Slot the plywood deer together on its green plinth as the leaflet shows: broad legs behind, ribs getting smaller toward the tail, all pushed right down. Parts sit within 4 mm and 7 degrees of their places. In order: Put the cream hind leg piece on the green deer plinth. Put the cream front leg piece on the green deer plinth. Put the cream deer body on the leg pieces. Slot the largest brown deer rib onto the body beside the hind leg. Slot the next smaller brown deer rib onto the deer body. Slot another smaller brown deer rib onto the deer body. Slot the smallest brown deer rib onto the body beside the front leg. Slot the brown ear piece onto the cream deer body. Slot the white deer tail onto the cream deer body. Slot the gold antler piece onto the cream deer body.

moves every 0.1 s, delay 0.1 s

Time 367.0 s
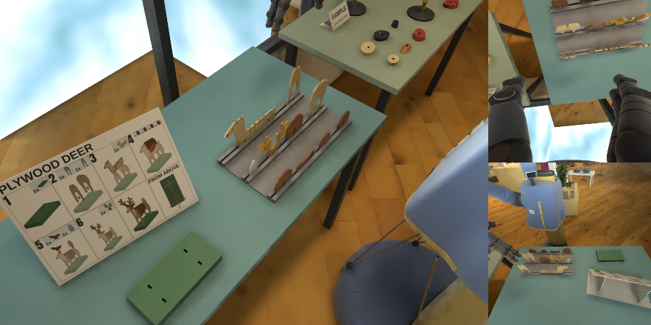C552 R540656512500600500421500439152t500408677i515590678m485590678e649569527

R500499498
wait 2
Re498500502
Re498499504
Re498498505
R500500499e498498505
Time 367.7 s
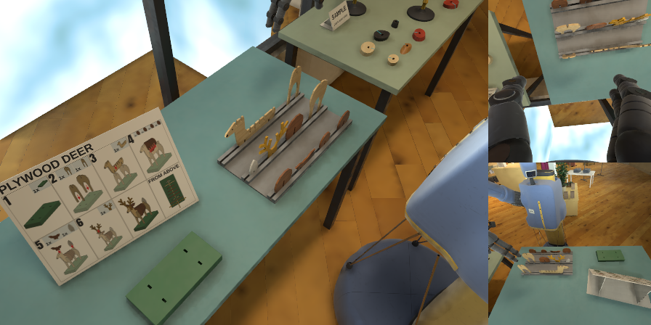C552 R540656512500600500421500439152t500408677i515590678m485590678e649569527

Re498497505
Re497497506
Re497496507
Re497495507
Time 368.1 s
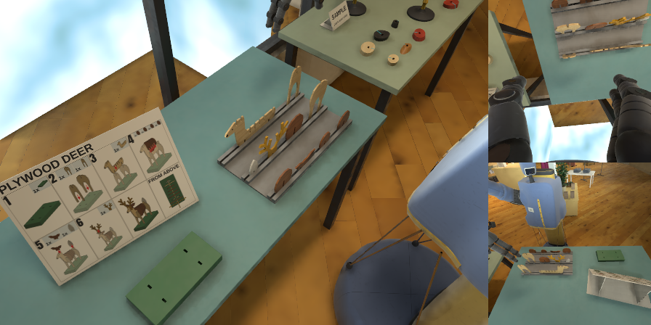C552 R540656513500600500421500439152t500408677i515590678m485590678e649566529

Re497495507
Re497494508
Re497493508
Re496493508
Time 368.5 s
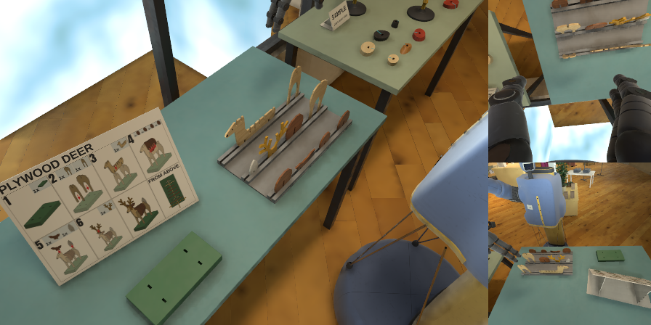C552 R540656513500600500421500439152t500408677i515590678m485590678e648563532

Re496494509
Re496493509
R500500498e496492508
Re496492508
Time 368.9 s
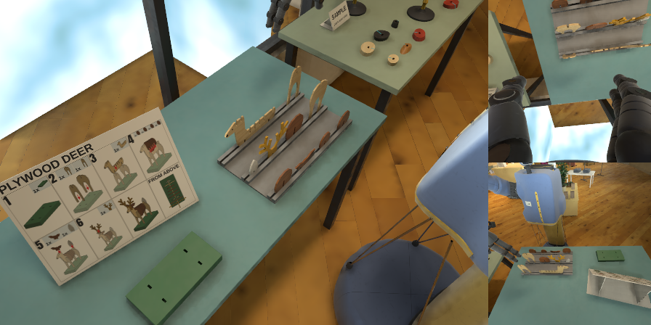C552 R540657513500600500421500439152t500408677i515590678m485590678e647559535

Re496493508
Re496493508
Re496493507
Re496493507
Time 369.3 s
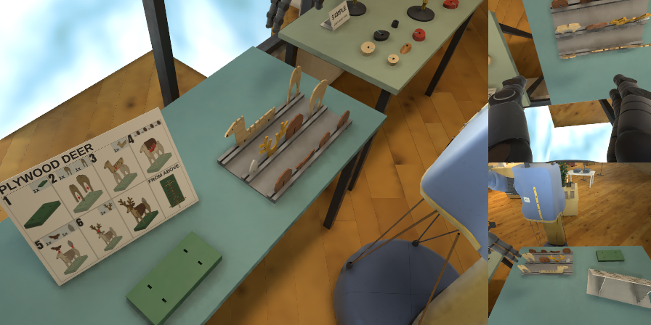C552 R540657513500600500421500439152t500408677i515590678m485590678e645555538

Re496493507
Re496493507
Re496493506
Re496494506
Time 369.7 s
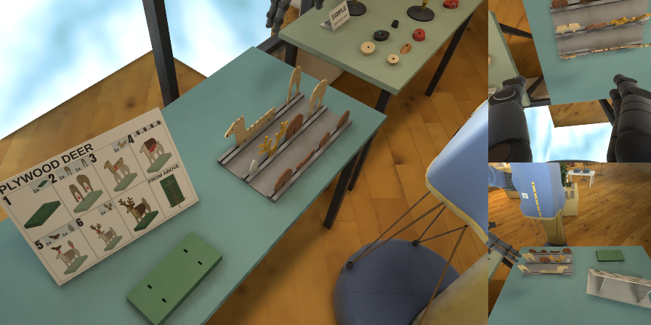C552 R540657513500600500421500439152t500408677i515590678m485590678e644551541

Re496494506
Re496493506
Re495493506
Re495493506
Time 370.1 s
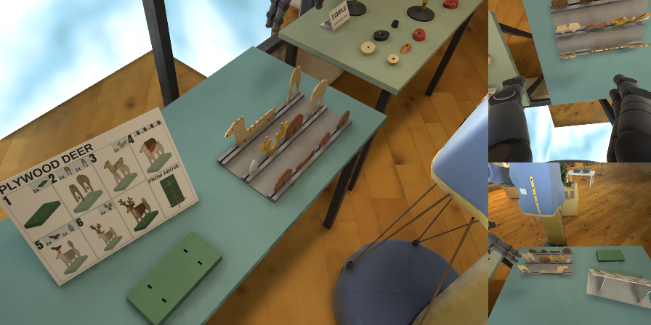C552 R540657513500600500421500439152t500408677i515590678m485590678e642547543

Re495493505
R500498498e495493505
Re496495504
Re497496503
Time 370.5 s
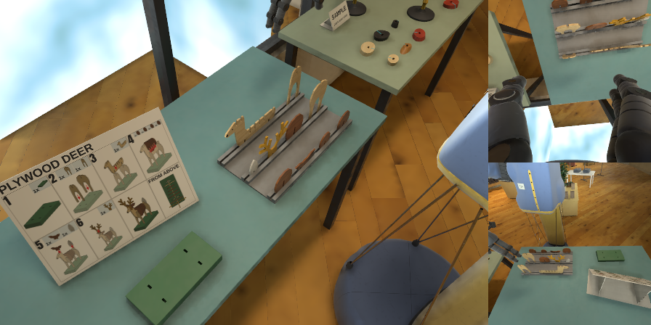C552 R540657513500600500421500439152t500408677i515590678m485590678e640543545

Re497497503
Re497497503
Re497498502
Re498499502
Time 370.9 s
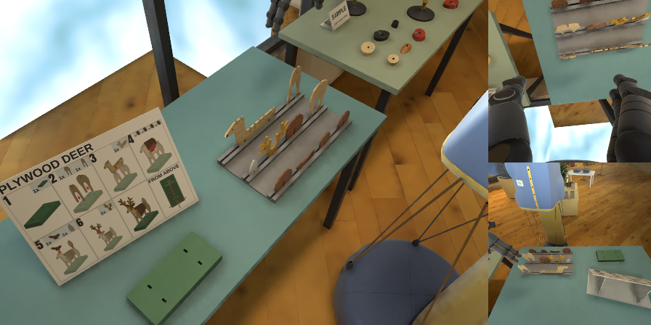C552 R540657513500600500421500439152t500408677i515590678m485590678e639540546

hold
Re498499501
hold
hold
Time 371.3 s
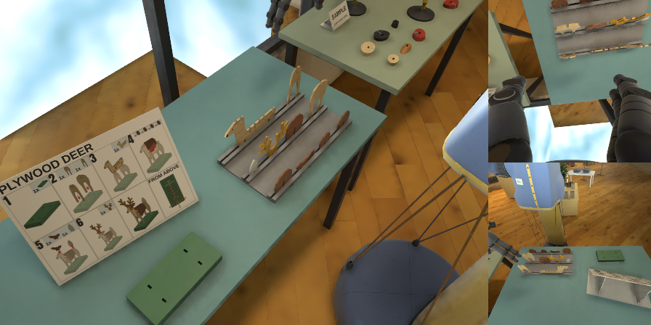C552 R540656513500600500421500439152t500408677i515590678m485590678e639539547

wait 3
R500498499
hold
R501498499 B500501500
R501499500 B499502500
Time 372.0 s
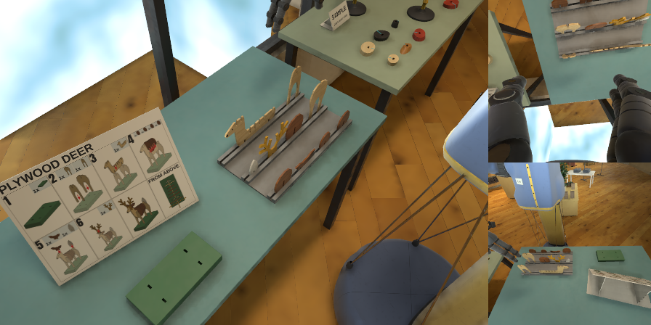C552 R540656513500600500421500439152t500408677i515590678m485590678e639538547

R501499500
R502498500 B500502500
R502498501 B499503500
R501499502 B499503501
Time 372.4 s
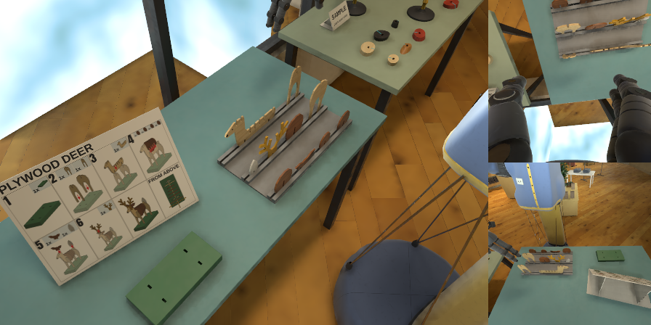C552 R540656513500600500421500439152t500408677i515590678m485590678e639538547

R502499502 B499504501
R503499502 B499504500
R503499502 B499504500
R504498503 B498505501
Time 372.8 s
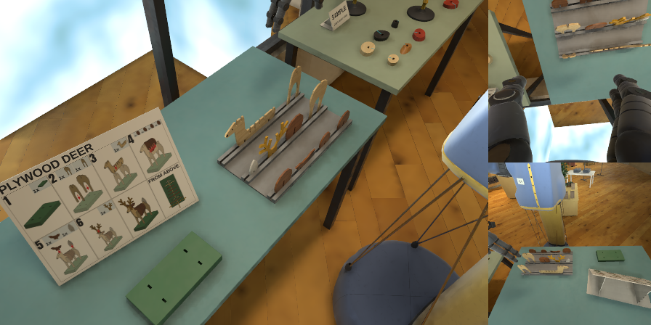C552 R540656513500600500421500439152t500408677i515590678m485590678e639539546

R504499503 B498505500
R503499503 B498505500
R504499504 B498506501
R504499504 B498507501
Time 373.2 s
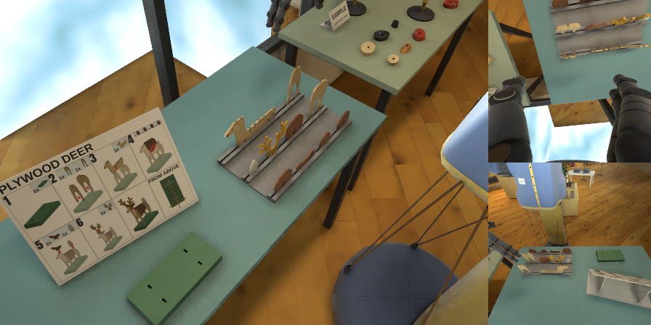C552 R540656513500600500421500439152t500408677i515590678m485590678e640539545

R504499505 B498507500
R505498506 B498507500
R506498506 B498508501
R505499506 B497508501
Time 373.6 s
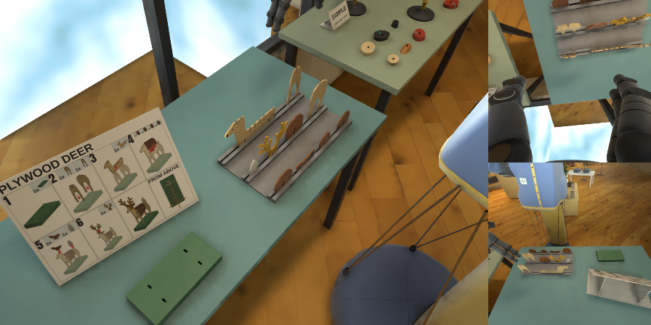C552 R540656513500600500421500439152t500408677i515590678m485590678e640539544

R505499506500501500500 B497508501
R506498506 B497509501
R506498507 B497509501
R506499507e505499503 B497509501
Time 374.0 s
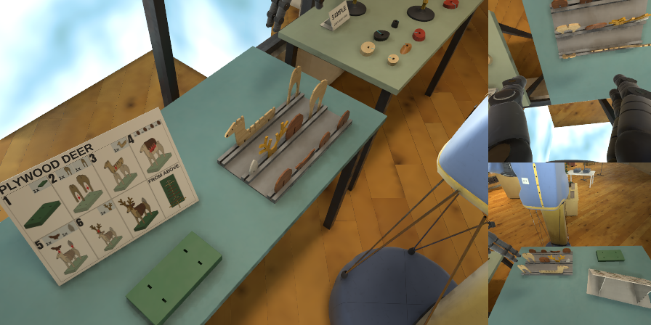C552 R540656513500600499421500439152t500408677i515590678m485590678e641539542

R507499508 B497510501
R507498508 B497510501
R507499508 B497511501
R507499509 B496511501
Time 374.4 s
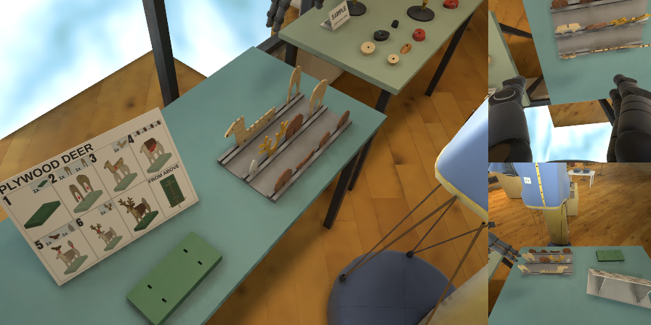C552 R540656513500600499421500439152t500408677i515590678m485590678e641538540

R507499509 B496511500
R508498509 B497512501
R508498509 B497512501
R508499510501501500500 B496512501
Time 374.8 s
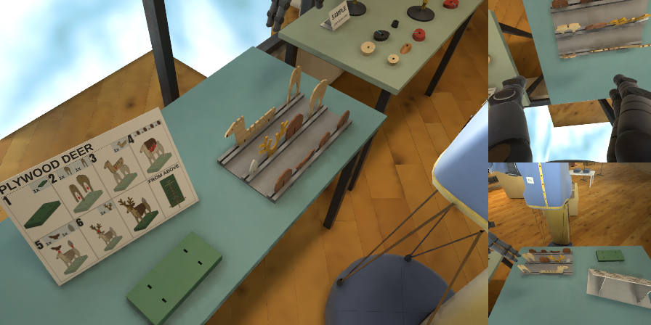C552 R540656513500600499421500439152t500408677i515590678m485590678e642539538

R509499510 B496512501
R509499510e508500503 B496513501
R509499510 B496513501
R509498510 B495513501
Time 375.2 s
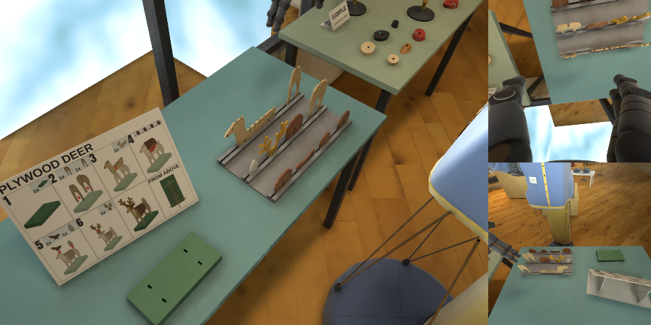C552 R540656513500600500421500439152t500408677i515590678m485590678e643538535

R509499511 B495514501
R509499511 B496514501
R509499512 B496514502
R510499512 B495514502
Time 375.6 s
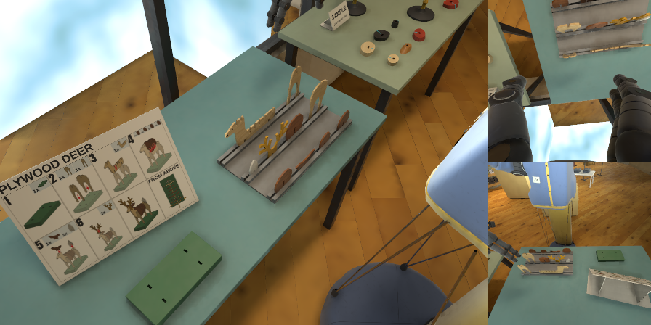C552 R541656513500600500421500439152t500408677i515590678m485590678e644539531

R510499512500501499500 B495514501
R510498512e509500503 B496515501
R510498512 B496515501
R510499512 B495515501
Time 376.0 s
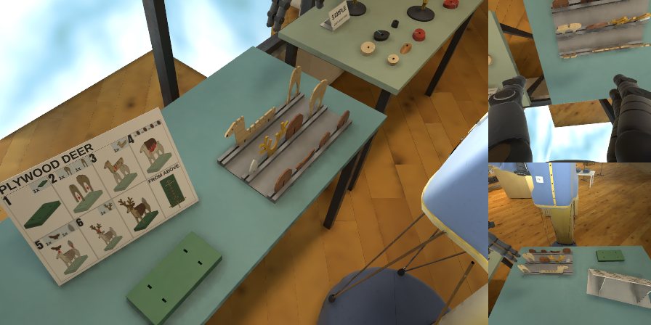C552 R541656513500600500421500439152t500408677i515590678m485590678e644539527

R511499513 B495515502
R511498513 B495515502
R510498513 B495516501
R510499513e511501503 B495516501
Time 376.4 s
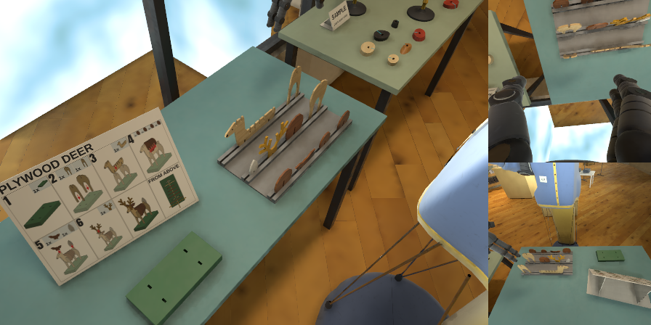C552 R541656513500600500421500439152t500408677i515590678m485590678e645539523

R510498513500501500500 B495516501
R511498513 B495516502
R511499513 B495516502
R511499514 B495516501
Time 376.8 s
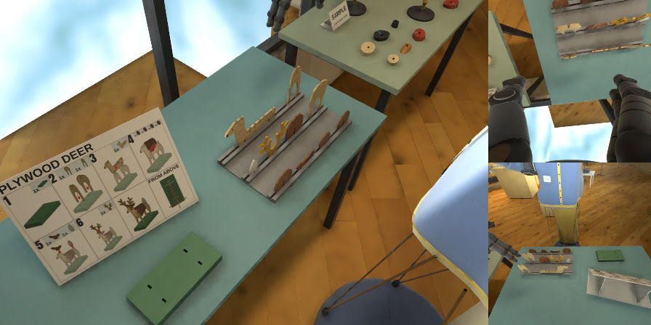C552 R541656513500600499421500439152t500408677i515590678m485590678e645539518

R511498514 B495516501
R511498513e510500502 B494516501
R511499514 B494517501
R512498513501501500500 B495517502
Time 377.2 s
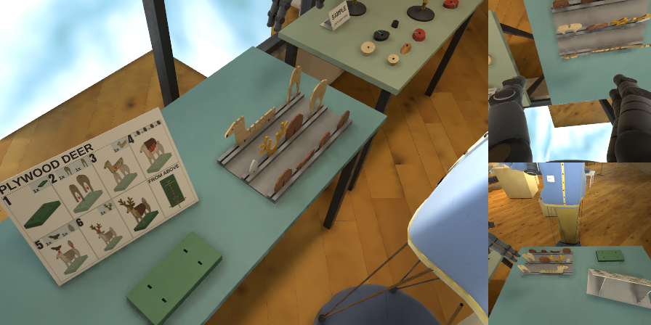C552 R541656514500600499421500439152t500408677i515590678m485590678e646539513

R511499513 B495516502
R511499514 B495516501
R512499515 B495517501
R511498514 B494517502
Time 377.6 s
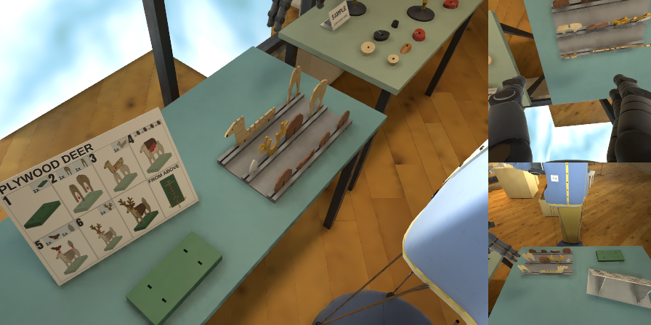C552 R541657514500600500421500439152t500408677i515590678m485590678e646540508

R510498513e508501501 B494516502
R511498513 B495516501
R512498514500501500500 B495517501
R512499515 B495517502
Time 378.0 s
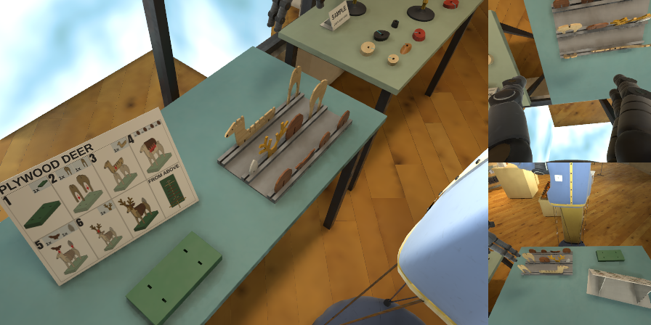C552 R541656513500600500421500439152t500408677i515590678m485590678e645540502

R511499514 B495516502
R511498514 B494516501
R512498513e507501501 B494517501
R512498512 B495517501
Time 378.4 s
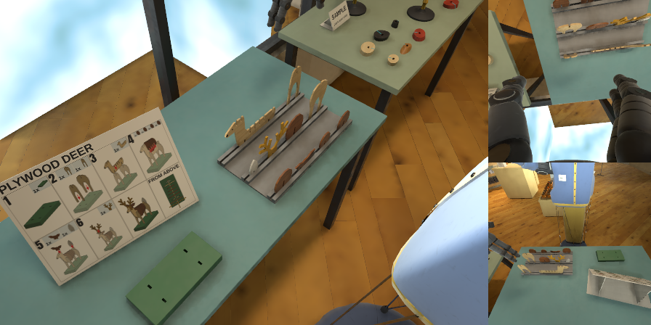C552 R541657514500600499421500439152t500408677i515590678m485590678e645541496

R510498513 B495516501
R510499514 B495516502
R511499514500501500500 B495516502
R511499513 B495516501
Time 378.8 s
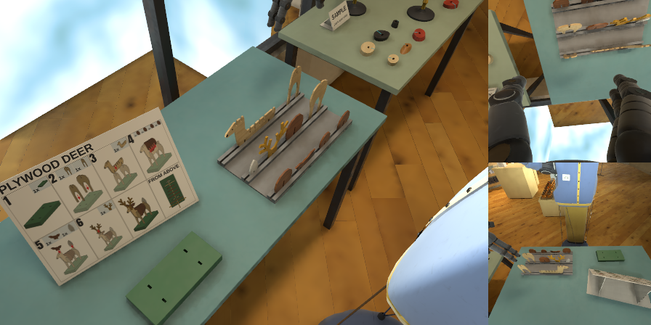C552 R541656514500600500421500439152t500408677i515590678m485590678e644541490

R511498513 B495516501
R511498513e504500500 B495516502
R511498512 B495515502
R510498512 B495515501
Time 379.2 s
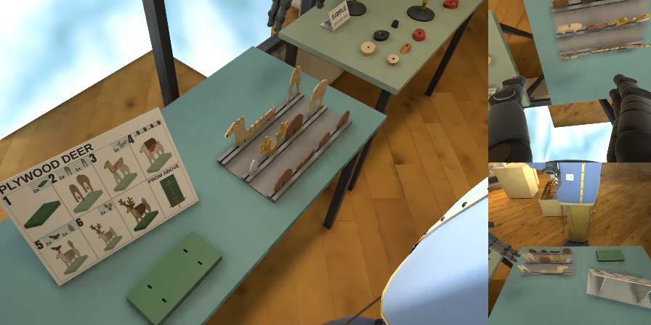C552 R541657513500600499421499439152t500408677i515590678m485590678e643542484

R511499513501501500500 B495516501
R511499513 B495515501
R510498512 B495514501
R510498512 B496515502
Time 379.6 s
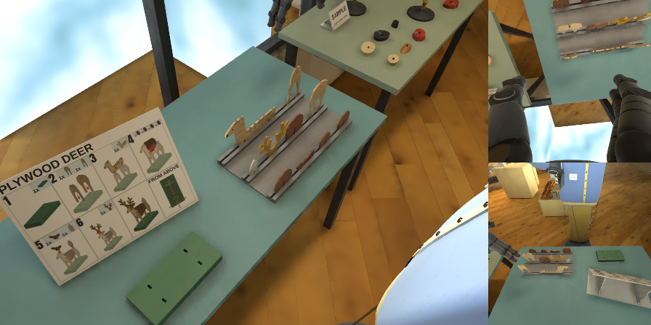C552 R542657514500600500421500439152t500408677i515590678m485590678e642542479

R510498512 B496515502
R508498511 B495514501
R509498511 B495514501
R510498511e500501501 B496514501
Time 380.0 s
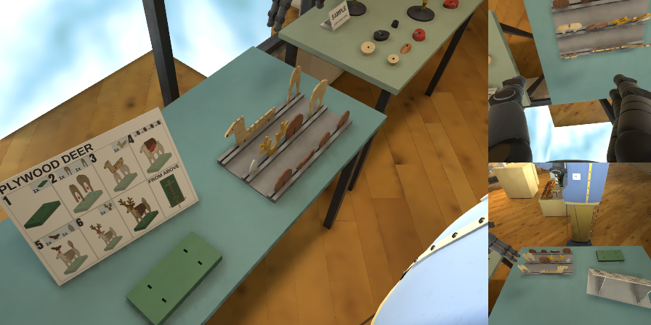C552 R541657513500600500421500439152t500408677i515590678m485590678e640543473

R509498511 B496513501
R508498511 B496513501
R509499510500501500500 B496513501
R509498510 B496513501
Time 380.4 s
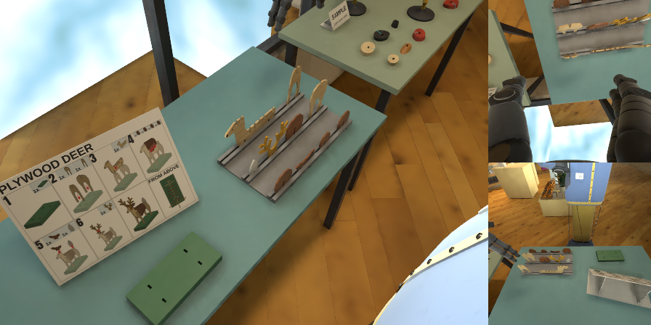C552 R541657514500600500421500439152t500408677i515590678m485590678e638543468

R509498510 B496512501
R508498509 B496512501
R508499509 B496512501
R508498509 B496511501
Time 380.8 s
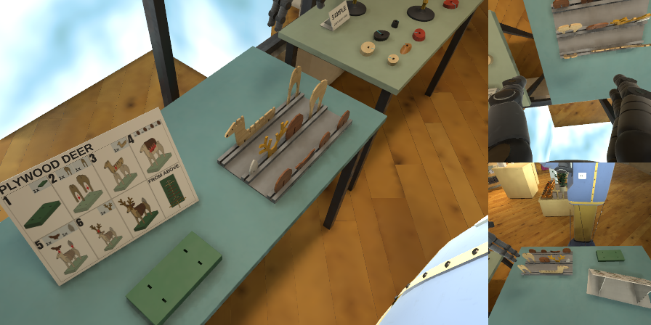C552 R542657514500600499421499439152t500408677i515590678m485590678e636544464

R508498508 B497511501
R507499508e497501500 B497511501
R506499508 B496510501
R507497508 B497510501
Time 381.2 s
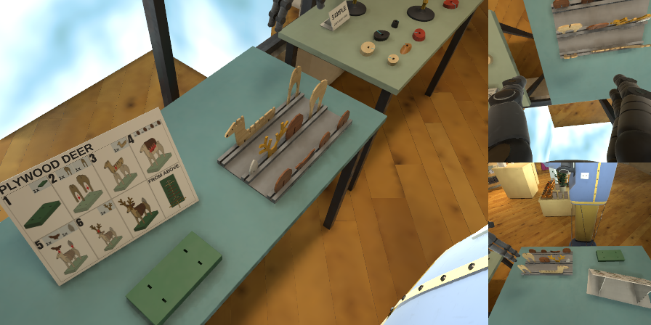C552 R541657514500600499421499439152t500408677i515590678m485590678e634544459

R508497507 B497510501
R506499507 B497510501
R506499507501501499500 B497509501
R506498507 B497508500
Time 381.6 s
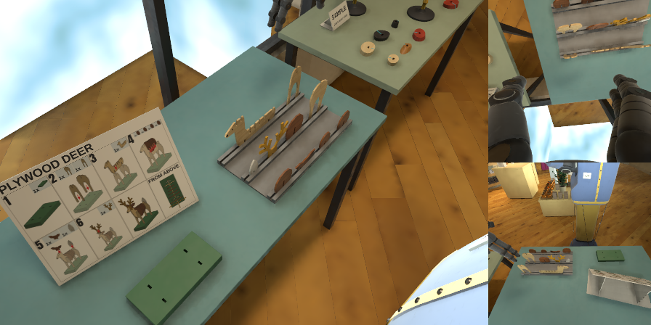C552 R541657514500600500421500439152t500408677i515590678m485590678e632544455

R505498505500500500500 B497508501
R506498505 B498508501
R505498505 B498508500
R504498505 B498507501
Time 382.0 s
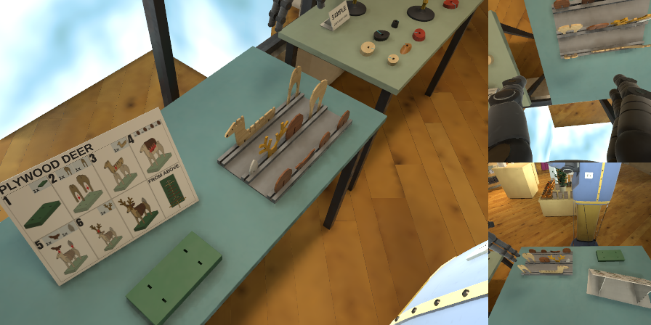C552 R542657514500600500421500439152t500408677i515590678m485590678e630545452

R504498504 B498507501
R504498504 B498506500
R504498504 B498506500
R504498504 B498506501
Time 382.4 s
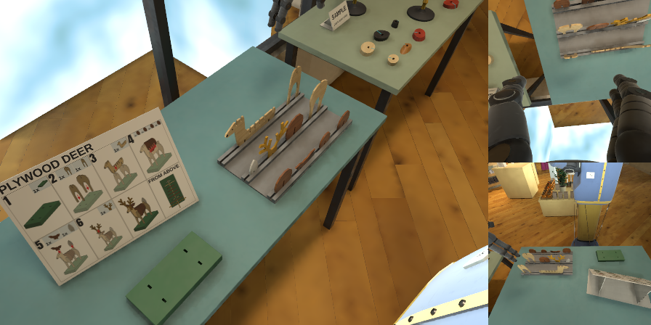C552 R542657514500600500421500439152t500408677i515590678m485590678e628545450

R504498502 B498505501
R503498502 B498504500
R503498502 B499504500
R503499502 B499504500
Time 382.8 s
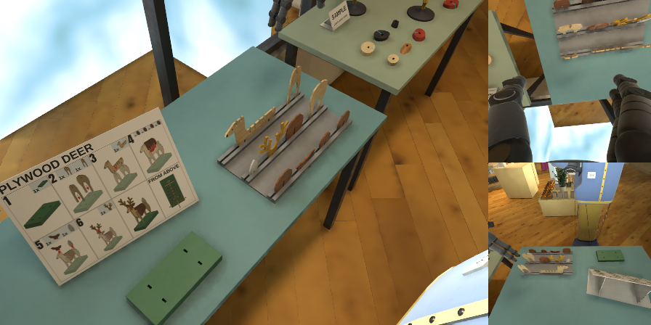C552 R542656514500600500421500439152t500408677i515590678m485590678e627546448

R502499502 B499504500
R502498501 B499503501
R502497500501501500500 B499502501
R502498500 B499502500
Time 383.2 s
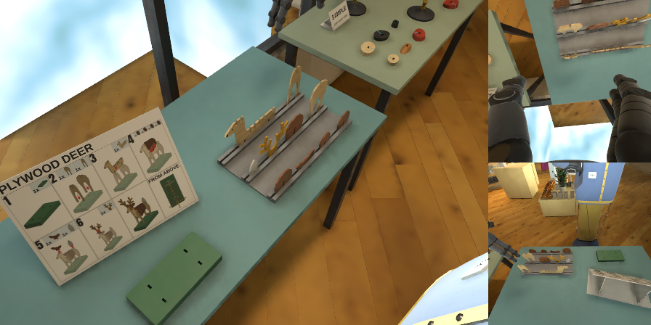C552 R541657514500600500421500439152t500408677i515590678m485590678e626546447

R501498500500500500500 B499502500
R501498499
hold
R500499499
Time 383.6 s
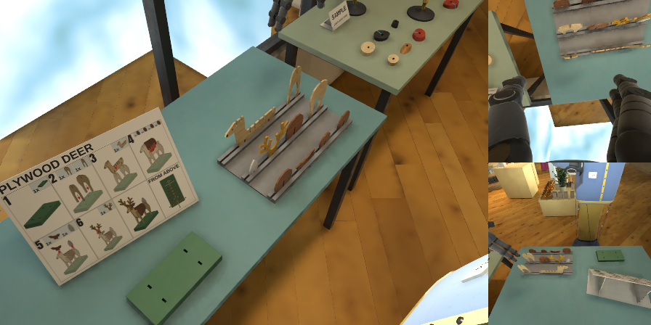C552 R542656514500600500421500439152t500408677i515590678m485590678e626546446

hold
hold
hold
R503501494500496500500t500506500i500494500m500494500
R506505491500492500500t500512500i500488500m500488500
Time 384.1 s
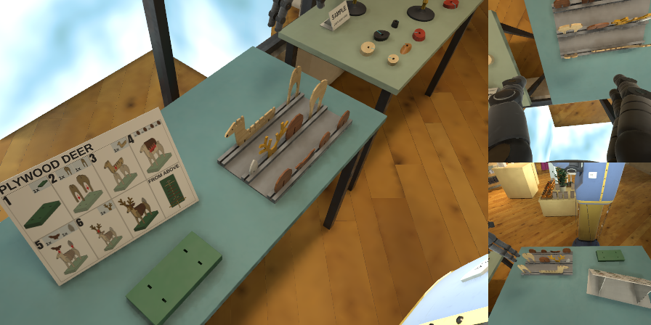C552 R542657514500600500421500439152t500408677i515590678m485590678e626546446

R508507489500489500500t500511500i500489500m500489500
R509508487500485500500t500509499i500490499m500490499
R508508487500484500500t500507499i500490499m500490499
R508507487500484500500t500506500i500489500m500489500
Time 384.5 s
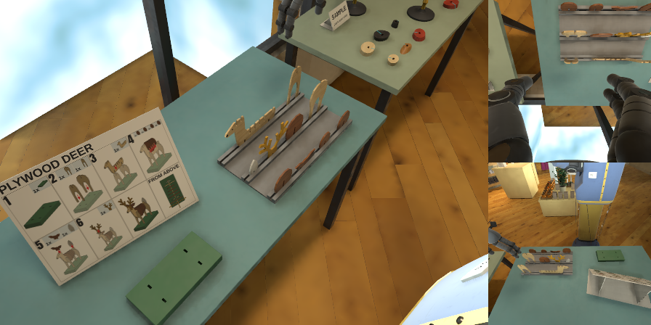C552 R545660510500600500433500426133t500421677i515577678m485577678e631547446

R507506488500484500500t500506500i500488500m500488500
R507506489500484500500t500507500i500488500m500488500
R507506490500484500500t500508500i500488500m500488500e510512503
R507506490500483500500t500508500i500488500m500488500
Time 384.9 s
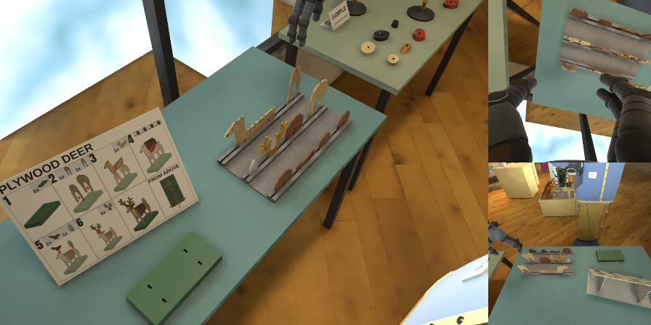C552 R548664505500600500453500412110t500430677i515562678m485562678e636547446

R507506490500483500500t500508500i500488500m500488500
R505505490500484500500t500509500i500488500m500488500
R505505490500484500500t500510500i500488500m500488500
R506505490500484500500t500510500i500488500m500488500
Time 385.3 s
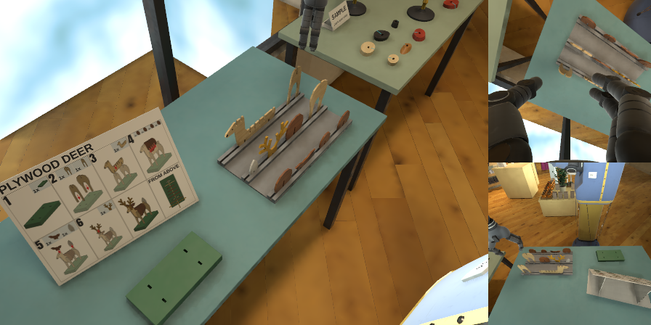C552 R551667502500600501477501403086t500439677i515548678m485548678e640549446

R507505491500484500500t500509500i500488500m500488500e508509502
R507505492500484500500t500511500i500488500m500488500e509514503
R506505492500484500500t500512500i500495500m500495500
R506505491499484500500t500512500i500495500m500495500
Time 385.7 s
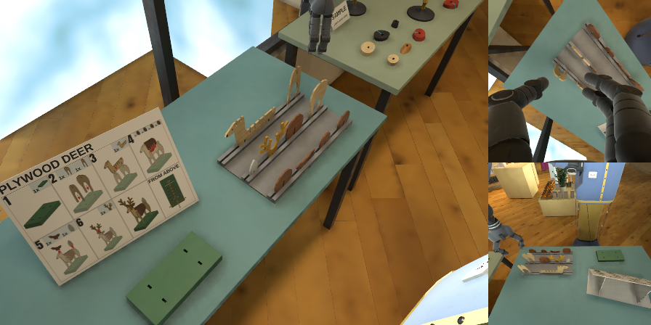C552 R554670498500600501503501400059t500452677i515533678m485533678e645552446

R505504490500484500500t500512500i500497500m500497500
R505505490500484500500t500501500i500499500m500499500
R506506491500484500500t500507498i500493498m500493498e507511502
R506507491500484500500t500504500i500499500m500499500e509517503
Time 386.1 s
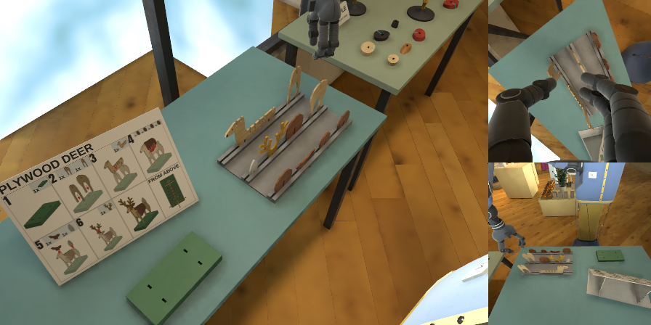C552 R557673495500600500528500404042t500465677i515529678m485529678e648553446

R506508491500484500500
R505509492500484500500t500500501i500501501m500501501
R505509491500484500500t500509497i500493498m500493498
R506510490500483500500t500502500i500501500m500501500
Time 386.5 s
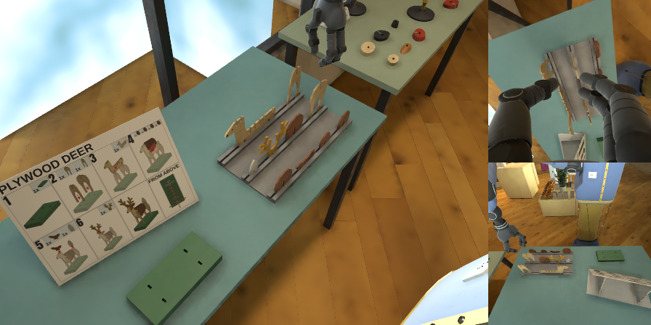C552 R559678492500600500551500414037t500468677i515527678m485527678e652557446

R506513491500483500500e506513502
R504515492500485500500e506519503
R503518495500489500500
R501520497500492500500
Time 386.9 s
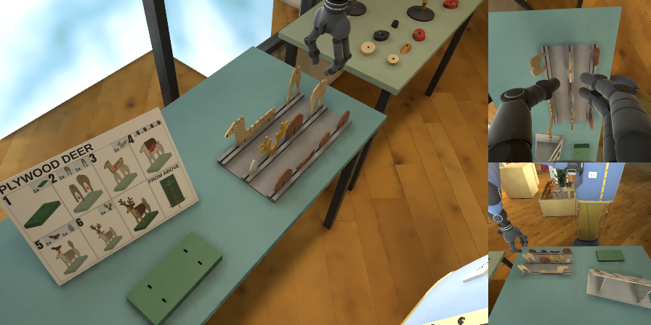C552 R561684489500600500571500429034t500471676i515527678m485527678e655561446

R499516498
R500511498
hold
R501500498
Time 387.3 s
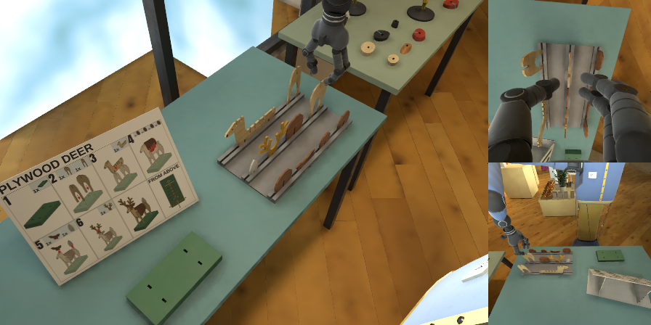C552 R562692488500600500576500435035t500471677i515528678m485528678e654565448

hold
hold
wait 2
R499497498
R499496497
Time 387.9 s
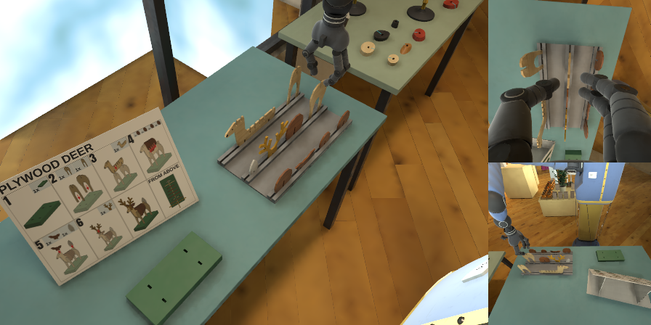C552 R562693488500600500575500434035t500471677i515528678m485528678e655565447

hold
hold
hold
R501503500
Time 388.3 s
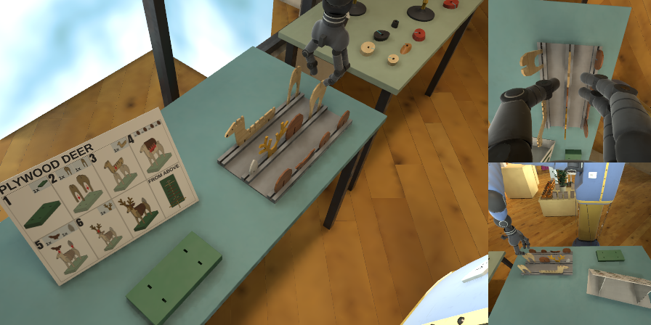C552 R562692488500600500575500434035t500471677i515528678m485528678e655565447

R502508501e501513502
R502513502e501521504
R501517502
R501520501
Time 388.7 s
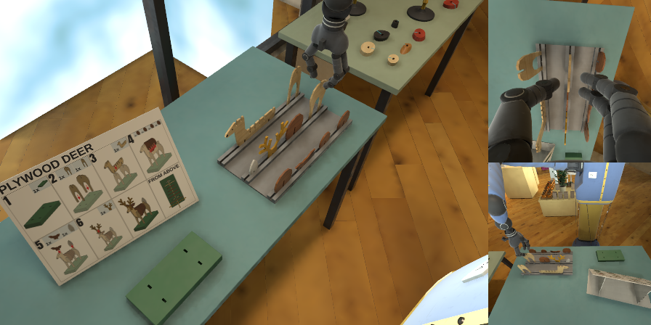C552 R562697489500600500575500434035t500470677i515528678m485528678e655570448

R502522501
R501520500
R501516499e499516502
R500512498
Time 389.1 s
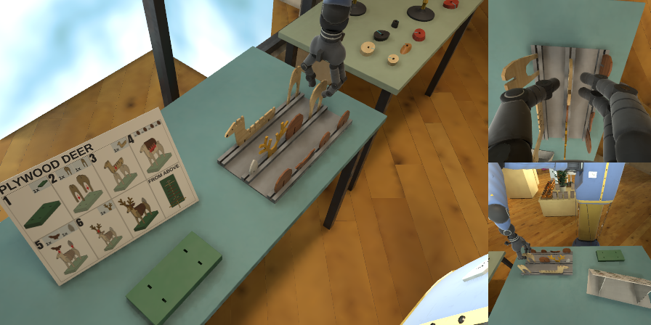C552 R563707490500600500575500434035t500470677i515528678m485528678e653575449

R500508498e501515501
R499503499
hold
hold
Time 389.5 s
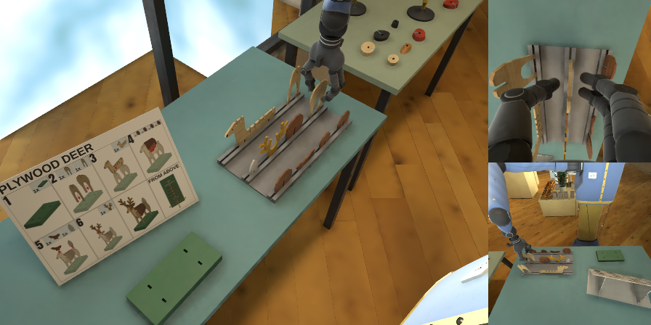C552 R563711490500600500575500434035t500470677i515528678m485528678e654580450

R500498498
Rt500504500i500496500m500496500
Rt500505500
Rt500505500i500496500m500496500
Rt500505500i500496500m500496500
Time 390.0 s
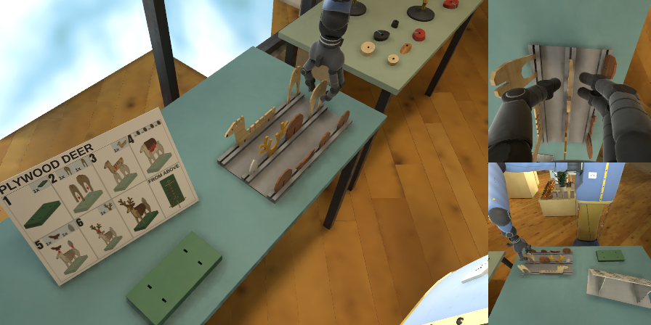C552 R563710490500600500575500434030t500473677i515526678m485526678e654580450

Rt500505500i500496500m500496500
Rt500505500i500496500m500496500
Rt500505500i500496500m500496500
Rt500505500i500496500m500496500
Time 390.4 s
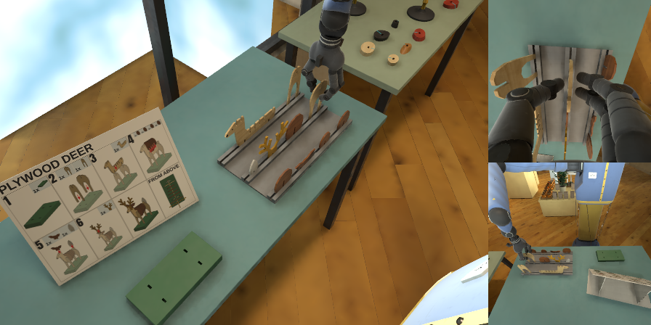C552 R563710490500600500575500434019t500479677i515521678m485521678e654580450

Rt500505500i500496500m500496500
Rt500505500i500496500m500496500
Rt500505500i500496500m500496500
Rt500505500i500496500m500496500
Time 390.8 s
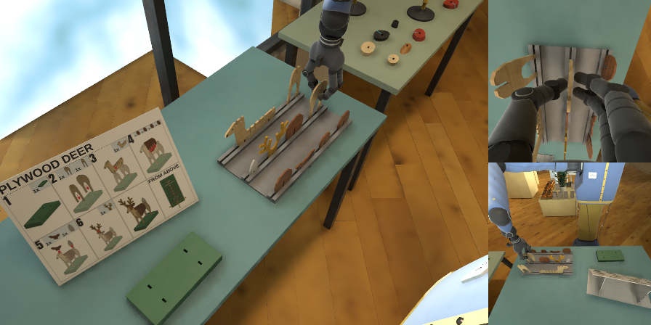C552 R563710490500600500575500434008t500486677i515517678m485517678e654580450

Rt500505500i500495500m500495500
Rt500500499i500495500m500499500
Rt500509495i500493497m500493497
Rt500520489i500486493m500485493
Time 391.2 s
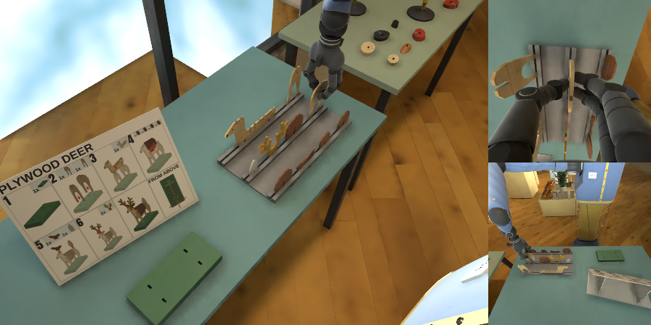C552 R563710490500600500575500434002t500489677i515513679m485514678e654580450

Rt500528484i500481490m500480490
hold
Rt500526486i500481491
hold
Rt500525486
hold
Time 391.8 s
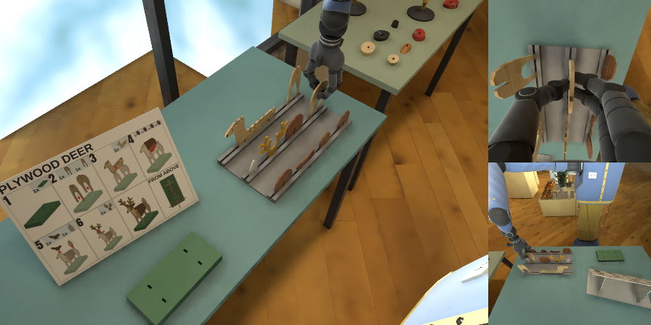C552 R563711490500600500575500434000t500491675i515512677m485512677e654580450

R500494498
R500490498
R500485499
R500481499
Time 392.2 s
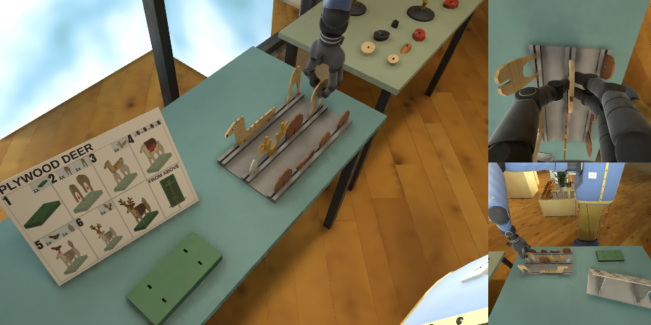C552 R563708490500600500575500434000t500491675i515512677m485512677e654579450

R499477498500499500500
R500474497
R499469497500500500500
R500465498e502487498
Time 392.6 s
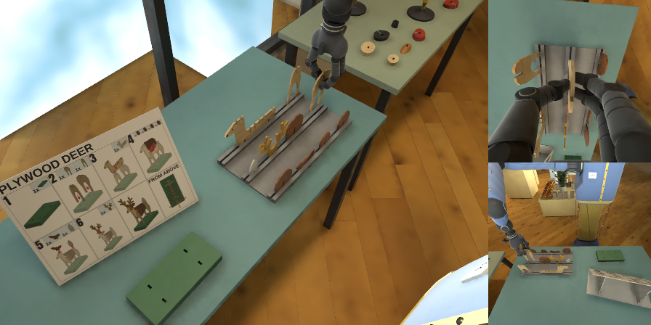C552 R563698490500600500576501435000t500491675i515512677m485512677e657576449

R499460499
R499457497
R495459491500498499500
R489465483500495499500e493477497
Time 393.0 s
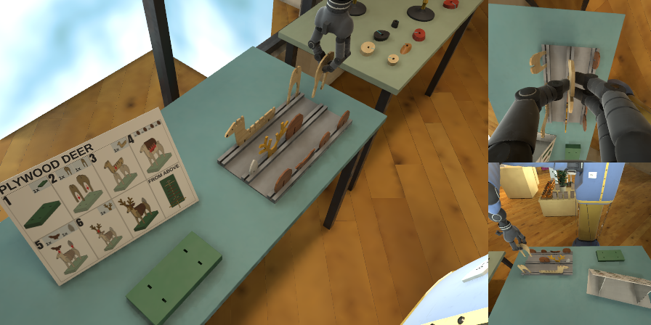C552 R562681489499600501576501435000t500491675i515512677m485512677e659569447

R481477474500493500500e486474498
R476488466499491500500
R475496463499489499500
R476499464500488499500e483496503
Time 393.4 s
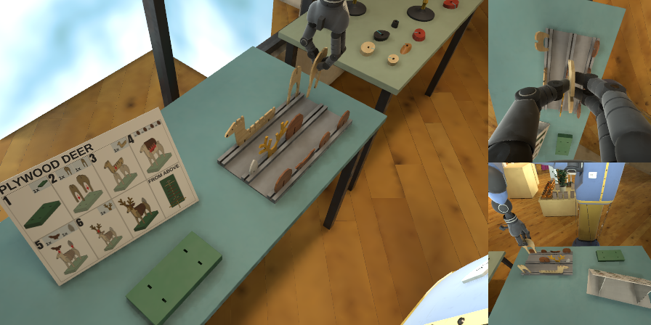C552 R554673477500600500583501445000t500491675i515512677m485512677e656560446

R476499464500488500500
R475499463499487500500
R474498463499486500500e479495503
R474498463499486501500
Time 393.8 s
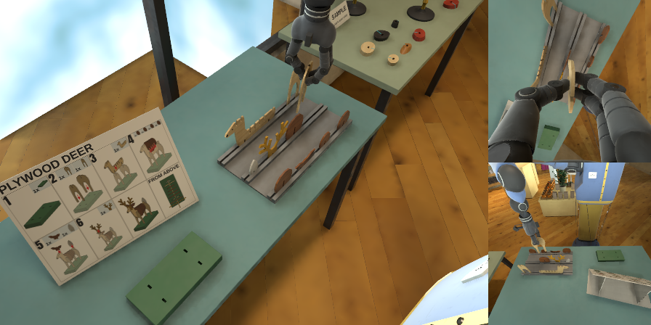C552 R543673461500600501593500462000t500491675i515512677m485512677e647558447

R476497464499485501500
R477497464500484500500e478495502
R476498464500484500500
R474499463499484500500
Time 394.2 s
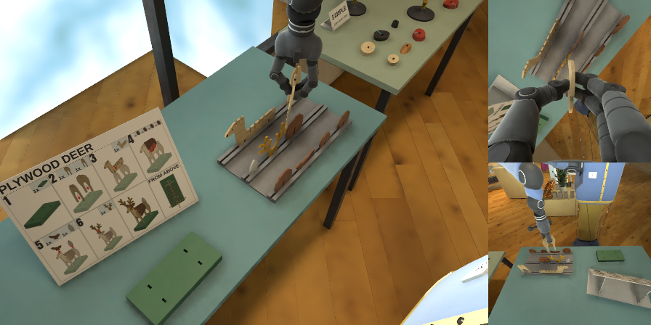C552 R532672446500600501599500485000t500491675i515512677m485512677e637555448

R473500463499484500500e470495500
R473500463500484500500
R474500464500484500500i500480490m500480491
R475500463499483501500
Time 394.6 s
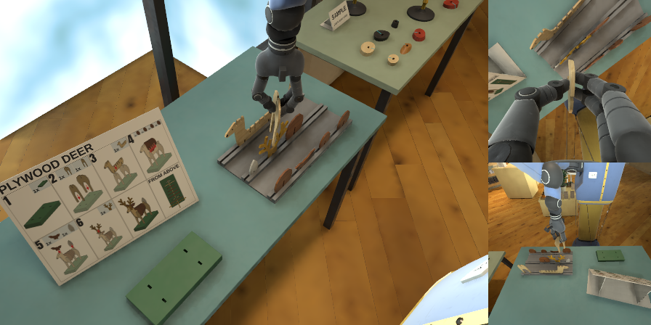C552 R520673430500600501599500510000t500491675i515512677m485512677e622552448

R476501463499483501500e470497498
R476501464500484500500
R475502464500484500500
R475503464499485500500
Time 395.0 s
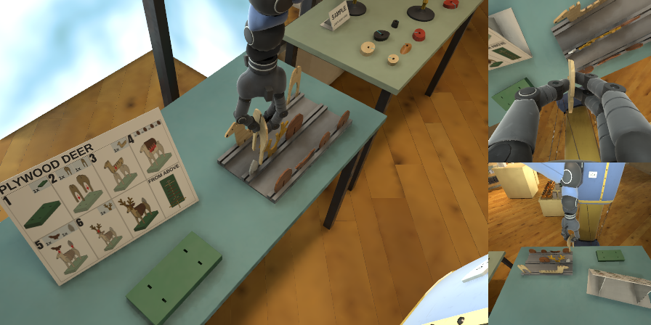C552 R509674414500600501594500535000t500491675i515512677m485512677e606549446

R475503464499485501500e466499493
R475502464500485501500
R475503464500486500500
R475504464500487500500
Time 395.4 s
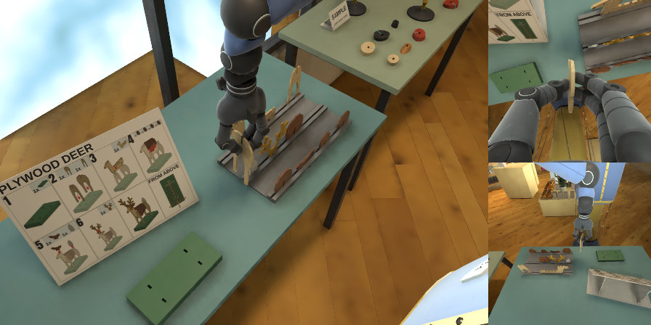C552 R498676398500600500583500556000t500491675i515512677m485512677e590548443

R474506464500488501500
R473507465500489501500e463504487
R474506465500489500500
R474505464500490500500
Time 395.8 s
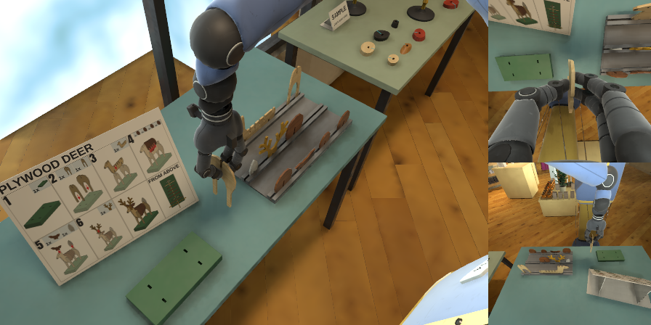C552 R486679383500600501571500570000t500491675i515512677m485512677e572549437

R474506464499493501500
R475508464499495501500
R476510466e464508482
R476512467
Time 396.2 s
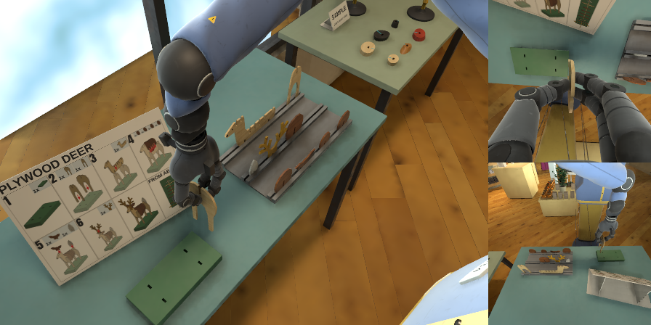C552 R475683368500600500564500577000t500491675i515512677m485512677e555552429

R482517474
R489523482
R495523491
R500522497
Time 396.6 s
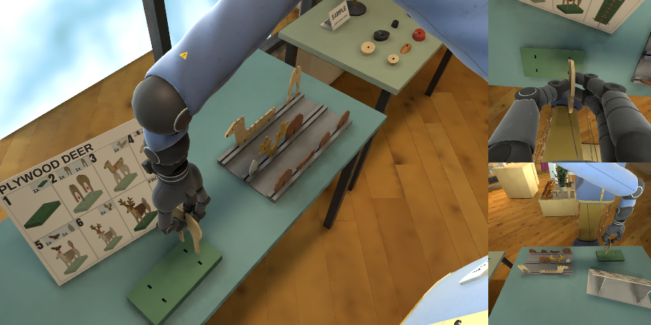C552 R468692358500600500564500577000t500491675i515512677m485512677e542557423

R501519498
R501516498
R500512498
R500508499
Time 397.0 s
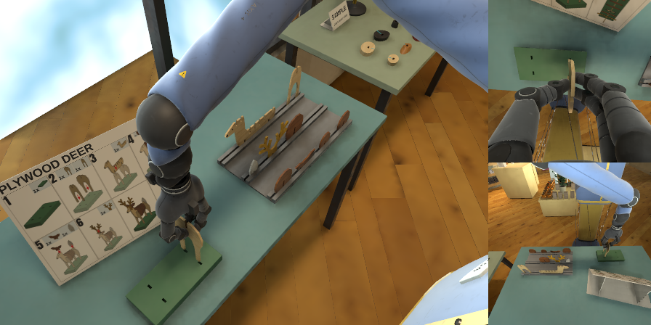C552 R468700358500600500564501577000t500491675i515512677m485512677e539564423

hold
R501500499
hold
hold
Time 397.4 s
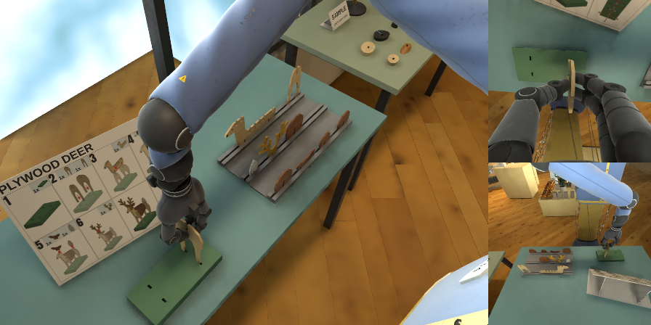C552 R468702358499600500564501577000t500491675i515512677m485512677e539566423

hold
Rt500524487
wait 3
R500501498501500499500
R499502498502500499500
R499502498502501499500
R499502498
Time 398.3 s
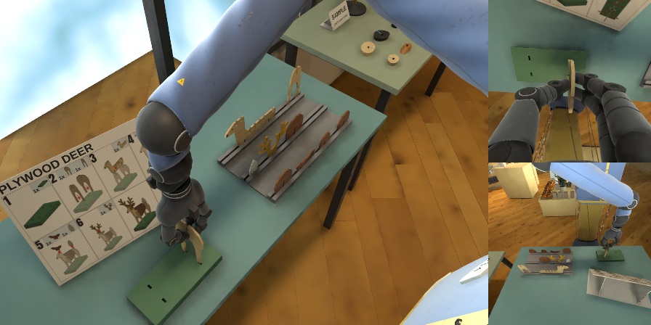C552 R468703358500600501564499577000t500491675i515512677m485512677e538566422

R499501498501500499500
R499501498502500498500
R499501497
R499501497502501499500
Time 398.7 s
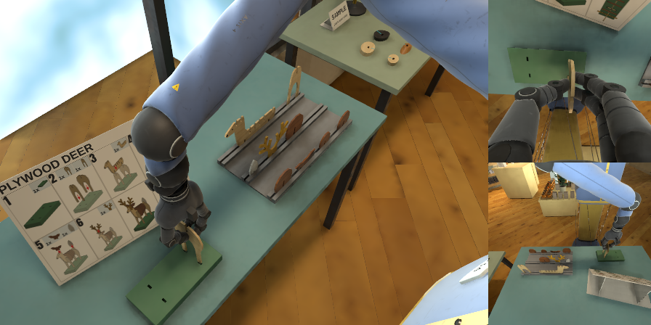C552 R468704358502600503564496577000t500491675i515512677m485512677e535566420

hold
hold
R500499499
hold
R500500498
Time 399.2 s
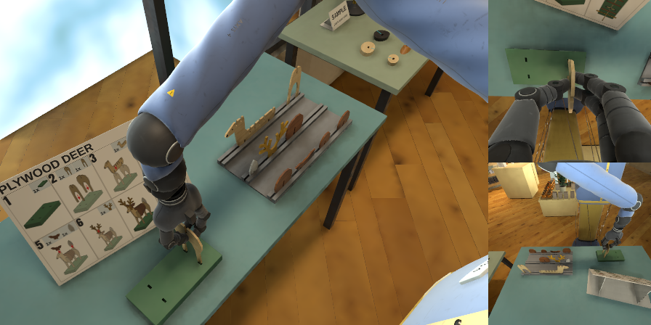C552 R468705357503600504565495576000t500491675i515512677m485512677e534567419

hold
R501500498
R501500498
R501500498499500500500
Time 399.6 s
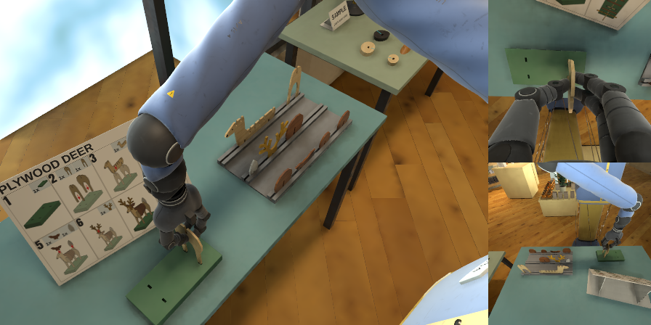C552 R468705357503600504565495576000t500491675i515512677m485512677e533567419

hold
hold
hold
hold
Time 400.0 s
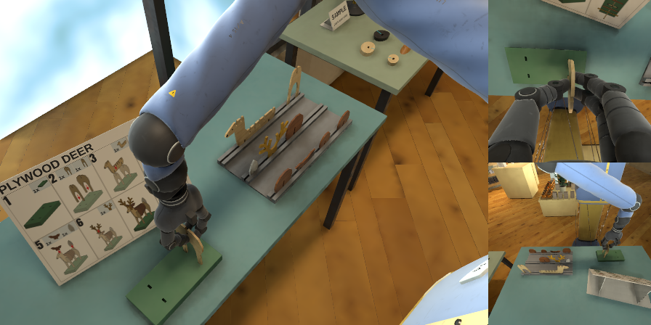C552 R468705357503600503565495576000t500491675i515512677m485512677e534567419

R499499499
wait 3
R500499498
R500500498
R500501498
hold
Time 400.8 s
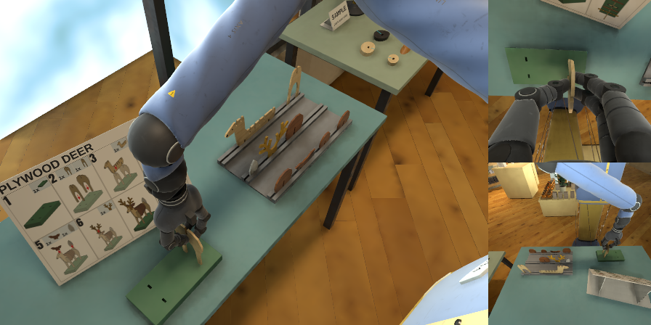C552 R468706357503600503565495576000t500491675i515512677m485512677e534568419

R500500499
R500501499
hold
hold
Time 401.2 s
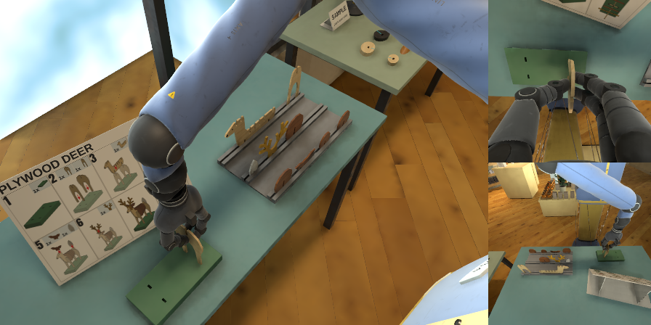C552 R468707357503600503565495576000t500491675i515512677m485512677e534568419

hold
R500500498
R500502498
R500503499
R500503499
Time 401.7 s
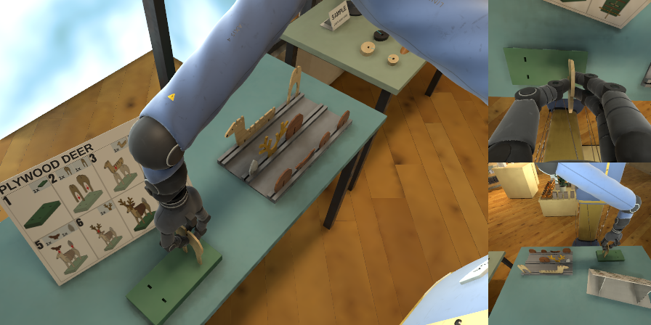C552 R468708357503600503565495576000t500491675i515512677m485512677e533569419

R499503498i500479489m500480490
R499503498
R500502499
R500502499
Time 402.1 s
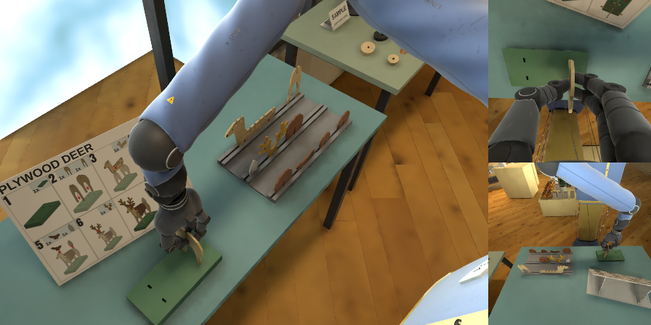C552 R468709357503600503565495576000t500491675i515511677m485512677e533570419

R500503498
R500503498
R500502499
R500503499
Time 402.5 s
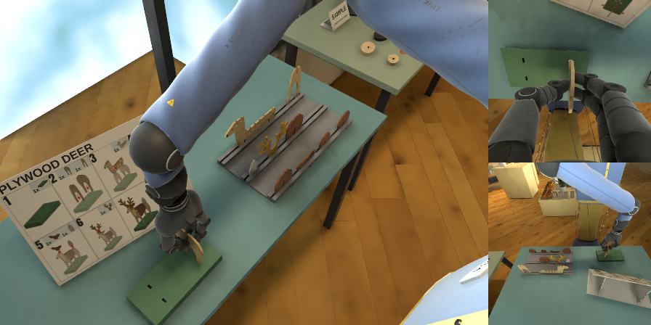C552 R468710357503600503565495576000t500491675i515512677m485512677e533571419

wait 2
R500503499
R500504499
R500504500
R500505500
R501505500t500523488e500502500
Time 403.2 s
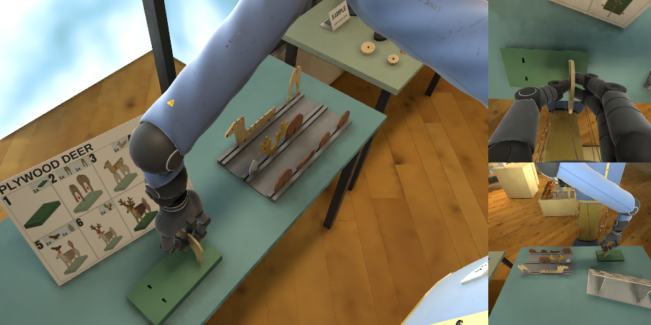C552 R468711357503600503565495576000t500491675i515512677m485512677e532571419

R501505501
hold
hold
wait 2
R500503499
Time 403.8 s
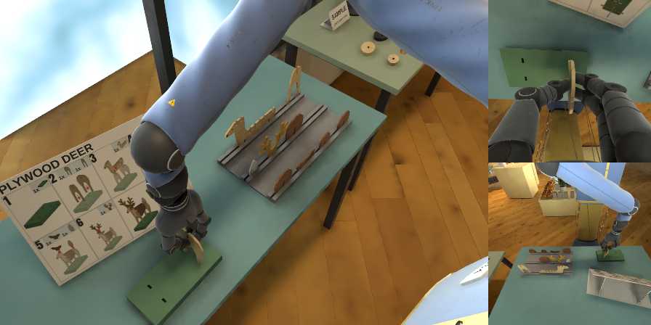C552 R468711357503600503565495576000t500491675i515512677m485512677e533571419

R500502499
R500501499
R500500499
R500499499
hold
R501498499
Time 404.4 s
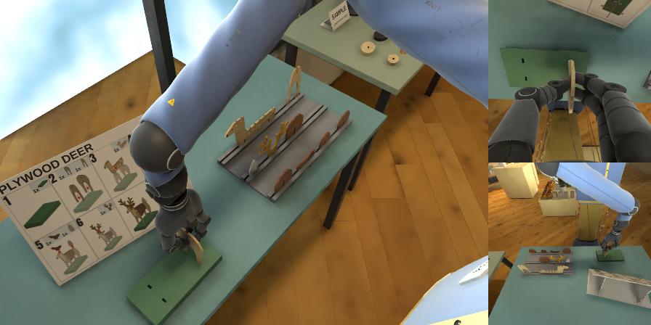C552 R468710357503600503565495576000t500491675i515512677m485512677e533570419

hold
hold
hold
R500500498
R500501498
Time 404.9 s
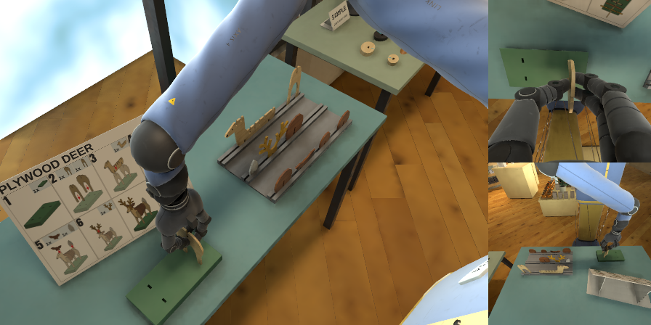C552 R468710357503600503565495576000t500491675i515512677m485512677e533570419

R499502499
R499502499
R500503498
R500504499
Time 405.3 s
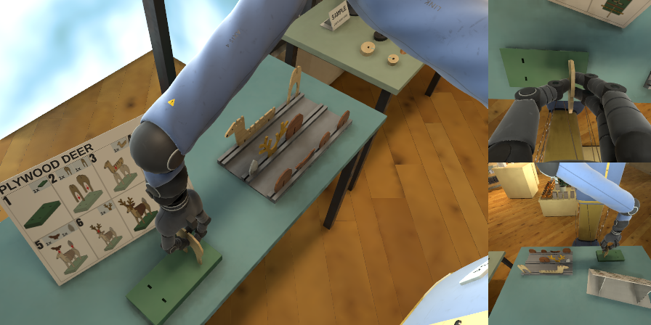C552 R468711357503600503565495576000t500491675i515512677m485512677e533570419

R500505499
R500506499
R500507499
R500508499t500525486i500481492m500481492
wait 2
R501506500
R501505500
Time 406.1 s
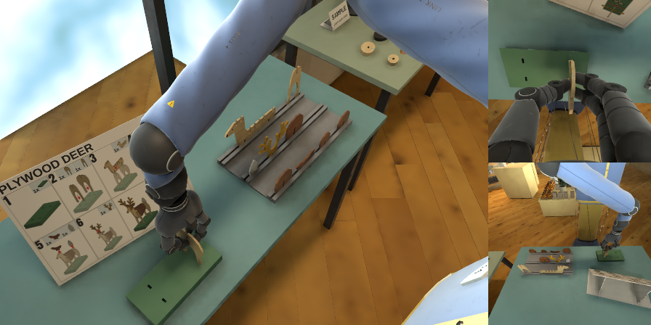C552 R468711357503600504565495576000t500492675i515512677m485512677e532571418

R501504499
R500503499
R500502499
R501501499
R501500499
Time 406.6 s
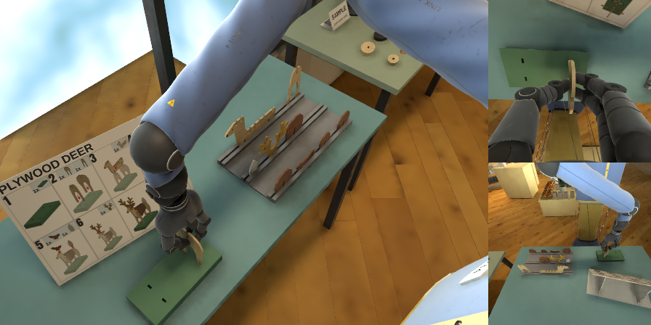C552 R468711357503600504565495576000t500491675i515512677m485512677e533571419

R500499499
R500497499
R500496498
R500497498
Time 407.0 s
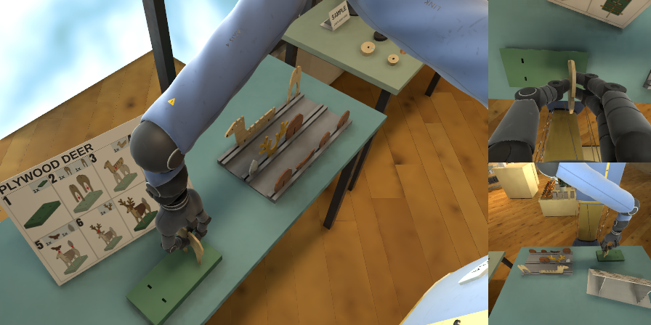C552 R468710358503600503565495576000t500491675i515512677m485513677e533570419

hold
hold
R500500499
R500501499
R500502498
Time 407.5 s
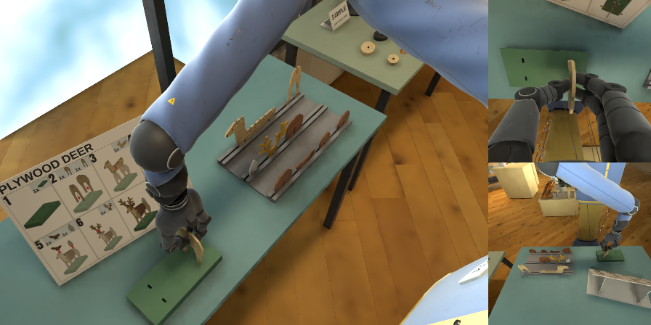C552 R468710357503600503565495576000t500491675i515512677m485513677e533570419

R500502498
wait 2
Rt500513494i500490496m500489496
Rt500499500i500499500m500499500
Rt500499500i500501500m500501500
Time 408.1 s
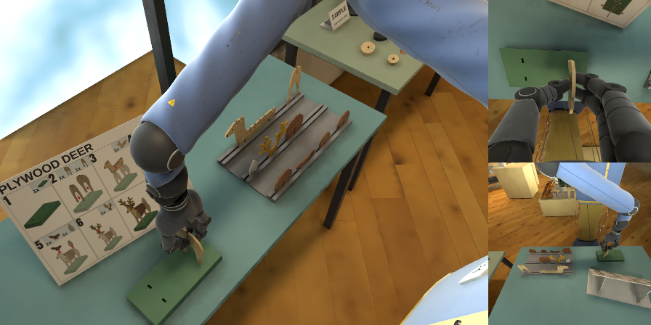C552 R468711357503600503565495576000t500491675i515512677m485513677e533571419

Rt500498500i500503500m500503500
Rt500497500i500504500m500504500
Rt500490500i500508500m500508500
Rt500483500i500514500m500514500
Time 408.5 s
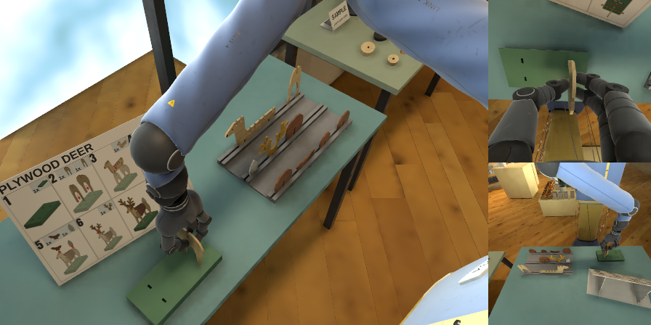C552 R468711357503600503565495576007t500487676i515516677m485516678e533571419

Ri500510500m500510500
Rt500491501
Ri500502501
hold
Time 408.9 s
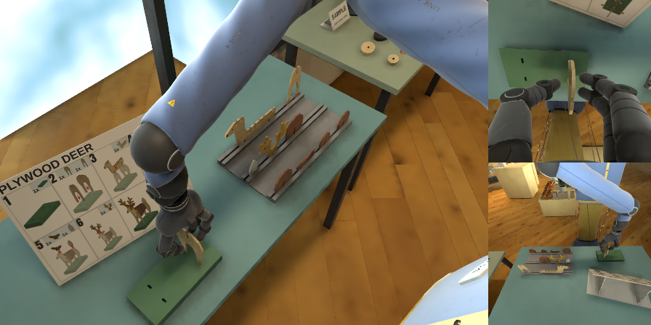C552 R468711357503600503565495576033t500471676i515527678m485527678e533571419

hold
R499494498
R499489498
R500484499
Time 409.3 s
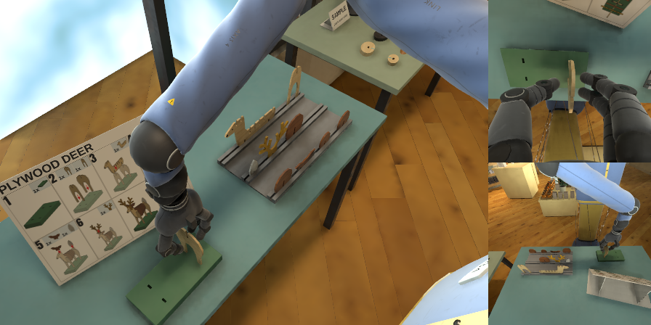C552 R468709357503600503565495576035t500471677i515528678m485527678e533570419

R500480499
R500474498
R501470498
R503467502e510477501
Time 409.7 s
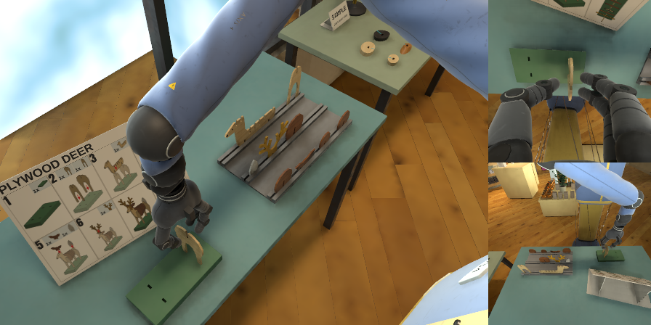C552 R468700357503600503565495576035t500471677i515528678m485527678e535565419

R505467508
R514476517500502500500
R522486528500504500500
R526492535500507500500
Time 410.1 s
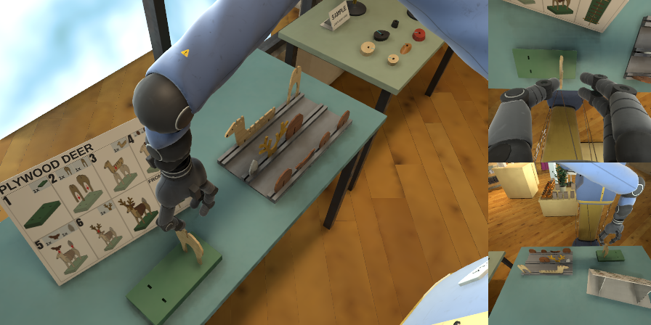C552 R472688363502600504567496574035t500471677i515528678m485527678e542555422

R527495536500509499500e536497522
R526497535500510499500
R524497534500511499500
R524497535501512499500
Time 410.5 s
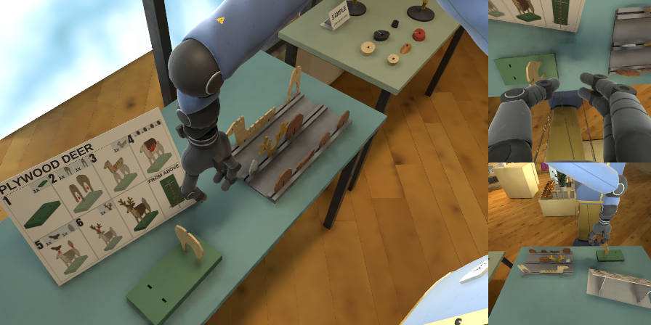C552 R484687380503600503576496565035t500471677i515528678m485527678e559553432

R525496536501513500500
R524496537500513500500e539501516
R523497538500514500500
R522498538501515500500
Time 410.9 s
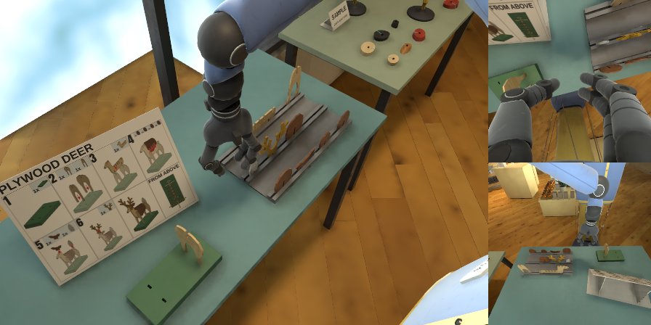C552 R495685397504600502588496548035t500471677i515528678m485527678e576554440

R521498538501515499500
R520498537500516499500e533503509
R520499536500516500500
R520499537501516500500
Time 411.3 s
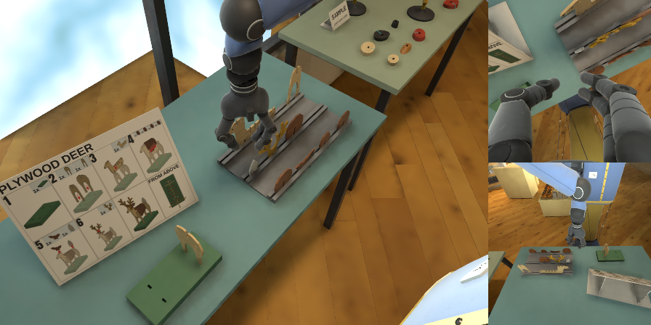C552 R504685414504600501597496525035t500471677i515528678m485527678e592555445

R519500538501516500500
R518500539500516500500e526506505
R517500539500516499500
R515498539501516500500
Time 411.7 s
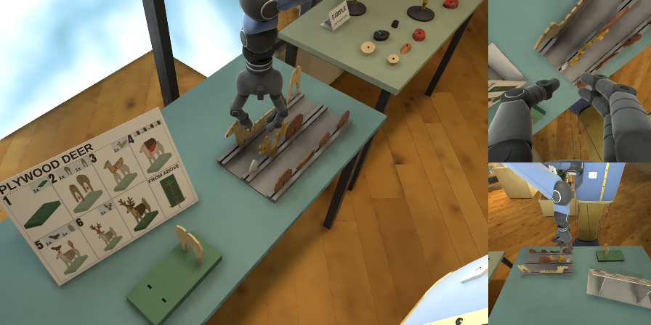C552 R513686433504600499600496501035t500471677i515528678m485527678e606558448

R515499539501516500500
R517499540501516500500
R518499540501515500500e518505502
R518498540501515500500
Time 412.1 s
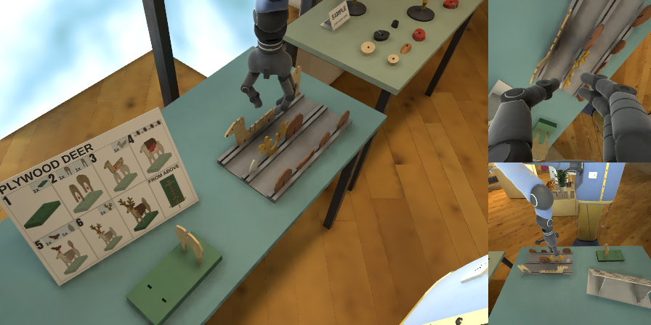C552 R520686451504600498597496476035t500471677i515528678m485527678e616561450

R518498540501515500500
R519500539501514499500
R519500539501513499500
R518499540501512500500e509505501
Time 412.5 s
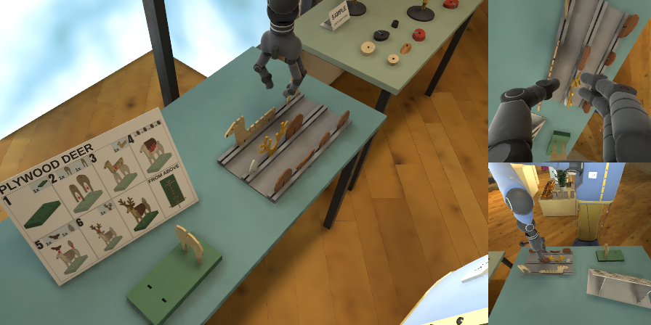C552 R528686469504600497589495455035t500471677i515528678m485527678e624563451

R517499540501511500500
R517499539501510500500
R517499538501510500500
R517498539501508500500
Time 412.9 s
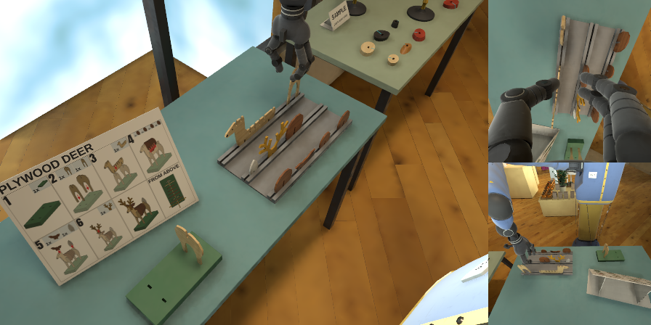C552 R536687488503600497580495441035t500471677i515528678m485527678e628565451

R517499538501506500500e496504501
R516507535
R514517530
R509526518
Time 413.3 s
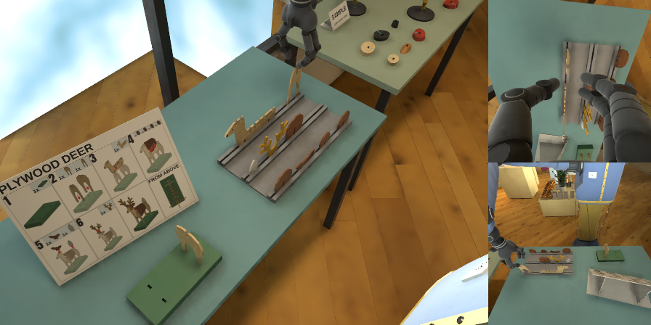C552 R543689505503600496576495435035t500471677i515528678m485527678e628566451

R502530506
R500530499
R500526498
R500521498
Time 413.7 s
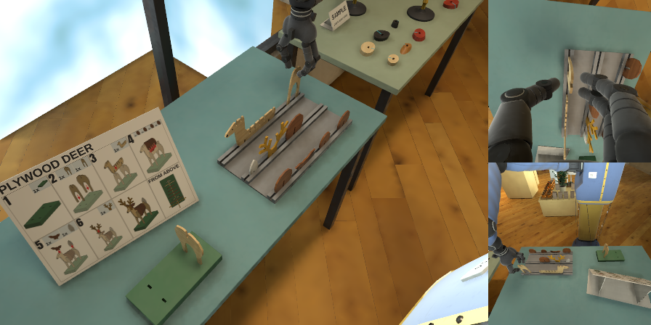C552 R544703509504600496576495435035t500471677i515528678m485527678e625574453

R501517498
R500512498
R500508498e493507501
R500503498
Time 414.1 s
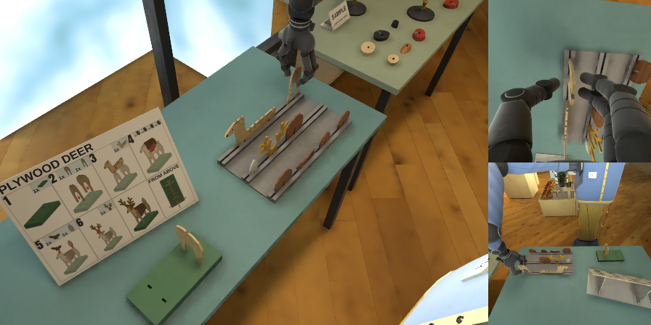C552 R544711508503600497576495435035t500471677i515528678m485527678e624579453

hold
hold
hold
hold
hold
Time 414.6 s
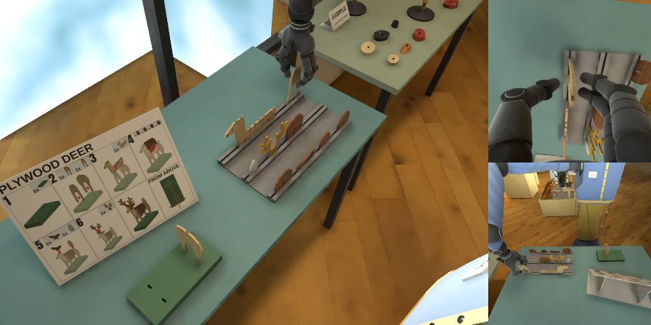C552 R544711508503600497576496435035t500471677i515528678m485527678e624579453

hold
R500497498
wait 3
Rt500505500i500494500m500496501
hold
Rt500505500i500494500m500496500
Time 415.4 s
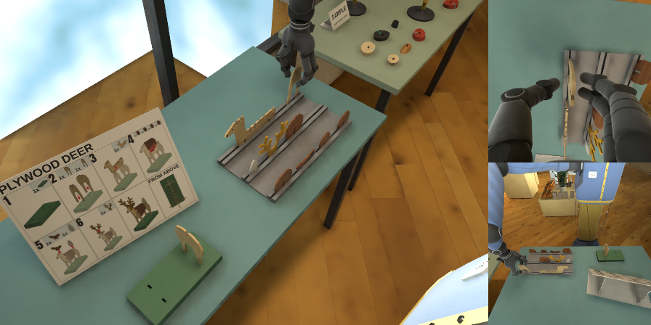C552 R544711508503600497576496435033t500472677i515527678m485527678e624579453

Rt500505500i500494500m500494500
Rt500505500i500494500m500494500
Rt500505500i500494500m500495500
Rt500505500i500494500m500494500
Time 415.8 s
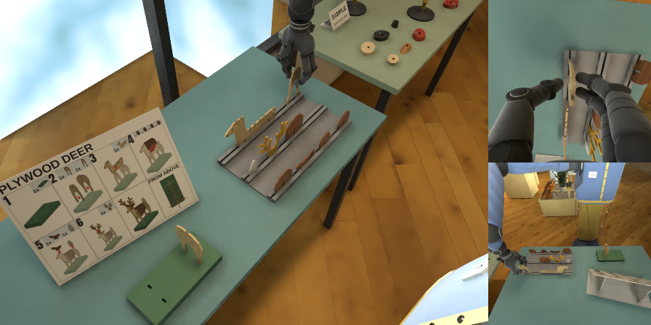C552 R544711508503600497576496435019t500478677i515519679m485521678e624579453

Rt500505500i500494500m500494500
Rt500505500i500494500m500494500
Rt500505500i500494500m500494500
Rt500505500i500494500m500494500
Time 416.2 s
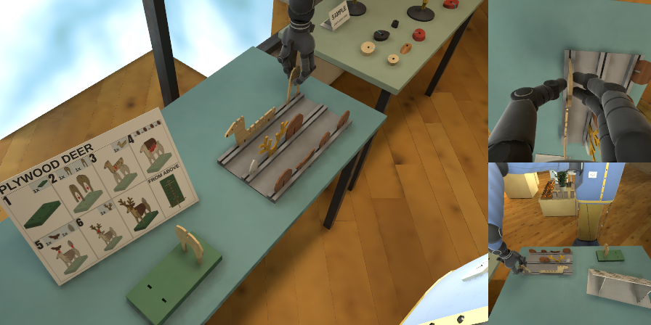C552 R544711508503600497576496435006t500484677i515512679m485514678e624579453

Rt500500499i500499499m500494500
Rt500510495i500491495m500493496
Rt500521489i500483491m500486492
Rt500529484i500478489m500481489
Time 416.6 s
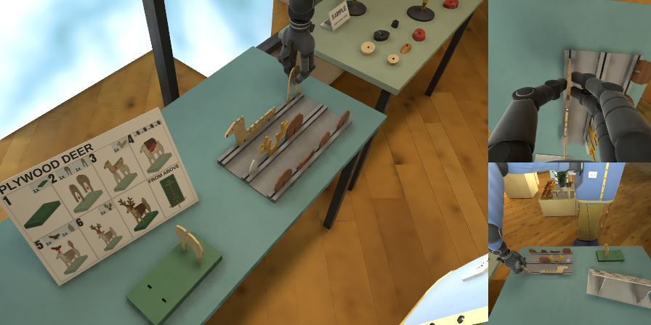C552 R544711508503600497576496435001t500486677i515510678m485509679e624579453

Rt500527485
hold
R500496499t500526486
R500492499
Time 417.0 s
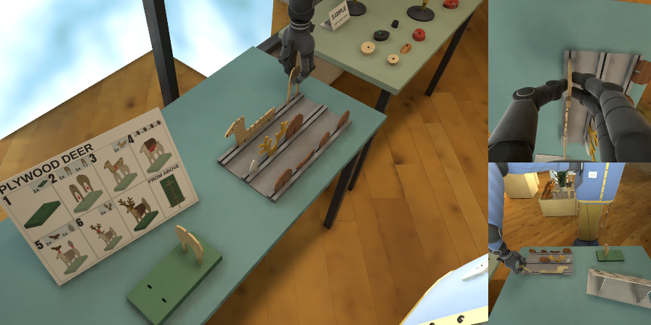C552 R544711508503600497576496435000t500488676i515509678m485509677e624579453

R499487499
R499482498
R500478498
R500474498
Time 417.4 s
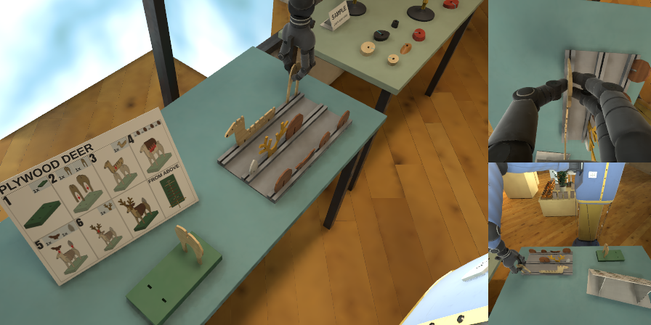C552 R544706508503600497576496435000t500488676i515509678m485509677e624576453

R500469499
R500466499e497484497
R499461498
R500457497
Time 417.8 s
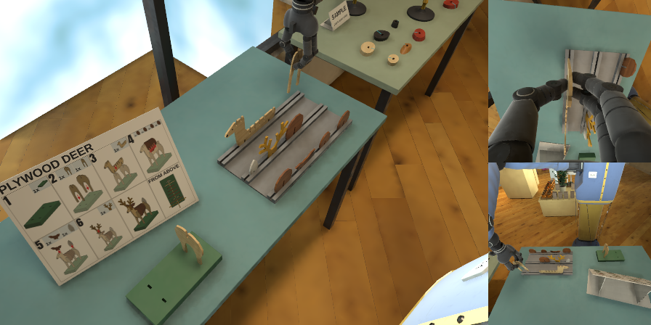C552 R544694509503600497576496435000t500488676i515509678m485509677e627570452

R499454495
R498456491499497499500
R494462483500495499500
R489471473500494499500
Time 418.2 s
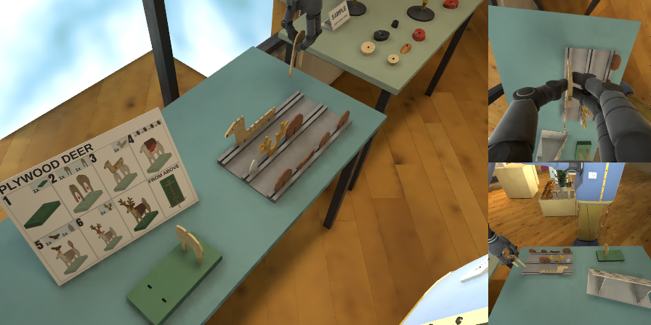C552 R544675507503600497577496436000t500488676i515509678m485509677e629561450

R485481465500492500500e497489498
R481491461499491500500
R480496459499491500500
R480498458499491499500
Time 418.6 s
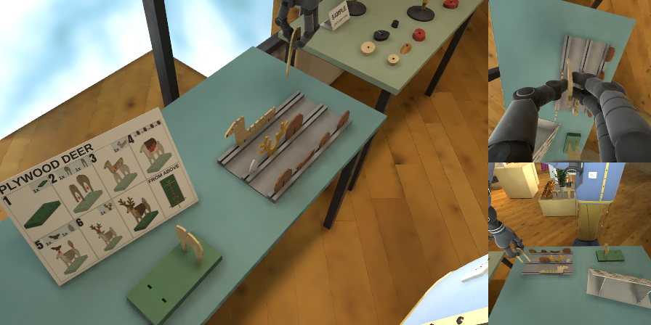C552 R538667493503600498584496446000t500488676i515509678m485509677e630555448

R481498458499490500500
R482498459500489500500e491496499
R483498459500489500500e488492498
R482497458499488500500e484483495
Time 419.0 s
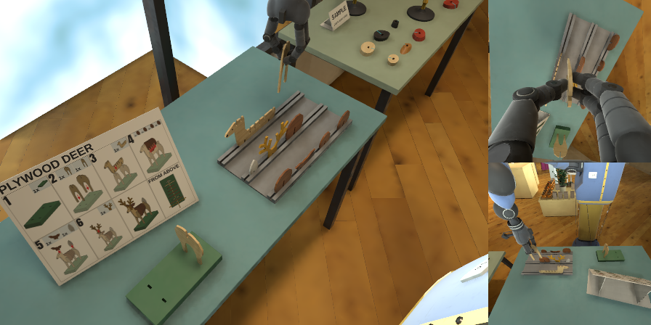C552 R529667475504600499591496459000t500488676i515509678m485509677e627553448

R482497458499488500500e482483495
R481497458499488500500
R482499458499487500500
R483499459499487500500
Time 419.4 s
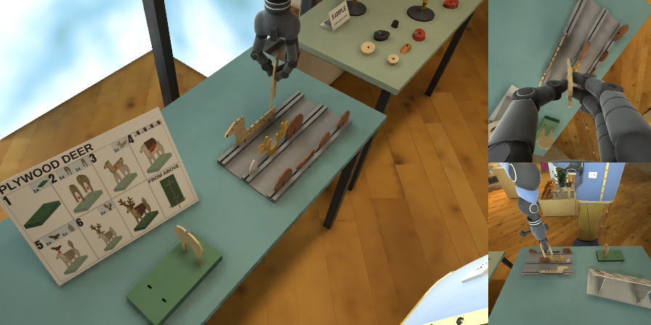C552 R521666457505600500597495477000t500488676i515509678m485509677e620546446

R483497459499487501500e483495497
R484497458500487501500
R484497458500487500500
R482498459499486500500
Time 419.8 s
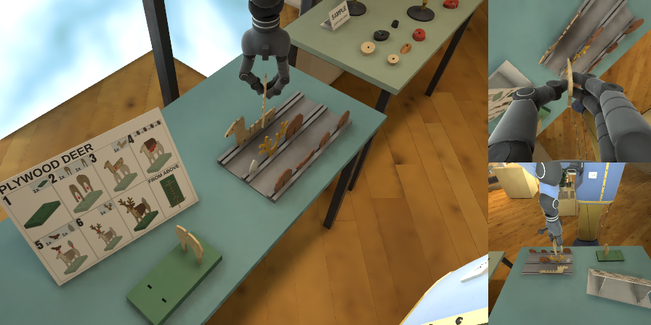C552 R514666439504600501600496497000t500488676i515509678m485509677e612543444

R481499459499486500500e475496496
R482499459499487500500
R481498459500487500500
R479498459500487500500
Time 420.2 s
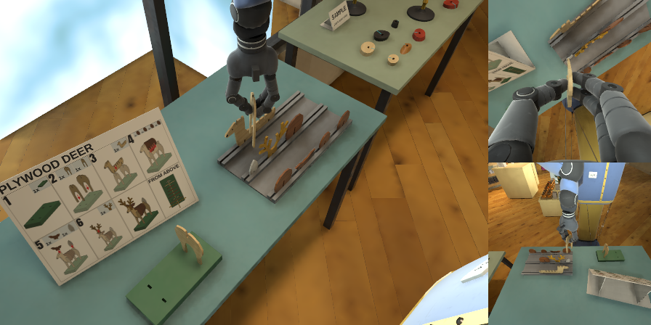C552 R506666421504600501598495518000t500488676i515509678m485509677e601540442

R477498459499487500500e468496491
R476499461499487500500
R476498462500487500500
R477498461500487500500
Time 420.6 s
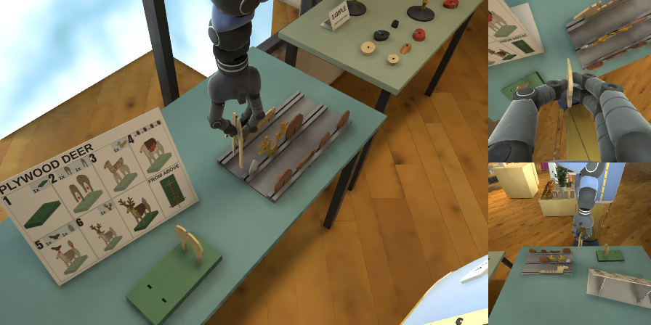C552 R496666404504600502592495538000t500488676i515509678m485509677e586538437

R477498461499488500500e468497487
R477498461499489501500
R476498461500489501500
R475499461500489500500
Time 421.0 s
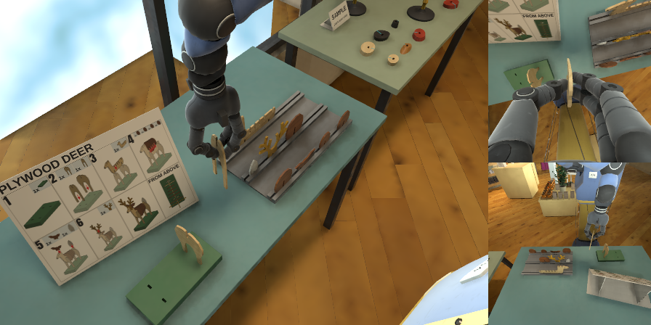C552 R486665387504600503584495554000t500488676i515509678m485509677e571536431

R474500461500490500500e465500481
R474500462500490501500
R476499462500491501500
R477499462499492500500
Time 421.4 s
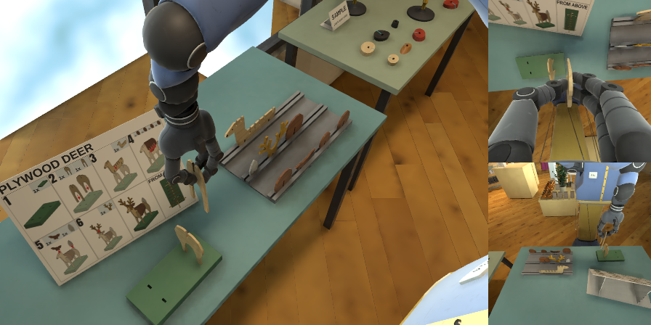C552 R474666370503600504574495567000t500488676i515509678m485509677e554535421

R476498462499492500500e469500478
R475498463500493500500
R475498463500495501500
R474499462
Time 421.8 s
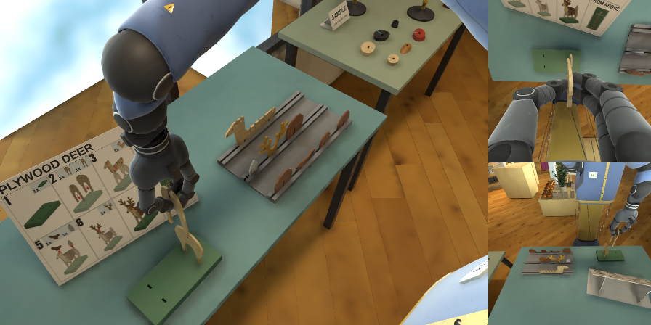C552 R464665354503600504565495576000t500488676i515509678m485509677e540534410

R474503464
R476510466500500500500
R480520471
R486531481e477521487
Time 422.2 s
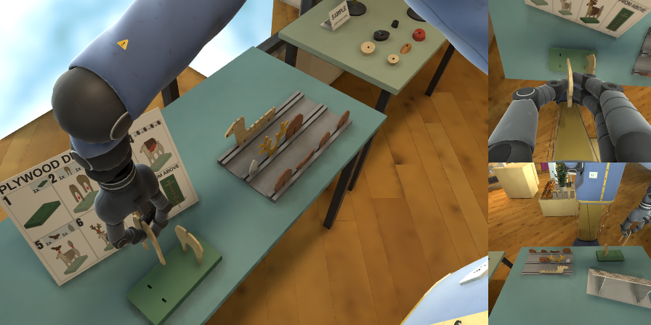C552 R453668338503600504564495577000t500488676i515509678m485509677e526538399

R494537490
R499538496e488531503
R502537499e492537508
R502534500
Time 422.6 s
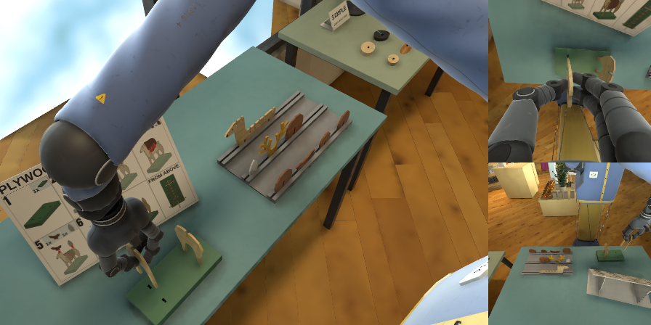C552 R448683333504600504564495577000t500488676i515509678m485509677e518549396

R501529500
R501524498
R501520498
R500515499
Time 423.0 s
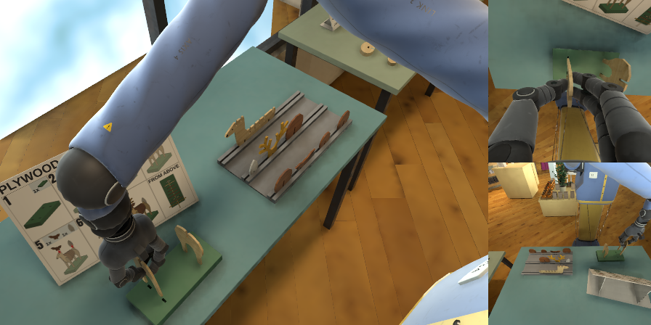C552 R449697333503600503564495577000t500488676i515509678m485509677e515560397

R499511499
R500507499
R500503499
hold
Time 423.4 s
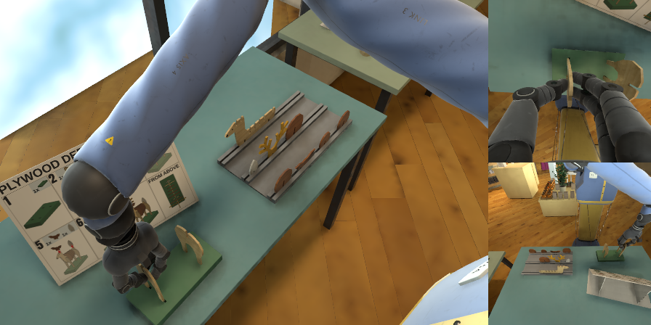C552 R449703333503600503564495577000t500488676i515509678m485509677e513564397

hold
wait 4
R501499500
hold
R500499499
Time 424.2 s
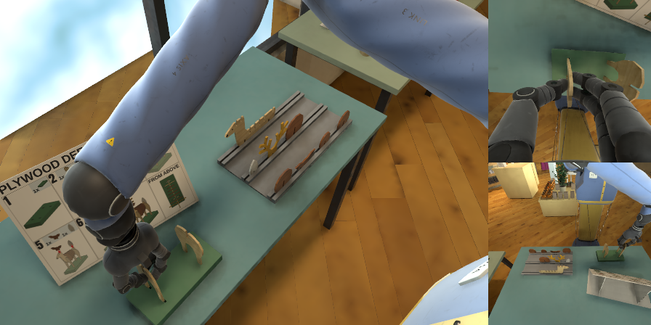C552 R449703333503600503564496577000t500488676i515509678m485509677e513564397

hold
hold
R500500499
R501502499
R501502499
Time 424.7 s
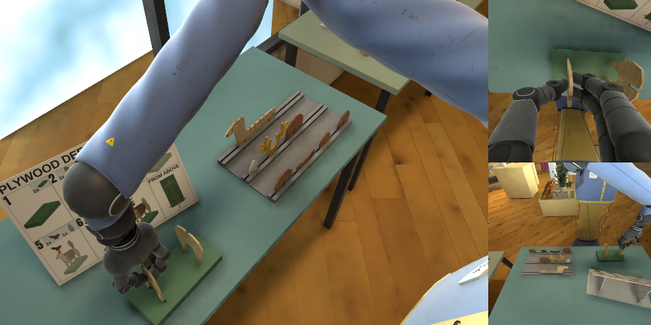C552 R449704333503600503564496577000t500488676i515509678m485509677e513564397

R501502499
R501502499
R501502499
R501501499501501500500
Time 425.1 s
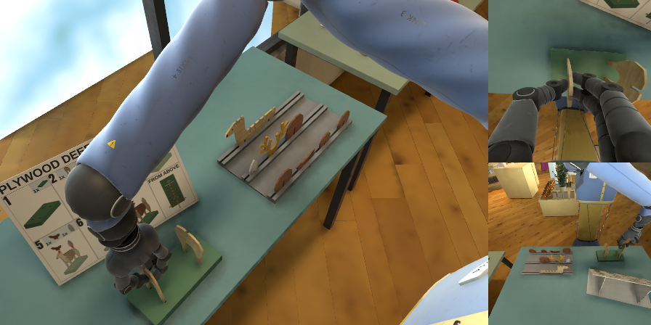C552 R449705333503600503564496577000t500488676i515509678m485509677e513565397

R501501499
R500501499
hold
hold
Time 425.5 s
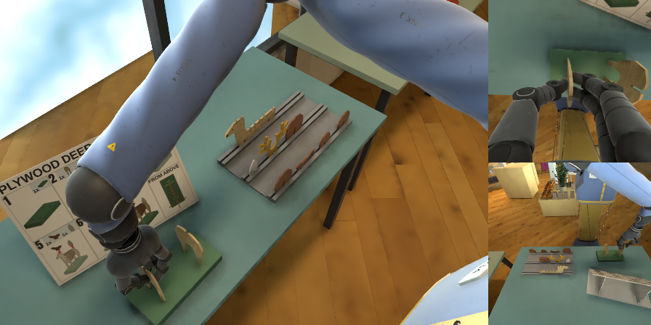C552 R449706333503600504564495576000t500488676i515509678m485509677e513566397

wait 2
R501500499
R501501499
hold
R500500498
R500501498
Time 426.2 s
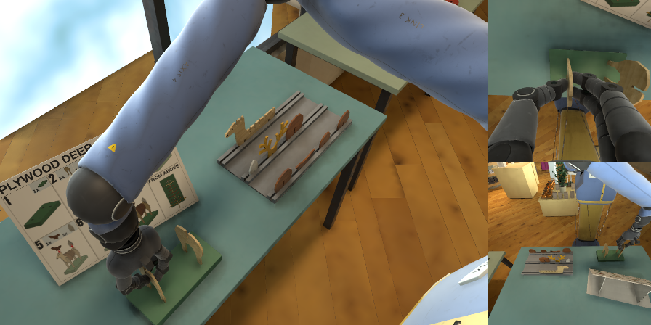C552 R449706333503600504564495576000t500488676i515509678m485509677e513566397

hold
hold
hold
R500500499
R500502500
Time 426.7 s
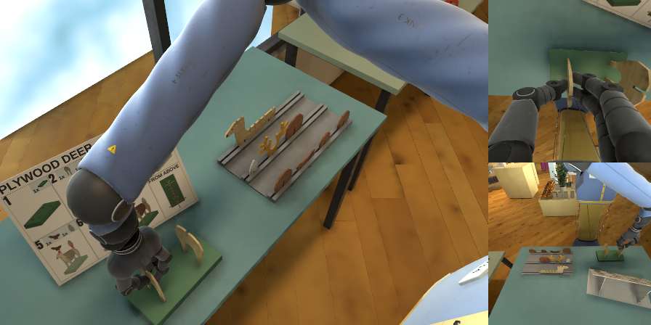C552 R449707333503600504564495576000t500488676i515509678m485509677e513567396

R501503499
R501502499
R501502499
R501502499
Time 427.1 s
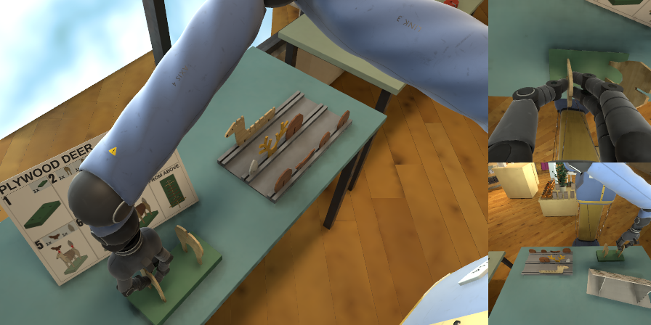C552 R449709333503600504564495576000t500488676i515509678m485509677e512568397

R500503499
R500503499
R500503499
R500503499
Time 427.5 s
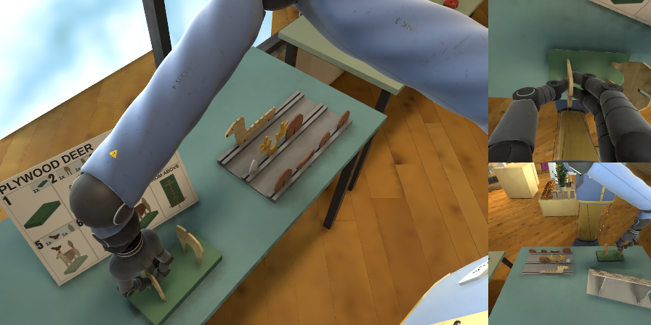C552 R449710334503600504564495576000t500488676i515509678m485509677e512569397

R501503499
R501502499
R501503499
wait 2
R501502499t500513494i500488495m500490496
Rt500499500i500499500m500499500
Rt500499500i500501500m500501500
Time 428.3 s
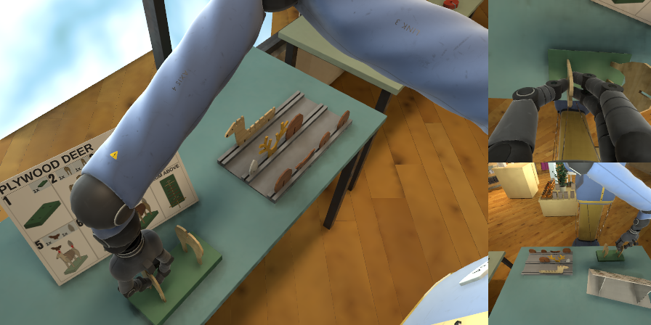C552 R449711334503600504564495576000t500488675i515509678m485509677e512570397

Rt500498500i500503500m500503500
Rt500498500i500504500m500504500
Rt500492500i500510500m500509500
Rt500484500i500516500m500516500
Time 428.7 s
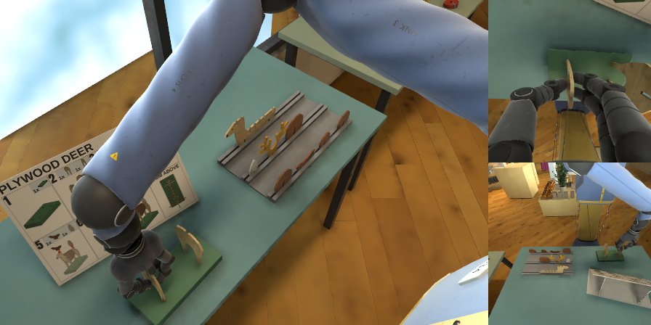C552 R449712334503600504564495576006t500484676i515513678m485513678e512570397

Rt500488500
hold
Rt500498501
hold
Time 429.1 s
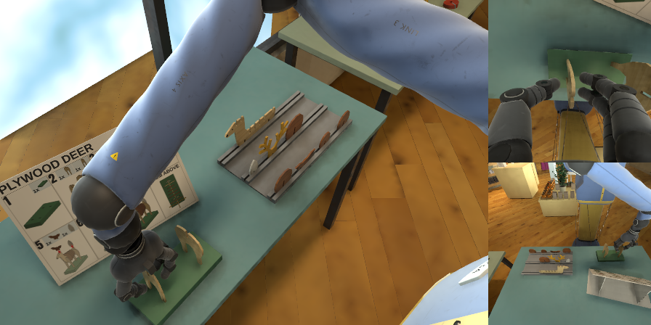C552 R449712334503600504564495576034t500471676i515528678m485528678e512570397

R500498499
hold
hold
R500498498
hold
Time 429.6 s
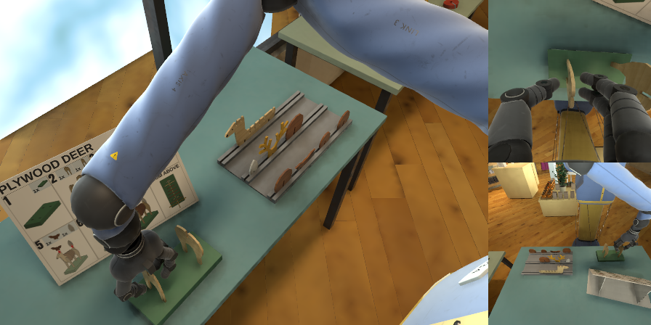C552 R449711334503600504564495576035t500470677i515528678m485528678e512570397

hold
R501499499
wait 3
R500494499
R501488499
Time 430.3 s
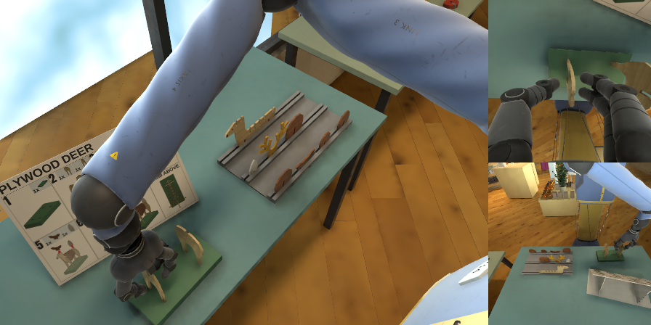C552 R449711333503600504564495576035t500470677i515528678m485528678e512570397

R501483498
R500479498
R499474499
R500471500
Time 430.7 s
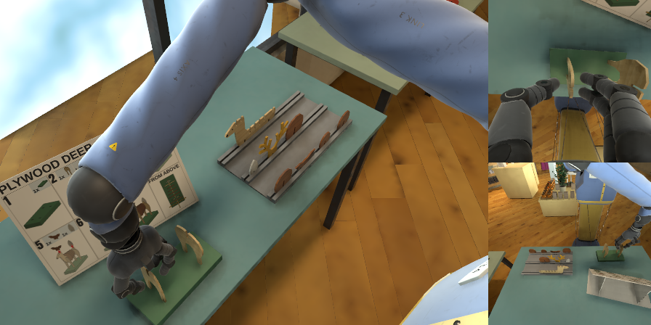C552 R450704333503600504564495577035t500470677i515528678m485528678e513565397

R503468503
R507468508e513477507
R514476520500503499500
R521486530500506499500
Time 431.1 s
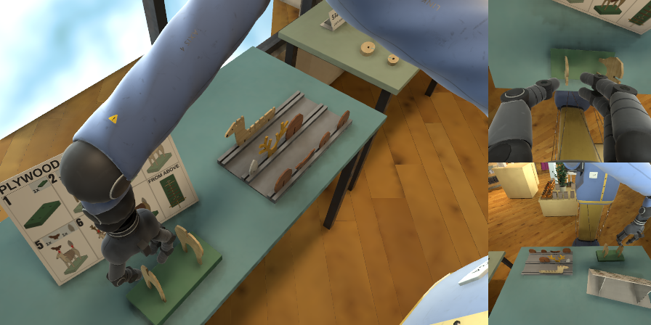C552 R451691335502600504564495576035t500470677i515528678m485528678e518555399

R523493536499509500500
R524497537499511500500
R525499536500513499500
R525499534501515499500e530501525
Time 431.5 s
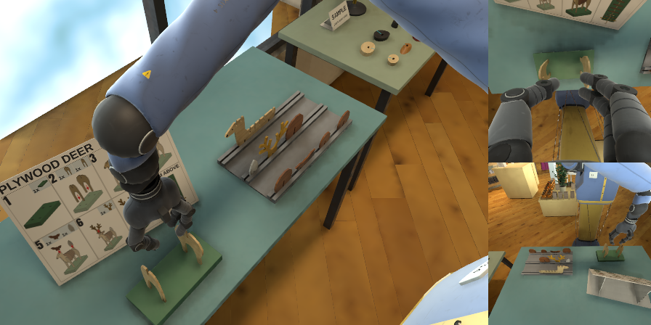C552 R461687351503600503574496568035t500470677i515528678m485528678e531553412

R524498534501516499500
R523496534500517500500
R522497533500517500500
R522499533500516499500e530503521
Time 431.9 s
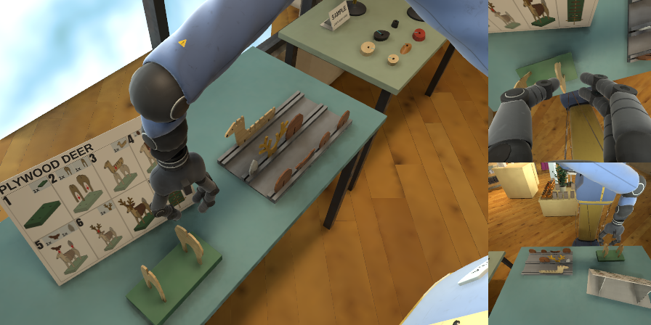C552 R471687367504600502588496547035t500470677i515528678m485528678e546554424

R520500533500516499500
R519499532501517500500
R518499532501517500500
R517498532500517500500
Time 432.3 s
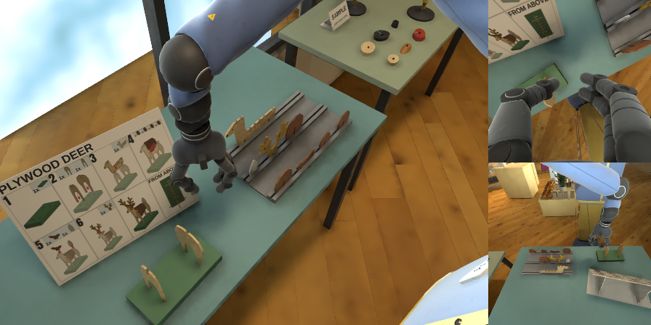C552 R481687382504600501597496523035t500470677i515528678m485528678e560555433

R516498532500517499500e528503513
R516498532501516499500
R516499532501516500500
R516500532500517500500
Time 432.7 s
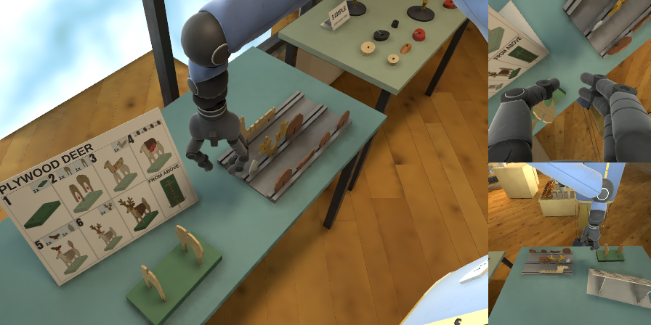C552 R488687397505600500600495498035t500470677i515528678m485528678e573556440

R517501534500517500500
R516501536501516500500e526505509
R514500537501516500500
R512500538500517500500
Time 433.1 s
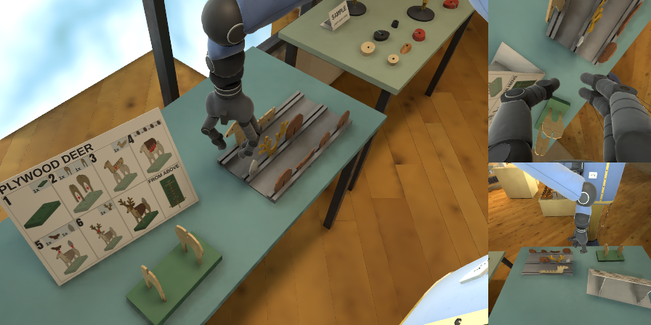C552 R495688413504600498596496472035t500470677i515528678m485528678e586559445

R513501538500516500500
R514501540501515500500e521505506
R513501540501514500500
R512501540501513500500
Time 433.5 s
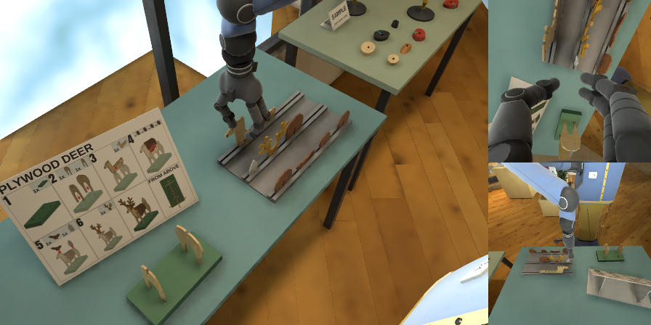C552 R501688431504600497586495449035t500470677i515528678m485528678e597561448

R513501541501511500500
R512501542501507500500
R512502542501504500500e509504501
R512504541
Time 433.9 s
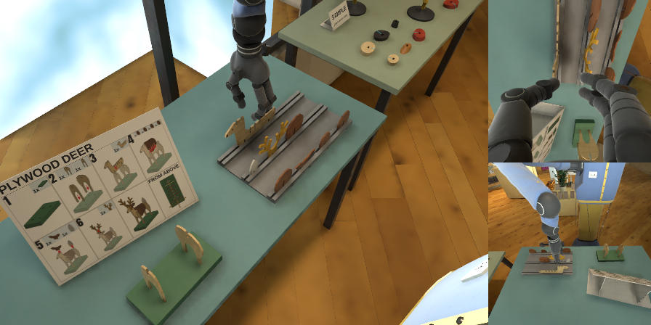C552 R506689451503600497577495436035t500470677i515528678m485528678e605564450

R511511538
R510521533
R506532520
R503539508e490523503
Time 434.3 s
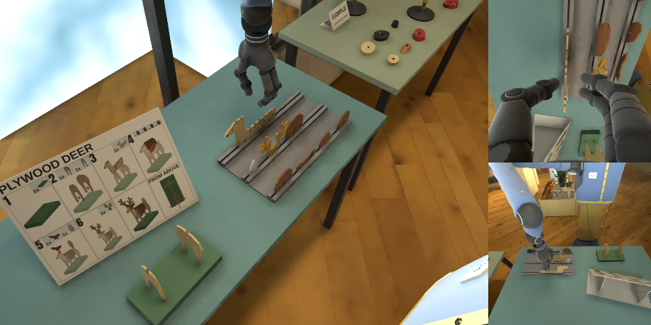C552 R511696468503600496576495435035t500470677i515528678m485528678e607568451

R501542501
R500540499
R500536498
R500531498
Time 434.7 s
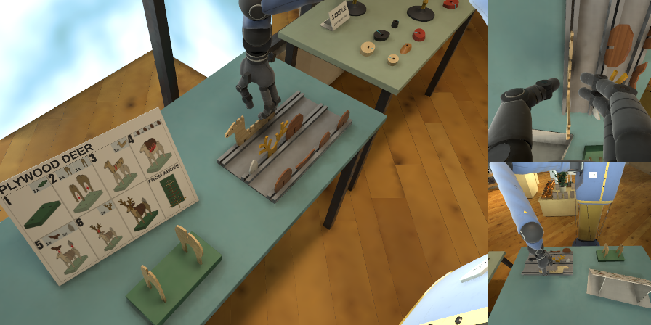C552 R512714471504600497576495435035t500470677i515528678m485528678e604578452

R500525497
R500521497
R500517498e492513499
R500513498
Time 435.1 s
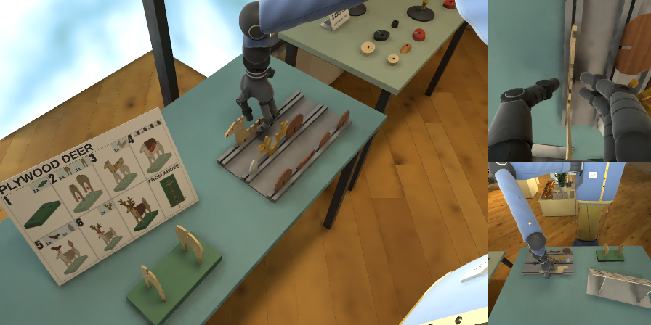C552 R512727470503600497576495435035t500470677i515528678m485528678e601585452

R500508498500500500500
R500505499
hold
hold
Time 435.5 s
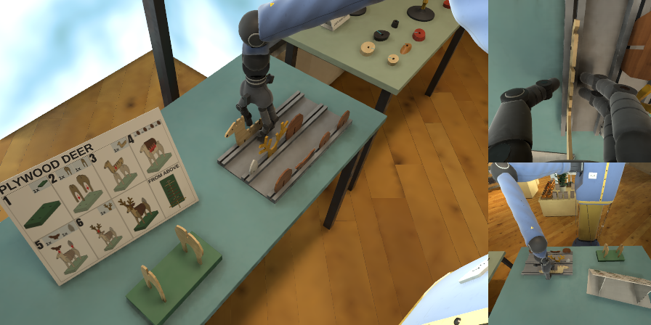C552 R512732470503600497576495435035t500470677i515528678m485528678e600588452

hold
hold
hold
R500498498
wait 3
Rt500506500i500495500m500496501
hold
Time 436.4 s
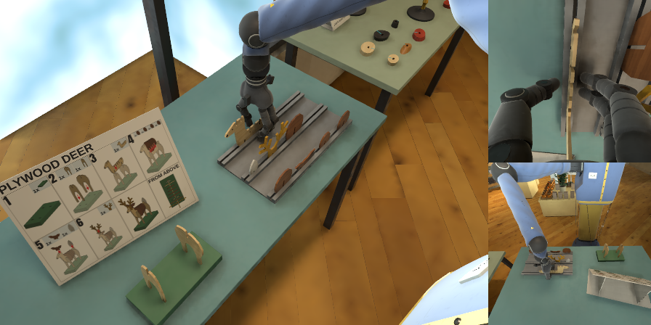C552 R512732470503600497576495435035t500471677i515528678m485528678e600588452

Rt500506500i500495500m500496500
Rt500506500i500495500m500494500
Rt500506500i500495500m500494500
Rt500506500i500495500m500495500
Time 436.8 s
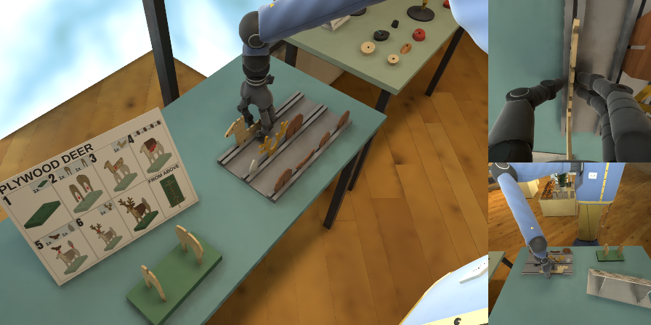C552 R512732470503600497576495435021t500479677i515521678m485522678e600588452

Rt500506500i500495500m500494500
Rt500506500i500495500m500494500
Rt500506500i500495500m500494500
Rt500506500i500495500m500494500
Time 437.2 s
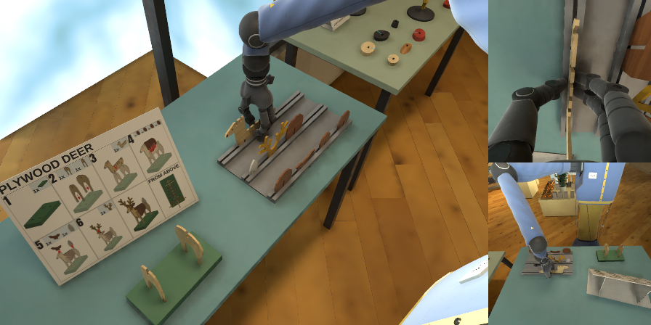C552 R512732470503600497576495435007t500486677i515516678m485515678e600588452

Rt500505500i500495500m500494500
Rt500502499i500499499m500498499
Rt500512494i500492496m500491496
Rt500522488i500484493m500484492
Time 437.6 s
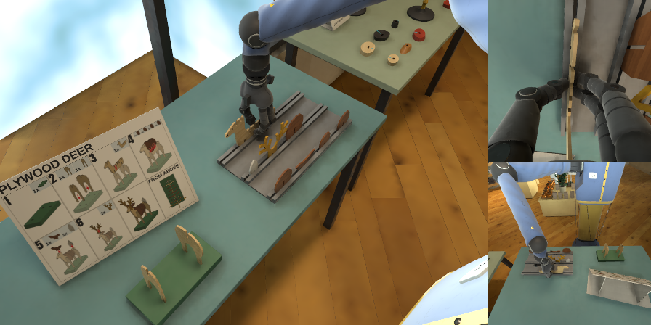C552 R512732470503600497576495435002t500489677i515513678m485513679e600588452

Rt500528484i500478490m500478489
hold
Rm500478489
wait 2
R500494499
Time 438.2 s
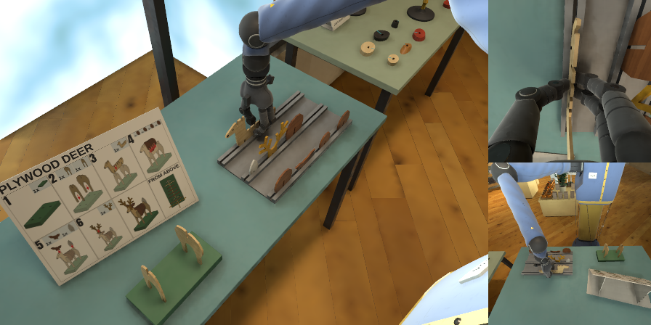C552 R512732470503600497576495435000t500491676i515512678m485512678e600588452

R500489498
R500484498
R500480499
R500476500
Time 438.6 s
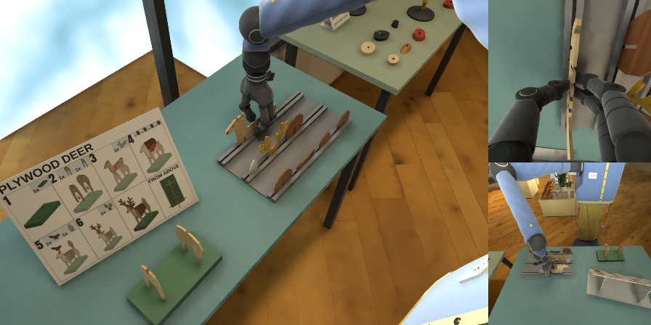C552 R512727470503600497576496435000t500491676i515512678m485512678e601586452

R500472500
R500468500e502483499
R499463500
R500459498
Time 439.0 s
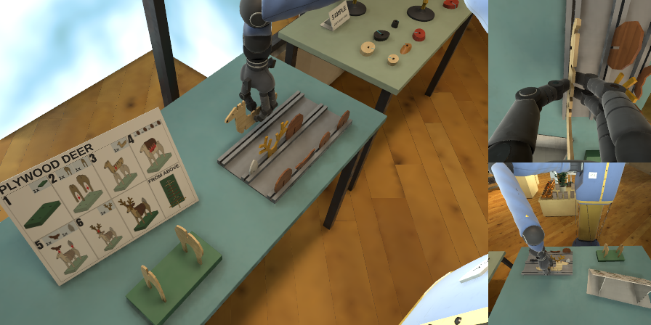C552 R512714471503600497576496435000t500491676i515512678m485512678e604579452

R500458497
R499456494
R498457488e501478496
R495463479
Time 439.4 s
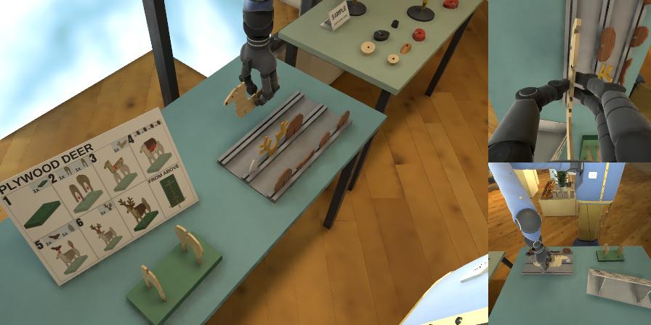C552 R512696469503600497576496435000t500491676i515512678m485512678e608569451

R492470470
R490481463500500499500
R490489458
R489493456500499499500e487496498
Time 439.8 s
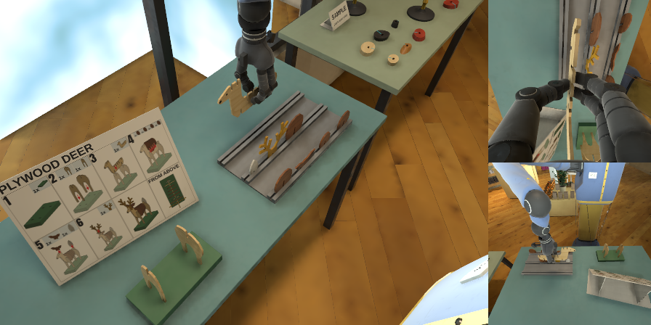C552 R508686456503600498576496435000t500491676i515512678m485512678e608562449

R488492455
R488492454
R488494455
R488495456500500499500e480498496
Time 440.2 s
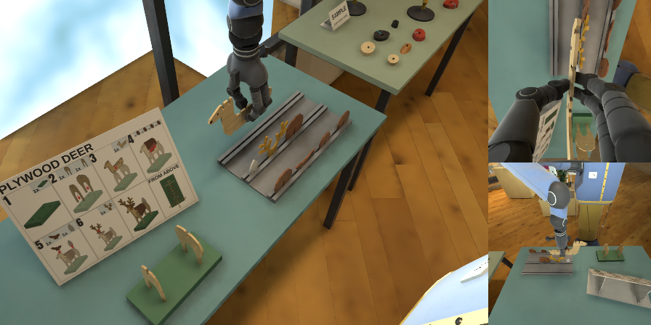C552 R503683436504600498576496435000t500491676i515512678m485512678e602560448

R488496456
R486495456
R485494456e474488491
R485495457e469480487
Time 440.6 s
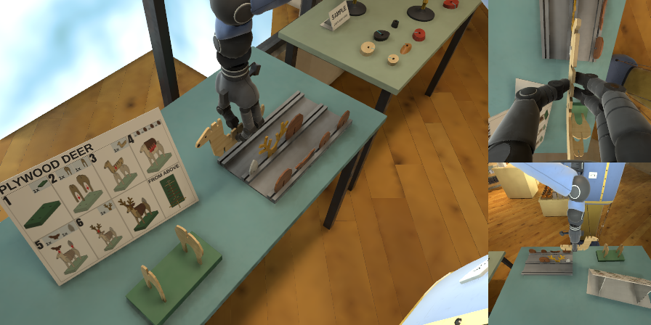C552 R498681417505600499576496435000t500491676i515512678m485512678e593558446

R483495458500499500500
R482497458
R482497460e470500489
R481496461500500500500
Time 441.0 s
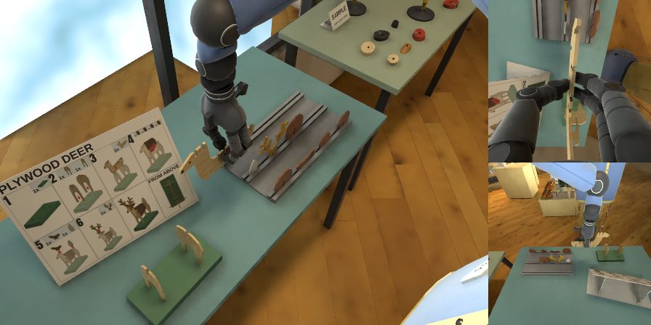C552 R490680399505600499577496436000t500491676i515512678m485512678e579553441

R481496460
R480498460
R478498460e466502484
R477499461
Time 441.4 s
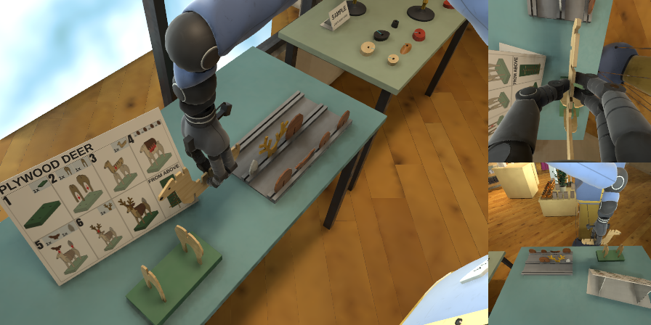C552 R482680382505600500577496436000t500491676i515512678m485512678e564552434

R476499461500500500500
R476500461
R476500460e466504479
R477500461
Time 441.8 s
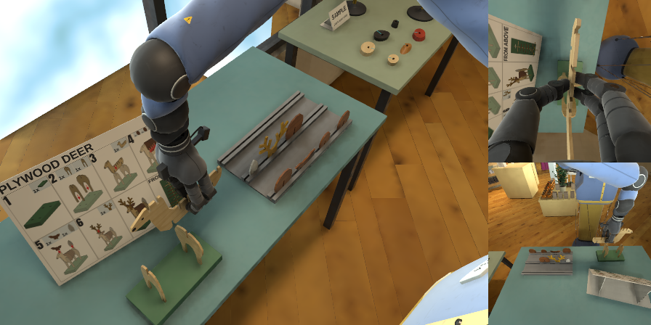C552 R471680365506600500577495436000t500491676i515512678m485512678e548553426

R478500464
R481503468
R484506473
R488511482
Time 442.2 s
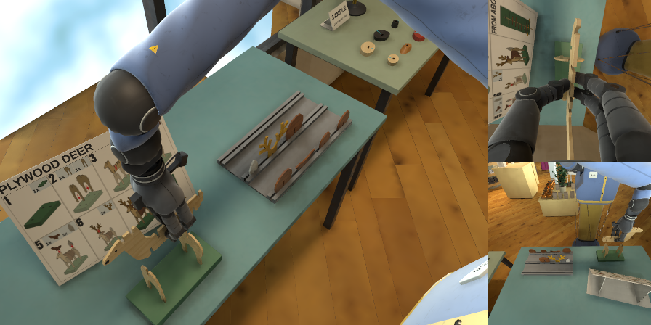C552 R462681350506600500577495436000t500491676i515512678m485512678e534555416

R493515489
R498515494e494510497
R500512498
R501508499
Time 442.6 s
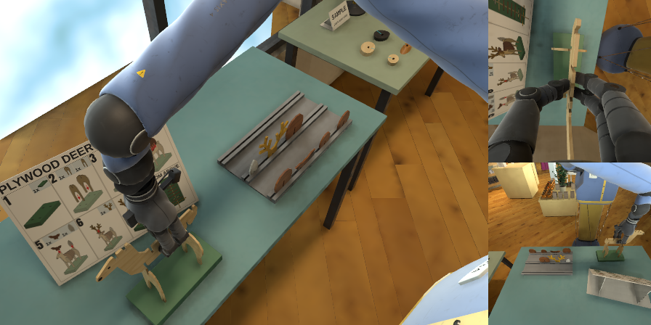C552 R459688346506600500577495436000t500491676i515512678m485512678e529559412

R500505499
hold
R500500498
hold
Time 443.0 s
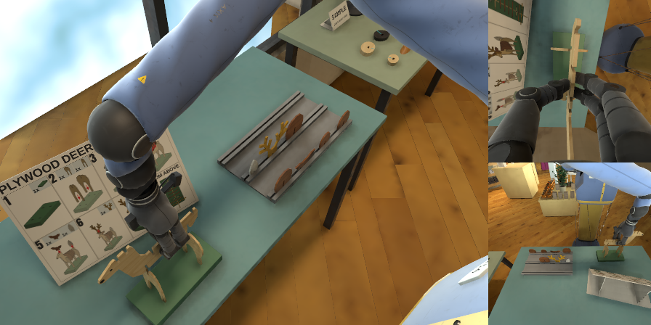C552 R459690346506600500577496436000t500491676i515512678m485512678e528561412

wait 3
R500499499
R500500499
hold
hold
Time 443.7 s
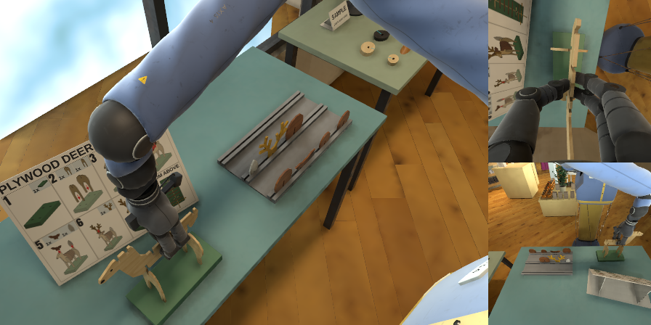C552 R459690346505600500577496436000t500491676i515512678m485512678e528561412

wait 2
R499501499499499499500
R499502499
R499502499
R499501498
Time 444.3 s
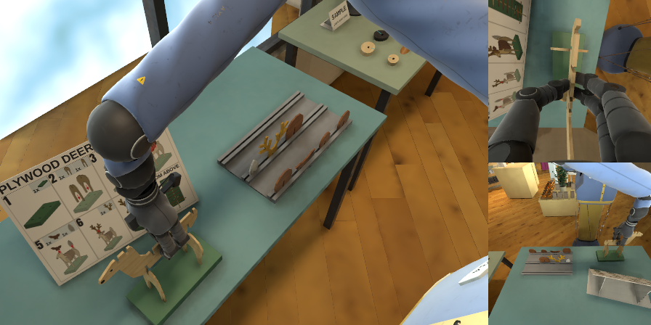C552 R459691346506600499577494437000t500491676i515512678m485512678e528562412

R499501498499500499500
R499501499
hold
R499500499
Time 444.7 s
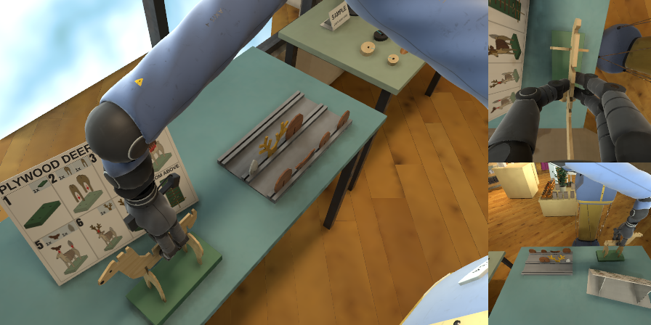C552 R459692346507600498577493437000t500491676i515512678m485512678e528563412

hold
R500499498
hold
hold
hold
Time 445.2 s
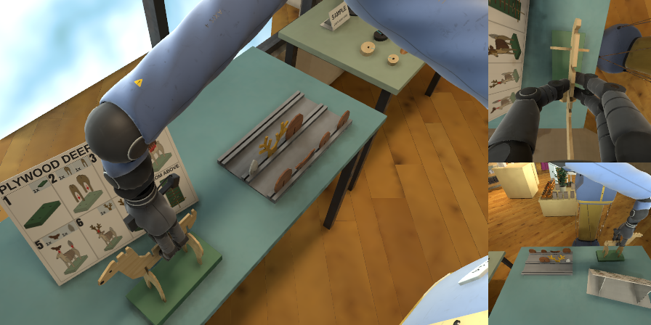C552 R458692346507600498577493437000t500491676i515512678m485512678e528563412

R501499498
R501500498
R500502498
R500503498
R500503498
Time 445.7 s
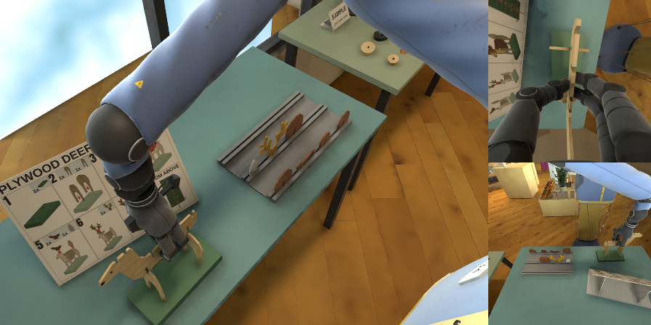C552 R459693346507600498577493437000t500491676i515512678m485512678e528564412

R500503499
R500504499
R500505499
R500505498
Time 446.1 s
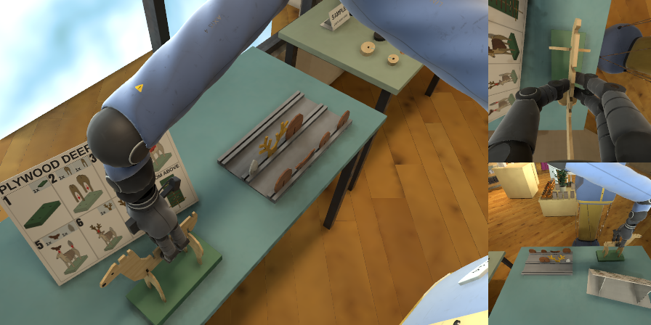C552 R459695346507600498577493437000t500491676i515512678m485512678e527565412

R500505498t500525486i500478490m500478489
R500504499
R500502499
hold
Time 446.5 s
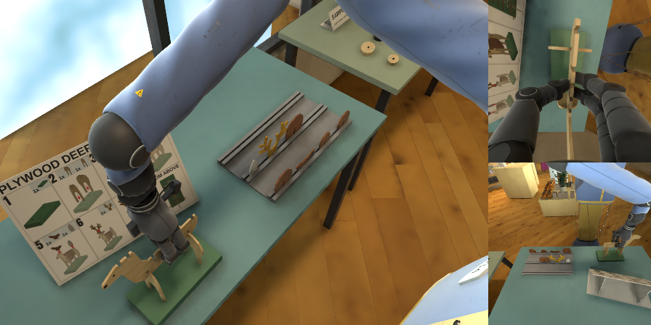C552 R459698346507600498577493437000t500491676i515512678m485512678e527567412

hold
hold
R500500498
R500502498
R500502498
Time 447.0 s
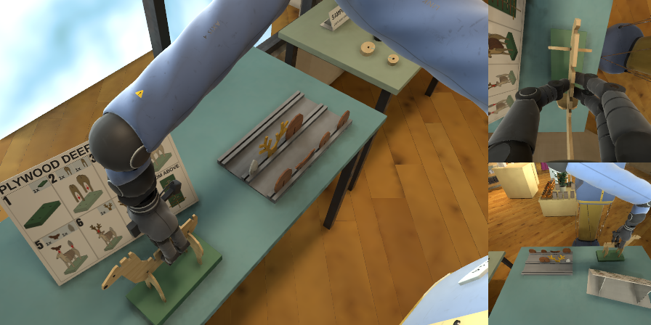C552 R459698346507600498577493437000t500491676i515512678m485512678e527567412

R500502498
R499502498
R499501498
R500501498499500501500
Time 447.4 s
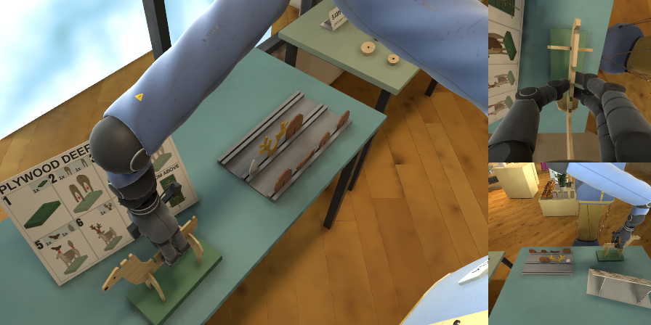C552 R458700346507600498577493437000t500491676i515512678m485512678e526568412

R501501498
R501502499499500501500
R500502499499500501500
R500502499499500501500
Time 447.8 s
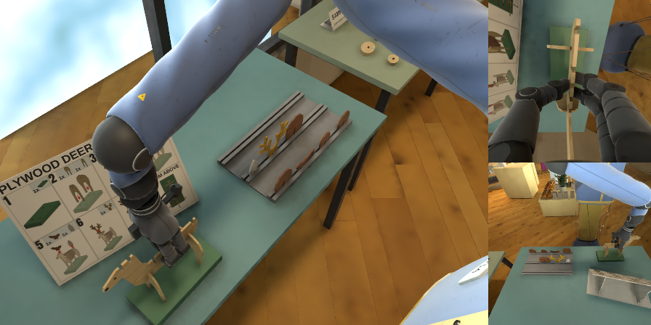C552 R458701345506600496577493437000t500491676i515512678m485512678e527570413

R500503499
R500503499
R499502499
hold
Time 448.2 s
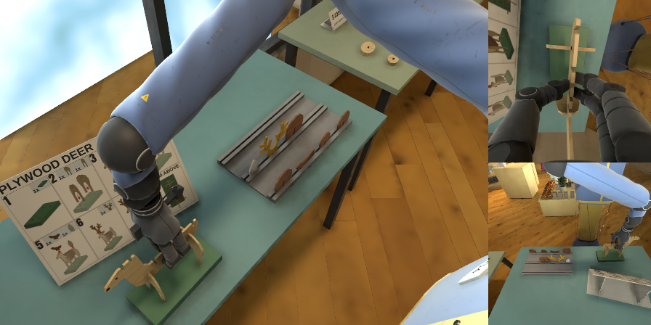C552 R459702345505600495577493437000t500491676i515512678m485512678e528571414

hold
hold
R501501499
R501502499
R500502499
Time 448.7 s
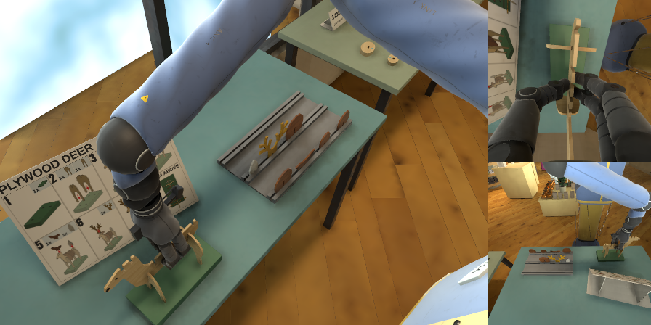C552 R458703346505600495577493437000t500491676i515512678m485512678e528572414

R500502499499501500500
R500502498
R500502498
R500503498
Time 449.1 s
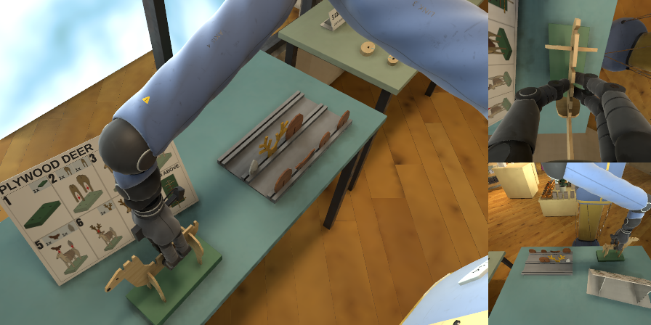C552 R458704346505600494577492436000t500491676i515512678m485512678e528573415

R500503498
R500502498
R501503499
R501503499
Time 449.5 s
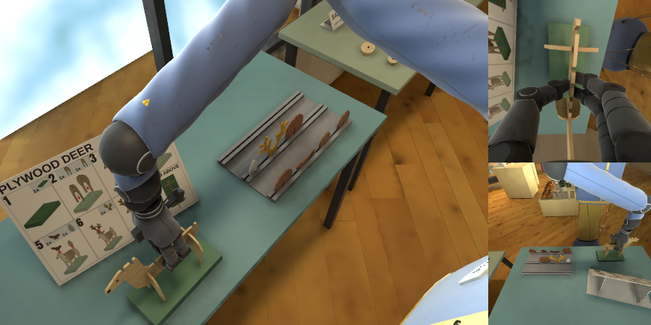C552 R458705345505600494577492436000t500491676i515512677m485512678e528574415

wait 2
Rt500513494i500489495m500488495
Rt500499500i500499500m500499500
Rt500498500i500501500m500501500
Rt500498500i500503500m500503500
Rt500498500i500504500m500504500
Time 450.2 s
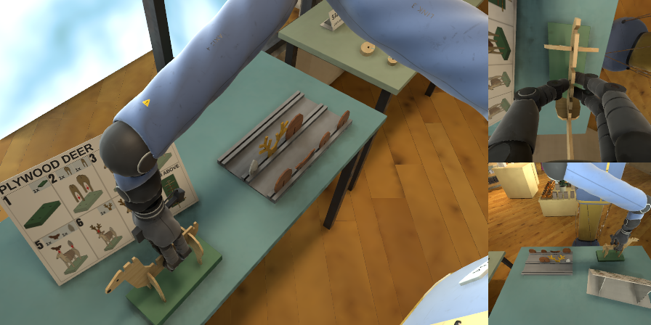C552 R459706346505600494577492436002t500488677i515513678m485513678e528574415

Rt500491500i500508500m500508500
Rt500482500i500515500m500515500
Rt500485500i500511500m500511500
hold
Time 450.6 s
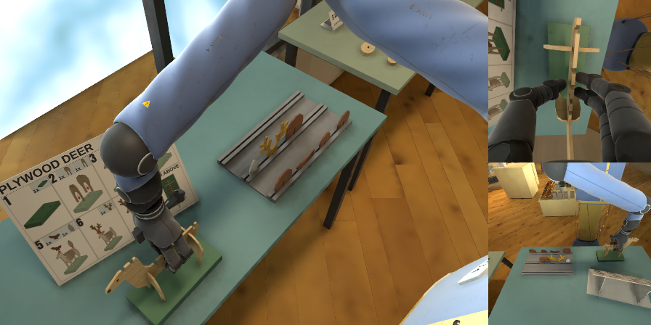C552 R459706346505600494577492436019t500479677i515521678m485521678e528575415

hold
Rm500501500
R500498499
hold
hold
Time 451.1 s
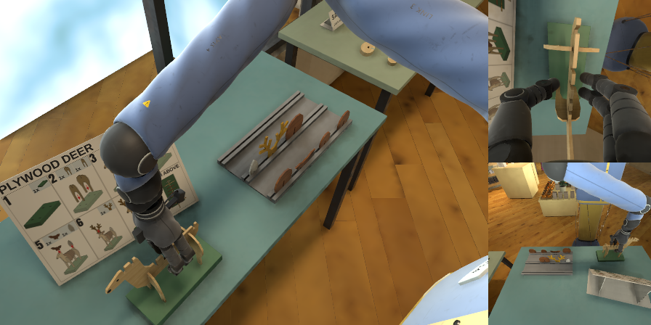C552 R459706346505600494577492436035t500470677i515528678m485528678e528574415

hold
R500498498
Re499497499
hold
hold
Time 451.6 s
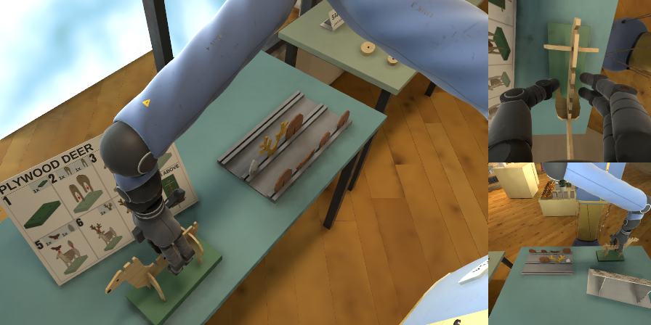C552 R459706346505600494577492436035t500470677i515528678m485528678e528574415

hold
hold
R500494499
R500489499
R500484499
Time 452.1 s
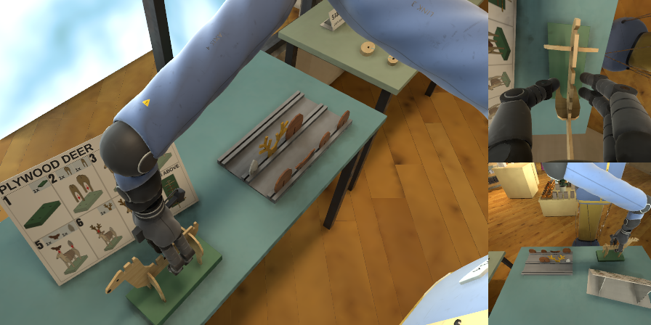C552 R459705346505600494577492436035t500470677i515528678m485528678e528573415

R500479499
R500474499
R500471499
R502468500
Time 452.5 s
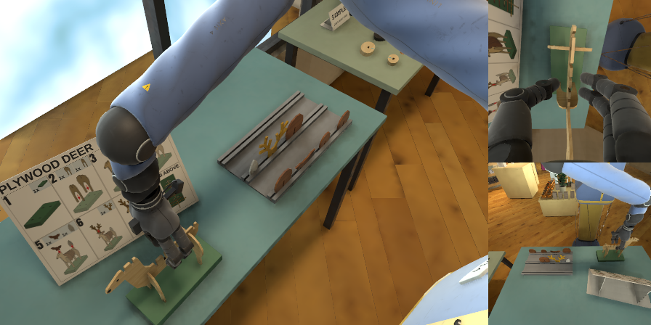C552 R459696346505600494577493436035t500470677i515528678m485528678e530567415

R506468505
R515476515e521482512
R524486524500500500500
R530494530
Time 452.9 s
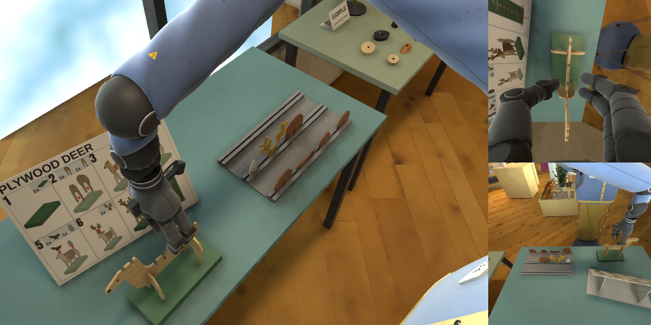C552 R462684349505600495577493436035t500470677i515528678m485528678e536558418

R531497532
R530498532e535496521
R528497531
R529498531
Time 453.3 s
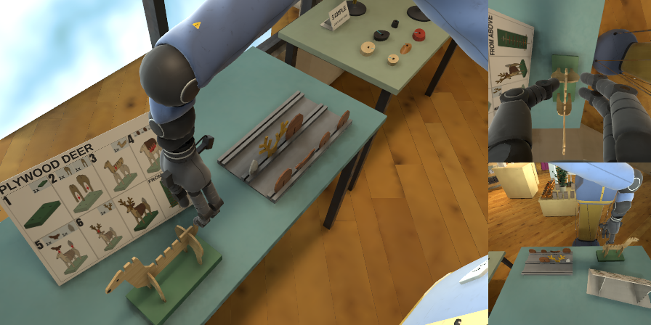C552 R475682364504600494577493436035t500470677i515528678m485528678e552556429

R530499531501500500500
R531501531
R531502531e537500516
R530503531
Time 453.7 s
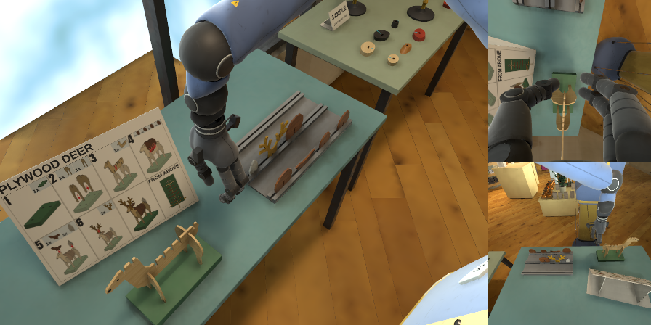C552 R489682379504600495577494436035t500470677i515528678m485528678e569556438

R530503531
R530504531501501499500e539503513
R530502531
R530503530501500500500
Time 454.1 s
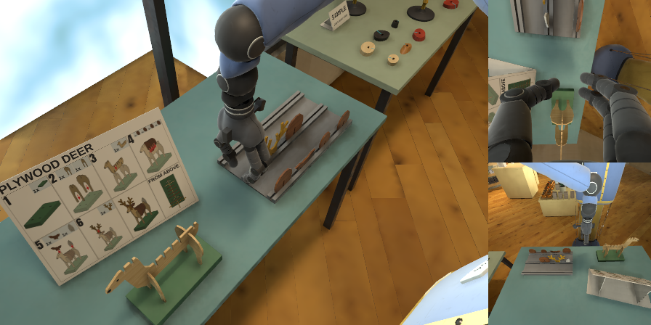C552 R502684393504600495577494436035t500470677i515528678m485528678e586556444

R530504529e539504509
R531505530
R530505530
R531506529501501500500e538506505
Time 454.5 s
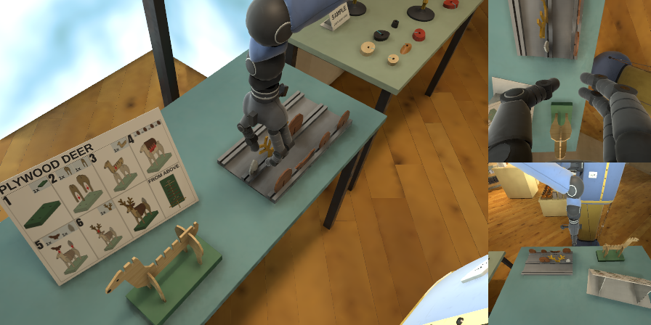C552 R516687408504600495577494436035t500470677i515528678m485528678e604557448

R531506530
R531505530
R532505530
R531505530e536506499
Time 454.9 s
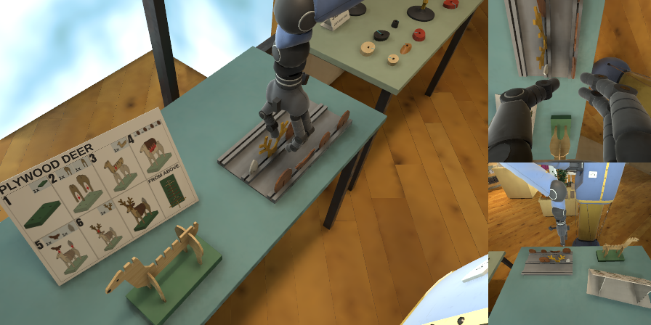C552 R530690422503600496576495435035t500470677i515528678m485528678e622560450

R530506529
R529505529
R530505529e533507498
R532505528
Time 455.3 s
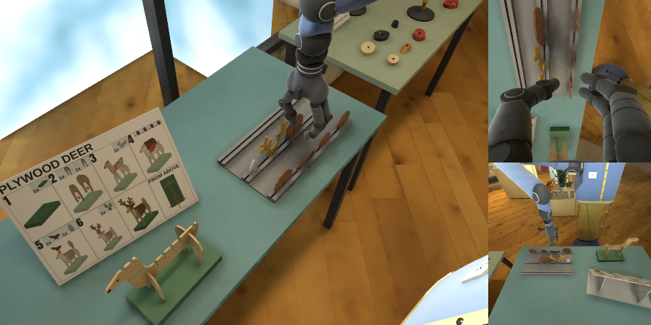C552 R543693436503600496576495435035t500470677i515528678m485528678e639563450

R532505527502500500500
R529508524
R524509521e521507497
R519512516
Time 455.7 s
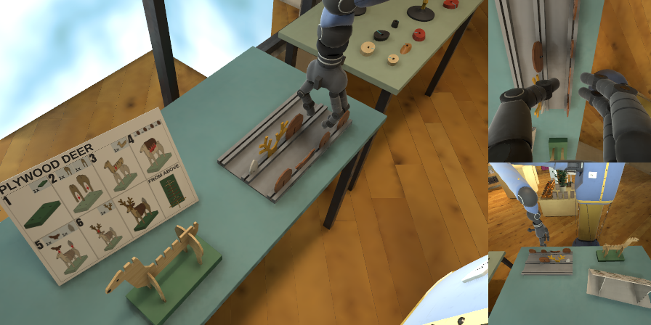C552 R557696449503600497576496435035t500470677i515528678m485528678e653567448

R516514512
R513514508
R509512506e508514500
R506509503e507516500
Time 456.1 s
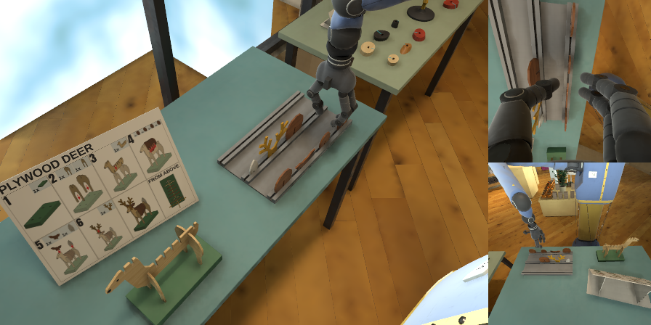C552 R564703455503600497576495435035t500470677i515528678m485528678e659570447

R505505501
R502501500e504509500
R500499499
hold
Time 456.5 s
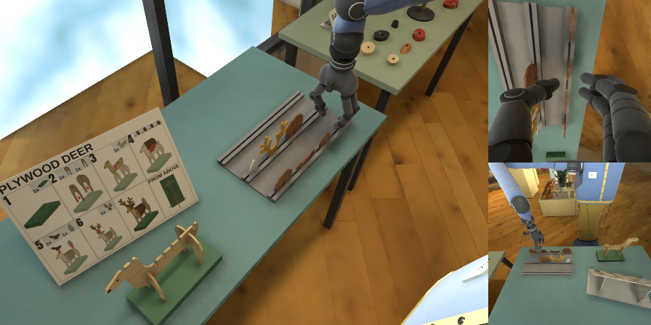C552 R566706457503600497576496435035t500470677i515528678m485528678e661575447

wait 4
R500498498
hold
hold
Ri500501500
Rt500491503i500509503m500509503
Rt500471506i500525505m500526505
Rt500455504i500546503m500549503
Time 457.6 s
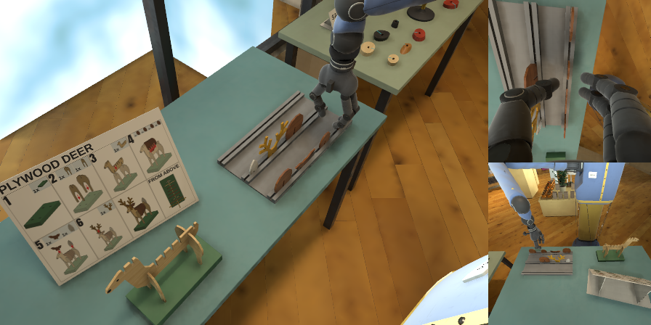C552 R566706456503600497576496435039t500469677i515530679m485530679e661575447

Rt500453498i500548498m500550497
Rt500466494m500532495
Rt500481495i500520495m500518495
Rt500491497
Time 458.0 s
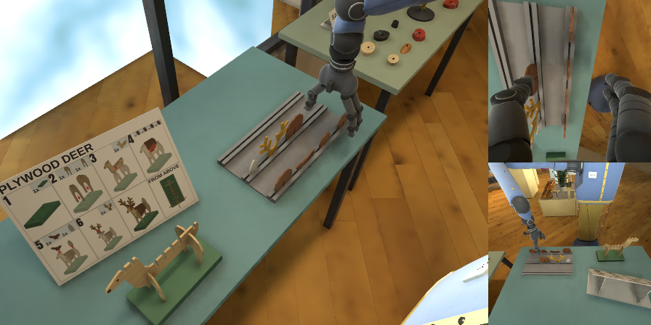C552 R566706456503600497576496435143t500416679i515581681m485582680e661575447

hold
Rt500503500i500496500m500496500
R500502498t500512500i500488500m500488500
R500506498t500512500i500488500m500488500
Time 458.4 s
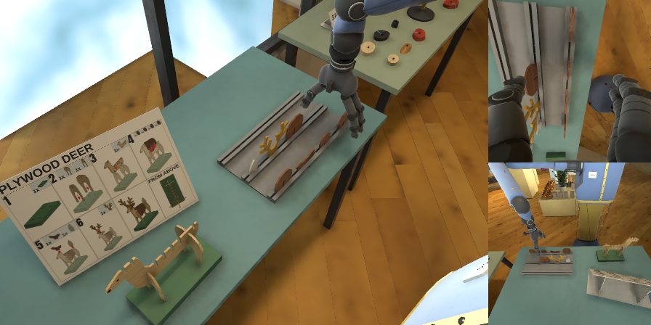C552 R566706456503600497576496435152t500409677i515588678m485589678e661575447

R499508499t500510499i500489499m500489499
R499508499t500507500i500489500m500489500
R500508499t500506500i500488500m500489500
R501508499t500506500i500488500m500488500
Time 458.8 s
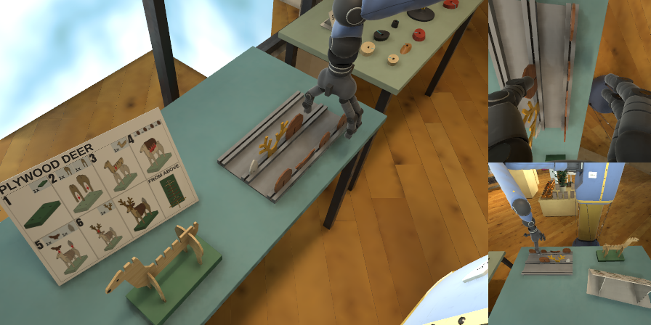C552 R566710456503600497576496435127t500423677i515572678m485573678e660577448

R500508499t500507500i500488500m500488500
R500508499t500508500i500488500m500488500
R500507498t500508500i500488500m500488500
R500507498t500509500i500488500m500488500e500510501
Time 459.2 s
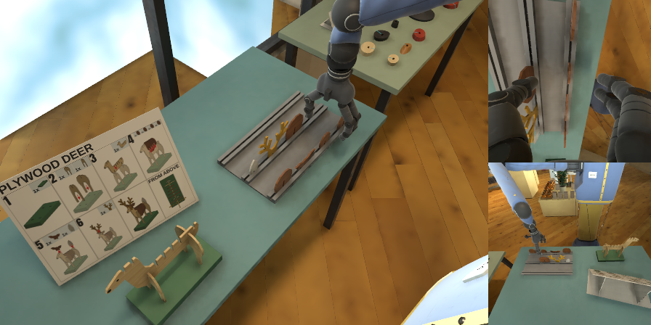C552 R566714457503600497576496435104t500432677i515557678m485558678e659579448

R500508498t500509500i500488500m500488500
R500508499t500510500i500488500m500488500e501513500
Rt500510500i500488500m500488500
R500499499t500510500i500488500m500488500
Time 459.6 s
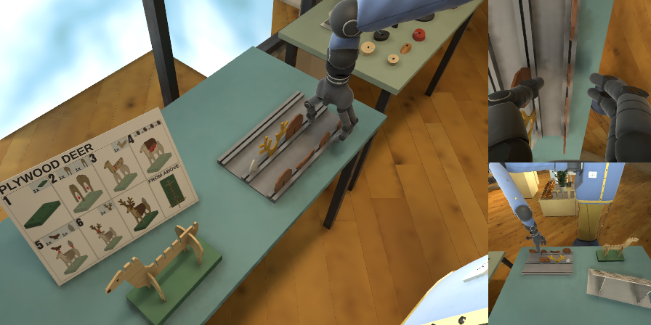C552 R566719456503600497576496435078t500443677i515543678m485544678e659583449

Rt500511500i500488500m500488500
Rt500512500i500488500m500488500
Rt500512500i500489500m500489500
Rt500513500i500495500m500495500
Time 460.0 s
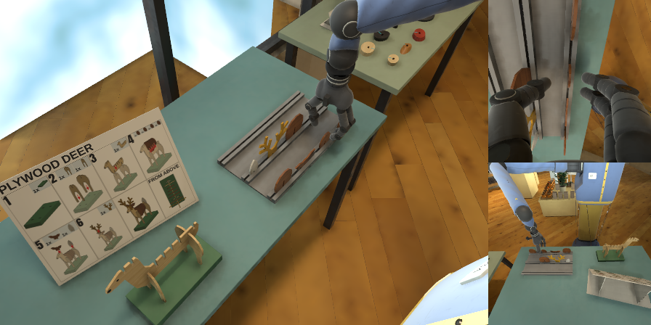C552 R566719456503600497576496435050t500456677i515529678m485529678e659583449

Rt500513500i500496500m500495500
Rt500513500
Rt500503499i500496499m500495499
Rt500510496i500491497m500490497
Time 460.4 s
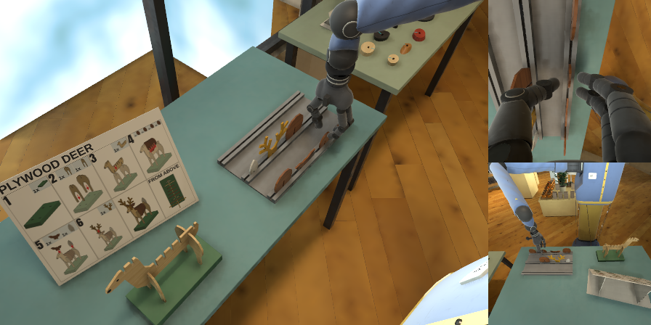C552 R566719457503600497576496435028t500472677i515522678m485522678e659583449

R500500499t500503500i500501500m500501500e497498501
R500503498i500503501m500503501
R499505498
R499507498
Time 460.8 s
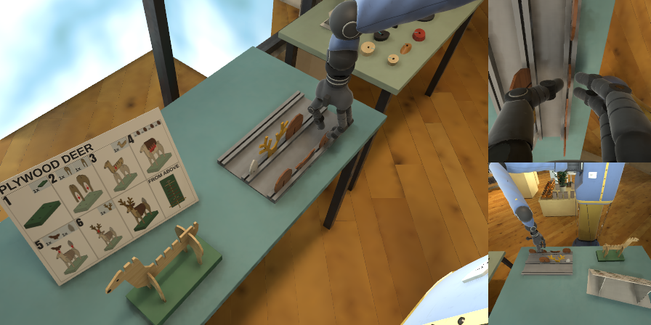C552 R566719456503600497576496435020t500477676i515520677m485519678e658582449

R500506499
R500507498e500509501
R500507498e501513500
R500508498
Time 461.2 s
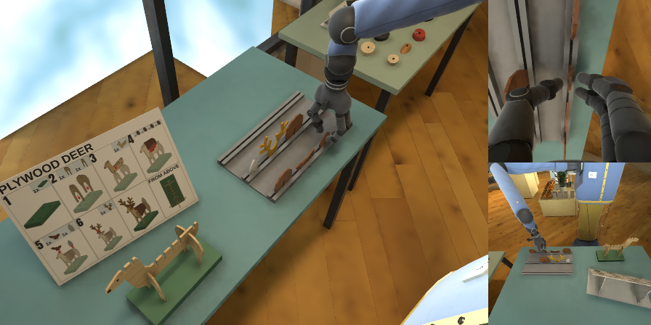C552 R566723456503600497576496435022t500477677i515521678m485521678e658585449

R501506498e503513500
hold
hold
hold
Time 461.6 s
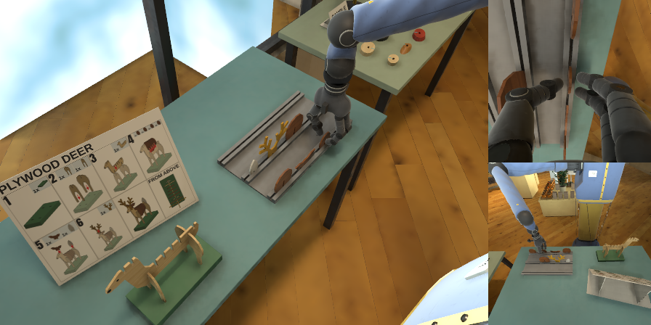C552 R566726456503600497576495435022t500477677i515521678m485521678e658589449

R499498499
hold
Rt500503500i500498500m500497500
Rt500506500i500495500m500495500
Rm500495500
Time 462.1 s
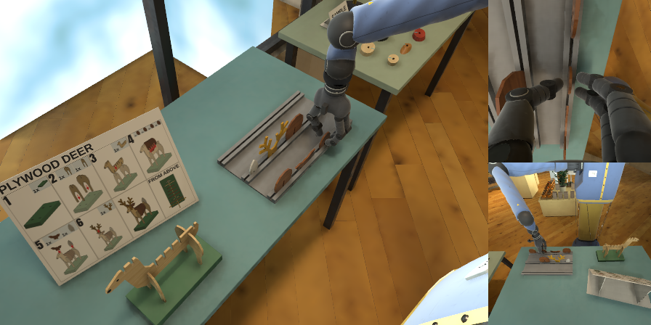C552 R566726456503600497576496435021t500478677i515521678m485521678e658589449

Rt500506500i500495500m500495500
Rt500506500i500495500m500495500
Rt500506500i500495500m500495500
Rt500506500i500495500m500495500
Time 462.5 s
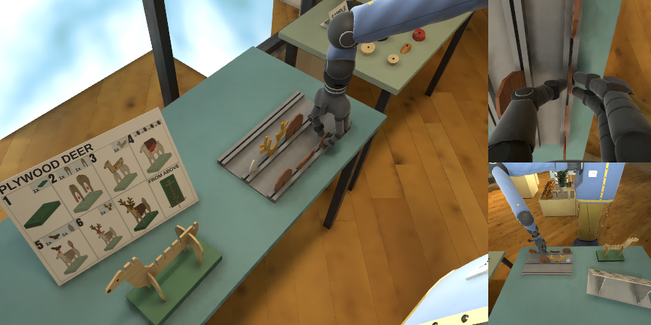C552 R566726456503600497576496435007t500485677i515515678m485515678e658589449

Rt500502500i500495500m500494500
Rt500505498i500497499m500497499
Rt500510495i500493497m500493497
Rt500516492i500490495m500490495
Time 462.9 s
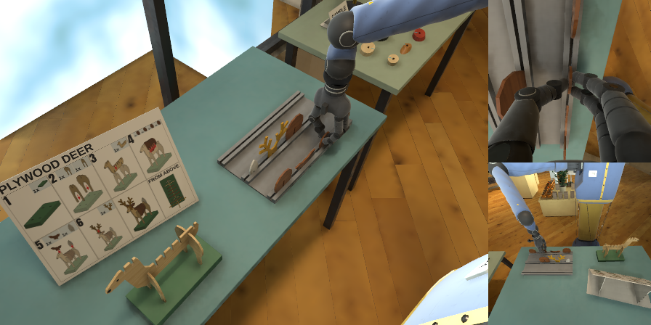C552 R566726456503600497576496435002t500487678i515512679m485511679e658589449

hold
Rt500516493i500489495m500488495
Rt500515493
hold
Re502506499
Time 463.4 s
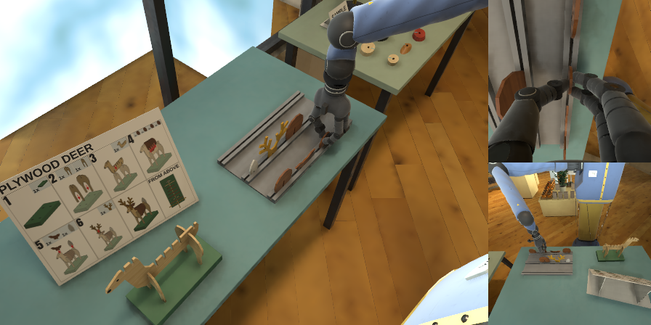C552 R566726456503600497576496435000t500489677i515512678m485511678e658589449

R500495498
R501491498
R500485499
R500483498
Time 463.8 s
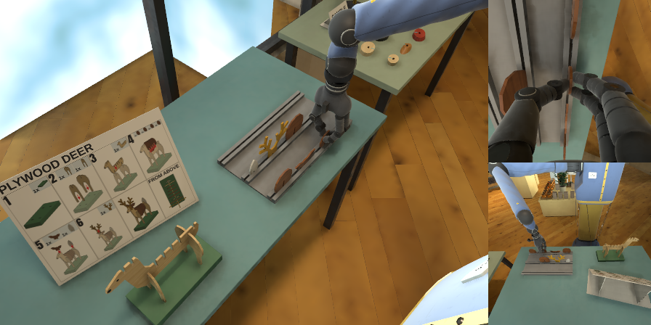C552 R566724456503600497576496435000t500489677i515512678m485511678e660590449

R499479498
R500475498
R500470498
R499466498e504487498
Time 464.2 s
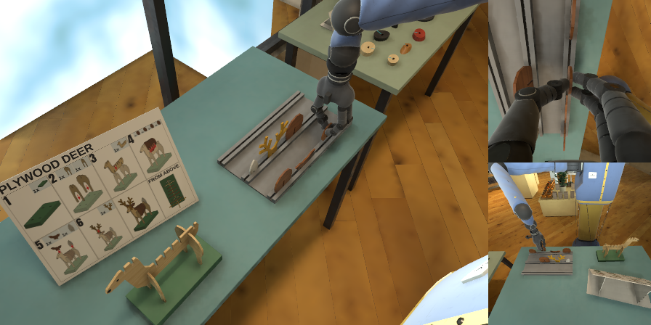C552 R566714456503600498576496435000t500489677i515512678m485511678e662587448

R498462499
R497459498
R492460492499497499500
R485463485499492499500e489482502
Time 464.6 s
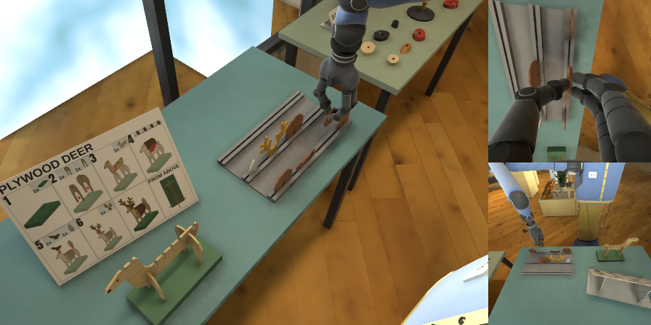C552 R565698455503600497576496436000t500489677i515512678m485511678e665580447

R478471478500489499500e478473503
R473480473500487499500e471473504
R469486471500486500500e465472503
R469489470500485500500e463474503
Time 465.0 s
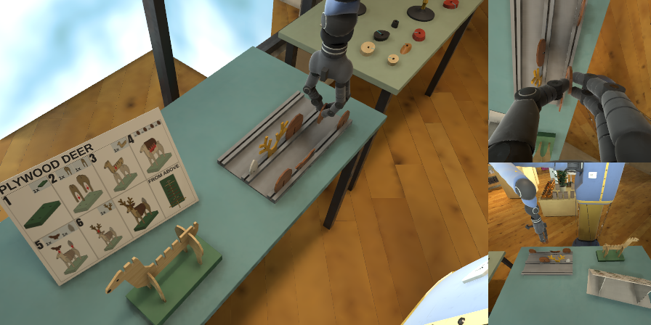C552 R555687446504600498587496450000t500489677i515512678m485511678e656570448

R470491471500484500500
R471493472499483500500
R472493473499484500500e468492502
R473492473499484500500
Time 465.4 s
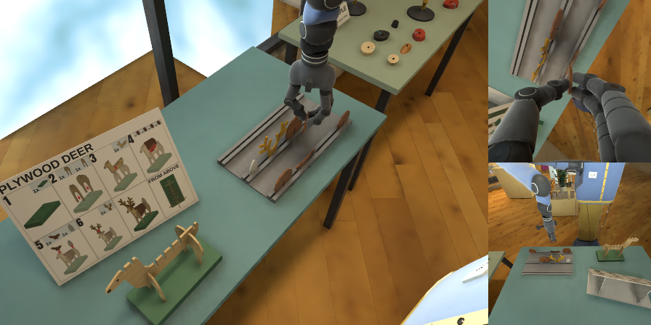C552 R542684433505600499596495473000t500489677i515512678m485511678e640561449

R474492473500484500500
R475492475500484501500
R476491476499484501500e473492498
R477492475500484500500
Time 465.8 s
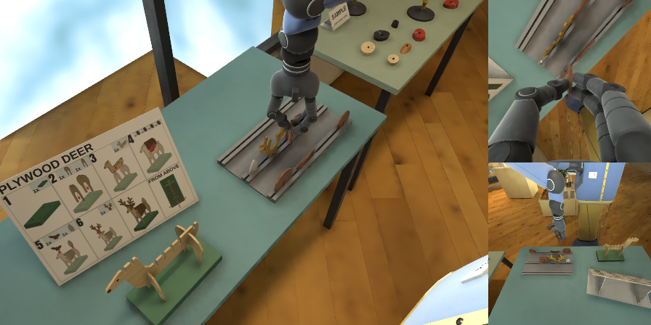C552 R531681422505600500600495498000t500489676i515512678m485511678e625557449

R476493475500484500500
R474494474499483500500
R474494474499483500500
R475494474500484501500e469493494
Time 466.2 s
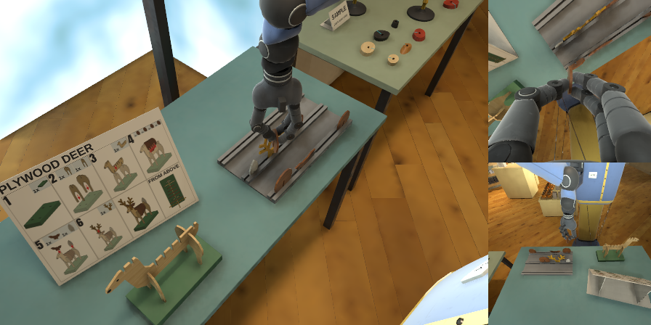C552 R519678412505600501597495524000t500489676i515512678m485511678e610553448

R475494473500484501500
R474494472500484500500
R472495471500484500500
R471496470500484500500
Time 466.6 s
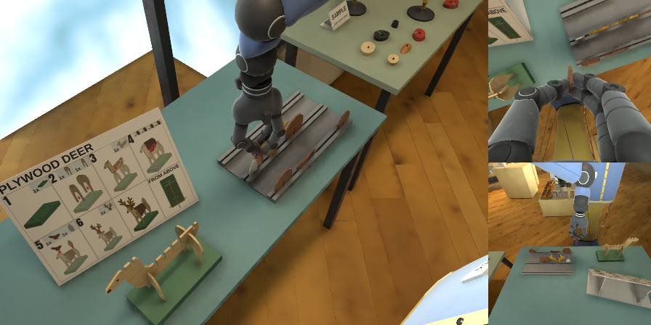C552 R508676400505600502588495547000t500489676i515512678m485511678e595549444

R471496470500484500500e464495488
R471496469500485501500
R472496468499486501500
R472497467499487500500e465498485
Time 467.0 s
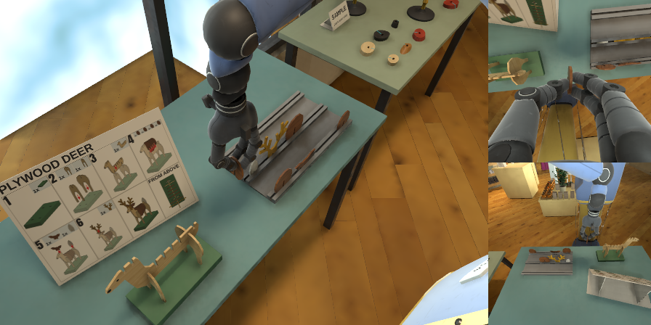C552 R495675387504600503575495567000t500489676i515512678m485511678e577547438

R472498467500490500500m500487495
R471498466500493501500
R471498466500495501500
R471498466
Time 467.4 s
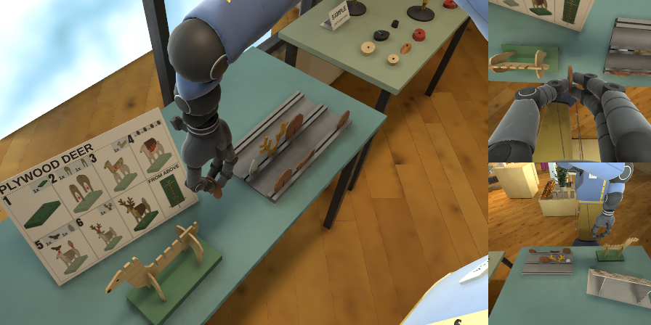C552 R482675372503600503564495576000t500489677i515512678m485511678e561546430

R472498468e466500480
R475497469
R477499471
R480504475
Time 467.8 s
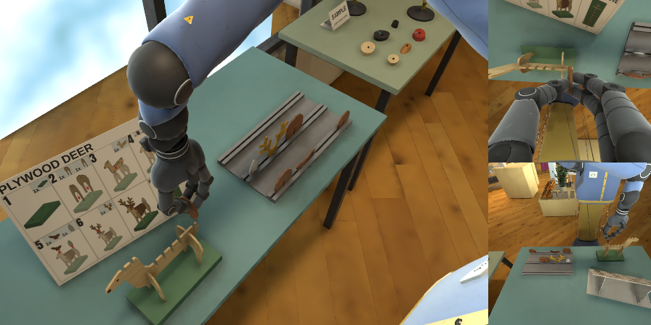C552 R470674359503600503563495577000t500489677i515512678m485511678e545545421

R485510482
R491516488
R496517493
R499514497
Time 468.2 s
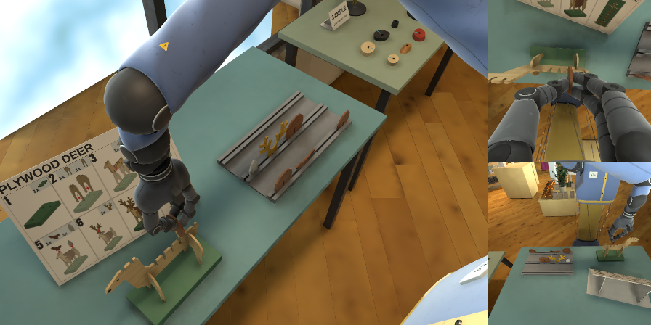C552 R465680352503600503564495577000t500489677i515512678m485511678e536550415

R500510498
R500506497
R500502498
R500500498
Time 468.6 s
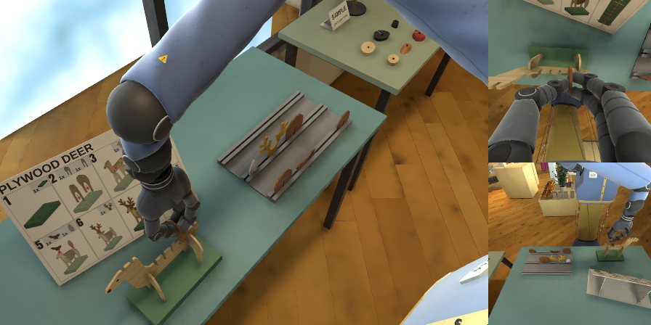C552 R464684352503600503564496577000t500489677i515512678m485511678e534553415

hold
hold
R500499499500500499500
R500500499501499498500
R500501498
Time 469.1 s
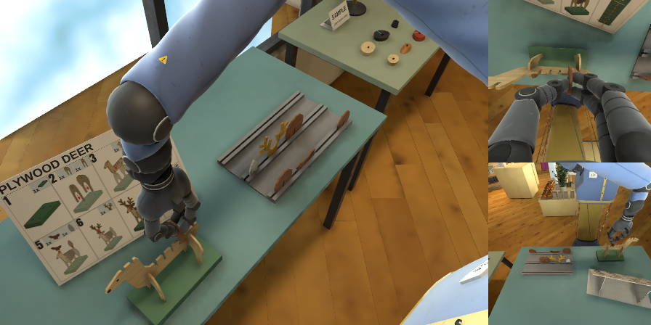C552 R465684352503600503563495577000t500489677i515512678m485511678e534554415

R500501498501499499500
R500502499
R500503500500500499500
R500503499
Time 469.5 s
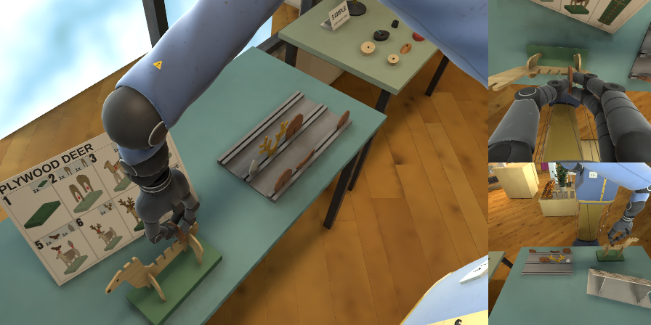C552 R464685352505600504562493578000t500489677i515512678m485511678e533554414

R500504498t500514494i500489496m500487494
R500505498
R500505498
R501505498
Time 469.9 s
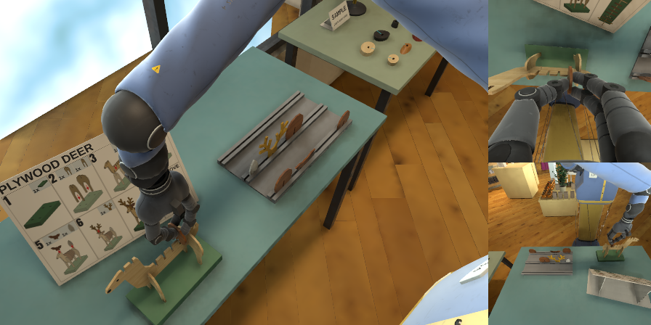C552 R464688352506600504562493578000t500489677i515512678m485511678e532555414

R501506498
R500505498
R499503499
R500501499
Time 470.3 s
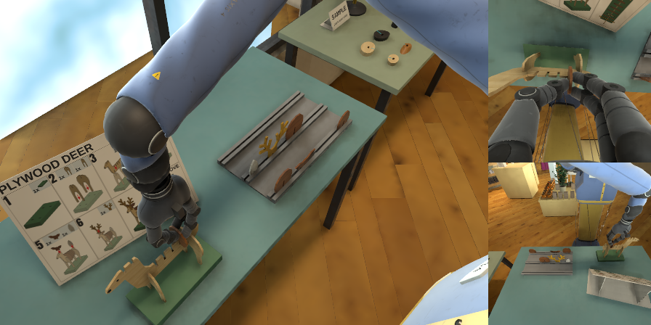C552 R465690352506600504562493578000t500489677i515512678m485511678e531557414

hold
hold
hold
R499500498
R499501499
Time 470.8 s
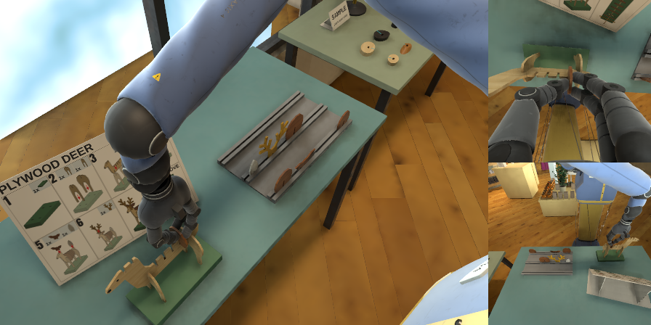C552 R465691352506600504562493578000t500489677i515512678m485511678e531558414

R500502499
R500502499
R500502499
R500502499
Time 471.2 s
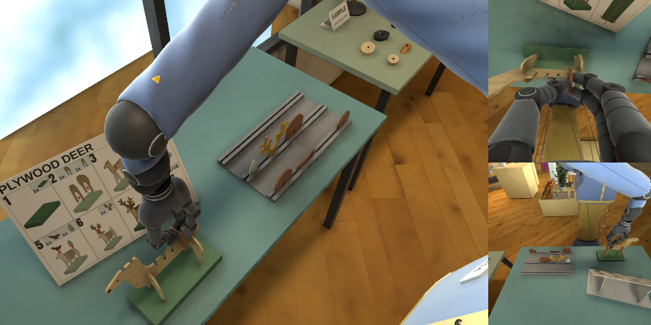C552 R464692352506600504562493578000t500489677i515512678m485511678e531559414

R500503499
R499503498
R499502498
R500502498
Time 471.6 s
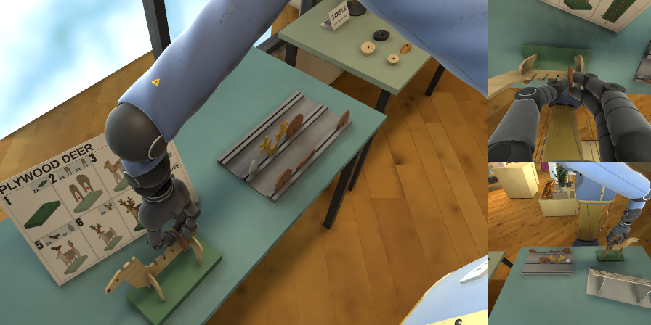C552 R464694352506600504562493578000t500489677i515512678m485511678e530560414

R501502498e500501500
R501502499
R500502499
R500502499
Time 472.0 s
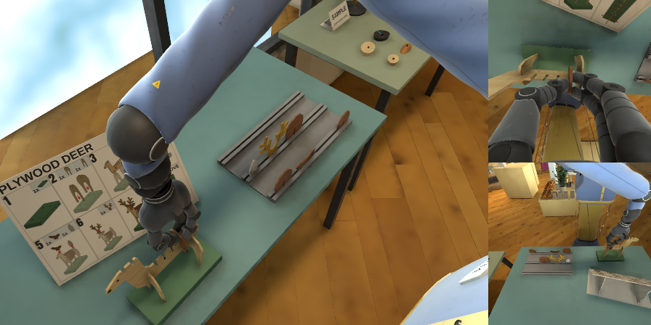C552 R464694352505600504562493578000t500489677i515512678m485511678e530560414

hold
hold
R501500499
R501498500
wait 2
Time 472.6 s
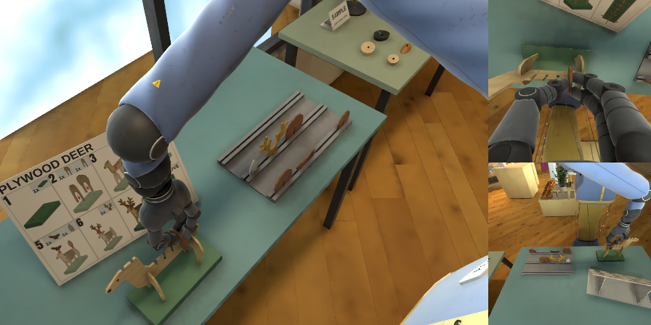C552 R464694352506600504562493578000t500489677i515512678m485511678e531560414

hold
Rt500507497i500494498m500493497
Rt500501500i500499500m500499500
Rt500499500i500501500m500502500
Rt500497500i500503500m500503500
Rt500496499i500504499m500503499
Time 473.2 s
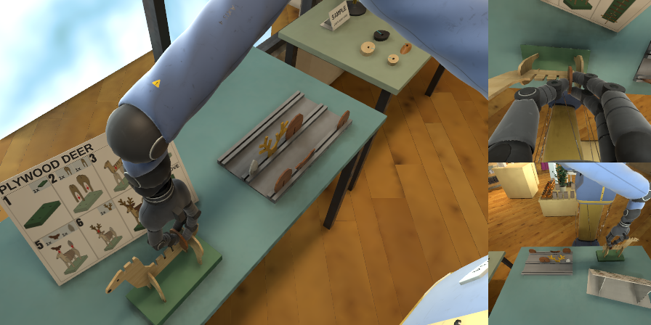C552 R464694352506600504562493578002t500488677i515513679m485512679e530559414

Rt500494499i500505499m500505499
R500499498i500503500m500504500
Rm500502500
hold
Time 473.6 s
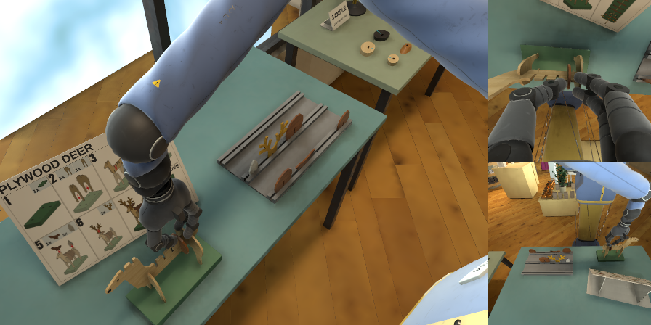C552 R464694352506600504562493578012t500482676i515517678m485517678e530560414

hold
R500494499t500495500i500505500m500506500
R500489499
R500484498
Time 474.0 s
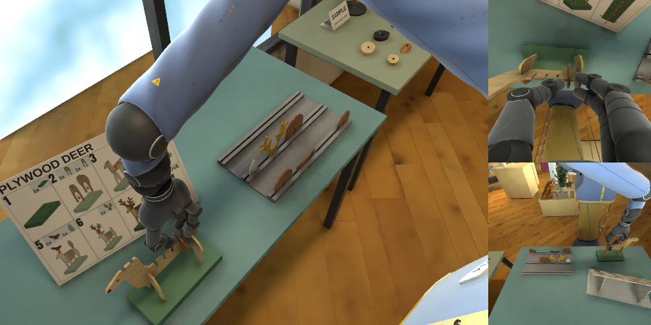C552 R464693352506600504562493578018t500479676i515520678m485519678e531559414

R500481498m500502500
R502476501
R505474505
R512479514
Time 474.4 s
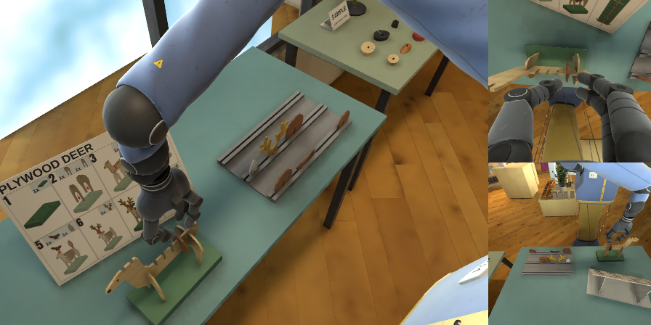C552 R465684353505600504562493578024t500476676i515522678m485523678e533554414

R519488521e525490516
R525494527
R528497529500501500500
R529499530500504500500
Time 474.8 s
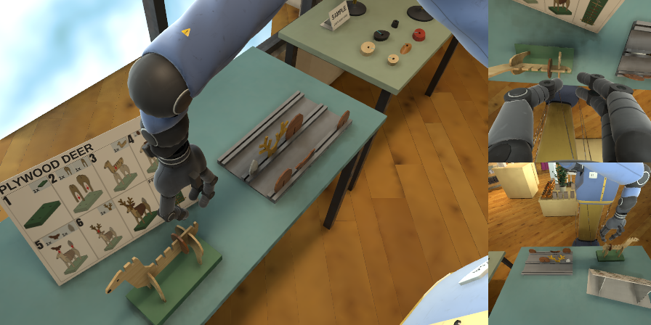C552 R474679363505600504562494578024t500476676i515523678m485523678e544548421

R529499532500507500500
R529500532501510499500e536501521
R529501532501512499500
R529501531500513500500
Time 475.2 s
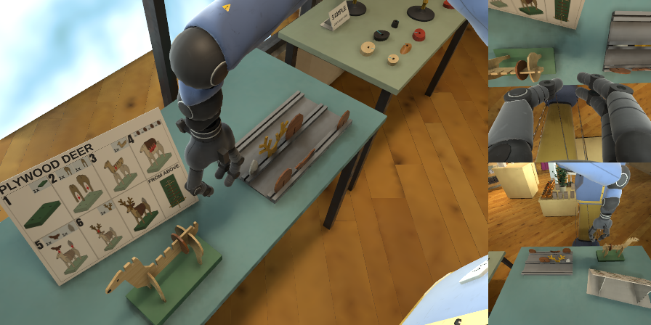C552 R487680378505600504572494569024t500476676i515523678m485523678e560549431

R529500530500514500500
R529501530501515500500e537504516
R528503530501516500500
R528504529500516499500
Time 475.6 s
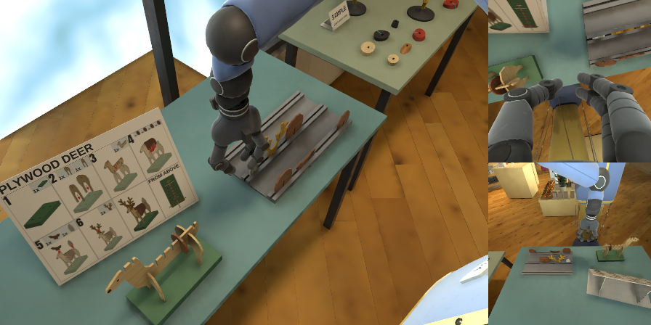C552 R500680393505600503585494552024t500476676i515523678m485523678e578550440

R529504528500516499500e538508512
R527503527501516500500
R526503526501516500500
R526504526501516500500
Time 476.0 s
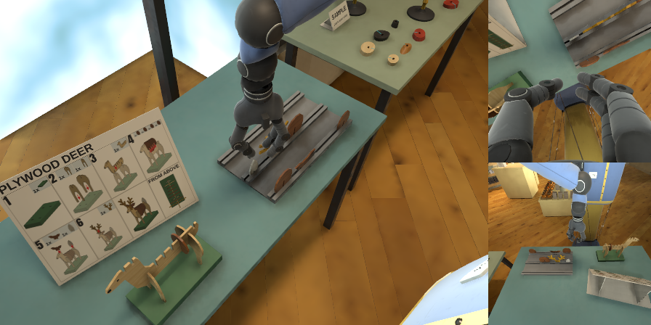C552 R513683406506600501596494529024t500476676i515523678m485523678e595553445

R527505526501516500500e536508507
R527505526500517500500
R526505526500517500500
R527506526501516500500
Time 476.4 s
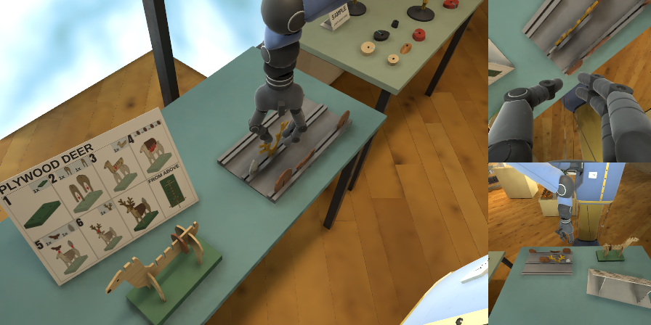C552 R524686418505600499600495503024t500476676i515523678m485523678e612557449

R528505525501516500500e535509503
R527505524501516500500
R527505525501516500500
R529506527500516500500
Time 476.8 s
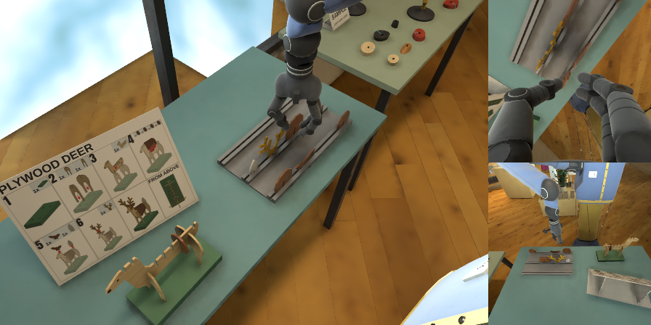C552 R537689430505600498598495479024t500476676i515523678m485523678e628561450

R530505529500517500500e537510497
R531506529501516500500
R531507529501515500500
R531507529501514500500e532510496
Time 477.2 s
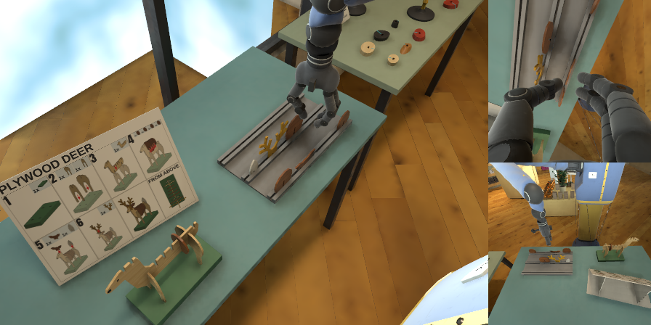C552 R550692444504600497589495455024t500476676i515523678m485523678e645566449

R530507527501512499500
R529506528501511500500
R530507529501510500500
R531506528501507500500e525509493
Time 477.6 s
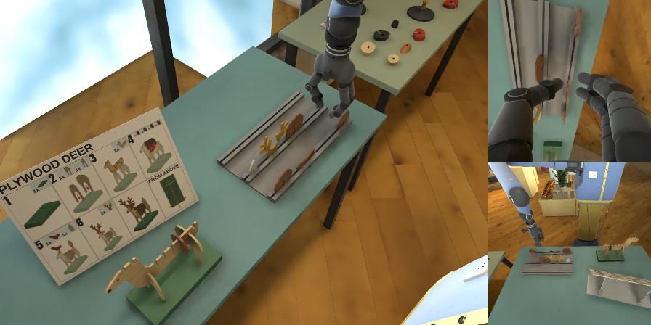C552 R564696458503600497579495439024t500476676i515523678m485523678e659570447

R531507527501504500500
R531506527
R530508526
R525516522500500499500e509507498
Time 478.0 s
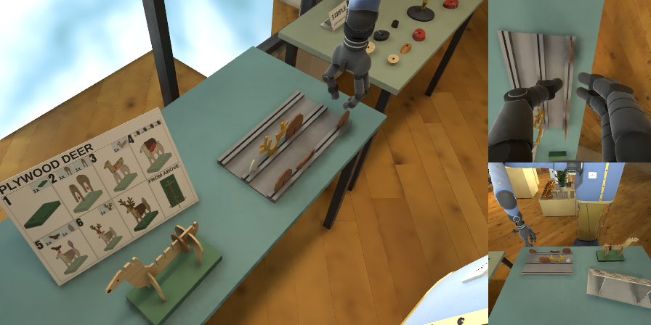C552 R578699471503600497576496435024t500476676i515523678m485523678e671574444

R518524516
R509528509
R504529502
R501525499e500521502
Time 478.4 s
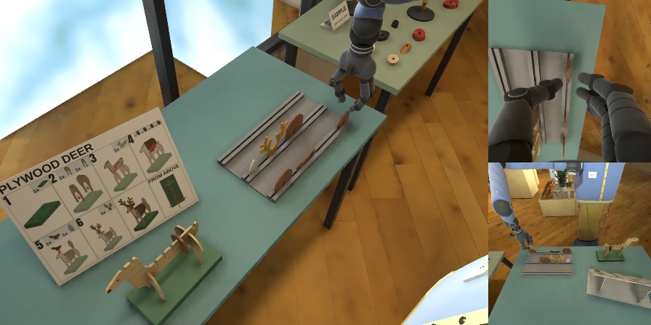C552 R584711477504600496576495435024t500476676i515523678m485523678e673578444

R500521498
R500517499
R498512500
R499508499
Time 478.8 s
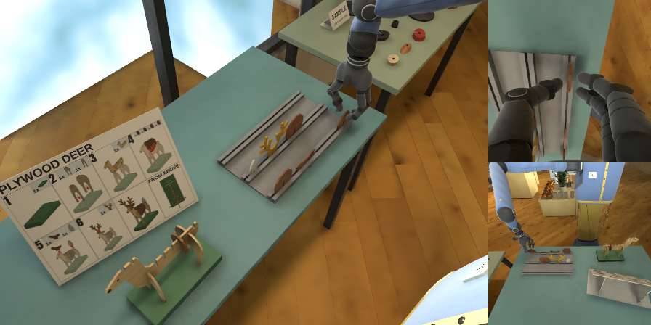C552 R584721477504600496576495435024t500476676i515523678m485523678e671584445

R499504499
hold
R500499498
hold
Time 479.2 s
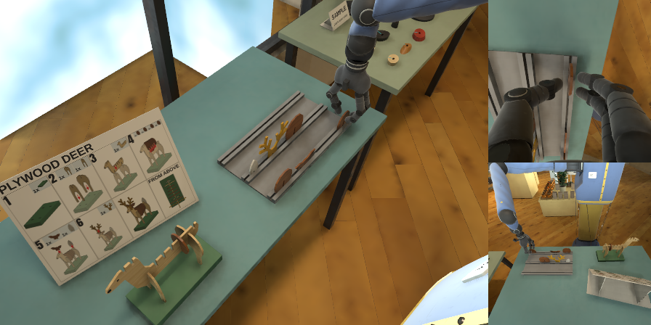C552 R584723477504600497576495435024t500476676i515523678m485523678e670586445

hold
Rt500503500i500495500m500496500
Rt500504500m500495500
Rt500504500i500495500
Rt500504500i500494500m500495500
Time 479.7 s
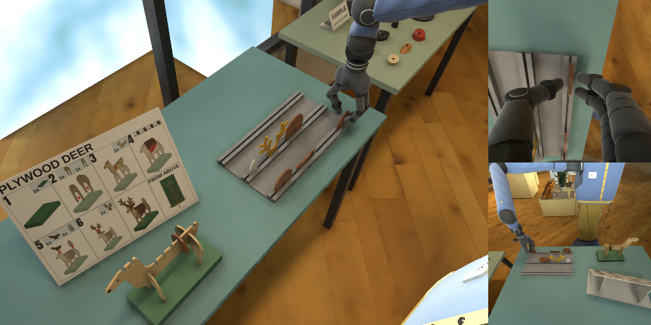C552 R584723477504600497576495435019t500479676i515519678m485520678e670586445

Rt500504500i500495500m500495500
Rt500504500i500494500m500495500
Rt500504501i500494500m500495500
Rt500504501i500494500m500495500
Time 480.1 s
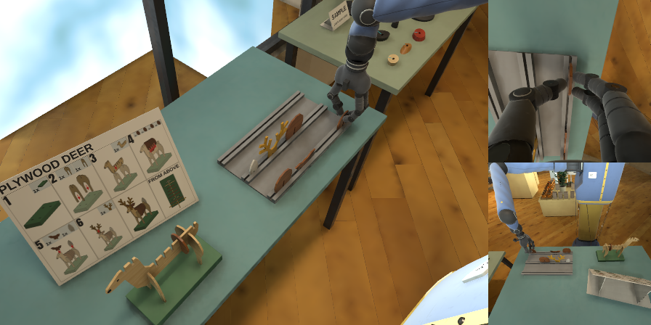C552 R584723477503600497576495435008t500483676i515513678m485514678e670586445

Rt500505500i500495500m500495500
Rt500500499i500499499m500495500
Rt500506497i500495497m500497498
Rt500512495i500491496m500494497
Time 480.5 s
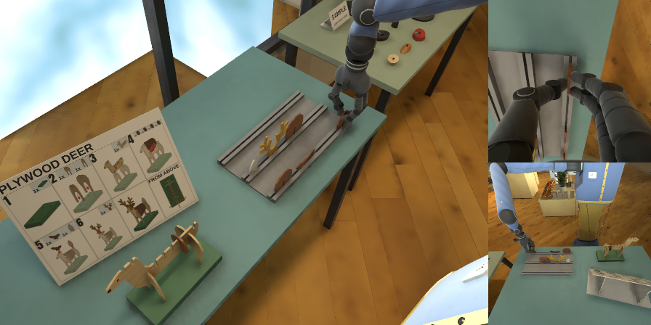C552 R584723477504600497576495435002t500485677i515510679m485510679e670586445

Rt500517493i500488495m500491495
Rt500515493
hold
Rt500514494m500490496
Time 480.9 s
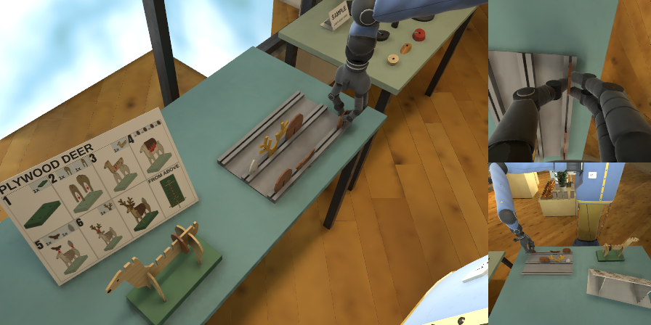C552 R584723477504600497576495435000t500487676i515510678m485510678e670586445

hold
hold
R500494499
R500490499
R500485498
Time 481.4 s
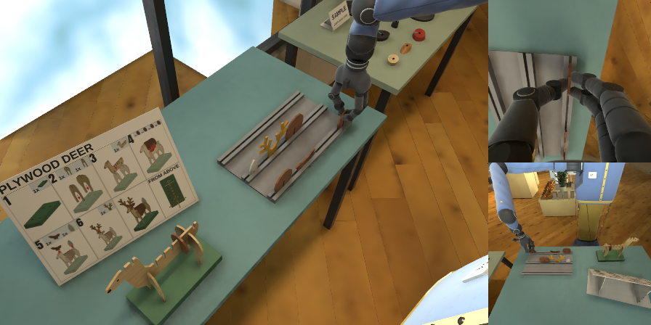C552 R584722477503600497576495435000t500487676i515510678m485510678e671585445

R500480498
R500475499
R500472498
R500467498e506489497
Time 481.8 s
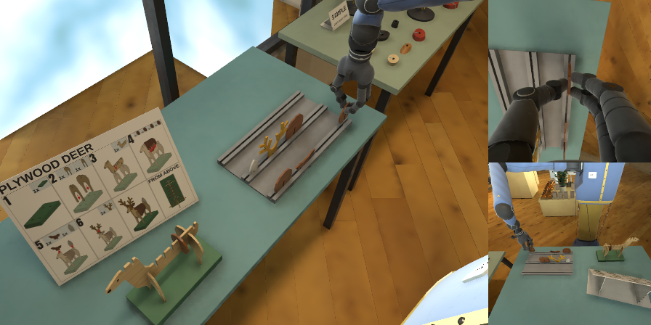C552 R584713477503600497576495435000t500488676i515509678m485510678e673583444

R500464498
R499460498
R497457496
R491458491500498499500e498485499
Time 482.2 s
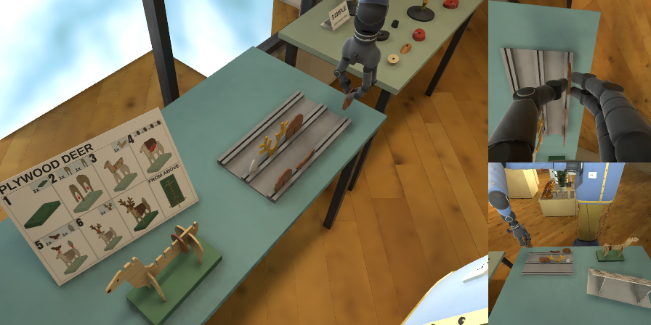C552 R584697477503600497576496435000t500488676i515509678m485510678e677578442

R483463484500495499500
R476473476500493499500
R471484471500491500500e479483506
R469491469499489500500e474477506
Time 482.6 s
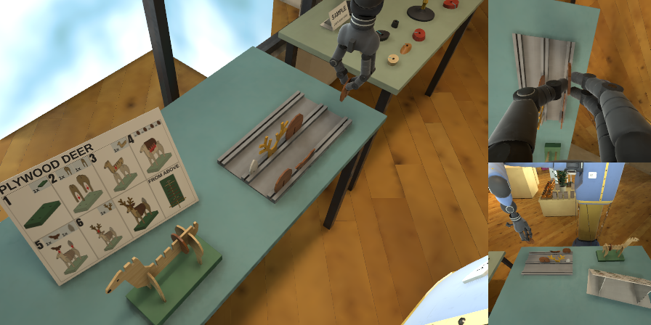C552 R576683469503600498581496441000t500488676i515509678m485510678e675572442

R469492468499488500500
R469492467499487500500
R469491467500486500500e472490507
R469492467500485500500
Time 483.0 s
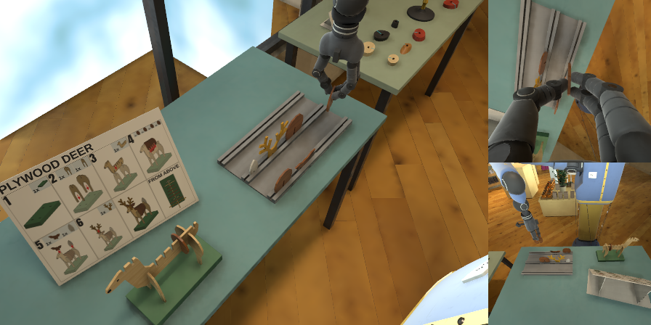C552 R562680455504600498591495458000t500488676i515509678m485510678e663564445

R468492468499485500500
R469493468499484500500e469492504
R469493469500484501500
R470494468500484501500
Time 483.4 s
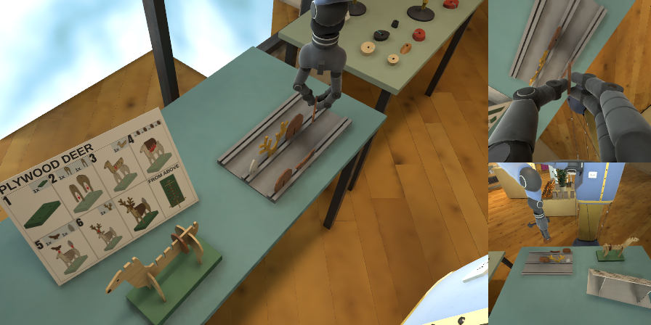C552 R548678442505600500598495481000t500488676i515509678m485510678e648559448

R471494468499483500500e467491502
R471494468499483500500
R470492469499484500500
R470492470500484500500
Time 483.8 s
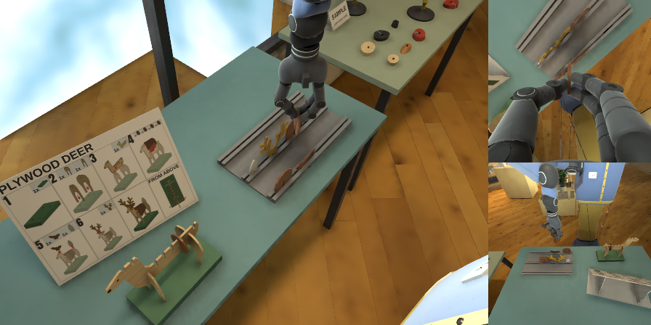C552 R535675428505600501600495507000t500488676i515509678m485510678e632554448

R469492469500483501500e464491498
R469493467499483501500
R469493466499484500500
R470494466500484500500t500513494m500489495e461493494
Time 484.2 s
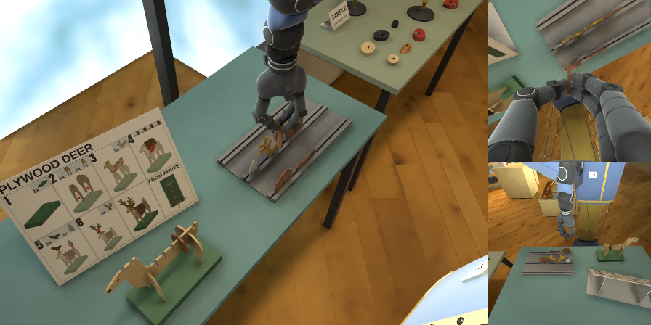C552 R521673414505600501595495532000t500488676i515509678m485510678e615550447

R469494466500484500500
R470494467500485501500
R470495468499485501500e464495491
R471496468499486500500
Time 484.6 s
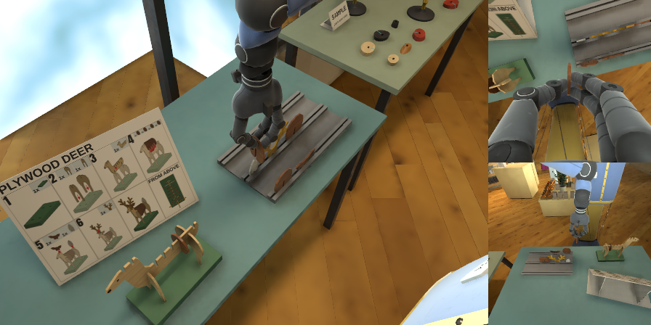C552 R508671400504600503584495554000t500488676i515509678m485510678e596546443

R471495467500487500500
R470497466500488501500
R469498467500489501500e463498485
R470499466500490500500
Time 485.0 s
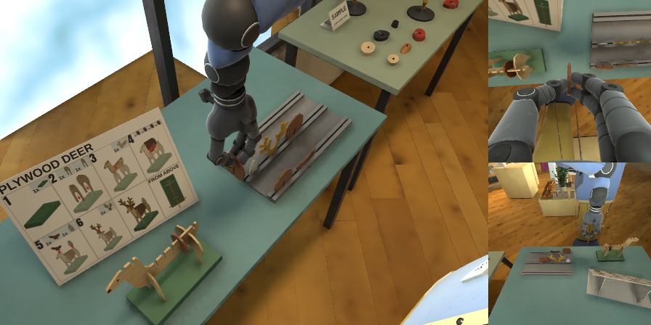C552 R494670385504600503572495570000t500488676i515509678m485510678e578544437

R471498464500491500500
R470499464
R470499465499498501500
R471498465e466501481
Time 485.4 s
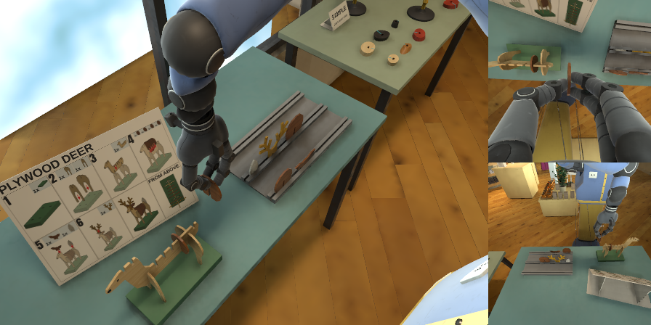C552 R481670370504600504564495577000t500488676i515509678m485510678e560543429

R472499466
R473500467
R475501468500500500500
R477503472
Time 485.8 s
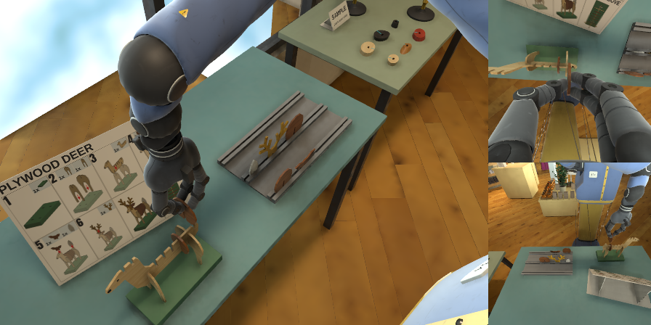C552 R468670356503600503564495577000t500488676i515509678m485510678e544543419

R480508478
R487513486
R494517492
R499517496
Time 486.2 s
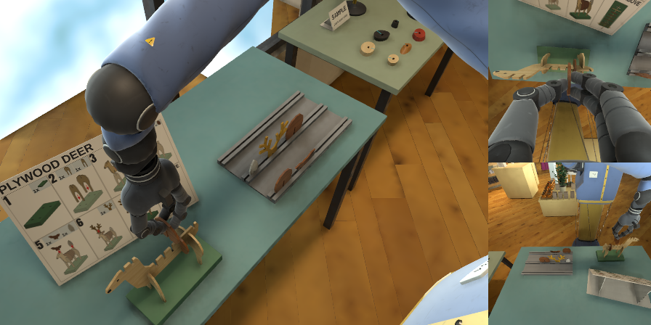C552 R461675348504600503564495577000t500488676i515509678m485510678e533547412

R500514497
R500509497
R499506497
hold
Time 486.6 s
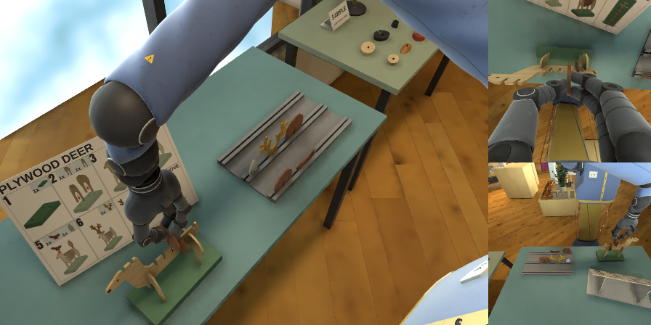C552 R461680347503600503563495577000t500488676i515509678m485510678e531552412

hold
hold
hold
R500500500
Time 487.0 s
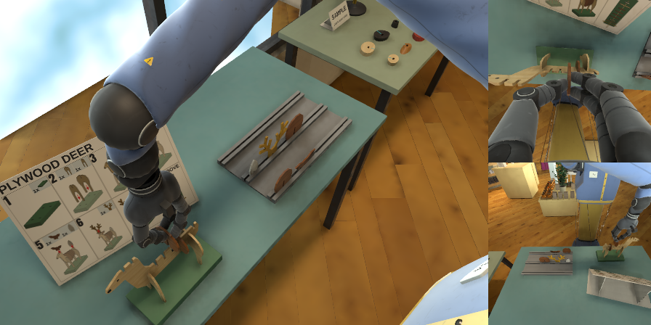C552 R461681347503600503563496577000t500488676i515509678m485510678e531552412

R500500501500501501500
R501500501
R501501500499501500500
R501502499
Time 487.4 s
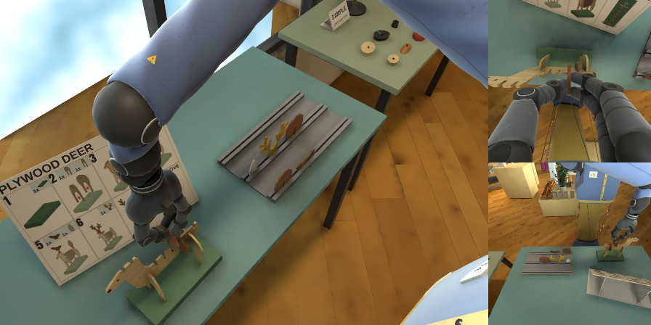C552 R461681348502600503564496576000t500488676i515509678m485510678e532553413

R500502499
R500503499e499501498
R500504499
R500505499
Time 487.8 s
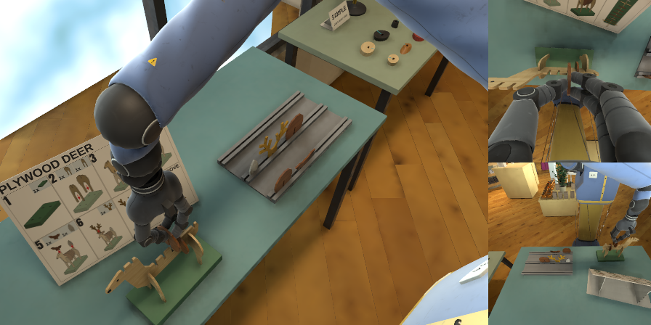C552 R461683348503600502565497576000t500488676i515509678m485510678e532553413

R500505499
R500505498
R500505498
R500505498
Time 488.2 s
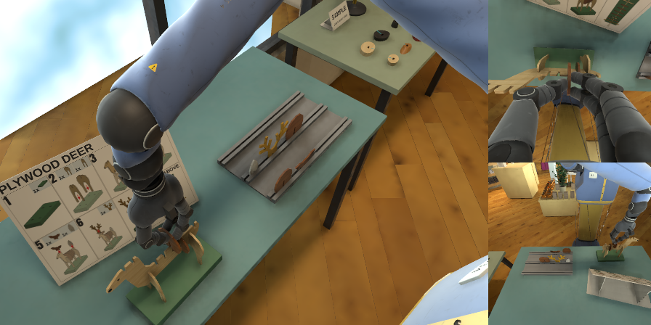C552 R461686348503600502565497576000t500488676i515509678m485510678e531555413

R500503498
R500501498
hold
hold
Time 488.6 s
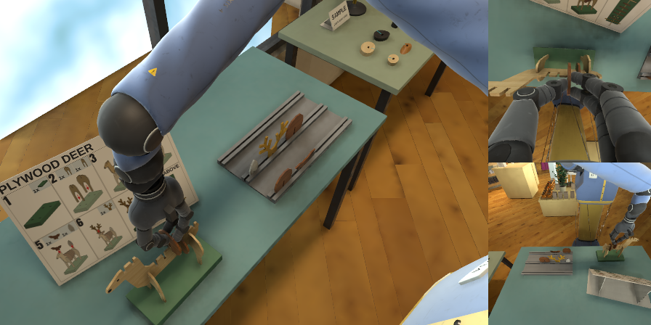C552 R461687348503600502565497576000t500488676i515509678m485510678e531556413

R501501498
R501503498
R500504498
R499503499
R499503499
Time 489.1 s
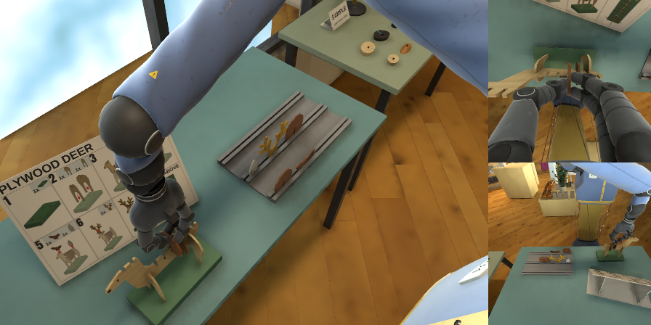C552 R461689348503600502565497576000t500488676i515509678m485510678e530557413

R500503498
R500504498
R500503499
R500503499
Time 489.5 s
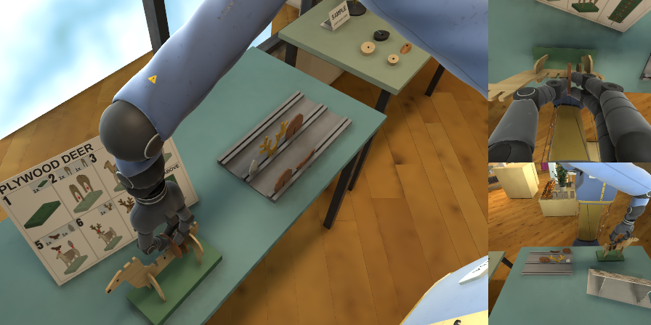C552 R461691348503600502565497576000t500488676i515509678m485510678e530559413

R500504498
R500504498
R500503499
R500503499
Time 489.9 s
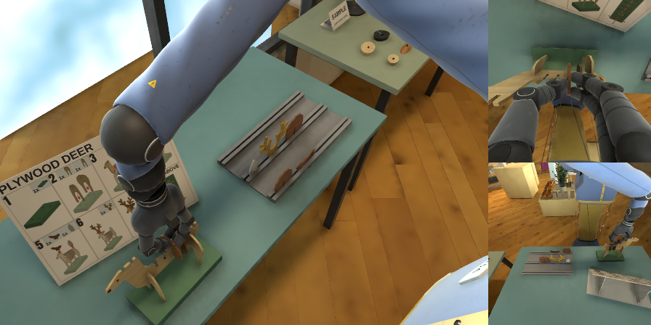C552 R461693348503600502565497576000t500488676i515509678m485510678e529560413

R500503499
R500502498
hold
hold
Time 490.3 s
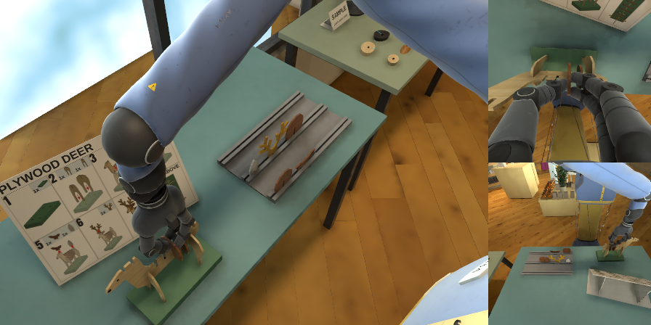C552 R461695348503600502565497576000t500488676i515509678m485510678e529561413

hold
Rt500506498i500494498m500494498
R500498499t500501500i500499500m500499500
Rt500499500i500501500m500502500
Rt500497500i500503500m500503500
Rt500497499i500504499m500504499
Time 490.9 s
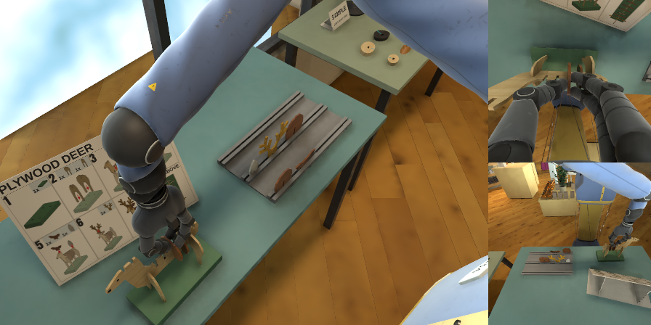C552 R461694348503600502565497576002t500486677i515511679m485511678e529561413

Rt500497499
Rt500499500i500504500m500502500
hold
R500498498m500501500
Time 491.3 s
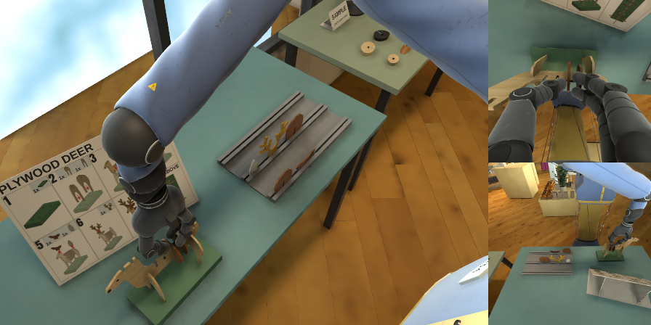C552 R461694348503600502565497576009t500483676i515514678m485515677e529561413

Rm500501500
R500498499t500499500
R500498499
hold
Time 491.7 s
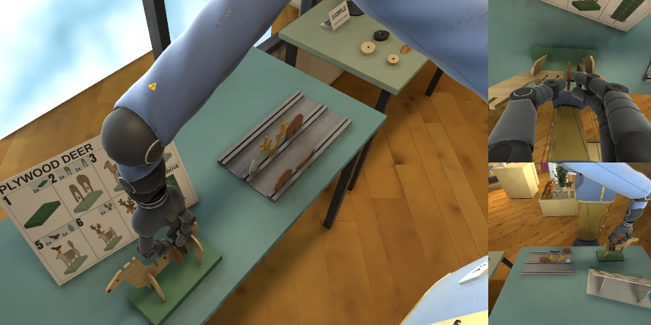C552 R461694348503600502565497576010t500483677i515516678m485515678e529561413

hold
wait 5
R500494499
R501489500
R502484500
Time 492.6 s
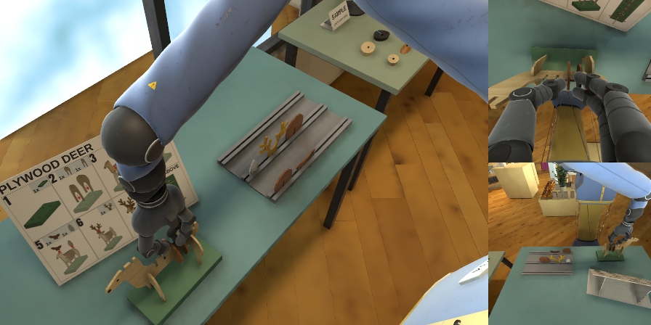C552 R461693348503600502565497576011t500482677i515516678m485516678e529560413

R502480501
R503476502
R505474504
R511476511
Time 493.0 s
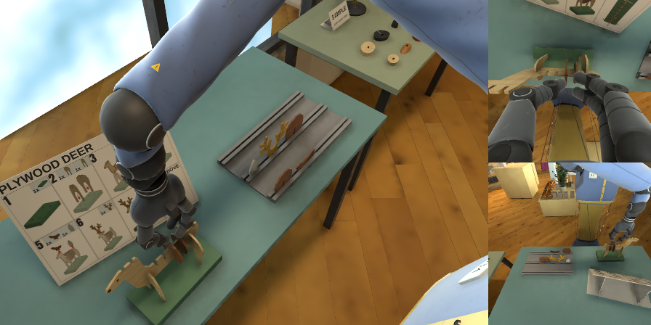C552 R462685349502600502565497576011t500482677i515516678m485516678e533555414

R518481520500501500500e524485514
R524489528499504499500
R527496532498509499500
R529499531497513499500
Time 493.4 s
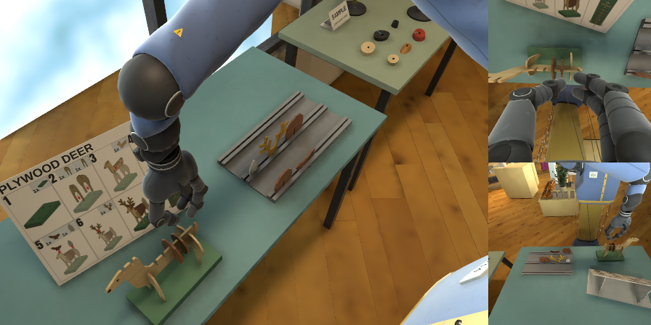C552 R469677358502600501567497574011t500482677i515516678m485516678e544549421

R527498528497515499500
R524499525497516499500
R522500523496516499500
R521501522496516499500e537509520
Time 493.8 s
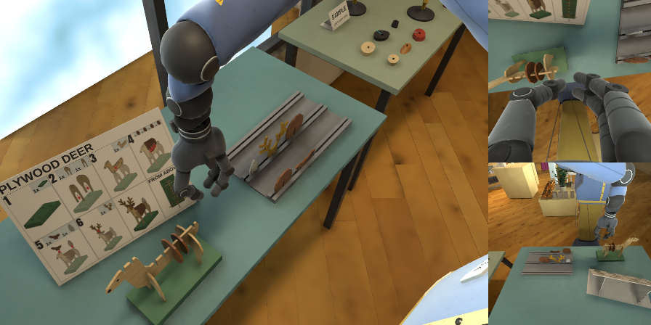C552 R481677371503600496581500558011t500482677i515516678m485516678e561552433

R520501521496516499500
R518501520496515499500
R518502519496515499500
R519502519497516500500
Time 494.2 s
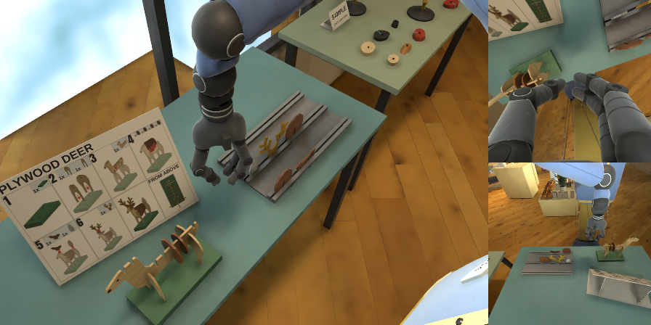C552 R490678381502599489593502536011t500482677i515516678m485516678e578556441

R519502518497516500500
R520502518496516499500
R520503518496516499500e537511510
R520505517496516499500
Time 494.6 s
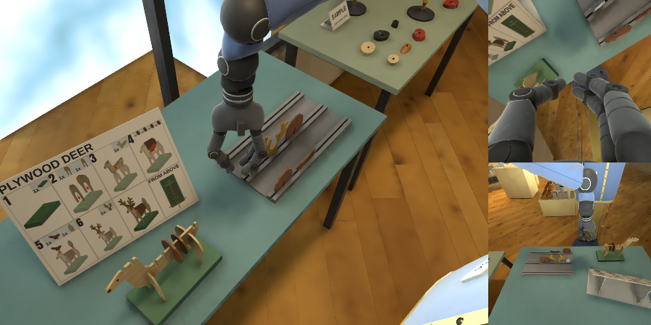C552 R499679390499598483599503512011t500482677i515516678m485516678e594562447

R519505517496516499500
R520505517496516500500
R521506516497516500500
R522508515497516499500
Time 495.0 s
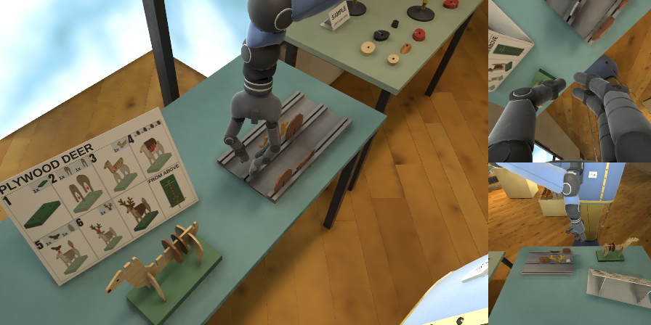C552 R507682399494597477599503487011t500482677i515516678m485516678e611567451

R521509515496516499500e537513502
R522511515496516500500
R523512515496516500500
R526513517496516500500
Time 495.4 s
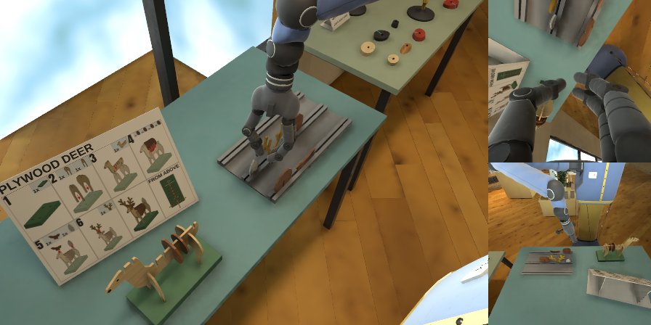C552 R517686406489596474593500463011t500482677i515516678m485516678e628573452

R527515518497515500500
R525520517497514500500e538516496
R522526514497512499500
R514528509498508499500
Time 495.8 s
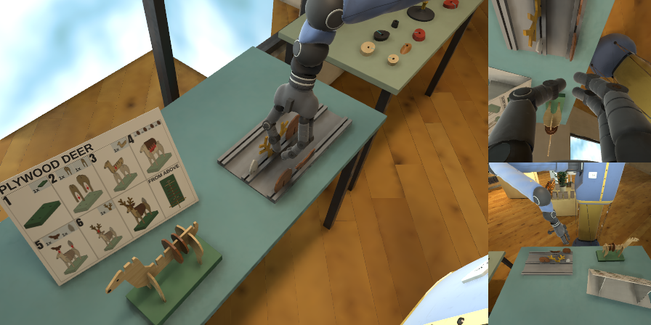C552 R528694414483594471581497442011t500482677i515516678m485516678e646581451

R506527504
R501524501501501500500
R500521499
R501516499
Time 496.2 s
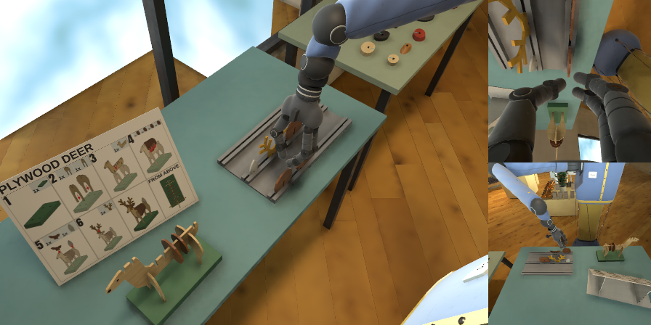C552 R532707417482594471577495436011t500482677i515516678m485516678e649588451

R501511499e500505501
R500505499
hold
hold
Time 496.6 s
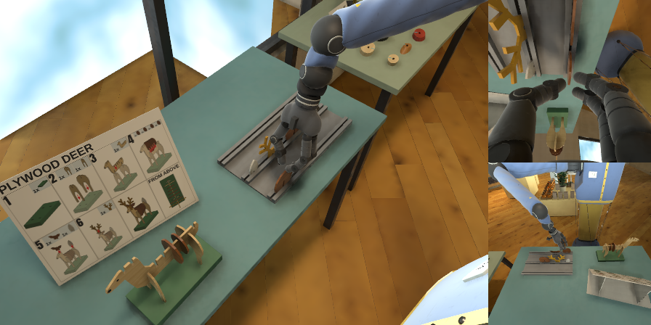C552 R532712418482594471577495436011t500482677i515516678m485516678e648590452

hold
hold
R500500498t500496500i500504500m500505501
R500502498t500494500i500507500m500507501
R500504498i500506500m500506500
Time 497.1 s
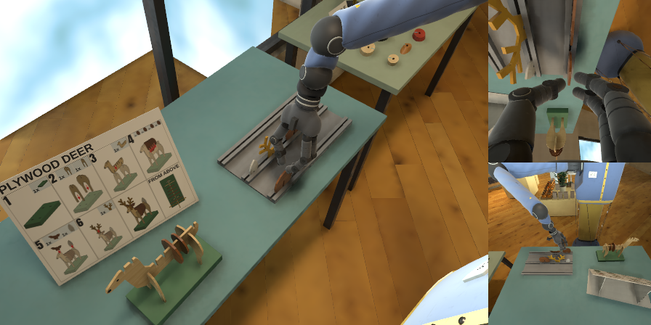C552 R532713417482594471577496436015t500480677i515518678m485518678e648590452

R500506499
R500508498
R500509498
R500508498
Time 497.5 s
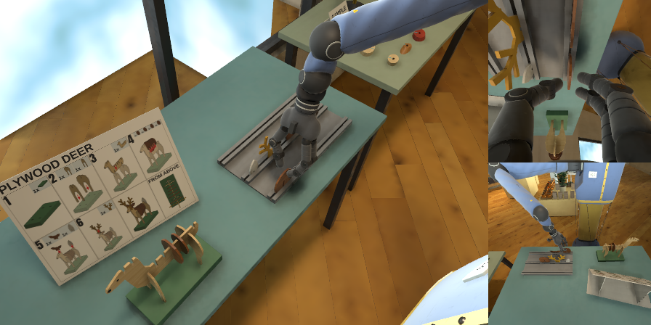C552 R532717417482594471577495436024t500476677i515523678m485522678e647592452

R500507498
R500506499
R500505499
R500503499
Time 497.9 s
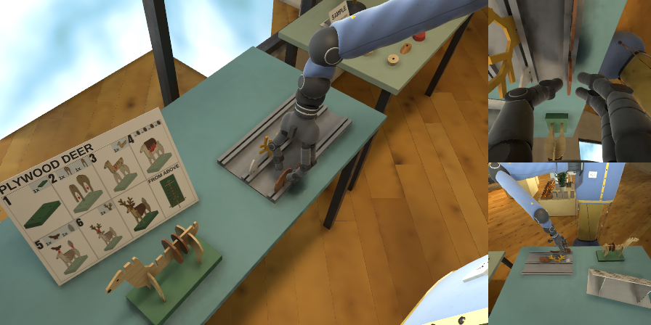C552 R533720417482594471577495436024t500476677i515523678m485522678e647594452

hold
R500499499
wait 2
Rt500505500i500494500m500496500
hold
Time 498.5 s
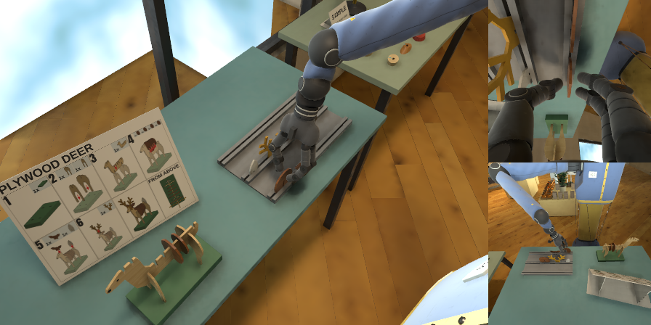C552 R533721417482594471577496436024t500476677i515523678m485522678e647594452

Rt500505500m500496500
Rt500505500i500494500m500496500
Rt500505500i500494500m500496500
Rt500505500i500494500m500496500
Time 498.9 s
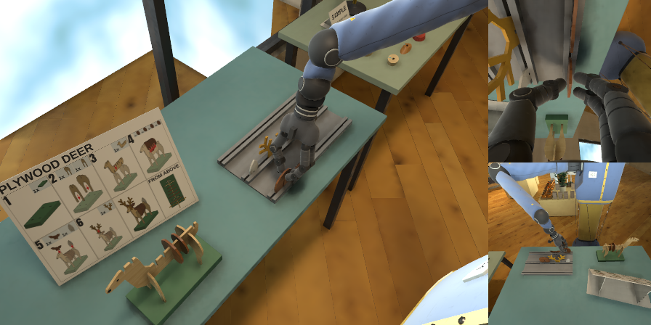C552 R533721417482594471577496436011t500483677i515515678m485517678e647594452

Rt500505500i500494500m500496500
Rt500505500i500494500m500496500
Rt500500499i500499499m500496500
Rt500499499m500495500
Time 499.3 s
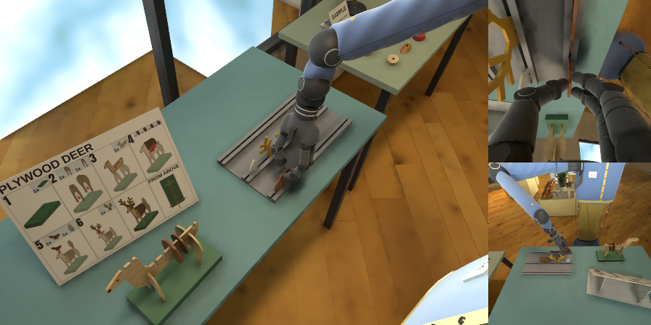C552 R533721417482594471577496436002t500487677i515511680m485513678e647594452

Rt500503499i500496498m500500499
Rt500509498i500492498m500498499
Rt500515495i500489496m500494497
Rt500516493i500486495m500490496
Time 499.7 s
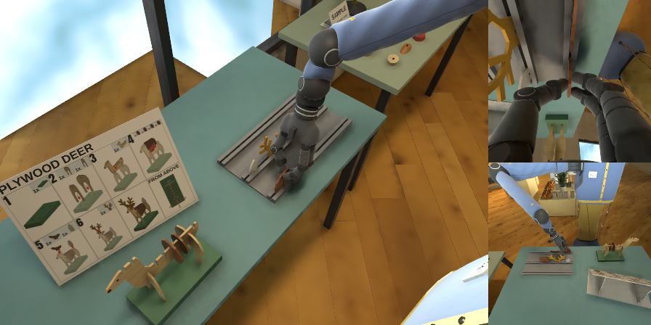C552 R533721417482594471577496436001t500488677i515511679m485512678e647594452

Ri500485494m500489495
R500497498
R500493498m500490496
R500488499e503494500
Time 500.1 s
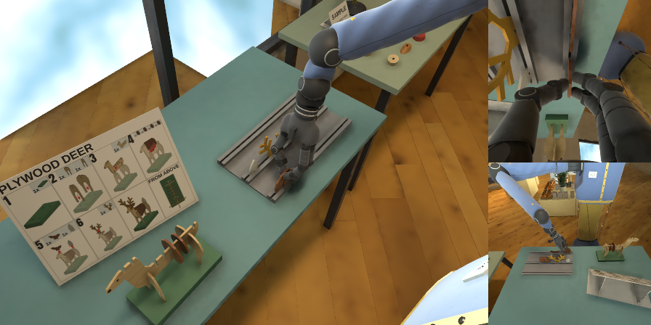C552 R533721417482594471577496436000t500489677i515510679m485511677e647594452

R500484499
R500480499
R500475498
R500472498e506487499
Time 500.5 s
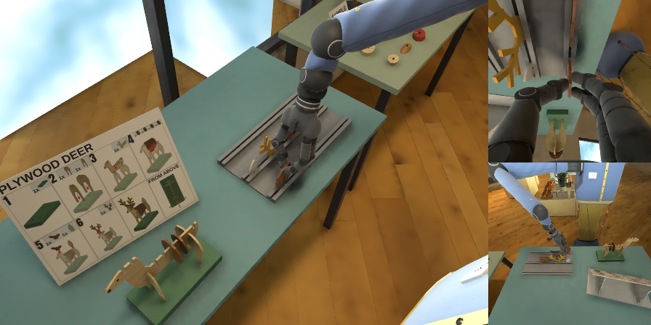C552 R533713417481594471577496436000t500489677i515510679m485512678e648591452

R499468499
R498464498499498500500
R497460497499495500500
R492460494500492500500e491479500
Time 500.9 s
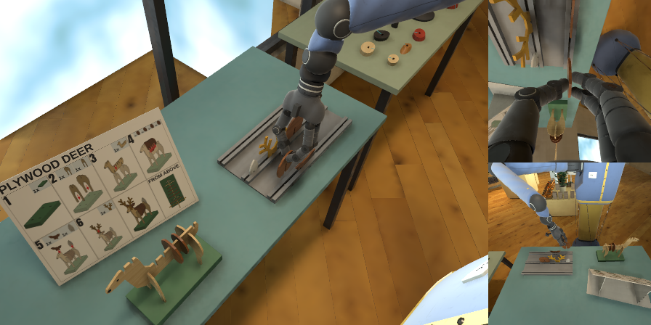C552 R532699417481594471578496438000t500489677i515510679m485512678e651585451

R486462488500488499500
R481469483500485499500
R477479479500483500500
R476484478500483500500
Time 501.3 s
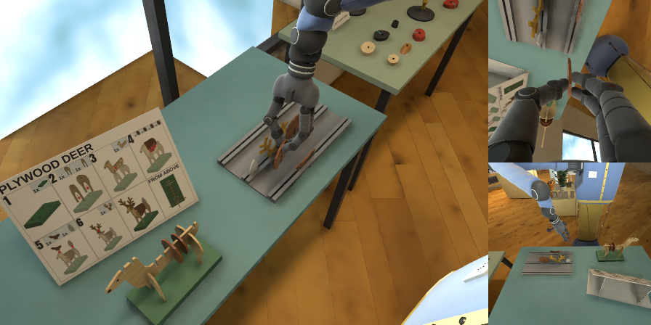C552 R526684412487594468589496454000t500489677i515510679m485512678e643576451

R477485478500484499500e459486501
R478486480500484499500
R479487480500484500500
R479487480499484500500
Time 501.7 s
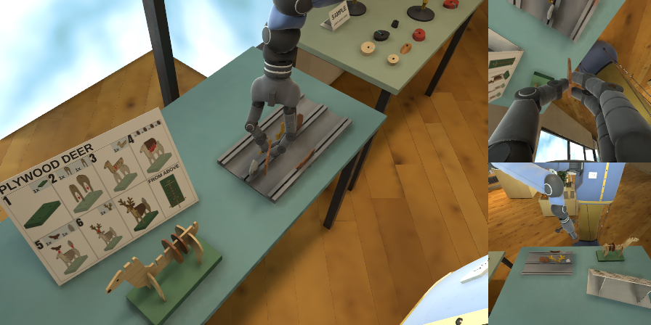C552 R516678403497594466597496478000t500489677i515510679m485512678e625569452

R479488480499484500500e460486496
R479489480500484500500
R479490480500484500500
R480491481500484500500
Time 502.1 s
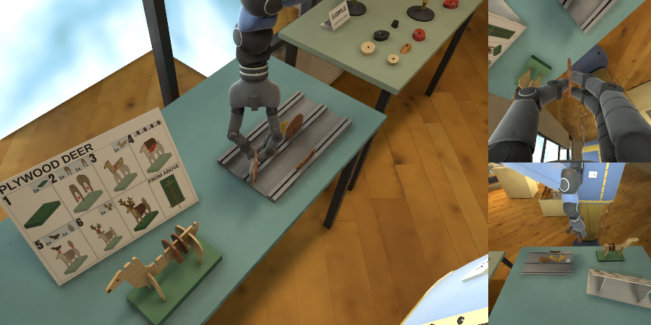C552 R507674394505594465600495502000t500489677i515510679m485512678e607563450

R481491481500483500500
R480492481500484500500
R479492480500484500500
R478493479501484500500
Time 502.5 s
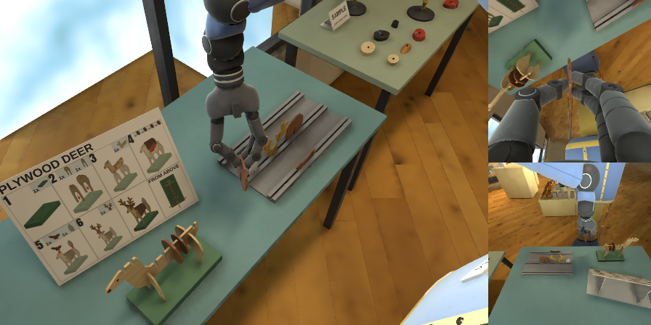C552 R498670387514594468596495527000t500489677i515510679m485512678e589558445

R478494478501484500500e459483481
R477495477500484501500e458472475
R477494477500484501500e458473473
R476494476500484500500
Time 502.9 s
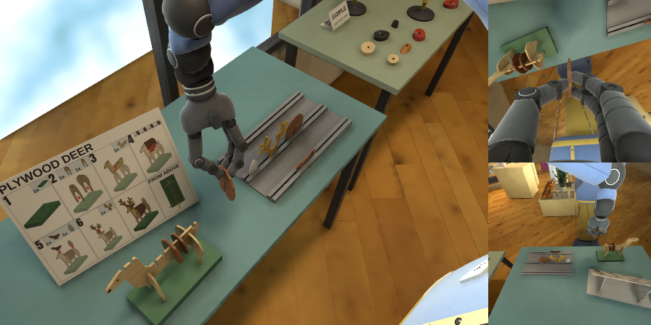C552 R488668377521594472586496551000t500489677i515510679m485512678e570549436

R475496474500484500500i500487495m500489495
R472497472500484501500
R470498470500485501500
R469498469500487500500e456494466
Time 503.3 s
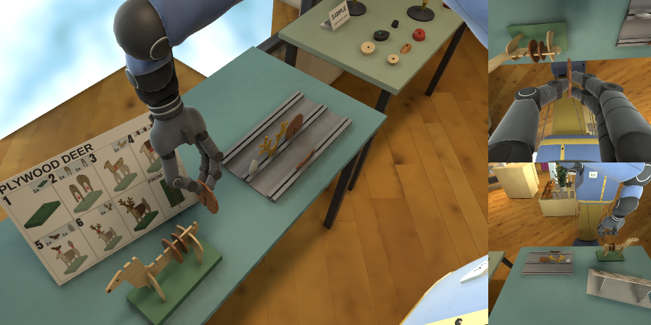C552 R477667366527594478571496570000t500489677i515510679m485511677e551543424

R470498468500491500500
R471499468
R472500470501499501500
R474503474
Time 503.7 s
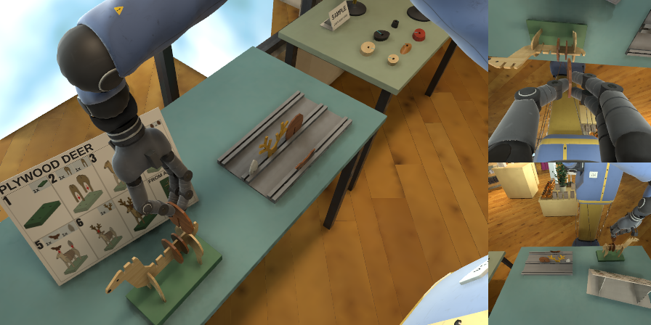C552 R463667353530594481563496578000t500489677i515510679m485511677e534542410

R478508477
R485513483
R492517490
R497518497
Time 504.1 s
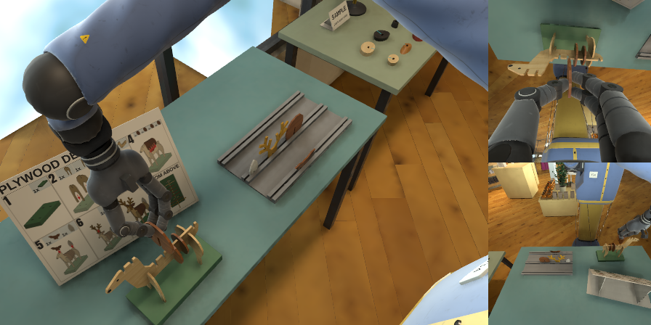C552 R455672344529594482562495578000t500489677i515510679m485511677e524546402

R500516499
R501512499
R501507499500500500500
R501504499
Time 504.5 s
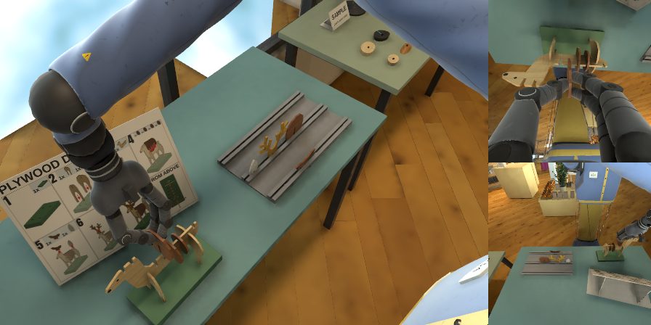C552 R455678344529594482562496578000t500489677i515510679m485511677e522551402

hold
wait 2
R500499499
R500499500501501500500
R499500500502501500500
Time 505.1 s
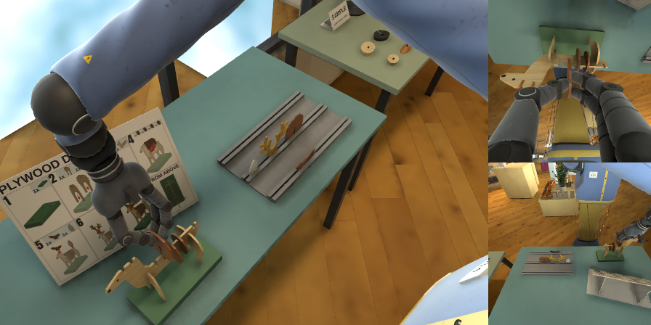C552 R455679345529594482562496578000t500489677i515510679m485511677e522552402

R499500499502501500500
R500500498502501500500
hold
R500500499501501500500
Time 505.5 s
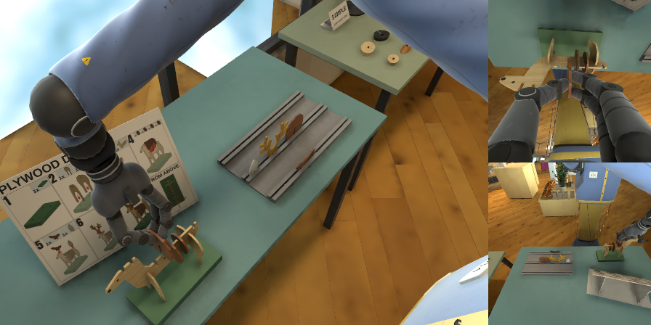C552 R454680345529594484564494577000t500489677i515510679m485511677e521552401

R500500499
R500501498
R500503498
R500504499
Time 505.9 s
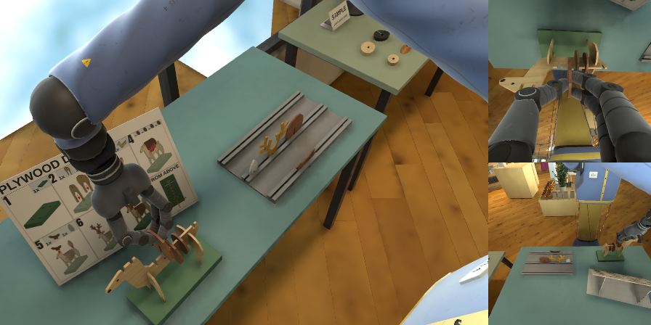C552 R454680345529594484564493576000t500489677i515510679m485511677e521552401

R500504499
R500504499
R500505499
R500505499
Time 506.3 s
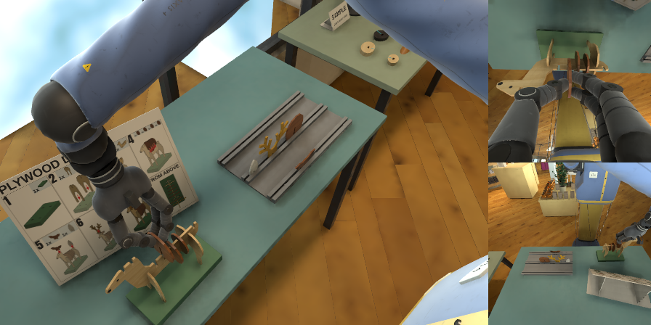C552 R454683345529594484564493576000t500489677i515510679m485511677e520553401

R500505498
R500504498
R500502499
R500501499
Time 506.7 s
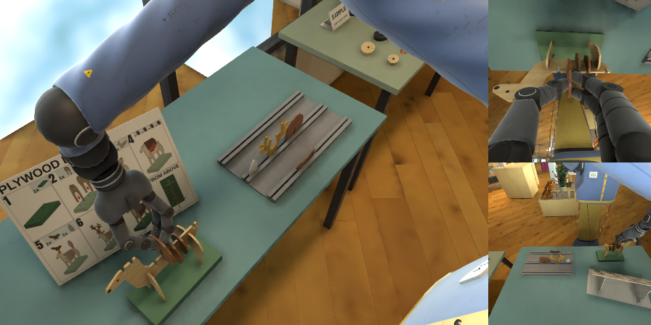C552 R454685345529594484564493576000t500489677i515510679m485511677e520555401

hold
hold
hold
R500501499
R500503498
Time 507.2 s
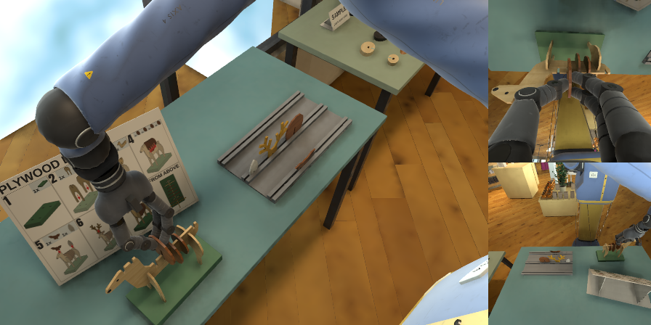C552 R454686345529594484564493576000t500489677i515510679m485511677e520556402

R500504498
R500503499
R500503499
R500503498
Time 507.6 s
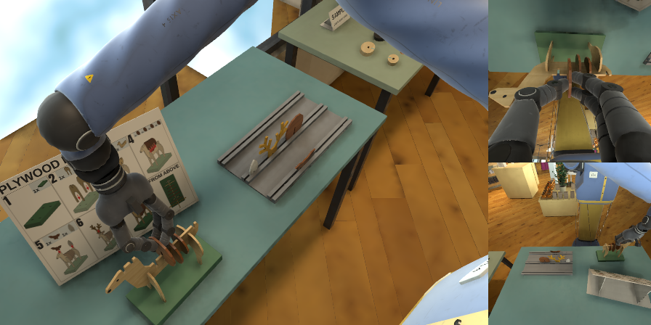C552 R454688345529594484564493576000t500489677i515510679m485511677e519557402

R500504498
R500504498
R500503499
R500503499
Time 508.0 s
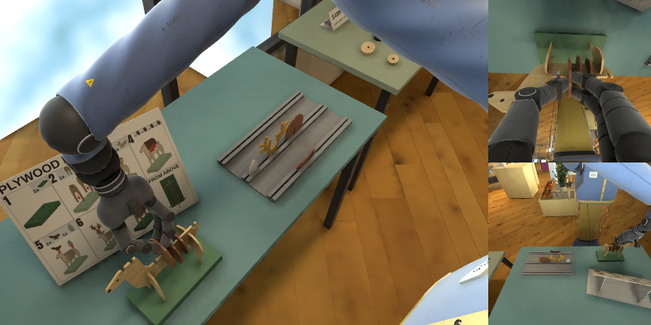C552 R454690345529594484564493576000t500489677i515510679m485511677e519558402

R500503499
R500504499
R501504499
R501504499
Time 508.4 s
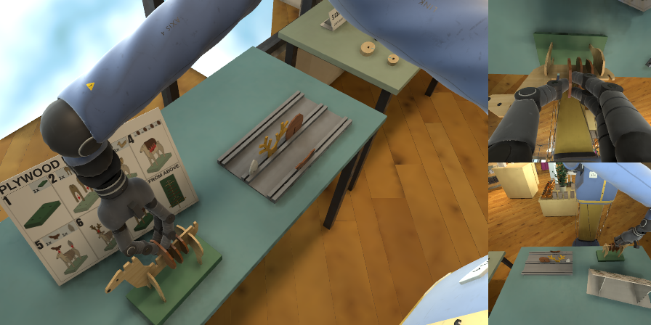C552 R454692345529594484565493576000t500489677i515510679m485511677e518560402

hold
hold
hold
Rt500507497i500493497m500495498
R500499498t500501500i500499500m500499500
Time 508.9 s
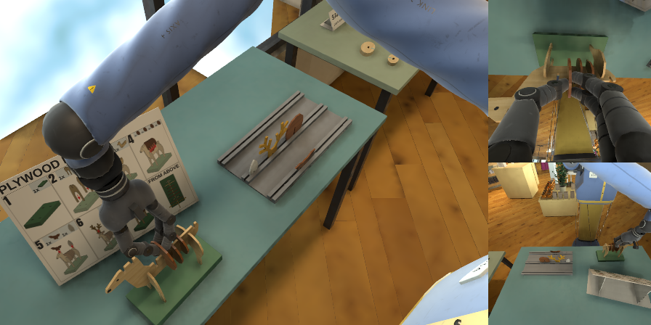C552 R454693345529594484564493576000t500489677i515510679m485511677e518560402

Rt500499500i500502500m500501500
Rt500498500i500503500m500503500
Rt500497499i500504499m500504499
Rt500496500
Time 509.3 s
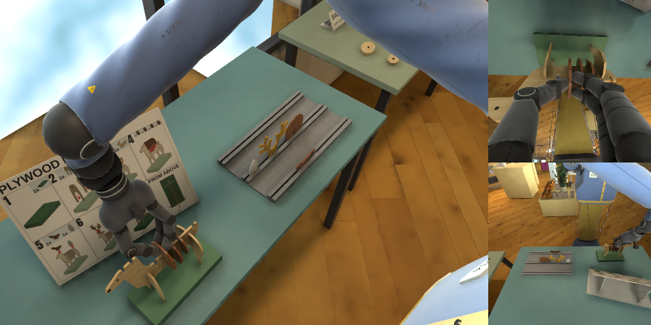C552 R454693345529594484564493576004t500487677i515513679m485513678e518561402

Rt500497500i500504500m500502500
Ri500502500m500499501
Rm500499501
R500498498i500499499
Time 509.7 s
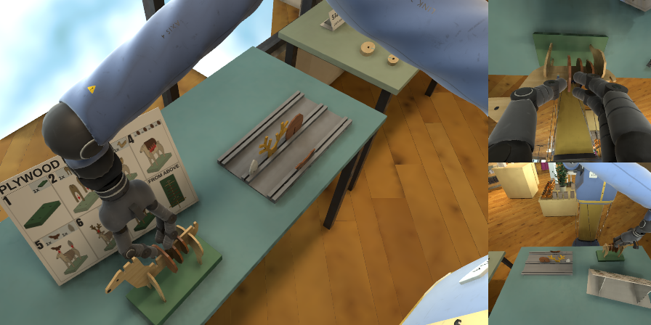C552 R454693345529594484564493576010t500483677i515516679m485516678e518561402

hold
R500498499
hold
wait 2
R500494499
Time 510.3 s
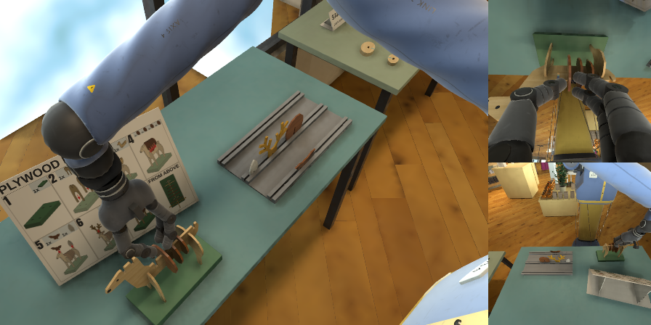C552 R454693345529594484564493576010t500483677i515515678m485515678e518560402

R500489499
R500484500
R500480501e504486498
R499475501
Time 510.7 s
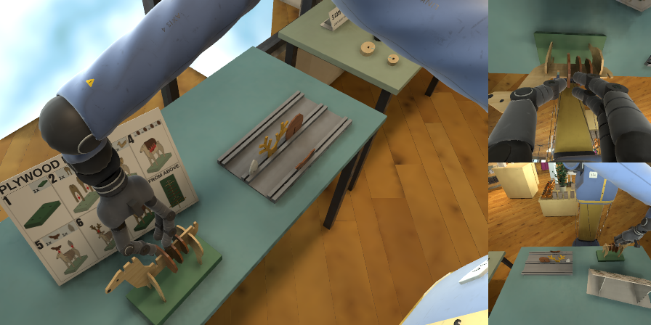C552 R454689345529594484564493576010t500483677i515515678m485515678e519558402

R501473503500500500500
R506473509
R514477516
R521486523500501500500
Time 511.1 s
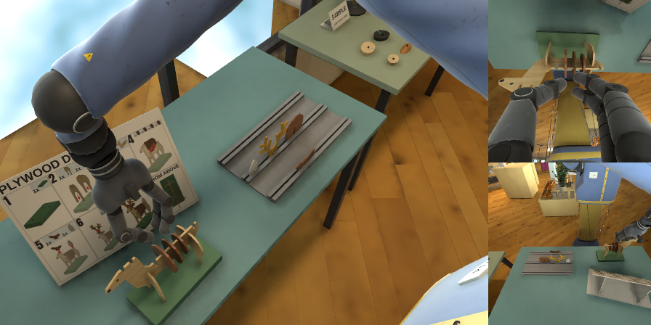C552 R455678348528595484565493576010t500483677i515515678m485515678e523549403

R527494528499502500500
R530498531499506499500
R531500532499509499500
R531500531498512500500
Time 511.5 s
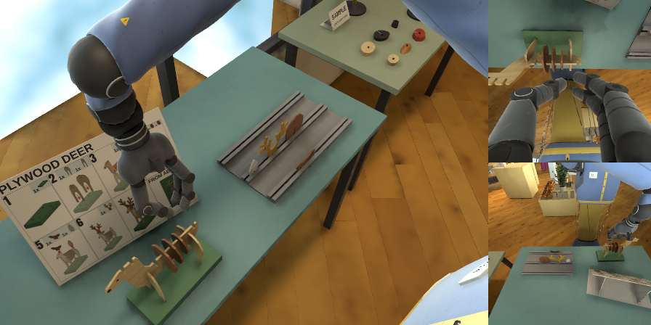C552 R466674360527595482568494573010t500483677i515515678m485515678e536547414

R531499530498513500500e543507533
R530500530498514499500
R529500528498515499500
R528501529498516500500
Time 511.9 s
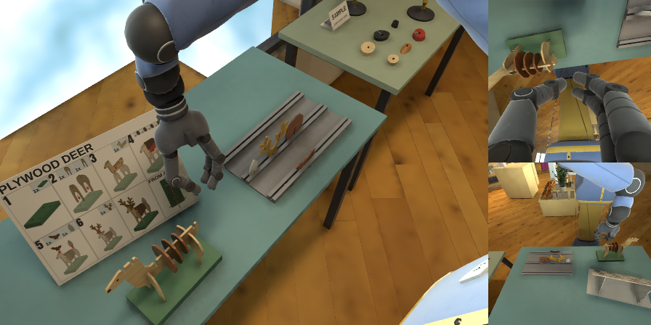C552 R479674375523594474581496558010t500483677i515515678m485515678e556549429

R527502530498516500500
R526502529498516500500
R524502528498516500500e547512519
R524501527497516499500
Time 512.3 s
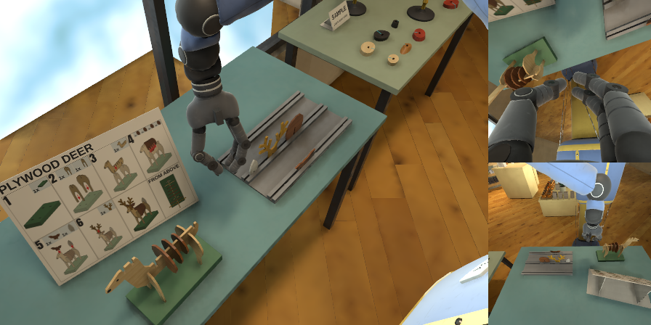C552 R491675388515593466593498536010t500483677i515515678m485515678e579555442

R524501526497516499500
R523502527498516500500
R521502527498516500500
R521503527498516500500e544512508
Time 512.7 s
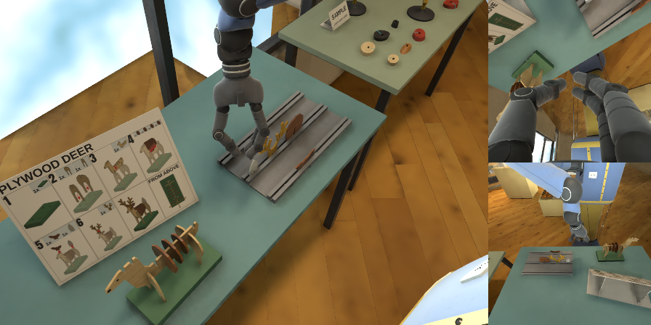C552 R502677401506591460599499512010t500483677i515515678m485515678e600561448

R521504527498516500500
R521504528498516500500
R522505529498516500500
R522506529498516500500
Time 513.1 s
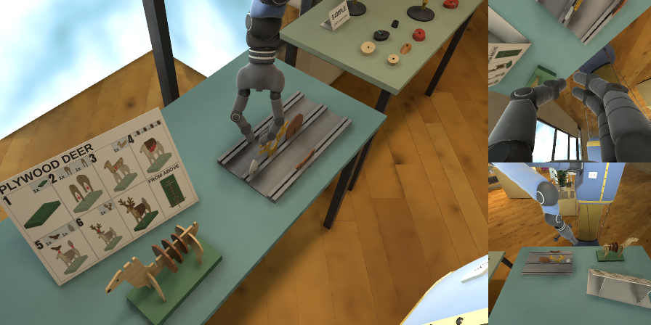C552 R511679414496590456599499487010t500483677i515515678m485515678e620567451

R521506530498516500500e540512500
R521506531498516500500
R522507532498516500500
R523508534499516500500
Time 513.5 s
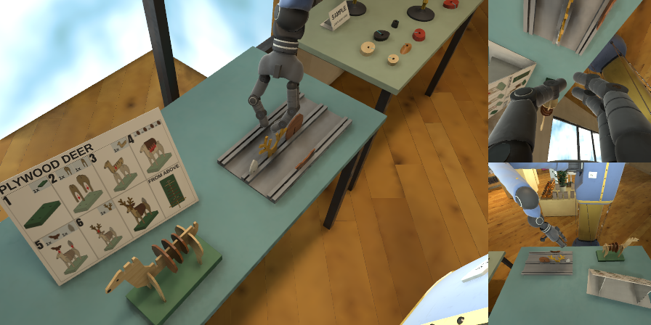C552 R520682428485588455593498463010t500483677i515515678m485515678e638572452

R522508534499515500500
R522508534499513500500e527509495
R522509534499511500500
R522508534499508500500
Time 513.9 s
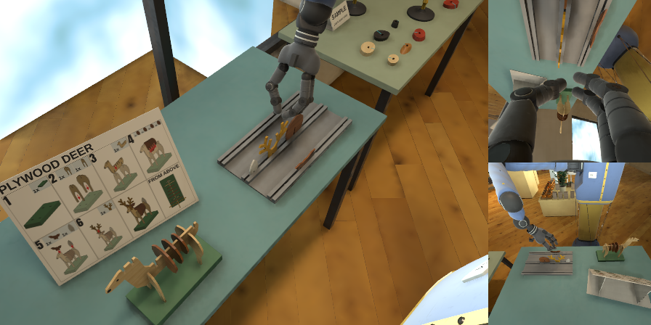C552 R530686444475587458582496443010t500483677i515515678m485515678e653578450

R522507535500505500500
R521507536e505502500
R521509535
R518514530
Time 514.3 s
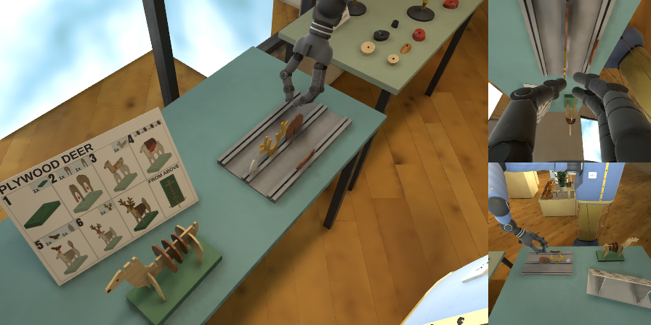C552 R540690461471586459577496437010t500483677i515515678m485515678e659580448

R514520524
R508523514
R504525504e492509503
R501522500
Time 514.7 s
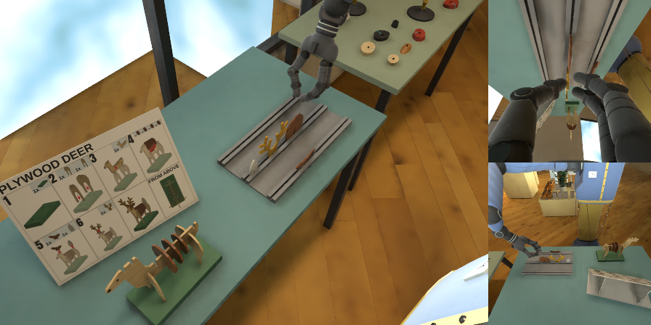C552 R546699472471586459577495437010t500483677i515515678m485515678e658583449

R500519498
R500516497
R500512498
R500507499
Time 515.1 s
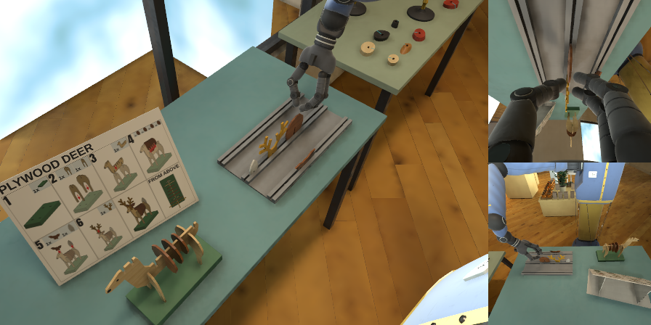C552 R546709472471587459577495437010t500483677i515515678m485515678e655586450

R500501499
hold
hold
hold
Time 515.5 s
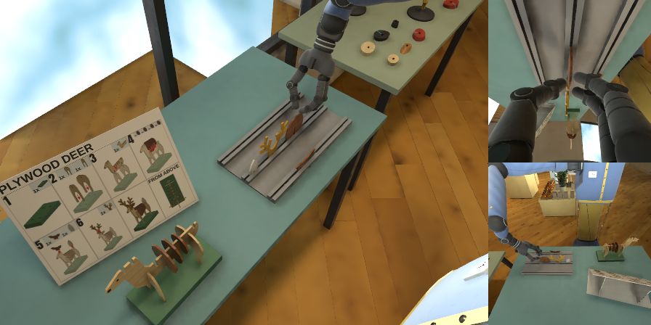C552 R546711472471587459577496437010t500483677i515515678m485515678e655587450

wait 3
R500497498
hold
R500498499
hold
R500500499t500493500i500507500m500507500
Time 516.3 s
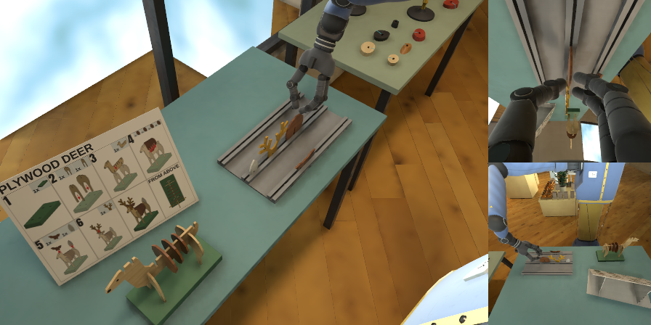C552 R546711472471587459577496437010t500483677i515515678m485515678e655587450

R500501498
R500503498
R500505498m500503500
R500507498
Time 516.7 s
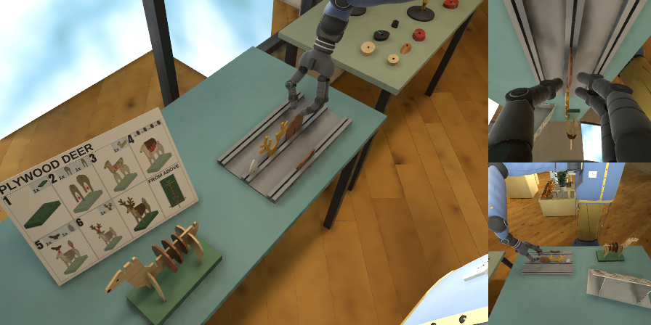C552 R546712472471587459577496437023t500477677i515522678m485522678e655588450

R500508498
R500509499
R500509499
R500507499
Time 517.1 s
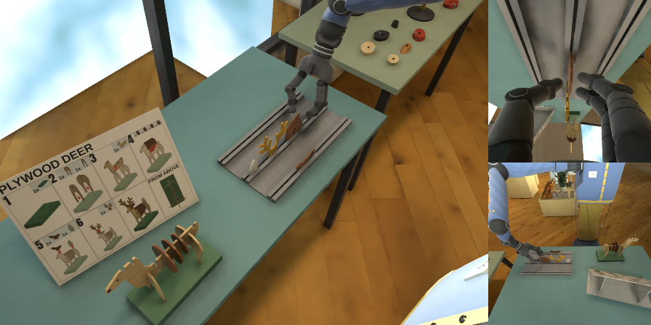C552 R546717472471587459577496437024t500476677i515522678m485522678e654590450

R501505498
R501503498
R500501499
hold
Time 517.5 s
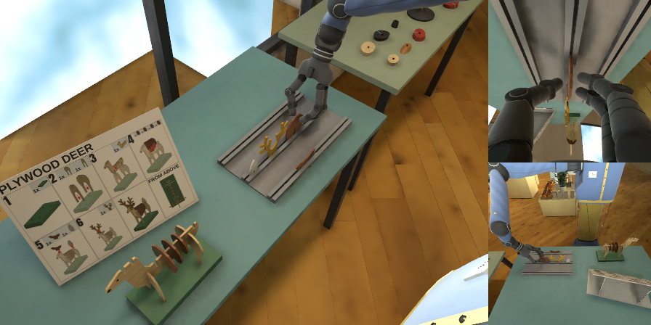C552 R546719472471587459577496437024t500476677i515522678m485522678e653591451

hold
hold
R501499498
R501499497
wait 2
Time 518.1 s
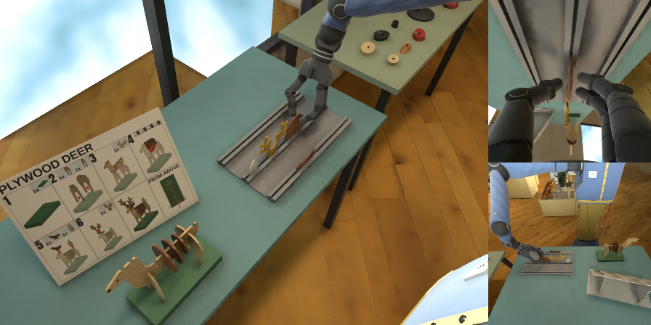C552 R546720472471587459577496437024t500476677i515522678m485523678e653591451

hold
Rt500506500i500495500m500495500
hold
Rt500506500i500495500m500495500
Rt500506500i500495500m500495500
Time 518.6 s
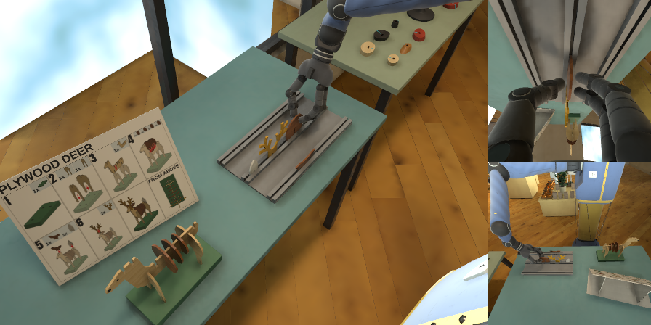C552 R546720472471587459577496437015t500481677i515518678m485519678e653591451

Rt500506500i500495500m500495500
Rt500506500i500495500m500495500
Rt500506500i500495500m500495500
Rt500502500i500495500m500495500
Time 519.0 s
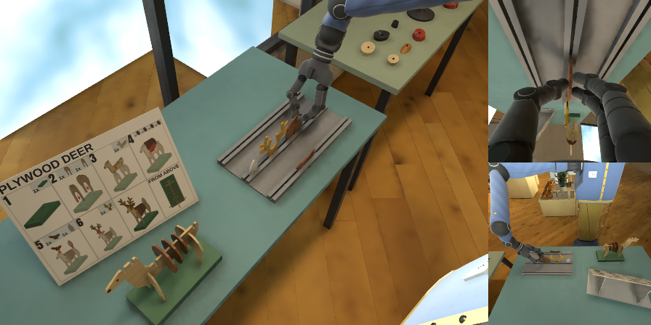C552 R546720472471587459577496437003t500488677i515513678m485513678e653591450

Rt500504498i500498499m500497499
Rt500509495i500494497m500494497
Rt500515492i500491495m500491495
Rt500515493i500489495m500489495
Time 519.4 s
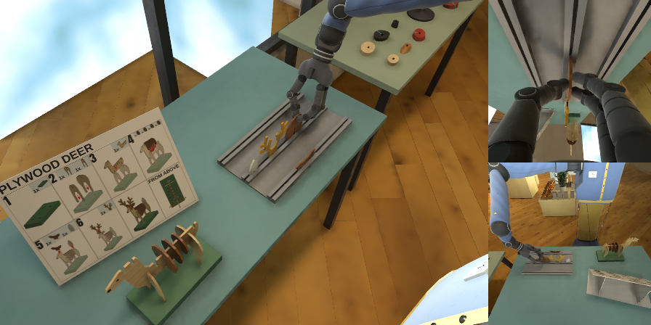C552 R546720472471587459577496437001t500489677i515512678m485512678e653591450

hold
R500496499
R501493500
R502488501
R503484501
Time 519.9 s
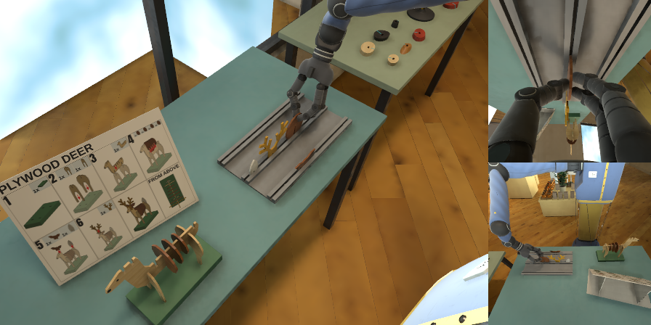C552 R547719472471587459577496437000t500490676i515512678m485512678e654591450

R504480502e501491499
R504476503
R505472501
R508468497
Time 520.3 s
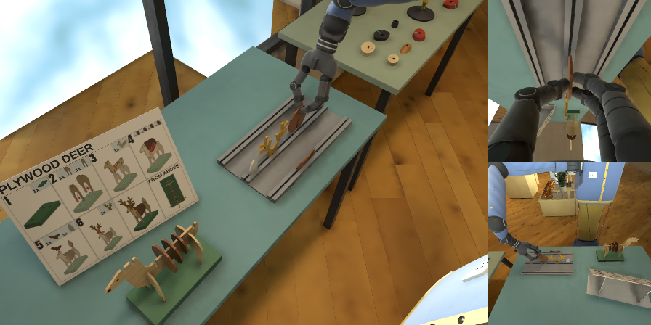C552 R548711474471587459577496437000t500490676i515512678m485512678e657587450

R511465491
R513462484
R511462480e521487493
R508463477
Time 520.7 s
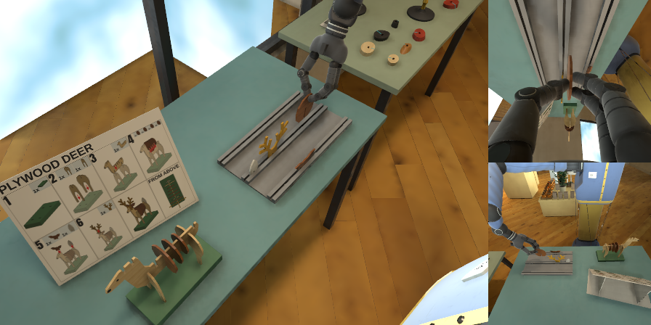C552 R553696471471587460577496436000t500490676i515512678m485512678e666582447

R501467473499498500500
R493473468499496500500
R483478466499494500500
R476486465499491499500e478490507
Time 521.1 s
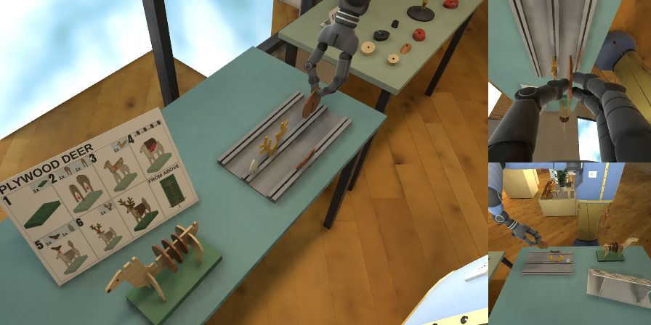C552 R554682459471587459579497438000t500490676i515512678m485512678e673578444

R471490466499489499500
R470490466499487500500
R471490465499486500500
R472490466500485500500e461488508
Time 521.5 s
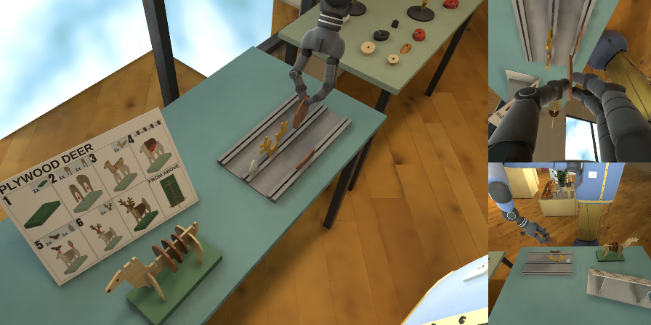C552 R542677444479587455587496452000t500490676i515512678m485512678e662573447

R472490466500484500500
R472491467499484500500
R472492468499484500500e454488505
R474492469500484500500
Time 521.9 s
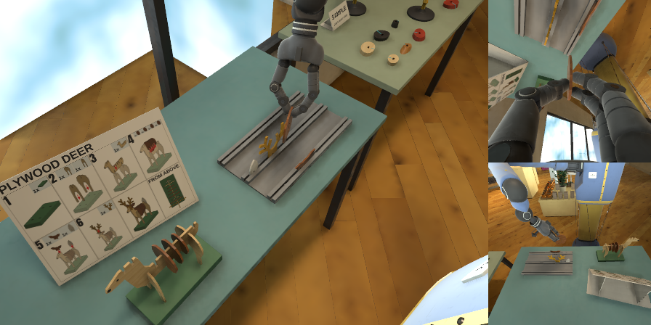C552 R530674430491587451596496474000t500490676i515512678m485512678e643568450

R474491469500483500500
R474491470499484501500
R474491470499484501500e452486497
R476491470500484500500
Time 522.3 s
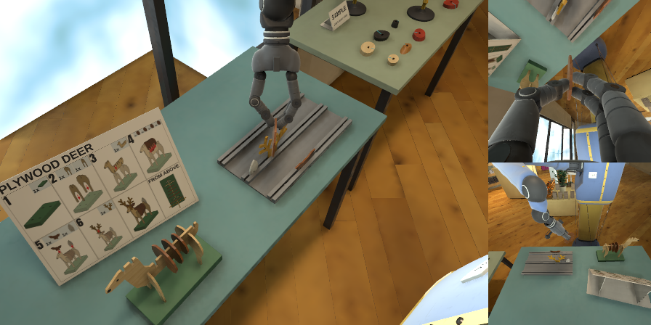C552 R519671417503586450600496499000t500490676i515512678m485512678e623562450

R475491471500484500500
R475493471500483500500
R474494471500483500500
R472494470500484500500
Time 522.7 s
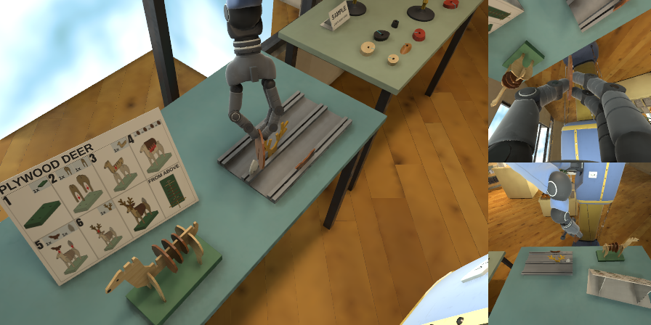C552 R508667404516586452597496525000t500490676i515512678m485512678e600555447

R471494470500484500500
R471494469500484500500e444486477
R471495468500484500500
R471496467501484500500
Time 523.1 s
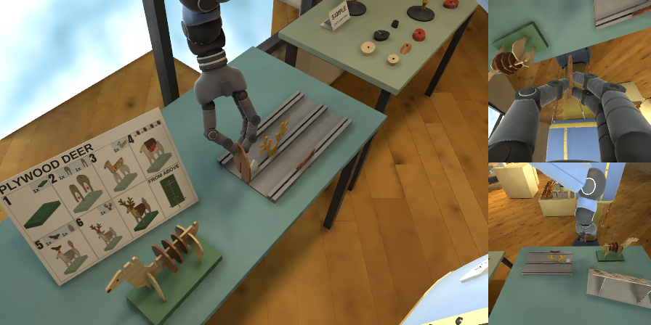C552 R496665391527586457588496548000t500490676i515512678m485512678e576549439

R470497466500485501500e446483466
R469498467500486501500e447478461
R468498468500488500500
R468499468500489500500
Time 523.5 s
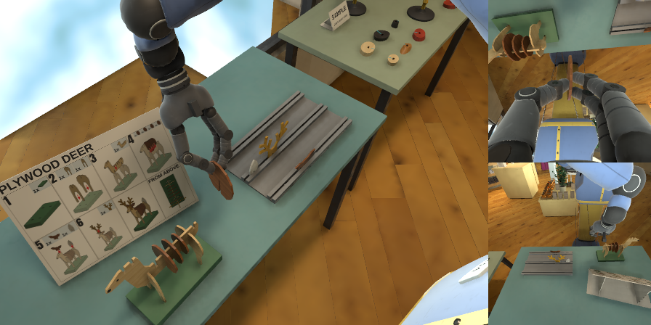C552 R482664377536586465574496567000t500490676i515512678m485512678e552541423

R468500468500490501500
R468499468501493501500
R469499468500496500500
R469499468
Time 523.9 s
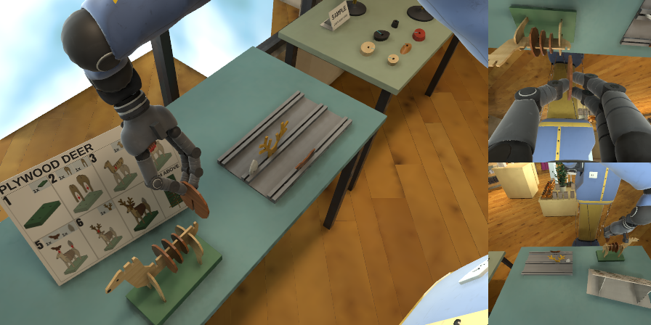C552 R468665364541586471563496577000t500490676i515512678m485512678e533540408

R470499468
R471499469
R475503473
R480510478
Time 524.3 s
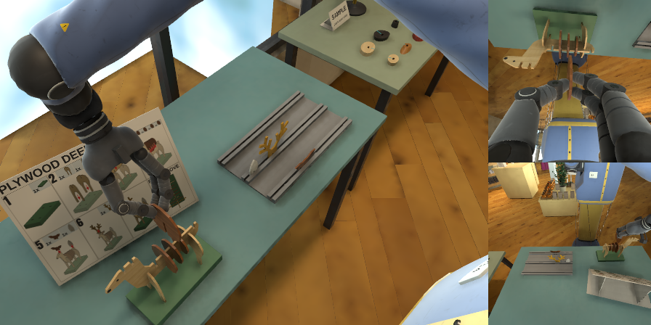C552 R455664350542586471562496578000t500490676i515512678m485512678e520542395

R486516484
R494520491
R499519495
R500515497
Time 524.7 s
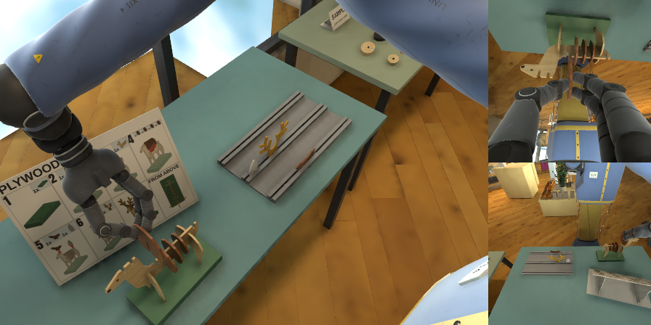C552 R448671343542586471562496578000t500490676i515512678m485512678e513549390

R501512498501500501500
R501508498
R501503498
hold
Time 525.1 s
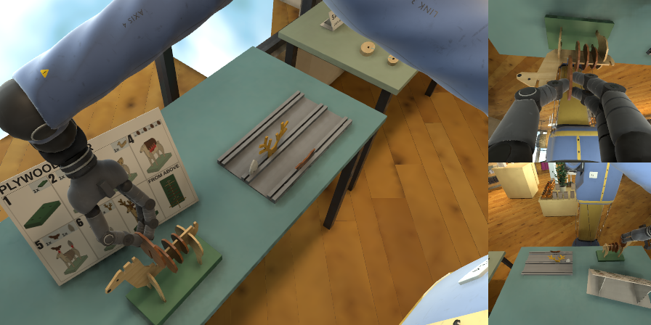C552 R448677343542586472562496578000t500490676i515512678m485512678e512553390

R500499499
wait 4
R501499499
hold
hold
R501500498
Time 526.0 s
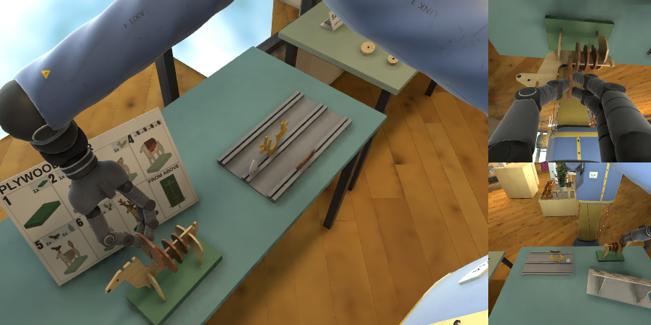C552 R448678343541587472562496578000t500490676i515512678m485512678e512553391

R501501497
R500501496501499499500
R500501497
R500502497
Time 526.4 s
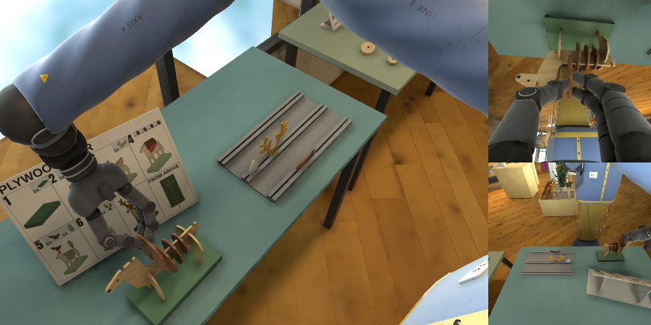C552 R448678342542586473561495579000t500490676i515512678m485512678e511553389

R500503499t500513494i500488495m500488495
R500504499
R501505499
R501506499
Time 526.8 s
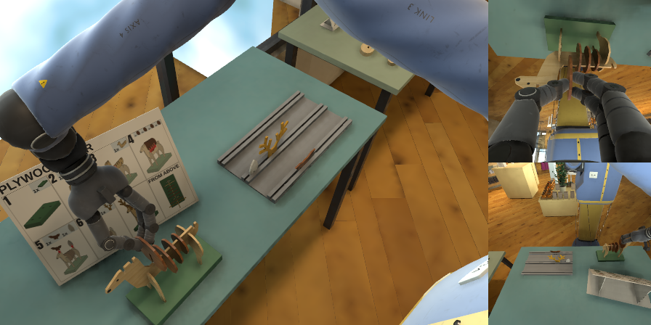C552 R448680342542586473561495579000t500490676i515512678m485512678e511554389

R501505499
R500504498
R500504499
R501504499
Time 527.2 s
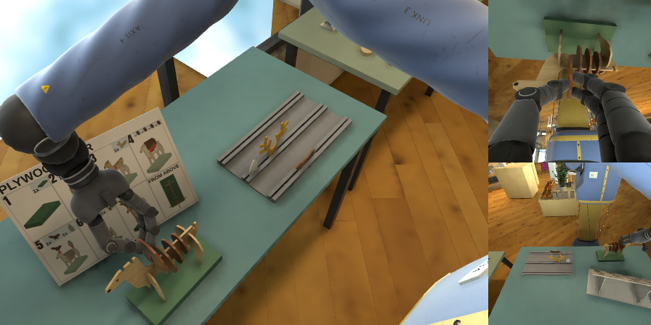C552 R448683342542586473561495579000t500490676i515512678m485512678e510556389

R501503498
hold
hold
hold
R501501500
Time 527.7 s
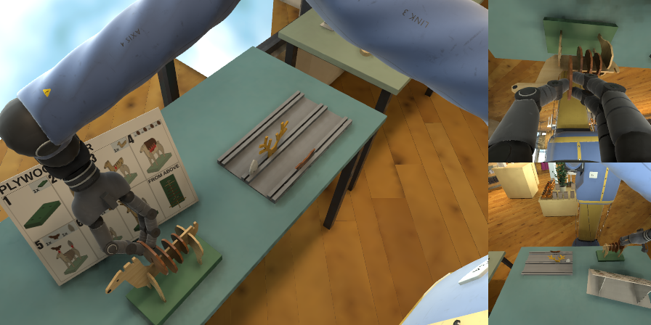C552 R448685341542586473561495579000t500490676i515512678m485512678e510557389

R501503501
R501504500
R501503499
R500504499
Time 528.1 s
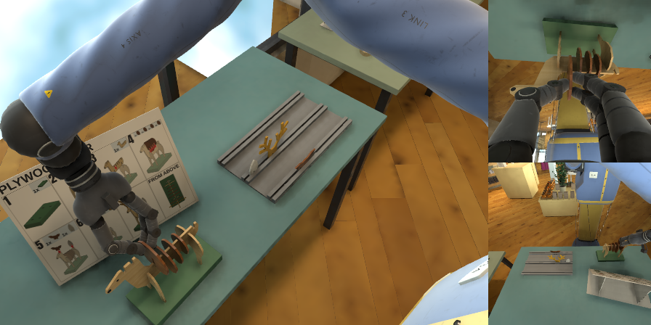C552 R448686342542586473561495579000t500490676i515512678m485512678e510558389

R500504499
R501504499
R501503499
R500503499
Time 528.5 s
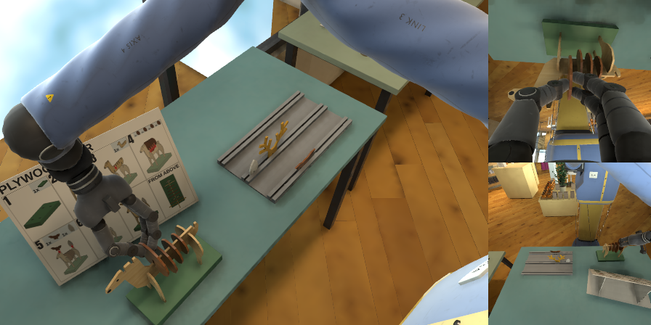C552 R448688342542586473561495579000t500490676i515512678m485512678e509560389

R500503499
R500504499
R500504499
R501503499
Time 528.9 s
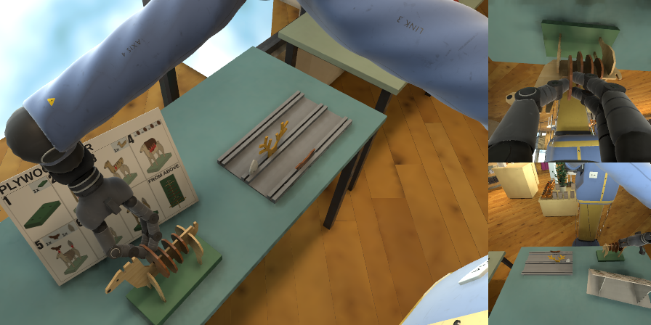C552 R448690342543586473561495579000t500490676i515512678m485512678e509561389

R501503499
R500503499
R500503499
hold
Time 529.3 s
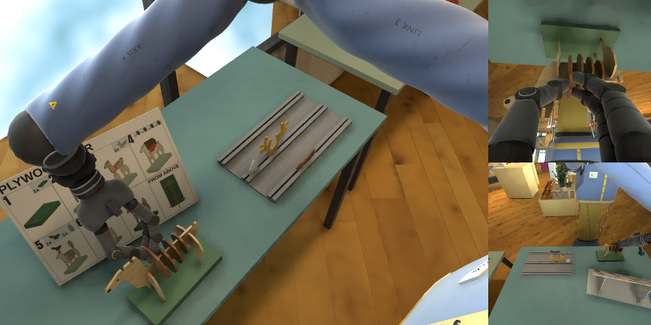C552 R448692342542586473561495579000t500490676i515512678m485512678e508562389

hold
hold
Rt500506498i500494498m500494498
Rt500501500i500499500m500499500
Rt500499500i500502500m500502500
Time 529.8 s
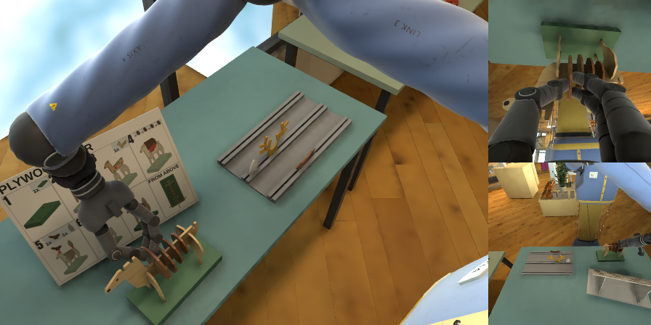C552 R448693342542586473561495579000t500490676i515512678m485512678e508563389

Rt500498500i500503500m500503500
Rt500497499i500503499m500503499
hold
Rt500497500i500501500m500501500
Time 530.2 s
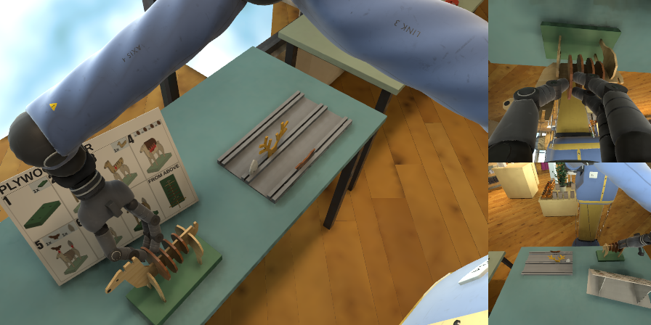C552 R448693342542586473561495579005t500487677i515515678m485515678e508563389

hold
Rt500498500
R501499498
Rt500499500
hold
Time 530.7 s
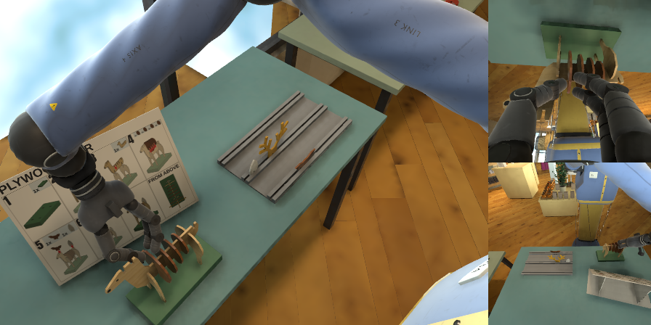C552 R448693342542586473561495579010t500483676i515516678m485516678e508563389

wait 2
R500495500
R500490501
R500484501
R499479501
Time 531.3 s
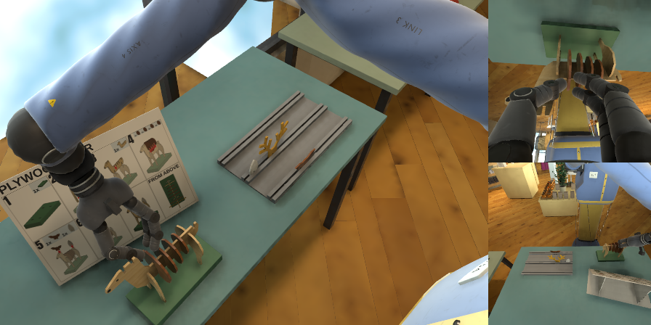C552 R448690342542586473561495579010t500483676i515516678m485516678e509561389

R498475502
R500473504
R506471510
R512473516
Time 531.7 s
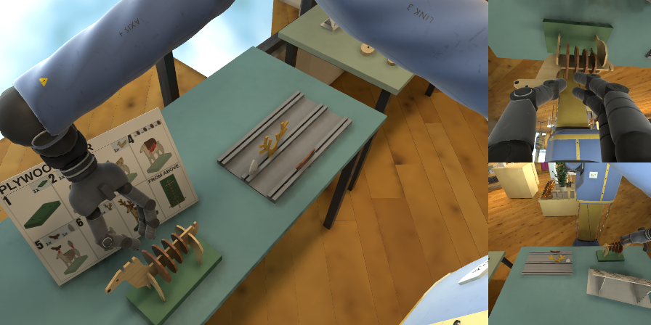C552 R448679345542587473561495579010t500483676i515516678m485516678e511554389

R521483522501501499500
R529493526502503499500
R533498528503506500500
R534498529505509500500
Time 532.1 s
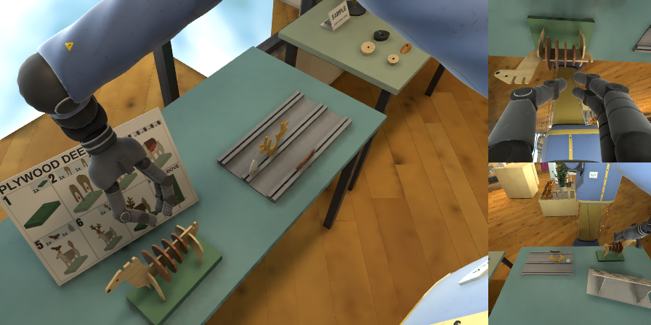C552 R458673355541587473564493576010t500483676i515516678m485516678e520547397

R533498529506511500500
R532498527507512500500
R532499526508512500500
R532501526508513501500e536497526
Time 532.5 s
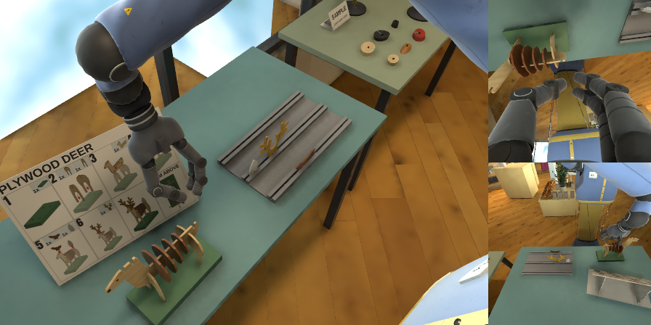C552 R472673369536590475576487563010t500483676i515516678m485516678e537546414

R531502526508514501500
R531501526509514500500
R530502525509514500500
R528504523509514500500
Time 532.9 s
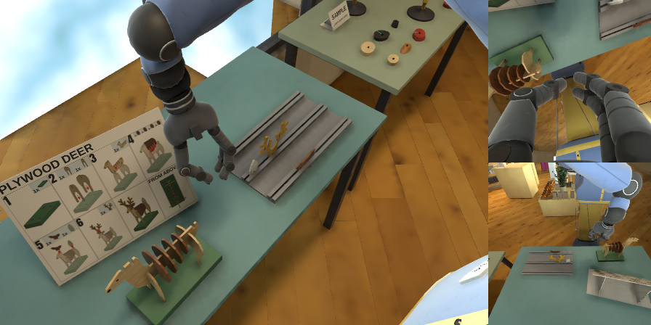C552 R486674381530593480588481543010t500483676i515516678m485516678e554544426

R527505522509514500500
R526506521509514501500
R527506522508514501500
R528507522508514500500e528502512
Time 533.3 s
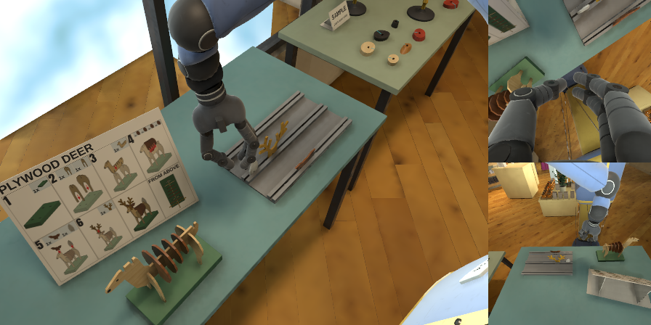C552 R498677392524596486596478520010t500483676i515516678m485516678e568545434

R527508521509514500500
R525509521509514500500
R525509521509514501500
R527511521509514501500
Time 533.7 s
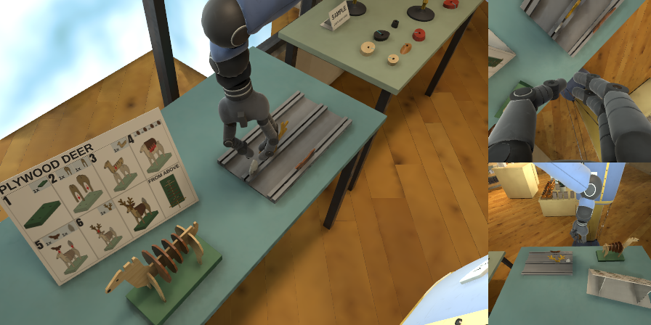C552 R510682403521597493598478496010t500483676i515516678m485516678e581547439

R528512521509514500500e522505508
R527513522509514500500
R526512521509513501500
R527513521509514501500
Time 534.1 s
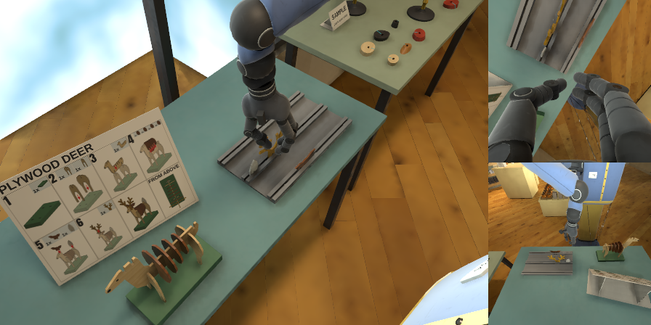C552 R522688414520598501594482472010t500483676i515516678m485516678e592549443

R529513523509514500500e521508507
R530515524509514500500
R529514524509513501500
R530514525508512500500
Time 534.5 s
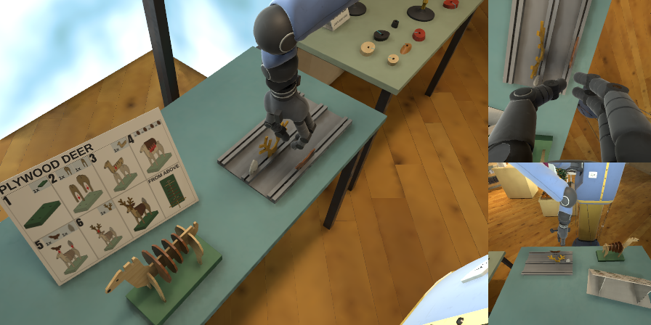C552 R535695425520598510586488450010t500483676i515516678m485516678e602553447

R530514524507511500500e522510505
R529516523507509500500
R525518520505507500500
R521522517503505500500
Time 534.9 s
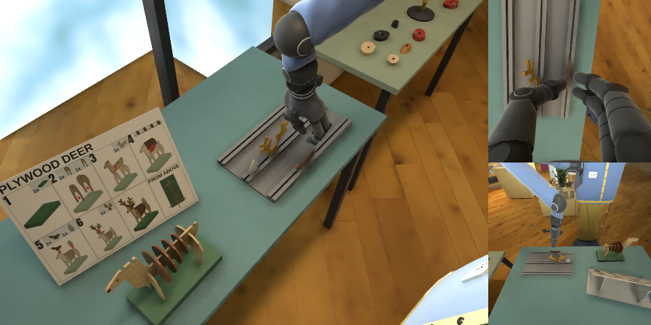C552 R548702436521596516577494436010t500483676i515516678m485516678e612557449

R514525510e508517504
R508527503
R502524500
R500520499501500500500
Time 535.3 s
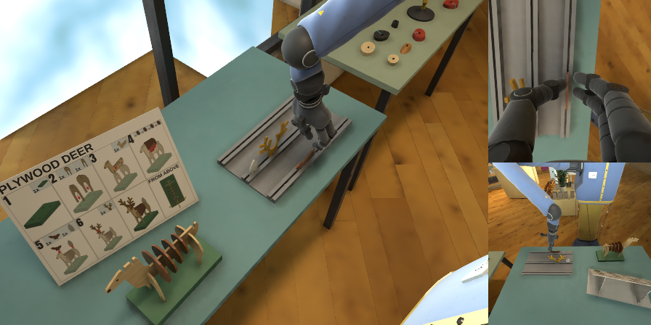C552 R553714441522596517575494434010t500483676i515516678m485516678e616565451

R499516498
R500512498e502517503
R500506499
R500501499
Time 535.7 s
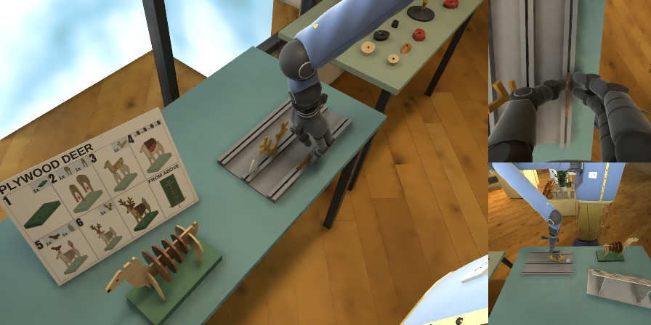C552 R553721441522596517575495434010t500483676i515516678m485516678e614571452

hold
hold
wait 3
R499498499
hold
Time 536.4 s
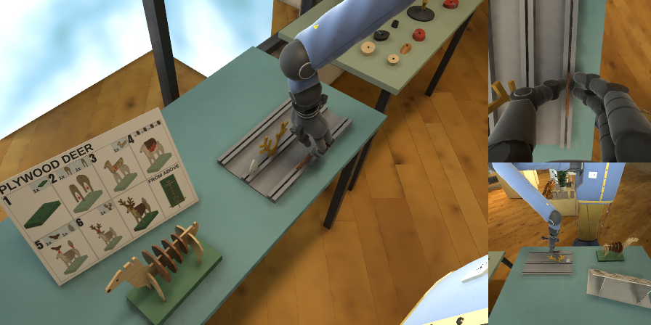C552 R553721441522596517575495434010t500483676i515516678m485516678e614572452

hold
hold
R500500499t500493500i500507500m500507500
R500503499
R500505499t500494500
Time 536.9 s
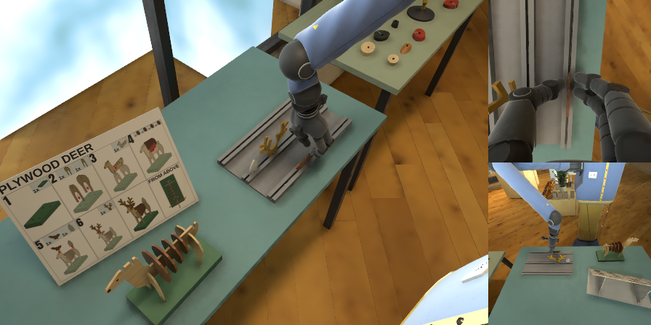C552 R553722441522596517575495434016t500480676i515519678m485519678e614572452

R500506499
R500508498e503512502
R500509498e504517502
R501509498e505518502
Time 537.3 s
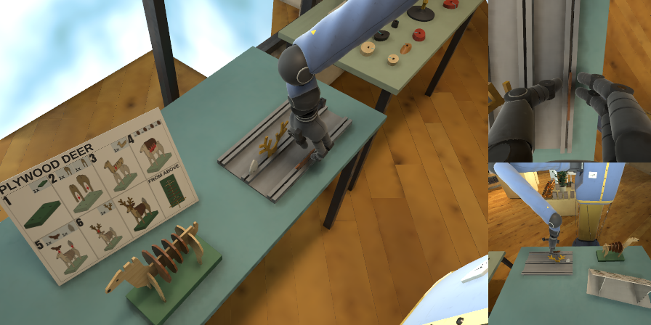C552 R553726441522596517575495434024t500476677i515523678m485523678e614575452

R500508499e506517502
R500506499
R501505499
R500502498
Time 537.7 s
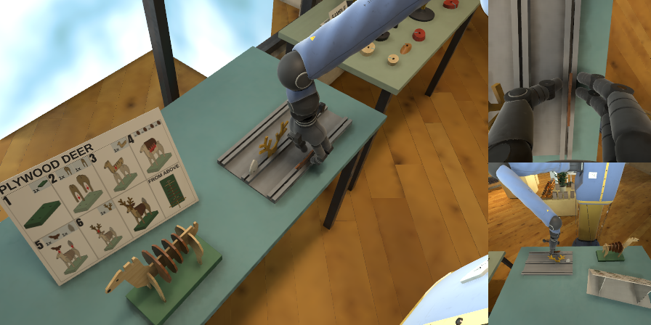C552 R553729441522596517575495434024t500476677i515523678m485523678e615581453

R501501498
hold
R500499499
hold
hold
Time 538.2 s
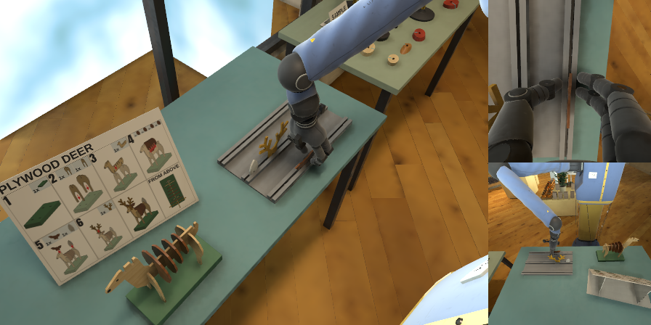C552 R553730441522596517575495434024t500476677i515523678m485523678e615582453

Rt500504500i500496500m500496500
Rt500505500m500495500
Rt500505500i500496500
Rt500505500i500496500m500495500
Rt500505500i500496500m500495500
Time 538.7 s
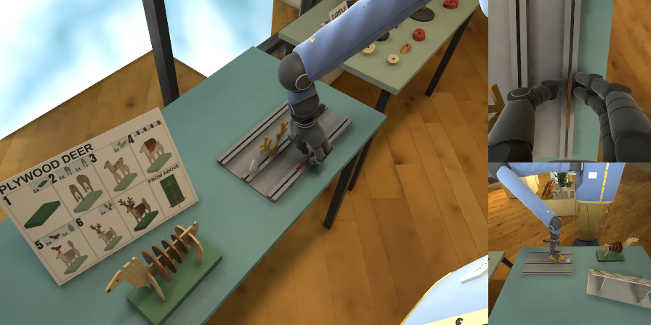C552 R553730441522596517575495434016t500480676i515519678m485519678e615582453

Rt500505500i500496500m500495500
Rt500505500i500496500m500495500
Rt500505500i500496500m500495500
Rt500505500i500495500m500495500
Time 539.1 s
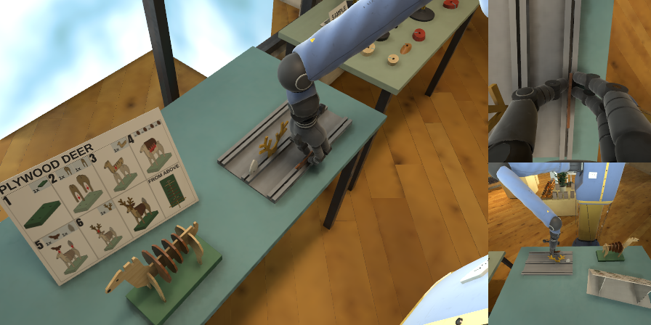C552 R553730441522596517575495434005t500486677i515515678m485513678e615582453

Rt500499500i500495500m500500499
Rt500503498i500498499m500497498
Rt500509496i500495497m500493497
Rt500515493i500492496m500489496
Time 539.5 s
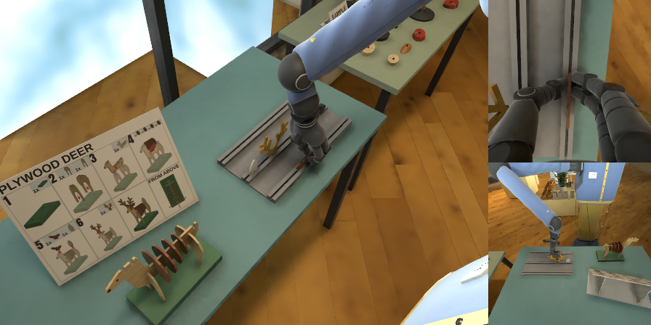C552 R553730441522596517575495434003t500487677i515512678m485512678e615582453

Rt500515493i500491496m500488496
hold
Ri500490496
hold
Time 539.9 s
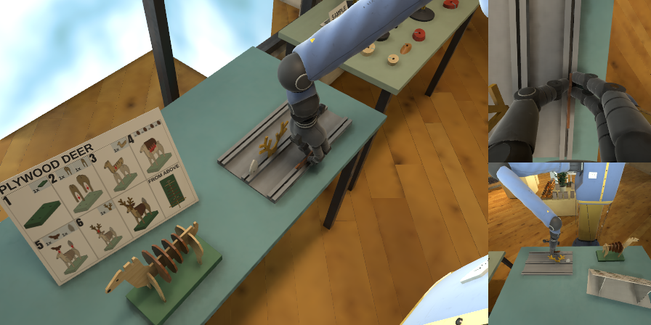C552 R553730441522596517575495434000t500489676i515512678m485511678e615582453

hold
R500495499
R499490499
R499485499
R500481499
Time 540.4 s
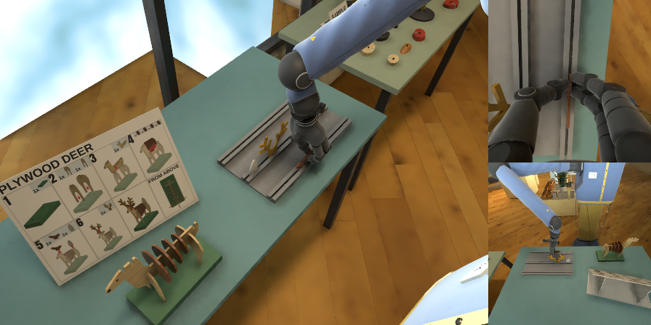C552 R553729441522596517575495434000t500489676i515512677m485511678e615581453

R500477499
R500474498
R500469498
R499465498e508480498
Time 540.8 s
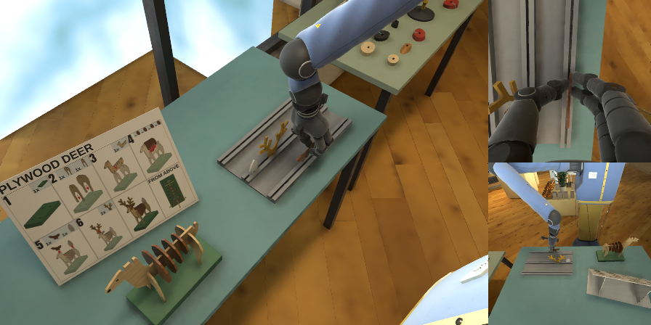C552 R553720441522596518575495434000t500489676i515512678m485511678e619576453

R498462497
R494460494
R489461489500497500500
R484464483500493500500e488475494
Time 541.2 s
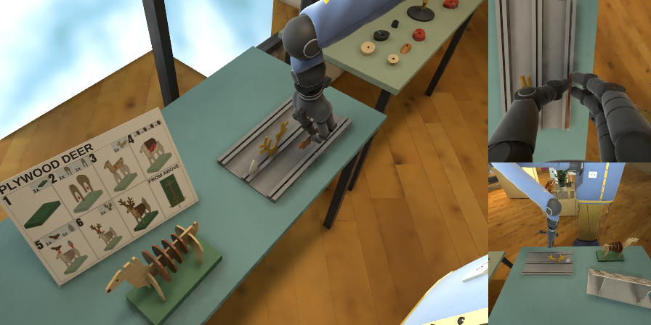C552 R552703440521596518575496434000t500489676i515512678m485511678e622566451

R478469478500491499500e473464490
R473474474500489499500e467467489
R472478472500488499500
R472480472500487500500e471482492
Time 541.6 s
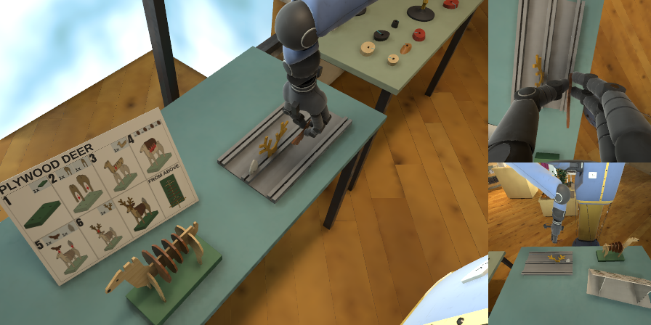C552 R542690431519596521583496445000t500489676i515512678m485511678e612552447

R472480473499485500500e467469485
R472478473499484500500e469468483
R474478472500484500500
R475480473500484500500
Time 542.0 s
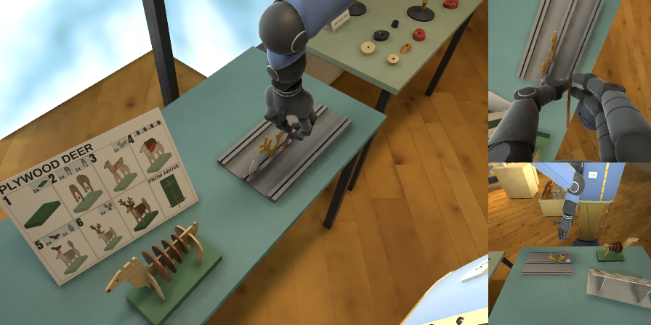C552 R530681420514596524593495465000t500489676i515512677m485511678e597540441

R476482475499484500500
R476483475499484500500e484488490
R476483475500484500500
R475483475500484501500
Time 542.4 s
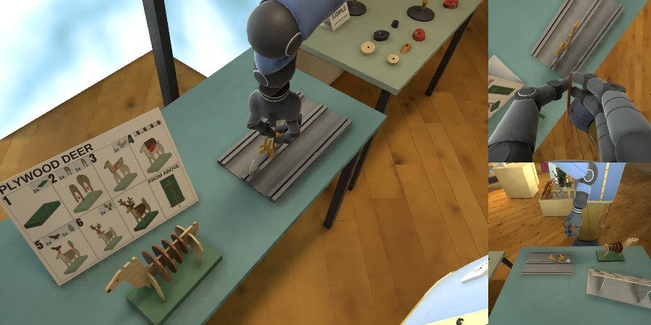C552 R519673409508596527599495489000t500489676i515512677m485511678e587533436

R475484475500484501500
R474486475500484500500e483491489
R474487475499484500500
R473487474499483500500
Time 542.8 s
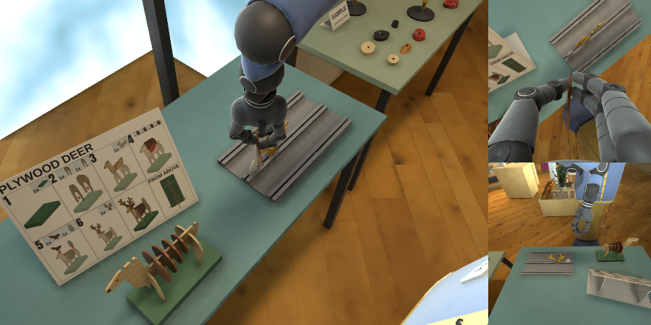C552 R507667398501596528599495514000t500489676i515512677m485511678e579528430

R473488475500484500500e482493489
R472490474500484501500
R471491472500484501500
R472492472500484500500e481497489
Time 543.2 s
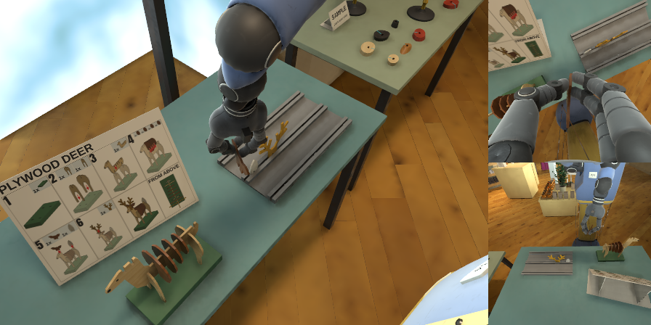C552 R495662387494596527592495538000t500489676i515512677m485511678e570524424

R471492471500484500500
R470492469500484501500
R470494469499485501500e479499487
R470496470499487500500
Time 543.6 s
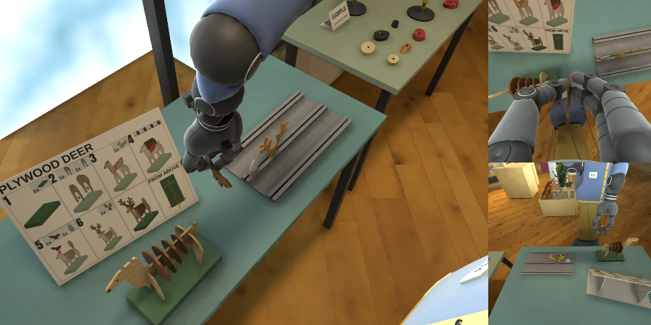C552 R482659374487596525580495560000t500489676i515512677m485511678e560522417

R469497469500488500500
R469499469500490501500
R469498470500493501500
R469498470500496500500e473503480
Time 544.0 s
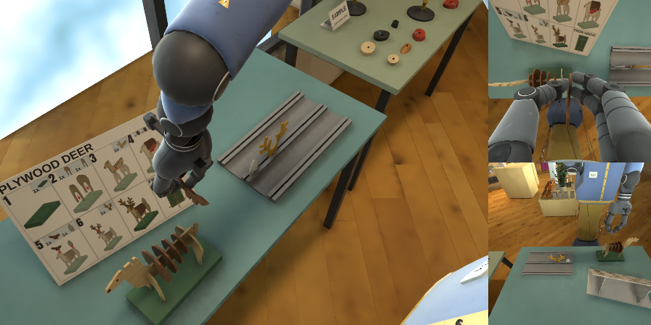C552 R468658361483596522568495573000t500489676i515512678m485511678e548522409

R469499469500498500500
R468499468
R470499469
R472500472e476505477
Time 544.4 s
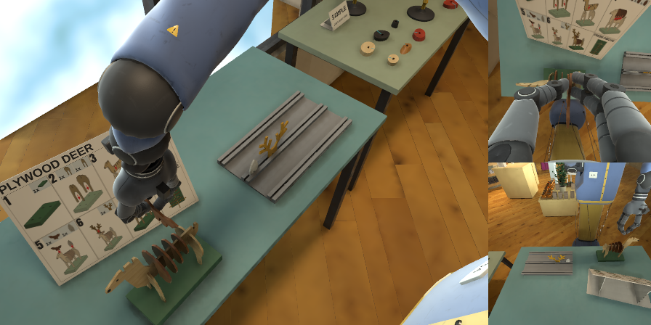C552 R454658348483596521565495576000t500489676i515512678m485511678e534524398

R474502475
R478505477
R486511484
R493516491
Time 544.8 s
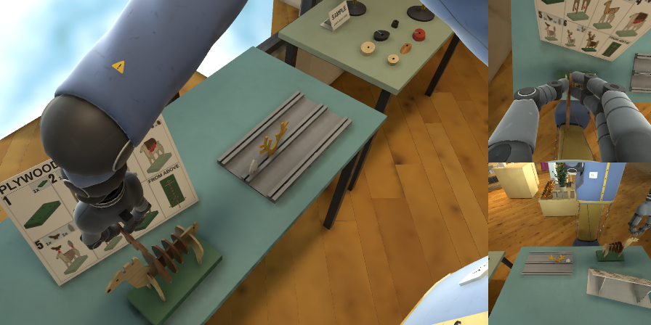C552 R442659337483596521565495576000t500489676i515512678m485511678e524526387

R497516496
R500514498
R501509499
R501504499
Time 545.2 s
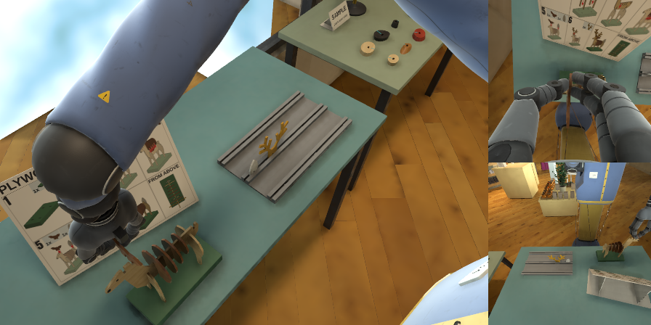C552 R440667335483596521565495576000t500489676i515512678m485511678e519531386

R501501499500500501500
Rt500513494m500488495
hold
hold
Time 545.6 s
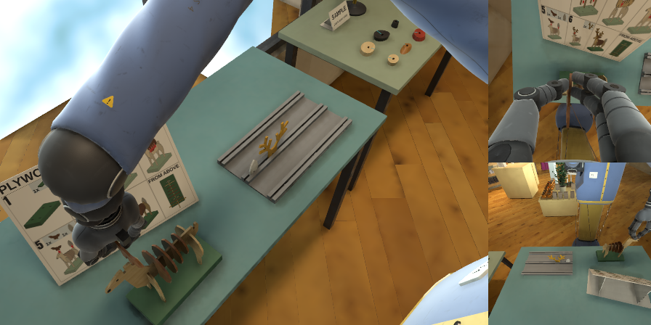C552 R440668335482596521565496576000t500489676i515512678m485511678e519532386

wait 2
R500500498
hold
R501499499
hold
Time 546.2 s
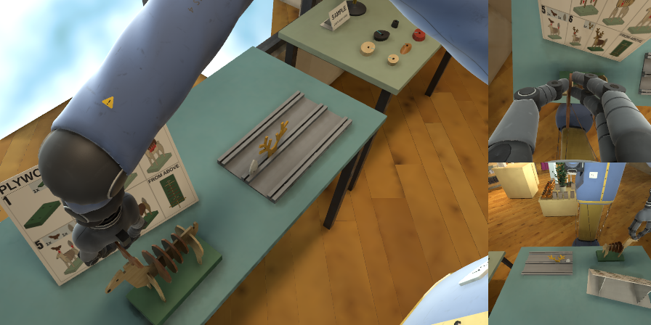C552 R440668334482596521565496576000t500489676i515512678m485511678e519532386

hold
R500500498500499499500
R500501498501499498500
R501501498501499498500
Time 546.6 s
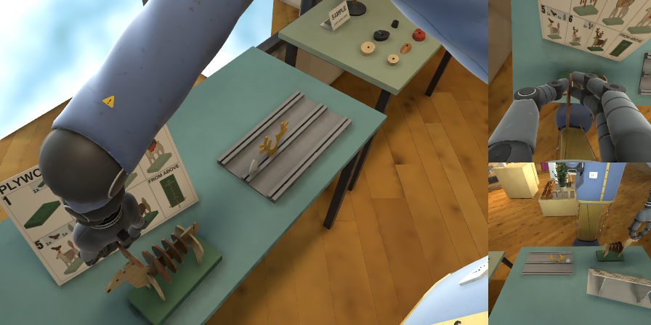C552 R440668335482596521564495576000t500489676i515512678m485511678e519532386

R501501498501499498500
R500501499
R500502499
R500503498
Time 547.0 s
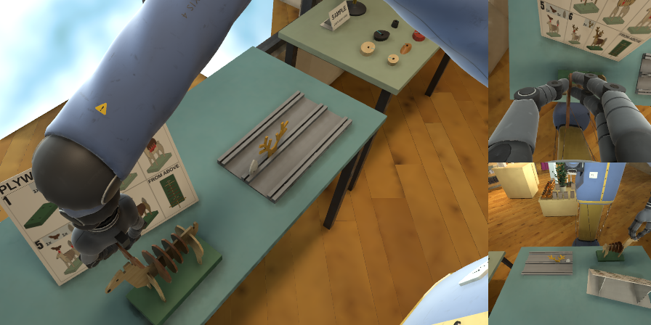C552 R440669334484596522563493577000t500489676i515512678m485511678e517533384

R501503498
R501504498
R501504499
R500504499
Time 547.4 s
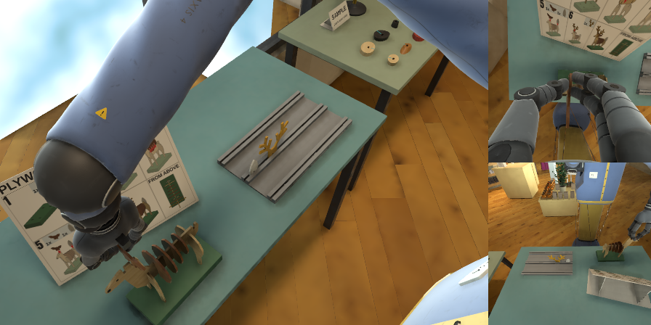C552 R440671334484596522563493577000t500489676i515512678m485511678e517534384

R500503499
hold
hold
hold
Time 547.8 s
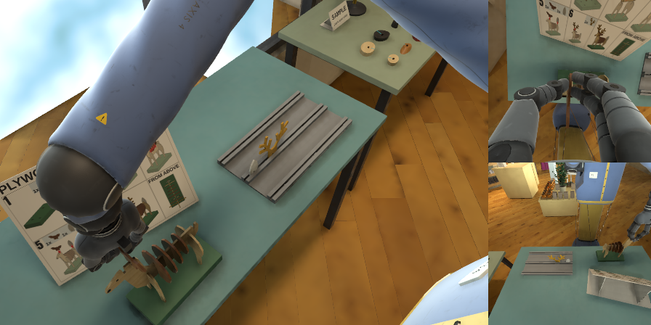C552 R440673334484596522563493577000t500489676i515512678m485511678e516535384

R500500499
R500502500
R500502499
R500502499
R501502499
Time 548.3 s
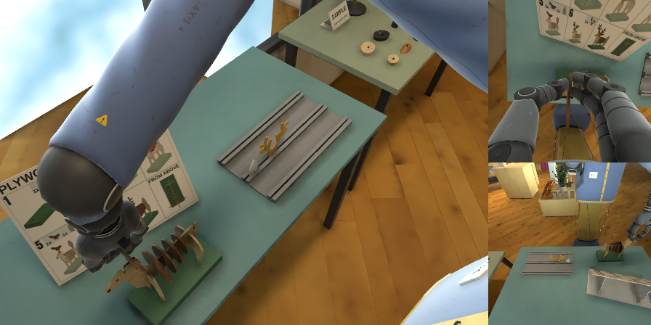C552 R440674334484596522563493577000t500489676i515512678m485511678e516536384

R501502499
R500502499
R500502498
R501502498e498501498
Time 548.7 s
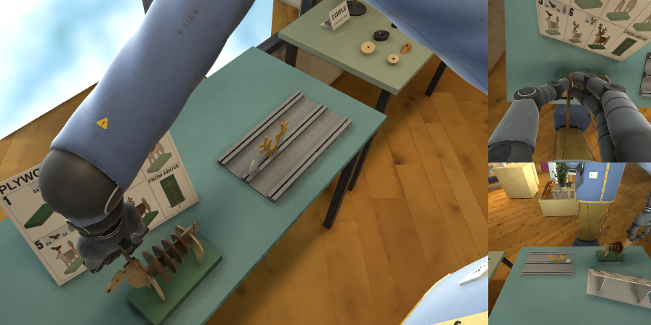C552 R440675334484596522563493577000t500489676i515512678m485511678e515537385

R501503499
R501502499
R501502499
R501502499
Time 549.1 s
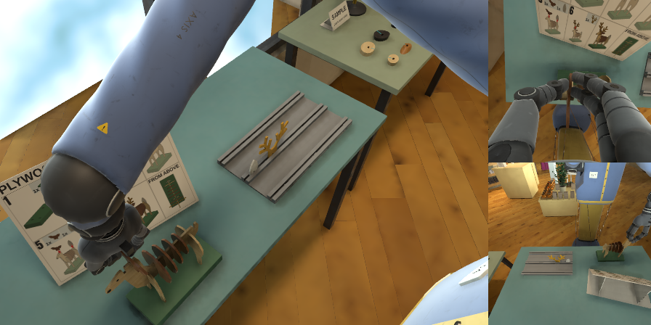C552 R440677334484596522563493577000t500489676i515512678m485511678e515537384

R500502499
R500501499
hold
hold
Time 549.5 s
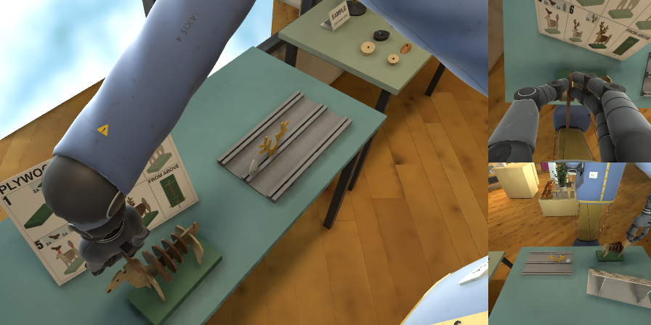C552 R440678334484596522563493577000t500489676i515512678m485511678e515538384

Rt500506497i500495498m500494497
Rt500501500i500499500m500499500
Rt500499500i500502500m500502500
Rt500498500i500503500m500503500
Rt500496500i500504500m500504500
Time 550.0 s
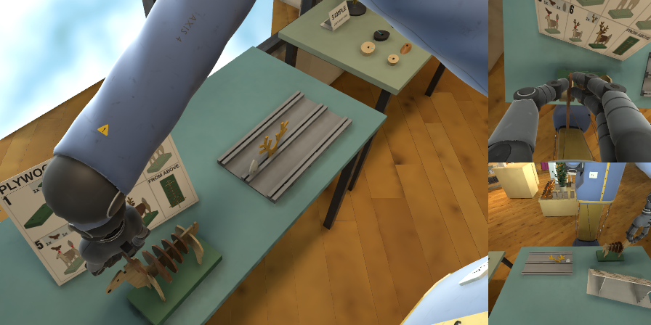C552 R440678334484596522563493577003t500487677i515513678m485512678e515538384

Rt500491500i500508500m500508500
Rt500490500i500508500m500509500
hold
hold
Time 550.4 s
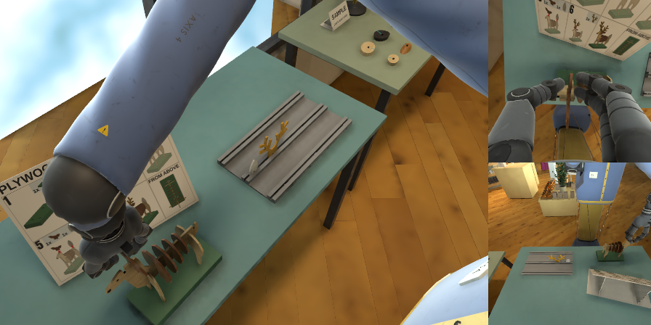C552 R440678334484596522563493577020t500478676i515521678m485520678e515538384

hold
hold
R500498499
hold
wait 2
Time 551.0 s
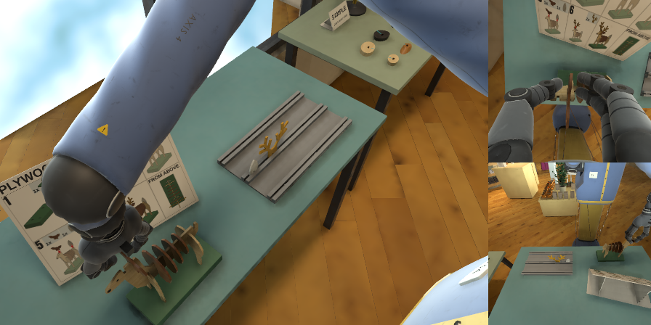C552 R440678334484596522563493577024t500476676i515523678m485523678e515538384

R500495499
R500489500
R499484500
R499482502
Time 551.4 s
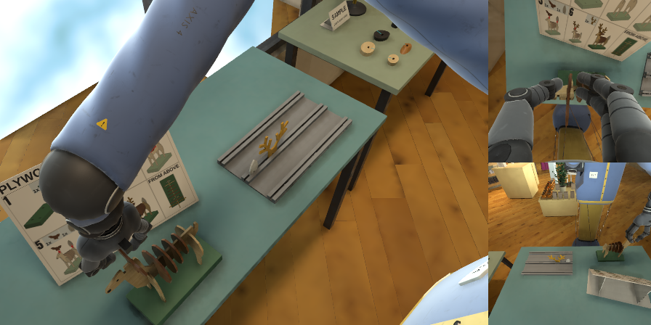C552 R440675335484596522563493577024t500476676i515523678m485523678e515536384

R502480506
R508480511
R516488518500502500500
R522496524500503500500
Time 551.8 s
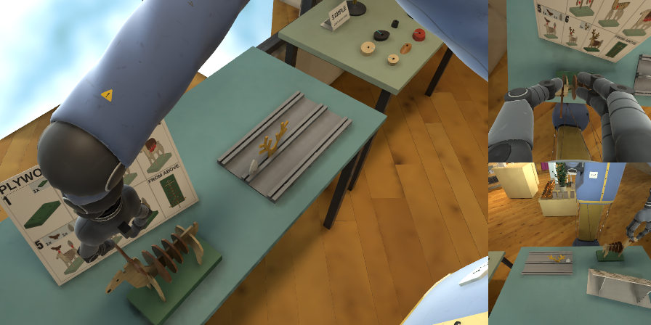C552 R442667339484596522564493577024t500476676i515523678m485523678e520531387

R526501528499507500500
R529502529498512499500e523501527
R528503529497515499500
R525503528497516500500
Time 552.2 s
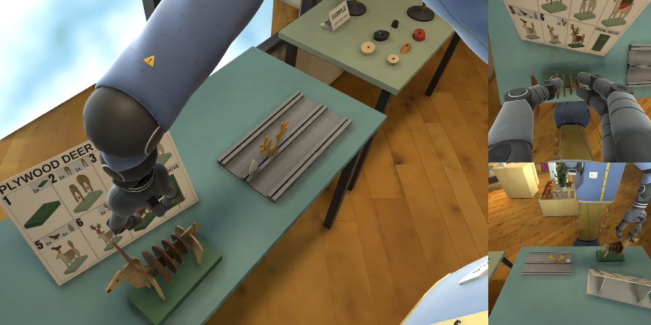C552 R454668352487597522574495568024t500476676i515523678m485523678e529530398

R524503526497516500500
R523503523497516499500
R522504521498516499500e518506520
R521504521498516499500
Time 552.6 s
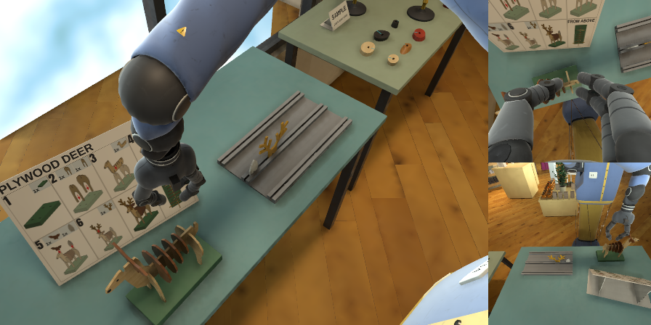C552 R465670364492598519588498547024t500476676i515523678m485523678e540533410

R519503520497516500500
R518504520497516500500
R519504520498516499500
R519505520498515499500e520509517
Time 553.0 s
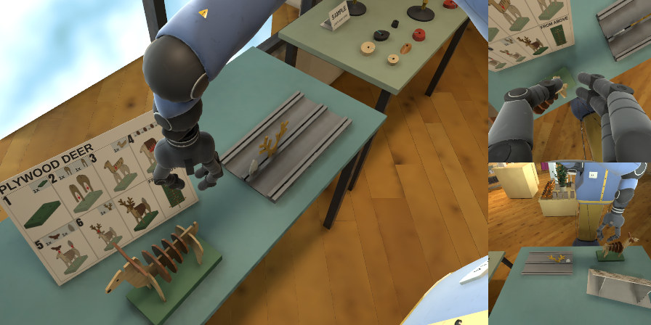C552 R473672374497599516597499524024t500476676i515523678m485523678e549536419

R517506520497516500500
R516507520497516500500
R516508520497516500500
R516509520497516500500e521512517
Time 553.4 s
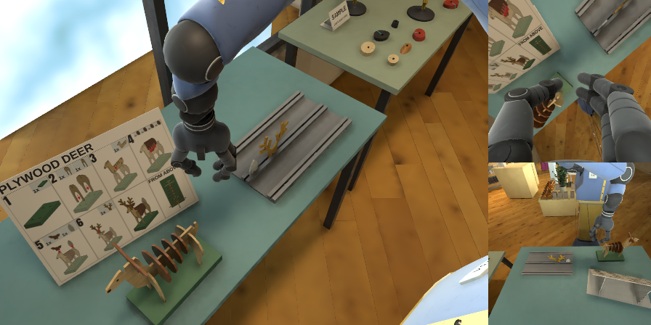C552 R481675383500599512600500500024t500476676i515523678m485523678e559541427

R515510521498516500500
R515510520498516500500
R515512521497516500500
R514512523497515500500
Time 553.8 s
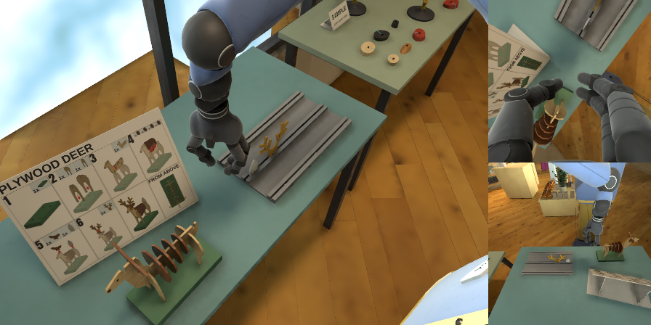C552 R488680393503600507597499475024t500476676i515523678m485523678e568546434

R514515524497515500500
R514517524497516500500
R515520525498516500500e523519513
R516521528498516500500
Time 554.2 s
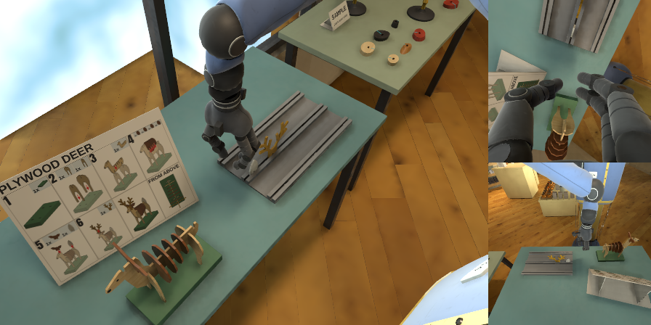C552 R495688404504600501588497452024t500476676i515523678m485523678e579554441

R517522529498515500500
R518523529498512500500
R517524529499507500500e522518509
R517526527500503500500
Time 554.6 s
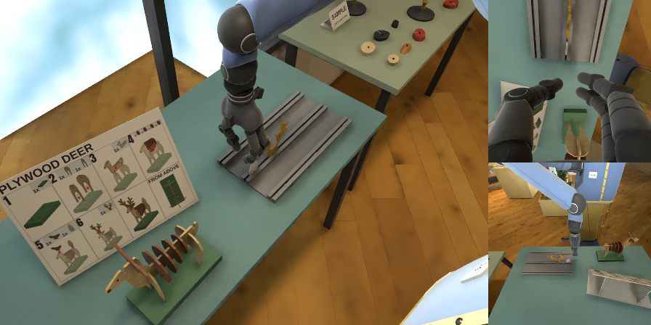C552 R502699418504600497577495436024t500476676i515523678m485523678e590563447

R513527521
R510530515
R507531509
R504528504e499517503
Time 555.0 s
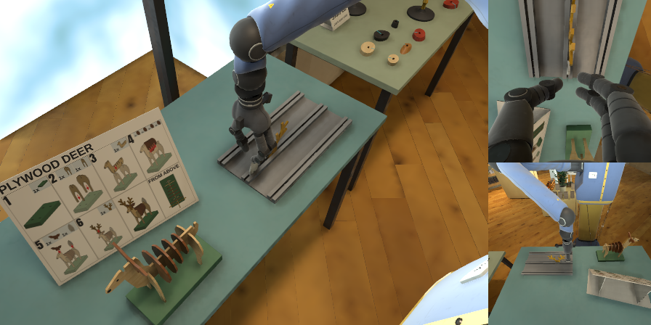C552 R508712427504600496576494435024t500476676i515523678m485523678e596571449

R503524501
R502521500
R501518500
R500513501
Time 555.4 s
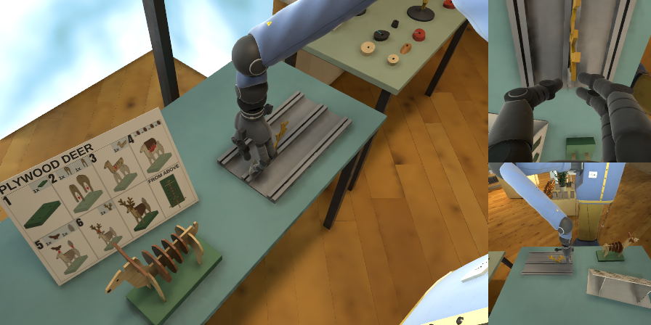C552 R509724428504600497576495435024t500476676i515523678m485523678e594578450

R501509500
R501505499
hold
R500499499
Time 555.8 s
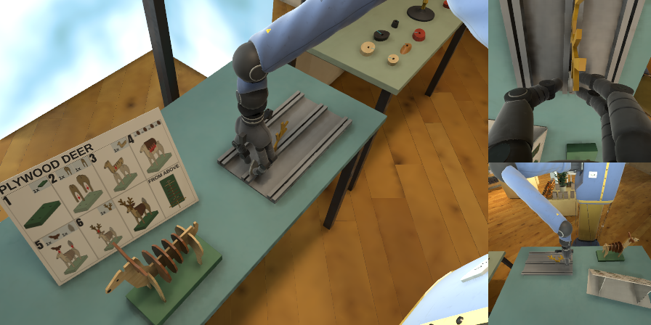C552 R509728429504600497576495435024t500476676i515523678m485523678e594581450

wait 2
R500499498
R499500498
hold
R500499498
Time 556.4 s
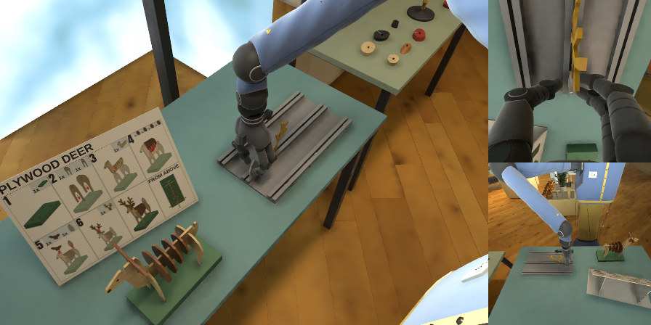C552 R509728429504600497576495435024t500476676i515523678m485523678e594582450

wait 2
Rt500504500i500496500m500496500
Rt500505500m500495500
Ri500495500m500495500
Rt500505500i500495500m500495500
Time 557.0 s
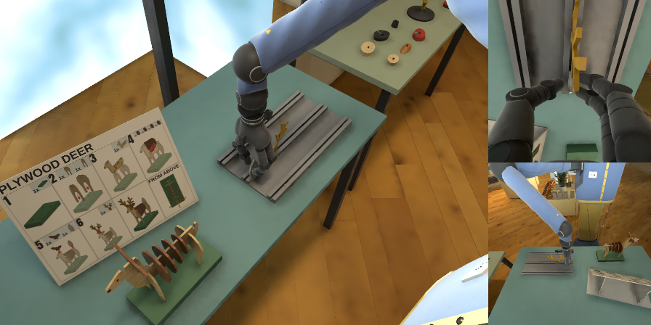C552 R509728429504600497576495435018t500479676i515520678m485520678e594582450

Rt500505500i500495500m500495500
Ri500495500m500495500
Rt500505500i500495500m500495500
Rt500505500i500495500m500495500
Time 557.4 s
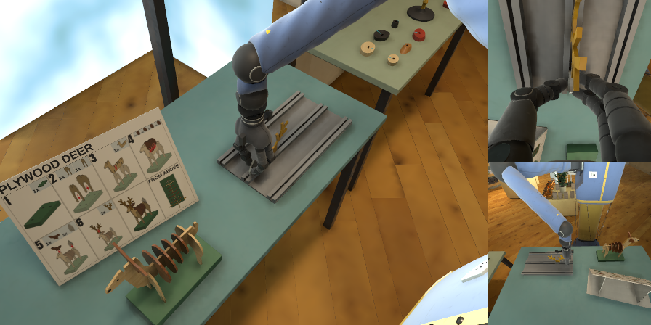C552 R509728428504600497576495435007t500485676i515515678m485514678e594582450

Ri500495500m500495500
Rt500502499i500498499m500498499
Rt500507496i500495497m500494497
Rt500513493i500491495m500490495
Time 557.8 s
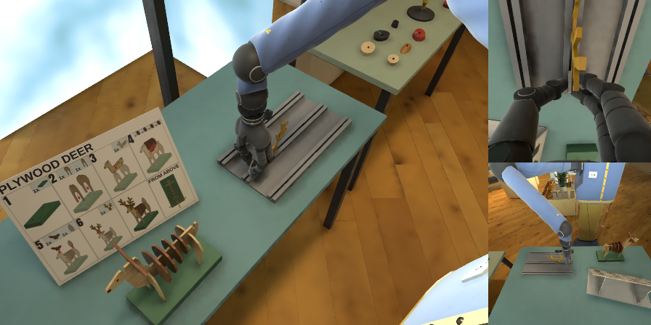C552 R509728428504600497576495435002t500487677i515512679m485511679e594582450

Rt500514493i500490495m500489495
Rt500513494i500490496
hold
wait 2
R499494498
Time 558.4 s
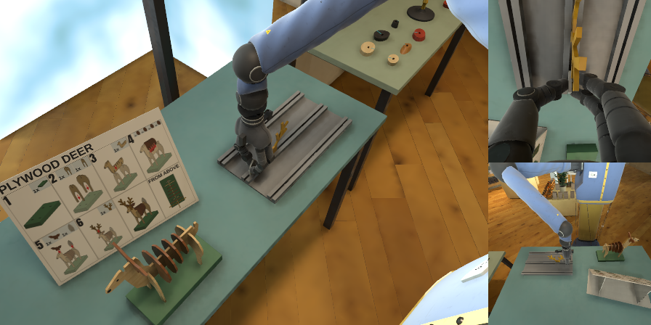C552 R509728428504600497576495435000t500488676i515511677m485511678e594582450

R498490496
R496486494
R495483493e496490498
R494479492
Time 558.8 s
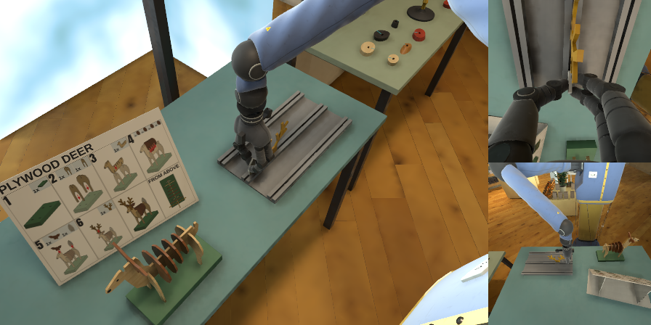C552 R508725427504600497576495435000t500488676i515511677m485511678e594580450

R493475490
R492471487
R491469486500499500500
R490468483500494500500
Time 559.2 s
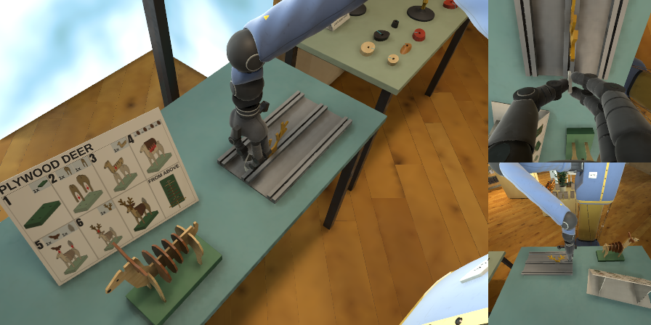C552 R505715423503600497576495435000t500488676i515511677m485511678e592573449

R490469481500489500500e489479494
R491473481500486499500
R491476482500484499500
R491480483499483500500
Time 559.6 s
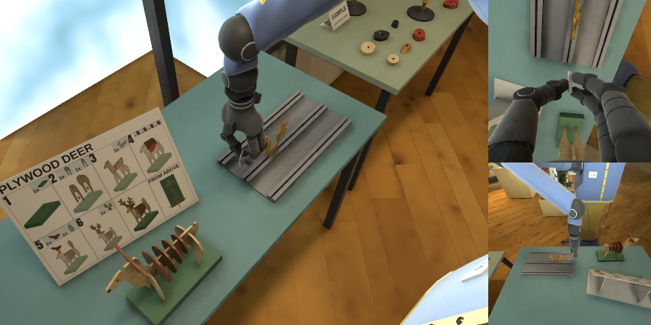C552 R501701416504600498584496447000t500488676i515511677m485511678e588564447

R491481485499483500500
R492482486500484500500
R493482486500484500500
R494484486500483499500e490485492
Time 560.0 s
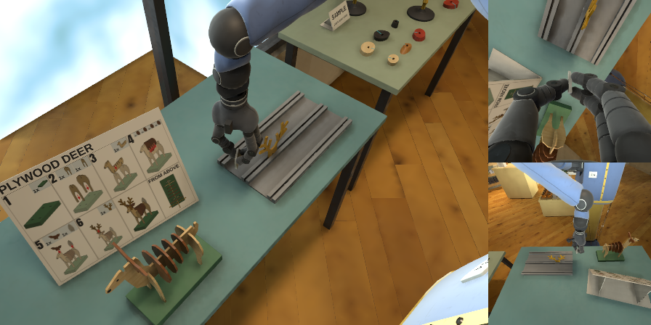C552 R497693410504600499595496470000t500488676i515511677m485511678e584558444

R495485486500483499500
R494484486500483500500
R494485486500484500500
R493487486500484500500
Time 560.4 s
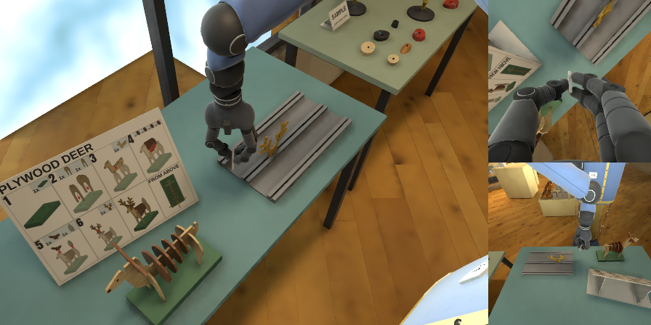C552 R494687404505600500600495496000t500488676i515511677m485511678e580551440

R492488485500483500500
R492489485500483500500
R493490484500484500500e489489492
R493490483499484500500
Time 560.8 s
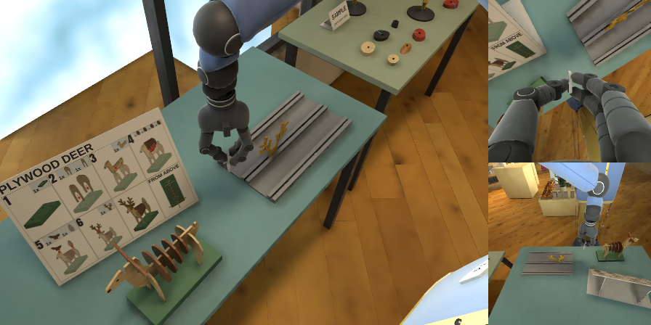C552 R491682398504600501598495521000t500489676i515511677m485511678e575546437

R492490482499483500500
R492491481500483500500
R491492480500484500500
R490493480500484500500
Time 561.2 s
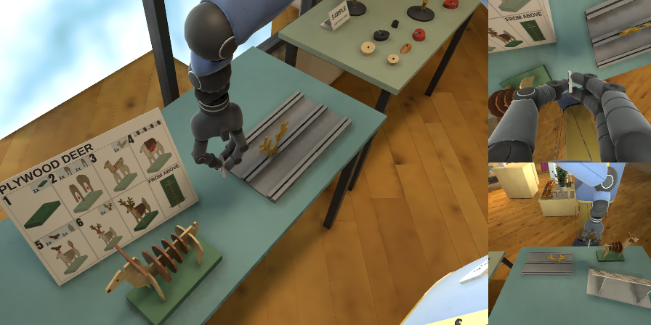C552 R488678391504600502589496546000t500489676i515511677m485511678e570541433

R489494479500483500500
R487496476500483500500
R485497472500484500500e476495485
R483499468500488500500
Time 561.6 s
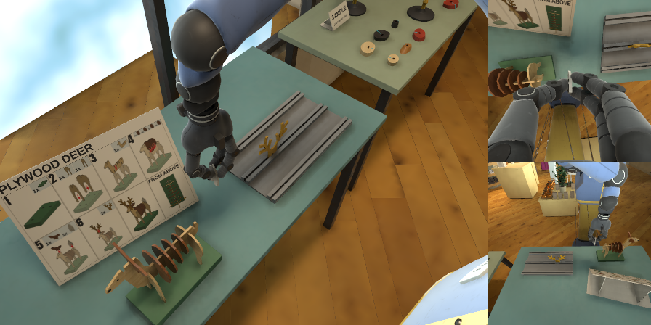C552 R483676382504600503574495567000t500489676i515511677m485511678e562538428

R482500466500492500500
R482502467500495500500
R484504471
R490509479
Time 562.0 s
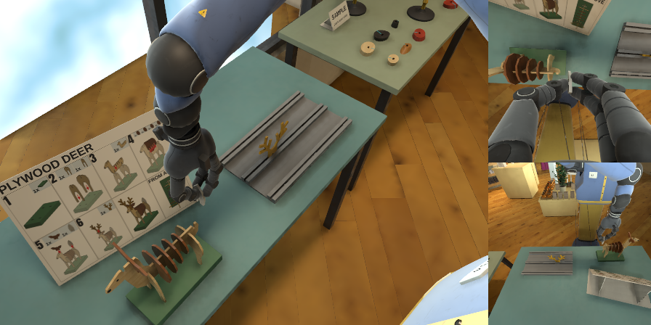C552 R475677368504600504564495577000t500489676i515511677m485511678e549538420

R495514487
R498516493e491511499
R499514497
R499509498
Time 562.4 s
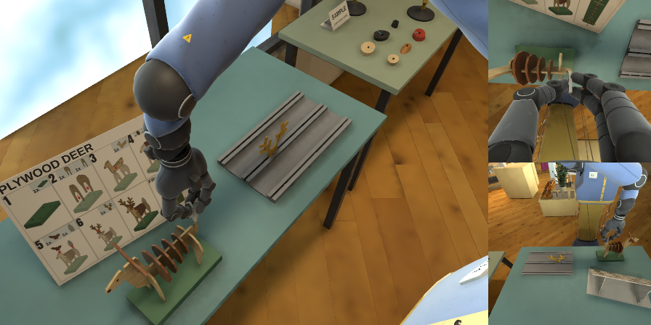C552 R472683362504600503564495577000t500489676i515511677m485511678e543542417

R500505498
R500502498
hold
hold
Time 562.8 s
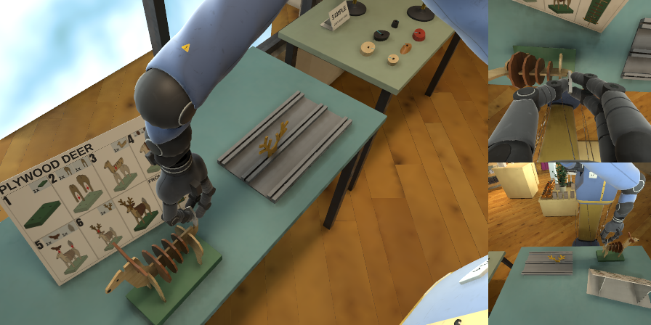C552 R472686361504600503564495577000t500489676i515511677m485511678e541544417

R500501498
R500503497500499501500
R499503497
R500503497
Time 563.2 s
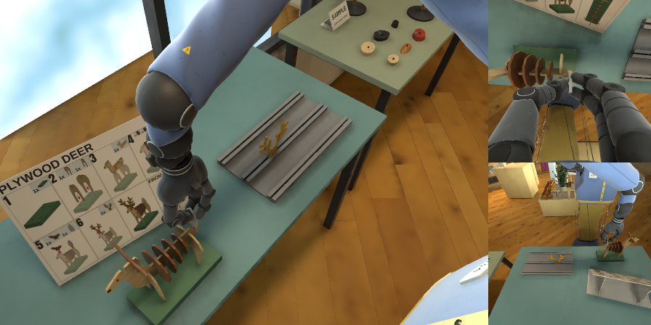C552 R472687361503600503563496577000t500489676i515511677m485511678e541545417

R500504498
R500504499
R499503499
R500503499
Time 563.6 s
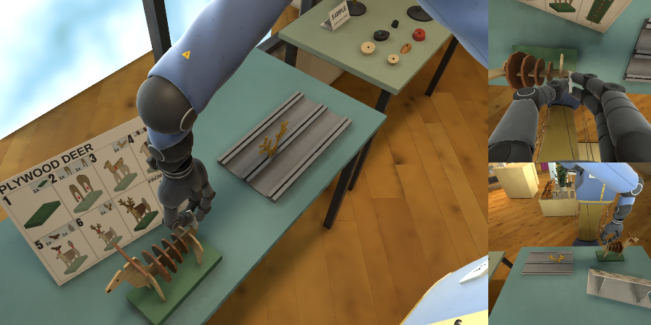C552 R472689361503600503563496578000t500489676i515511677m485511678e541546417

R500504498
R500503498
R500502498
hold
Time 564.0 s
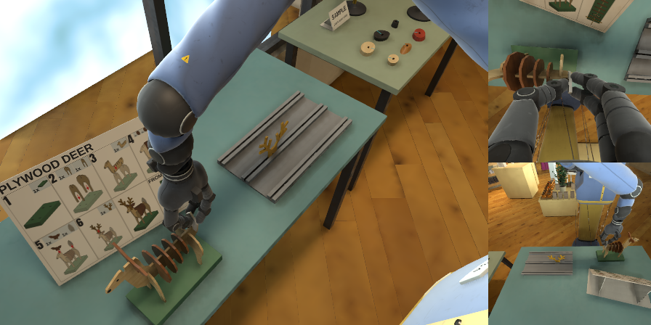C552 R472691361503600503563496577000t500489676i515511677m485511678e540548418

R500500499
R500499499
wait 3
R501500499
hold
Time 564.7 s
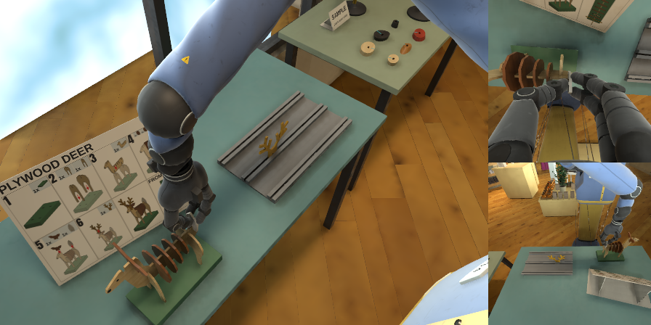C552 R472691361503600503563496578000t500489676i515511677m485511678e540548418

R500501499
R500502499
R500503498
R500503498
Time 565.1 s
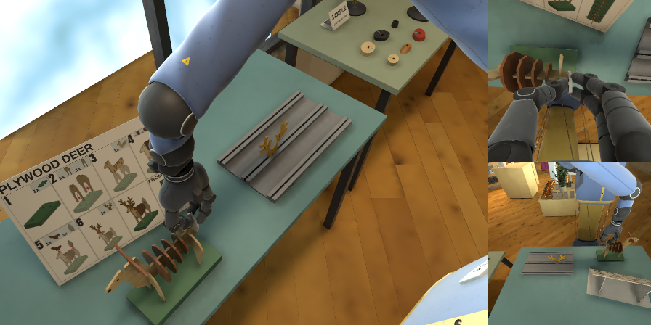C552 R472692361503600503563496578000t500489676i515511677m485511678e540549418

R500503498
R500502498
R500501499
R500500499
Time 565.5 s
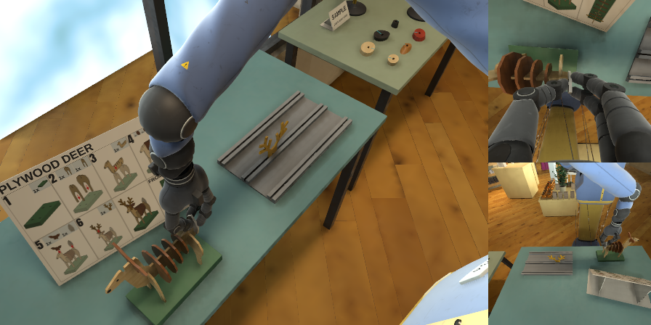C552 R472694361503600503563496578000t500489676i515511677m485511678e539550418

hold
hold
Rt500506498i500495499m500494498
Rt500499500i500499500m500499500
Rt500499500i500501500m500502500
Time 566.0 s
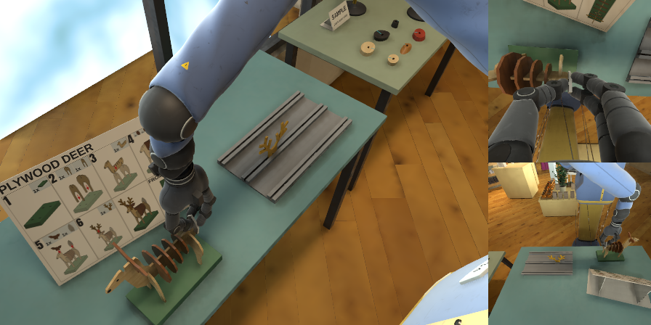C552 R472694361503600503563496578001t500488676i515511678m485511678e539550418

Rt500498500i500503500m500503500
Rt500498499i500504499m500504499
hold
Rt500498500i500502500m500503500
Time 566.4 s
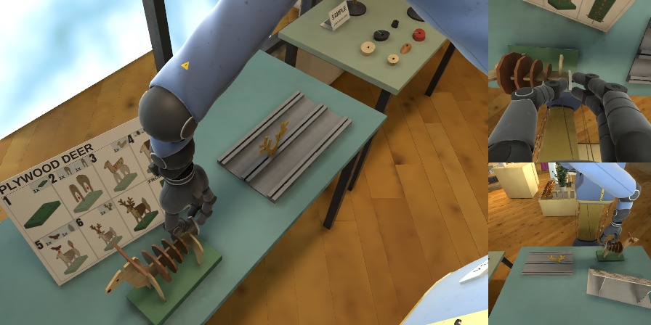C552 R472694361503600503563496578006t500485676i515514677m485514678e539550418

Rt500498501
Rt500498501i500501501
hold
Rt500499500
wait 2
R500495498
R500490498
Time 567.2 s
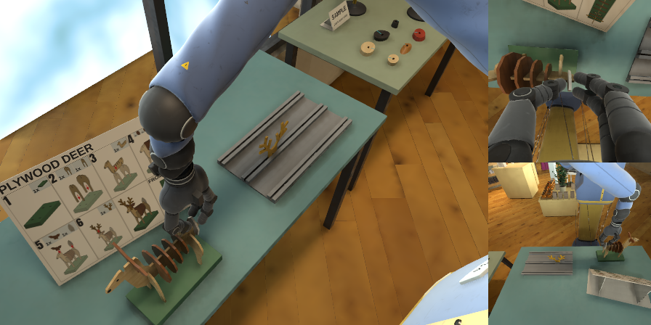C552 R472694361503600503563496578011t500483676i515516678m485516678e539550418

R500485498
R501481499
R501476499
R501472500e508481497
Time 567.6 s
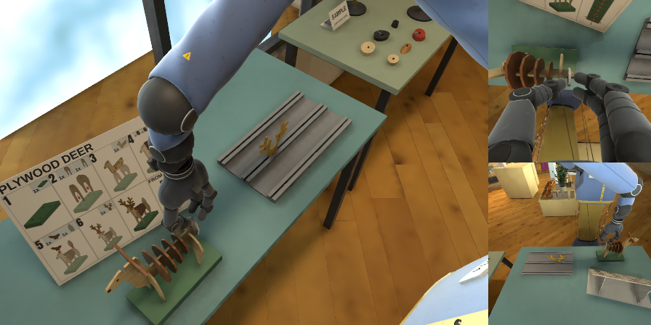C552 R472688361502600503563496578011t500482676i515516678m485516678e541546418

R504472506
R507474514
R514484524500502499500
R518493534500504499500
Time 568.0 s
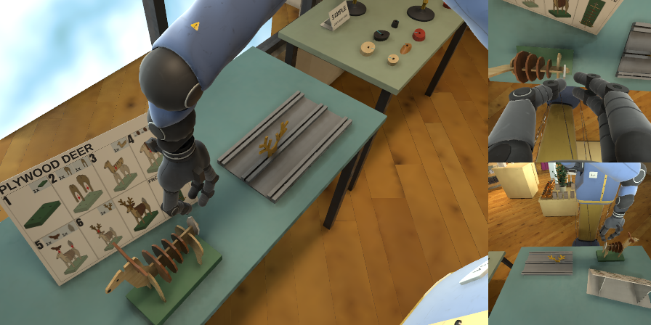C552 R474677364502600503563496578011t500482676i515516678m485516678e548538419

R520498537500508500500
R520498536500512500500e531502518
R520499532501515499500
R519500529501516499500
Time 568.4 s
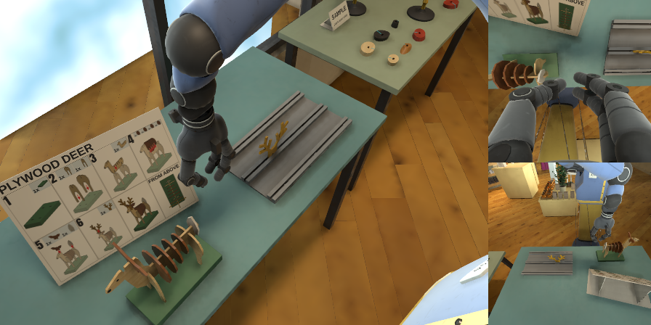C552 R482675381503600502572496569011t500482676i515516678m485516678e562537427

R517500526500516500500
R516500525500516500500
R515500524501516500500
R513500523501516499500e519504509
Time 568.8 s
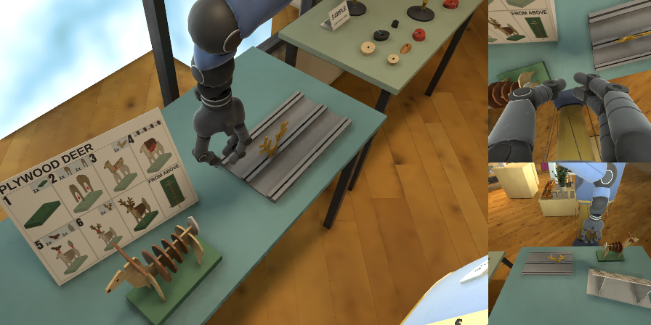C552 R490676394504600502587496549011t500482676i515516678m485516678e574540434

R513500522501516499500
R514499522501516500500
R514500522500516500500
R515501522500516500500
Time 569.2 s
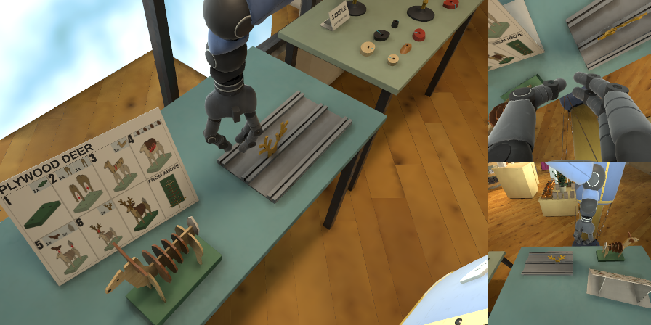C552 R496676404504600501596496526011t500482676i515516678m485516678e584541438

R514502521500516500500e520506508
R514502521501515500500
R514502521501515499500
R514503521500516499500
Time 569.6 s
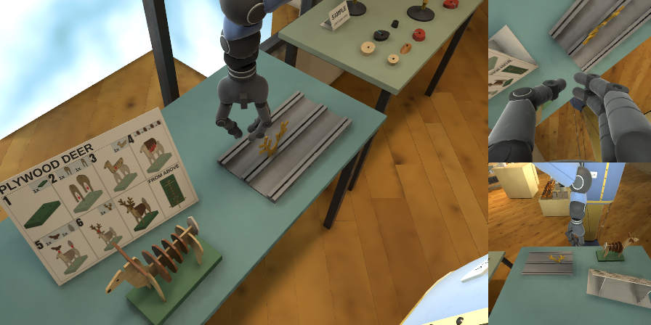C552 R503677415504600500600496502011t500482676i515516678m485516678e593544442

R515504521500516500500
R517504521501516500500
R517504522501516500500
R516505522500516500500e521509505
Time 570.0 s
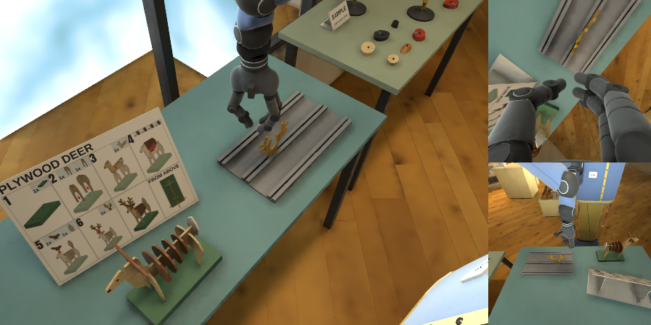C552 R510680425505600499597495477011t500482676i515516678m485516678e603548445

R517506523500516500500
R519505525501516500500
R521506527501516500500
R522508528500515500500e522511505
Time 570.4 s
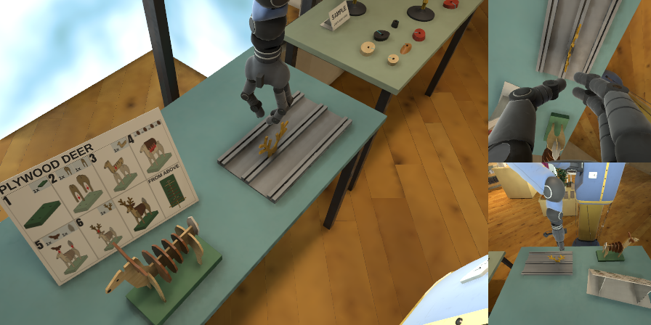C552 R517682436504600497589495454011t500482676i515516678m485516678e613552447

R521510528500514499500
R519512525501511500500
R516516519501506500500
R511518512
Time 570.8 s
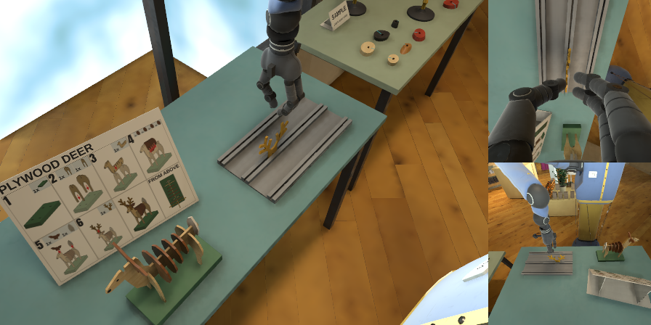C552 R527688449504600496577495436011t500482676i515516678m485516678e623557449

R506519506
R502518501
R500515498e495509501
R499512498
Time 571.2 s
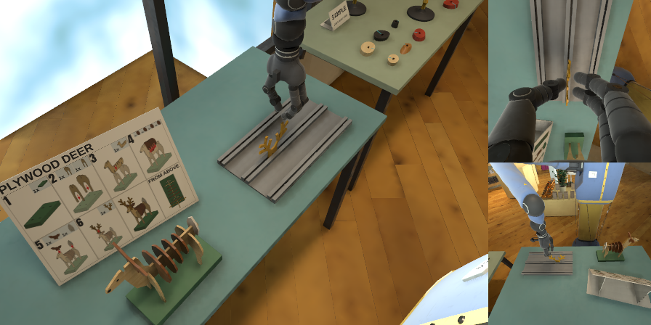C552 R530696453504600496576495435011t500482676i515516678m485516678e624562451

R500505499
hold
R500499498500501500500
R500498498
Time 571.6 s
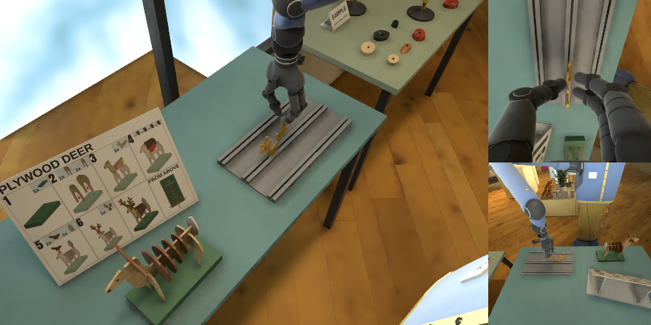C552 R530700453504600497576495435011t500482676i515516678m485516678e623563451

R500498499
hold
hold
R500501498t500493500i500507500m500507500
R499504498e502512503
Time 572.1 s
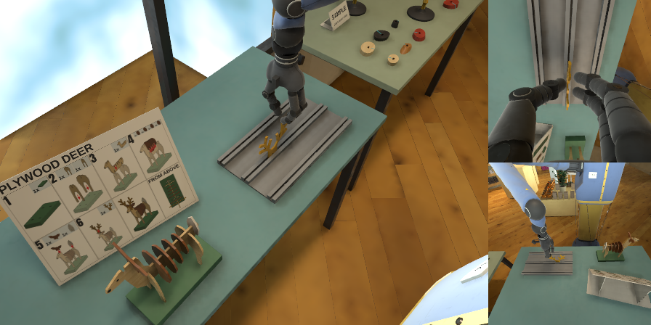C552 R530700453504600497576495435011t500482676i515516678m485516678e623563451

R499507498t500494500e503518504
R500510498
R500513498
R500514498
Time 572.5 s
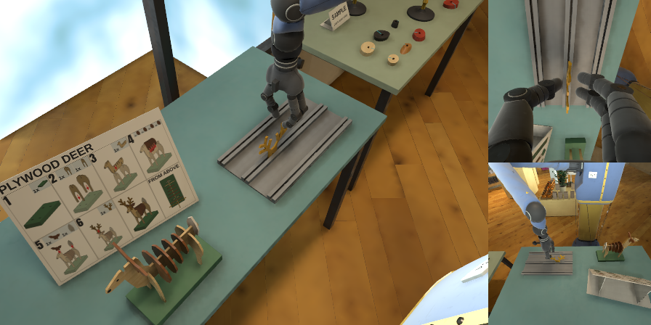C552 R530704453504600496576495435025t500475676i515523678m485523678e623568452

R500516498
R500518498
R500519498
R500517498
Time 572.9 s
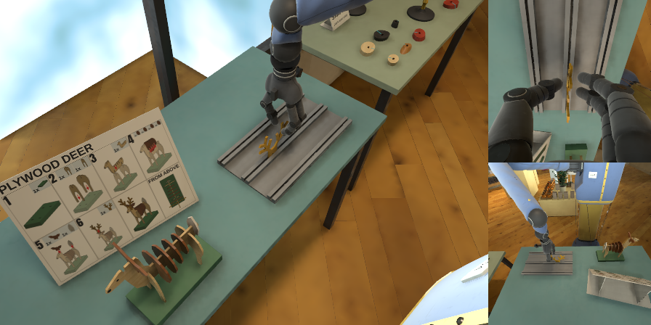C552 R530712453504600496576494435026t500475676i515523678m485523678e621573452

R500514498
R500511498
R499508499
R500505499
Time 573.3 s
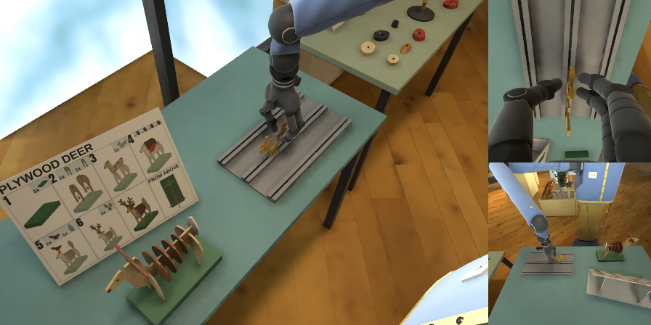C552 R530719453504600496576495435026t500475676i515523678m485523678e620577453

R500503499
hold
hold
hold
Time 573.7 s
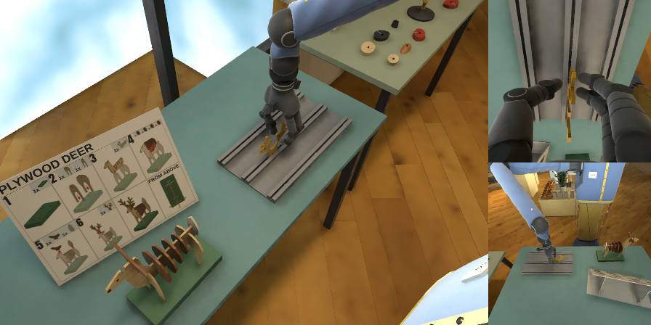C552 R530721453504600496576495435026t500475676i515523678m485523678e619579453

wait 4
R500498498t500505500i500495500m500496500
hold
Ri500495500m500496500
Rt500504500i500495500m500496500
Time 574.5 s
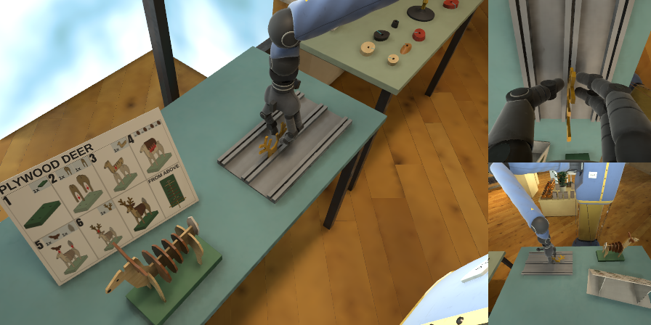C552 R530721453504600497576495435018t500479676i515519678m485520678e619579453

Rt500504500i500495500m500496500
Rt500504500i500495500m500496500
Rt500504500i500495500m500496500
Rt500504500i500495500m500496500
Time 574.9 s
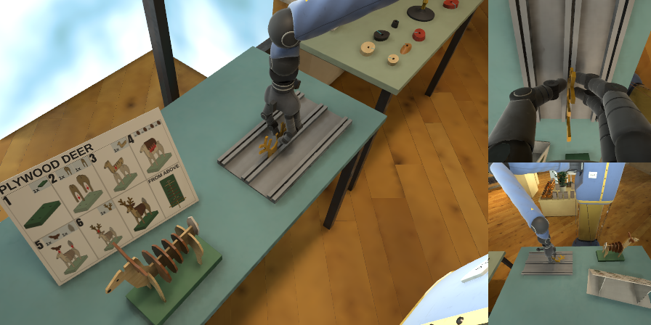C552 R530721453504600497576495435009t500484676i515514678m485516678e619579453

Rt500504500i500495500m500496500
Rt500504500i500495500m500495500
Rt500499500i500499499m500495500
Rt500503499i500496498m500499499
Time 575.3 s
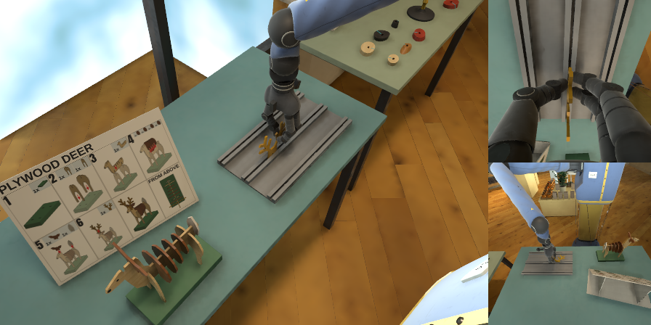C552 R530721453504600497576495435002t500486677i515511679m485512678e619579453

Rt500509497i500493497m500496498
Rt500515494i500489496m500493497
Rt500515493i500488495m500490496
R500496499i500487494m500489495
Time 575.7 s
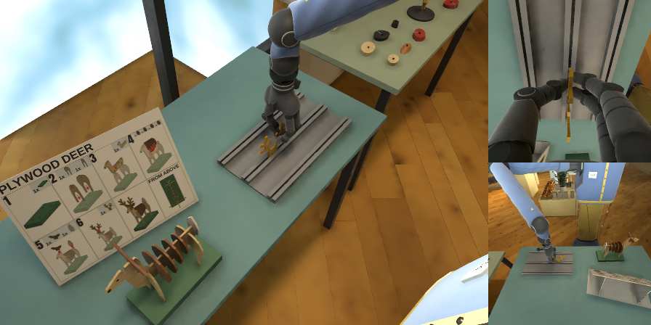C552 R530721453504600497576495435000t500488677i515510678m485511678e619579453

R500492499
R500488499i500487495
R500484499
R500479499
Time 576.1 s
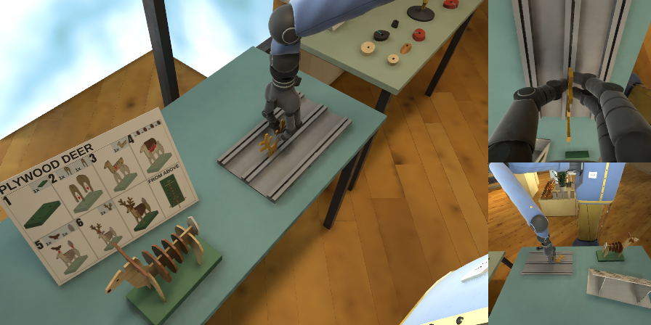C552 R530718453504600497576495435000t500488676i515510678m485511678e620577453

R501475499
R500471498
R499468496e503484498
R495464492
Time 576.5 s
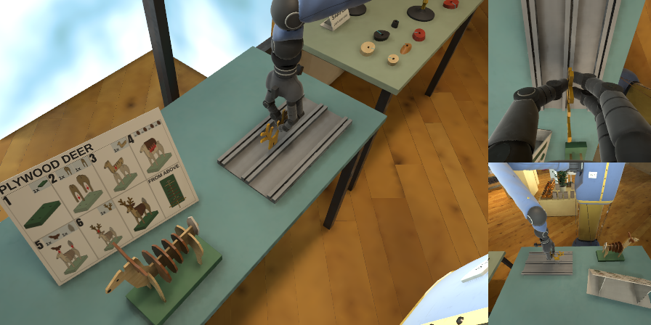C552 R530707453503600497576495435000t500488676i515510678m485511678e623573452

R490463487
R486464480500497500500
R482467474500493500500e485482496
R479471469500490499500
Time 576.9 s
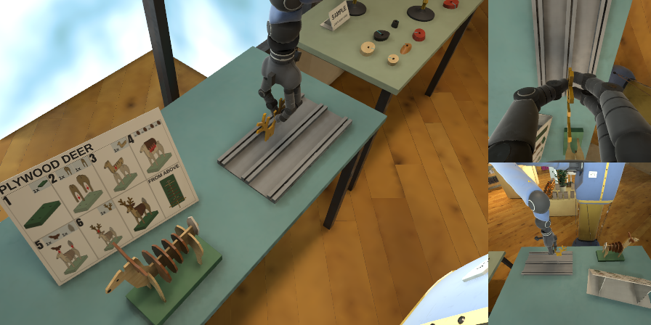C552 R525691446503600497578496437000t500488676i515510678m485511678e623564451

R477474468500488499500
R477476468499486500500
R478476469499485500500e478484494
R478475470500485500500
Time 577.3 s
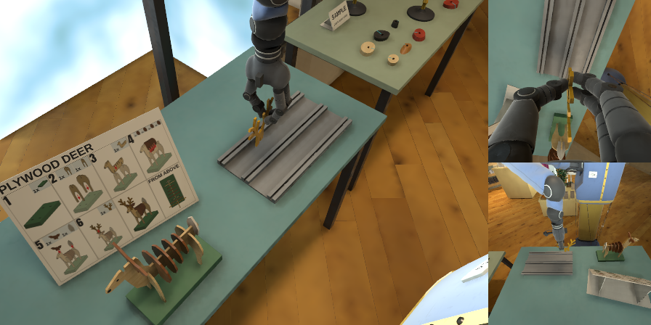C552 R515680433504600498588495454000t500488676i515510678m485511678e613556449

R478477470500484500500
R479479470499484500500
R480479471499484500500e479486492
R481480472499483501500
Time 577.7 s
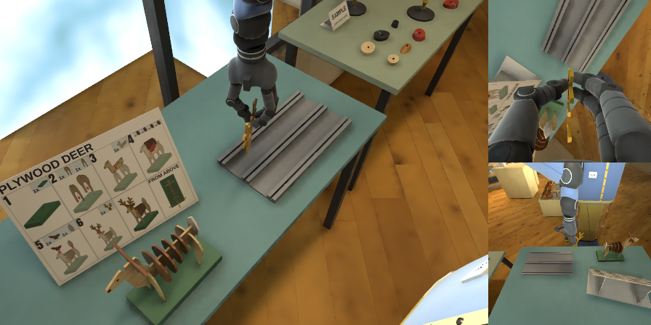C552 R506671420504600499597496477000t500488676i515510678m485511678e602549445

R481481472500483501500
R481483471500484500500
R480485470500484500500e475487489
R479486471499483500500
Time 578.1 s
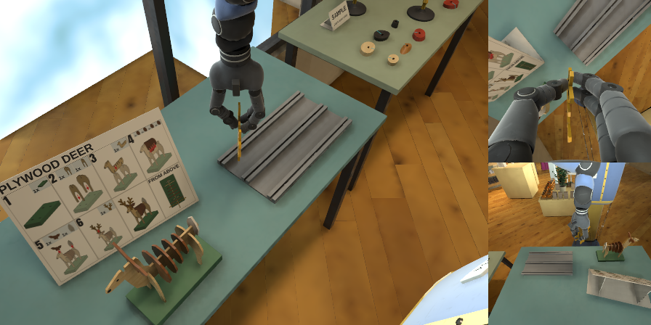C552 R497663408504600500600496502000t500488676i515510678m485511678e592542441

R478485472499483500500
R479486472500484501500
R479486470500484501500
R478488468500483500500e474489486
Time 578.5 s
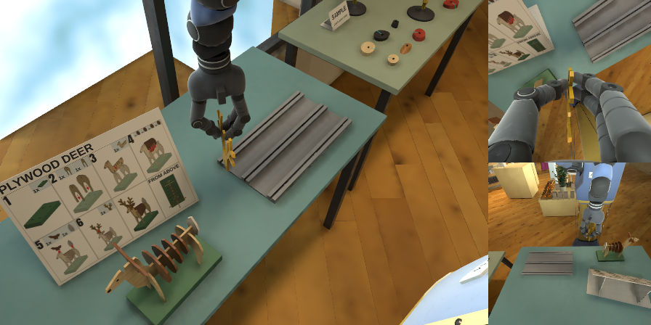C552 R488657395503600501596497528000t500488676i515510678m485511678e581536435

R477490468500483500500
R475491468500484500500
R473491467499484501500
R472492466499484501500e471494481
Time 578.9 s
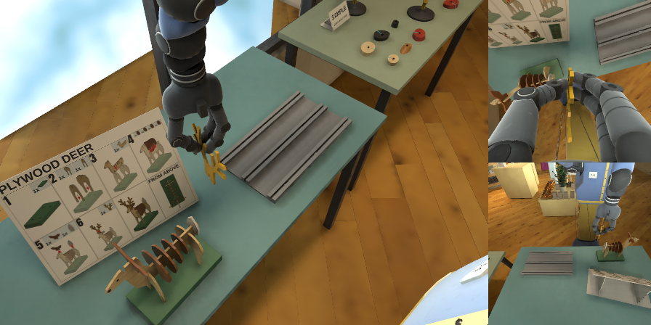C552 R477653381503600501586497552000t500488676i515510678m485511678e568531427

R473494466500485501500
R473495465500486501500
R473496465500487501500
R472497465500489500500
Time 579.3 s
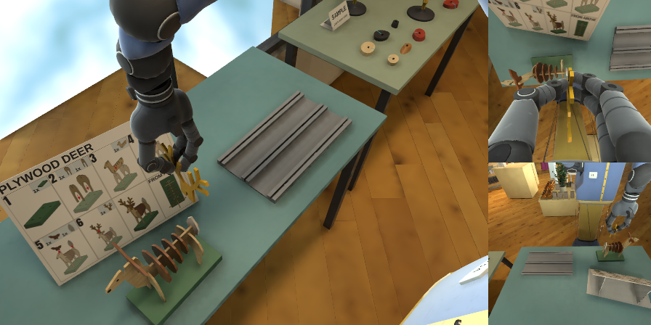C552 R465651367502600502572498570000t500488676i515510678m485511678e554528418

R472497465499492500500e468499476
R472497464499495501500
R472496464500498501500
R473497464
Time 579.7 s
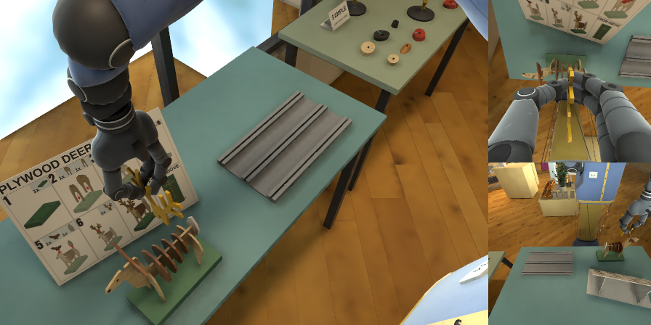C552 R452650351502600501564498577000t500488676i515510678m485511678e540527406

R474498466
R476500469
R478500472
R482504477
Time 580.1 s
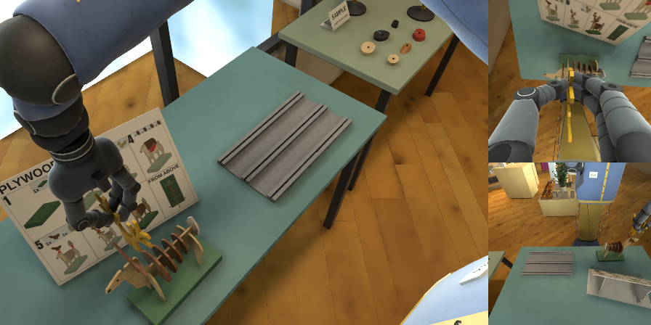C552 R441650337502600501564498577000t500488676i515510678m485511678e528529395

R488510484
R494514491
R499514495
R501511498
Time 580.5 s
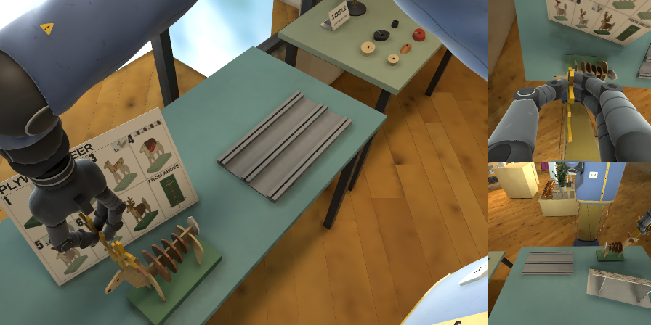C552 R436655331502600501564498577000t500488676i515510678m485511678e521533389

R501507500
R500504500
hold
R501500498
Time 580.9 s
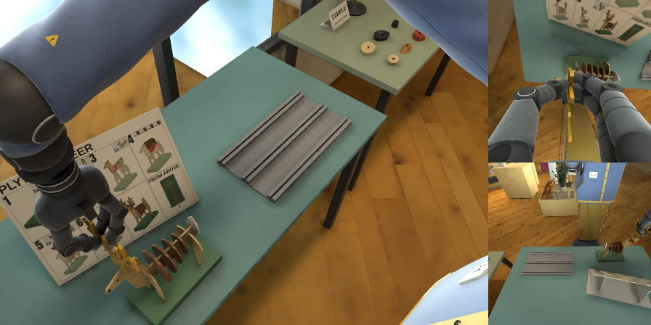C552 R436658332502600501564498577000t500488676i515510678m485511678e520535389

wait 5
R501499499
hold
hold
hold
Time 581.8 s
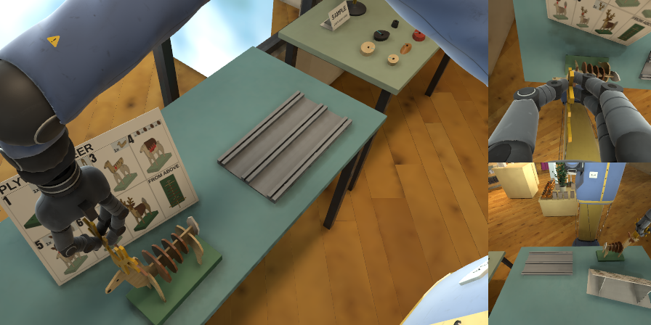C552 R436658332502600501564498577000t500488676i515510678m485511678e520535390

R500500499501500500500
R499501498502501499500
R499501497502502499500
R499501497502502499500
R499501499502501499500
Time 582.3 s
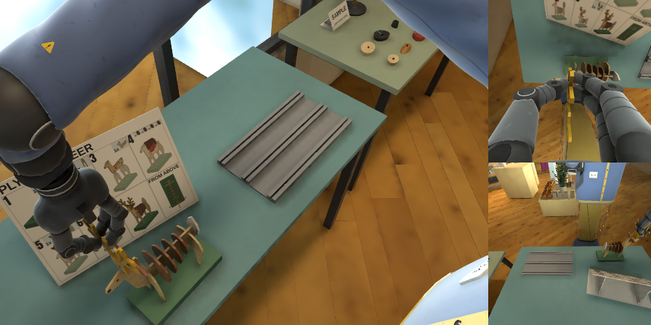C552 R436659331502600503565496576000t500488676i515510678m485511678e518535388

R500500499502501499500
R500499499502501500500
hold
hold
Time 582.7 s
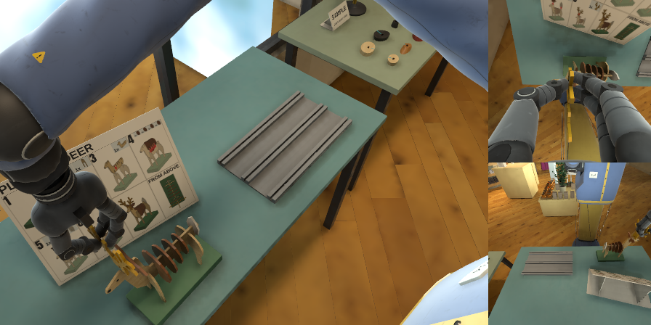C552 R436660331504600506566493575000t500488676i515510678m485511678e517535385

R501500500
R500501500
R500502499
R501502499
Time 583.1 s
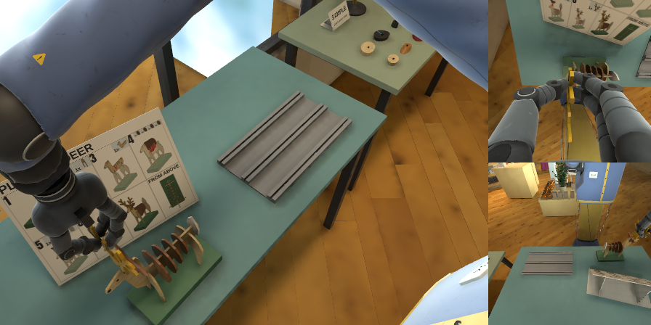C552 R436660332503600506566493575000t500488676i515510678m485511678e517535385

R501503499
R500504499e498502499
R500504498
R501503498
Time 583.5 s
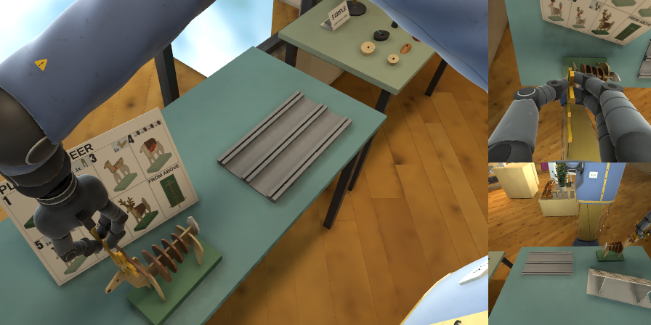C552 R436662332503600506566493575000t500488676i515510678m485511678e516536385

R501503499
R501502499
R500501499
R500501499
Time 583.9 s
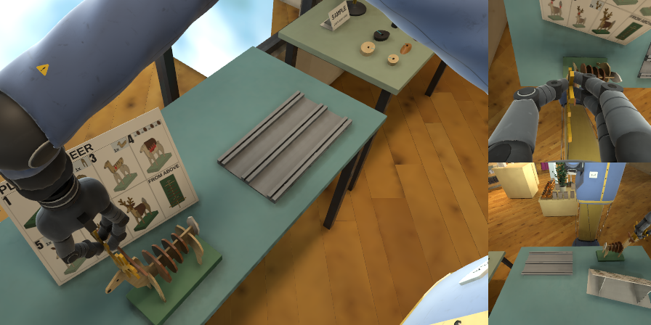C552 R436664332503600506566493575000t500488676i515510678m485511678e516537385

hold
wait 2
R501499498
hold
R501500498
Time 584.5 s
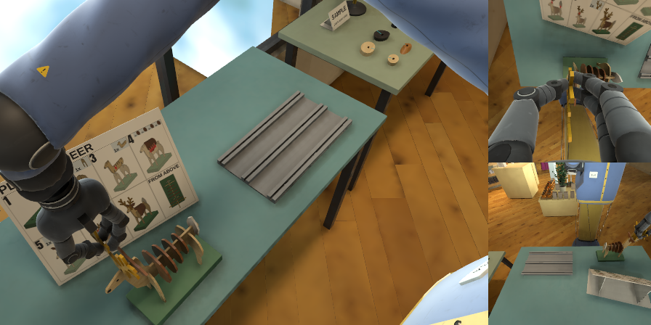C552 R436664332503600506566493575000t500488676i515510678m485511678e515537385

R501501499
R501502499
R501503499
R501504499
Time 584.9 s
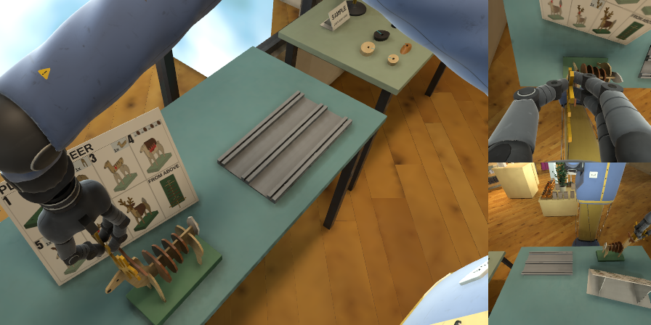C552 R436665331503600506566493575000t500488676i515510678m485511678e515538385

R500503498
R500503498
R501503499
R501503499
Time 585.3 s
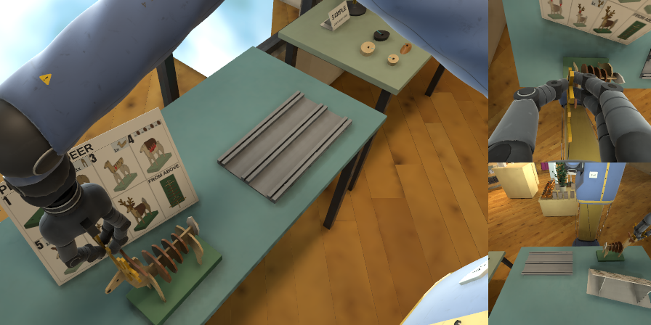C552 R436667331503600506566493575000t500488676i515510678m485511678e515539385

R501502499
R500501499
R500500499
hold
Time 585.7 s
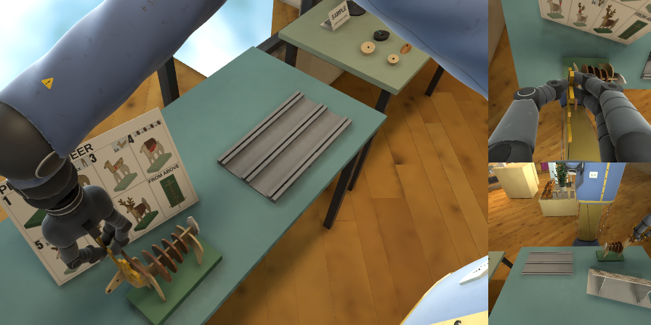C552 R436669331503600506566493575000t500488676i515510678m485511678e514540386

hold
R501500499
R501501499
hold
R500500499
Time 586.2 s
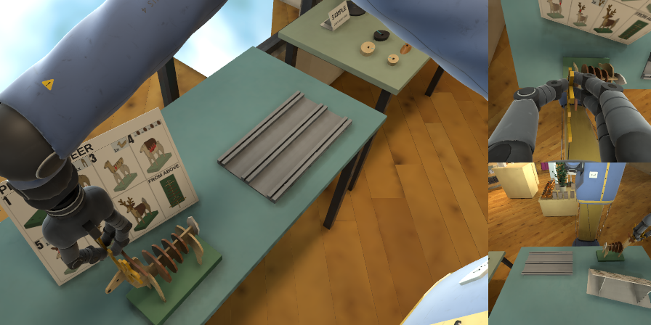C552 R436669331503600506566493575000t500488676i515510678m485511678e514540386

hold
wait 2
Rt500507497i500493497m500495498
Rt500501500i500499500m500499500
Rt500499500i500502500m500501500
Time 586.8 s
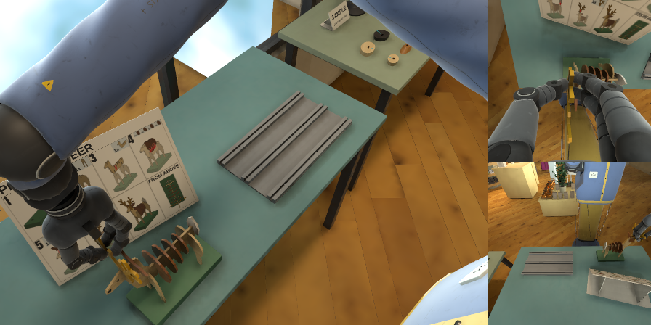C552 R436669331503600506566493575000t500488676i515510678m485511678e514540386

Rt500498500i500503500m500503500
Rt500496500i500504500m500504500
Rt500492500i500509500m500508500
Rt500488500i500513499m500512500
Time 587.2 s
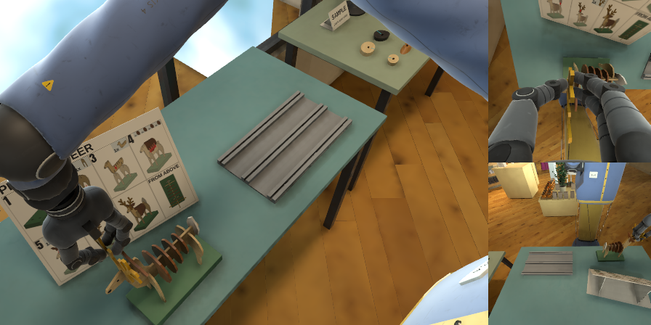C552 R436669331503600506566493575006t500485677i515513679m485514678e514540386

hold
hold
hold
hold
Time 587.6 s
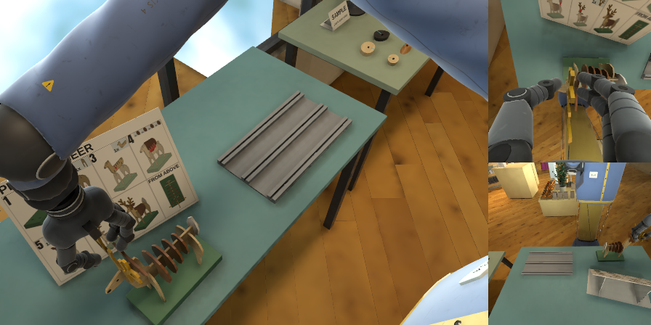C552 R436669331503600506566493575029t500474677i515525678m485525678e514540386

hold
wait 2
R501495499t500491500i500508500m500508500
R501489499t500483500i500517500m500517500
R501484499t500476500i500524500m500524500
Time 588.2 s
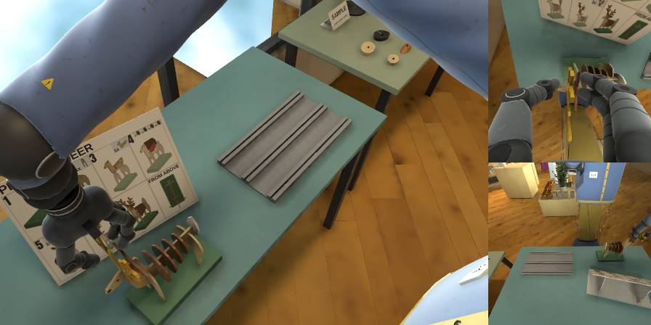C552 R436668331503600506566493575038t500469677i515530678m485529678e514540386

R501482499t500474500i500526500m500527500
R500478499t500473500i500527500m500527500
R500473498t500474500i500527500m500527500
R500468498t500473500i500525500m500525500
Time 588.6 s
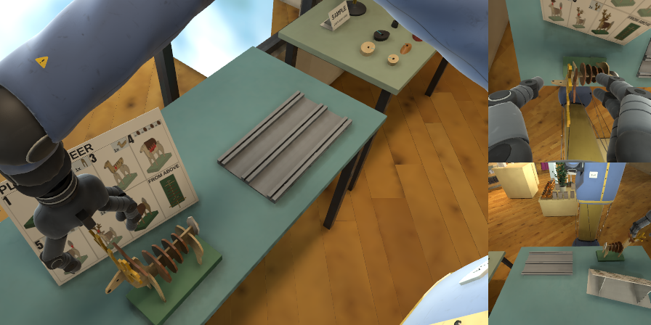C552 R436660331503600506566493575103t500436677i515561679m485562679e516535385

R501464499t500476500i500519501m500519501
R502461501t500486499i500511500m500511500e513473493
R505459505t500494499i500509499m500509499e518462488
R514465513t500498499i500506499e523467498
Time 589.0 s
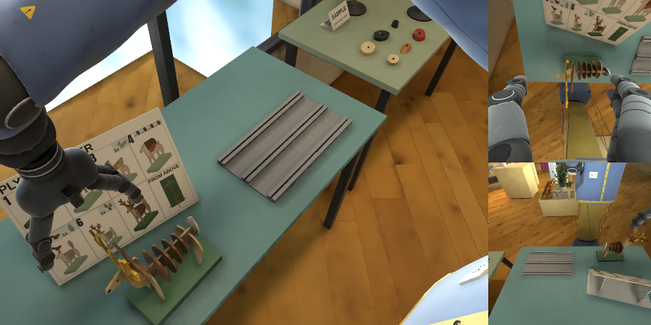C552 R436644332503600506566493575152t500410677i515585679m485585679e521525383

R522473521
R528485528
R530493531
R529497531
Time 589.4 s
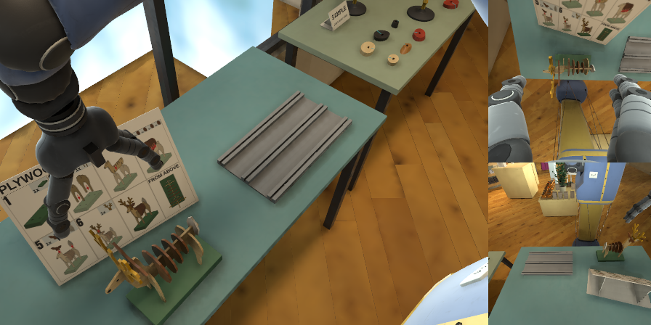C552 R446634342503600506566494575152t500408676i515591678m485590678e533514388

R528498529e527496524
R527498528
R526497527
R525498526
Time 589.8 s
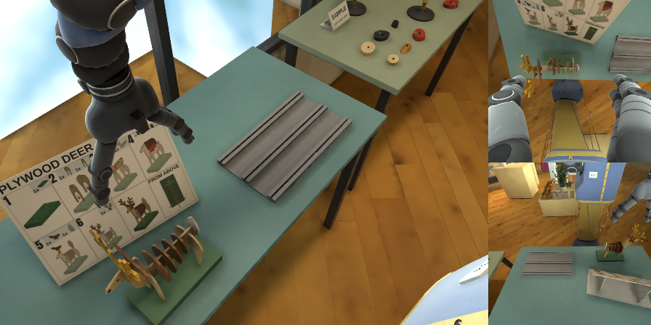C552 R459633356503600506566494575152t500408676i515591678m485590678e547512399

R522498525
R519497521
R517497517e519497510
R514497513
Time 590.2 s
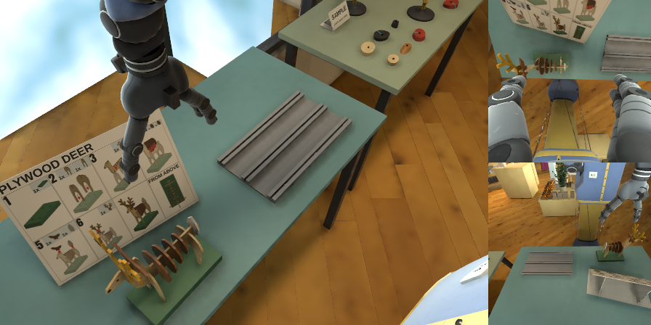C552 R468633368503600506566494575152t500408676i515591678m485590678e558511408

R511497509
R508498507
R505499505
R502499502
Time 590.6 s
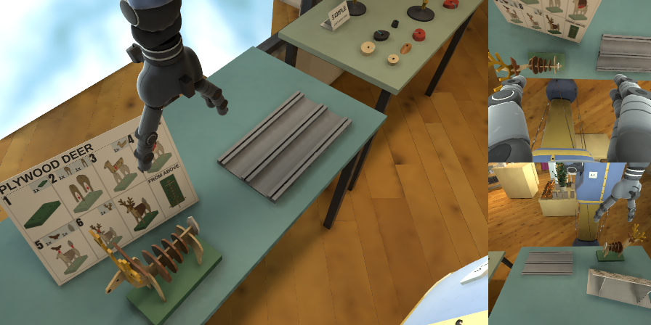C552 R473632372503600506566494575152t500408676i515591678m485590678e564510411

hold
R500498498
hold
hold
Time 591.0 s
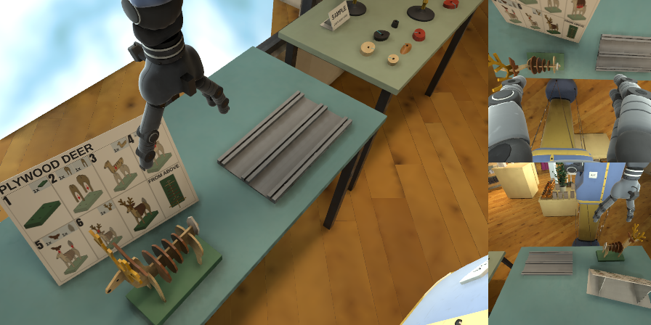C552 R473632373503600506566493575152t500408676i515591678m485590678e565510411

hold
hold
hold
hold
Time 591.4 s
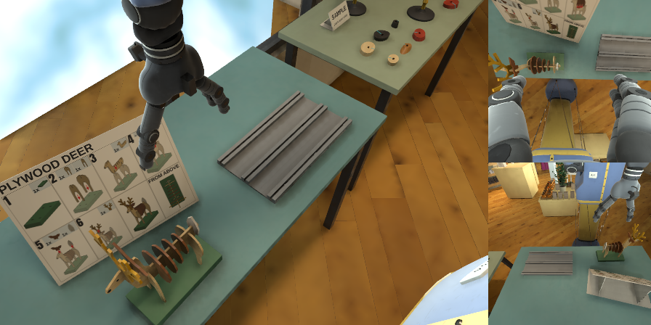C552 R473632373503600506566493575152t500408676i515591678m485590678e565510411

done
